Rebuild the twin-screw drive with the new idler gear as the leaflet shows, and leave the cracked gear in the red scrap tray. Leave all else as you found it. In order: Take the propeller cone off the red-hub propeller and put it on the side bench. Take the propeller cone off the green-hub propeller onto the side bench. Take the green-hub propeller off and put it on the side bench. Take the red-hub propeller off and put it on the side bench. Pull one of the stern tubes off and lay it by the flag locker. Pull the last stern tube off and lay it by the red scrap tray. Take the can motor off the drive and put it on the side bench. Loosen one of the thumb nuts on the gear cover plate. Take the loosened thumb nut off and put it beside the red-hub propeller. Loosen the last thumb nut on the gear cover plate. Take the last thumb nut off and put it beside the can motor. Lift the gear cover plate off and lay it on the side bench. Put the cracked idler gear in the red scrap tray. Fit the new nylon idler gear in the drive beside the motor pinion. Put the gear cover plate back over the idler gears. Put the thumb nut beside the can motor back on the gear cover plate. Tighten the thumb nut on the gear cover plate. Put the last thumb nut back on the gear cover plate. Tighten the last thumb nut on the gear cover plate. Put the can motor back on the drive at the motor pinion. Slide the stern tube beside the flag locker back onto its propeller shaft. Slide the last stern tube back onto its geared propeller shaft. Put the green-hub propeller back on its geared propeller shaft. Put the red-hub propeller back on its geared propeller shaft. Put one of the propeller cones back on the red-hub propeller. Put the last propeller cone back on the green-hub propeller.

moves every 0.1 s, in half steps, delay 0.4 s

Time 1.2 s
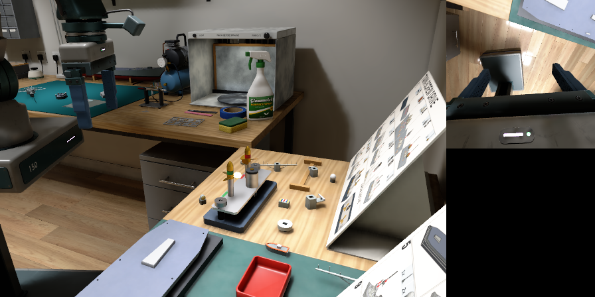C523 R439547401500600499495499400110e378452445

hold
B505500501
B517500502
B534500504
B548500506
B555500508
B554501508
B547501508
B534500505
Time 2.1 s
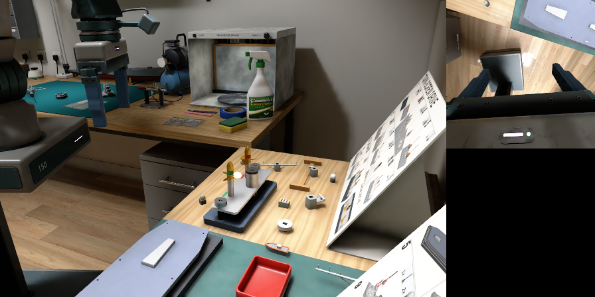C523 R445546401500600499495499400110e385452445

B518500500
hold
hold
hold
hold
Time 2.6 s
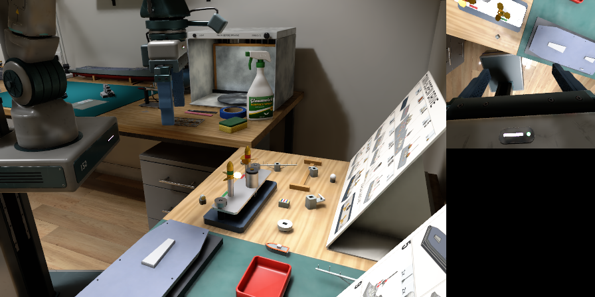C523 R473547402500600499498499400110e410452445

hold
hold
R508500506500504500494
R521502515500508500477
R544504533500514500500
R562506550500520500474
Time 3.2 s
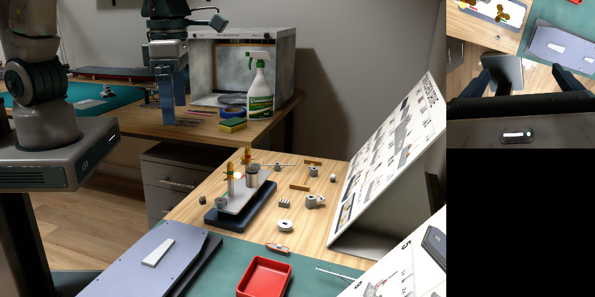C523 R473547402500600499497499400110e411452445

R580512568500528500500
R589518577500534500476
R591526582500534500500
R584534581500534500486
R569542571501528498500
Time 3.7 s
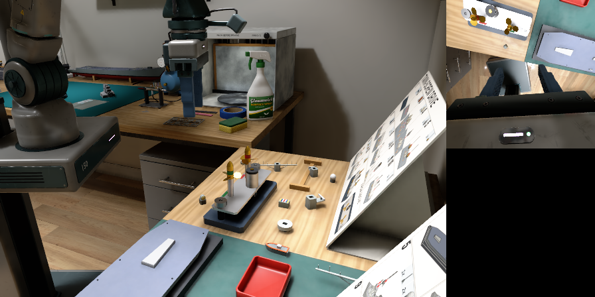C523 R483548410500600499486499401061e415454445

R552546556501522498500
R533546532501512498500
R520542519
R508532506
R501520503500500500500
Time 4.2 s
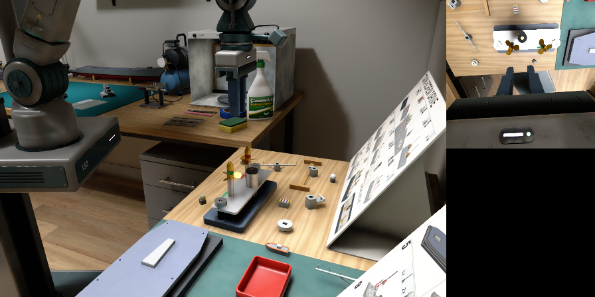C523 R505556430499600500459499409023e430460450

R500510500
hold
hold
hold
R501512498
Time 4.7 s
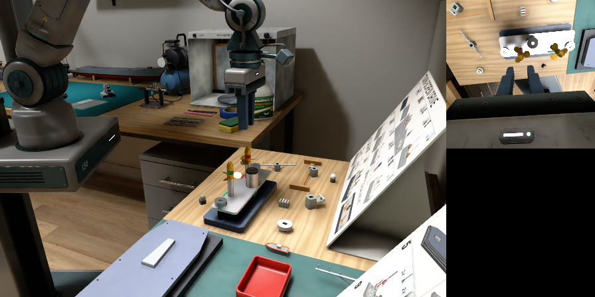C523 R509564434499600500455499411023e437464451

R503526499
R504544500
R505552498
R502552496
R500544496
R498530499
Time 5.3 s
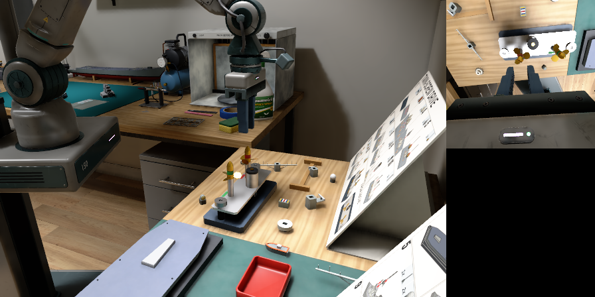C523 R509566434499600500455499410023e438465450

R500518500
R500508500
hold
hold
R500500500500500500477
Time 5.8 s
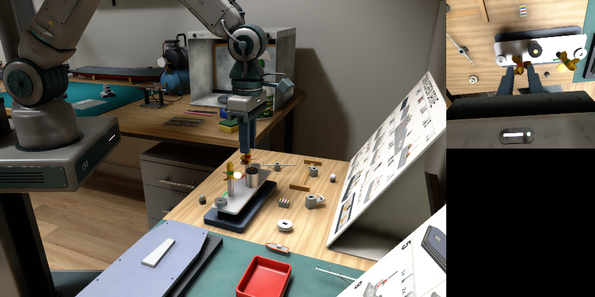C523 R510578433499600500455499410023e444469449

hold
hold
hold
R500498500
R498488499
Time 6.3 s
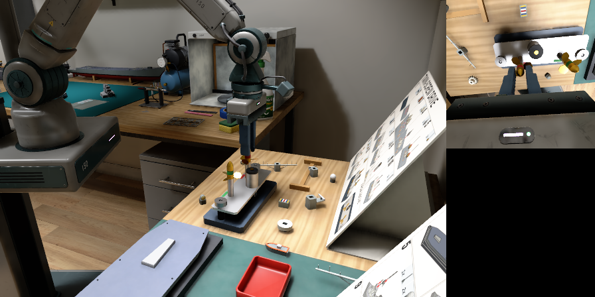C523 R510580433500600500455500410018e444470449

R498470499
R504444497
R515434497
R546470490
R577516485
R596554479
R598566480
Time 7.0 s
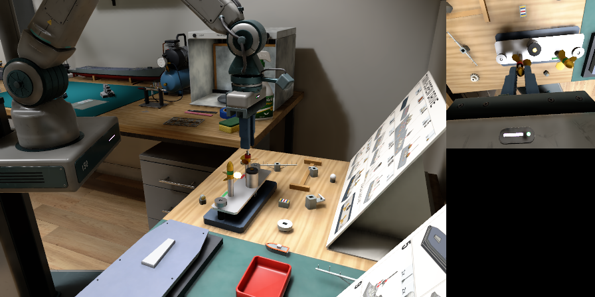C523 R509576433500600500455500410013e442468449

R586576481
R573586485
R547590490
R524584497
R507570499
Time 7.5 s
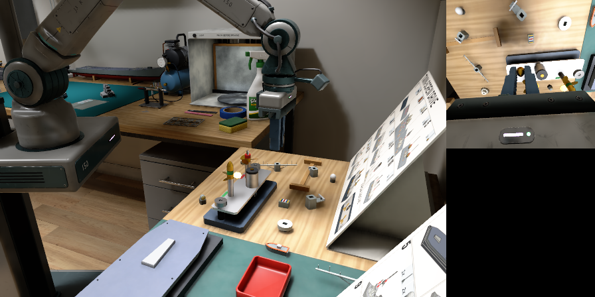C523 R528577429499600500455499410013e455481446

R500554500
R497536501
R497520501
hold
R500502500
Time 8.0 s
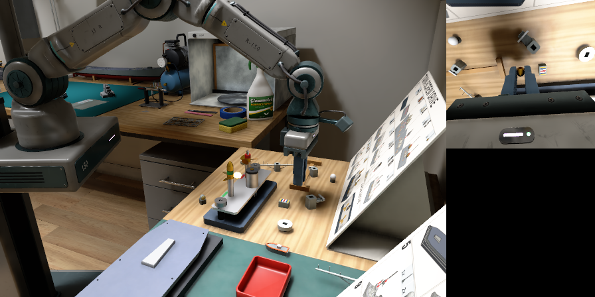C523 R539598427499600500455499410013e466499444

hold
hold
R498508499
R498514499
R498518499
R500512500498500499515
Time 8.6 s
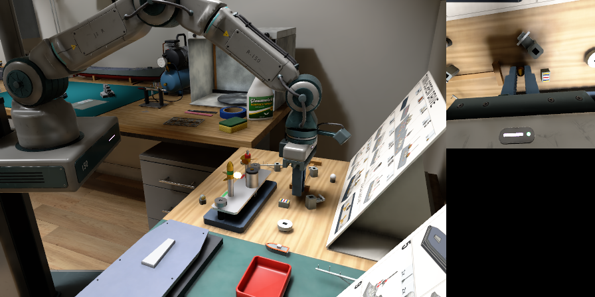C523 R538603427499600500455500410013e468501443

R500508500498500499510
hold
hold
R500498500
R500488500
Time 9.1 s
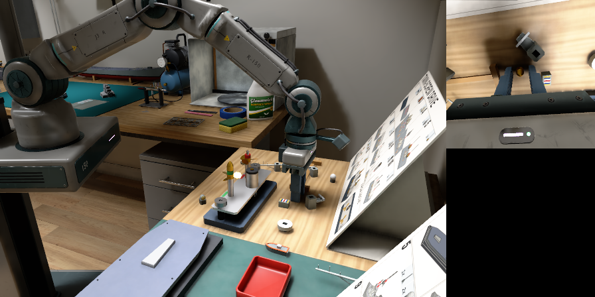C523 R538606427500600499455499410028e468503443

R500472500
R500450500
R496432500
R486416497
R471410490
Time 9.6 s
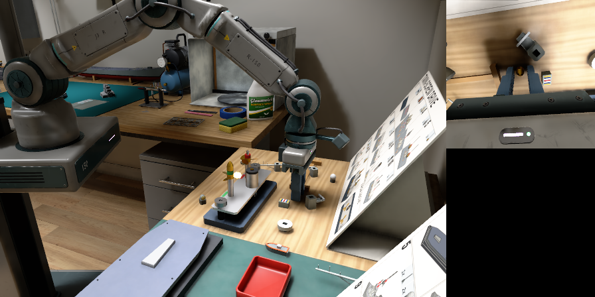C523 R538605427500600499455499410023e468502444

R447420480
R425436471
R413450469
R409458467
R408464469
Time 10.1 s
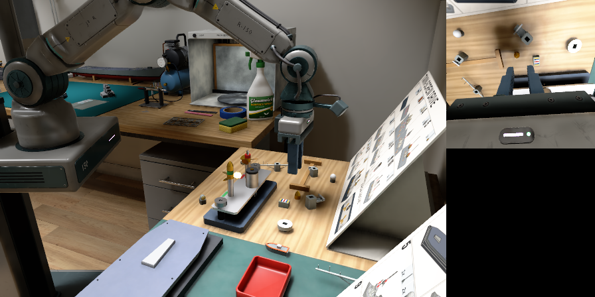C523 R534586426500600499456499410023e462491444

R413464469
R423466470
R436472472
R452488480
R468502488
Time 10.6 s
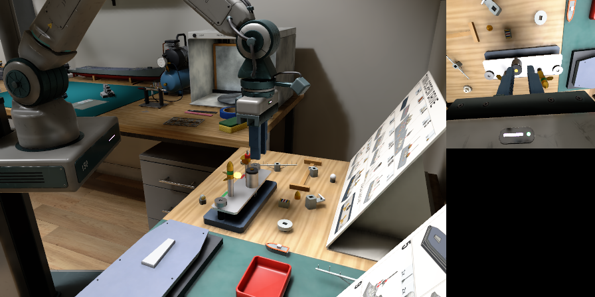C523 R512575418500600499456499410023e446473443

R487510495
R497512496
hold
hold
hold
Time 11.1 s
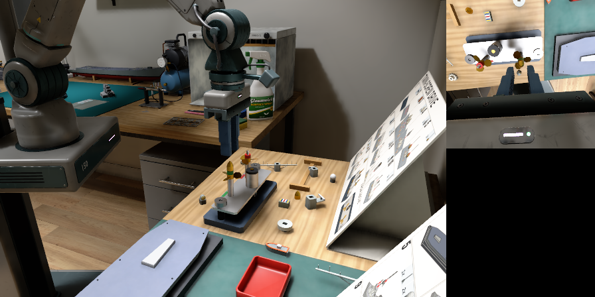C523 R499571413500600499455499410023e435465442

R502510501
R502522501
R504534502502500501500
R502536501
R502528501
R499514502
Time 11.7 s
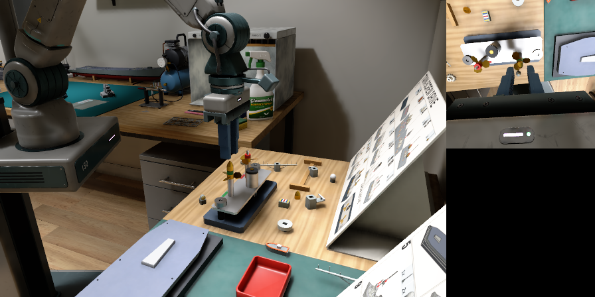C523 R499572412500600499455499410023e436465441

R499504502
hold
hold
R500500500500500500477
hold
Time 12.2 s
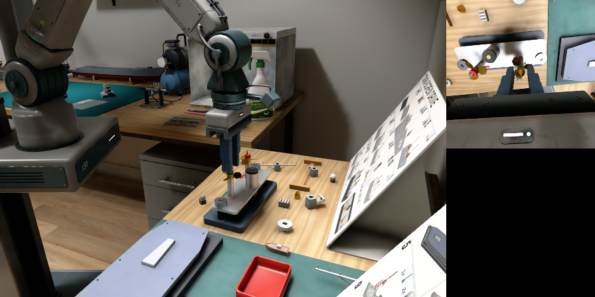C523 R499579413499600500455499410023e440468440

hold
hold
R498494499
R498484499
R501464498
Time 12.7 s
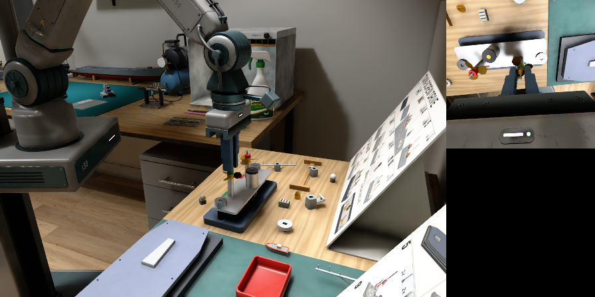C523 R499580413499600500455500410013e440468440

R504444500
R525458495
R557494489
R585530483
R597546482
R594548483
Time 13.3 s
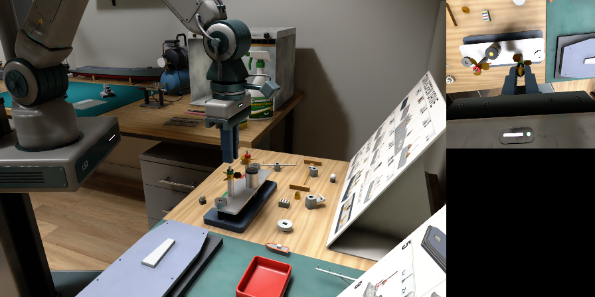C523 R500573413500600500455500410013e437466441

R591548484
R589552485
R581558485
R560564488
R530570493
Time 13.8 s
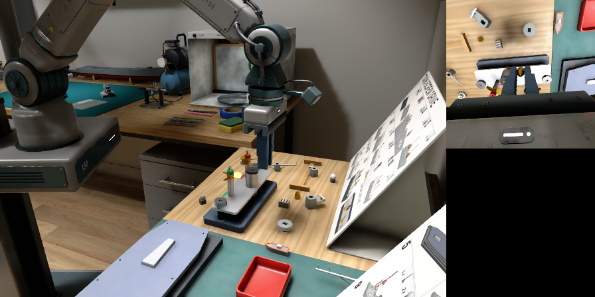C523 R519578409499600500455499411013e451479437

R510564498
R499552502
R497538501
R497526501
R500514500
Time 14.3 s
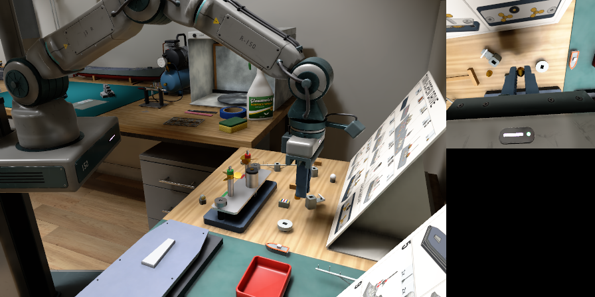C523 R536592406499600500455499410013e464500433

hold
hold
hold
R500508500
R500514500
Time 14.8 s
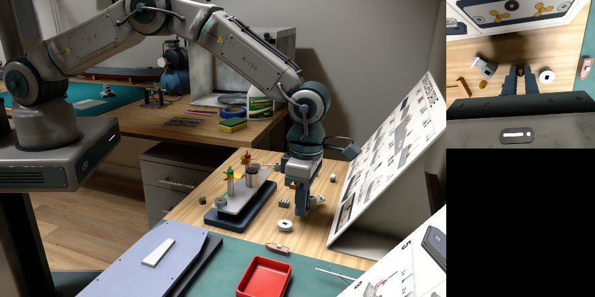C523 R536603406499600500455499410013e466505432

R500518500
R500514500500500500514
R500510500500500500511
hold
hold
R500496500
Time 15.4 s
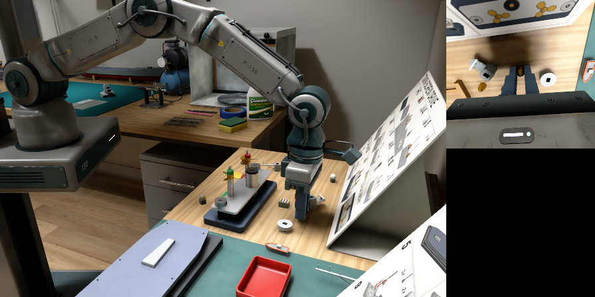C523 R536605406499600500455499410013e467506432

R498486499
R499472497
R499448497
R496428500
R477414506
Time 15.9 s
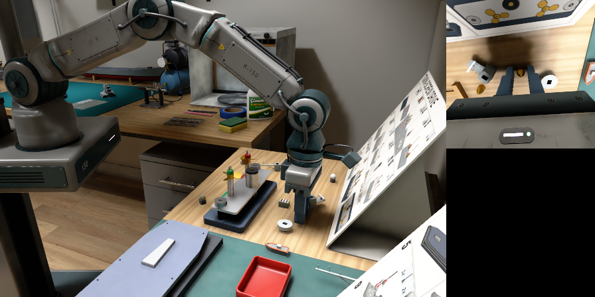C523 R536606406499600500455499410024e467507432

R452416511
R428428513
R411444515500500500500
R401456517
R401464519
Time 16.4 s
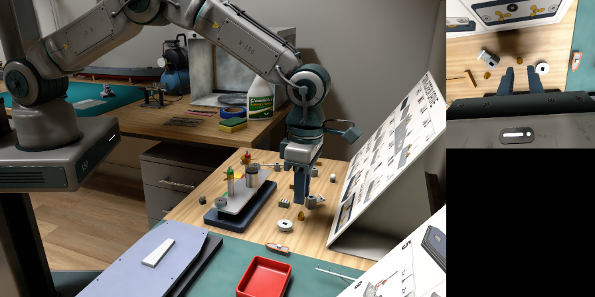C523 R534592406500600500455499410024e463498433

R408468518
R420472516
R441482510
R462496505
R481508502
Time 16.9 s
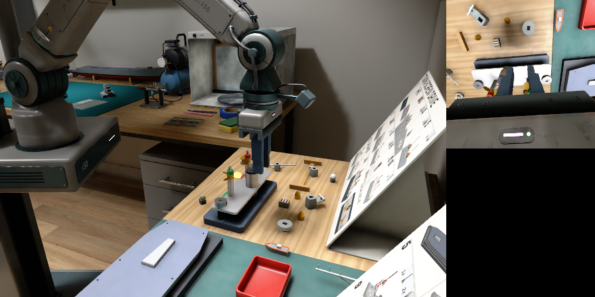C523 R512578410500600499456500410024e446475438

R496510500
hold
hold
R500500500
hold
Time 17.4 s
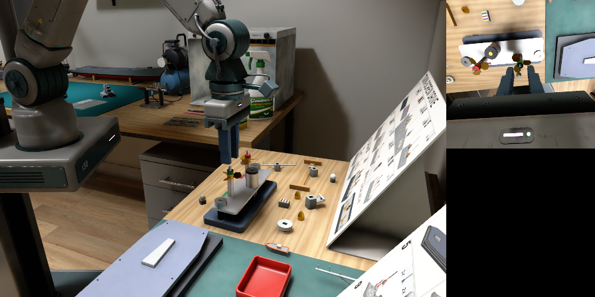C523 R499575412500600499456500410024e437466440

R500502500
R502508501
R502518501
R502524501
R499526502
R499520502
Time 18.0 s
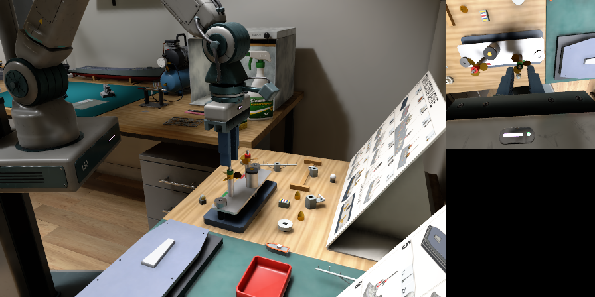C523 R499576412500600500455500410024e438467440

R499514502
hold
hold
hold
R500500500500500500477
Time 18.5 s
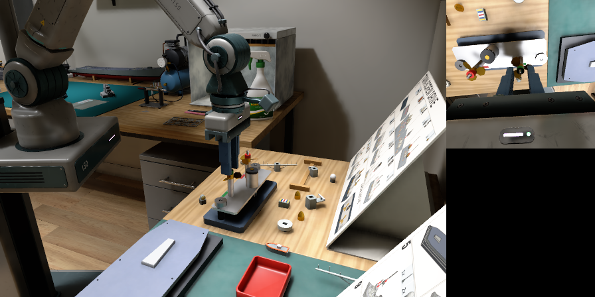C523 R499581413500600500455499410024e440469439

hold
hold
hold
R500492500
R500480500
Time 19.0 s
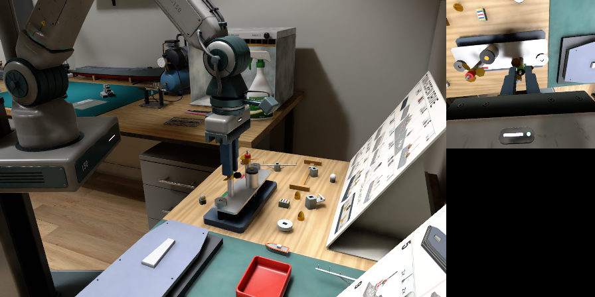C523 R499582413500600500455500410015e441469439

R502460501
R502442501
R486444502
R459464501
R434498502
R416534502
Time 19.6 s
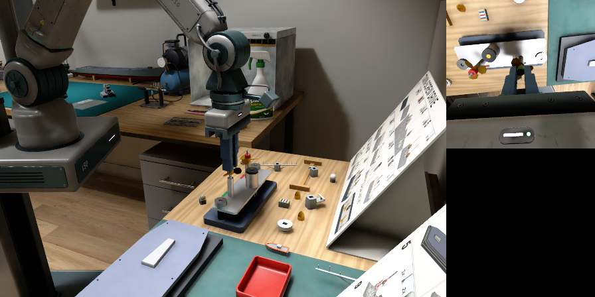C523 R499578413500600500455500410012e439467440

R422562503
R445578501
R471584499
R490588497
R498578499
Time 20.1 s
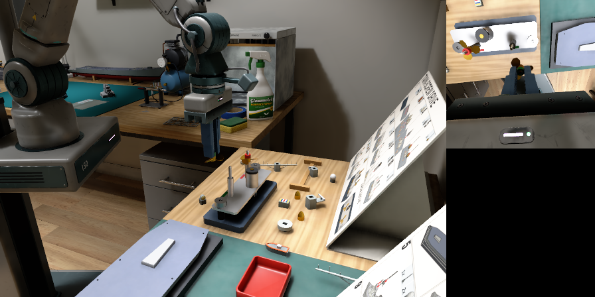C523 R488573413500600499455500410012e429461442

R500562500
R500542500
R501526498
R501514498
hold
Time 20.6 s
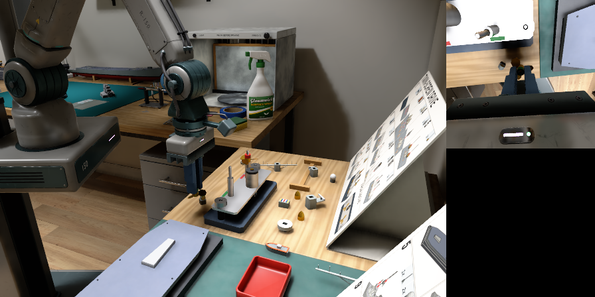C523 R480594413499600500455499410012e437467437

hold
hold
R500508500
R501516498
R501518498
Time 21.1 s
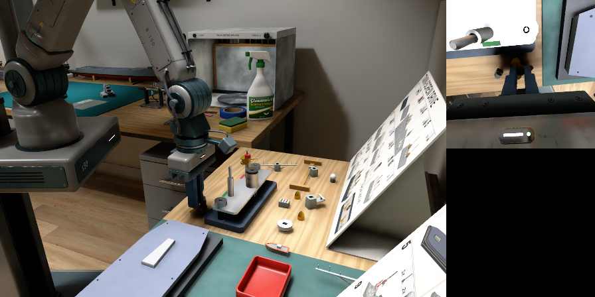C523 R480601413500600500455500410012e441471434

R500514500500500500514
R499508502500500500511
R500502500
hold
R500496500
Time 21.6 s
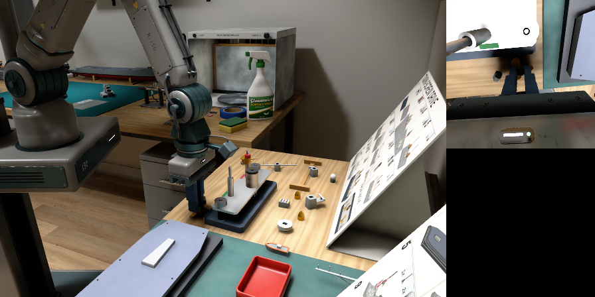C523 R480603413500600500455500410012e442472434

R500488500
R500476500
R504452502
R508432506
R525420517
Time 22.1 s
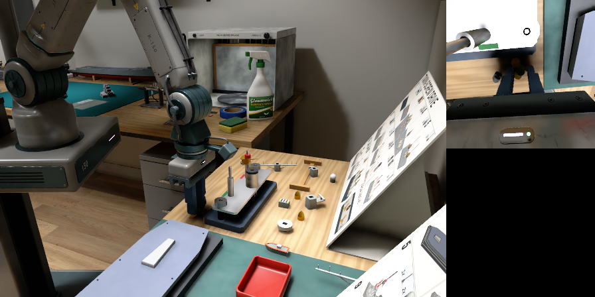C523 R480604413500600500455500410023e443473433

R542422528
R561436542
R570450551
R576458554
R575460552
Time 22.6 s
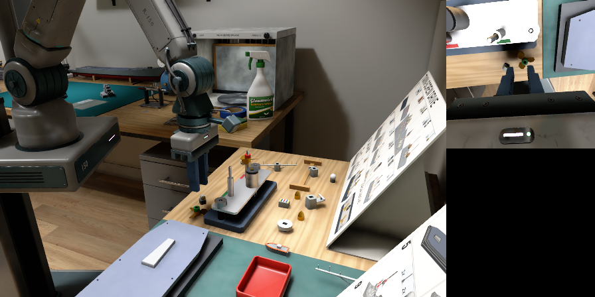C523 R483589415500600500455500410023e436466438

R565466544
R553476536
R541490525
R529502517
R518508509
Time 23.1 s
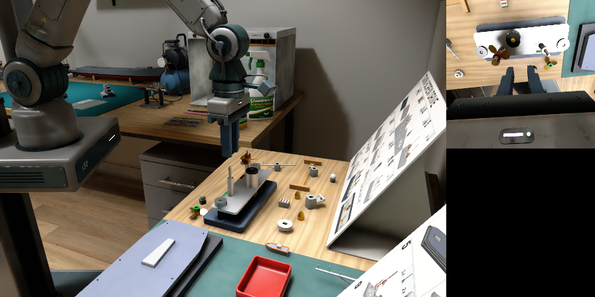C523 R501576428499600500455499410023e438465447

R507510504
R502508501
hold
R500500500
hold
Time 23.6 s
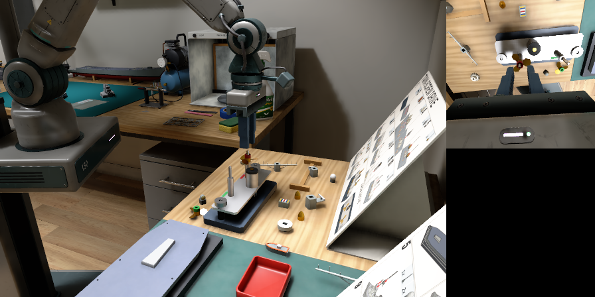C523 R510575433499600500455499410023e442468450

hold
R500508500
R500518500
R500526500
R500526500
R500520500
R500512500
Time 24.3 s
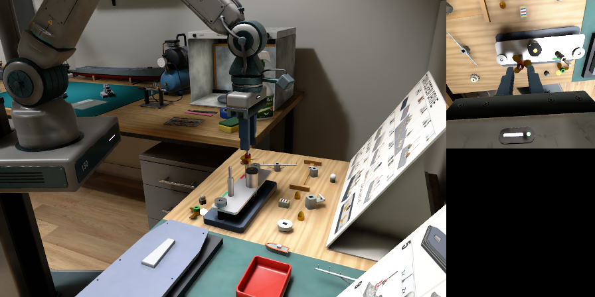C523 R510576433500600500455500410023e443469450

hold
hold
R500500500500500500477
hold
hold
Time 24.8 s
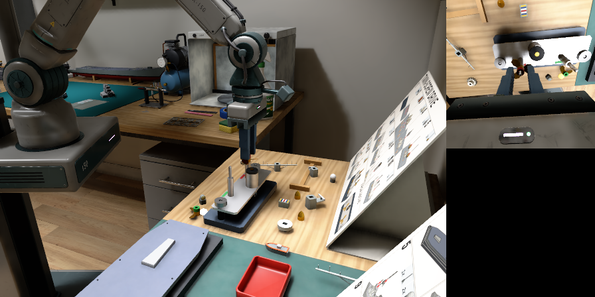C523 R510582433499600500455499410023e445471449

hold
R500498500
R500486500
R499470502
R500450500
R501440503
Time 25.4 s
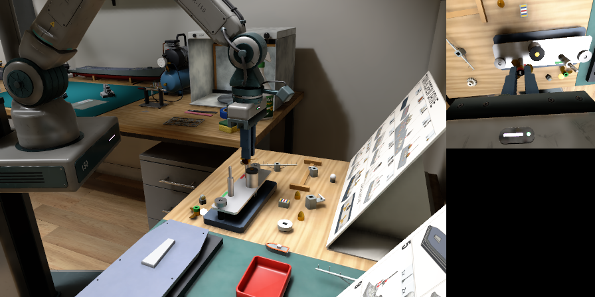C523 R510582433499600500455499410012e445471449

R514456521
R527486543
R542526559
R548554565
R547574567
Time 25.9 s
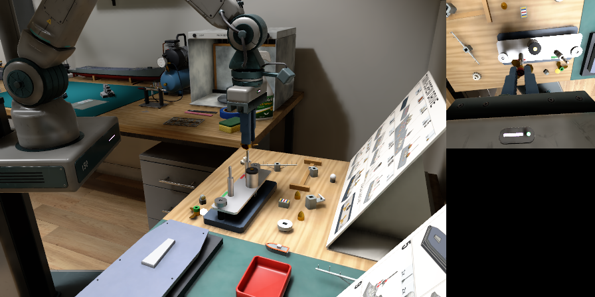C523 R510572434500600500455500410012e441467450

R544578563
R529580544
R516578522
R505566507
R504550502
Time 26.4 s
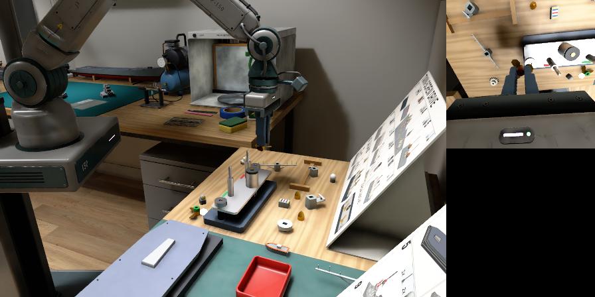C523 R521582449499600500455499410012e450474456

R500534500
R500520500
R498510499
hold
hold
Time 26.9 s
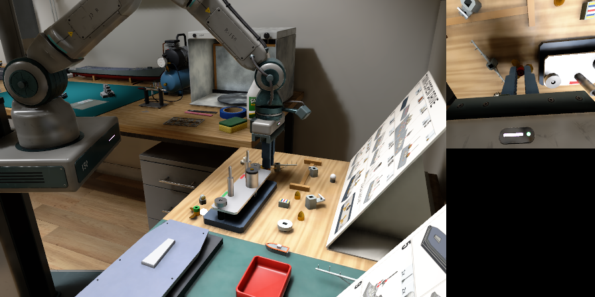C523 R524598454499600500455499410012e459485458

hold
R500508500
R499516502
R499518502
R499512502500500500514
R497506501500500500511
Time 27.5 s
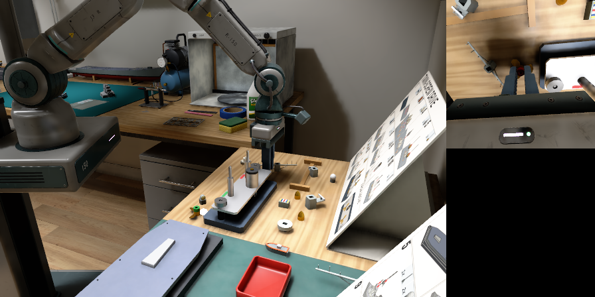C523 R524601453499600500455500410012e460486458

R500502500
R500500500
R500498500
R498488499
R498472499
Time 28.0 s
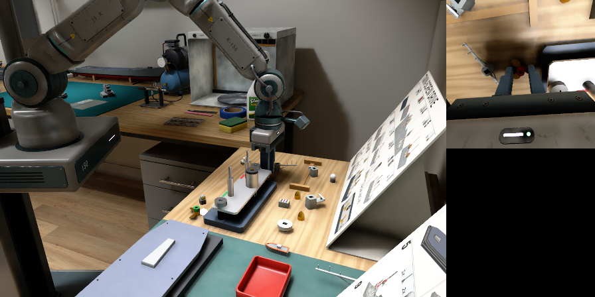C523 R524604454500600500455499410026e461488458

R498448499
R497426496
R488412485
R476410468
R462422447
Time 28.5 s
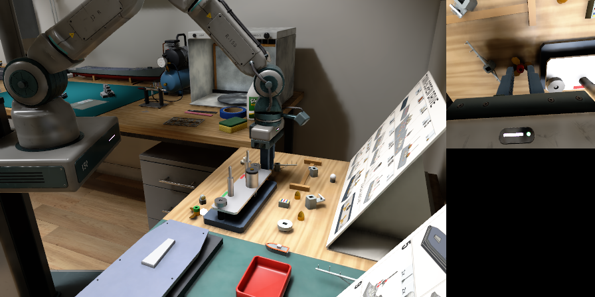C523 R524600454499600500455499410023e460486458

R452436435
R452452431
R460464437
R471482451
R481496468
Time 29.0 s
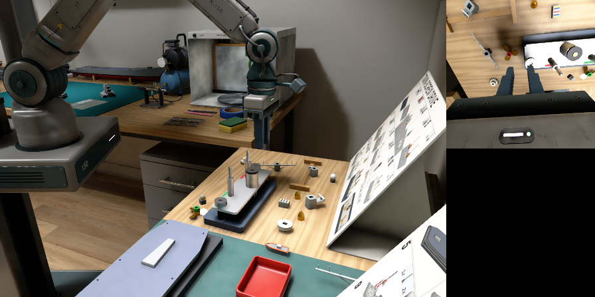C523 R519581448500600500455500410023e450474456

R490508484
R496514494
hold
R500504500
hold
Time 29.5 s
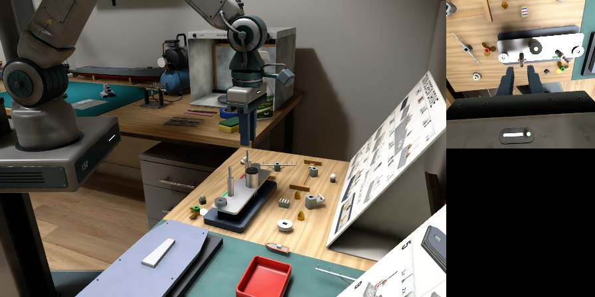C523 R509574433500600500455500410023e442468450

hold
R502510501
R502522501
R501540503
R501550503
R498550504
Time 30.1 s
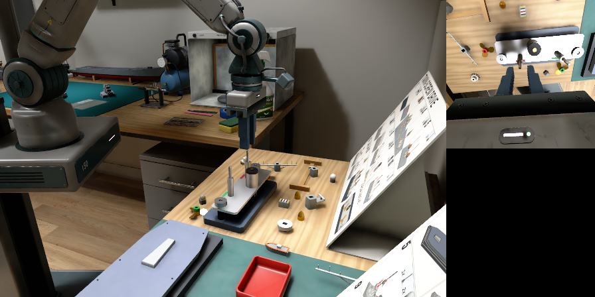C523 R509575433500600500455499410023e442468450

R499538502
R500524500
R500514500
R500508500
hold
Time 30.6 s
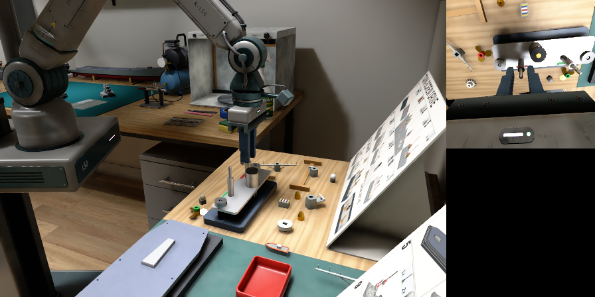C523 R510585433499600500455499410023e447472449

hold
R500500500500500500477
hold
hold
hold
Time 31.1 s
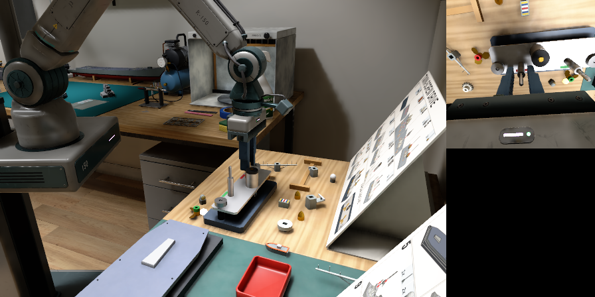C523 R510589434499600500455499410023e449474448

R500498500
R500488500
R500476500
R498456499
R498442499
R501432498
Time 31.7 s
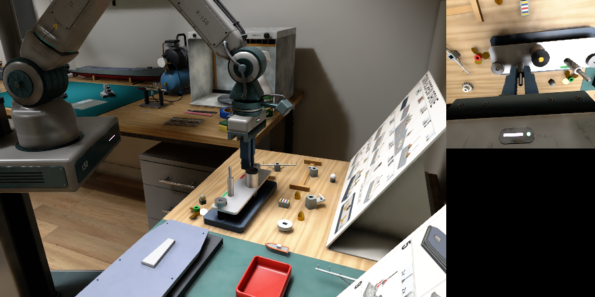C523 R510589434499600500455499410011e449474449

R502432496
R502432496
R505436498
R525470499
R551512497
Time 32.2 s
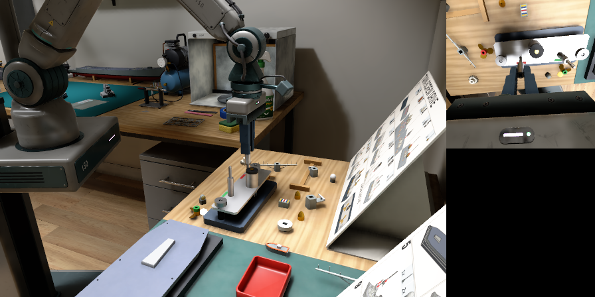C523 R510577433500600500455500410011e443469450

R566552493
R569570492
R563580491
R558582491
R539578493
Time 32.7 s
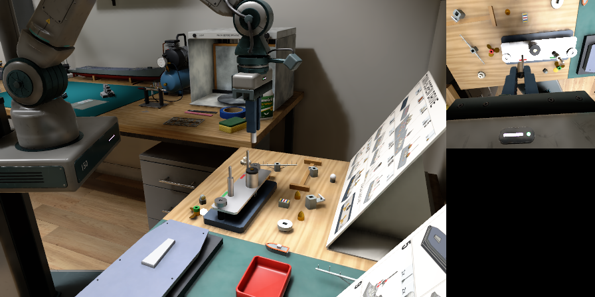C523 R515567433499600500455499410011e443468450

R519570498
R505554503
R503542504
R501528503
R499518502
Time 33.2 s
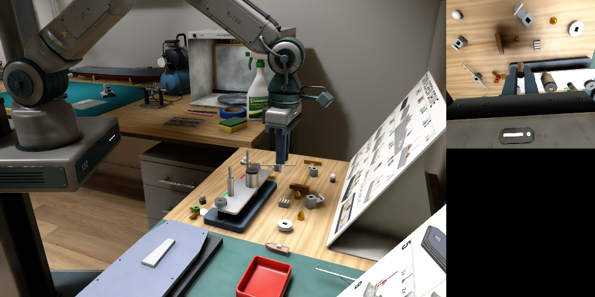C523 R529585431499600500455499410011e459485447

R498508499
hold
R500500500
hold
R500502500
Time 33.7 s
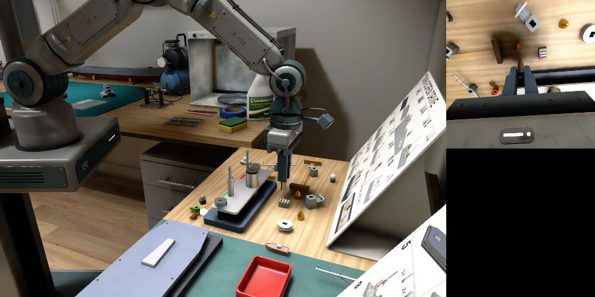C523 R530597431499600500455499410011e462490446

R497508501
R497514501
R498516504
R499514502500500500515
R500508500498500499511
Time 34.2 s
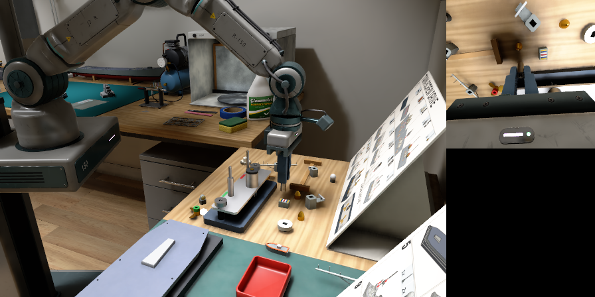C523 R530597431499600500455499410011e462491446

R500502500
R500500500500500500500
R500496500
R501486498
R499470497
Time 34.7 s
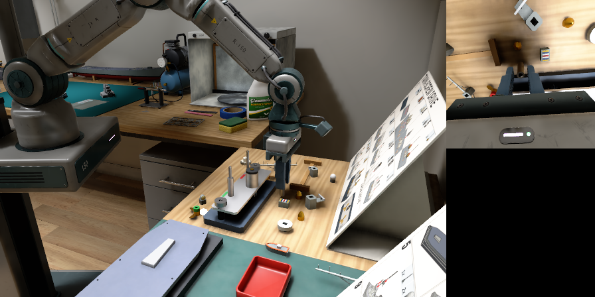C523 R530600431499600500455499410024e463492447

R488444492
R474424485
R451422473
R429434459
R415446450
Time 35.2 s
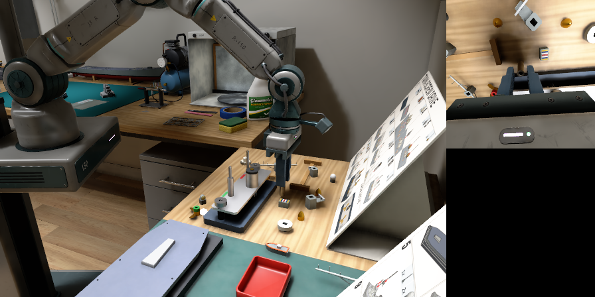C523 R530598431500600499455499410022e462491447

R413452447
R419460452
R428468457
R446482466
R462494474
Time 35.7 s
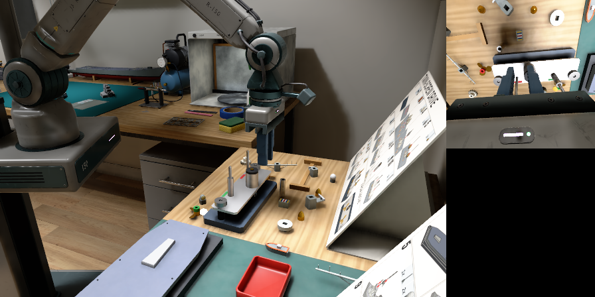C523 R516581424500600499455499410022e449475445

R482506486
R495512497
R500512500
hold
R500500500
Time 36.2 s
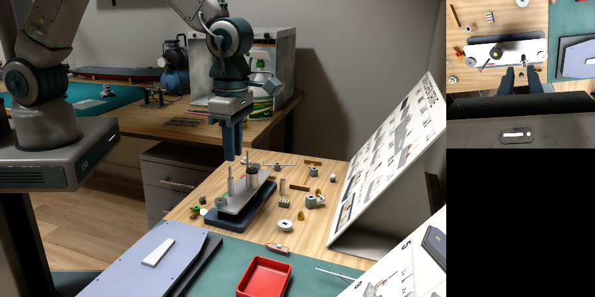C523 R500574414500600499455499411022e437466441

hold
hold
hold
R498510499
R498522499
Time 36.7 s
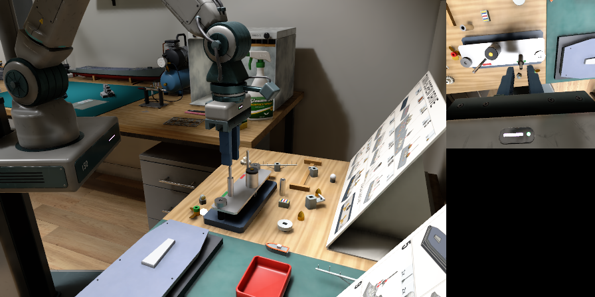C523 R499576413500600499455499410022e438467441

R498540499
R498550499
R497548501
R500536500
R500524500
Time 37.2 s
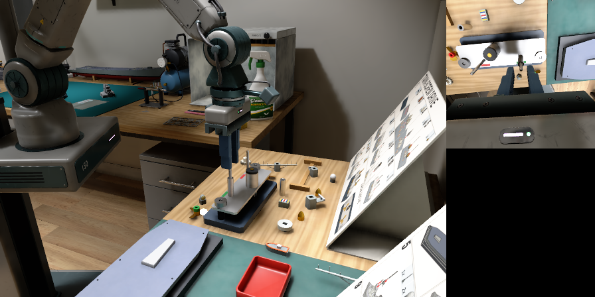C523 R499579413499600499455499410022e439467440

R500516500
R499508502
hold
hold
R500498500500500500478
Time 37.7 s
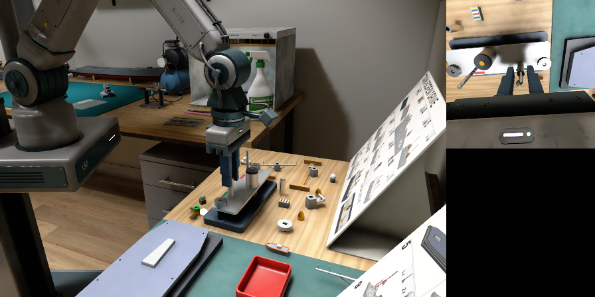C523 R499588413499600499455499410022e443472439

hold
hold
hold
hold
R500490500
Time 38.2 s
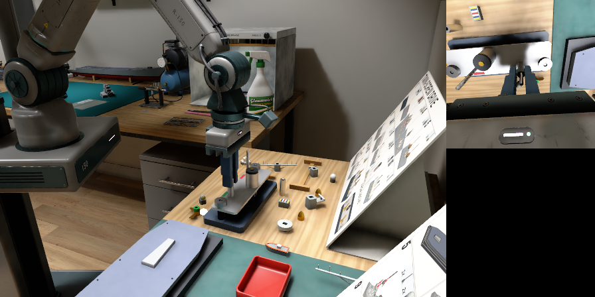C523 R499589413499600499455499410012e444472438

R501476498
R501454498
R501438498
R501430498
R499430497
R498430499
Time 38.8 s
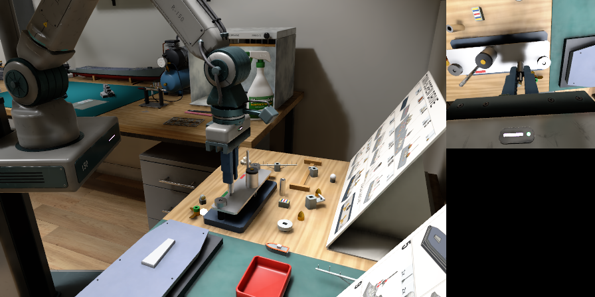C523 R499586413499600499455499410011e443471439

R499434497
R503456477
R506488449
R509524426
R508548414
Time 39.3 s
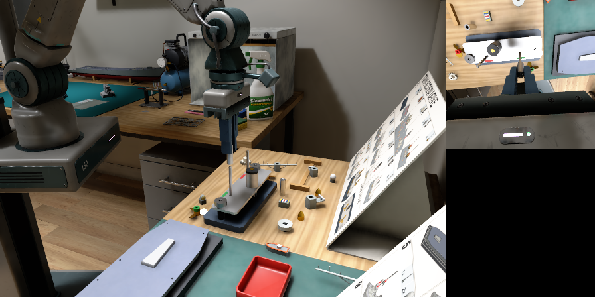C523 R499568413500600499455499411011e435464442

R509560412
R509562412
R510564418
R511568429
R508574457
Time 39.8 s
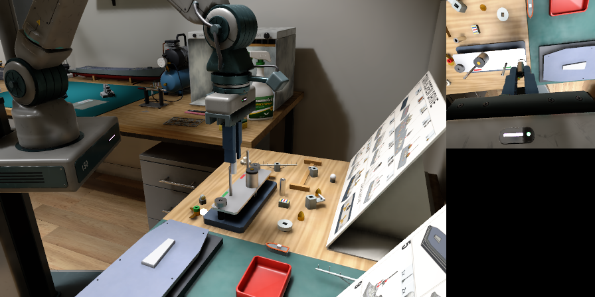C523 R500569399499600500455499410011e438468436

R505574485
R503562499
R501546498
R499528497
R500516500
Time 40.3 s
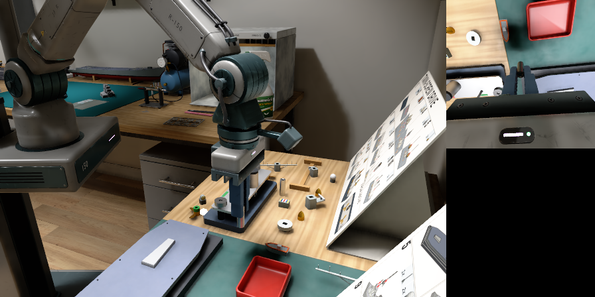C523 R503586381499600500455499410011e446482422

R499508502
hold
hold
hold
R498506499
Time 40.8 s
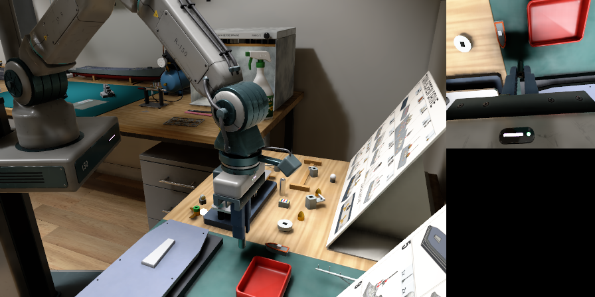C523 R503597380500600499455499410011e450487420

R498512499
R498516499
R498514499500500500515
R498508499500500500511
hold
hold
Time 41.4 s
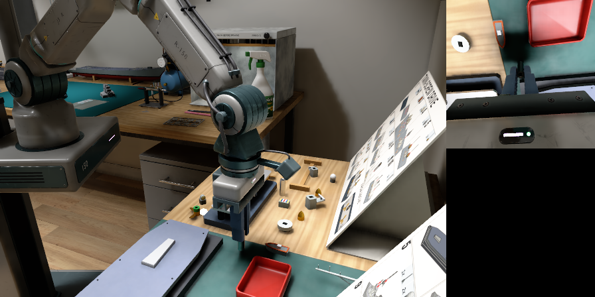C523 R503599380499600499455499410011e450488420

R499498502
R499488502
R499472502
R501450507
R503434517500500500505
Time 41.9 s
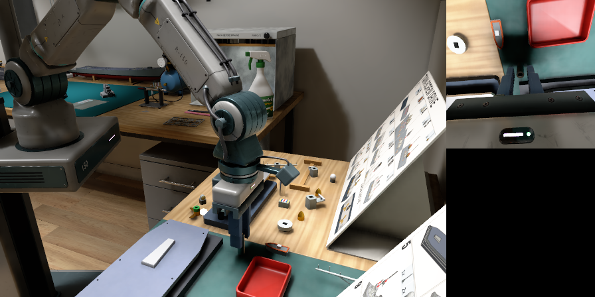C523 R502601380499600499455499410022e451489419

R508432547
R514444574500500500503
R521466596
R523480601500500500504
R522488603
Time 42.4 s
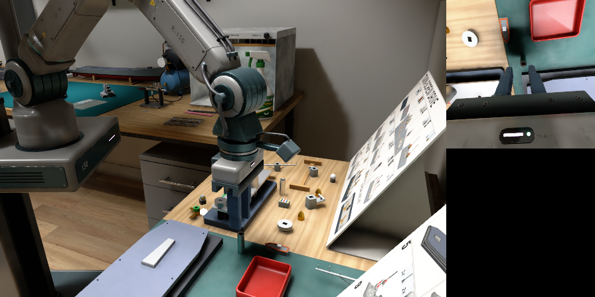C523 R503590383500600499455499411027e448484422

R521488600500500500503
R520488593
R519488582
R514498561
R509506540
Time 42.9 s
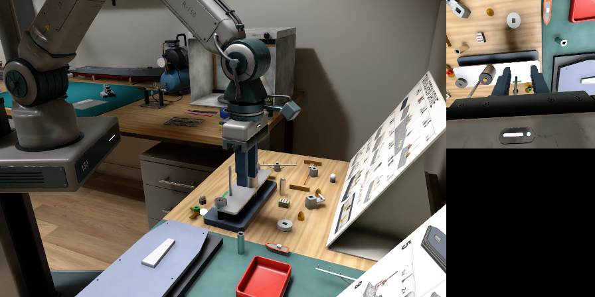C523 R508582407500600499455499411037e446475436

R503512520
R500512509
R499508502
hold
hold
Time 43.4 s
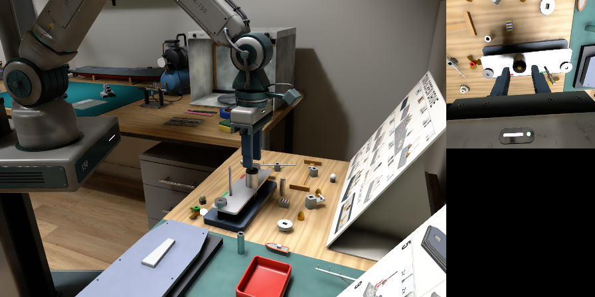C523 R511582423500600499455499411037e447473445

hold
R499510497
R499520497
R499530497
R501532498
R500526500
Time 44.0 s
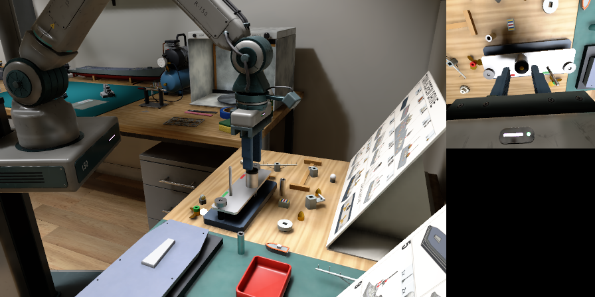C523 R511583424500600499455499410037e447473445

R500516500
hold
R500502500
R500500500500500500463
hold
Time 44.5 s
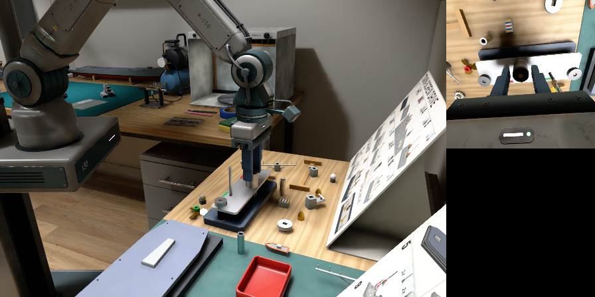C523 R511590423500600499455499411037e450476444

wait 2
R500496500
R499486502
R501470498
R508454479
R519450454
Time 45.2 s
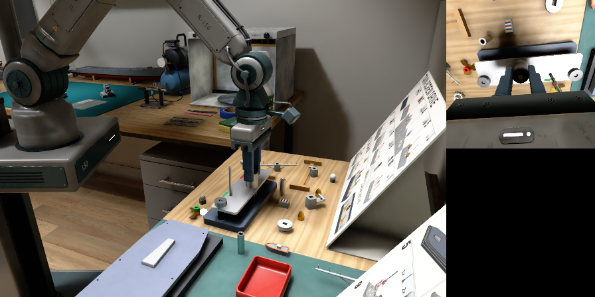C523 R511590423500600499455499410027e451477444

R533472427
R542508418
R532548442
R514572476
R501570498
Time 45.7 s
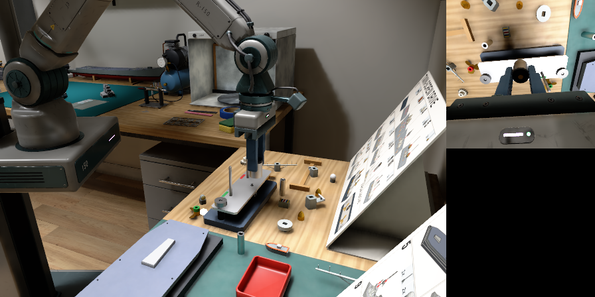C523 R513582419500600499456499410027e448475443

R499556502
R500534500
R500520500
R500508500
hold
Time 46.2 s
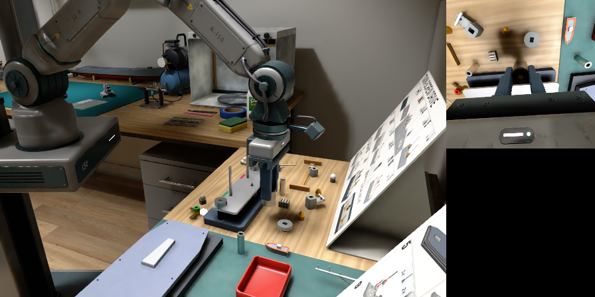C523 R519595408499600499455499410027e456486435

hold
hold
R500508500
R498514499
R498516499
R498512499500500500515
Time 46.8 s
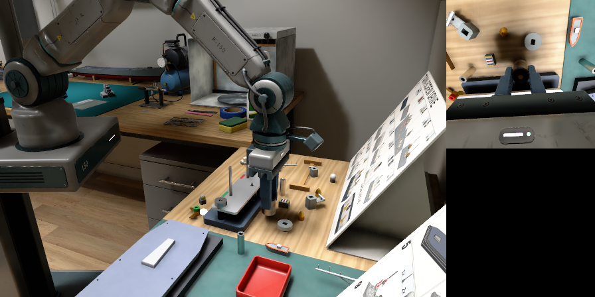C523 R519598408500600499455499410027e458489435

R500508500500500500511
R500504500
hold
hold
hold
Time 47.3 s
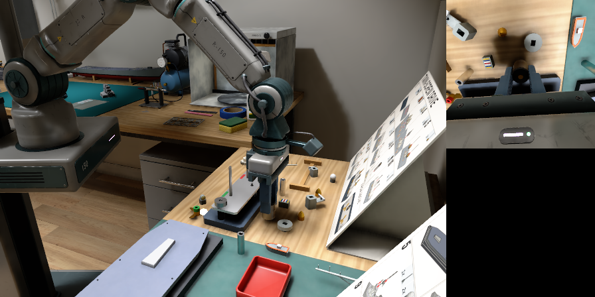C523 R519601408500600499455499410035e458490434

R498486499
R497468501
R500442500
R505424503
R505420503
R503426504500506500500
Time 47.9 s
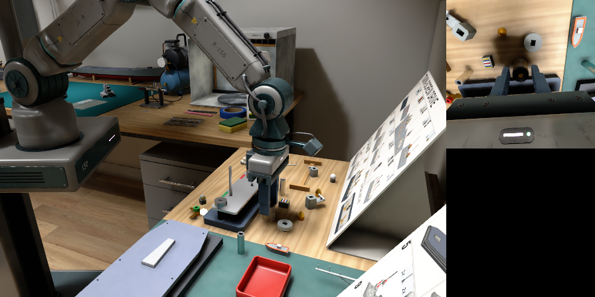C523 R519600408500600499455499411038e458490434

R497444510500538500500
R495460522502574501500
R493478535502600501500
R494486542500610500503
R494492546500612500500
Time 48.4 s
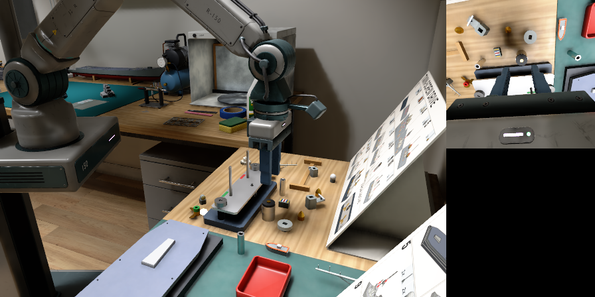C523 R519582408500600499452499412038e453482437

R493494548500612500496
R494494546500612500500
R495492545500612500500
R497492546500612500500
R498492544500612500500
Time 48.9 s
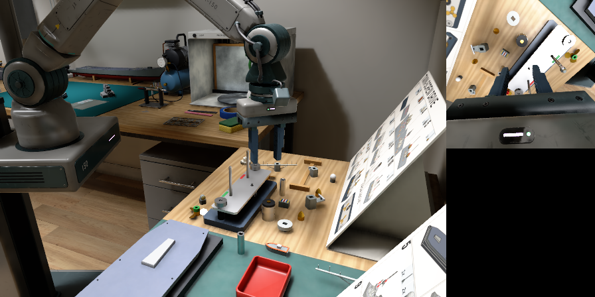C523 R521577417500600500404500473041e452477449

R495494545500612500500
R491494545500612500503
R492492547500612500500
R493494548500614500495
R497502546500614500500
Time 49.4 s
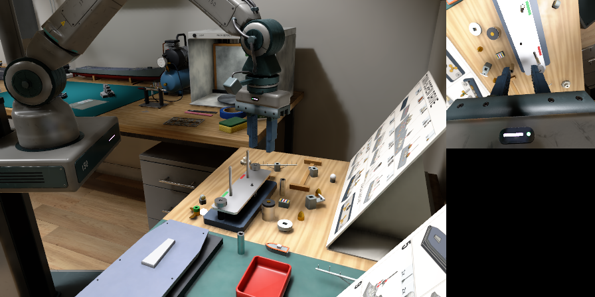C523 R522575425500600500425500566036e452476464

R496516538500606500500e506524559
R496538525500568500505e515534550
R495558511500528500500e523536530
R497562501
R498552499
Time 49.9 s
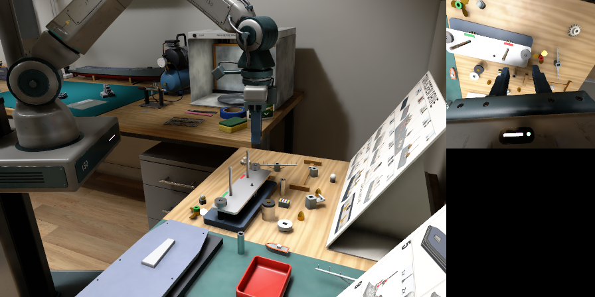C523 R519575434501600500525500597039e451478479

R499536502
R500524500
hold
hold
hold
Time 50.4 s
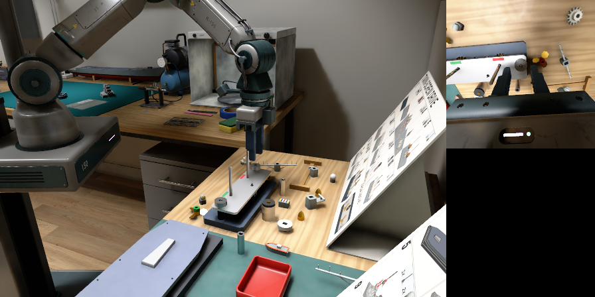C523 R518588436500600500544500590034e456485485

hold
R500508500
R500516500
R500520500
R501520498
R500516500
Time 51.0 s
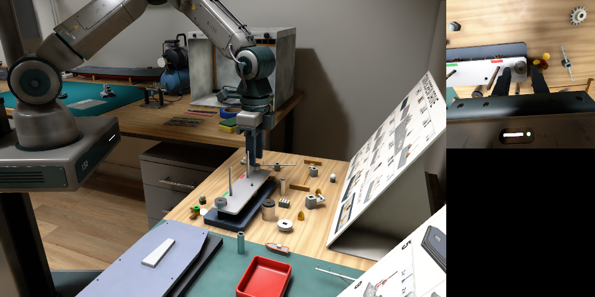C523 R518590436501600500544499590034e457487485

R502512501
hold
hold
R500500500
R500500500500500500485
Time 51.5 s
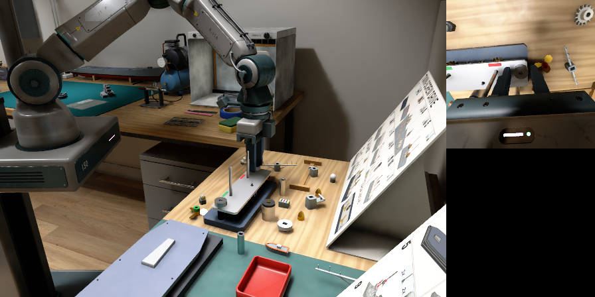C523 R518594436501600500544500590034e459489485

hold
hold
hold
R500500500500476500492
R499498502500434500500
R499498502500400500500
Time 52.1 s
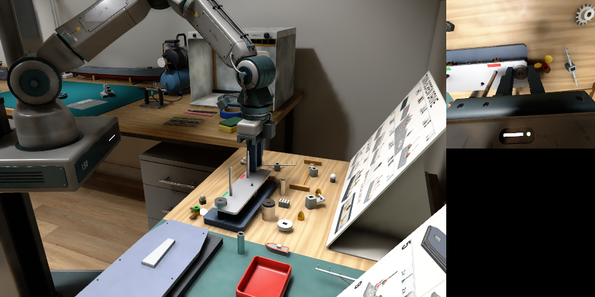C523 R518595436501600500544500590025e459489485

R500498500500388500500
R500498500500386500500
R500498500500386500500
R499498502500388500500
R499498502500388500500
R499498502500386500500
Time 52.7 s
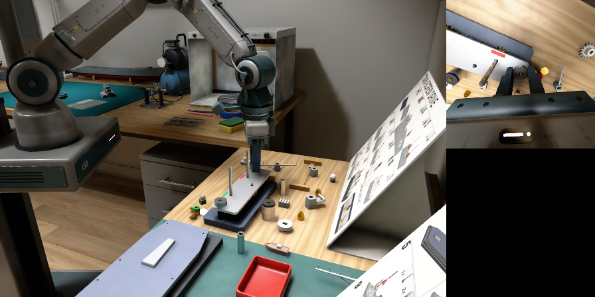C523 R520595438500600500487500599024e458486479

R499498502500386500500
R499498502500388500500
R500498500500388500500
R500498500500386500500
R500498500499386502500
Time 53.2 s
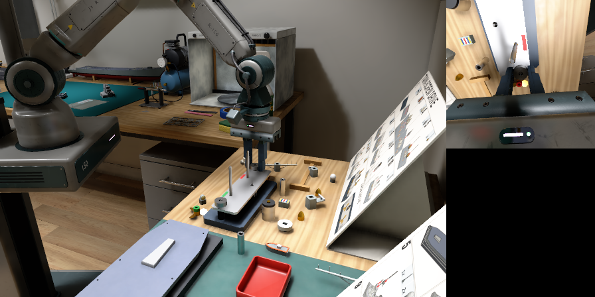C523 R520595441500600500414500551024e456481469

R500498500499388502500
R502498501499388502500
R502498501500388500500
R502498501500386500500
R500498500500386500500
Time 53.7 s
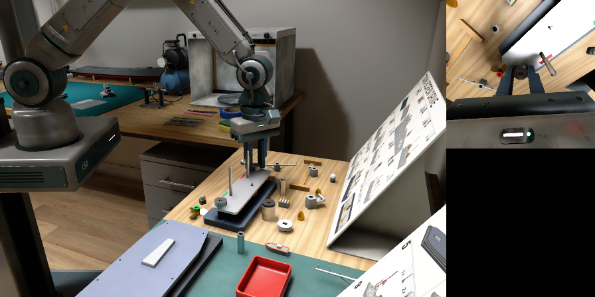C523 R517595444500600499416500446024e454479459

R500498500500388500500
R500498500500388500500
R502498501499388502500
R500498500500386500500
R500498500500386500500
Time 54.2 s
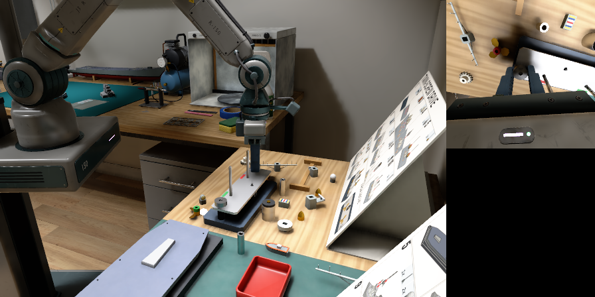C523 R514595443500600499490499401024e453478448

R500498500500388500500
R500498500500388500500
R500498500500388500500
R500498500500388500500
R500498500500386500500
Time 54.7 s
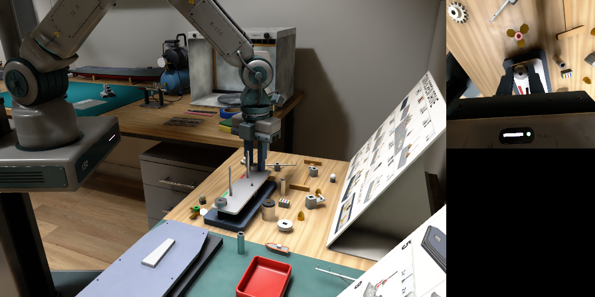C523 R513595439501600499584499446024e451479438

R500498500500386500500
R500498500500388500500
R500498500500388500500
R500498500500386500500
R500498500500386500500
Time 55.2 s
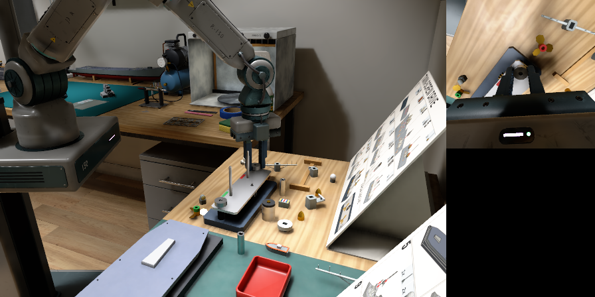C523 R515594436501600500595499532024e450482428

R500498500500412500500
R500498500500454500500
hold
hold
hold
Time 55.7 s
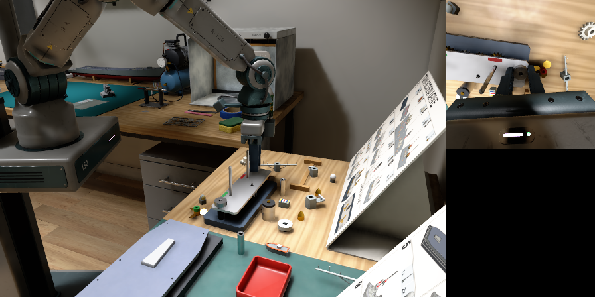C523 R519594437501600500524499597024e448487418

R500498500500500500515
R500498500500500500509
hold
hold
R499500502500524500500
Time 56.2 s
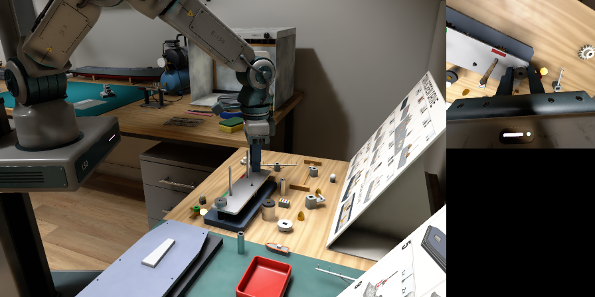C523 R519594437501600501494499600024e448488416

R499500502500566500500
R499500502500600500500
R500500500500612500500
R500500500502614501500
R503498499500614500500
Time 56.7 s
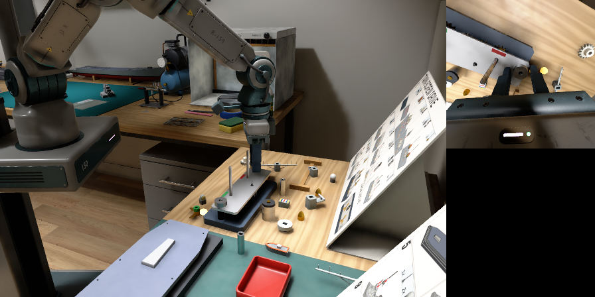C523 R519594437501600501499499600033e448487417

R501500498500612500500
R500500500500612500500
R498500499500612500500
R500500500500612500500
R500498500500614500500
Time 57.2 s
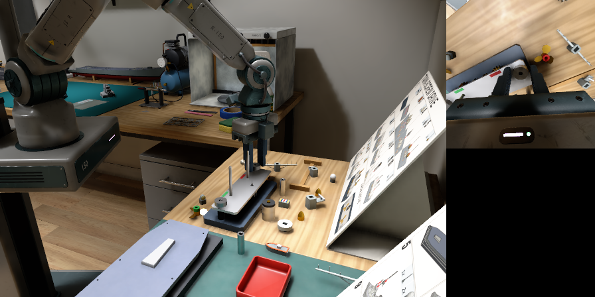C523 R516594436501600501574499567033e449483426

R500500500500614500500
R500500500500612500500
R499500502500612500500
R500500500500612500500
R500500500500612500500
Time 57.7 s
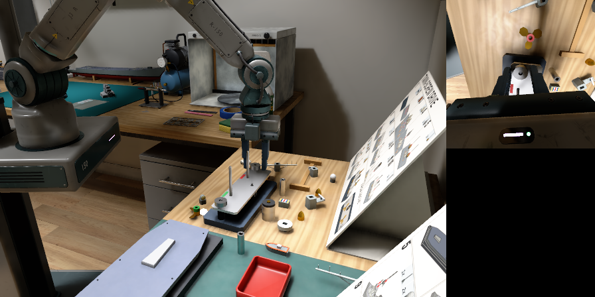C523 R513594438501600500593499464033e451479436

R500500500500612500500
R500498500500614500500
R498498499502614501500
R498500499500612500500
R498502499500612500500
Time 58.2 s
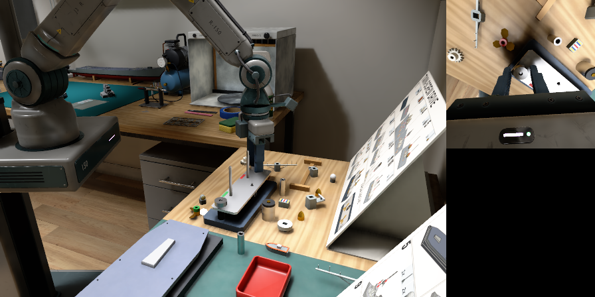C523 R513594441501600499530499405033e453478447

R499500502500612500500
R500500500500612500500
R500500500500612500500
R500500500500614500500
R500500500500614500500
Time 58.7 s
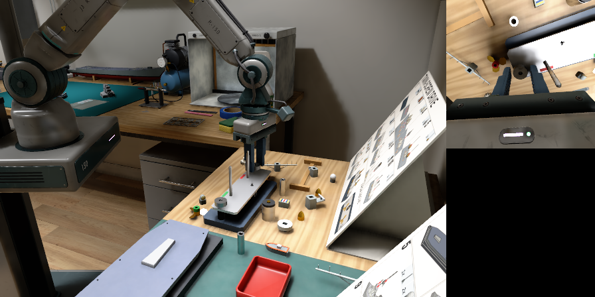C523 R516594444500600499429499430033e454478457

R500500500500612500500
R502500501500612500500
R503500499500612500500
R500500500500612500500
R500500500498612499500
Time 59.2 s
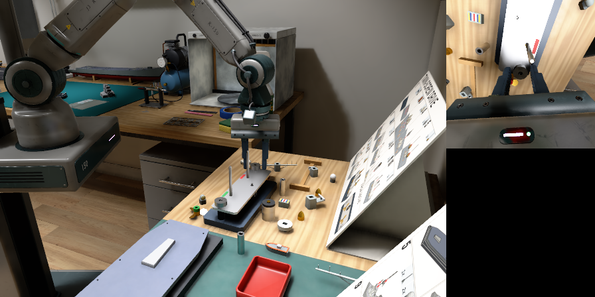C523 R519594442499600500403499523033e456481467

R498498499500614500500
R501500498500614500500
R500500500500612500500
R499502502500588500500
R500500500500546500500
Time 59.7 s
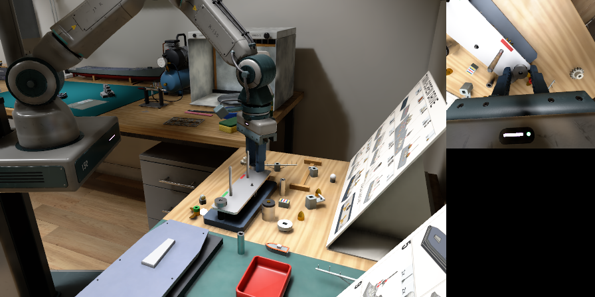C523 R520594439500600501457499590033e458485478

R499500497500514500500
hold
hold
R500500500500498500486
hold
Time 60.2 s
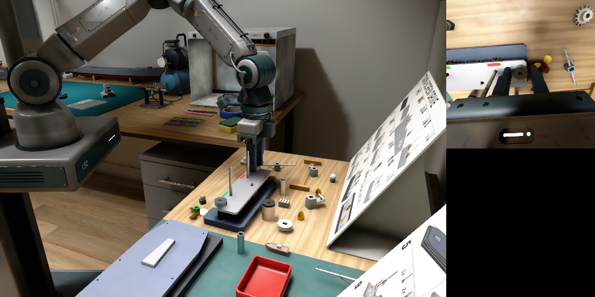C523 R518594436501600501543499590033e459489485

hold
hold
R500500500500476500492
R500500500500432500500
R500500500500396500500
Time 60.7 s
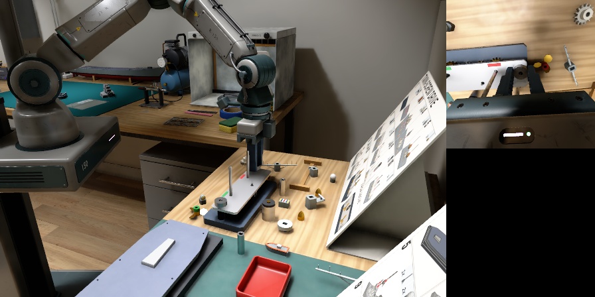C523 R518594436501600501544499590025e459489485

R500500500500382500500
R500500500500382500500
R500498500500382500500
R500498500500382500500
R500498500500382500500
R500498500500382500500
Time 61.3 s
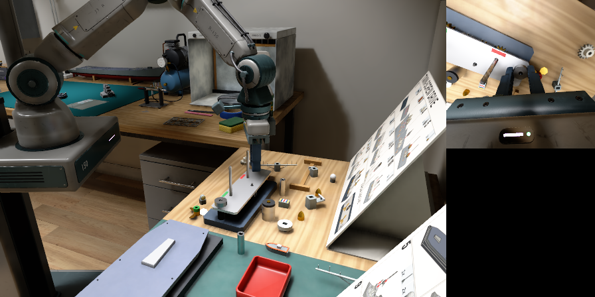C523 R520594438500600501484499599024e458485479

R500498500500382500500
R500500500500382500500
R500500500500382500500
R500500500500382500500
R500500500500382500500
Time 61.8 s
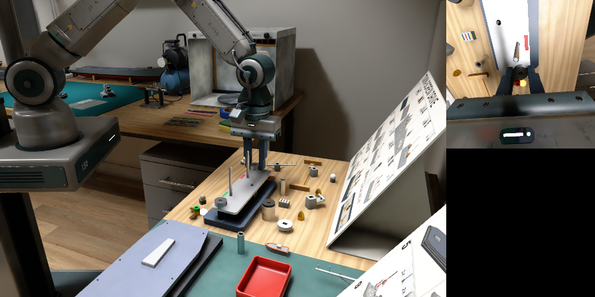C523 R520594441499600500411499545024e456481469

R501500498500382500500
R501500498500382500500
R500500500500382500500
R500500500499382502500
R500500500499382502500
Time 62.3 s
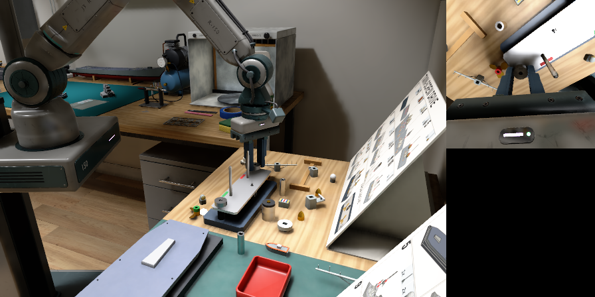C523 R517594444500600499416499445024e454478458

R500500500500382500500
R500500500500382500500
R500500500500382500500
R500500500500382500500
R499500502500382500500
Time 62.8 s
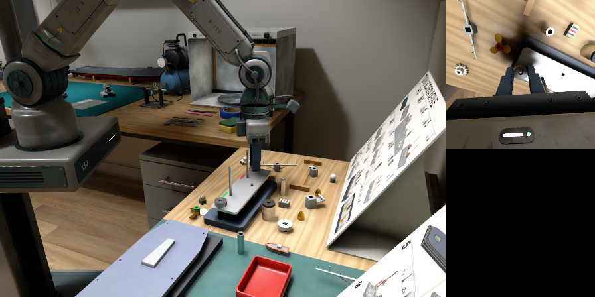C523 R513594442500600499516499401024e452478447

R499500502500382500500
R499500502500382500500
R499500502500382500500
R499500502500382500500
R500500500500382500500
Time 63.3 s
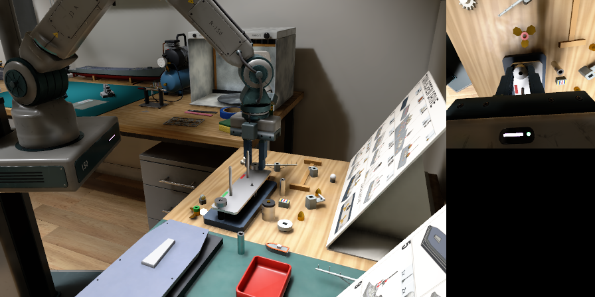C523 R513594438501600499593499464024e451479436

R500500500500380500500
R500500500500406500500
R500500500500452500500
hold
hold
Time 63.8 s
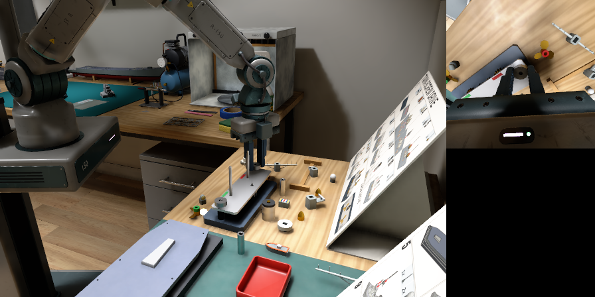C523 R516594436501600500578499563024e449483426

R500500500500500500514
R500500500500500500509
hold
hold
hold
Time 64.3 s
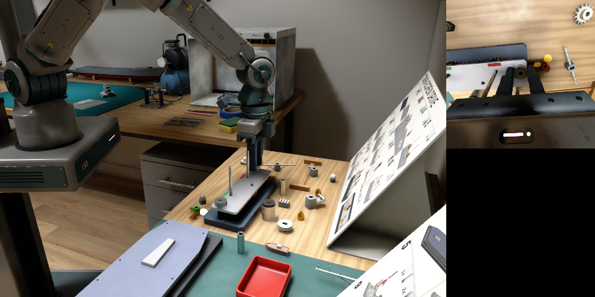C523 R518594436501600500545499590024e449485421

hold
R500500500500508500500
R500500500500546500500
R500500500500588500500
R499498502500612500500
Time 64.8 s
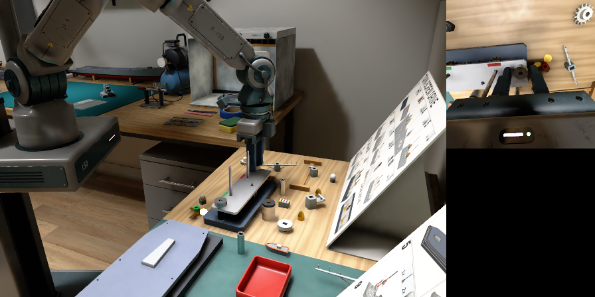C523 R518594436501600500545499590033e449485421

R497498501502618501500
R498498499502620501500
R500500500500618500500
R502500501500618500500
R500500500500618500500
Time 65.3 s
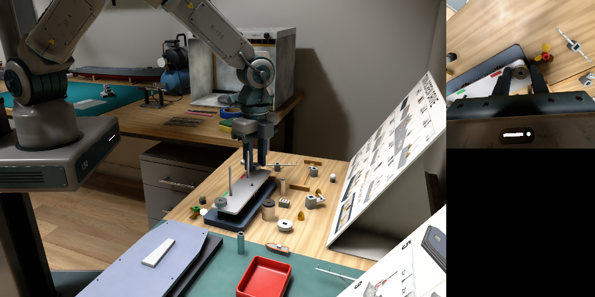C523 R516594436501600500576499565033e449482427

R501500498500618500500
R500500500500618500500
R500500500500618500500
R500500500500618500500
R502500501500618500500
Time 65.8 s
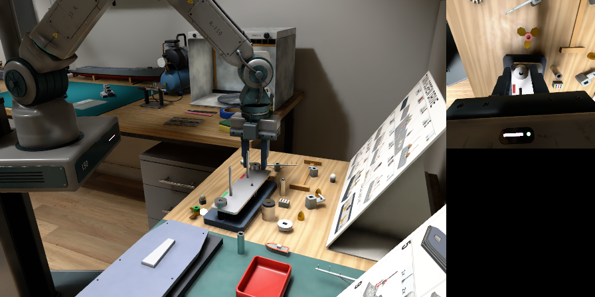C523 R513594438501600500590499456033e451479437

R500500500502618501500
R500500500502618501500
R500500500500618500500
R499500502500618500500
R498500499500618500500
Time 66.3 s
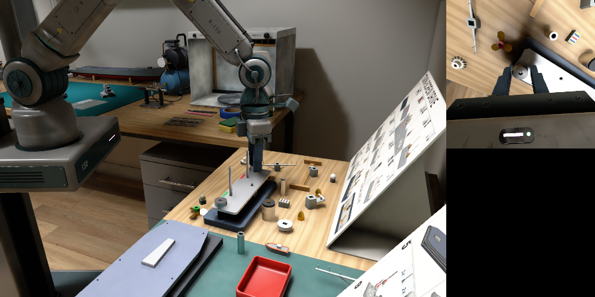C523 R513594442501600499507499400033e453478448

R498500499500618500500
R502502501500618500500
R502500501500618500500
R501500498500618500500
R500500500500618500500
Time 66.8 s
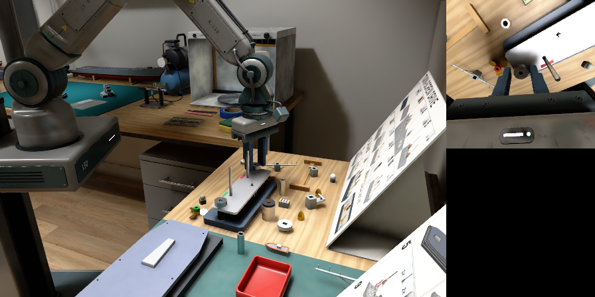C523 R517594444500600500417500444033e454478459

R499500502500618500500
R499500502500616500500
R500500500500618500500
R500500500500618500500
R500502500500618500500
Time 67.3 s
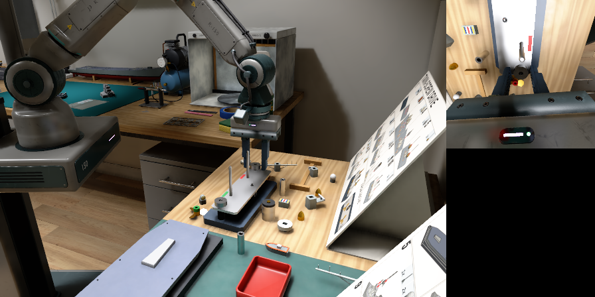C523 R520594441500600500410499544033e456481470

R498502499500618500500
R499502497500610500500
R498500499500572500500
hold
hold
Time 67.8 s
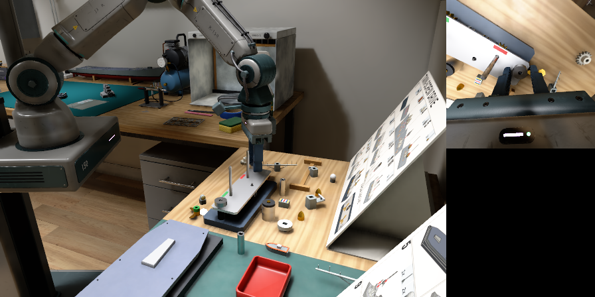C523 R520594438500600501493499600033e458486480

hold
R500500500500500500486
hold
hold
hold
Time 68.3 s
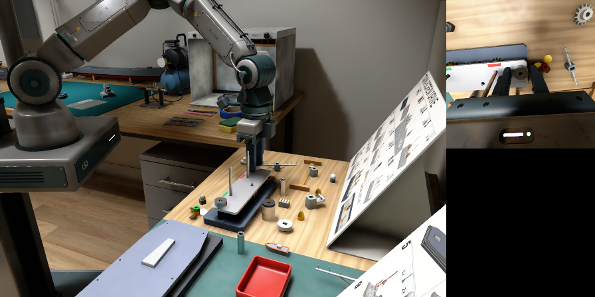C523 R518594436501600501545499589033e459489485

R500500500500474500492
R500500500500430500500
R500500500500396500500
R500498500500384500500
R501498498500382500500
R501498498500382500500
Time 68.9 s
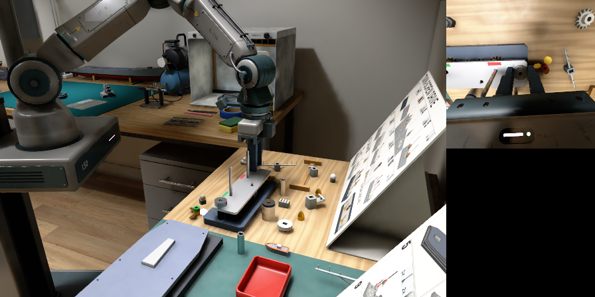C523 R518594436500600501533499594024e459489485

R502498501500382500500
R502498501500382500500
R502498501500382500500
R502498501500382500500
R502498501500382500500
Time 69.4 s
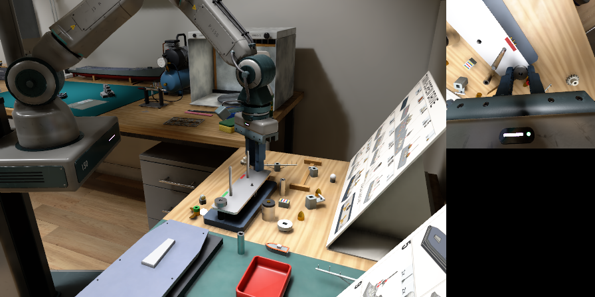C523 R520594439500600501445499584024e457483475

R500498500500380500500
R500498500502380501500
R500498500502382501500
R502498501500382500500
R500498500500382500500
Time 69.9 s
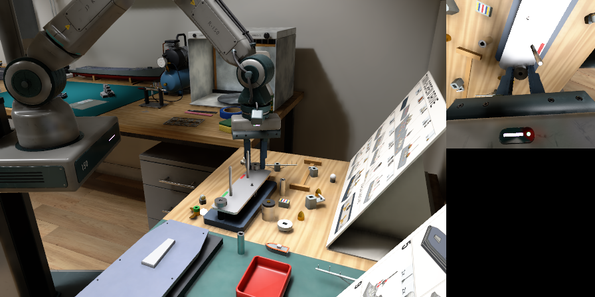C523 R518594443499600499401499484024e455480465

R500498500500382500500
R500498500500382500500
R502498501500382500500
R502498501500382500500
R500500500500382500500
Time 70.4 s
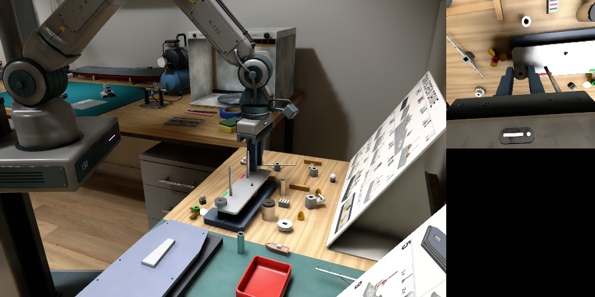C523 R515594443500600499455499411024e454478454

R500500500500382500500
R500500500500382500500
R500500500500382500500
R500498500500382500500
R500498500500382500500
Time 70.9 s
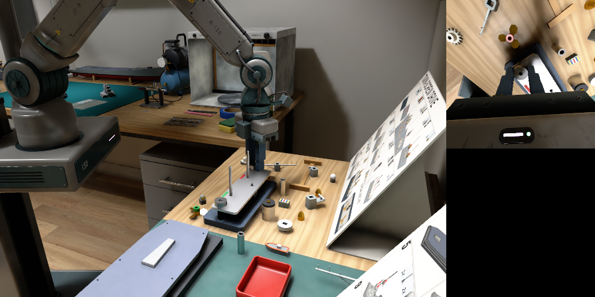C523 R512594440501600499563499423024e452478443

R500498500500382500500
R500500500500382500500
R500500500500382500500
R503498499500382500500
R503498499500408500500
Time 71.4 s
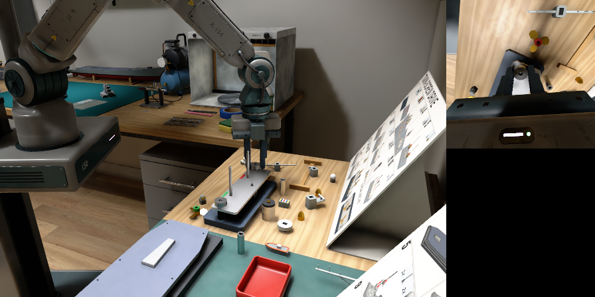C523 R514594436501600500599499516024e450480432

R503498499500452500500
hold
hold
hold
R503498499501500498515
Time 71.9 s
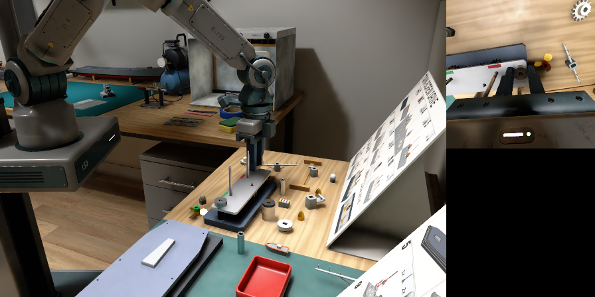C523 R518594436500600501546499589024e449485422

R503498499501500498509
hold
hold
R499500502500526500500
R498502499499570502500
R498502499499604502500
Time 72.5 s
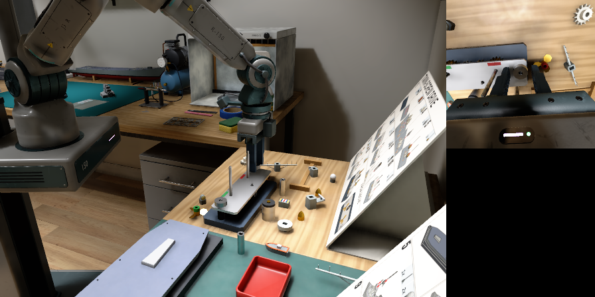C523 R518594436501600501544499590038e449485421

R499500502500618500500
R499498502500620500500
R500498500500618500500
R500500500500618500500
R500500500500618500500
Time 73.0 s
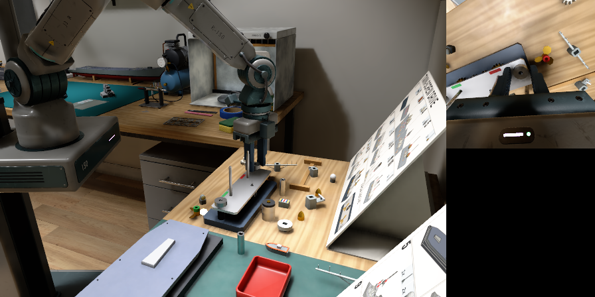C523 R517594436500600500569499572033e449483425

R497500501500618500500
R500500500500618500500
R500498500500618500500
R500500500499618502500
R498500499499618502500
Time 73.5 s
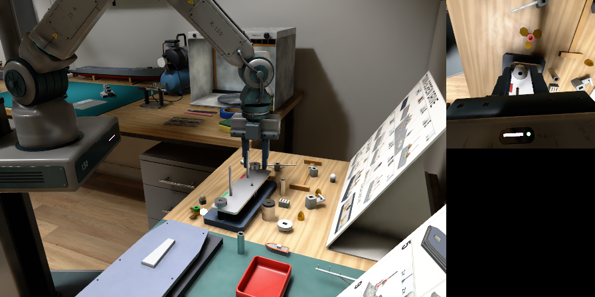C523 R513594437501600500597499476033e451479436

R498500499500618500500
R500500500500618500500
R500500500500618500500
R500500500500618500500
R499500502500618500500
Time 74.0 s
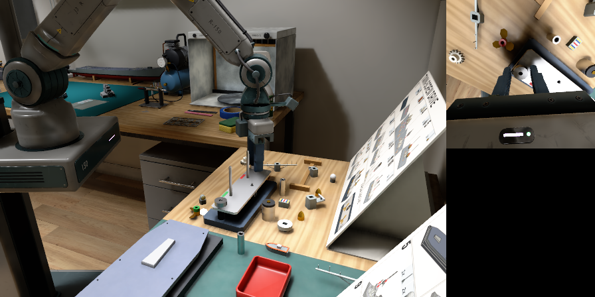C523 R513594442500600499527499404033e452478447

R499500502500618500500
R500500500500618500500
R500500500500618500500
R501500498500618500500
R500500500500616500500
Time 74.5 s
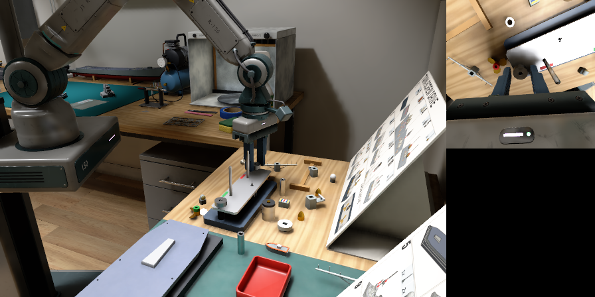C523 R516594444499600500423499436033e454478458

R500500500500618500500
R500500500500618500500
R500500500500618500500
R500500500498618499500
R500500500500618500500
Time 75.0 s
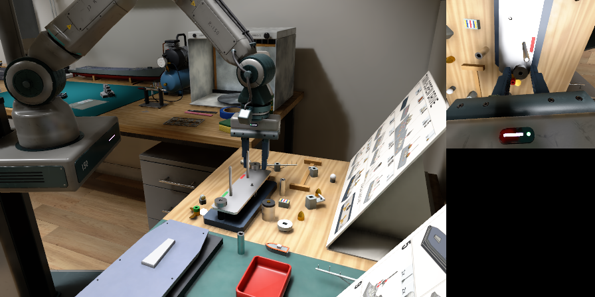C523 R520594442499600501403499525033e456481469

R500500500500618500500
R501500498500618500500
R502500501500592500500
R502500501500548500500
hold
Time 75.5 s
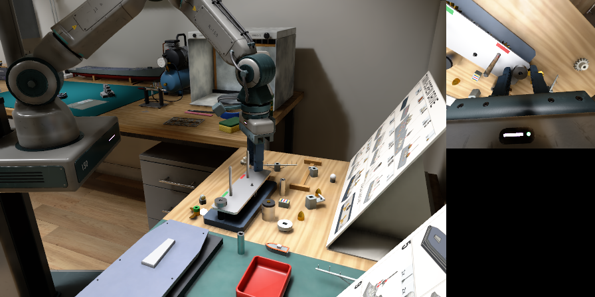C523 R520594438500600501483499599033e458485479

hold
hold
R500500500500500500486
hold
hold
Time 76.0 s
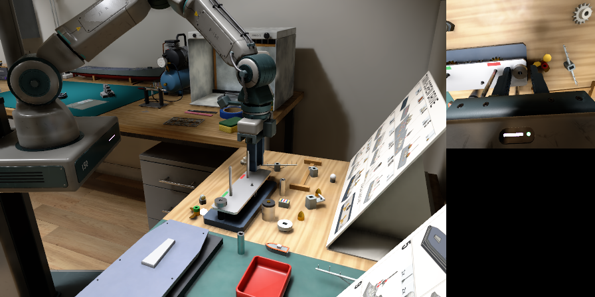C523 R518594436501600501545499589033e459489485

hold
R500500500500476500493
R502500501500434500500
R500498500500400500500
R500498500500388500500
R500498500500386500500
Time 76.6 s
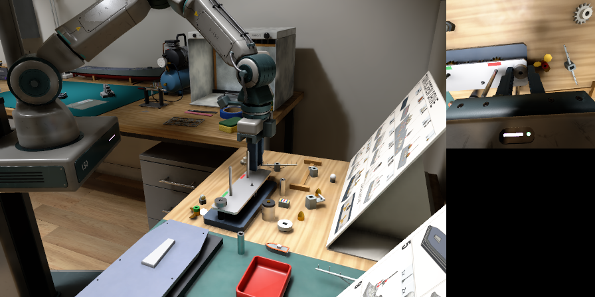C523 R518594436501600501545499589025e459489485

R500500500500386500500
R501500498500386500500
R501500498500388500500
R501498498500388500500
R501498498500388500500
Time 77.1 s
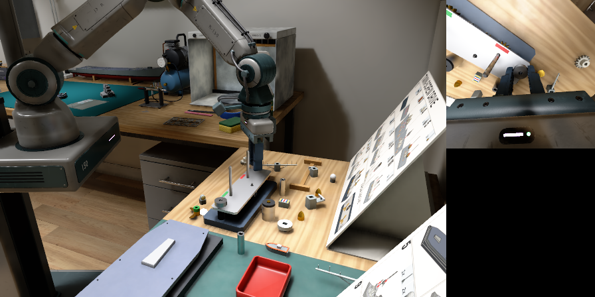C523 R520594438500600501467499594024e457485477

R501498498500386500500
R501498498500386500500
R501498498500388500500
R501498498500388500500
R501498498500388500500
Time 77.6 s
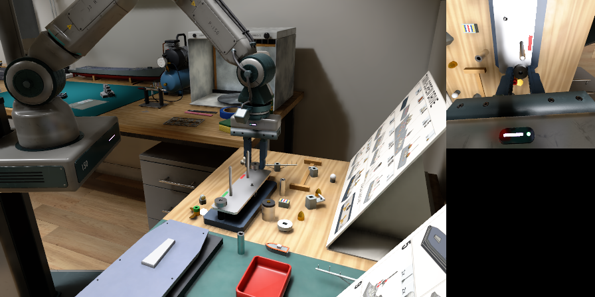C523 R520594442499600500406499533024e456480467

R503500499500386500500
R503500499500386500500
R501500498500388500500
R501500498500388500500
R501500498500388500500
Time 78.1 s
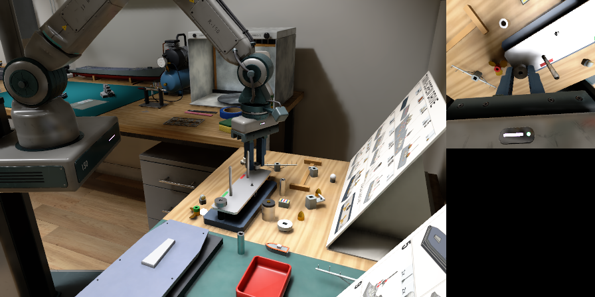C523 R516594444499600500428499431024e454478457

R501500498500386500500
R502500501500386500500
R502500501500386500500
R502500501500388500500
R501500503500388500500
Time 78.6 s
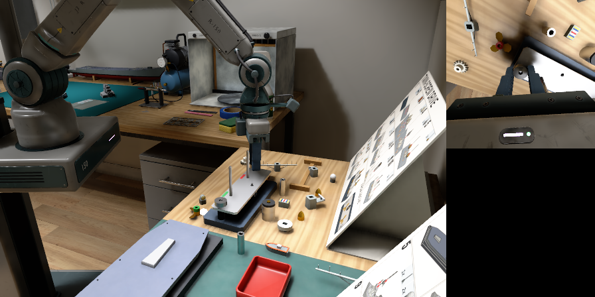C523 R513594442500600499519499402024e452478447

R501500503500388500500
R499500502500386500500
R499500502500386500500
R499500502502388501500
R499500502502388501500
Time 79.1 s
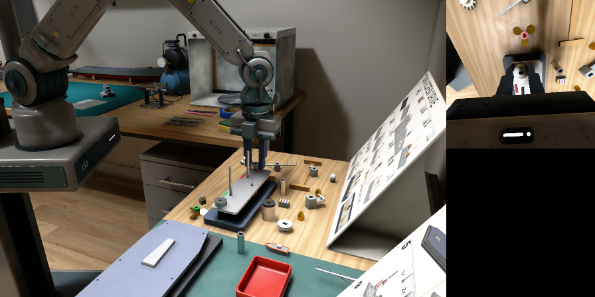C523 R513594438500600499589499454024e451479437

R499502502500386500500
R499502502500386500500
R497502501500388500500
R498502499502388501500
R498498499502412501500
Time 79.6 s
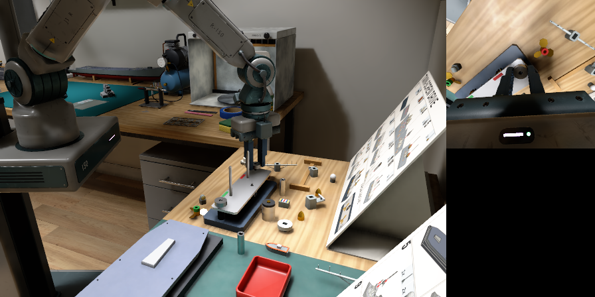C523 R516594436501600500581499558024e449482427

R500494500499454502500
R500492500
R500494500500498500500
hold
hold
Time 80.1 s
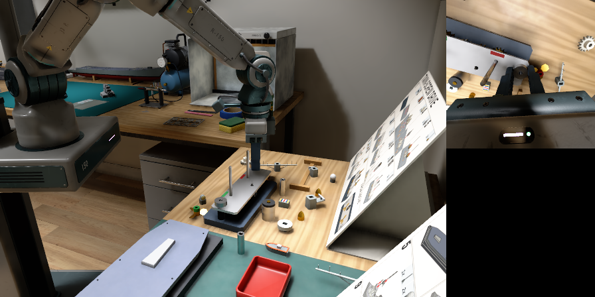C523 R520593437501600501500499600024e448487417

hold
R499490502
R499482502500508500500
R499480506500542500500
R499484511500578500500
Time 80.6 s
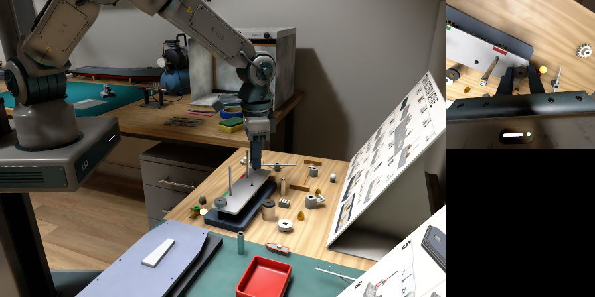C523 R520592437500600501493499600024e447487417

R499490515500598500500
R498492517500604500500
R498496517500604500500
R499498520500604500500
R500502518500604500500
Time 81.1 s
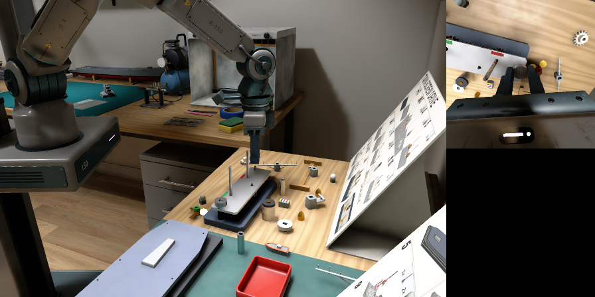C523 R519589438501600501521499598024e447483420

R498502517500604500500
R496502516500604500500
R496502516500604500500
R496506516500604500500
R499506515500604500500
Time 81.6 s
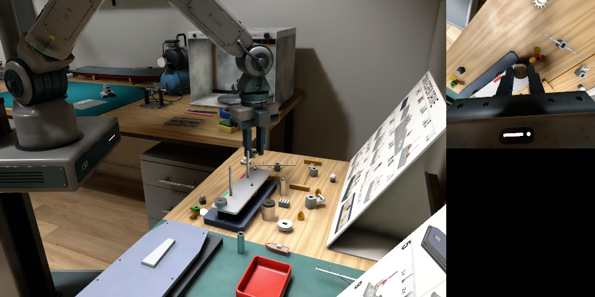C523 R515588442501600500590499543024e448478432

R499506515500604500500
R497508514500604500500
R498510513500604500500
R499512511500604500500
R500512509502604501500
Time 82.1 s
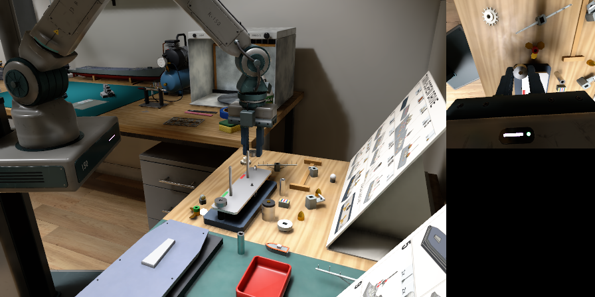C523 R512590448501600499589499453024e449475443

R498514508500600500500
R498522508500572500500
R495532509500540500500
R497538505500516500500
R499538502
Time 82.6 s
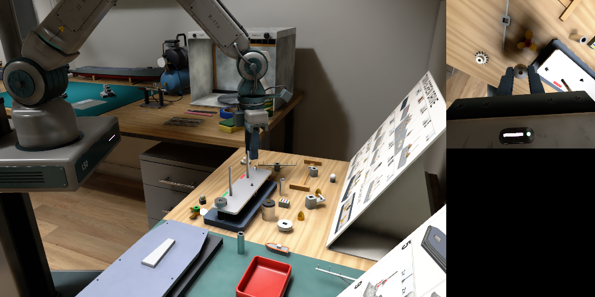C523 R512592455500600499516499401024e451476454

R500532500
R501520498
R501508498
hold
hold
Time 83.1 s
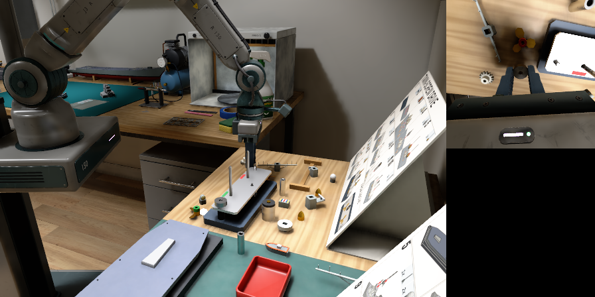C523 R512600457500600499480499402024e455479459

R500500500
hold
R500508500
R499514502
R499518502
R500514500500500500514
R500508500500500500510
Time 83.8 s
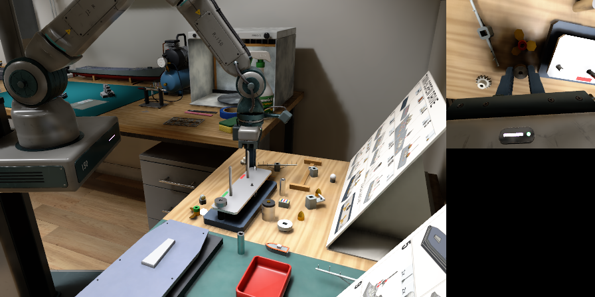C523 R512603457500600499480499402024e456481458

hold
hold
hold
hold
R498486499
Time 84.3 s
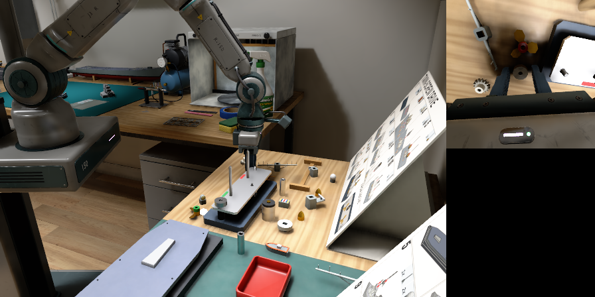C523 R512606457500600499480499402038e458483458

R498470499
R498442499
R500422500
R500408500
R501408498500504500500
R498420490500526500500
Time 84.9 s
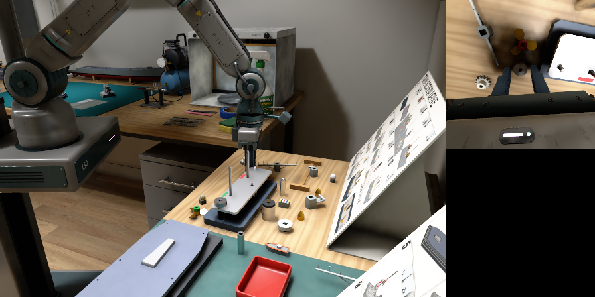C523 R512602457500600499480499402034e457481458

R491438478500552500500
R485462459502580501500
R480482443502598501500
R477494435500608500500
R475498435500610500500
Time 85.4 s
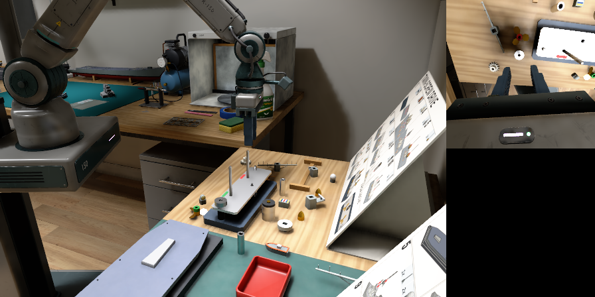C523 R512581456500600499469499405034e446470459

R475496435500610500500
R477494435500610500500
R481492436500610500500
R483492437500612500500
R483494437500612500500
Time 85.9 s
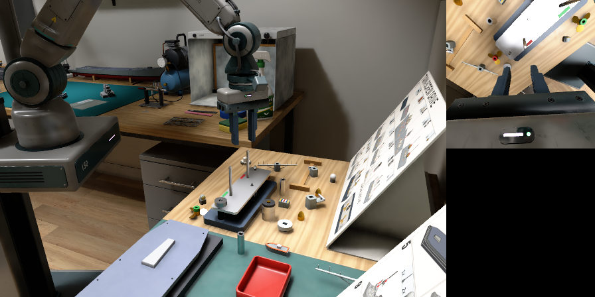C523 R510577442500600500407500464034e442467460

R482496439500610500500
R479496440500610500500
R478494437500610500500
R477494435500610500500
R477496435500610500500
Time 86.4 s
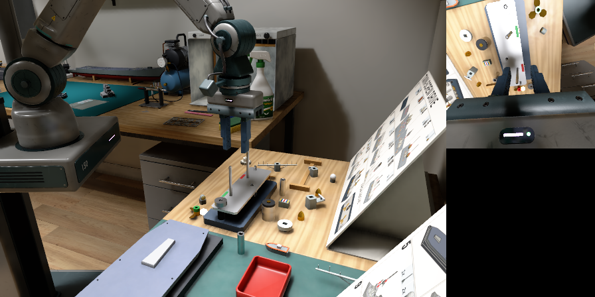C523 R508575423500600501419500558034e443468461

R476502436500610500500
R479512440500604500500
R485538459500570500500
R491562478499534502500
R496564494
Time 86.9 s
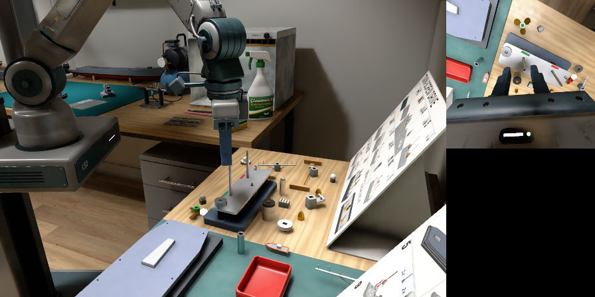C523 R501574403501600501503499600034e447471462

R499550497500502500500
R499532502
R498522504
hold
hold
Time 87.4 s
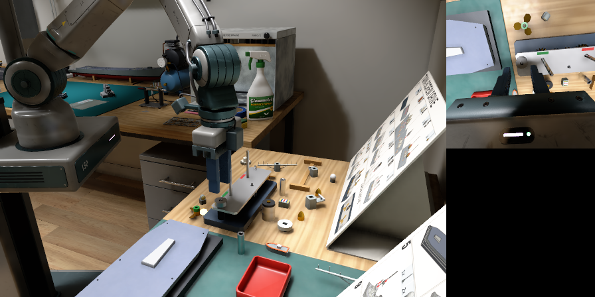C523 R497585395500600501545500589034e455479459

hold
hold
R502508501
R502516501
R502522501
R501522503
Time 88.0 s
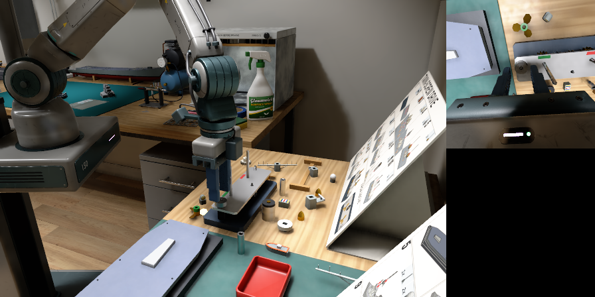C523 R497589395500600501545499589034e457481458

R500518504
R499512502
R500506500
hold
hold
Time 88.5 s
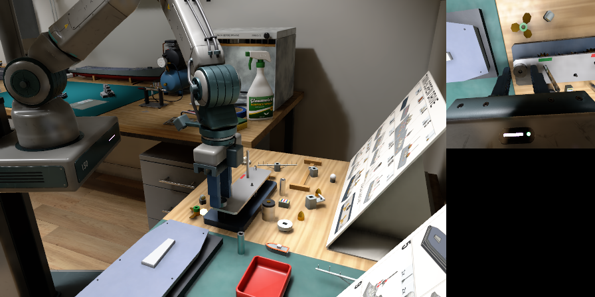C523 R497594395500600501545499589034e458483458

R500498500500500500484
hold
hold
hold
R502500501500492500500
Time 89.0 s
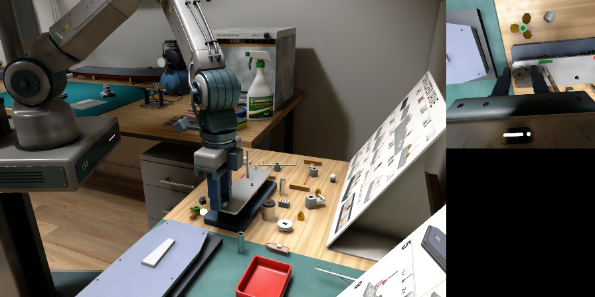C523 R497595396500600501545499589034e459484458

R502500501500456500493
R501500503500414500500
R501500503500390500500
R499500502500386500500
R499500502500386500500
R501498503500384500500
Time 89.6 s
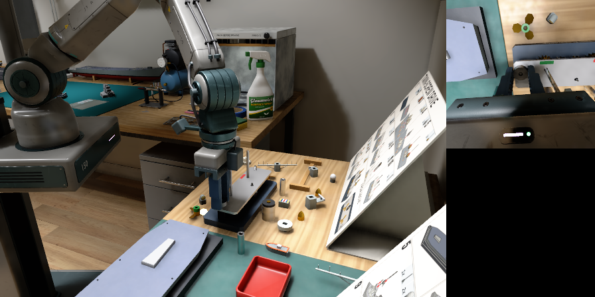C523 R497595395500600501541499591024e458483457

R501498503500384500500
R501498503500384500500
R501498503502386501500
R501498503502386501500
R501498503502386501500
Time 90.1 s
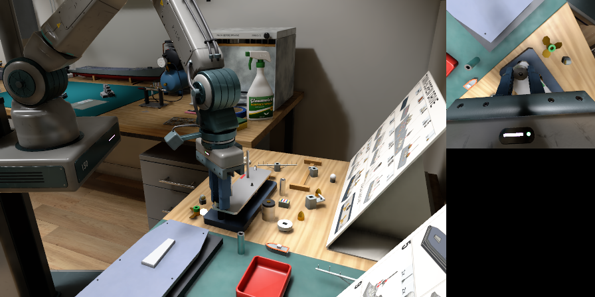C523 R499595398500600500442500581024e453479448

R499498502502384501500e474492453
R499498502502384501500
R499498502502386501500
R498498504502386501500
R498498504500386500500
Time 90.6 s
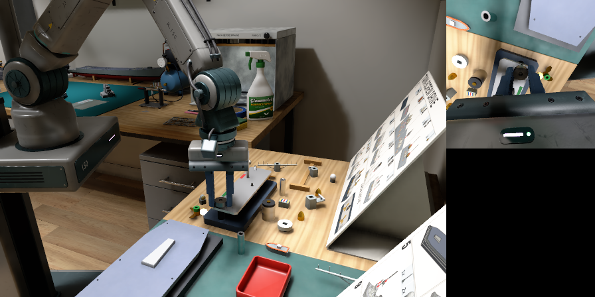C523 R498595402500600499400499495024e448476439

R499500502500386500500
R499500502500386500500
R499498502499386502500
R499498502499388502500
R497498501500388500500
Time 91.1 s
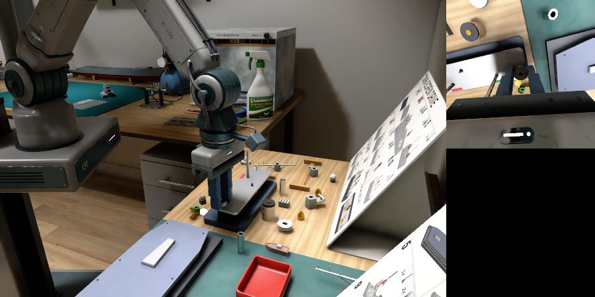C523 R494595403500600499452499413024e442474429

R497498501500388500500
R497498501500386500500
R497498501500386500500
R498500499500388500500
R498500499500388500500
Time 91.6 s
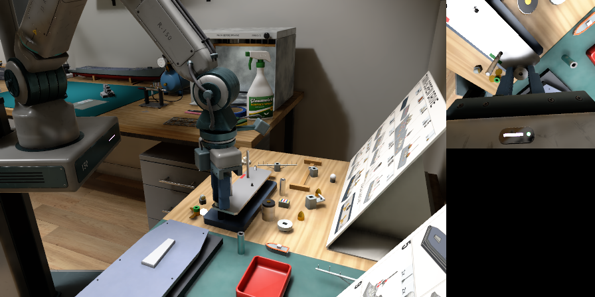C523 R492595400500600499538499408024e437475419

R498500499500388500500
R498500499500386500500
R498500499500386500500
R500500500500388500500
R500498500500388500500
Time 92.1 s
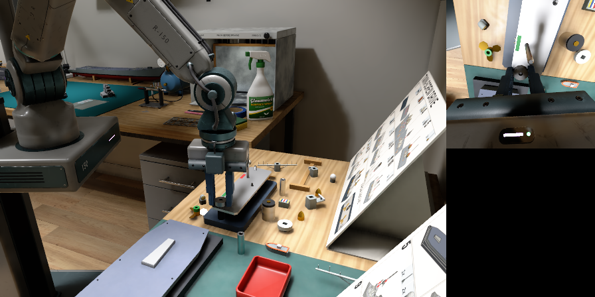C523 R492595397501600500598499483024e432478410

R500498500500388500500
R500498500500386500500
R500498500500394500500e480528461
R500498500500432500500
R502498501500472500500
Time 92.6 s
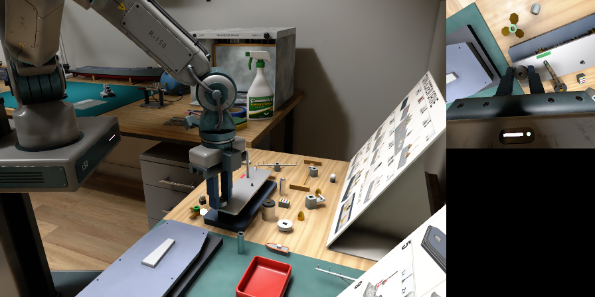C523 R496595395501600501560499580024e427482401

hold
hold
R502498501500502500515
R502498501500502500509
R499500502500508500500
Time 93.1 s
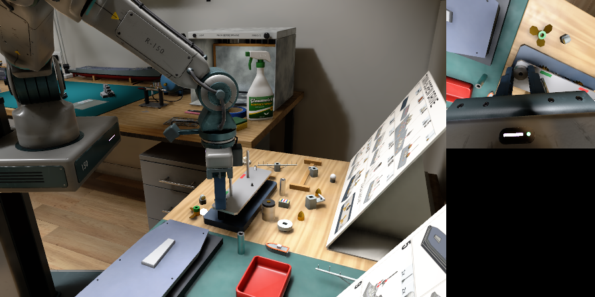C523 R498594397500600501494499600024e424487394

R497502501500544500500
R499500502500586500500
R502500501500608500500
R500500500500614500500
R498500499500614500500
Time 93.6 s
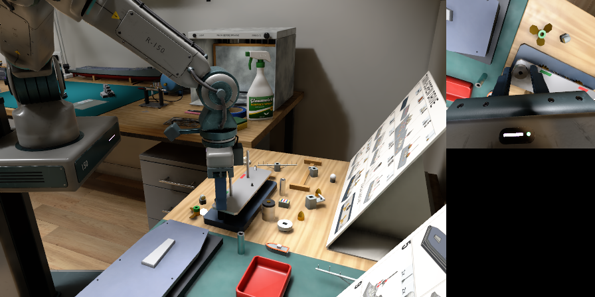C523 R499594397500600501495500600033e424487394

R500500500500612500500
R500500500500612500500
R500500500500614500500
R498498499500614500500
R500498500500612500500
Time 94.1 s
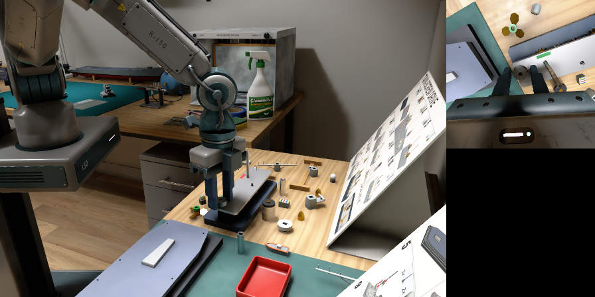C523 R495595395501600500574499567033e428481402

R500498500500612500500
R500500500500612500500e517492533
R500500500500612500500
R500500500500612500500
R500500500500614500500
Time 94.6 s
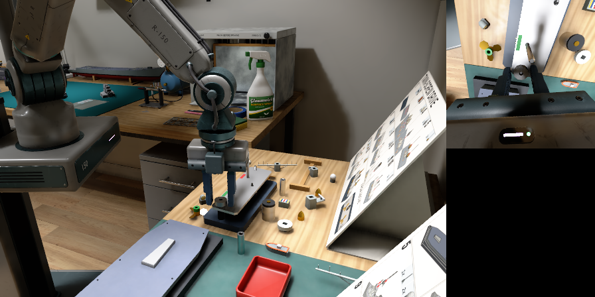C523 R492594397501600500596499474033e433477412

R500500500502614501500
R500500500502612501500
R501500498500612500500
R500500500499612502500
R499500502500612500500
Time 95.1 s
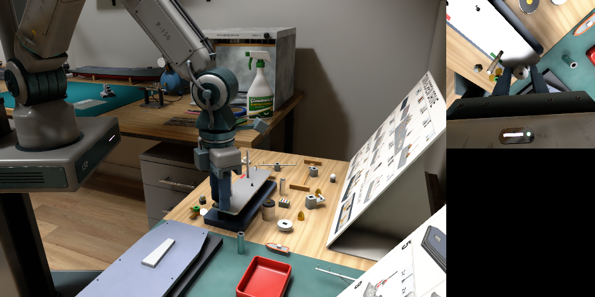C523 R492594401501600499530499405033e438475421

R499500502500612500500
R500500500500614500500
R500500500500614500500
R500500500500612500500
R500498500500612500500
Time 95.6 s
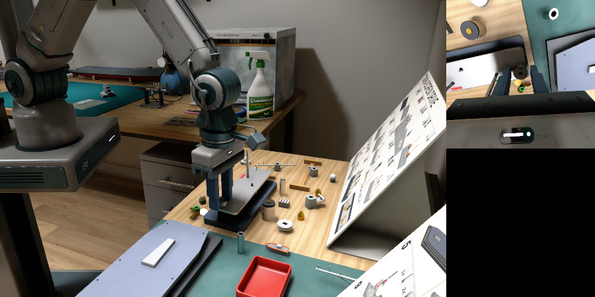C523 R495594403500600500436499423033e443475430

R502498501500612500500
R500500500500612500500
R498502499500612500500e517510529
R498502499500612500500
R500502500500614500500
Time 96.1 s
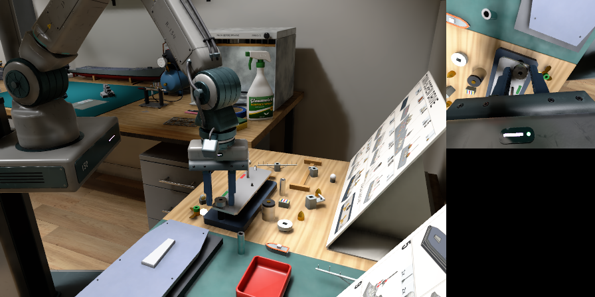C523 R498594402500600500401500513033e448476440

R501500503500614500500
R502498501500612500500
R500500500500612500500
R501500498500606500500
R500500500500568500500
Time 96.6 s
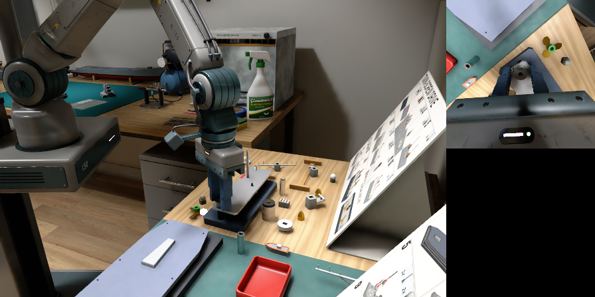C523 R499595398500600501457499590033e453479448

hold
R498500499500504500500
R500500500
hold
R500500500500500500485
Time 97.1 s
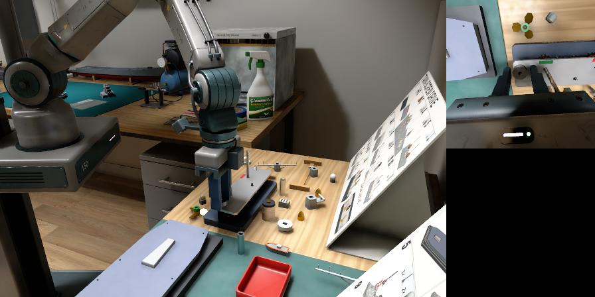C523 R497594396501600501543499590033e458483456

hold
hold
hold
R499500502500492500493
R499500502500452500500
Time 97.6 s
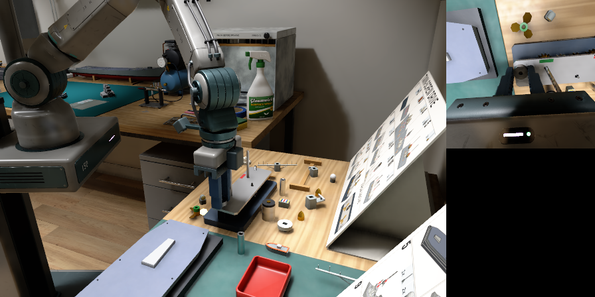C523 R497594395501600501545499589024e458483456

R500500500500410500500
R500500500500386500500
R500500500500382500500
R500500500500382500500
R500500500500382500500
R498500499500382500500
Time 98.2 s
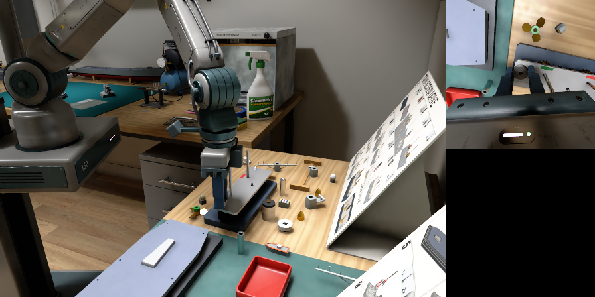C523 R498594396500600501505499600024e456481454

R498500499500382500500
R498500499500382500500
R498500499500382500500
R498500499500382500500
R500500500500382500500
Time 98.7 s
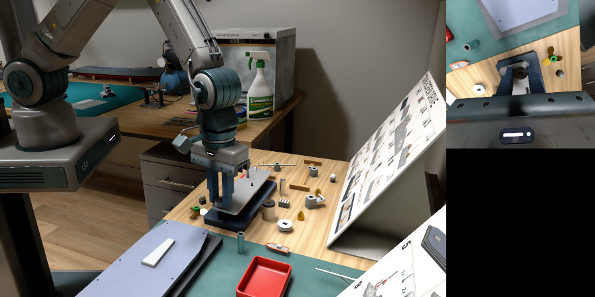C523 R499594400500600500416499554024e451477444

R498500499500382500500
R498500499500382500500
R498500499500382500500
R497500501500382500500
R499500502500382500500
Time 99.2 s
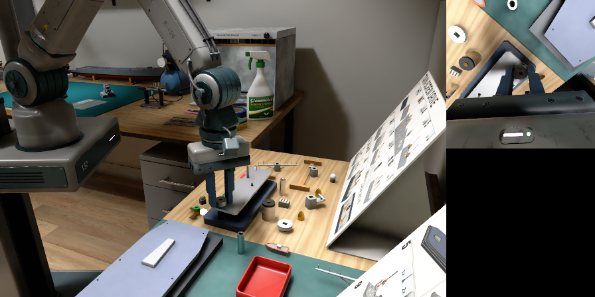C523 R497594403500600500407499464024e446475435

R499500502500382500500
R499500502500382500500
R497500501500382500500
R499500502499382502500
R499500502499382502500e478510455
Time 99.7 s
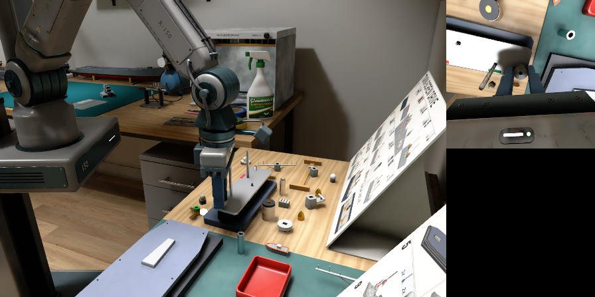C523 R492594402500600499495499400024e440474425

R499500502500382500500
R499502502500382500500
R499502502500382500500
R499502502502382501500
R499502502502382501500
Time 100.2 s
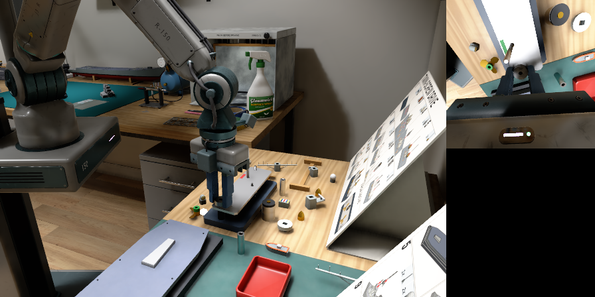C523 R491594398500600499578499437024e435476415

R499502502502382501500
R499502502500382500500
R499502502500388500500
R499502502500428500500
R499502502502472501500
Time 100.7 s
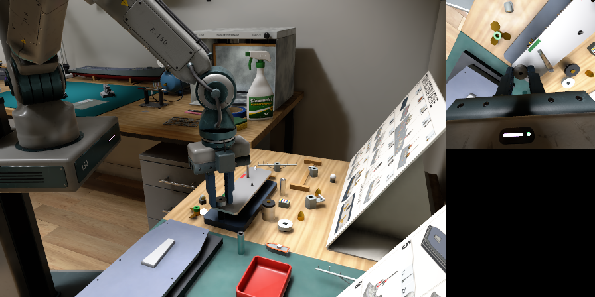C523 R494594395501600500589499545024e430480405

hold
R499502502500500500500
hold
hold
R499502502502500501514
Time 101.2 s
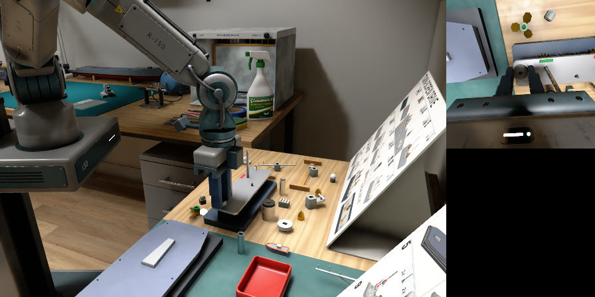C523 R497594395501600500544499590024e426484398

R499502502502500501509
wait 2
R500500500498508499500
R500500500500548500500
R499500502500590500500
R500500500500614500500
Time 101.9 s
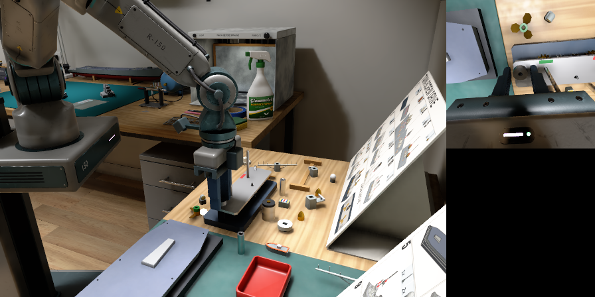C523 R497594396501600501544499590033e426484398

R500498500500618500500
R501498498500618500500
R501498498500618500500
R502500501500618500500
R500500500500618500500
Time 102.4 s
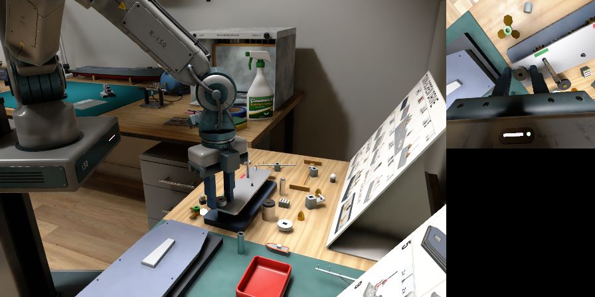C523 R495595395501600500583499556033e429481403

R499500502500618500500
R497500501500618500500
R500500500500618500500
R500500500502618501500
R501498498502618501500
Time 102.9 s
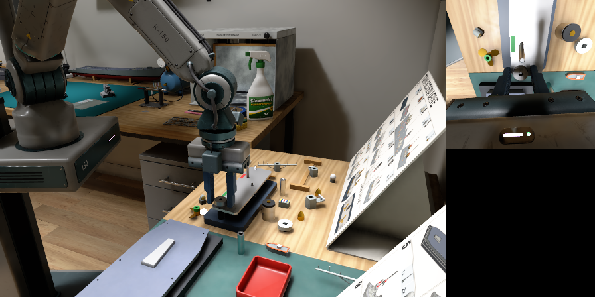C523 R492594398501600500590499456033e434477413

R501498498500618500500
R500498500500618500500
R499500502500618500500
R500500500500618500500
R500500500500616500500e518504531
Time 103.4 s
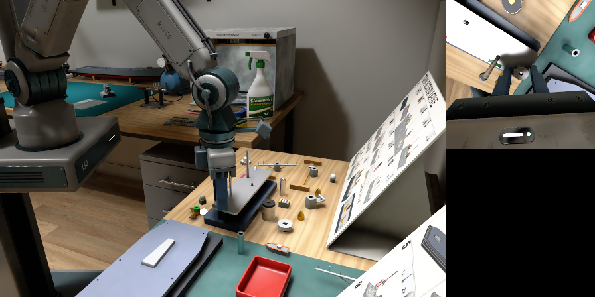C523 R492594402500600500506500400033e439475423

R500500500500616500500
R498500499500618500500
R500500500500618500500
R500502500500618500500
R500500500500618500500
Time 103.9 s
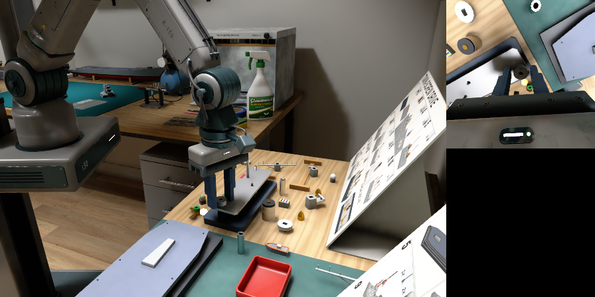C523 R496594403500600500417500444033e444474433

R500500500500618500500
R500500500500618500500
R500502500500618500500
R499502502500618500500
R499500502500618500500
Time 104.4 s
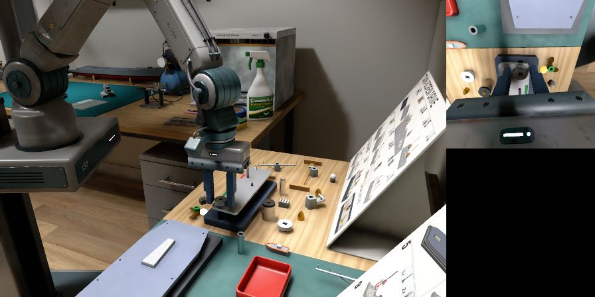C523 R499594401500600500406500534033e450476442

R499500502500618500500
R500500500500610500500
R500500500500572500500
hold
hold
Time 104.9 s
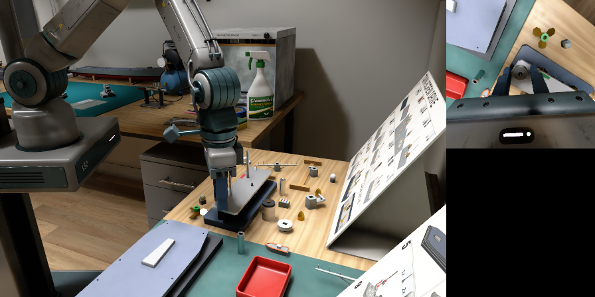C523 R498594397500600501493499600033e455480452

hold
R500500500500500500485
hold
hold
hold
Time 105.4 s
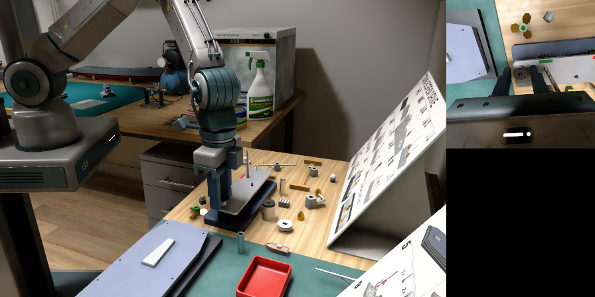C523 R497594396501600501545499589033e458483457

R500500500500492500500
R500500500500452500493
R500498500500410500500
R500498500500386500500
R500498500500382500500
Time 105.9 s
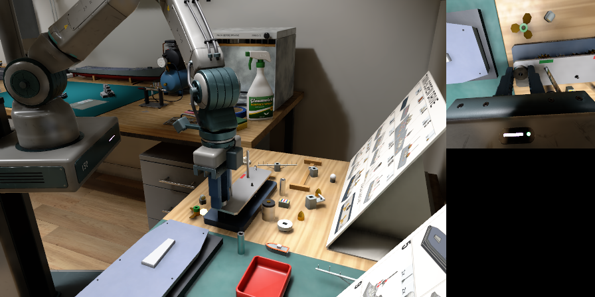C523 R497594395501600501545499589025e458483457

R500498500500382500500
R500498500500382500500
R500498500500382500500
R499498502500382500500
R499498502500382500500
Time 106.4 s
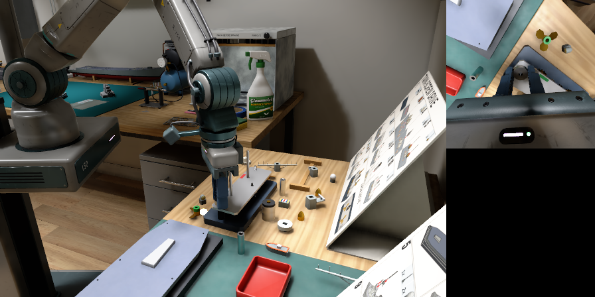C523 R499594397500600501474499596024e454480450

R499500502500382500500
R499500502502382501500
R499500502502382501500e474492453
R499498502502382501500
R499498502502382501500
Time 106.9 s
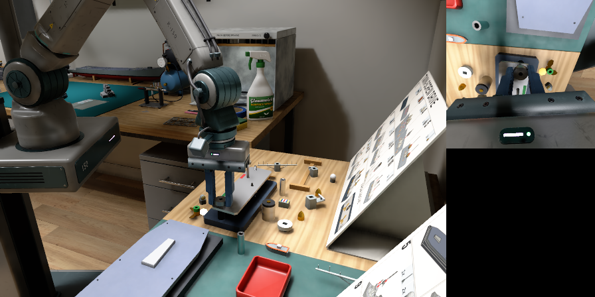C523 R498594401499600500401500515024e449476441

R499498502500382500500
R497498501500382500500
R497498501500382500500
R497498501499382502500
R499498502499382502500
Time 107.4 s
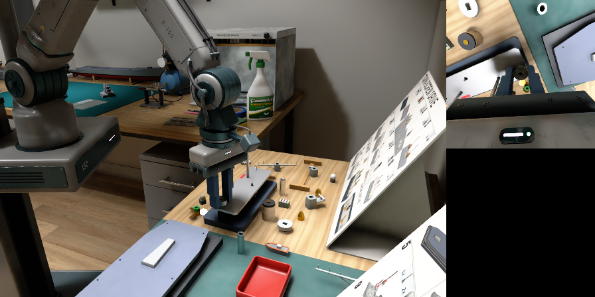C523 R495594403500600499437499422024e443474430

R499498502500382500500
R499498502500382500500
R499500502500382500500
R499500502500382500500
R499500502500382500500
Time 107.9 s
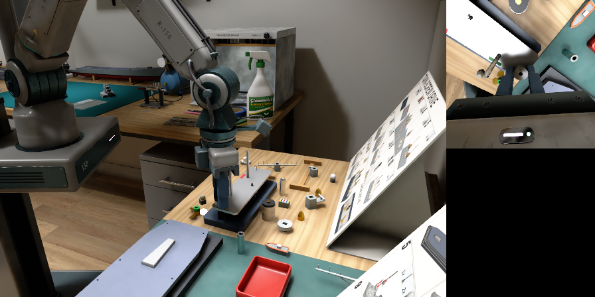C523 R492594401500600499526499404024e438475421

R499500502500382500500
R499500502500382500500
R499500502500382500500
R500500500500382500500
R500498500500382500500
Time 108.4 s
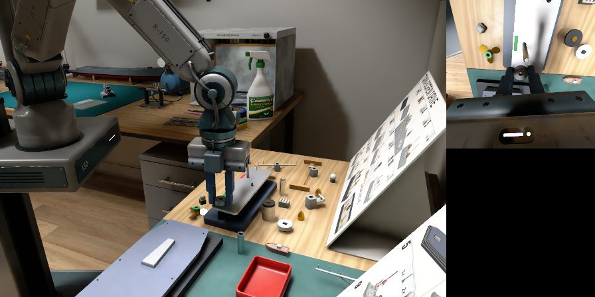C523 R492594397501600500597499475024e433477412

R500498500500390500500
R500498500500428500500
hold
hold
R502498501500500500500
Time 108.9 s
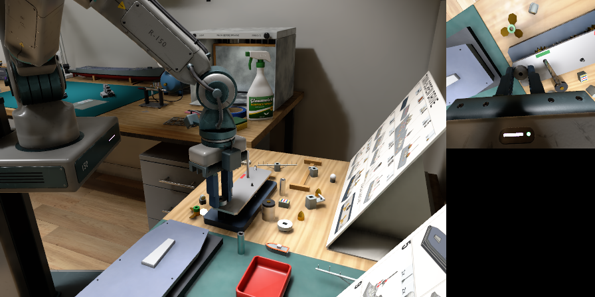C523 R496594395501600500570499571024e428482402

R502498501500500500515
R502498501500500500509
hold
hold
R498502499500508500500
R498502499500546500500
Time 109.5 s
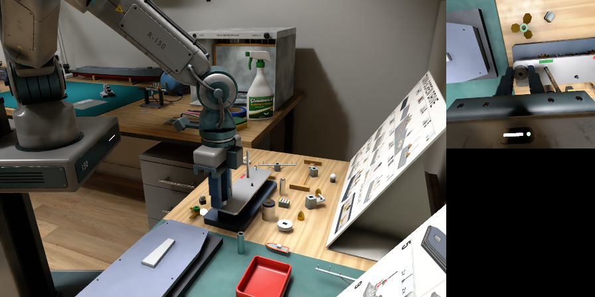C523 R497594395500600500544499590030e426483399

R500500500500590500500
R500498500500614500500e515480532
R500498500500618500500
R498500499500618500500
R500500500500618500500
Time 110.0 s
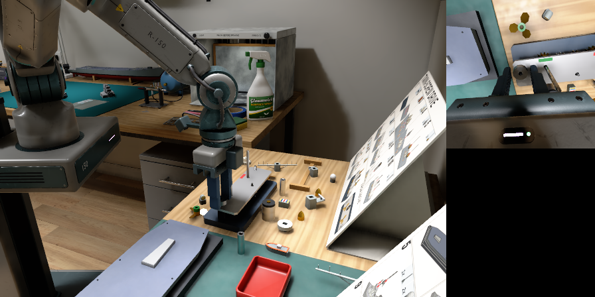C523 R496594395501600500555499584033e427483400

R500500500500618500500
R498500499500618500500
R499500502500618500500
R501500503500618500500
R502500501500618500500
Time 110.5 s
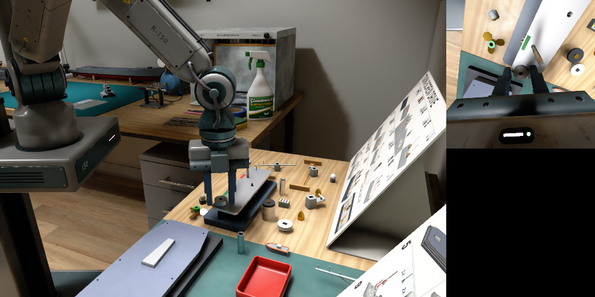C523 R493594396501600500600499507033e431478409

R503500499500618500500
R500498500500618500500
R500498500500618500500
R500500500502618501500
R500502500502618501500
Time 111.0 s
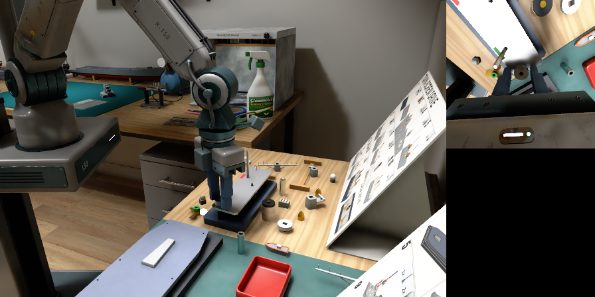C523 R491594400501600499556499417033e437475419

R500500500500618500500
R499498502500618500500
R497498501500618500500
R498500499500618500500
R498500499500616500500
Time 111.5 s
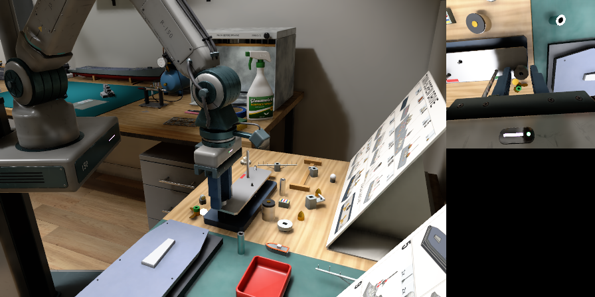C523 R494594403500600500446500416033e442474429

R500500500500616500500
R500500500500618500500e518508531
R501500498500618500500
R501500498500618500500
R501500498500618500500
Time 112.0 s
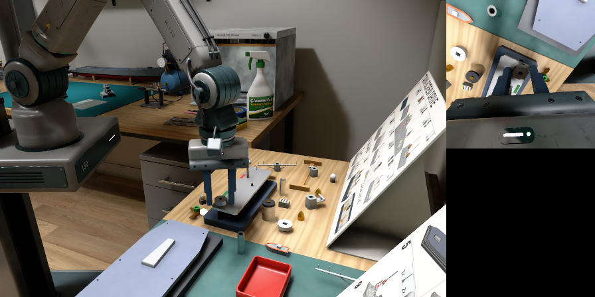C523 R498594402500600500400500504033e447475439

R500502500500618500500
R500502500500618500500
R500500500500618500500
R502500501500610500500
R500500500500572500500
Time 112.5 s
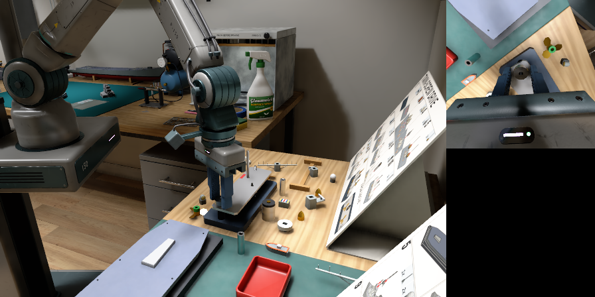C523 R499594398500600501444500583033e453478448

hold
hold
R500500500
R500500500500500500485
hold
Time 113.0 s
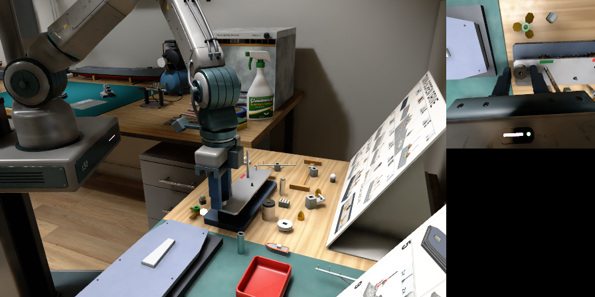C523 R497594395501600501543499590033e458483456

hold
hold
R500500500500492500500
R500500500500456500493
R500500500500414500500
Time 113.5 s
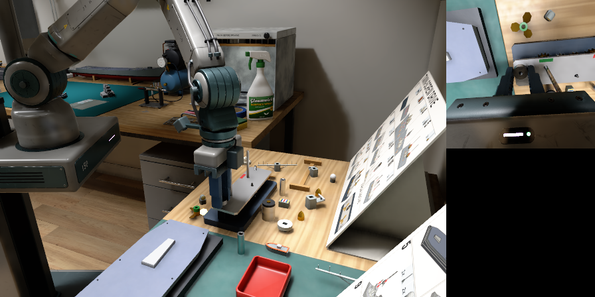C523 R497594395501600501545499589024e458483456

R498500499500392500500
R498500499500388500500
R498500499500388500500
R498500499500386500500
R498500499500386500500
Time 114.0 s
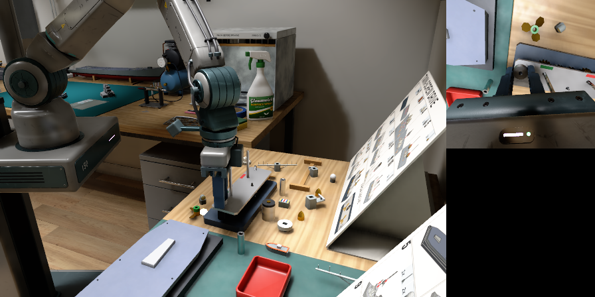C523 R498594396500600501507499600024e456481454

R500500500500386500500
R500500500500388500500
R500500500500388500500
R501500498500388500500
R501500498500386500500
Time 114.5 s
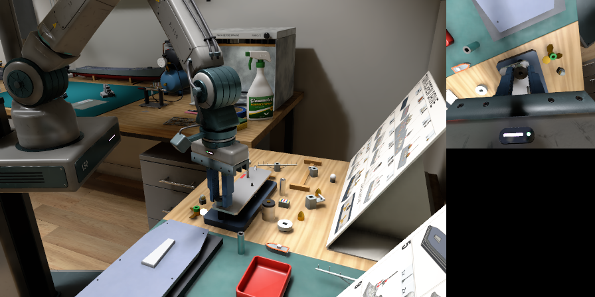C523 R499594400500600501419499559024e451477445

R499500497500386500500
R499500497500388500500
R501498498500388500500
R500498500500388500500
R500500500500386500500
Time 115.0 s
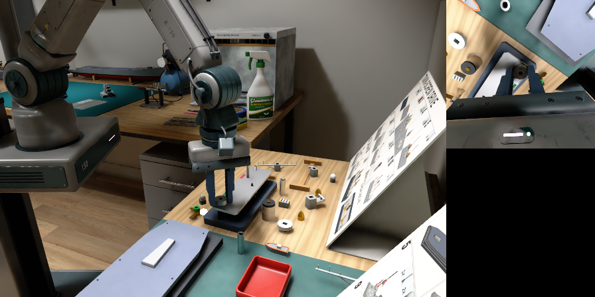C523 R497594403499600500403499474024e446475436

R500500500500386500500
R502500501500388500500
R502500501500388500500
R502500501501388498500e477506457
R500500500501386498500
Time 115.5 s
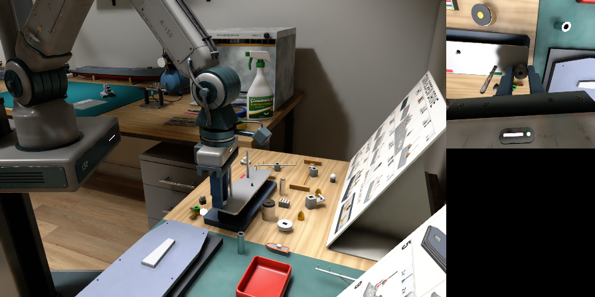C523 R493594402499600499480499402024e441474427

R499500502500386500500
R499500502500388500500
R499500502500388500500
R499500502500388500500
R499500502500386500500
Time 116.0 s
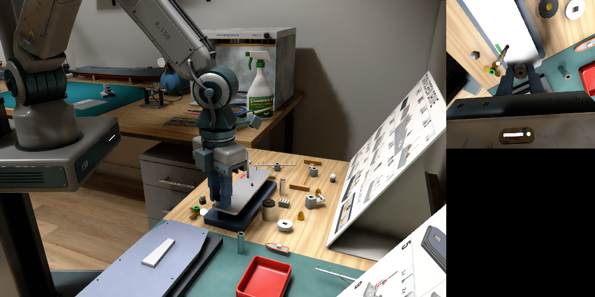C523 R491594399500600499572499430024e436475417

R501500503500386500500
R499500502502388501500
R499500502502388501500
R499500502500388500500
R499500502500386500500
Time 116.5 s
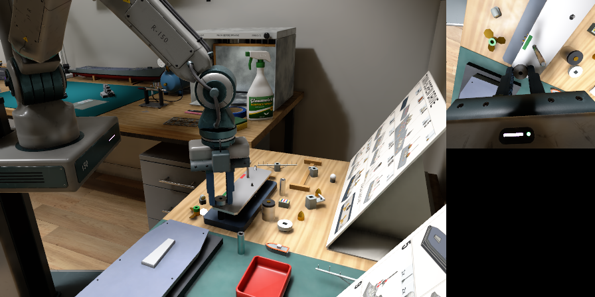C523 R494594395501600499597499523024e431478408

R500500500500386500500
R500500500502394501500e479532458
R500494500500432500500
R500492500500474500500
R500492500
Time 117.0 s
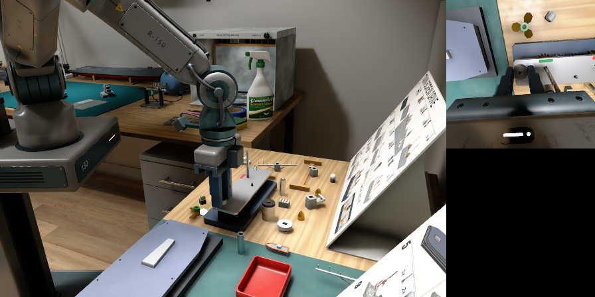C523 R497594396501600500533500594024e426483399

R500496500
hold
hold
R502488501e494502495
R508478497500508500500e493500496
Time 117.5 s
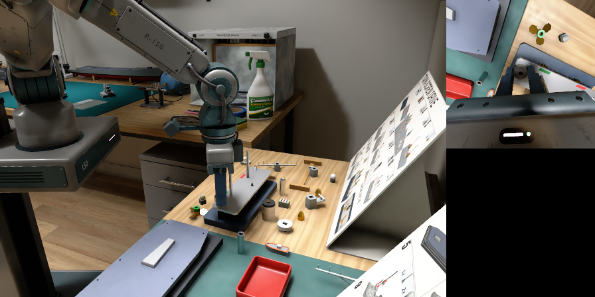C523 R499592397500600500494500600024e423487394

R532476489500540500500
R562482484500574500500
R581496478500596500500
R582510475500598500500
R557536480500570500500
R528558489498536499500
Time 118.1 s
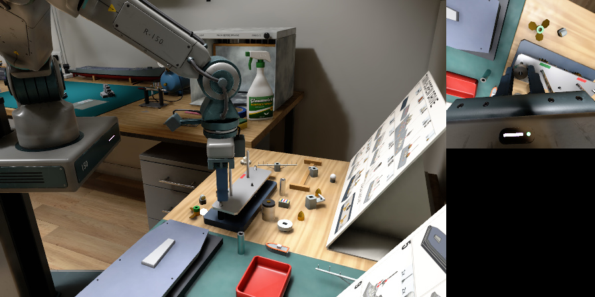C523 R501589395501600501505499600024e423487394

R505562496498512499500
R499548497
R498532499
R498520499
R499510502
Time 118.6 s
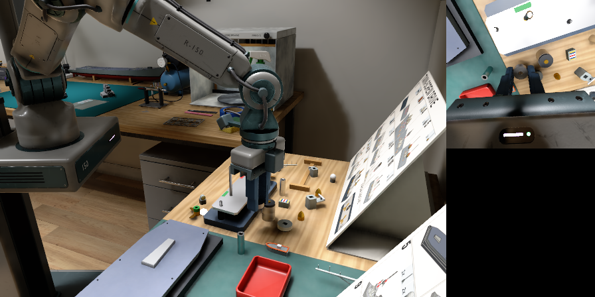C523 R514595389500600501565499576024e438495398

hold
hold
hold
R501508498
R501514498
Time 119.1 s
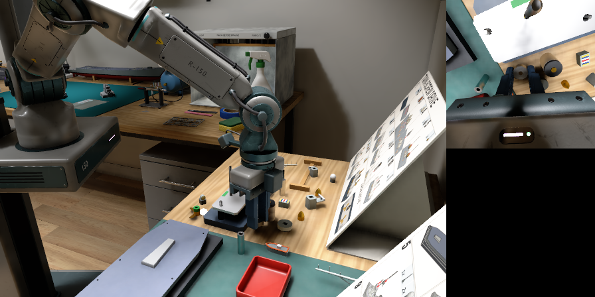C523 R514603389500600500566500575024e440499398

R501518498
R501512498500502500514
R501508498500502500510
hold
hold
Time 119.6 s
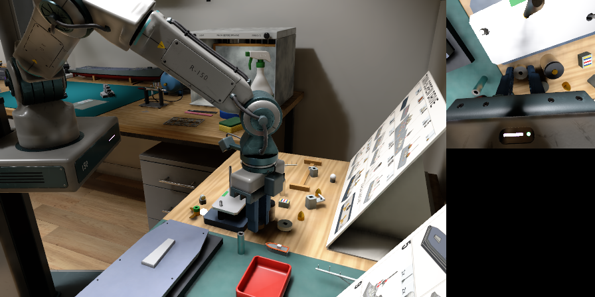C523 R514605389500600500566500575024e441500397

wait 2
R498488499
R499472497
R499444497
R499422497500500500505
R498406504500510500500e470452510
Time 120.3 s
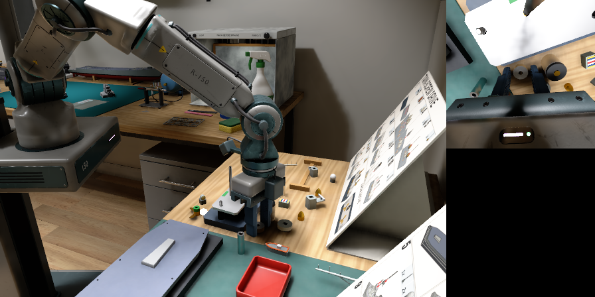C523 R515606389500600500566500575034e441501397

R494404512500528500507e472446519
R492414534500560500500
R490430555500590500509
R488448577500608500500
R484464584502612501510
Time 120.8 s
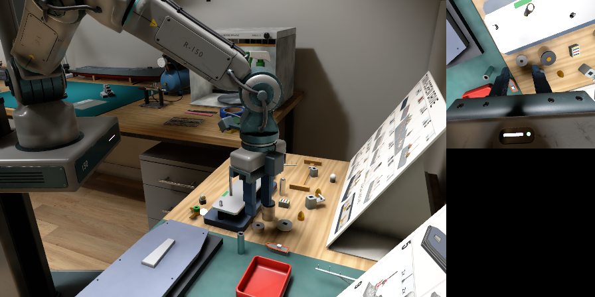C523 R514591388501600500568500573039e437493399

R482486585502612501500
R482510576500604500500
R488546550500570500500
R496570521500532500500
R500574500
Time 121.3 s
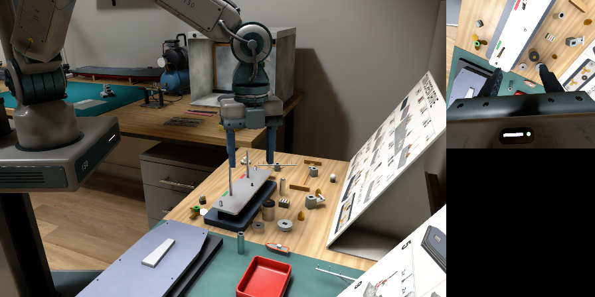C523 R508575404501600500600499506066e434476413

R500560500
R497538501
R499524502
R499512502
R499504502
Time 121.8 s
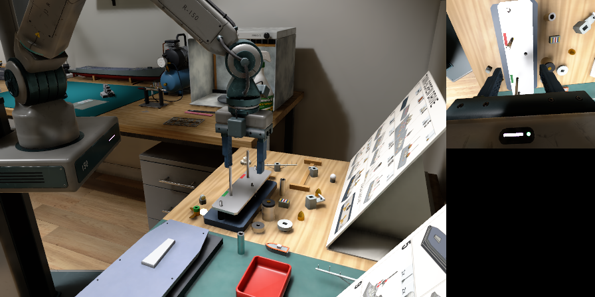C523 R505586416501600499590499455066e439476421

hold
hold
R502506501
R501514503
R501520503500502500500
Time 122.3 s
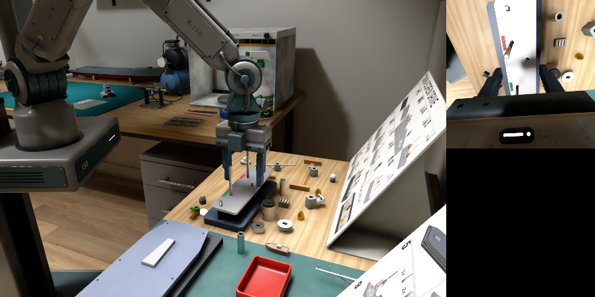C523 R504592416501600499590499456066e441478420

R500522500
R500516500
R500510500
hold
hold
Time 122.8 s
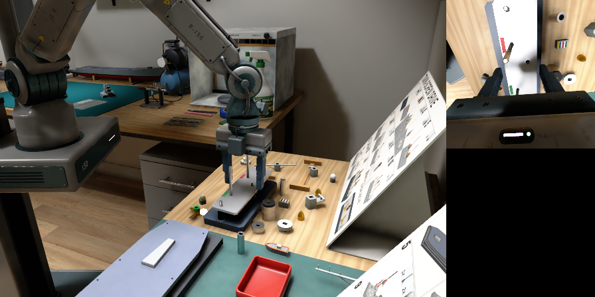C523 R505594417501600499590499455066e443479420

R500500500500500500460
R500498500500500500460
R500500500500500500460
R500500500500500500490
R500498500500500500490
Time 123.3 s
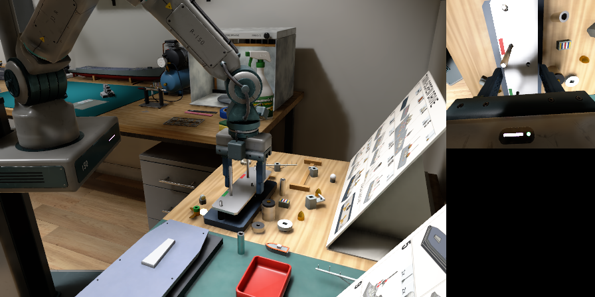C523 R505597417501600499589499455066e444481420

R500488500500500500490
R502476501
R502466501
R502458501
R500448500
R500438500
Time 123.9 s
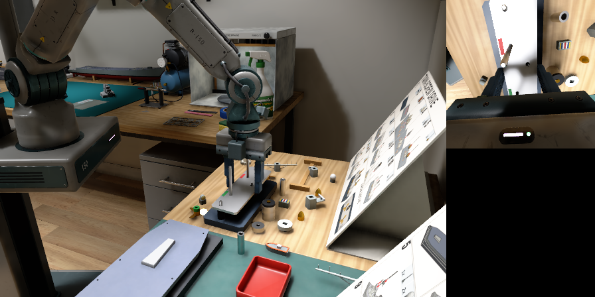C523 R505596417501600499589499455057e443480420

R499436502
R498438504e473478504
R497454501
R498470499
R501486498
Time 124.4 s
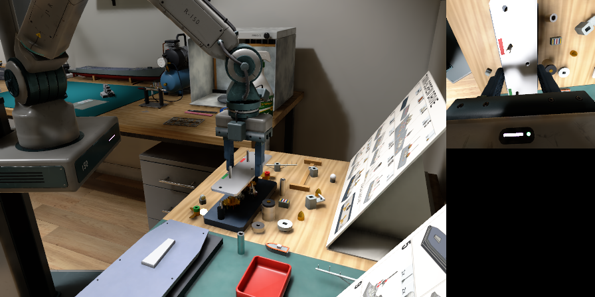C523 R505586417501600499589499455057e439475422

hold
hold
hold
R495500511
R488500523
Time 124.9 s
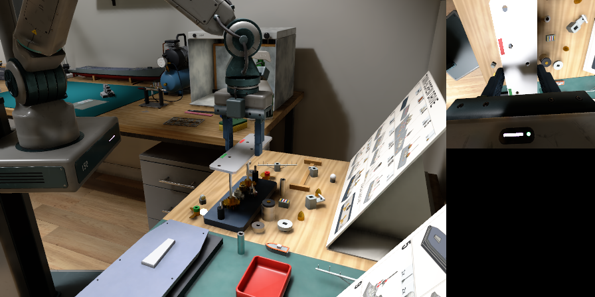C523 R505574417501600499589499455057e434471423

R478502547
R470506568500502500500
R463508582
R461512586502502501500
R461526586502502501500
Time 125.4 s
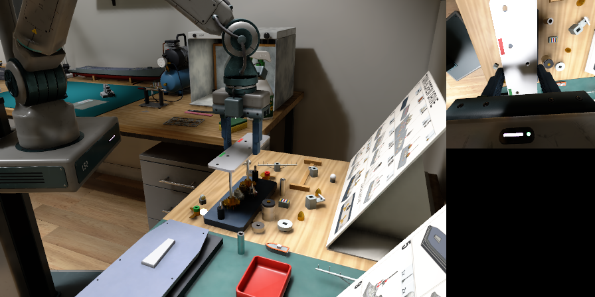C523 R503575420501600499589499455057e434470424

R465542578500504500500
R477562554
R491574527
R500582509
R503576504
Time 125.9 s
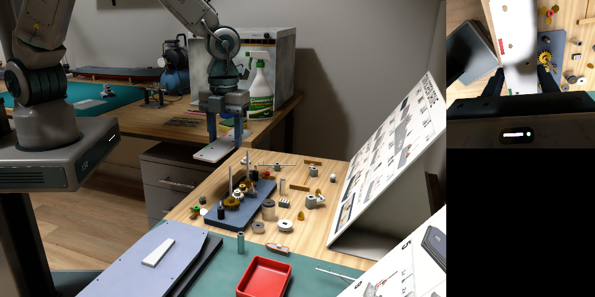C523 R494579441501600500588499453057e432465433

R500560504500500500500
R497542501
R496526500
R499516502
hold
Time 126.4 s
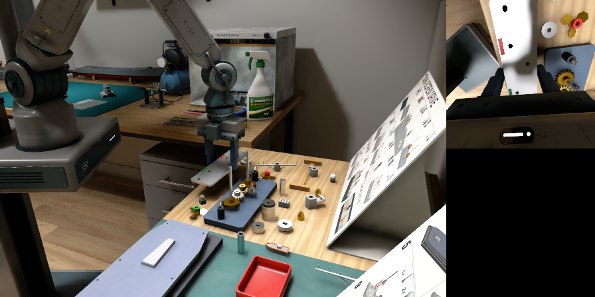C523 R492598447501600499588499452057e442472435

hold
R500498500
hold
R500500500
R500508500
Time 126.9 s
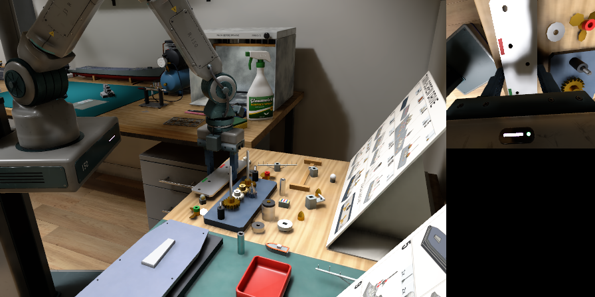C523 R492604447501600499588499452057e447476435

R498514499
R499516502
R499512502500500500514
R500506500500500500509
hold
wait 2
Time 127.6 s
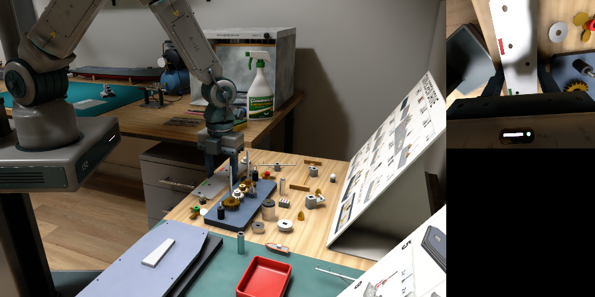C523 R492606447501600500588499452057e448477435

hold
hold
hold
R500488500
R500474500
R497448501
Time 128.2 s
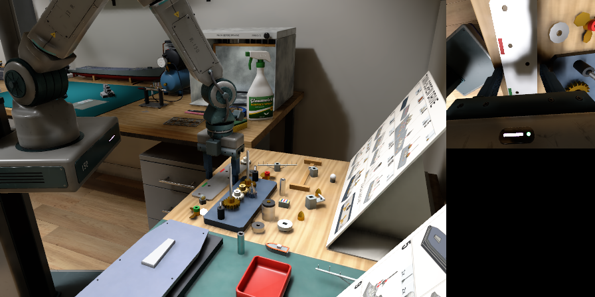C523 R492607447501600499588499452066e448477436

R499428497500506500490
R506420483500534500500
R516424468500568500489
R524434454500592500500
R528438445500600500489
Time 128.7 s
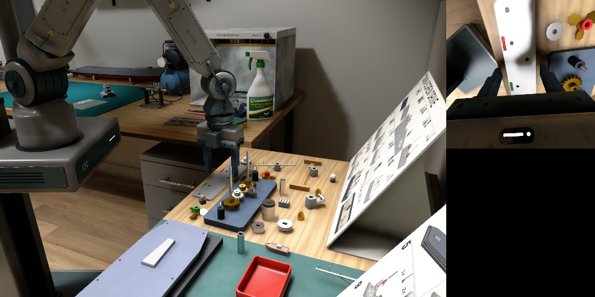C523 R491600447501600500588499452065e445474435

R531442439502602501500
R531444439502602501488e492492503
R529444438500604500500e494494504
R526448439500598500497
R521486455500576500500
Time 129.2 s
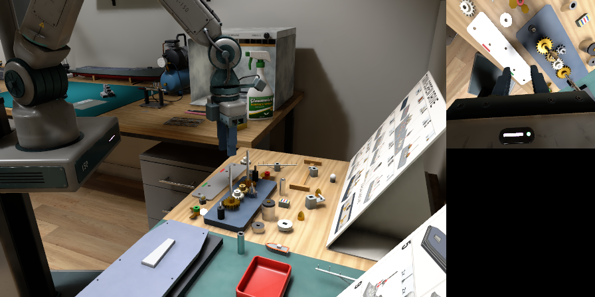C523 R496583441501600499547499412034e436466438

R515534470500548500500
R509570487499522502500
R505578496
R503572499
R502562501
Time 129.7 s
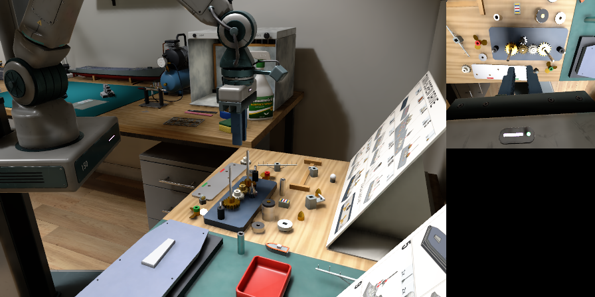C523 R505573428500600500461500408019e435465439

R500546500
R497532501
R498520499
R499514497
R501508498
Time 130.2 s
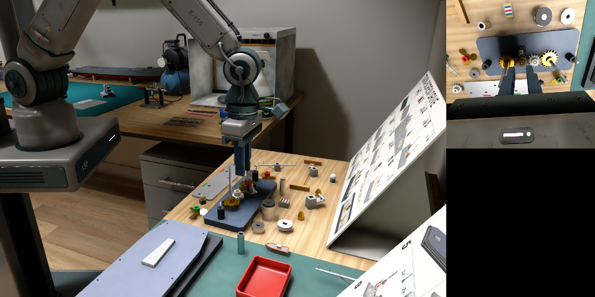C523 R506590427499600500456499410019e445473437

hold
hold
hold
R498506499
R498510499
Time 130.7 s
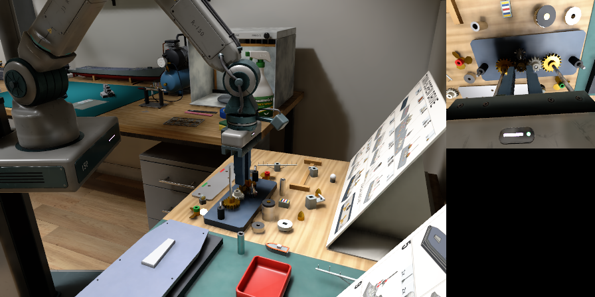C523 R506594427499600499456499410019e447476436

R498516499
R500516500
R500512500
R500508500
hold
hold
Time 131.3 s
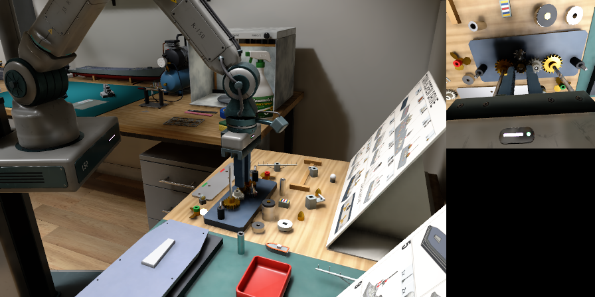C523 R506596426499600499456499410019e448477436

R500500500501500498481
hold
hold
hold
R500498500
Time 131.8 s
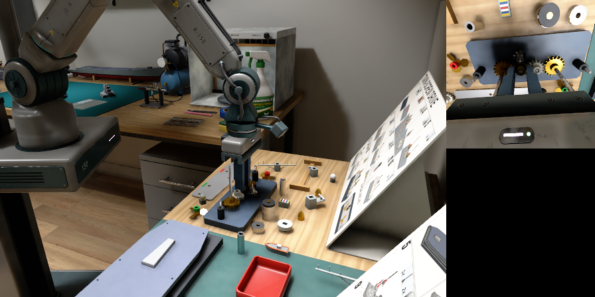C523 R506598426499600499456499410019e449478435

R500488500
R500474500
R499452497
R500434491
R503428468
R507438438
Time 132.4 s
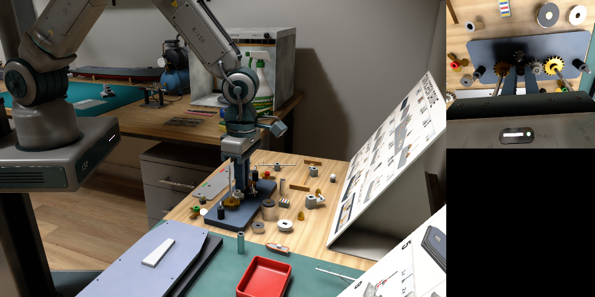C523 R506598426500600500456500410013e448477435

R510464413
R511490400
R510504393
R508504387
R504502390
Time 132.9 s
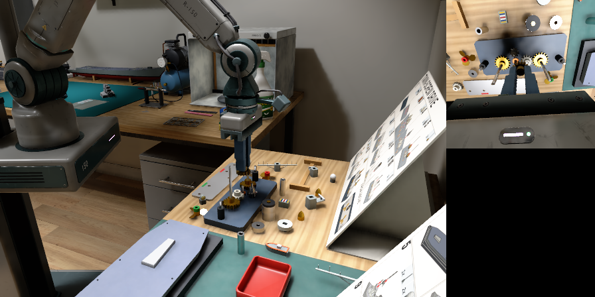C523 R506584422500600500456500410013e442472434

R502500391
R503498392
R507498389
R509504390e507558443
R508514396e508564444
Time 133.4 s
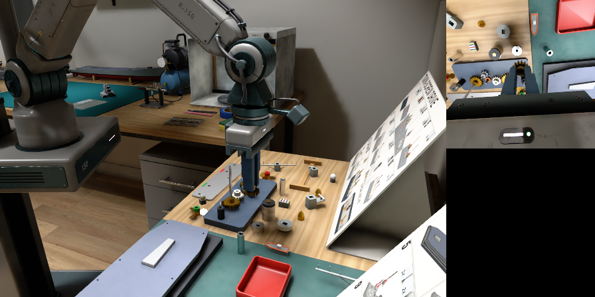C523 R509582393500600500456500410013e443479422

R507536420e515566454
R508554448e516562468
R509558478e515546483
R505546494e511528492
R502530501e506514496
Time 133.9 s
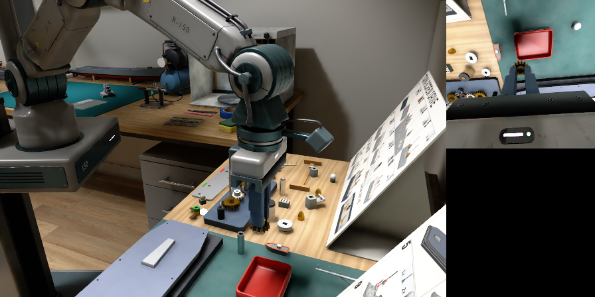C523 R510582365500600500456500410013e445492407

R500518500e504508497
Re501504498
R500502500
hold
R500500500
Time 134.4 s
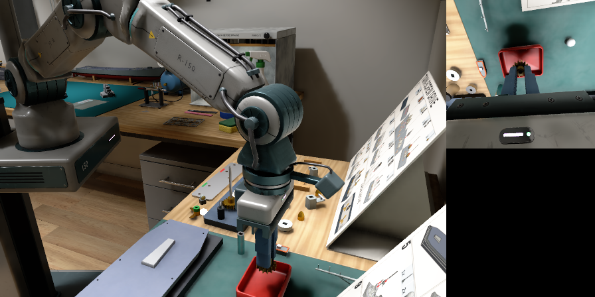C523 R512594359500600500456500410013e448503403

R500502500
R500510500
R498520499
R498530499
R498532499
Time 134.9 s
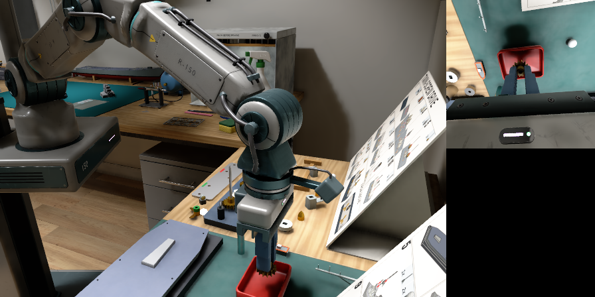C523 R512595358500600500456500410013e448504402

R500526500
R500516500499502502515
R500506500500502500510
R500502500500500500500
hold
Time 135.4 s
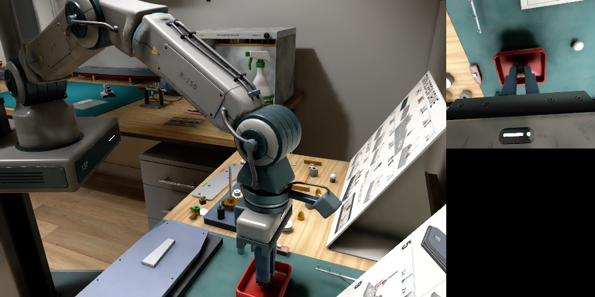C523 R511601358500600500456500410013e449506402

R500498500
R500488500
R498472499
R501446498
R502424505500502500500
R503416529500512500500
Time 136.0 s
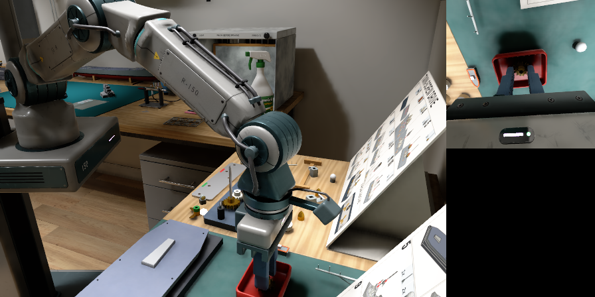C523 R511603358499600500455500411023e449508401

R502424557500524500500
R502446584500534500500
R500470601500538500500
R499484612500540500500
R500488614500540500500
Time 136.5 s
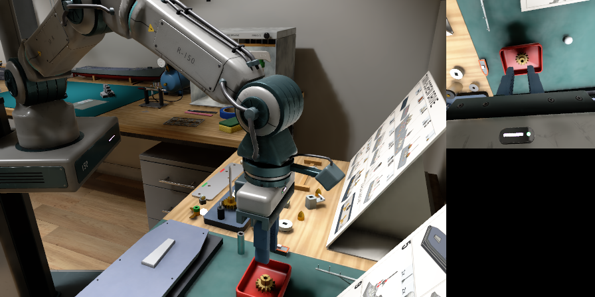C523 R512589360500600500452500412023e447499404

R500488610502540501500
R501488608502540501500
R502488606502540501500
R502488611500540500500e495468563
R497490611499540502500e493470562
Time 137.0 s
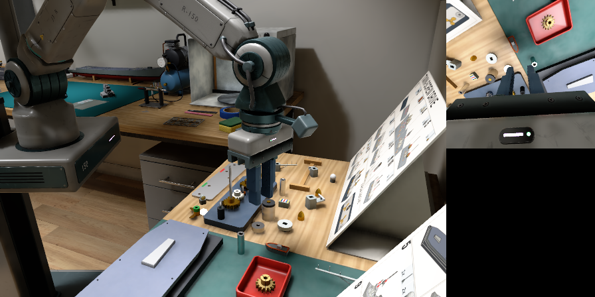C523 R513580386500600499427500432023e446483421

R495492612500540500500
R496492610500540500500
R496490610502542501500
R497488611502542501500
R496488610500540500500
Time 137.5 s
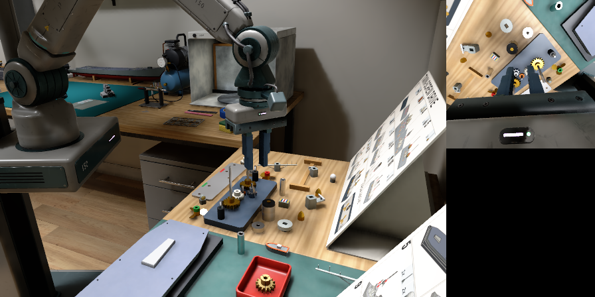C523 R515578410500600500409500459023e445473437

R497490608500540500500
R497490606500540500500
R497490606502540501500
R498490609500540500500
R500504606500540500500
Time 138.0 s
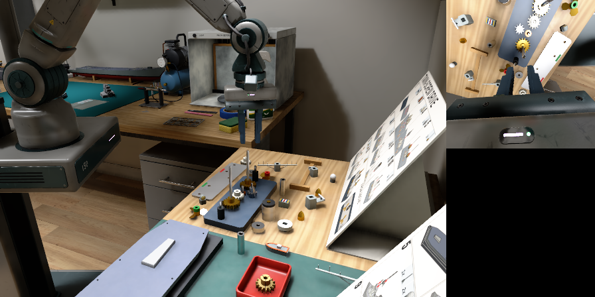C523 R515575441500600500400500498023e443468454

R503524596500538500500
R503556564500528500500
R502580532500514500500
R499588511
R498580504
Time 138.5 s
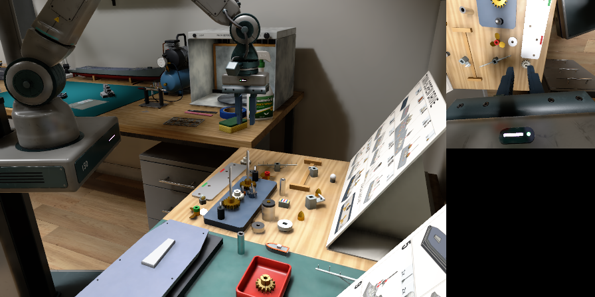C523 R516573465500600500404500529023e440466469

R497564501
R499548497
R501530498
R504518500
R504510502
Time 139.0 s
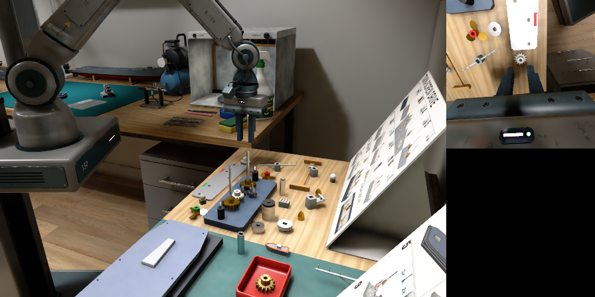C523 R516591476499600500411499545023e449475476

hold
hold
hold
R498506499500504500500
R497512501500508500500
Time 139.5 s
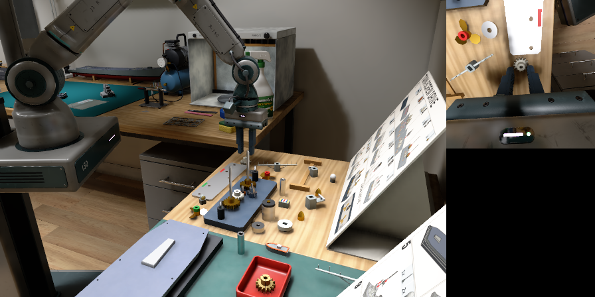C523 R517599476499600500411499545023e453479476

R497518501500508500500
R500520500
R501516498e509508491
R500510500
hold
hold
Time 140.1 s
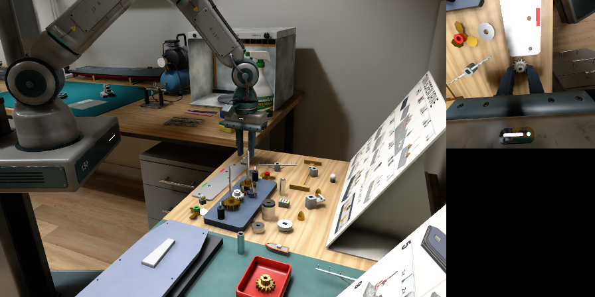C523 R516601476500600500412500548023e454480477

R501500498500500500477
R501500498
hold
hold
hold
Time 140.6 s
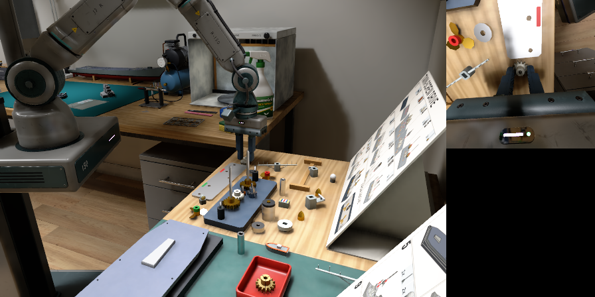C523 R516604476500600500413500549023e455481476

hold
R500486500
R500470500
R498442499
R496424495500496500500
R497416476500474500500
R496424451500448500500
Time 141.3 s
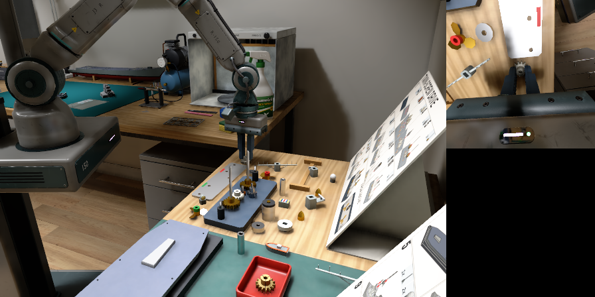C523 R517603476499600500413499549014e455481476

R496440419502426501500
R493452400502412501500
R490460392499406502500
R488460391500404500500
R488462391500406500500
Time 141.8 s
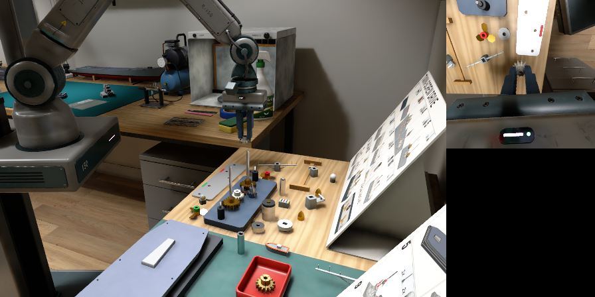C523 R515584470500600500403500526014e446471471

R490462387500406500500
R491466390500406500500
R493476400500410500500
R494518432498438499500
R495566470497470501500
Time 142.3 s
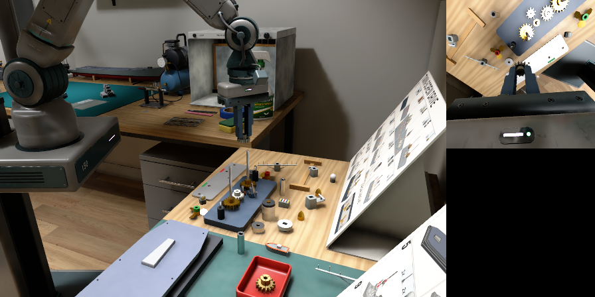C523 R510573444500600500415500447014e439466452

R497588496499490502500
R497584501
R496566498
R498552499
R498534499
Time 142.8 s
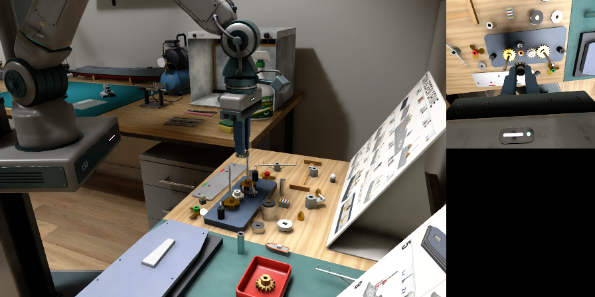C523 R506578427499600499455499411014e438468439

R498520499
R500508500
hold
R500500500
hold
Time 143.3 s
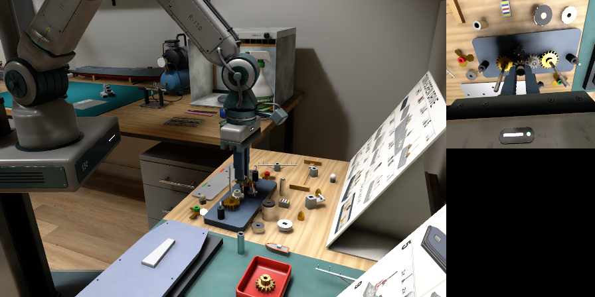C523 R506591426499600500455499411014e446474436

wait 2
R503502499
R503506499
R503510499
R502510501
R502512501
R502514501
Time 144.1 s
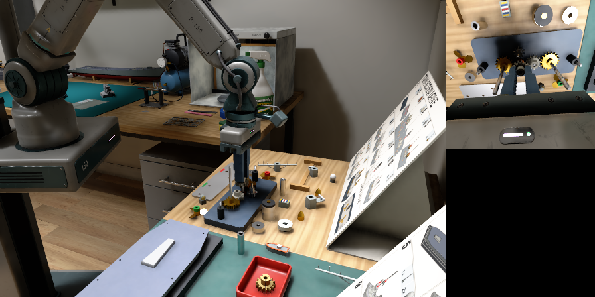C523 R506593426499600500455499411014e446475436

R502518501
R502516501
R502514501
R503510499
R503506499
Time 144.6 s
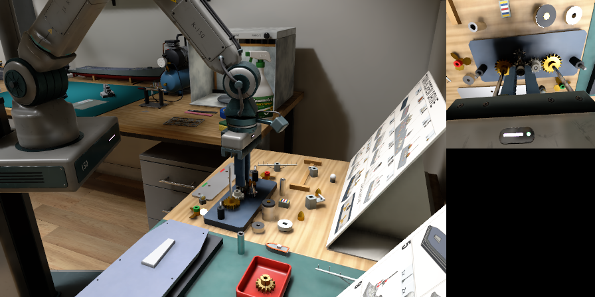C523 R506596426499600500455499411014e448477436

hold
hold
R503502499499500497515
R502502501499500497505
hold
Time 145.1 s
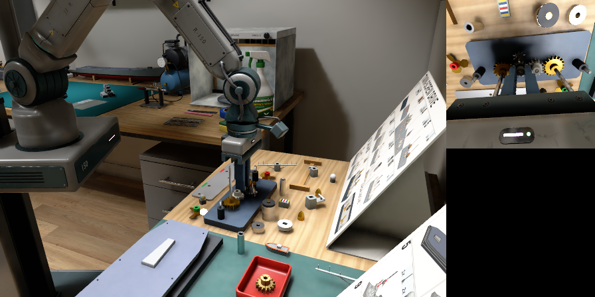C523 R506598426499600500455499411014e449478435

hold
hold
hold
R500490500e495496493
R500476500
R499450497
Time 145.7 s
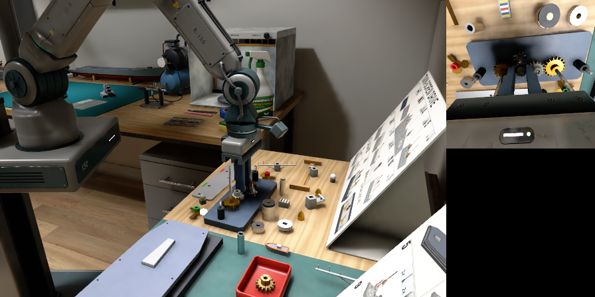C523 R506599426500600499455499411019e449478436

R498430499
R498416499
R497414501500498500504
R495420509501486503500
R492436521501470503511
R485478537500440500500
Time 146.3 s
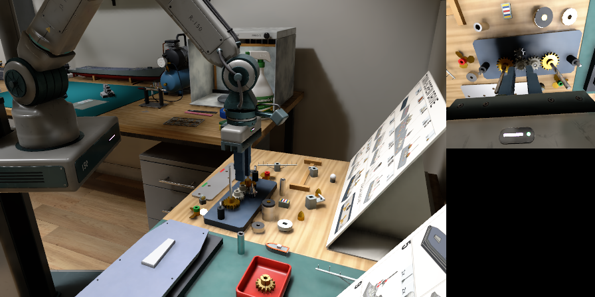C523 R506592426500600499455499411019e445473436

R476522551500414500511
R473550558500400500500
R474554561500398500512
R472556560500398500500
R470556559500398500509
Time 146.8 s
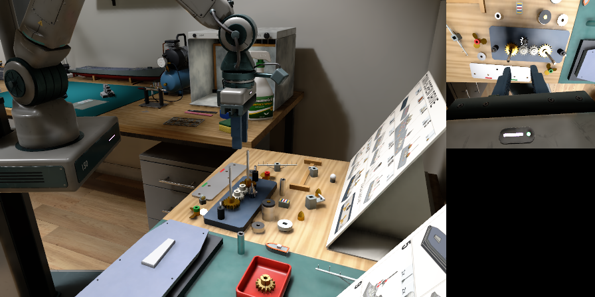C523 R504573429500600499469499405033e436465438

R473558553500404500500
R478556547500414500500
R487550529500444500500
R494542512500476500500e523524489
R499530502
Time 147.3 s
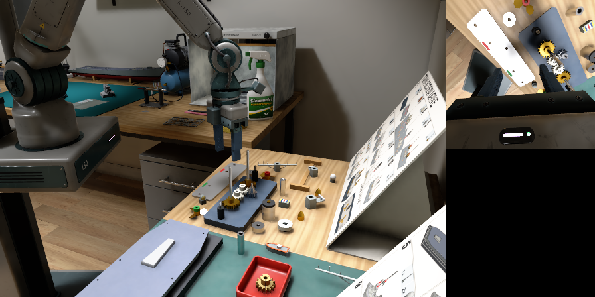C523 R496585441500600499553499415065e438467436

R501518498
R501506498500500500500
hold
R500500500
hold
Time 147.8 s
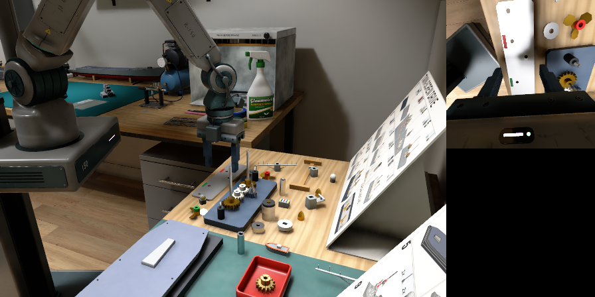C523 R492598447500600499588499453065e443473434

R500502500
R499508502
R498518504
R498528504
R499532502500502500500
R499526502
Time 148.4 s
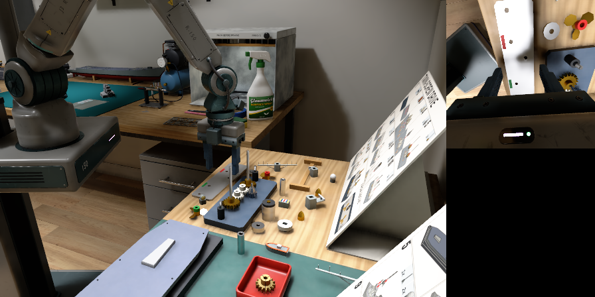C523 R492600447501600499588499453065e444474434

R500514500
hold
hold
R500502500500500500460
R500500500500500500460
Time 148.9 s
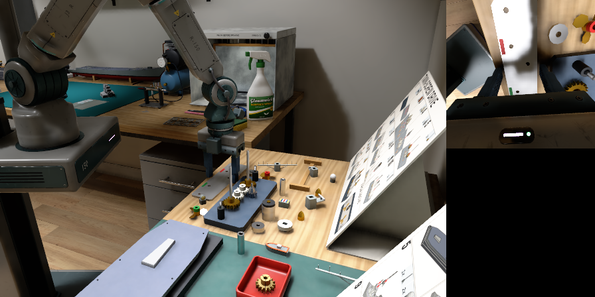C523 R492606447500600499588500452065e448477435

R500500500500500500460
R500500500500500500490
R500498500500500500490
R499488502500500500490
R499472502
R497444501
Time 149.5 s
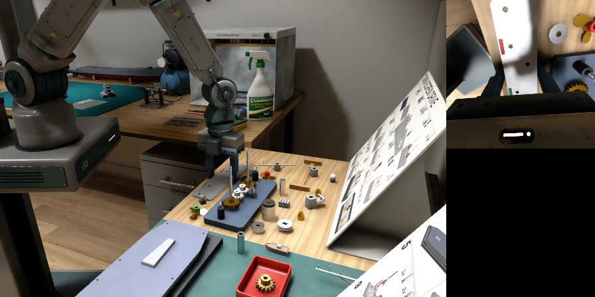C523 R492606447500600499588499452057e448477435

R497418501
R500404500
R504402493
R516410468500498500500
R525422441
R538448416502498501500
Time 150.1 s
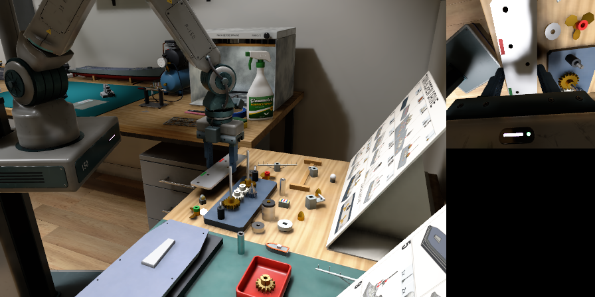C523 R491596447501600499588499452057e442471435

R545474404502498501500
R544490405500496500500
R535492417
R525498437
R519508454
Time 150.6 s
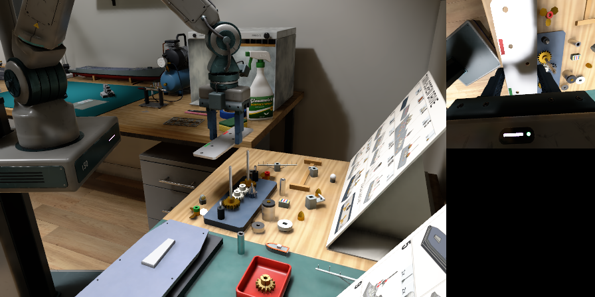C523 R495576439501600499588499453057e431465432

R513514475
R505514491
R500508500
hold
hold
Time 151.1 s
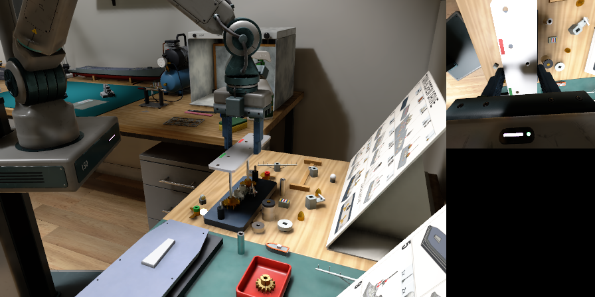C523 R504574419500600500589500455057e434471423

hold
R497500501
R497502501
R497504501
R499506502
R499510502
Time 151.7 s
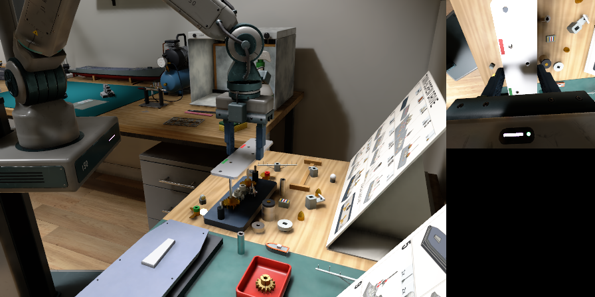C523 R505577417501600500589499455057e435472422

R500512500
R500508500
hold
hold
hold
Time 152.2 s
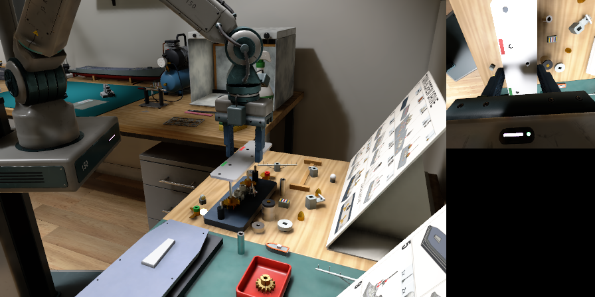C523 R505578417501600500589499455057e436473422

R500510500
R498522499
R498540499
R498550499
R500548500
R500538500
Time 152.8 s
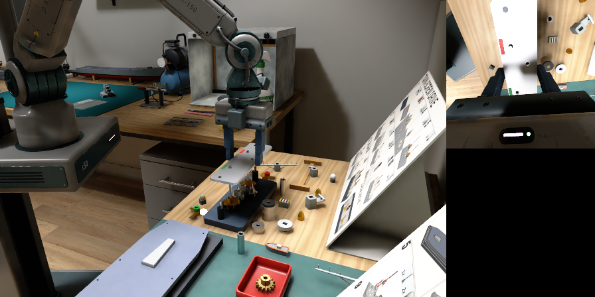C523 R505581417501600500589499455057e437473422

R500524500
R498518499
R498512499
R498510499
hold
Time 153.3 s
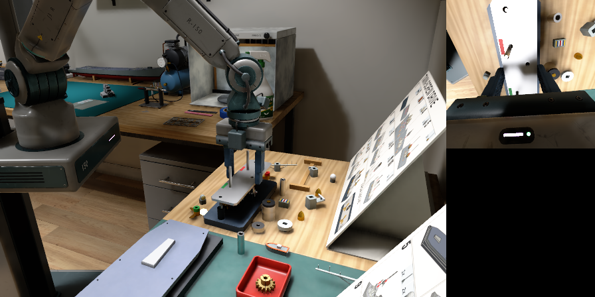C523 R505591417500600500589499455057e441478420

hold
hold
R498502499
R498506499
R498510499
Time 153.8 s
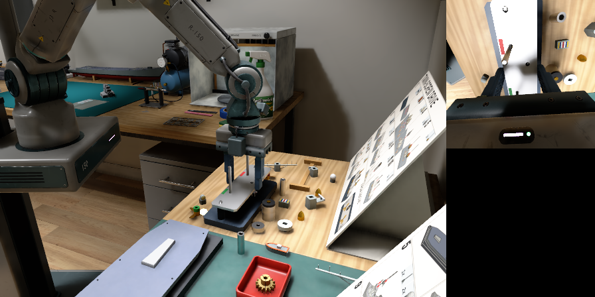C523 R505595417501600500589499455057e442480419

R498512499500500500514
R498512499500500500509
hold
hold
hold
hold
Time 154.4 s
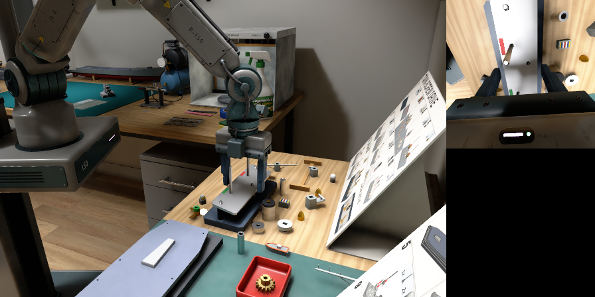C523 R504596417501600500589499455068e443480419

R499490502
R499476502
R500452500
R503432499e470472502
R504416497
R502416492500492500491
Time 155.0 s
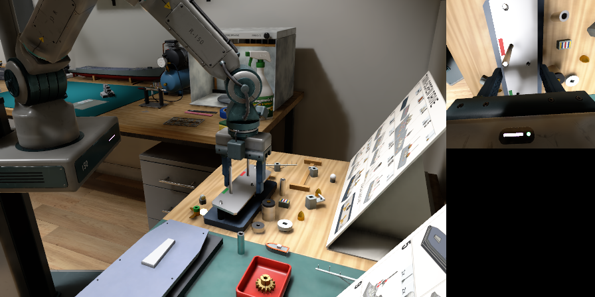C523 R504596417501600500589499455066e443480419

R505436473500460500500
R510460449500424500490
R513490430501402503500
R516512425499398502491
R517528428500398500500
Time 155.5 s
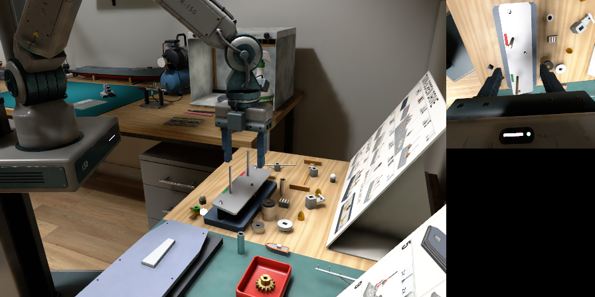C523 R505579416501600499590499457058e436473421

R519536431500400500495
R515552445500412500500
R508568462500430500500
R503576481501460498500
R500572491
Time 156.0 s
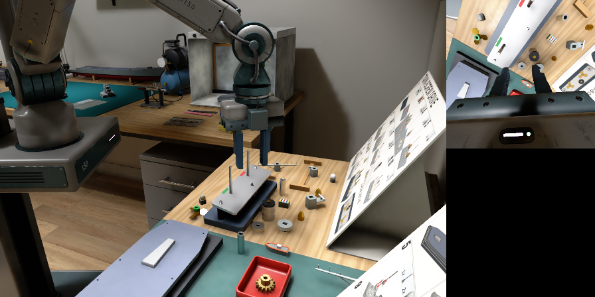C523 R510576398500600500594500534039e434481408

R501560498498498499500
R500546500
R500530500
R500520500
hold
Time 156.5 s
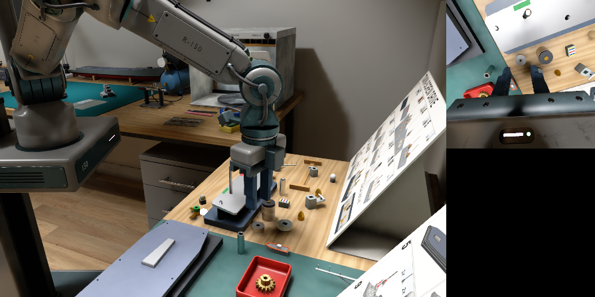C523 R514591389500600501566499575034e437494398

hold
hold
R498508504e497508492
R497518505e500512491
R496526503e505514496
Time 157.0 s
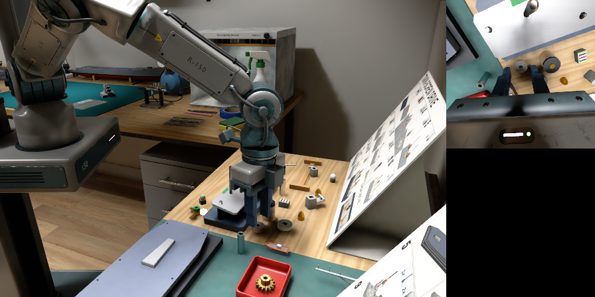C523 R514600389500600500566500575034e439498397

R499524502
R501518503
R500512500
hold
hold
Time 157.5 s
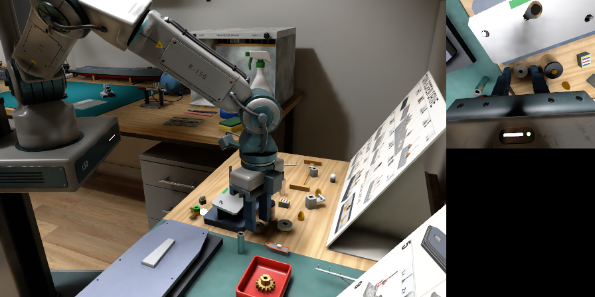C523 R514604389500600500566500575034e439500396

R500500500500500500485
hold
hold
hold
R500498500500500500492
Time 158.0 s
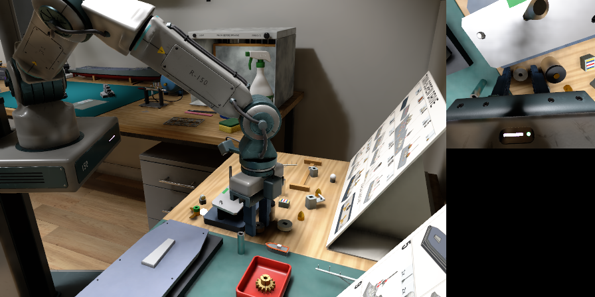C523 R514606389500600500566500575034e440501396

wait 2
R500500500
hold
R500498500
R500486500
R498470499
R497444496
R492422498500496500500
R474414507500474500500
R451424518500452500500
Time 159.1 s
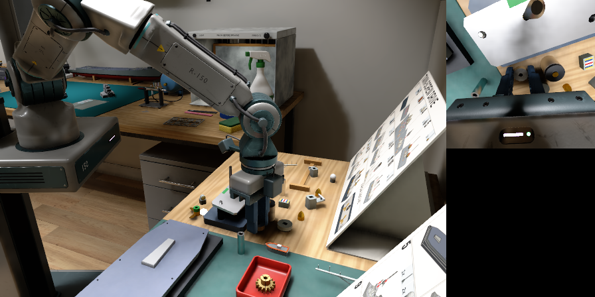C523 R514605389500600500566500575024e440501396

R432452524502438501500
R426482525502436501500
R440510521502450501500
R461524516500468500500
R483526507
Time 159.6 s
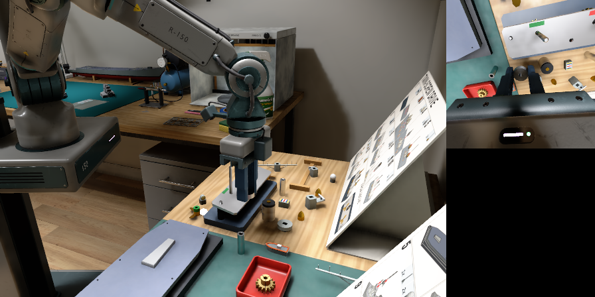C523 R508586391501600500548500588024e431489398

R495520502500496500500
hold
hold
hold
R497502501
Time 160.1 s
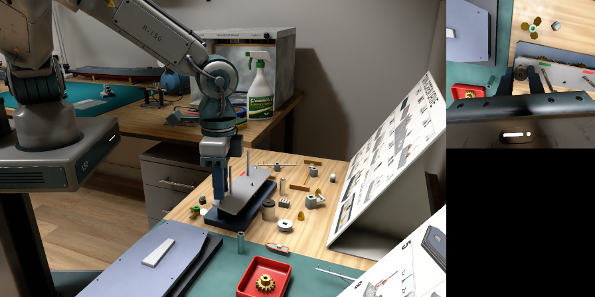C523 R498589396501600500518500598024e422484396

R497506501
R497508501
R500510500
R500512500
R500512500
R500508500
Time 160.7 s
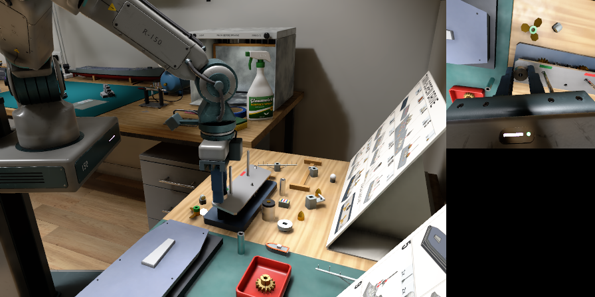C523 R498591396501600500518500598024e422485395

hold
hold
R500500500
R500502500500506500500
R502504501500546500500e507496508
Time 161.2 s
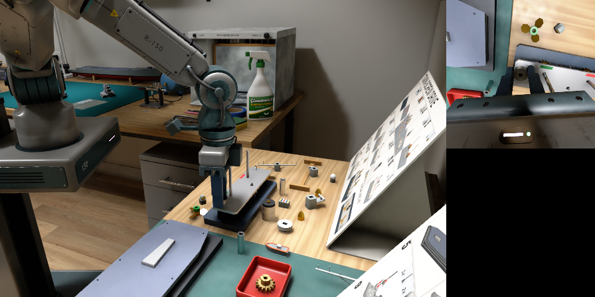C523 R497594396500600501518499598024e423486395

R502500501500590500500
R502500501500614500500
R502500501500618500500
R502500501500618500500
R500502500500618500500
R501502498500618500500
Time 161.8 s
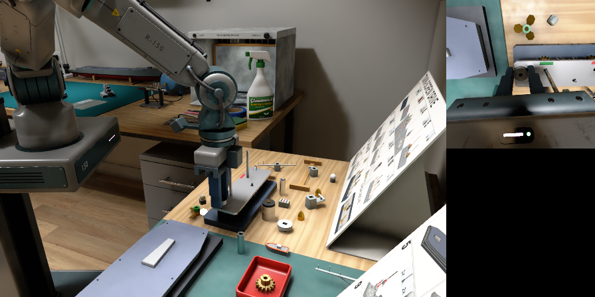C523 R497594396501600500538499593024e425485397

R499502497500618500500
R499502497500618500500
R498502499500618500500
R498502499500618500500
R498502499500620500500
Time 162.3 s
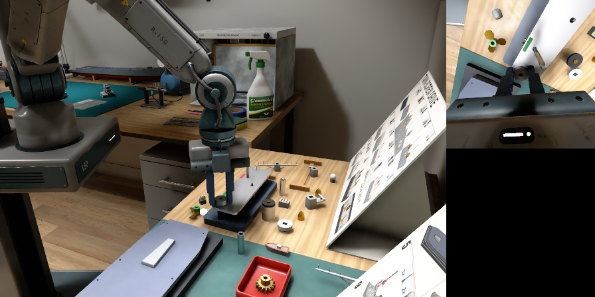C523 R493594396501600500599499514024e430479407

R498502499500620500500
R496500498500618500500
R496500500502618501500
R497500501502618501500e519496530
R496500500501618503500
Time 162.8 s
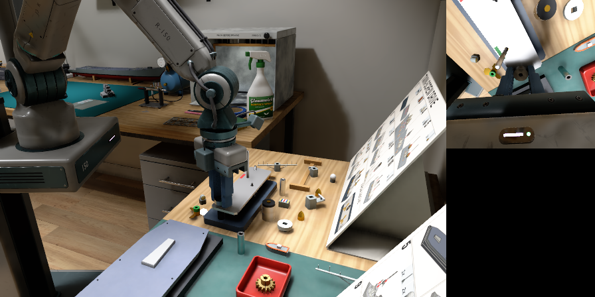C523 R492594400501600499553499415024e436476417

R496502500502618501500
R496502500502618501500
R496502503502618501500
R496500503502618501500
R498500504502618501500
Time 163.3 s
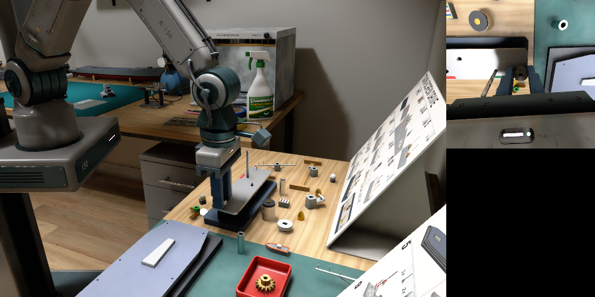C523 R494594402500600499463499407024e441474426

R498502504502618501500
R498502504500618500500
R498502504500618500500
R498502504500618500500
R498502504500618500500
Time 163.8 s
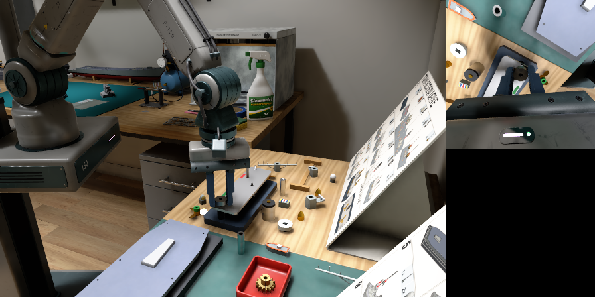C523 R498594402500600500400500497024e446475435

R499502502500618500500e518514531
R501502503500618500500
R502502501500618500500
R502502501500618500500
R502502501500610500500
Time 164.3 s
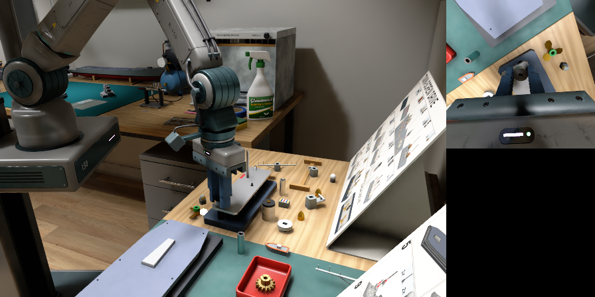C523 R499594398500600500447500585024e452477446

R502502501500570500500
R502502501501528498500
hold
R503502499500500500500
hold
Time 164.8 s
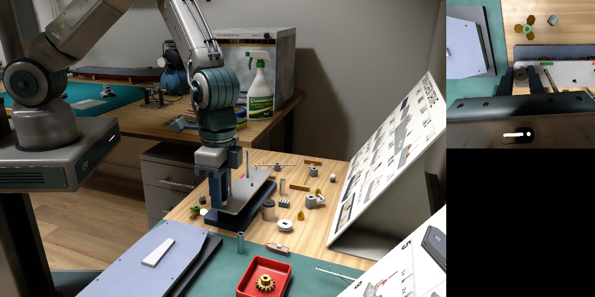C523 R497594396500600500537500593024e457482455

hold
R501502498500500500515
R501502498500500500509
hold
hold
R499500502500492500500
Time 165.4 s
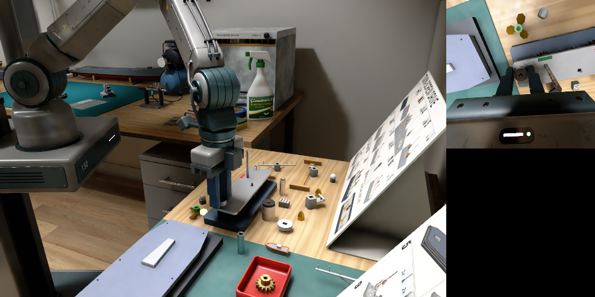C523 R496594395500600500557500582024e457482456

R502500501500452500500
R502498501500410500500
R499498497500386500500
R498500499500382500500
R500500500500382500500
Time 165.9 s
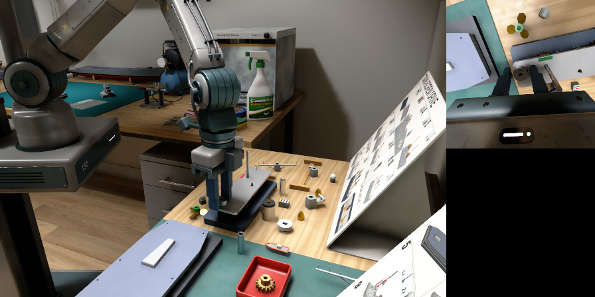C523 R496595395500600500553500585033e457483456

R499498502500382500500
R499498502500382500500
R499498502502382501500
R500500500502382501500
R501500498500382500500
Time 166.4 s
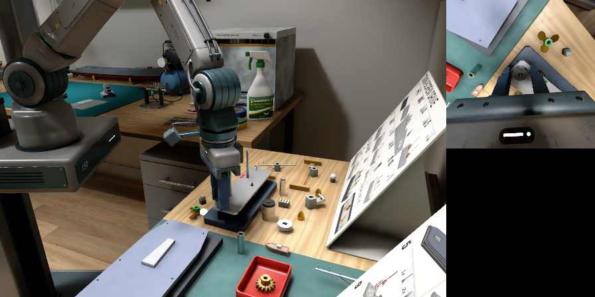C523 R499594398500600500457500590033e453478447

R501500498500382500500
R501498498500382500500
R501498498500382500500
R498500499500382500500
R499500502502382501500
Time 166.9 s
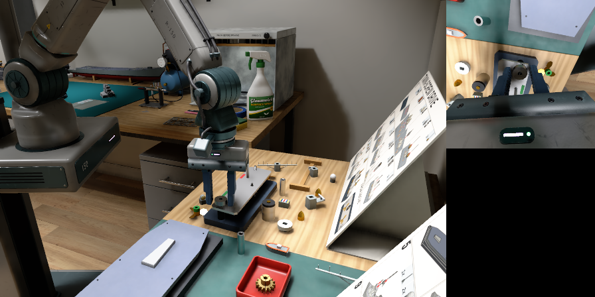C523 R498594402499600500400499508033e447475438

R500500500502382501500
R500500500500382500500e478502455
R500502500500382500500
R499500502500382500500
R500500500500382500500
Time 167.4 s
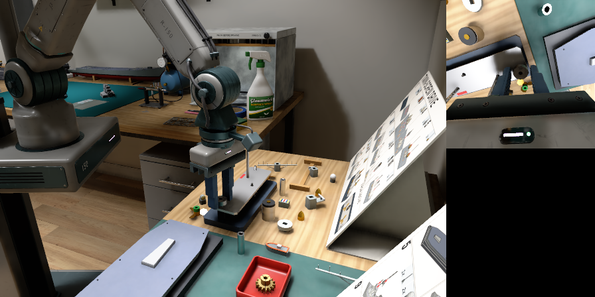C523 R495594403499600499435499424033e442474429

R500500500500384500500
R500500500500384500500
R500500500500382500500
R498498499500382500500
R500498500500382500500
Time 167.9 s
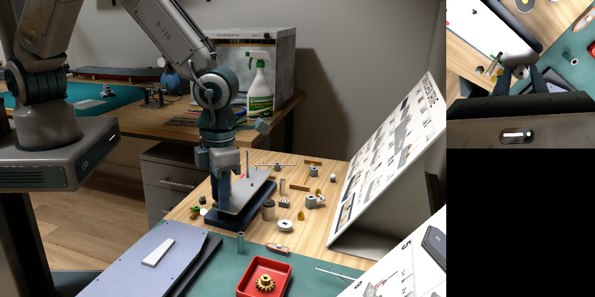C523 R492594401500600499534499406033e437475418

R500500500500382500500
R502500501500382500500
R500500500500382500500
R502500501500382500500
R500500500500390500500e479526458
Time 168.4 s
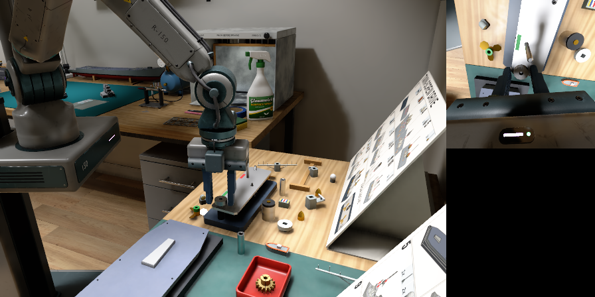C523 R492594396500600500600500492033e431478409

R501500498500428500500
hold
hold
hold
R500500500500500500486
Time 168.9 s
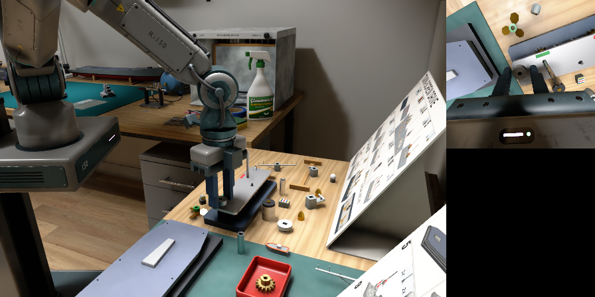C523 R496594395500600500560500580033e426483399

hold
hold
hold
R499500502500508500492
R499500502500546500500
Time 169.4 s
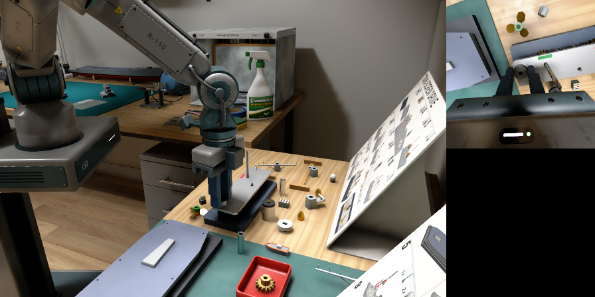C523 R497594395500600500556500583025e426484398

R499500502502590501500
R499500502500614500500
R499500502500618500500
R499500502500618500500
R499500502500618500500
R499500502500618500500
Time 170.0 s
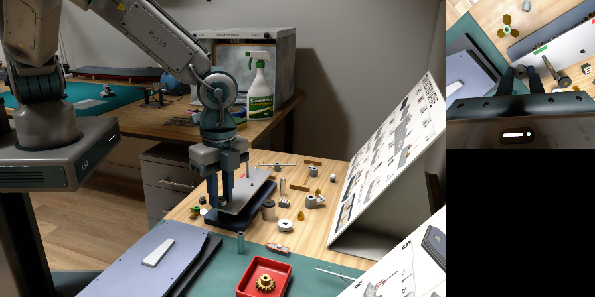C523 R495594395501600500579500562024e427483400

R499500502500620500500
R501500503500620500500
R501500503500618500500
R501500503500618500500
R501500503500618500500
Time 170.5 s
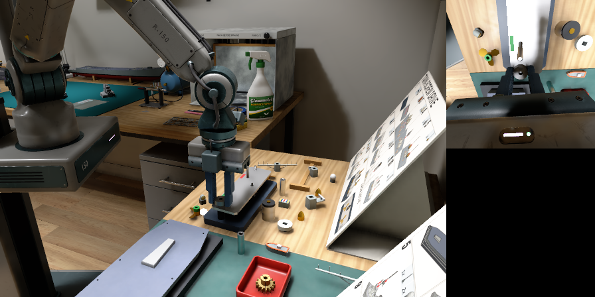C523 R492594397500600499589499453024e432477410

R501500503500618500500
R499500502500618500500
R499500502500618500500
R500500500500618500500
R500500500500618500500
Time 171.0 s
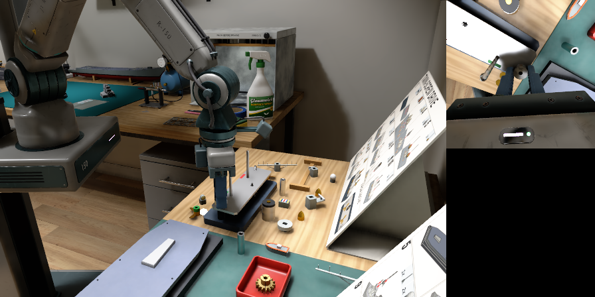C523 R492594402500600500503500400024e438475420

R500500500500618500500e517502533
R500500500500618500500
R500498500500618500500
R500498500500618500500
R499498502500618500500
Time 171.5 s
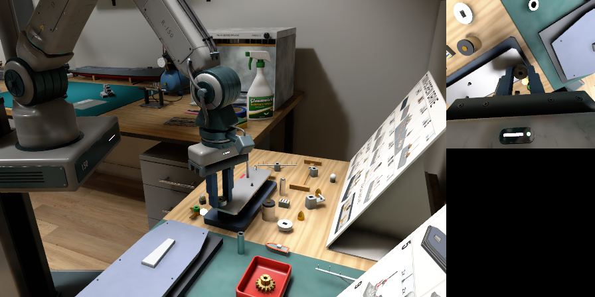C523 R496594403499600500415500447024e443474430

R499500502500618500500
R499500502500618500500
R498500499499618502500
R498502499499618502500
R498502499500618500500
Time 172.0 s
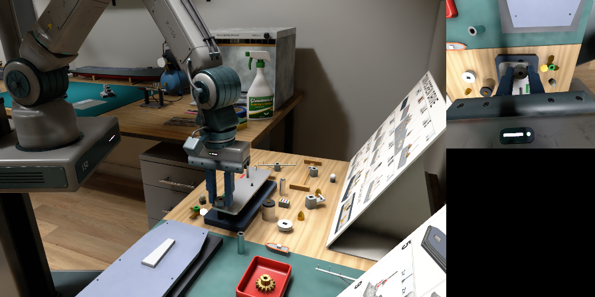C523 R499594401500600501412500547024e448475439

R497502501500618500500e519516532
R497502501500618500500
R497500501502610501500
R499500502502572501500
hold
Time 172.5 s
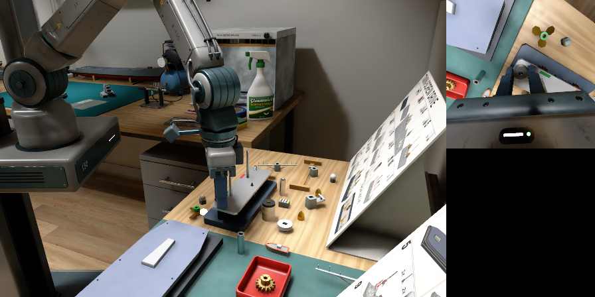C523 R499594396501600501496499600024e454479449

hold
hold
R499500502500500500514
R497500501500500500509
hold
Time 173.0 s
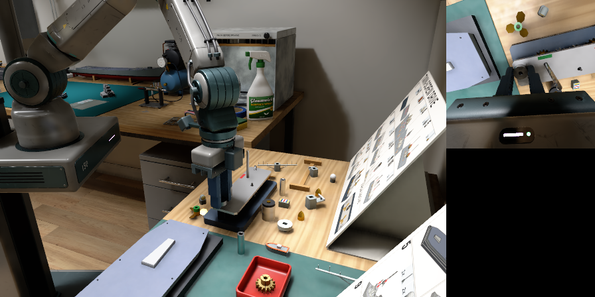C523 R496594395501600500556499583024e457482456

hold
R500500500500474500500
R500502500500430500500
R501500498500396500500
R501500498499384502500
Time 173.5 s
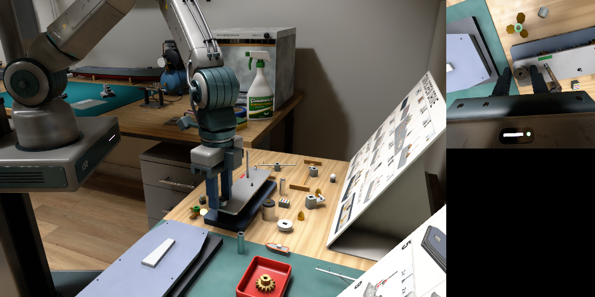C523 R496594395501600500556499583033e457482456

R500498500500382500500
R499500502500382500500
R500498500500382500500
R501498503500382500500
R500500500500382500500
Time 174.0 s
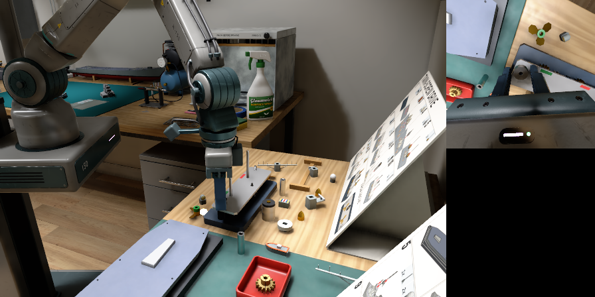C523 R499594397500600500487500599033e454479450

R498500499500382500500
R501500498500382500500
R502500501500382500500
R500500500500382500500
R500500500500382500500
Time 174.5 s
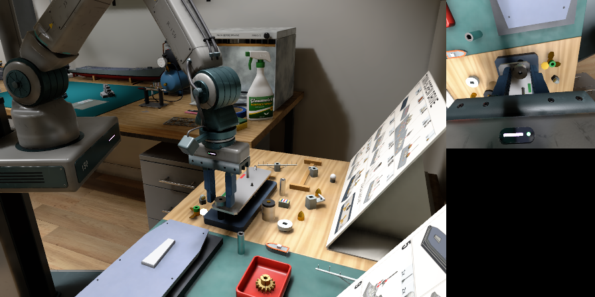C523 R499594401500600500408500538033e449476441

R500498500500382500500
R499500497500382500500e477500457
R498500499500382500500
R500500500500382500500
R501500503499382502500
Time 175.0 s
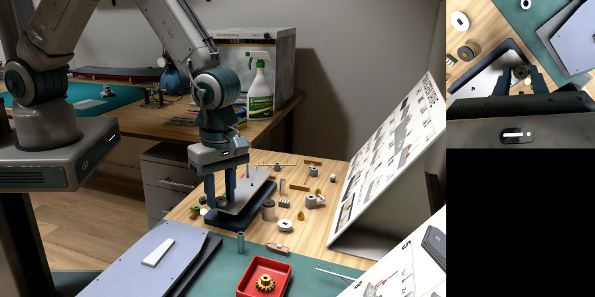C523 R496594403500600500415500448033e444474431

R499500502499382502500
R498500499500382500500
R498500499500382500500
R500500500500384500500
R501500503500384500500
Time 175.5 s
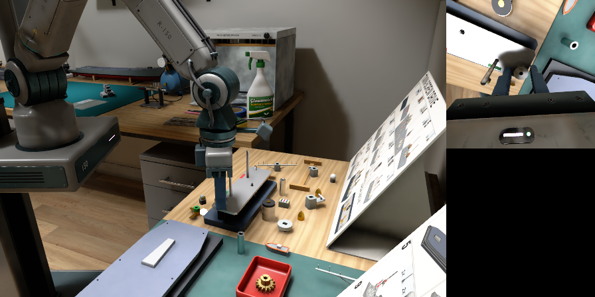C523 R492594401500600499513499401033e438475421

R500500500500382500500e476516454
R500500500500382500500
R500500500500382500500
R500498500500382500500
R498500499500382500500
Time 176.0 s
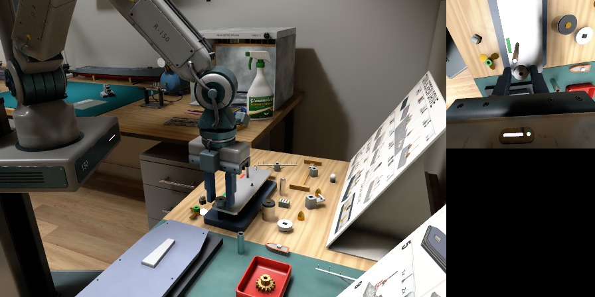C523 R492594398501600499592499461033e433477412

R500500500500382500500
R500500500500408500500
R500498500500452500500
hold
R500500500
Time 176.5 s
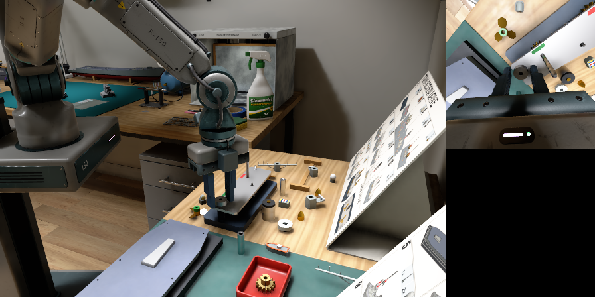C523 R495594395501600500579500561033e428482402

hold
R500500500500500500486
hold
hold
hold
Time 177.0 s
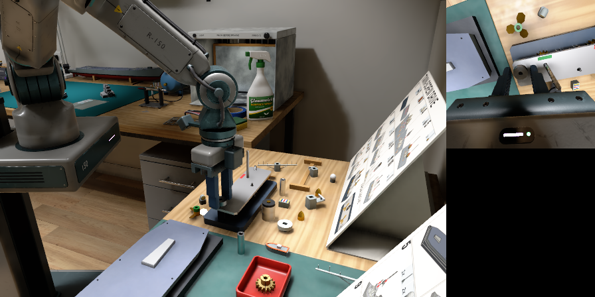C523 R496594395501600500556500583033e425484398

R500500500500526500492
R500500500500570500500
R500500500500604500500
R500500500500616500500
R500502500500618500500
R500502500500618500500
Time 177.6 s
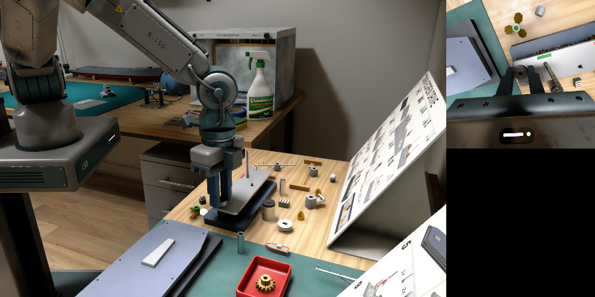C523 R496594395501600500566500575024e426484398

R500502500500618500500
R498502499500618500500
R498502499500618500500e517490533
R498502499500618500500
R498502499500618500500
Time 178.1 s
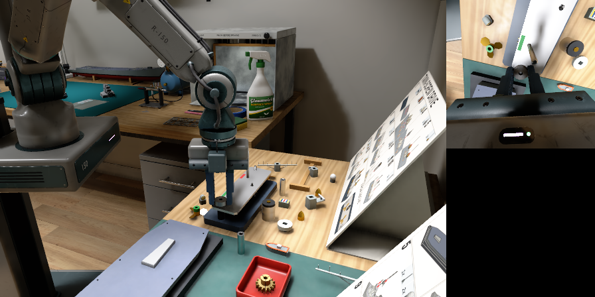C523 R492594397501600500599499483024e431479408

R498502499500618500500
R498502499500618500500
R499502502500618500500
R499502502502618501500
R499504502502618501500
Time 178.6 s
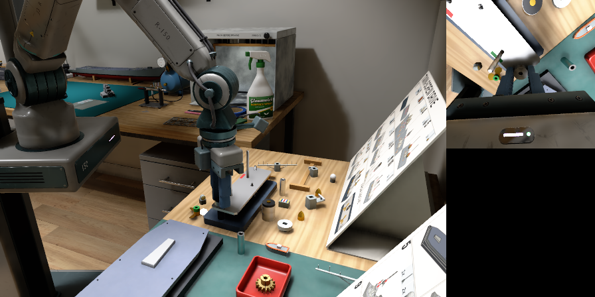C523 R492594401501600499535499406024e436476417

R499504502502618501500
R499504502502618501500
R499504502502618501500
R499504502502618501500
R499504502500618500500
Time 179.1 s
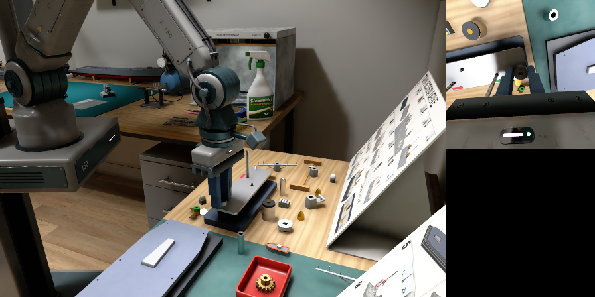C523 R495594403500600499436500423024e441474427

R499502502500618500500e519506532
R499502502500618500500
R499504502502618501500
R499504502502618501500
R499502502500618500500
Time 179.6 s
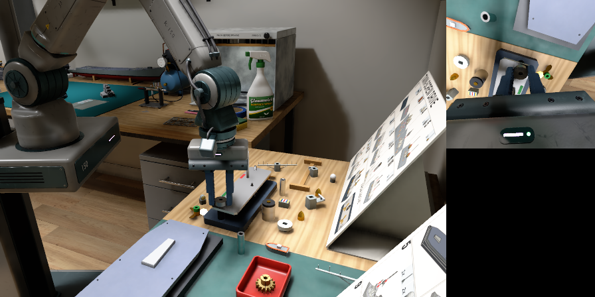C523 R498594402500600500400500507024e447475437

R499502502500618500500
R500502500500618500500
R500502500502618501500
R500502500502618501500
R500502500500594500500
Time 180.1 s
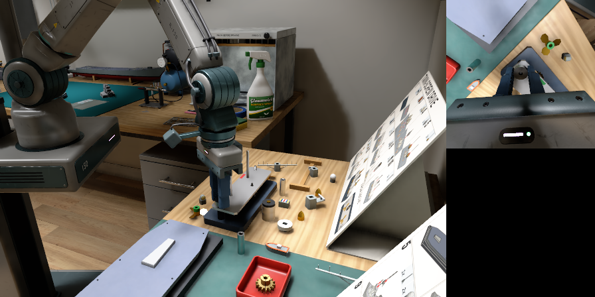C523 R499594398501600501466500594024e452477446

R500502500500548500500
R500502500500514500500
hold
hold
R500502500500498500514
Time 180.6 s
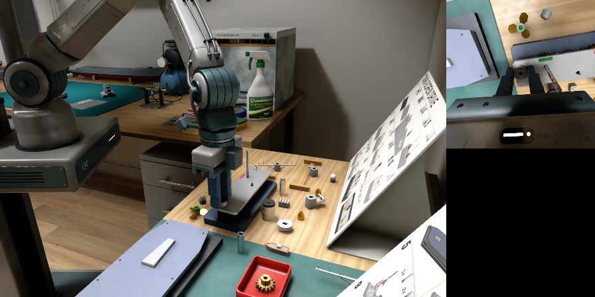C523 R496594395501600500555499584024e457482455

R498502499500498500509
hold
R500500500
R502500501500476500500
R502500501499430502500
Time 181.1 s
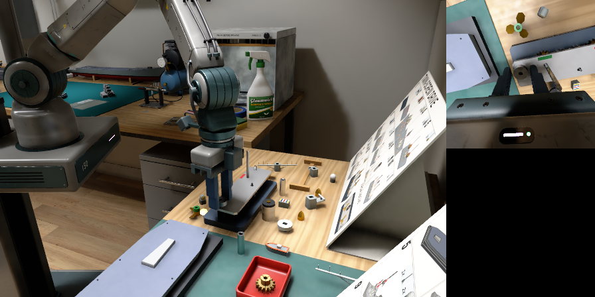C523 R496594395501600500556499583038e457482456

R500498500500396500500
R500498500500384500500
R500500500500382500500
R500500500500380500500
R500500500500382500500
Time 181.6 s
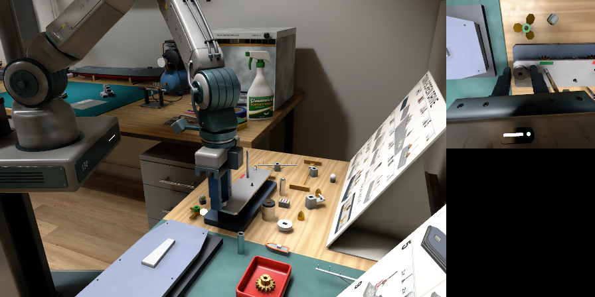C523 R497594396500600500528500596033e457482454

R498498499500382500500
R500500500500382500500e476488454
R501500498500382500500
R501500498500382500500
R502500501500382500500
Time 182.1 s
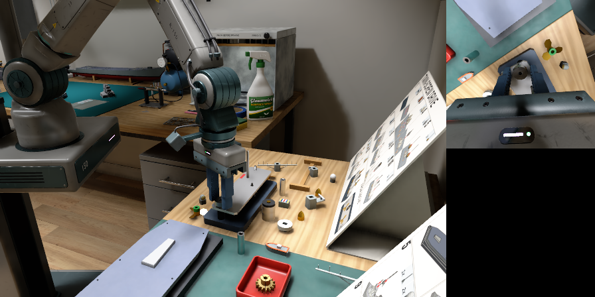C523 R499594399500600500431500573033e451477445

R500500500500382500500
R501500498500382500500
R500500500500382500500
R499498502500382500500
R499498502500382500500
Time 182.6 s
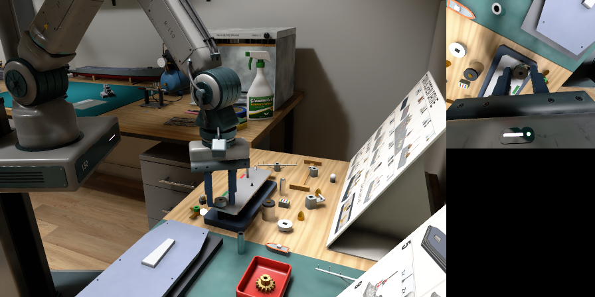C523 R498594402500600500401500487033e446475434

R500500500500384500500
R500500500499384502500
R498500499499382502500
R499500502500382500500
R500500500500382500500
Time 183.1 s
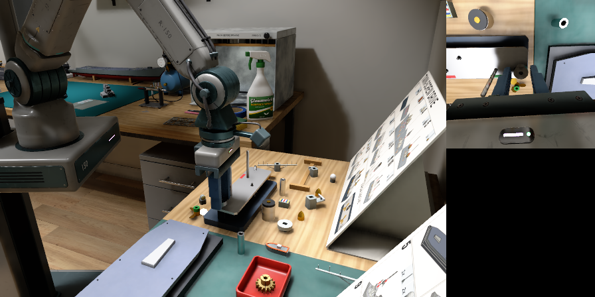C523 R493594402500600499472499404033e440474425

R500500500500382500500
R500500500500382500500
R498502499500382500500e476516454
R499500502500382500500
R499500502500382500500
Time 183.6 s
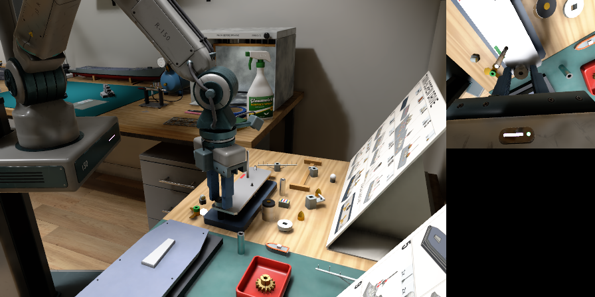C523 R491594399500600499569499427033e435476416

R502500501500382500500
R500502500500382500500
R501500498500382500500
R498500499500408500500
R500498500500452500500
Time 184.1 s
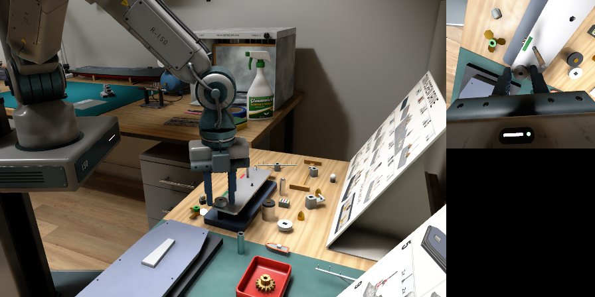C523 R493594396501600500597499523033e430480405

hold
hold
hold
R500500500500500500486
R500500500
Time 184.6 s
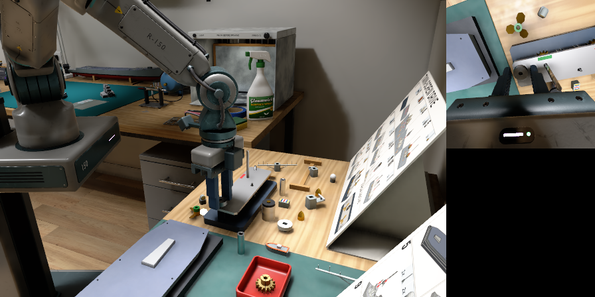C523 R496594395501600500556499583033e426484398

hold
hold
R500500500500524500492
R500502500500568500500
R500502500500600500500
R500502500500612500500
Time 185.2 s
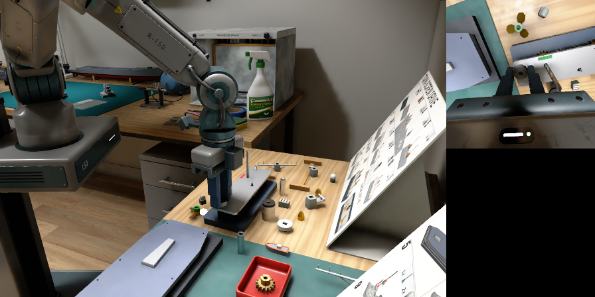C523 R496594395501600500556500583025e426484398

R500502500500614500500
R500504500500614500500
R500504500500614500500e518488531
R500502500500614500500
R500502500500614500500
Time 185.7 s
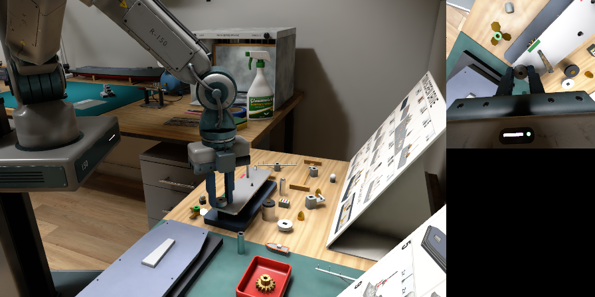C523 R494594396501600500596499527024e429481403

R498502499500614500500
R498502499500612500500
R499504502500612500500
R499504502500614500500
R499502502500614500500
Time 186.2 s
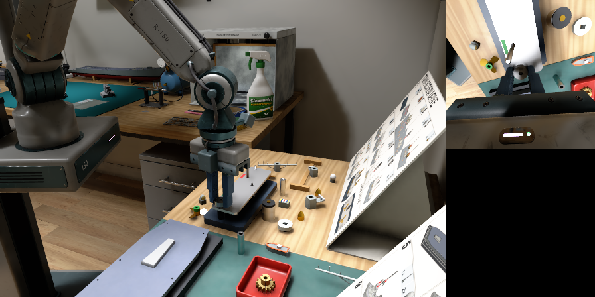C523 R492594398501600500581499441024e433477412

R499502502500614500500
R499502502502614501500
R499502502502614501500
R500502500502612501500
R500502500502612501500
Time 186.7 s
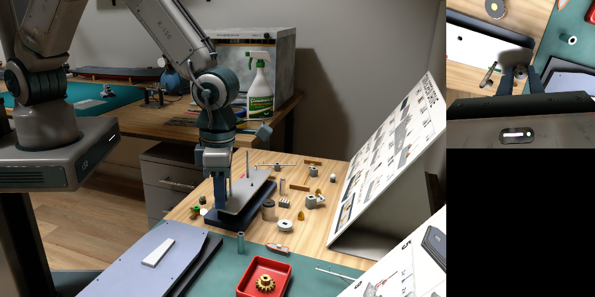C523 R493594402500600499493499400024e439475422

R500502500500614500500
R499502502500614500500
R497502501500614500500e518504531
R497502501500612500500
R497502501500612500500
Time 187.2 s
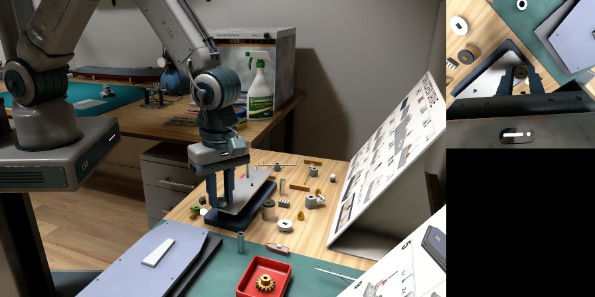C523 R497594403500600500408500461024e444475431

R499502502500614500500
R499502502500614500500
R499502502500614500500
R500502500502614501500
R500502500502612501500
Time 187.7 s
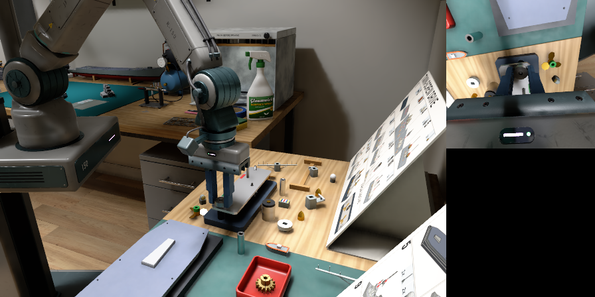C523 R499594400500600500418500557024e449476440

R500502500500612500500
R500502500500614500500
R500502500500614500500
R500502500500590500500
R500502500500548500500
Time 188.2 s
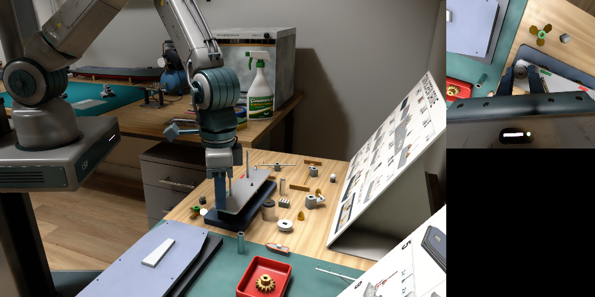C523 R498594396501600501504499600024e454479450

hold
hold
R500502500500502500515
R500502500502502501510
hold
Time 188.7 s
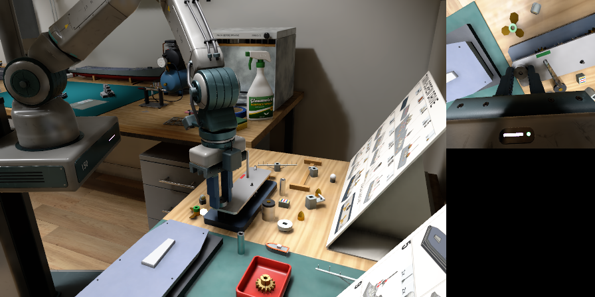C523 R496594395501600500568499574025e458483457

hold
hold
hold
R498486499
R498470499
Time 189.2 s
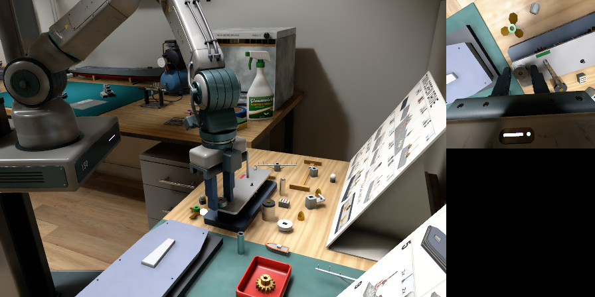C523 R496595395501600501568499573035e459484457

R500444500
R502426501
R505418503500494500500
R504426509499482502500
R509452527499448502500
R514478548500412500500
R517498558500394500500
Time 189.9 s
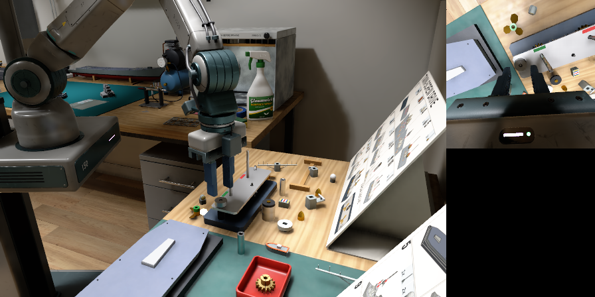C523 R496585395501600501568499573035e455479459

R519504559500392500500
R520506557500392500500
R518504556500392500500
R520504557500392500500
R522506558500392500500
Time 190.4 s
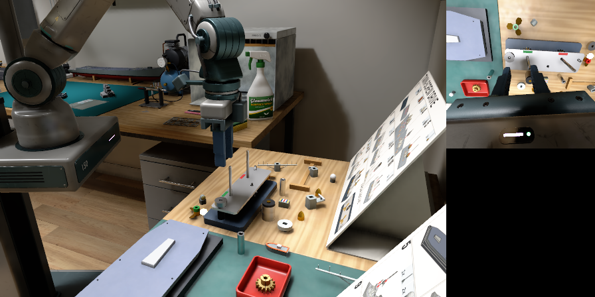C523 R500574404500600501521499598035e447471461

R523506557500392500500
R523504557502392501500
R521504556502390501500
R521504556500390500500
R520504557501392498500
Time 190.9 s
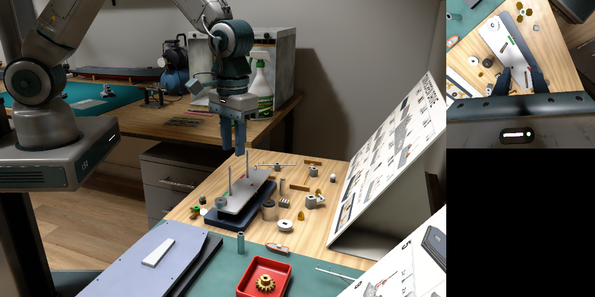C523 R507575422500600500432500573035e443468461

R517504558500392500500
R518506556500392500500
R520508557500392500500
R517508556500392500500
R516512553500396500500
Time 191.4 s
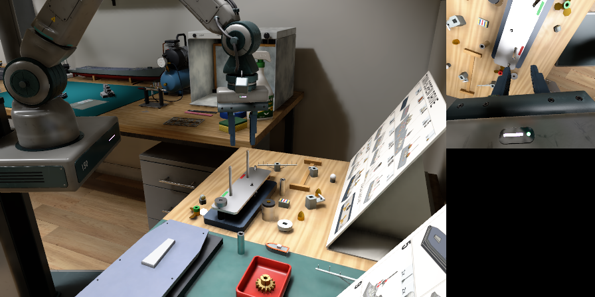C523 R511576440500600500401500486035e442467459

R511532539500416500500e518518482
R507556526502442501500
R502574510502470501500
R500578504
R498570499
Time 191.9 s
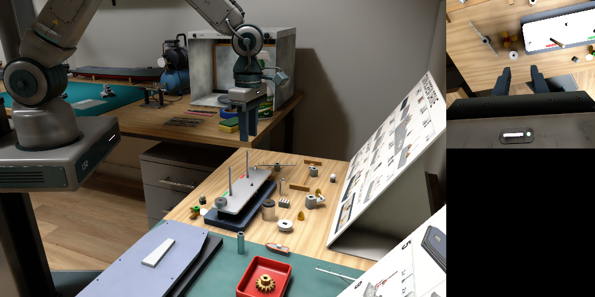C523 R512579455500600499454499411035e444468458

R499554497
R501534498
R502520501
hold
hold
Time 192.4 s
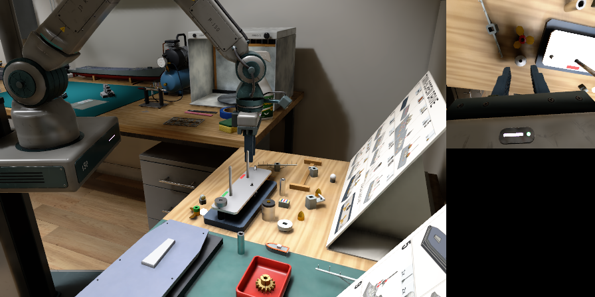C523 R512595457500600500480500402035e452477455

hold
hold
R502508501
R503518499
R503524499
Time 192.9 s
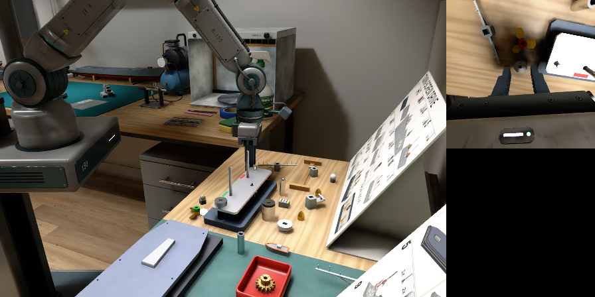C523 R512600457500600500480500402035e455480455

R500524500
R499518502
R501512503
R502506501
hold
hold
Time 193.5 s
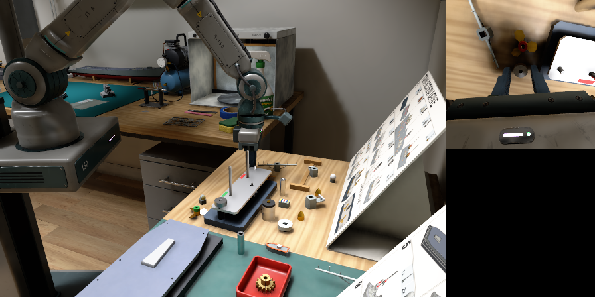C523 R513605457500600500480500402035e457482455

R498500499500500500484
hold
hold
hold
R500500500500500500493
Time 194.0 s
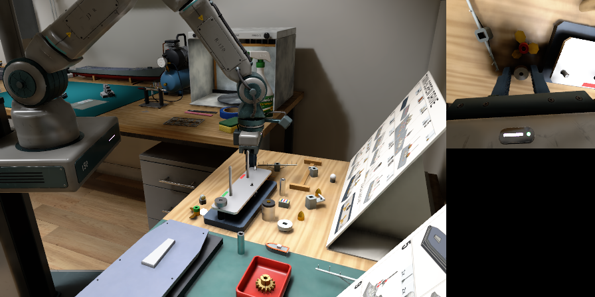C523 R513606458500600500480500402035e458483455

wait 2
R500486500
R500470500
R500446500
R500432500500498500500
R502436496500494500500
R501454494500484500500
R503470490500450500500
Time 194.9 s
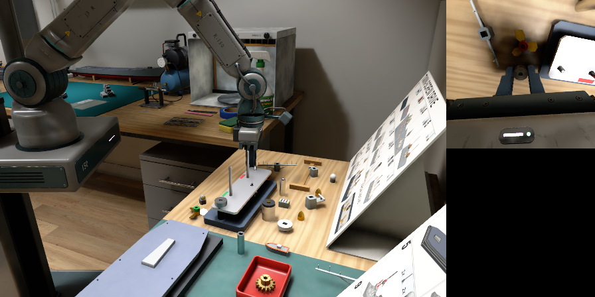C523 R513603457500600500480500402024e457482455

R503480490500414500500
R503484490500394500500
R502488487500390500500
R501490485500388500500
R502494483500388500500
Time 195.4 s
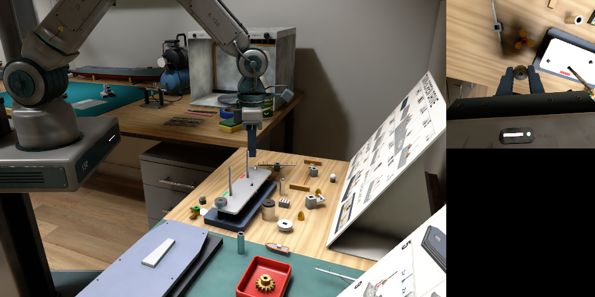C523 R512590456500600500504500400024e450475453

R502496483500390500500
R502500483498390499500
R502502483498390499500
R501504485500388500500
R501506485500388500500
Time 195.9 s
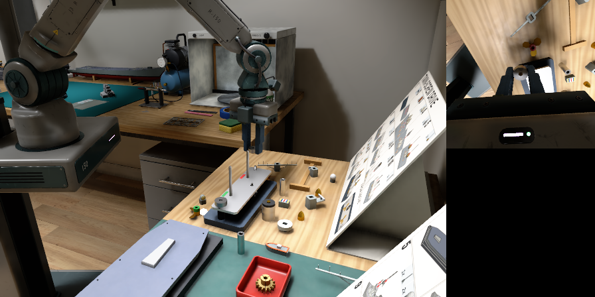C523 R512587449500600500580500440024e449475442

R499508484500388500500
R499506484500390500500
R499506484500390500500
R499506484500390500500
R500506487500390500500
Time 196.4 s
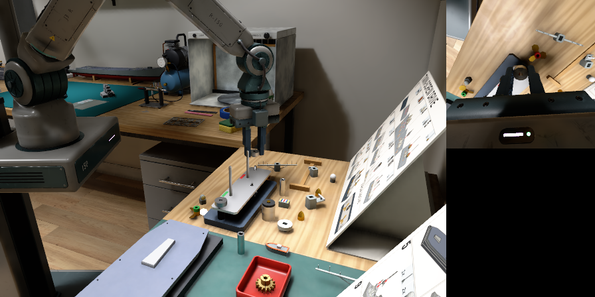C523 R515588441501600500591499542024e448479431

R500506487500398500500
R499504488500412500500
R499504493502446501500
hold
R500500500500496500500
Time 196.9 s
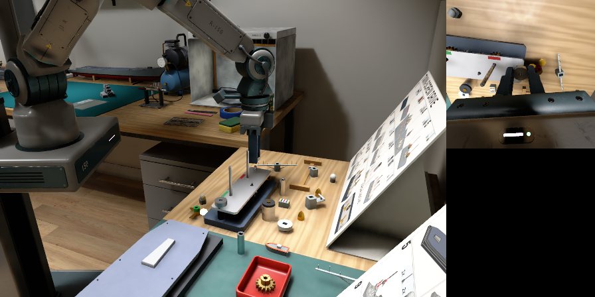C523 R519590438501600500516500599024e447484419

hold
hold
R498502499
R500504500
R501508498
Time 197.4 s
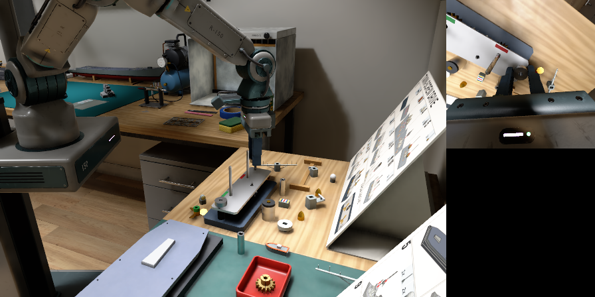C523 R520590438500600501483499599024e446488414

R501510498
R501512498
R500510500
R502510501
R502506501
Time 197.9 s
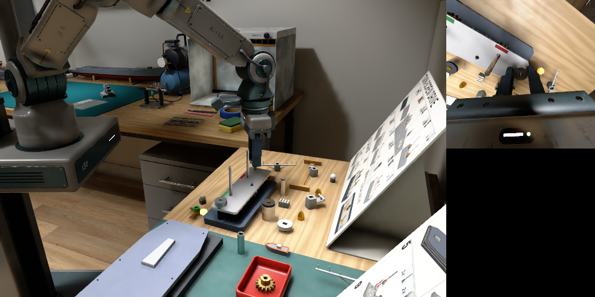C523 R520592438500600501483499599024e446488414

R500504500
hold
hold
R500500500500546500500
R500500500500592500500e503484524
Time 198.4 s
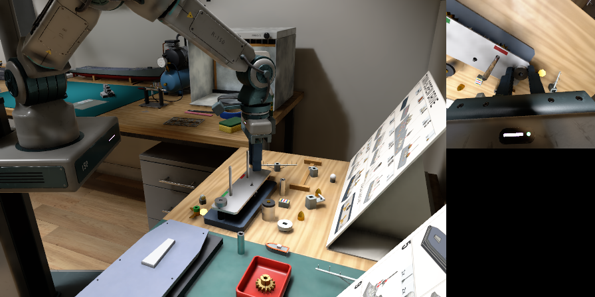C523 R520594438500600501483499599024e447489414

R501500498500616500500
R501500498500618500500
R501500498500618500500
R501500498500618500500
R501500498500618500500
R502500496500618500500
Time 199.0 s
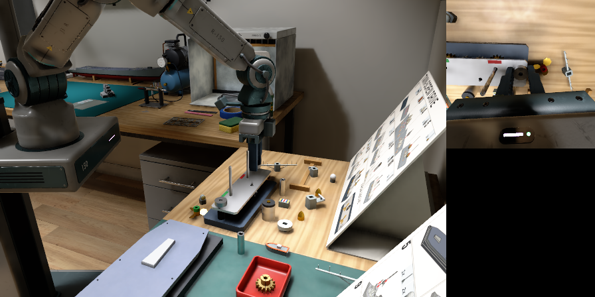C523 R518594436500600501543499590024e448487418

R501500498500618500500
R501500498500618500500
R499500497500618500500
R499500497499618502500
R498500499499620502500
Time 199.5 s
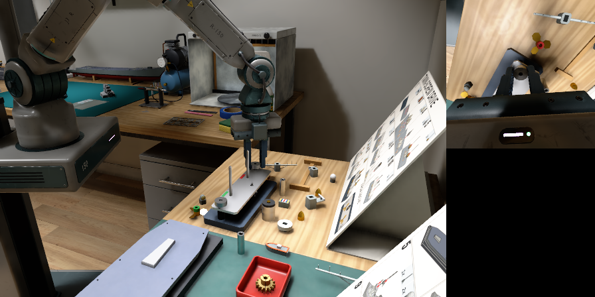C523 R514594437501600500600499508024e450482429

R498500499500620500500
R498500499500618500500
R498500499499618502500
R498500499499618502500
R498500499500618500500
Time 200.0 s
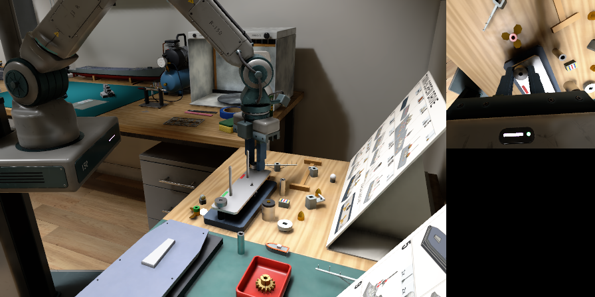C523 R513594440501600500556499417024e451479440

R498500499500618500500
R498500499500618500500
R500500500500618500500
R500500500500618500500
R500500500500618500500
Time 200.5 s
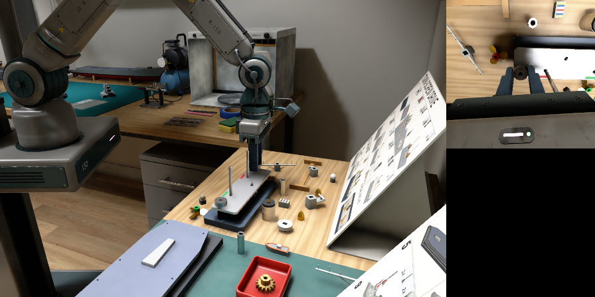C523 R515594444500600499456499410024e453478451

R500502500500618500500
R500502500500618500500
R501502498500618500500
R501502498500618500500
R501502498500618500500
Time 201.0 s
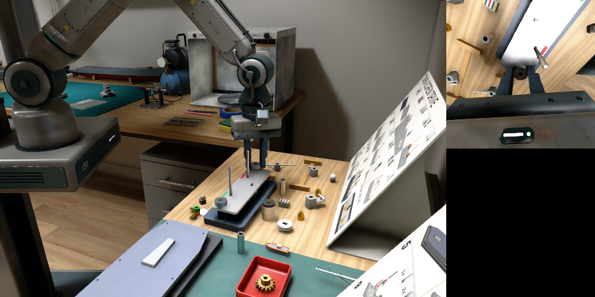C523 R519594443499600500400499493024e455479461

R501502498500618500500
R501502498500618500500
R502500496498618499500
R502500496498610499500
R502500496498572499500
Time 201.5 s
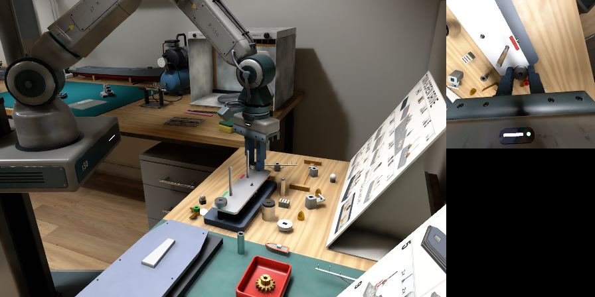C523 R520594439499600501444499583024e457482472

hold
hold
hold
R502500496500500500514
R502500496500500500509
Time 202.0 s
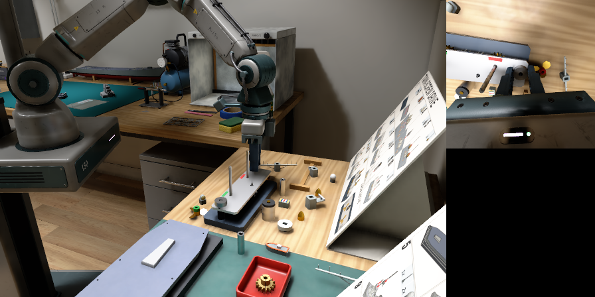C523 R519594437500600501524499597024e458487481

hold
hold
R500502500500474500500
R500502500500430500500
R498500499500396500500
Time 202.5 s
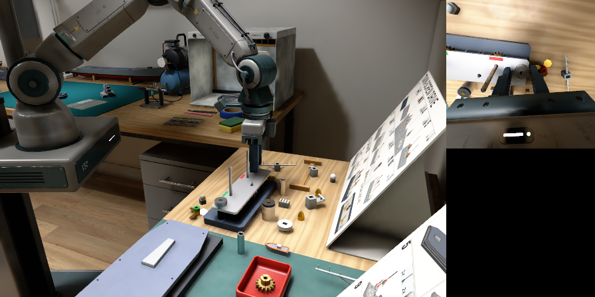C523 R519594436500600501525499597033e458487481

R499498502500382500500
R499498502500382500500
R500498500501382498500
R501498498500382500500
R501500498500382500500
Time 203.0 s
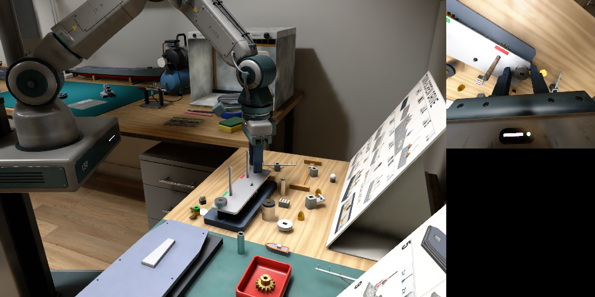C523 R520594438500600501474499596033e458485477

R500500500500382500500
R500498500500382500500
R499498502500382500500
R501500503500382500500
R500500500500382500500
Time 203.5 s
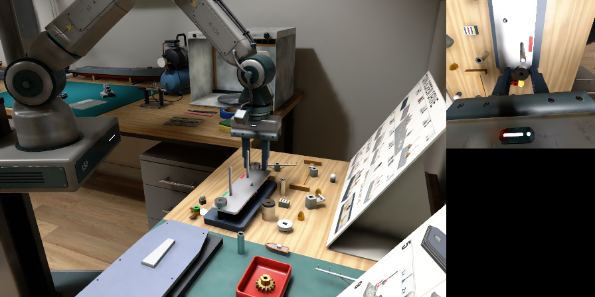C523 R520594441499600500406499535033e456481467

R500500500500382500500
R498500499500382500500
R498500499500382500500
R498500499499382502500
R499500502499382502500
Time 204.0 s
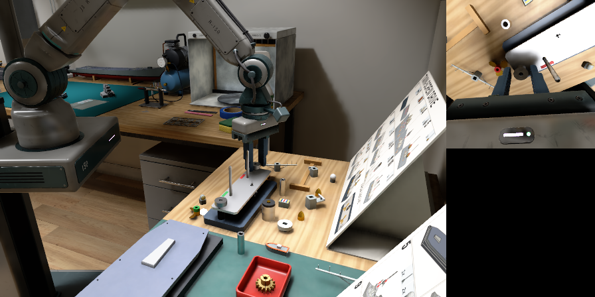C523 R516594444500600499430499429033e454478456

R499500502500382500500e492504449
R498500499502382501500
R499500497500382500500
R500500500500382500500
R500500500500382500500
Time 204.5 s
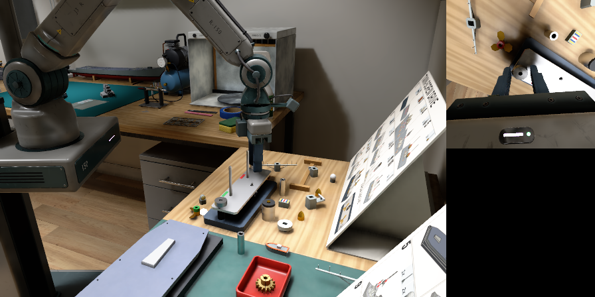C523 R513594442500600499517499401033e452478446

R500500500500382500500
R500500500500382500500
R500498500500382500500
R501498498500382500500
R500500500500382500500
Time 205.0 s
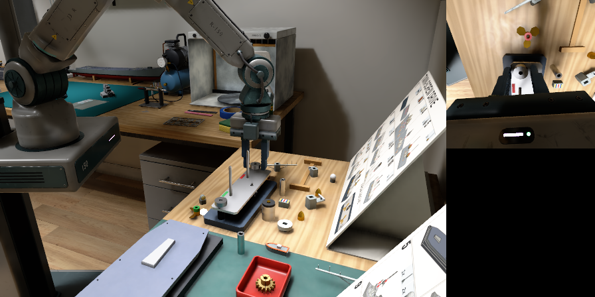C523 R513594437501600500597499475033e450480434

R501500503500382500500
R499500502500382500500
R500500500500408500500
R500500500500452500500
hold
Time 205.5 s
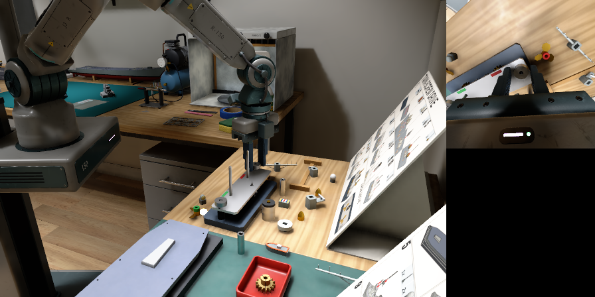C523 R516594436501600500577500564033e449484423

hold
hold
R500500500500500500485
hold
hold
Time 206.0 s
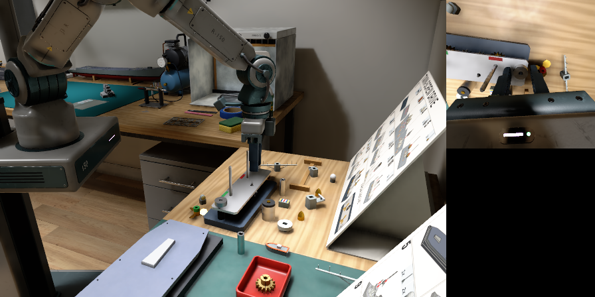C523 R519594437500600500524500597033e448487417

hold
R500500500500526500500
R500500500500570500493
R500500500500604500500
R500500500500616500500
R500500500500618500500
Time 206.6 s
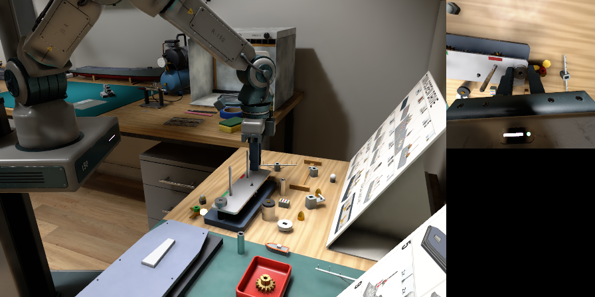C523 R519594437500600500525500597025e448487418

R500500500500620500500
R502500501500618500500
R502500501500618500500
R502500501500618500500
R502500501500618500500
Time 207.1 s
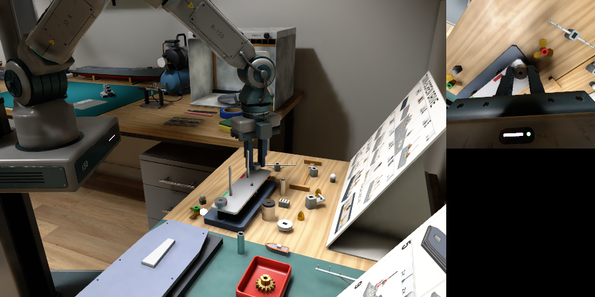C523 R515594436500600500592500538024e449483426

R502500501500618500500
R502500501498618499500
R502500501498618499500
R503500499500618500500
R503500499500618500500
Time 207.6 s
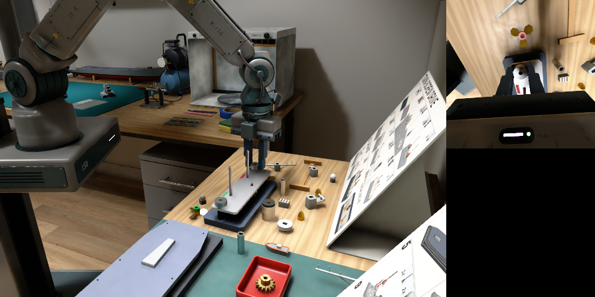C523 R513594439500600500585500447024e451480437

R502500501498618499500
R502500501498618499500
R500500500500618500500
R500500500500618500500
R500500500500618500500
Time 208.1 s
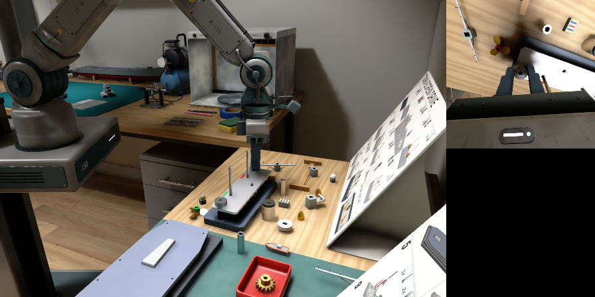C523 R514594443499600500487500401024e453478447

R500500500500618500500
R501500498500618500500
R501500498500618500500
R501500498500618500500
R501500498499618502500
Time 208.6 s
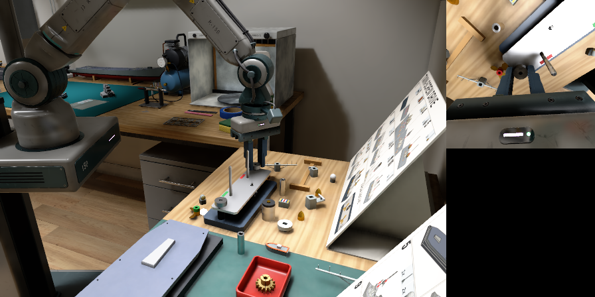C523 R518594444499600500407499462024e454478458

R499500497499618502500
R501502498499618502500
R501502498500618500500
R500502500500618500500
R500502500500620500500
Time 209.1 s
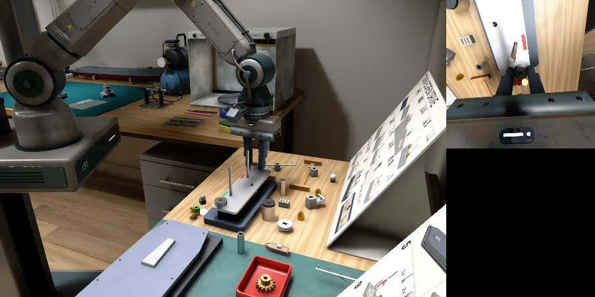C523 R520594441500600501421499561024e456481469

R500502500499594502500
R500502500499548502500
hold
hold
R501502498500500500514
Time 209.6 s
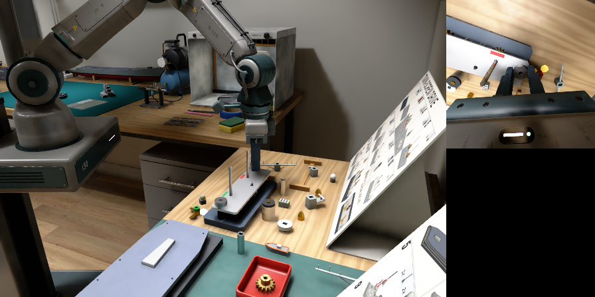C523 R519594437501600501503499600024e458486479

R501502498500500500509
hold
hold
R499500502498492499500
R500500500500454500500
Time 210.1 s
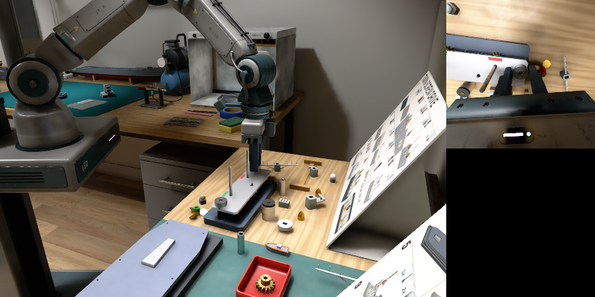C523 R519594437500600501524499597030e458487481

R498498499500410500500
R499498497500386500500
R498500499500382500500
R500500500500382500500
R500500500500382500500
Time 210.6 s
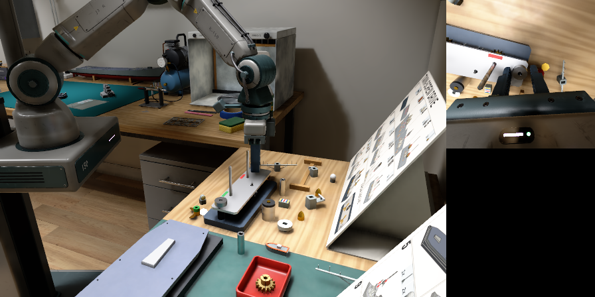C523 R520594437500600501504499600033e458487480

R500498500500382500500
R500498500500382500500
R501498498500382500500
R499500502500382500500
R499500502500382500500
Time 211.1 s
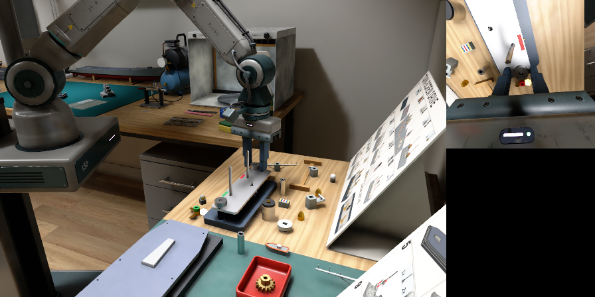C523 R520594441500600500416500554033e456482470

R499498502500382500500
R498498499500382500500e492494449
R498500499500382500500
R498500499500382500500
R499500502499382502500
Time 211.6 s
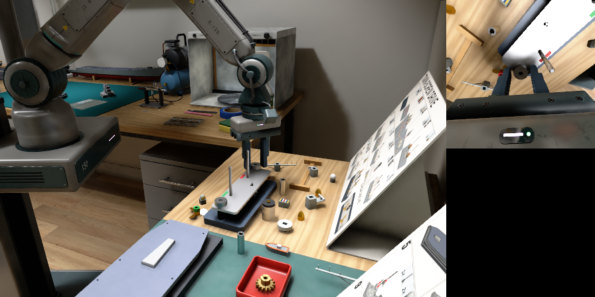C523 R517594444500600500411500453033e454479460

R502500501499382502500
R503502499500382500500
R501502498500384500500
R500500500500384500500
R499500502500382500500
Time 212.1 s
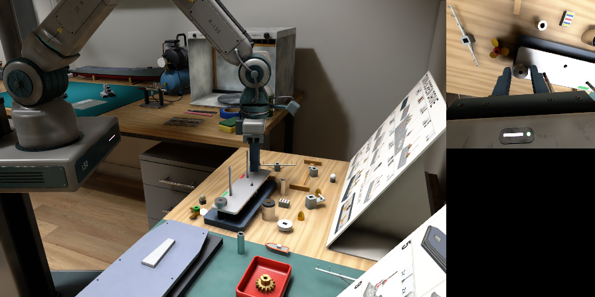C523 R513594443500600499496499400033e452478448

R500500500500382500500
R500500500500382500500
R500500500500382500500
R500500500500382500500
R500500500500382500500
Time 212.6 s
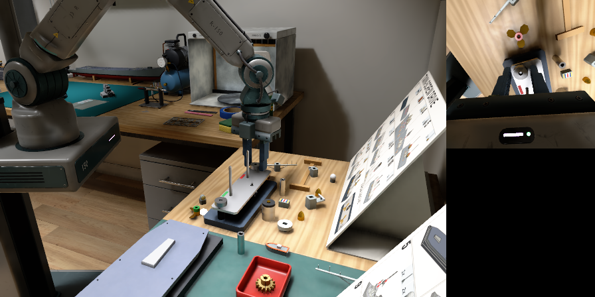C523 R513594439501600499584499446033e451479437

R500500500500382500500
R500500500500382500500
R500500500500382500500
R500500500500390500500
R500500500500428500500
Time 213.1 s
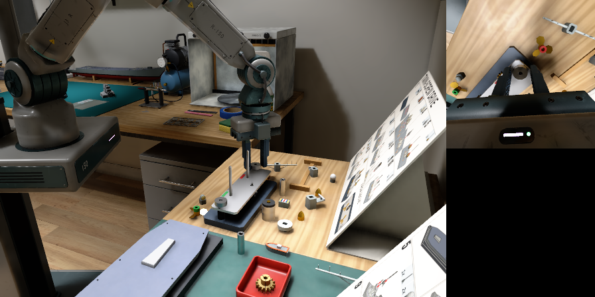C523 R515594436501600500593499537033e449482427

R500500500
R500500500500496500500
hold
R500500500500500500485
hold
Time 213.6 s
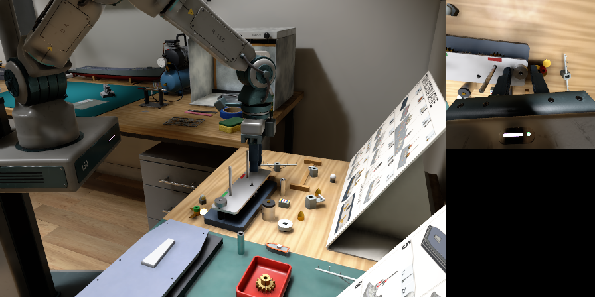C523 R519594437500600500526499596033e448487418

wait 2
R500500500500508500493
R500500500500546500500
R500500500500590500500
R500500500500614500500
R499500502500618500500
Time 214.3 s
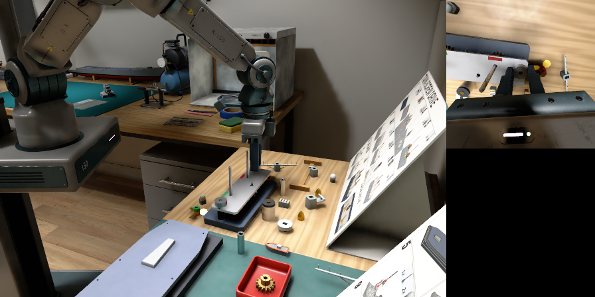C523 R519594437500600500524499597025e448487418

R499500502500618500500
R500500500500618500500
R500500500500618500500
R500500500500618500500
R500500500500618500500
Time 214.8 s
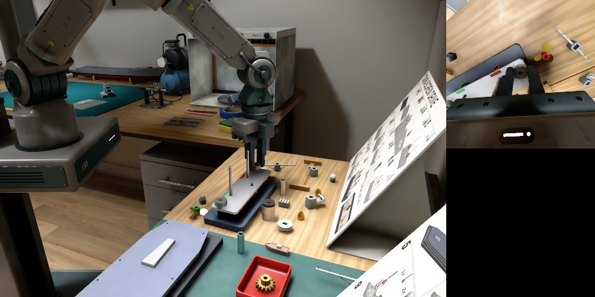C523 R516594436501600500583499556024e449483425

R502500501500618500500
R502500501500618500500
R502500501500618500500
R502498501500618500500
R500498500500618500500
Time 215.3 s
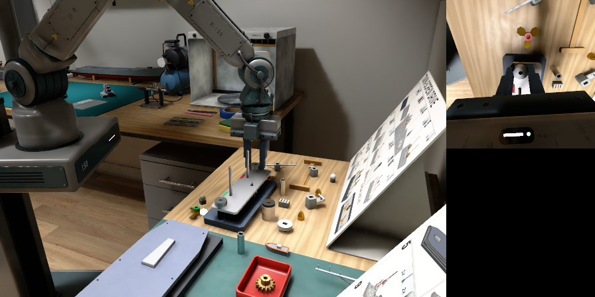C523 R513594438501600500590499457024e451480436

R501498498500618500500
R501498498500618500500e505498534
R500498500500618500500
R500498500500618500500
R500498500500618500500
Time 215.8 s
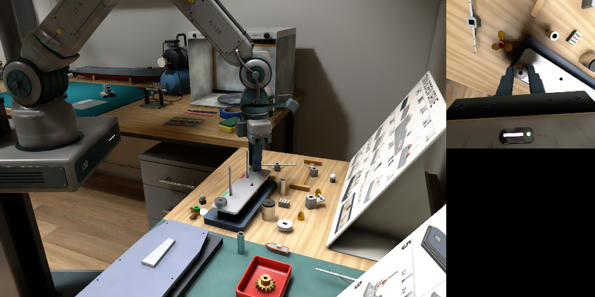C523 R513594442500600499518499402024e452478446

R501500498500618500500
R501500498500618500500
R501500498500618500500
R501500498500618500500
R499500497500618500500
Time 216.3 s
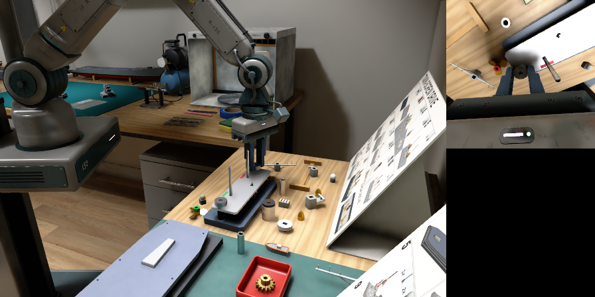C523 R517594444500600500418500443024e454478456

R499500497500618500500
R499500497499620502500
R499500497499620502500
R499500497499618502500
R499500497500618500500
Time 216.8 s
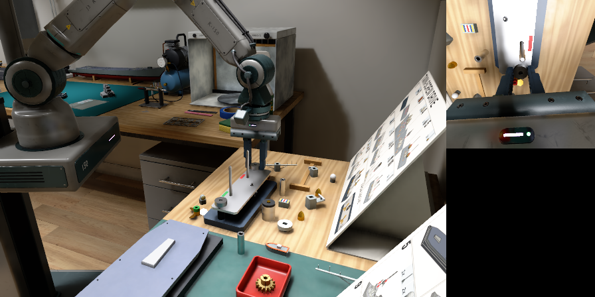C523 R520594442500600501410499543024e456480467

R499500497500610500500
R499498497500572500500
hold
hold
R499498497499500502500
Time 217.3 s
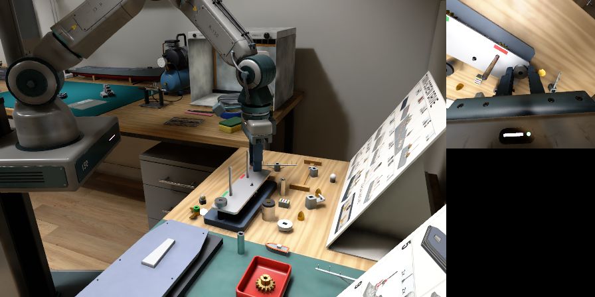C523 R520594438500600501482499598024e458485478

hold
hold
R499498497500500500515
R499498497500500500509
R498500499500492500500
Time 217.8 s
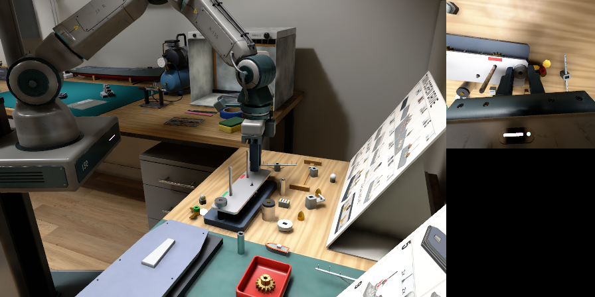C523 R519594437501600501525499597024e458487481

R499502502500452500500
R499502502500410500500
R500500500500386500500
R500500500500382500500
R500500500498382499500
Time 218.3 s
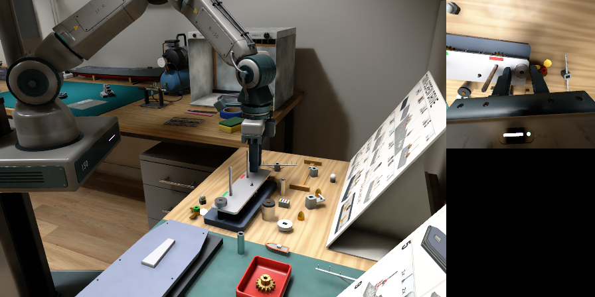C523 R519594436501600501525499597033e458486480

R500500500500382500500
R500498500500382500500
R500500500500382500500
R499500502500382500500
R499500502500382500500
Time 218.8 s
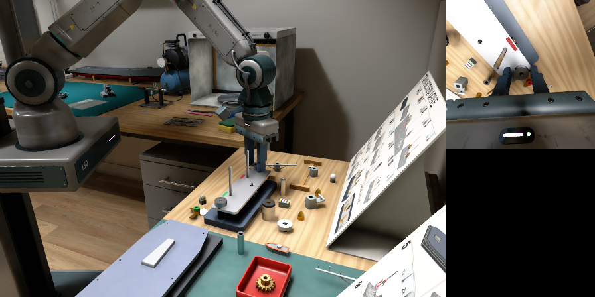C523 R520594439500600501445499584033e457482472

R500500500500382500500
R498500499500382500500
R500500500500382500500
R500500500500382500500
R500498500500382500500
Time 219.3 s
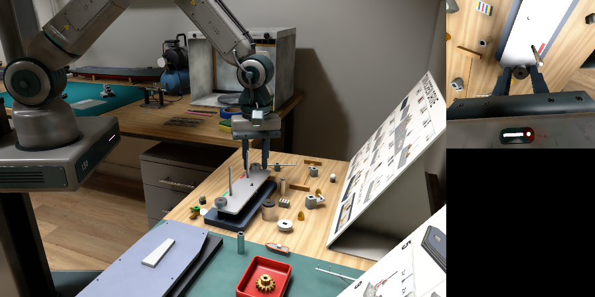C523 R519594443500600500401500484033e455479461

R498498499499382502500
R498500499499382502500
R500502500500382500500
R500502500500382500500
R500500500500382500500
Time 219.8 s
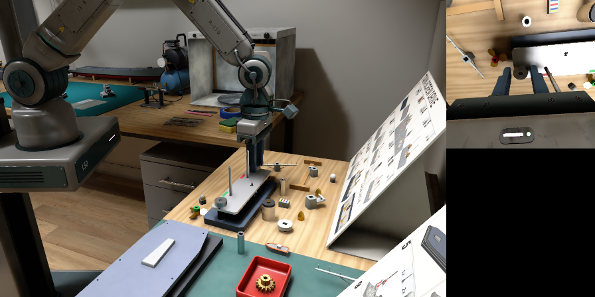C523 R515594444500600499455500410033e453478450

R500500500500382500500
R500500500500382500500
R500500500500382500500
R500500500500382500500
R500500500500382500500
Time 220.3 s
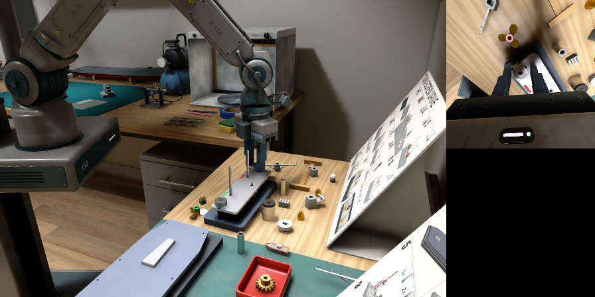C523 R512594440500600499555499417033e451479440

R500500500500382500500
R500500500500382500500
R500500500500382500500
R500498500500382500500e492524453
R500500500500390500500
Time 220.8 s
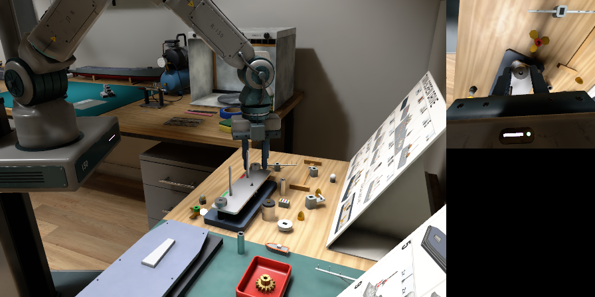C523 R514594437501600500600499506033e450481429

R500500500500430500500
R500500500500472500500
hold
hold
R500500500500500500485
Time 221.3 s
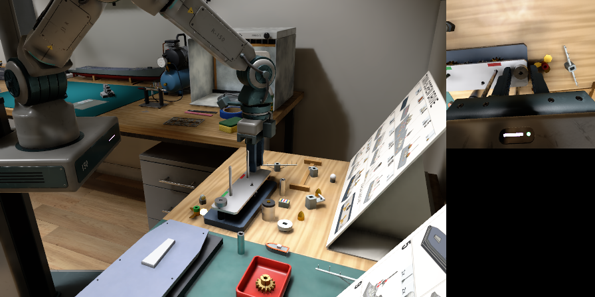C523 R518594436500600500536499593033e448487418

hold
R500500500
hold
R500500500500508500493
R500500500500546500500
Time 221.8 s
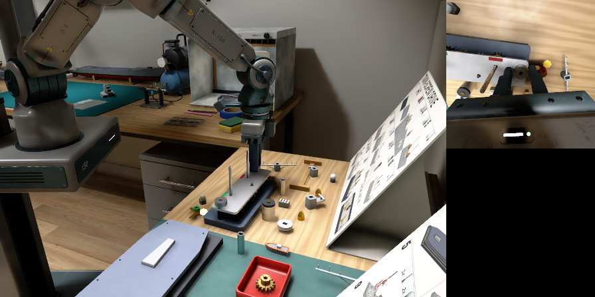C523 R519594437500600500524499597024e448488417

R498500499500586500500
R498500499500608500500
R498502499500614500500
R498502499500614500500
R500502500500614500500
R498502499500614500500
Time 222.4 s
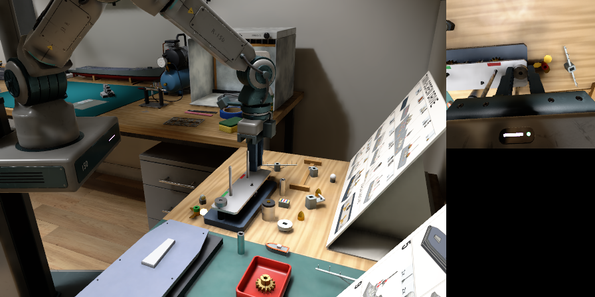C523 R518594436501600500543499590024e449486420

R498500499500614500500
R498500499500614500500
R498500499500614500500
R498502499500612500500
R498502499499612502500
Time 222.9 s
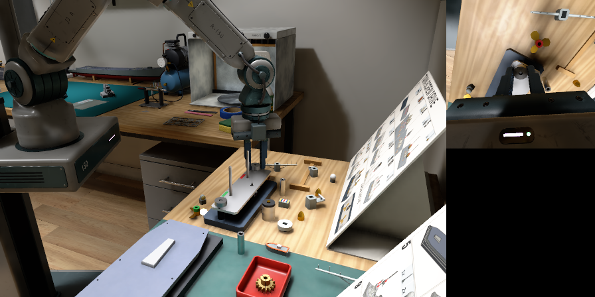C523 R514594437501600500600499502024e450481430

R500502500499614502500
R500502500500614500500
R500500500500614500500
R500500500500614500500
R500500500500612500500
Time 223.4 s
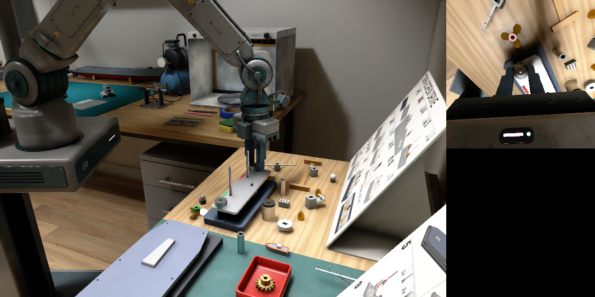C523 R512594440501600500564499423024e451479441

R500500500500612500500
R498500499500614500500
R498502499500614500500
R500502500500614500500
R500502500500614500500
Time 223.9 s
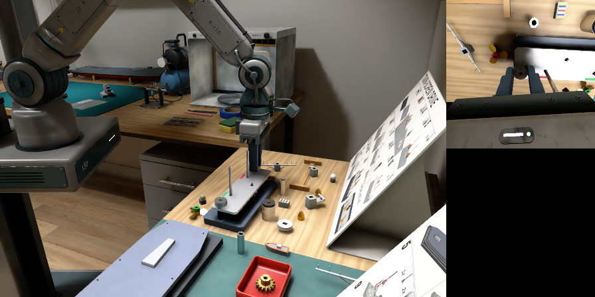C523 R515594444500600499459499409024e453478451

R500502500500614500500
R500502500500612500500
R500502500500612500500
R500502500500614500500
R498502499500614500500
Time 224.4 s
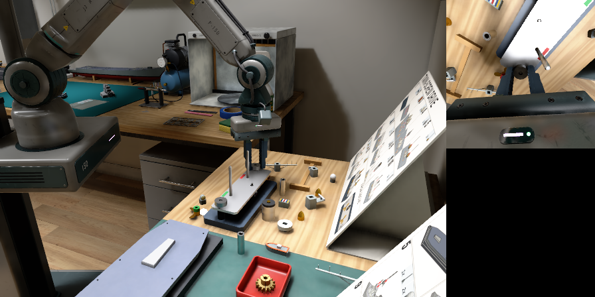C523 R518594443500600500403499476024e455479462

R498502499500614500500e506514532
R498502499500612500500
R500502500500612500500
R500502500500614500500
R500502500500608500500
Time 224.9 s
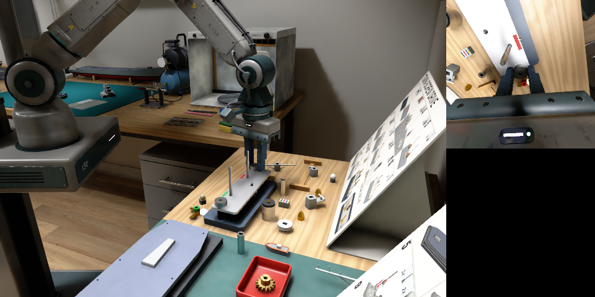C523 R520594440500600501428499569024e457482472

R500502500500570500500
hold
hold
hold
R500502500500502500515
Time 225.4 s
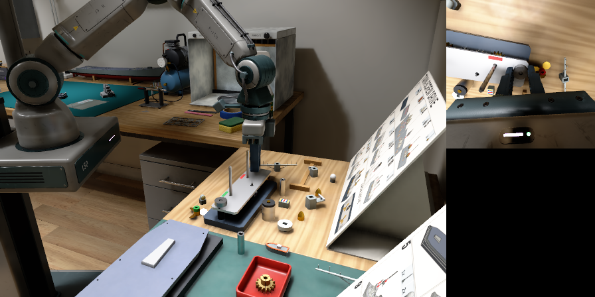C523 R519594437501600501527499596025e458487481

R500502500500502500510
hold
hold
hold
hold
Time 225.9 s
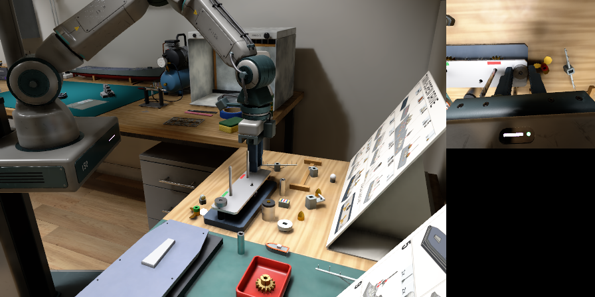C523 R518594436501600500538499592027e458488482

R498486499
R500470500
R500446500
R502430501
R503426495499496502500
R505432487499486502500
R505450478502452501500
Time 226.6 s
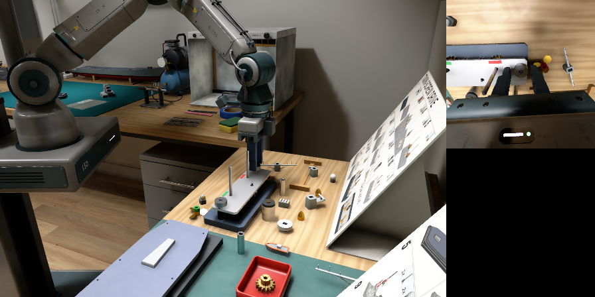C523 R518593436501600500539499592035e457486482

R503466468502418501500
R503486459500398500500
R505502455500392500504
R506512454500392500500
R507516454500392500497
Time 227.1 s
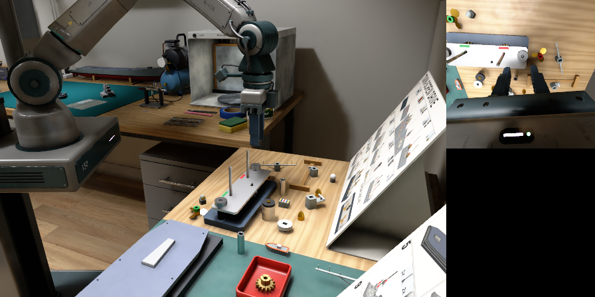C523 R519576434500600500525500597035e452479480

R505516455500392500500
R503514454500392500500
R503514454500394500500
R505516455500394500500
R505516455500392500500
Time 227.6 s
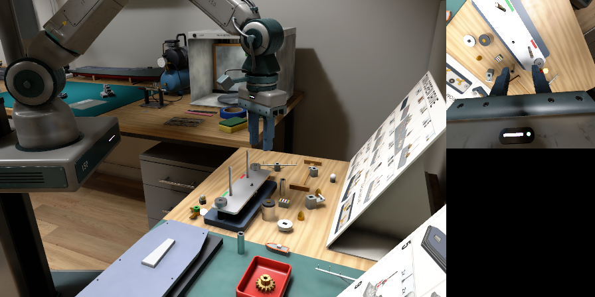C523 R522576426500600500438499578036e452477466

R504518453500392500505
R505518455500392500500
R505522460500392500500
R506526467500394500497
R503534472500400500500
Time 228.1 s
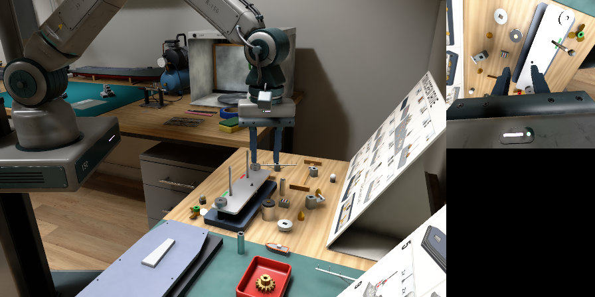C523 R522579419499600500400499504036e453478451

R500540482500434500500
R498540490
R499532497500496500500
R500520500
R500510500
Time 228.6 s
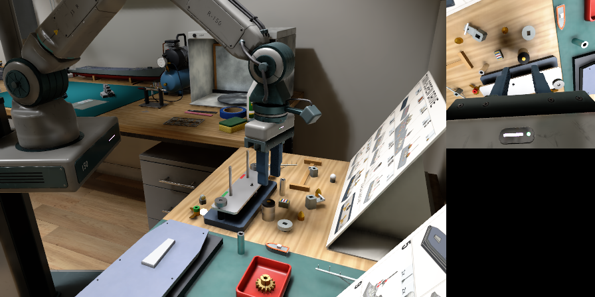C523 R520586409499600499445499416038e454482438

hold
hold
hold
R500512500
R498524499
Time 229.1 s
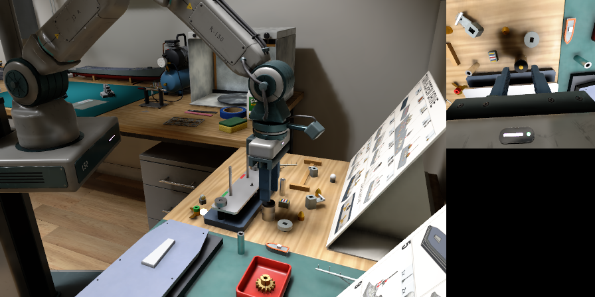C523 R519593408500600499456499410038e456486435

R499536497
R497536496
R498530499
R502518501
hold
hold
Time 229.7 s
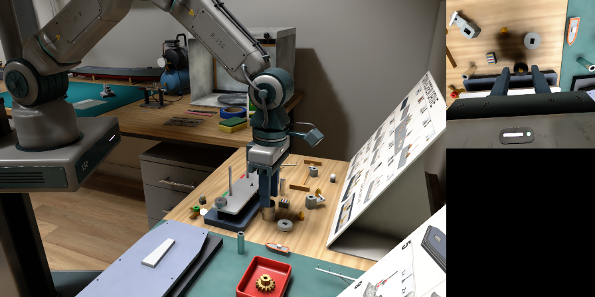C523 R519597408500600499456499410038e457488434

hold
R500500500500500500463
hold
hold
hold
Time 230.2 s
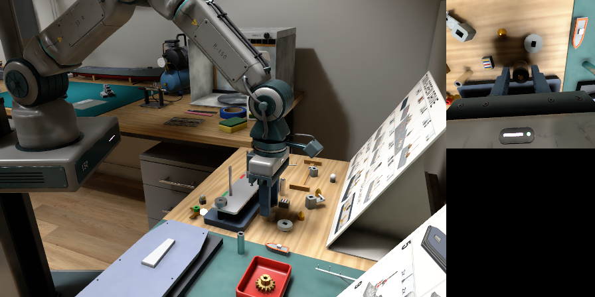C523 R519602408500600499456499410038e459490434

R498494499
R496480500
R496456500
R497430501
R495414511
R484410528
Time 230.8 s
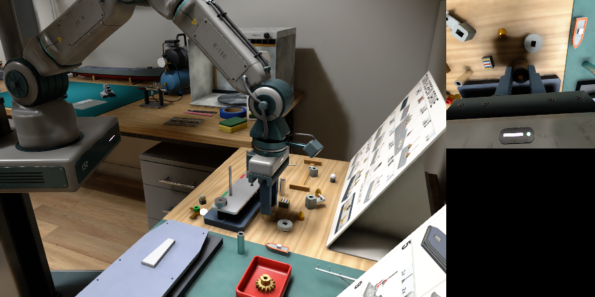C523 R519601408500600499456499410027e458490434

R473434549
R466472566
R469508565
R477524549
R486526527
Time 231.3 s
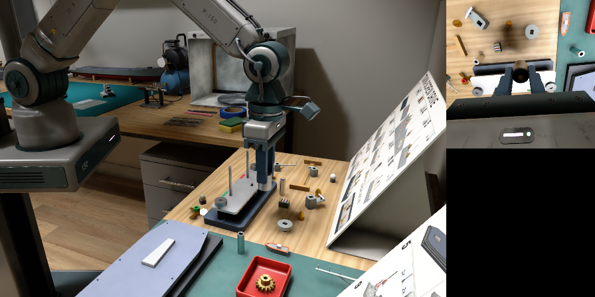C523 R516583411500600499455499410027e452480437

R496522512
R500514504
R502506501
hold
hold
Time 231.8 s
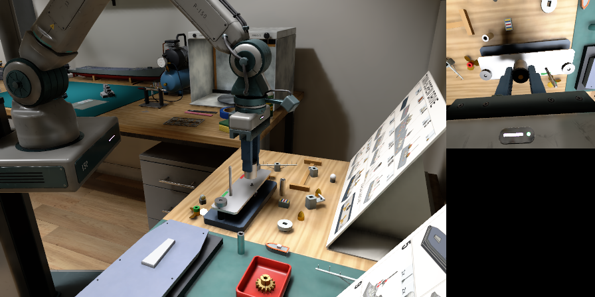C523 R511584423500600499455499410027e448474444

hold
R503504499
R504508500
R504510500
R502510501
R500512500
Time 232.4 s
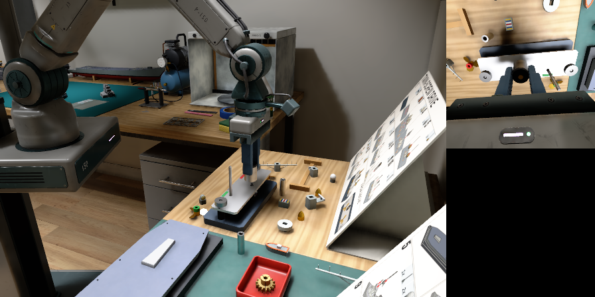C523 R511586424500600499456499410027e448475444

R500512500
R500508500
R500506500
hold
hold
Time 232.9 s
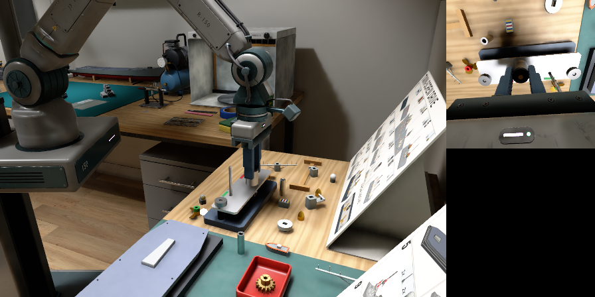C523 R511589423500600499456499410027e450476444

hold
R500502500500500500514
R500502500500500500511
hold
hold
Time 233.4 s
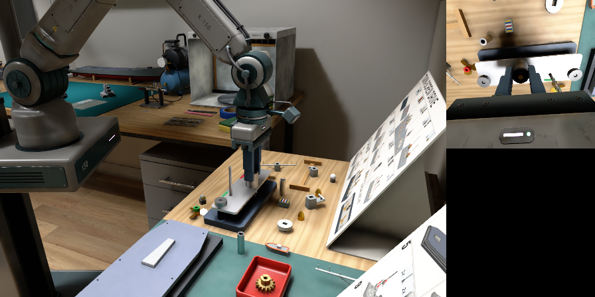C523 R511590423500600499455499410027e450477444

R500496500
R502488501
R501474503
R503448504
R510436507500500500492
R541466516
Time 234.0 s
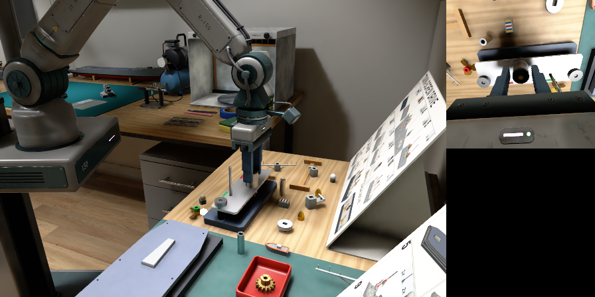C523 R511590423500600499456499410038e451477444

R572514526502500501495
R584542529
R571542527500500500500
R546538519
R524538510
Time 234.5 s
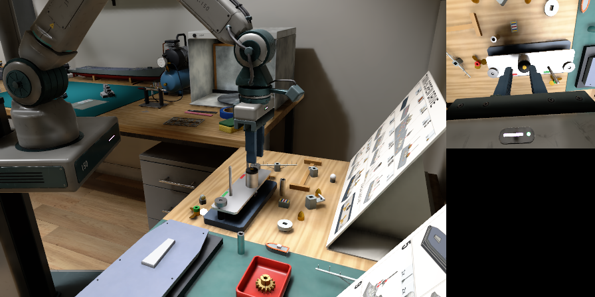C523 R513580425500600499456499410030e448474446

R510532503
R503520504501500498503
R501510503
R500502500500500500495
R500500500
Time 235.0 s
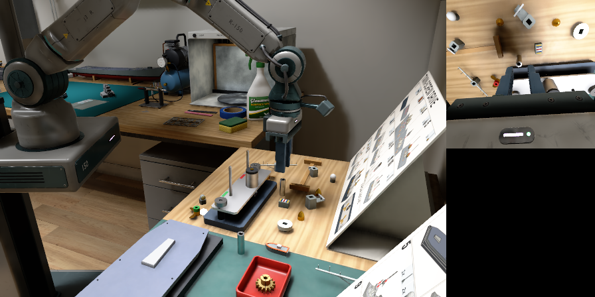C523 R530590431499600499456499410025e460487447

hold
R500500500
hold
hold
R500510500
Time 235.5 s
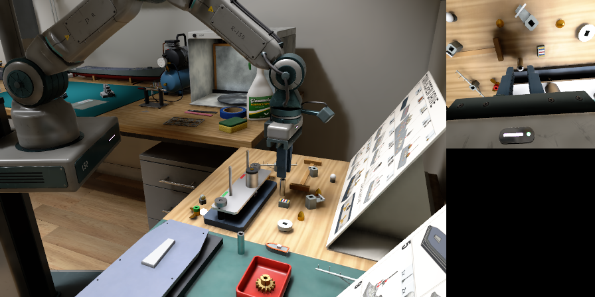C523 R530593431499600500455499410023e461489447

R497520501
R497530501
R497532501
R497526501
R500516500
R500506500
hold
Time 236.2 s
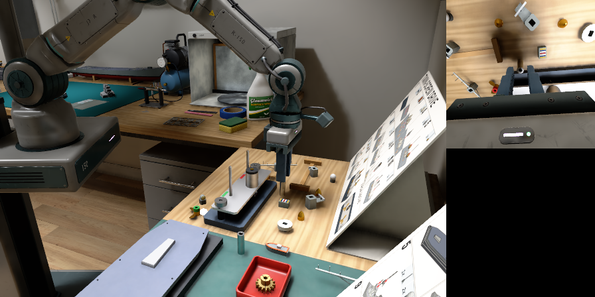C523 R530596431499600500456499410023e462490447

R500500500
R500498500500500500477
hold
R500500500
hold
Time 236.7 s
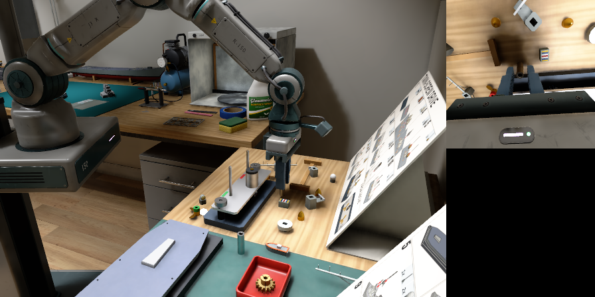C523 R530600431499600500455499410023e463492446

R500498500
R500490500
R500478500
R501454503
R501432503
R492414503
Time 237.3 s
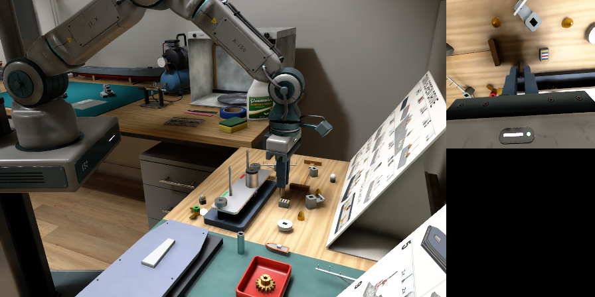C523 R530600431499600500455499410011e463492446

R477406502
R453410505
R436420508
R428438508
R431454508
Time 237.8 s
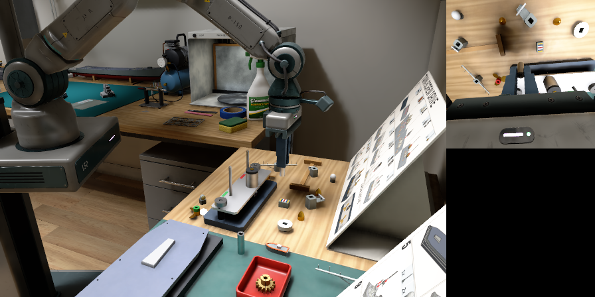C523 R529585432500600500456499410011e458485448

R444478505
R459494501
R480508499
R494514499
R500512500
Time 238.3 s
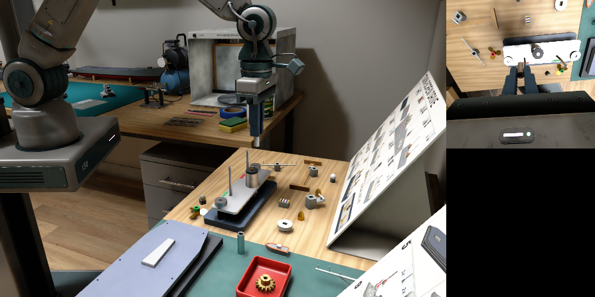C523 R513568434500600500456500410011e443468450

R500506500
hold
hold
R501502498
R502506496
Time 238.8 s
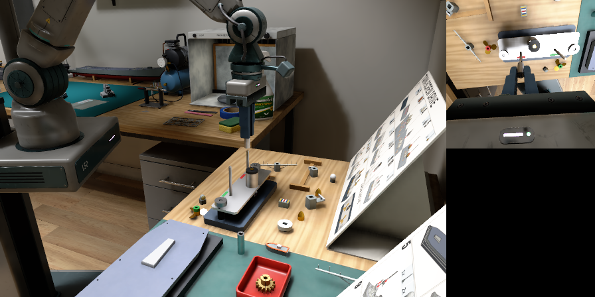C523 R509570434499600500456499410011e440466451

R504508497
R503508499
R500510500
R498512499
R498510499
hold
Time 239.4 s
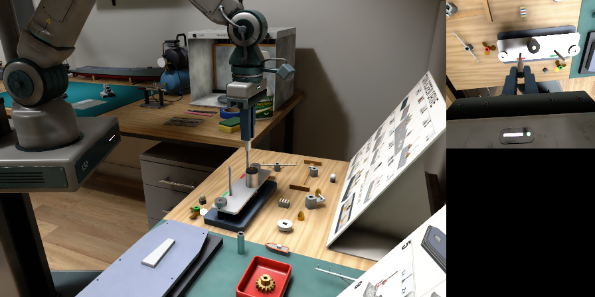C523 R510571433499600500455499410011e441467450

hold
hold
R500512500
R500528500
R502550501
R502562501
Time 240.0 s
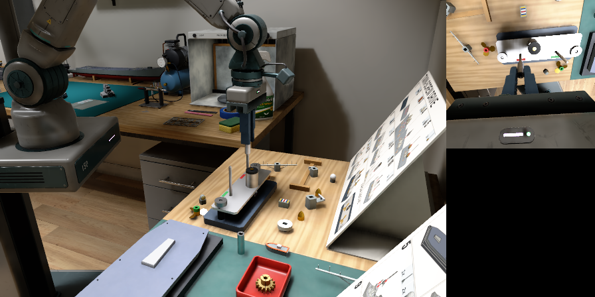C523 R509573433499600500455499410011e441467450

R501558503
R498546504
R498530504
R499518502501500498514
R499508502500500500511
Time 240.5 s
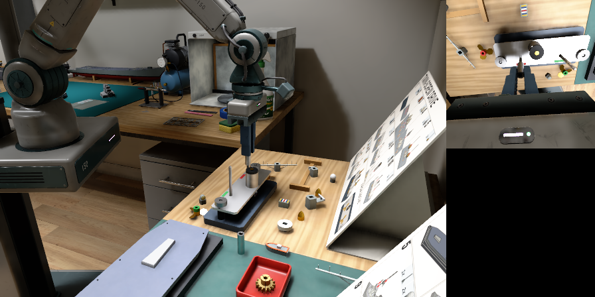C523 R510582433499600500455499410011e446471449

R498502499500500500500
hold
R500496500
R500486500
R500472500
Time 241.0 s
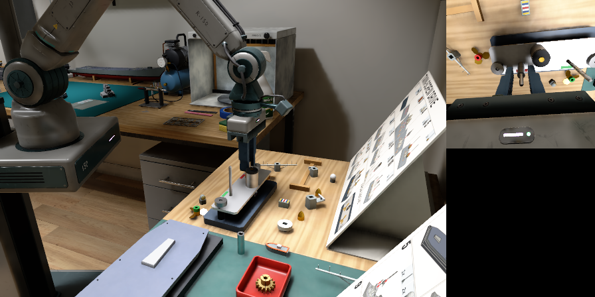C523 R510589434500600500455500410025e449474449

R501448498
R502424496
R499412484
R493420465
R490460436
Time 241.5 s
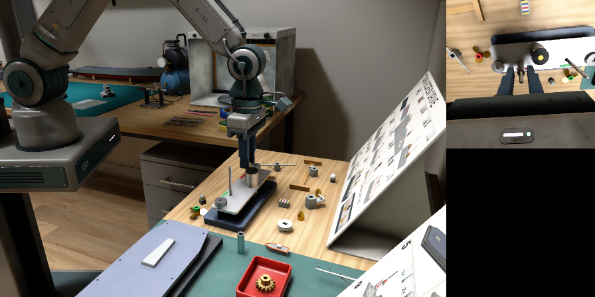C523 R509588434499600500456499410022e447473449

R486504412
R486534399
R486540394
R486538394
R487534393
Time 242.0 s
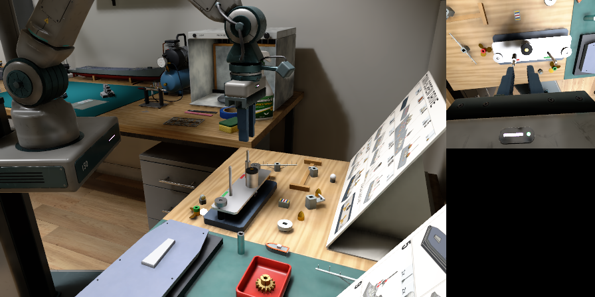C523 R509569429500600499456500410022e439466448

R486534394
R485536401
R489540416
R492542433
R499542459
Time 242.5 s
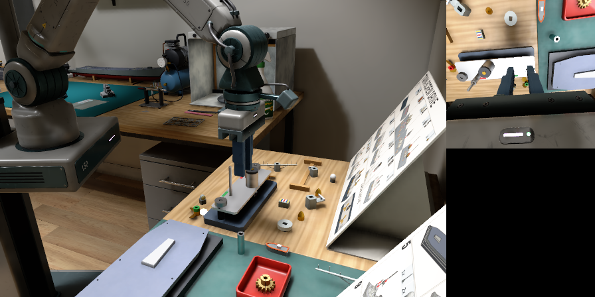C523 R505578400499600500456500410022e444473434

R501538480
R502530496
R500518500
R500508500
hold
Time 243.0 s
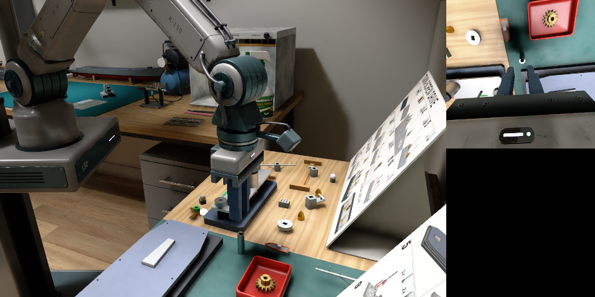C523 R503588381499600500455500410022e447483422

hold
R499500502
R499502502
R500512500
R501522498
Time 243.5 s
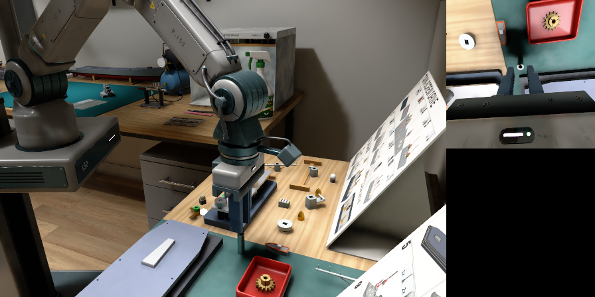C523 R503593380500600500456499410022e448485421

R501530498
R500530500
R499526502
R497518501
R500508500
R500502500
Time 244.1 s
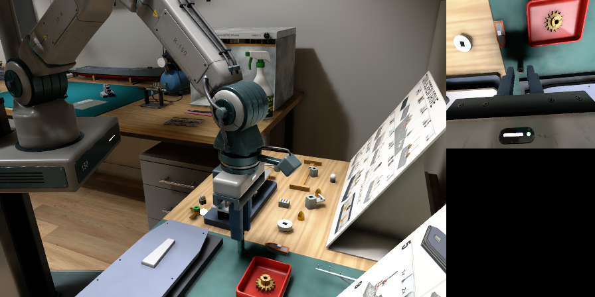C523 R503597380500600500455499410022e449487420

R500500500
R500500500500500500478
hold
hold
hold
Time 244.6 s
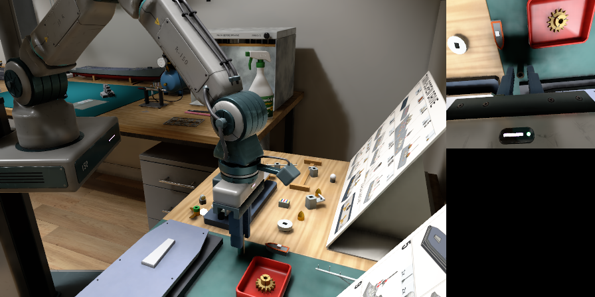C523 R503600380500600500455499410022e451489419

R500498500
R498488499
R498474499
R499452502
R501434507
R501416521
R500410536
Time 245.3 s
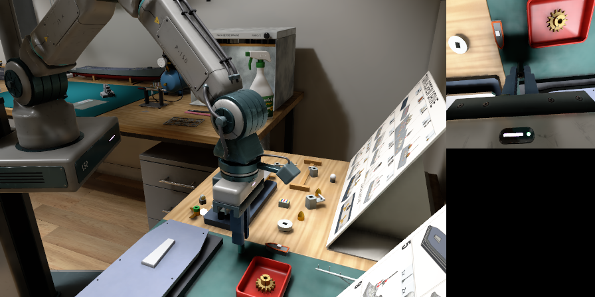C523 R503599380500600500455499410011e450489419

R494420560
R491438579
R489452588
R489458588
R490466582
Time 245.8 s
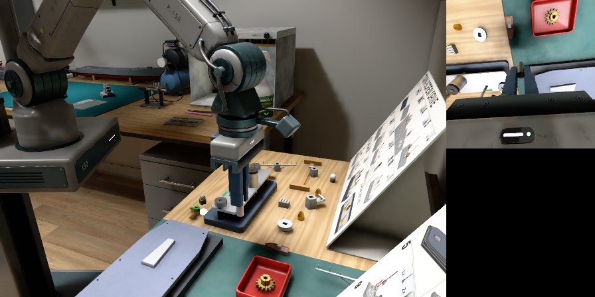C523 R503580385500600499455499410011e445479425

R492474572
R494488551
R496502534
R496510516
R498510508
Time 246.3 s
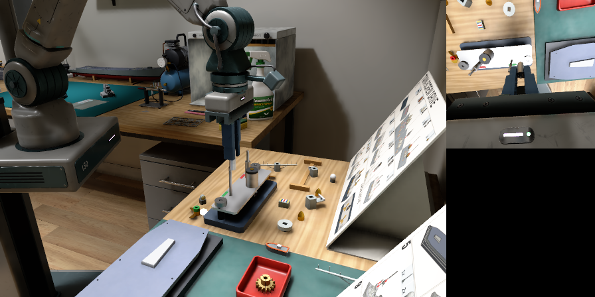C523 R500570405500600499455499410011e437467438

R499506502
hold
hold
hold
R498504499
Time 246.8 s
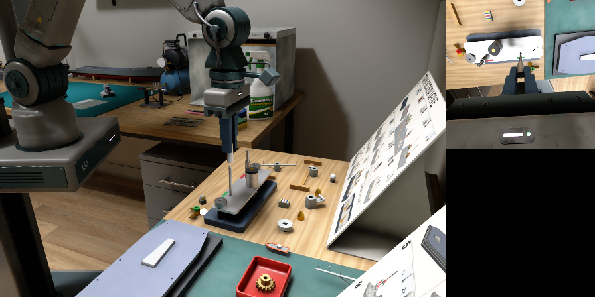C523 R499570413500600500455499410011e435464442

R498506499
R497508501
R499510502
R502512501
R503514499
hold
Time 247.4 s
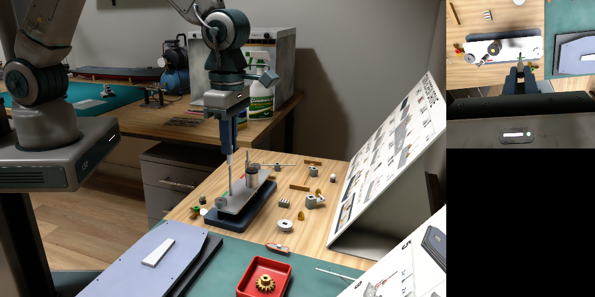C523 R499570413500600500455499410011e435465442

hold
hold
R500512500
R500526500
R500546500
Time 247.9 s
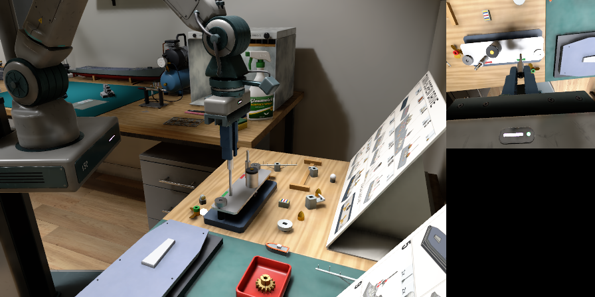C523 R499573413500600500455499410011e437466441

R501556498
R502554501
R500544500
R499530502
R500520500500500500515
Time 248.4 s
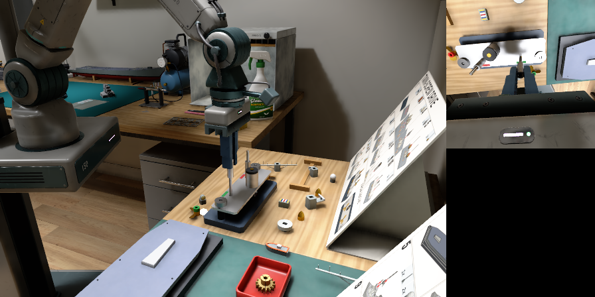C523 R499578413499600500456499410011e439468440

R500510500500500500511
hold
hold
R498496499
R500490500
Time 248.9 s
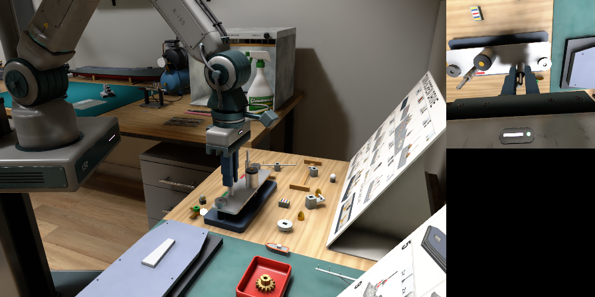C523 R499588413499600500456499410013e444472439

R500478500
R499456502
R497438501
R489430499
R479440498
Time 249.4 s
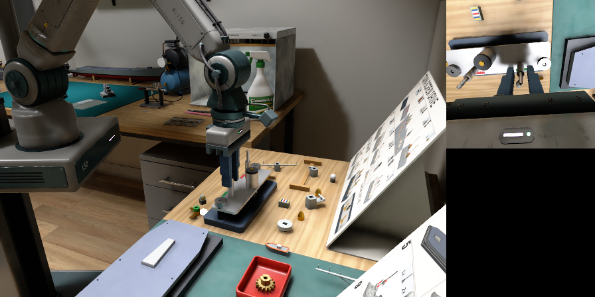C523 R499588413499600500456499410022e444472439

R455486500
R435536500
R428568499
R435572496
R455570500
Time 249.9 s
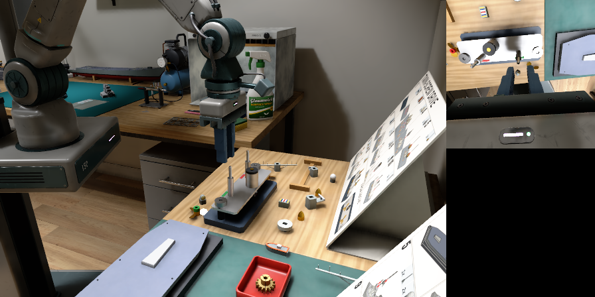C523 R496573413500600499456499410022e436465441

R474568503
R490556506
R495542504
R499528502
R498520499
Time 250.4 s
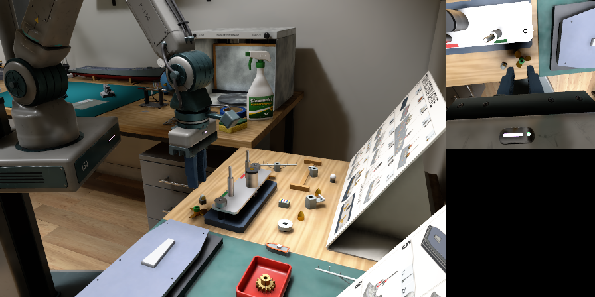C523 R481590413500600500455500410022e434465439

hold
R500502500
hold
hold
R499506497
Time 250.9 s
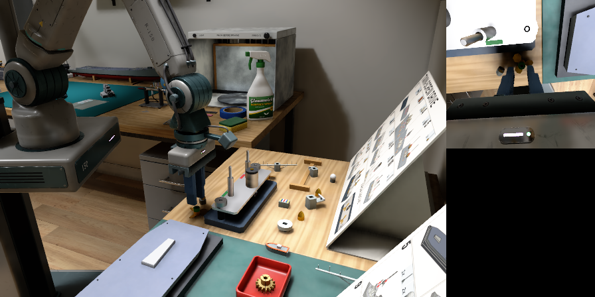C523 R480599413499600500456499410022e440470436

R500514496
R500520496
R502522496
R501516498
R501512498
R501506498
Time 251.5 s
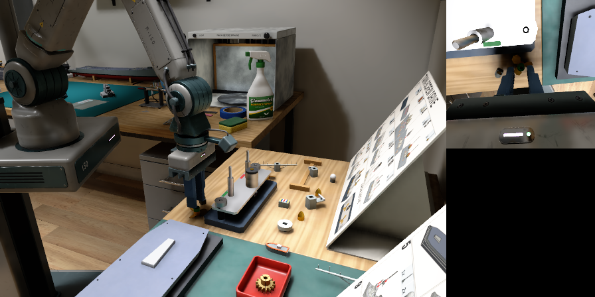C523 R480601413499600500456499410022e441471435

hold
hold
R500498500500500500478
hold
R500500500
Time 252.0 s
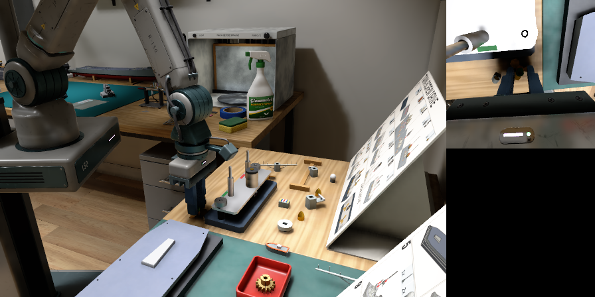C523 R480604412499600500455499410022e443473433

hold
R500498500
R502486501
R501470498
R499446497
R497426496
R498410499
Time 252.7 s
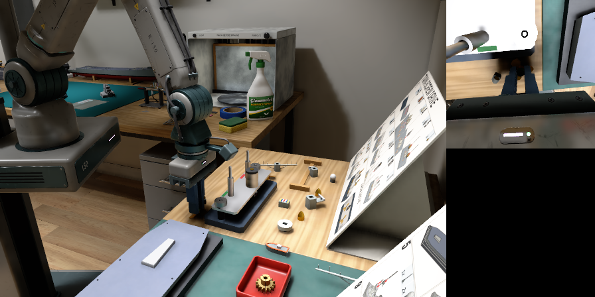C523 R480604412499600500455499410012e443473433

R503406499500500500500
R522406500
R547412501
R568436503
R576466505
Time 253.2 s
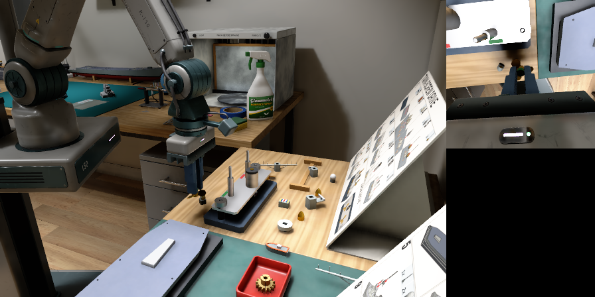C523 R480592412500600500456499410012e434465438

R568494503
R549508500
R525516499
R511516501
R502510501
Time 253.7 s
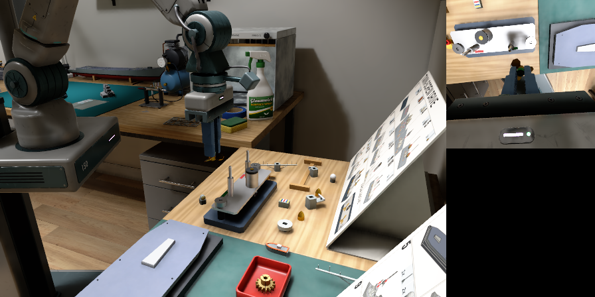C523 R490571412500600500456499410012e432462442

R500504500
hold
hold
R499504502
R499508502
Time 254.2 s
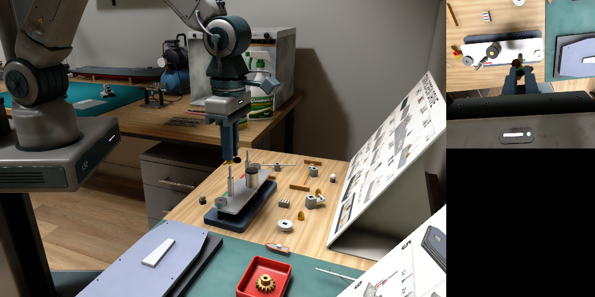C523 R499573413500600500456499410012e437466441

R499510502
R500508500
R500510500
R500514500
hold
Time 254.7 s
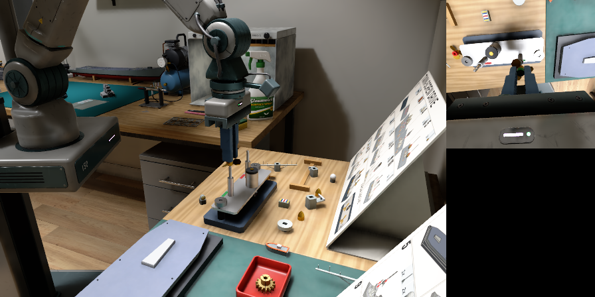C523 R499574413500600500456499410012e437466441

hold
hold
R500500500
hold
hold
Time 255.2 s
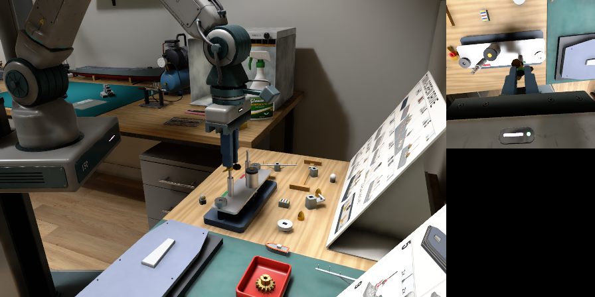C523 R499577413500600500456499410012e439467441

R499506502
R499514502
R500522500
R500524500
R500518500
R500510500500500500514
R500504500500500500511
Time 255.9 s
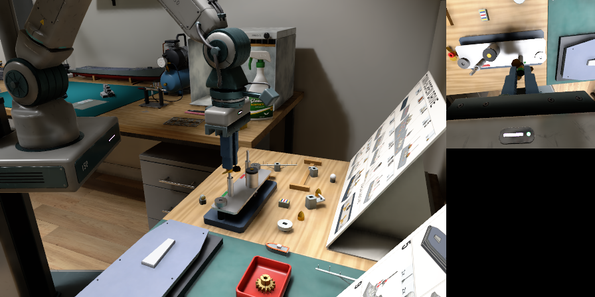C523 R499579413500600500456499410012e439468440

hold
hold
R500498500
R500488500
R504472502
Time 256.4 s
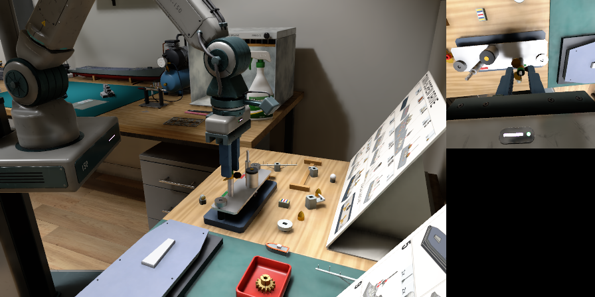C523 R499582413499600500456499410023e441469440

R512450515
R524440532
R537462559
R548494583
R555518595
R557522596
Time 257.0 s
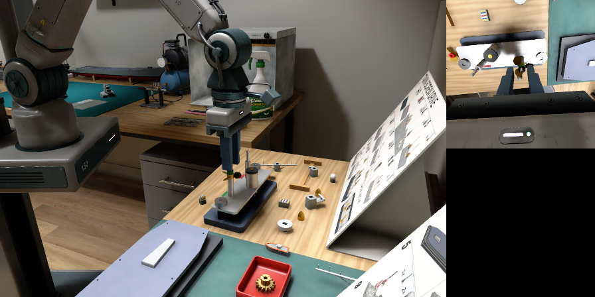C523 R500579413500600500455499410023e439467441

R555522595
R555522595
R549538588
R542556573
R527570545
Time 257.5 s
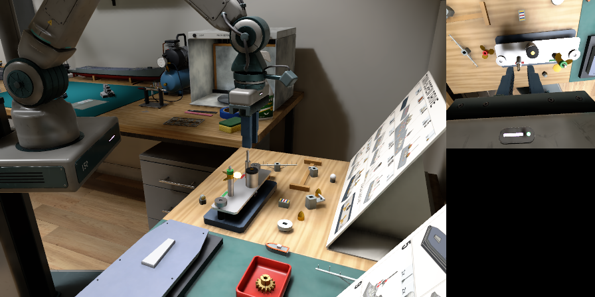C523 R512575434499600500456499410023e444469450

R512574520
R504566502
R503552499
R502534496
R499520497
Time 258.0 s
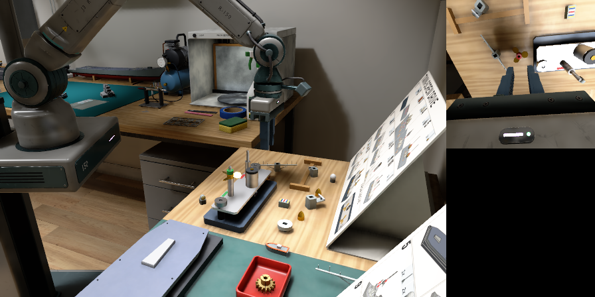C523 R523584453499600499456499410023e454479459

R499508497
hold
hold
R500508500
R499514502
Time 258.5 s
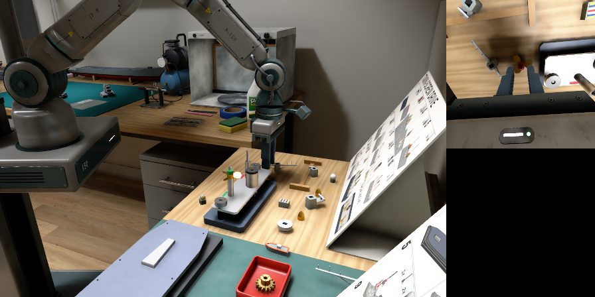C523 R524598454499600500456499410023e459485458

R499522502
R499522502
R500518500
R500510500
R498506499
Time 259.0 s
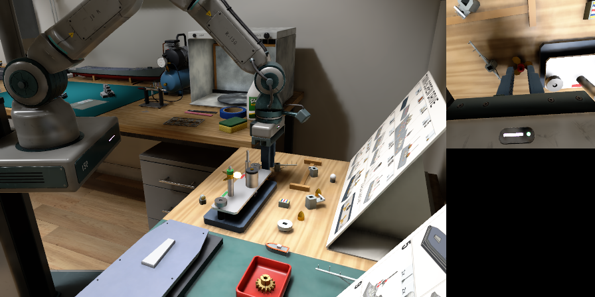C523 R524600454499600500456499410023e460486458

hold
hold
R500498500500500500477
hold
hold
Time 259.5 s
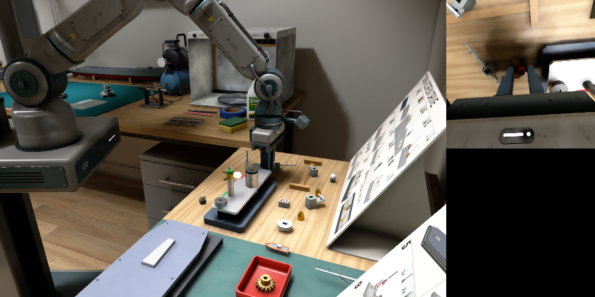C523 R524604454500600500456499410023e461488458

R500500500
R500498500
R500488500
R499472502
R497446501
R494422499
R483406485
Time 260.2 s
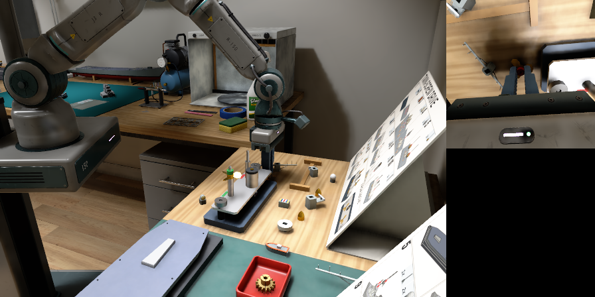C523 R524603454499600500456499410012e461488458

R473404466
R462414442
R455428430
R454442432
R459454439
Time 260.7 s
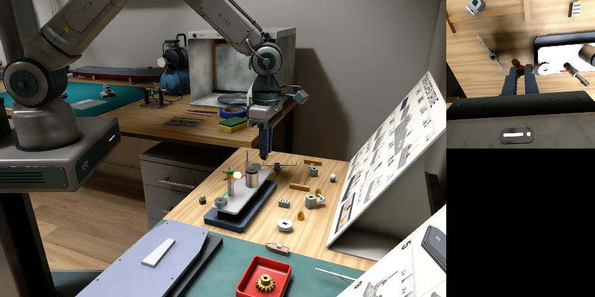C523 R522589453500600500456500410012e455479458

R472482454
R482508469
R493520487
R497516496
hold
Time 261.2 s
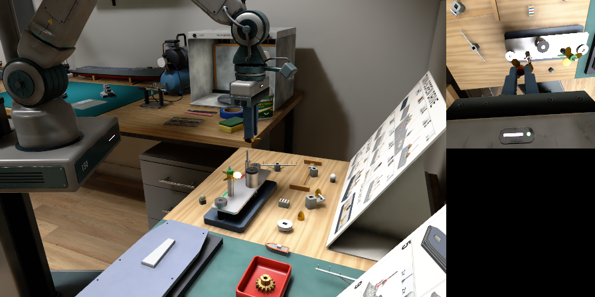C523 R511570436500600500456500410012e442467452

hold
R500500500
hold
hold
R500502500
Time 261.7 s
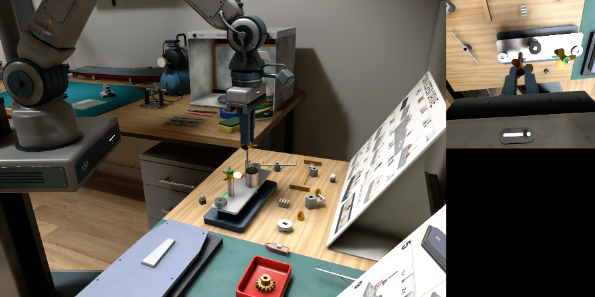C523 R509574434499600500456499410012e442467450

R500506500
R500508500
R500510500
R500512500
R500514500
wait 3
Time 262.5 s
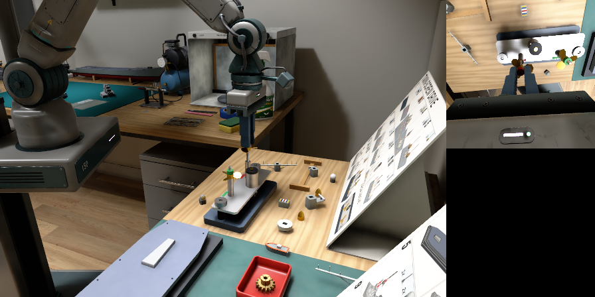C523 R509575434500600500456499410012e442468450

R500508500
R501516498
R501522498
R501520498
R500516500
R500512500500500500514
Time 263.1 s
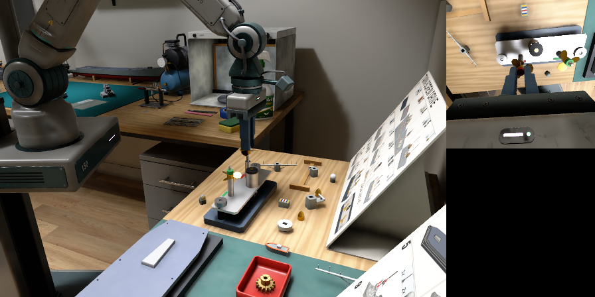C523 R509577434500600500456499410012e443469450

R498506499500500500511
hold
R500498500
R500496500
R502486501
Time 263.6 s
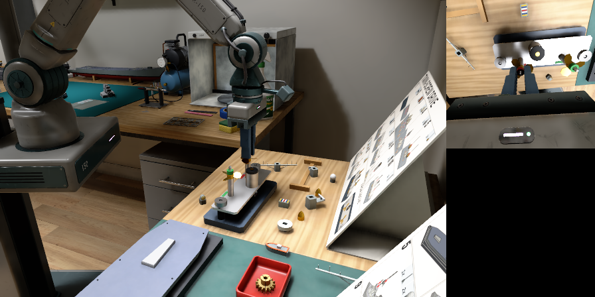C523 R510582433499600500456499410014e445471449

R503472499
R514450498500504500500
R530440498500510500500
R561470495500522500500
R585514492500530500500
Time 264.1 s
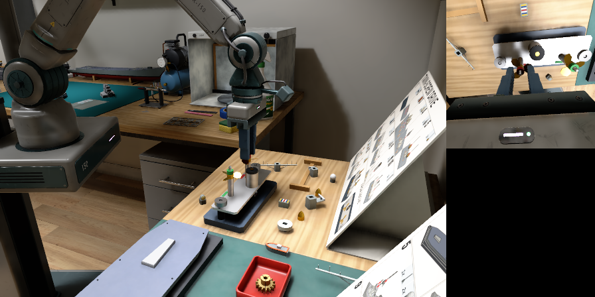C523 R510581433499600500456499410023e445471449

R598548492500534500500
R598554492500536500500
R598554492500536500500
R598556489501536498500
R586558490499532497500
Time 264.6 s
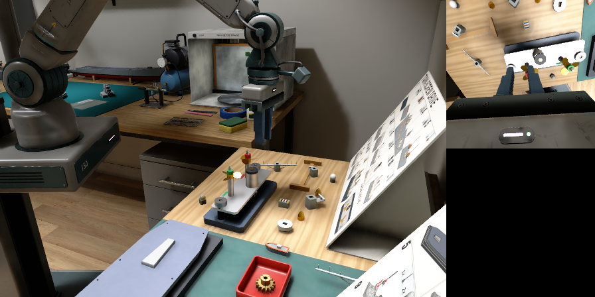C523 R521574432499600500444499417023e449474450

R569558492499528497500
R544556498498518499500
R521552497
R507536499501502498500
R503522499
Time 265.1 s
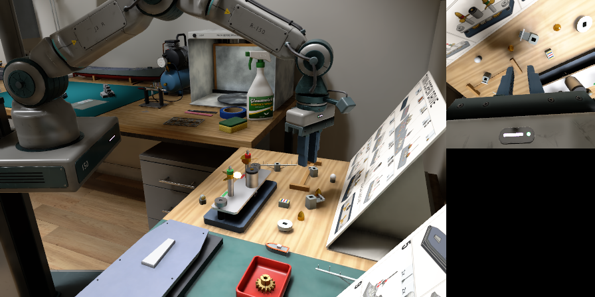C523 R547587430499600500421499438023e468500449

R500510500
R500504500
hold
hold
R498510499
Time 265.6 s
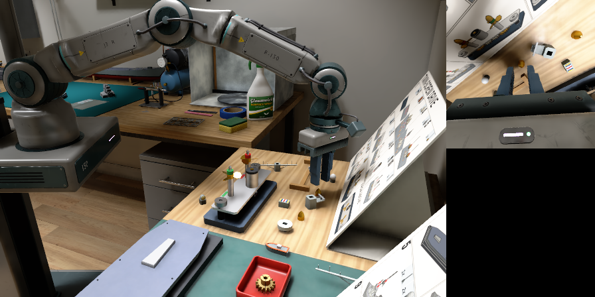C523 R553598430499600500417499445023e473513448

R496520498
R496532498
R497534501
R499528502
R502516501
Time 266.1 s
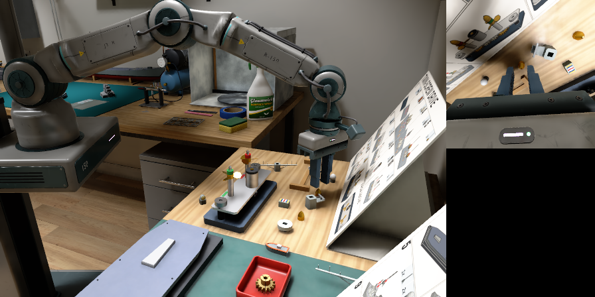C523 R553599430500600500417500445023e473513448

hold
R500502500
R500500500500500500477
hold
R500500500
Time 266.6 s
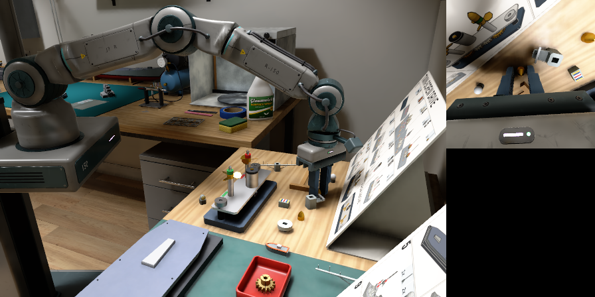C523 R553606430500600500417500445023e474516447

hold
R500498500
R498486499
R498470499
R498442499
R496422500500498500500
R477408502500488500500
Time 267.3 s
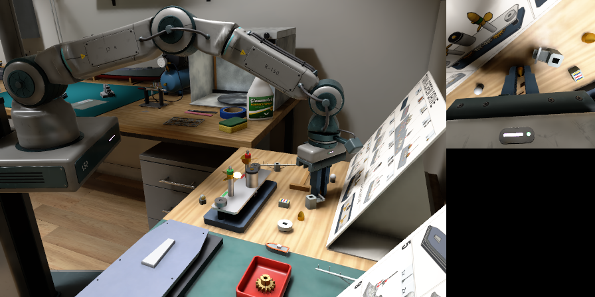C523 R553606430500600500417500445013e474517447

R451410504500478500500
R422428508500468500500
R402450508499464502500
R390464509499462502500
R390466509499464502500
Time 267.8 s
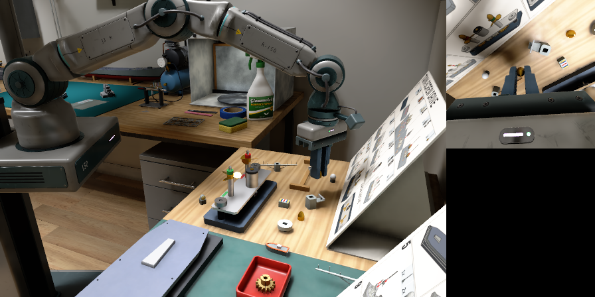C523 R551592430500600500418500442013e470506448

R399468509501466503500
R413474512501470503500
R435486509501476503500
R454498506500484500500
R476510503500492500500
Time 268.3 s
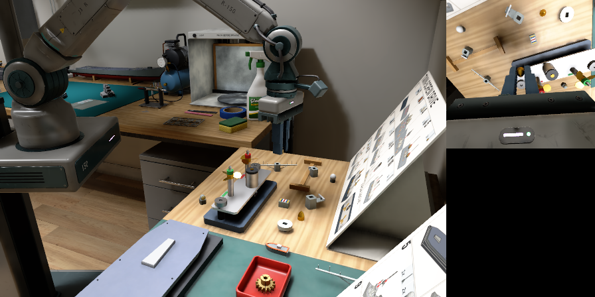C523 R526578432501600499439500420013e453478450

R490514502
hold
hold
hold
R501502498
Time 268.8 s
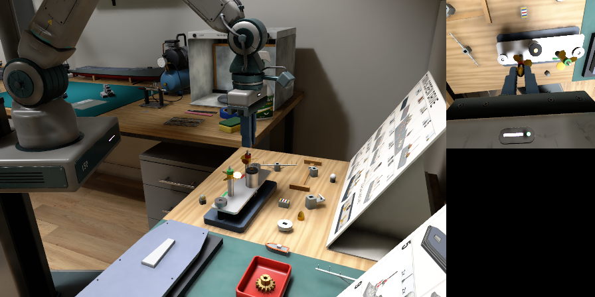C523 R510575433500600499455500411013e442468450

R502504496
R501506498
R500508500
R500510500
R498512499
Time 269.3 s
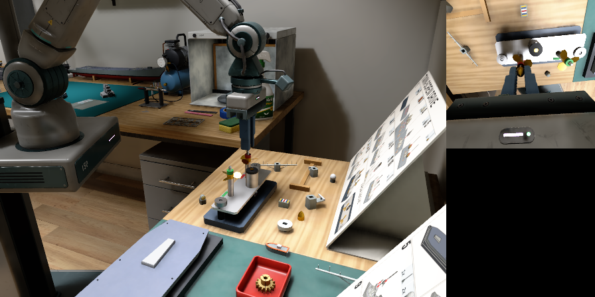C523 R510577434500600499455499411013e443469450

R498508499
hold
hold
R500506500
R502510501
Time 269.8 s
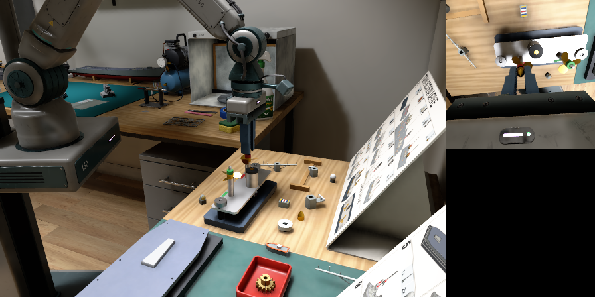C523 R509579433500600499455499411013e444469450

R502510501
R500510500
R500510500
hold
R500506500
R500504500500500500514
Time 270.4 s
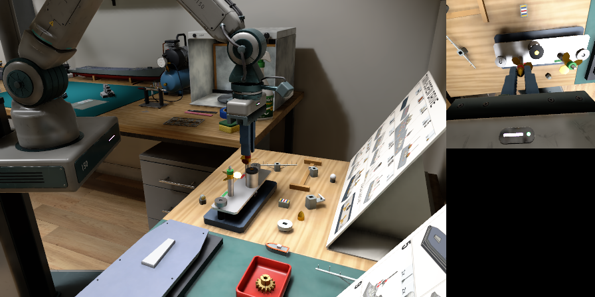C523 R510580433500600499455499411013e445470450

hold
R500500500500500500488
R500496500
R501494498
R501494498
R500492500
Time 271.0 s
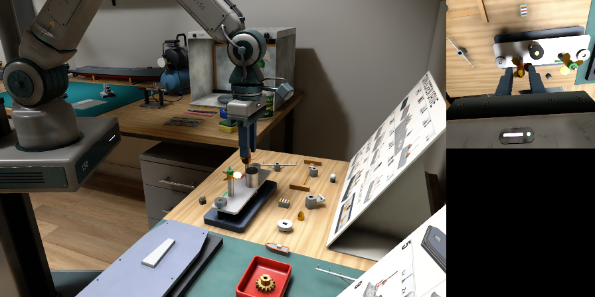C523 R510581433500600499455499411024e445470450

hold
hold
hold
R500500500500500500509
hold
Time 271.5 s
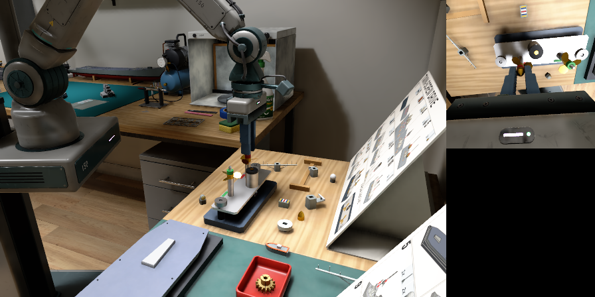C523 R510579433500600499455499411014e444470450

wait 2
R498498499
R498488499
R500472496
R509454487
R523448473
R542480456
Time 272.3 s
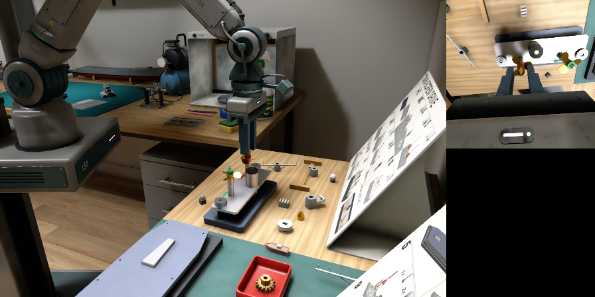C523 R510579433500600499455499411023e444469450

R562520444
R575550433
R577556429
R572558429
R567560435
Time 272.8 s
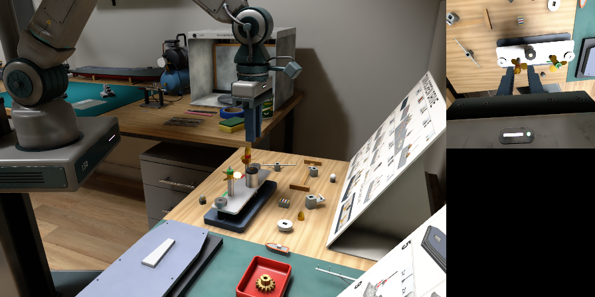C523 R514570428500600499455499411023e443469448

R550566449
R532568467
R515560483
R505548491
R498532495
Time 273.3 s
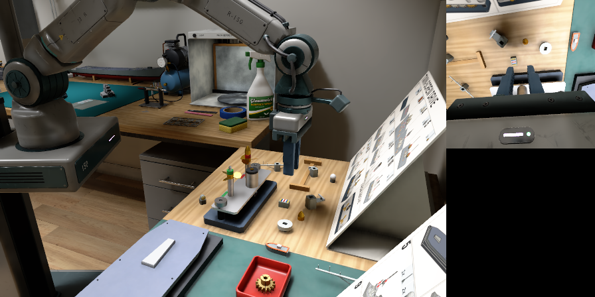C523 R532584411499600500455499411023e460490437

R497520496
R498508499
hold
hold
hold
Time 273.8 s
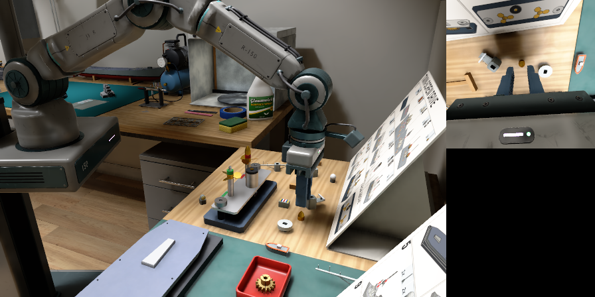C523 R536597406500600500455499411023e465502433

R500510500
R498522499
R496534498
R496534498
R497526501
R499514502
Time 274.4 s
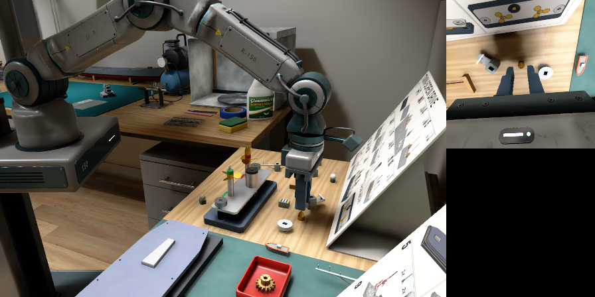C523 R536599406500600499455499411023e465503433

R499506502
hold
R500500500500498500477
R500500500
R500500500500500500500
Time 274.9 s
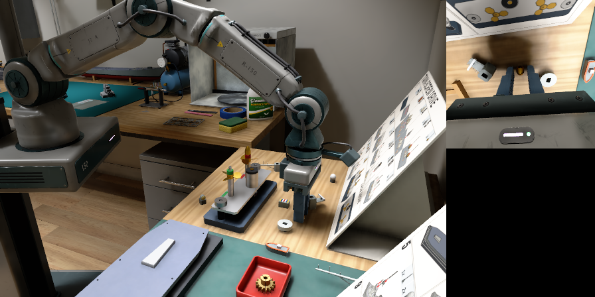C523 R535606406500600499455499411023e467506432

hold
R500498500
R500488500
R502472501
R500446500
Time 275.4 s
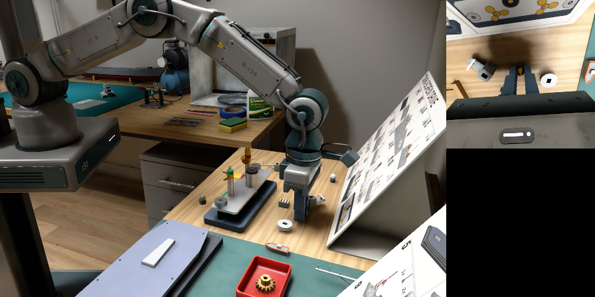C523 R535606406500600499456499410013e467506432

R496422498
R481406502
R462404508
R435422514
R413442516
R400460516
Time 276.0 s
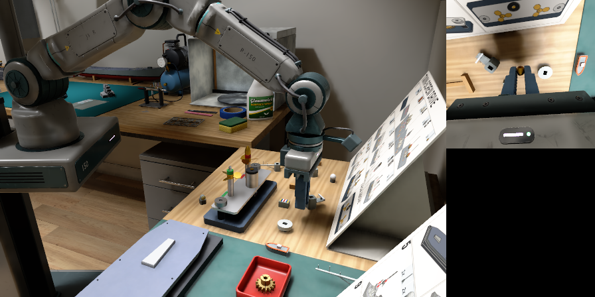C523 R535596406500600499456499410013e464500433

R397466517
R404472516
R419478515
R440490512
R459502510
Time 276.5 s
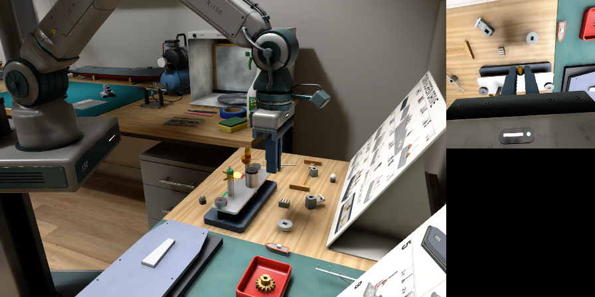C523 R518578409501600499456500410013e450478438

R479510505
R495514502
hold
hold
hold
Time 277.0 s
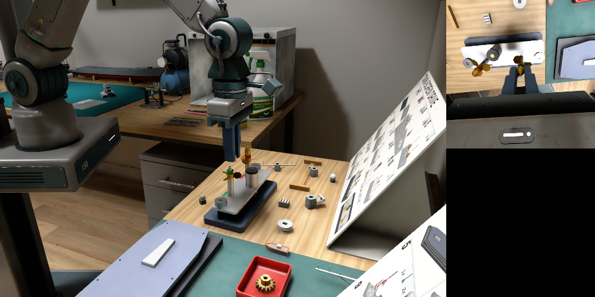C523 R500574413500600499456500410013e437466441

R500504500
R503508499
R500510500
R500510500
R500510500
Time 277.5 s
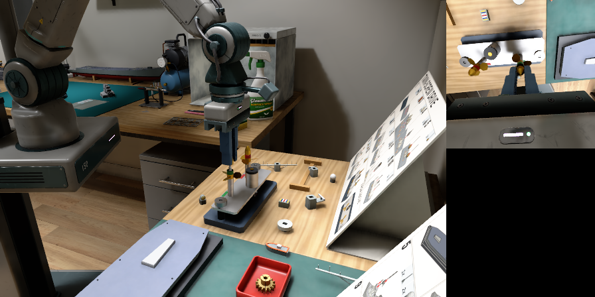C523 R499576413500600499456499410013e438467441

R502510501
R500508500
R500504500
hold
hold
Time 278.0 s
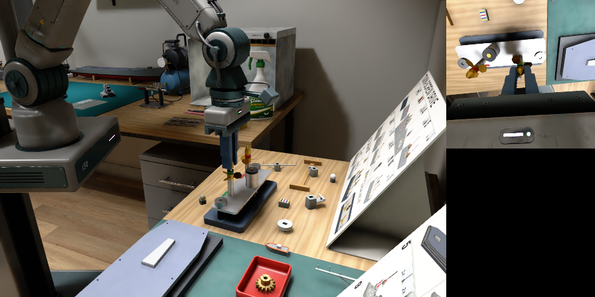C523 R499578413500600499456499410013e439468440

R500504500
R500508500
R500510500
R500512500
R500514500
hold
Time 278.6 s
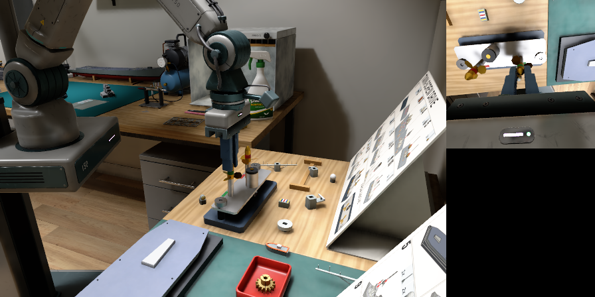C523 R499579413500600500456499410013e440468440

R500510500
R500508500502500501515
hold
R500506500500500500492
R500498500
R500494500
R502492501
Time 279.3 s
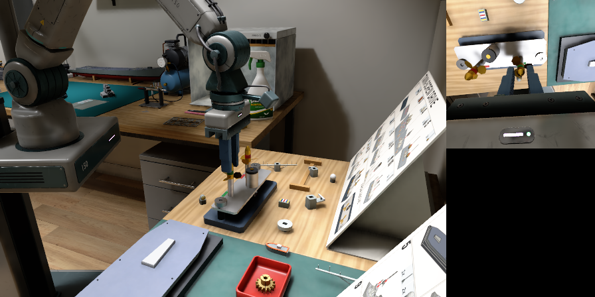C523 R499580413500600500456500410028e440468440

R502490501
hold
hold
hold
R500498500500500500509
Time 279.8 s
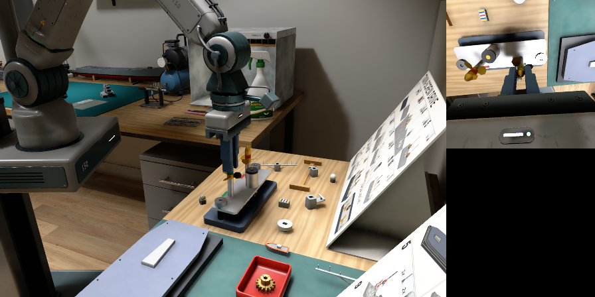C523 R499580413500600500456500410014e440468440

hold
hold
hold
R497494501
R497482501
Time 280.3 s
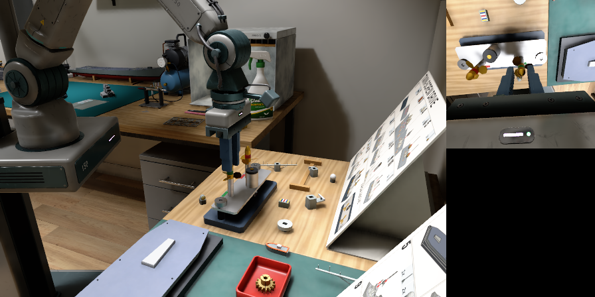C523 R499579413500600500456500410023e439468440

R497460501
R499434502
R503420508500500500529
R510420516
R511430522499500502540
R510442521499500502521
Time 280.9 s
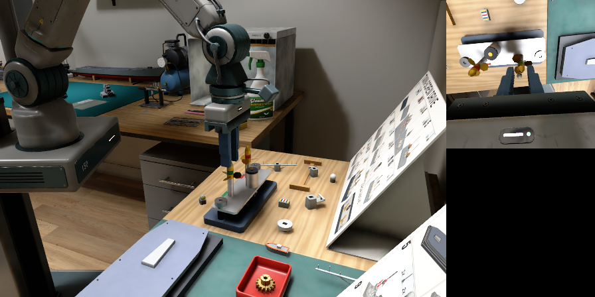C523 R499575413500600500456500410023e437466441

R507454517500500500508
R505470512
R504482506
hold
hold
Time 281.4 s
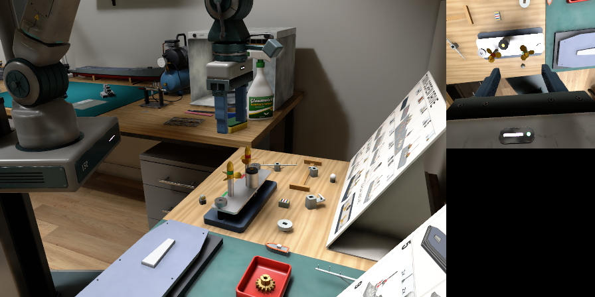C523 R501557417500600499456499410073e431461445

hold
hold
hold
hold
hold
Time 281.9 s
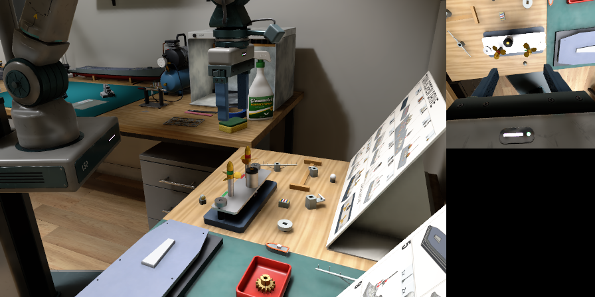C523 R502552419500600499455499410080e429460447

hold
hold
hold
hold
hold
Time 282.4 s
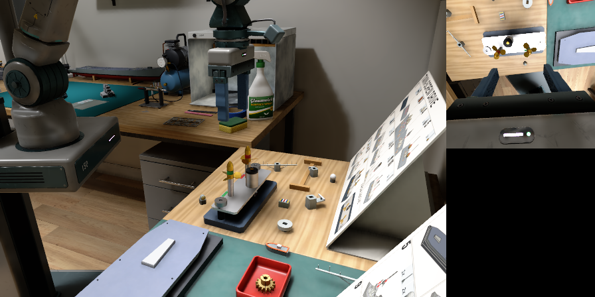C523 R502552419500600499455499410080e429460446

hold
hold
hold
hold
hold
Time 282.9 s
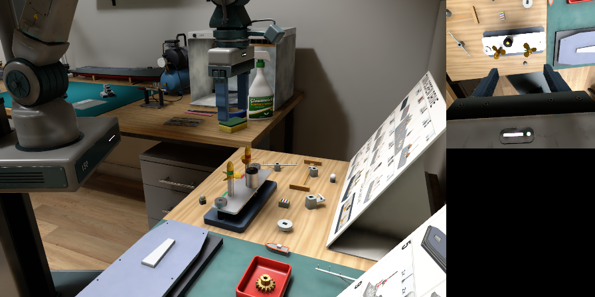C523 R502552419500600499455499410080e429460446

done
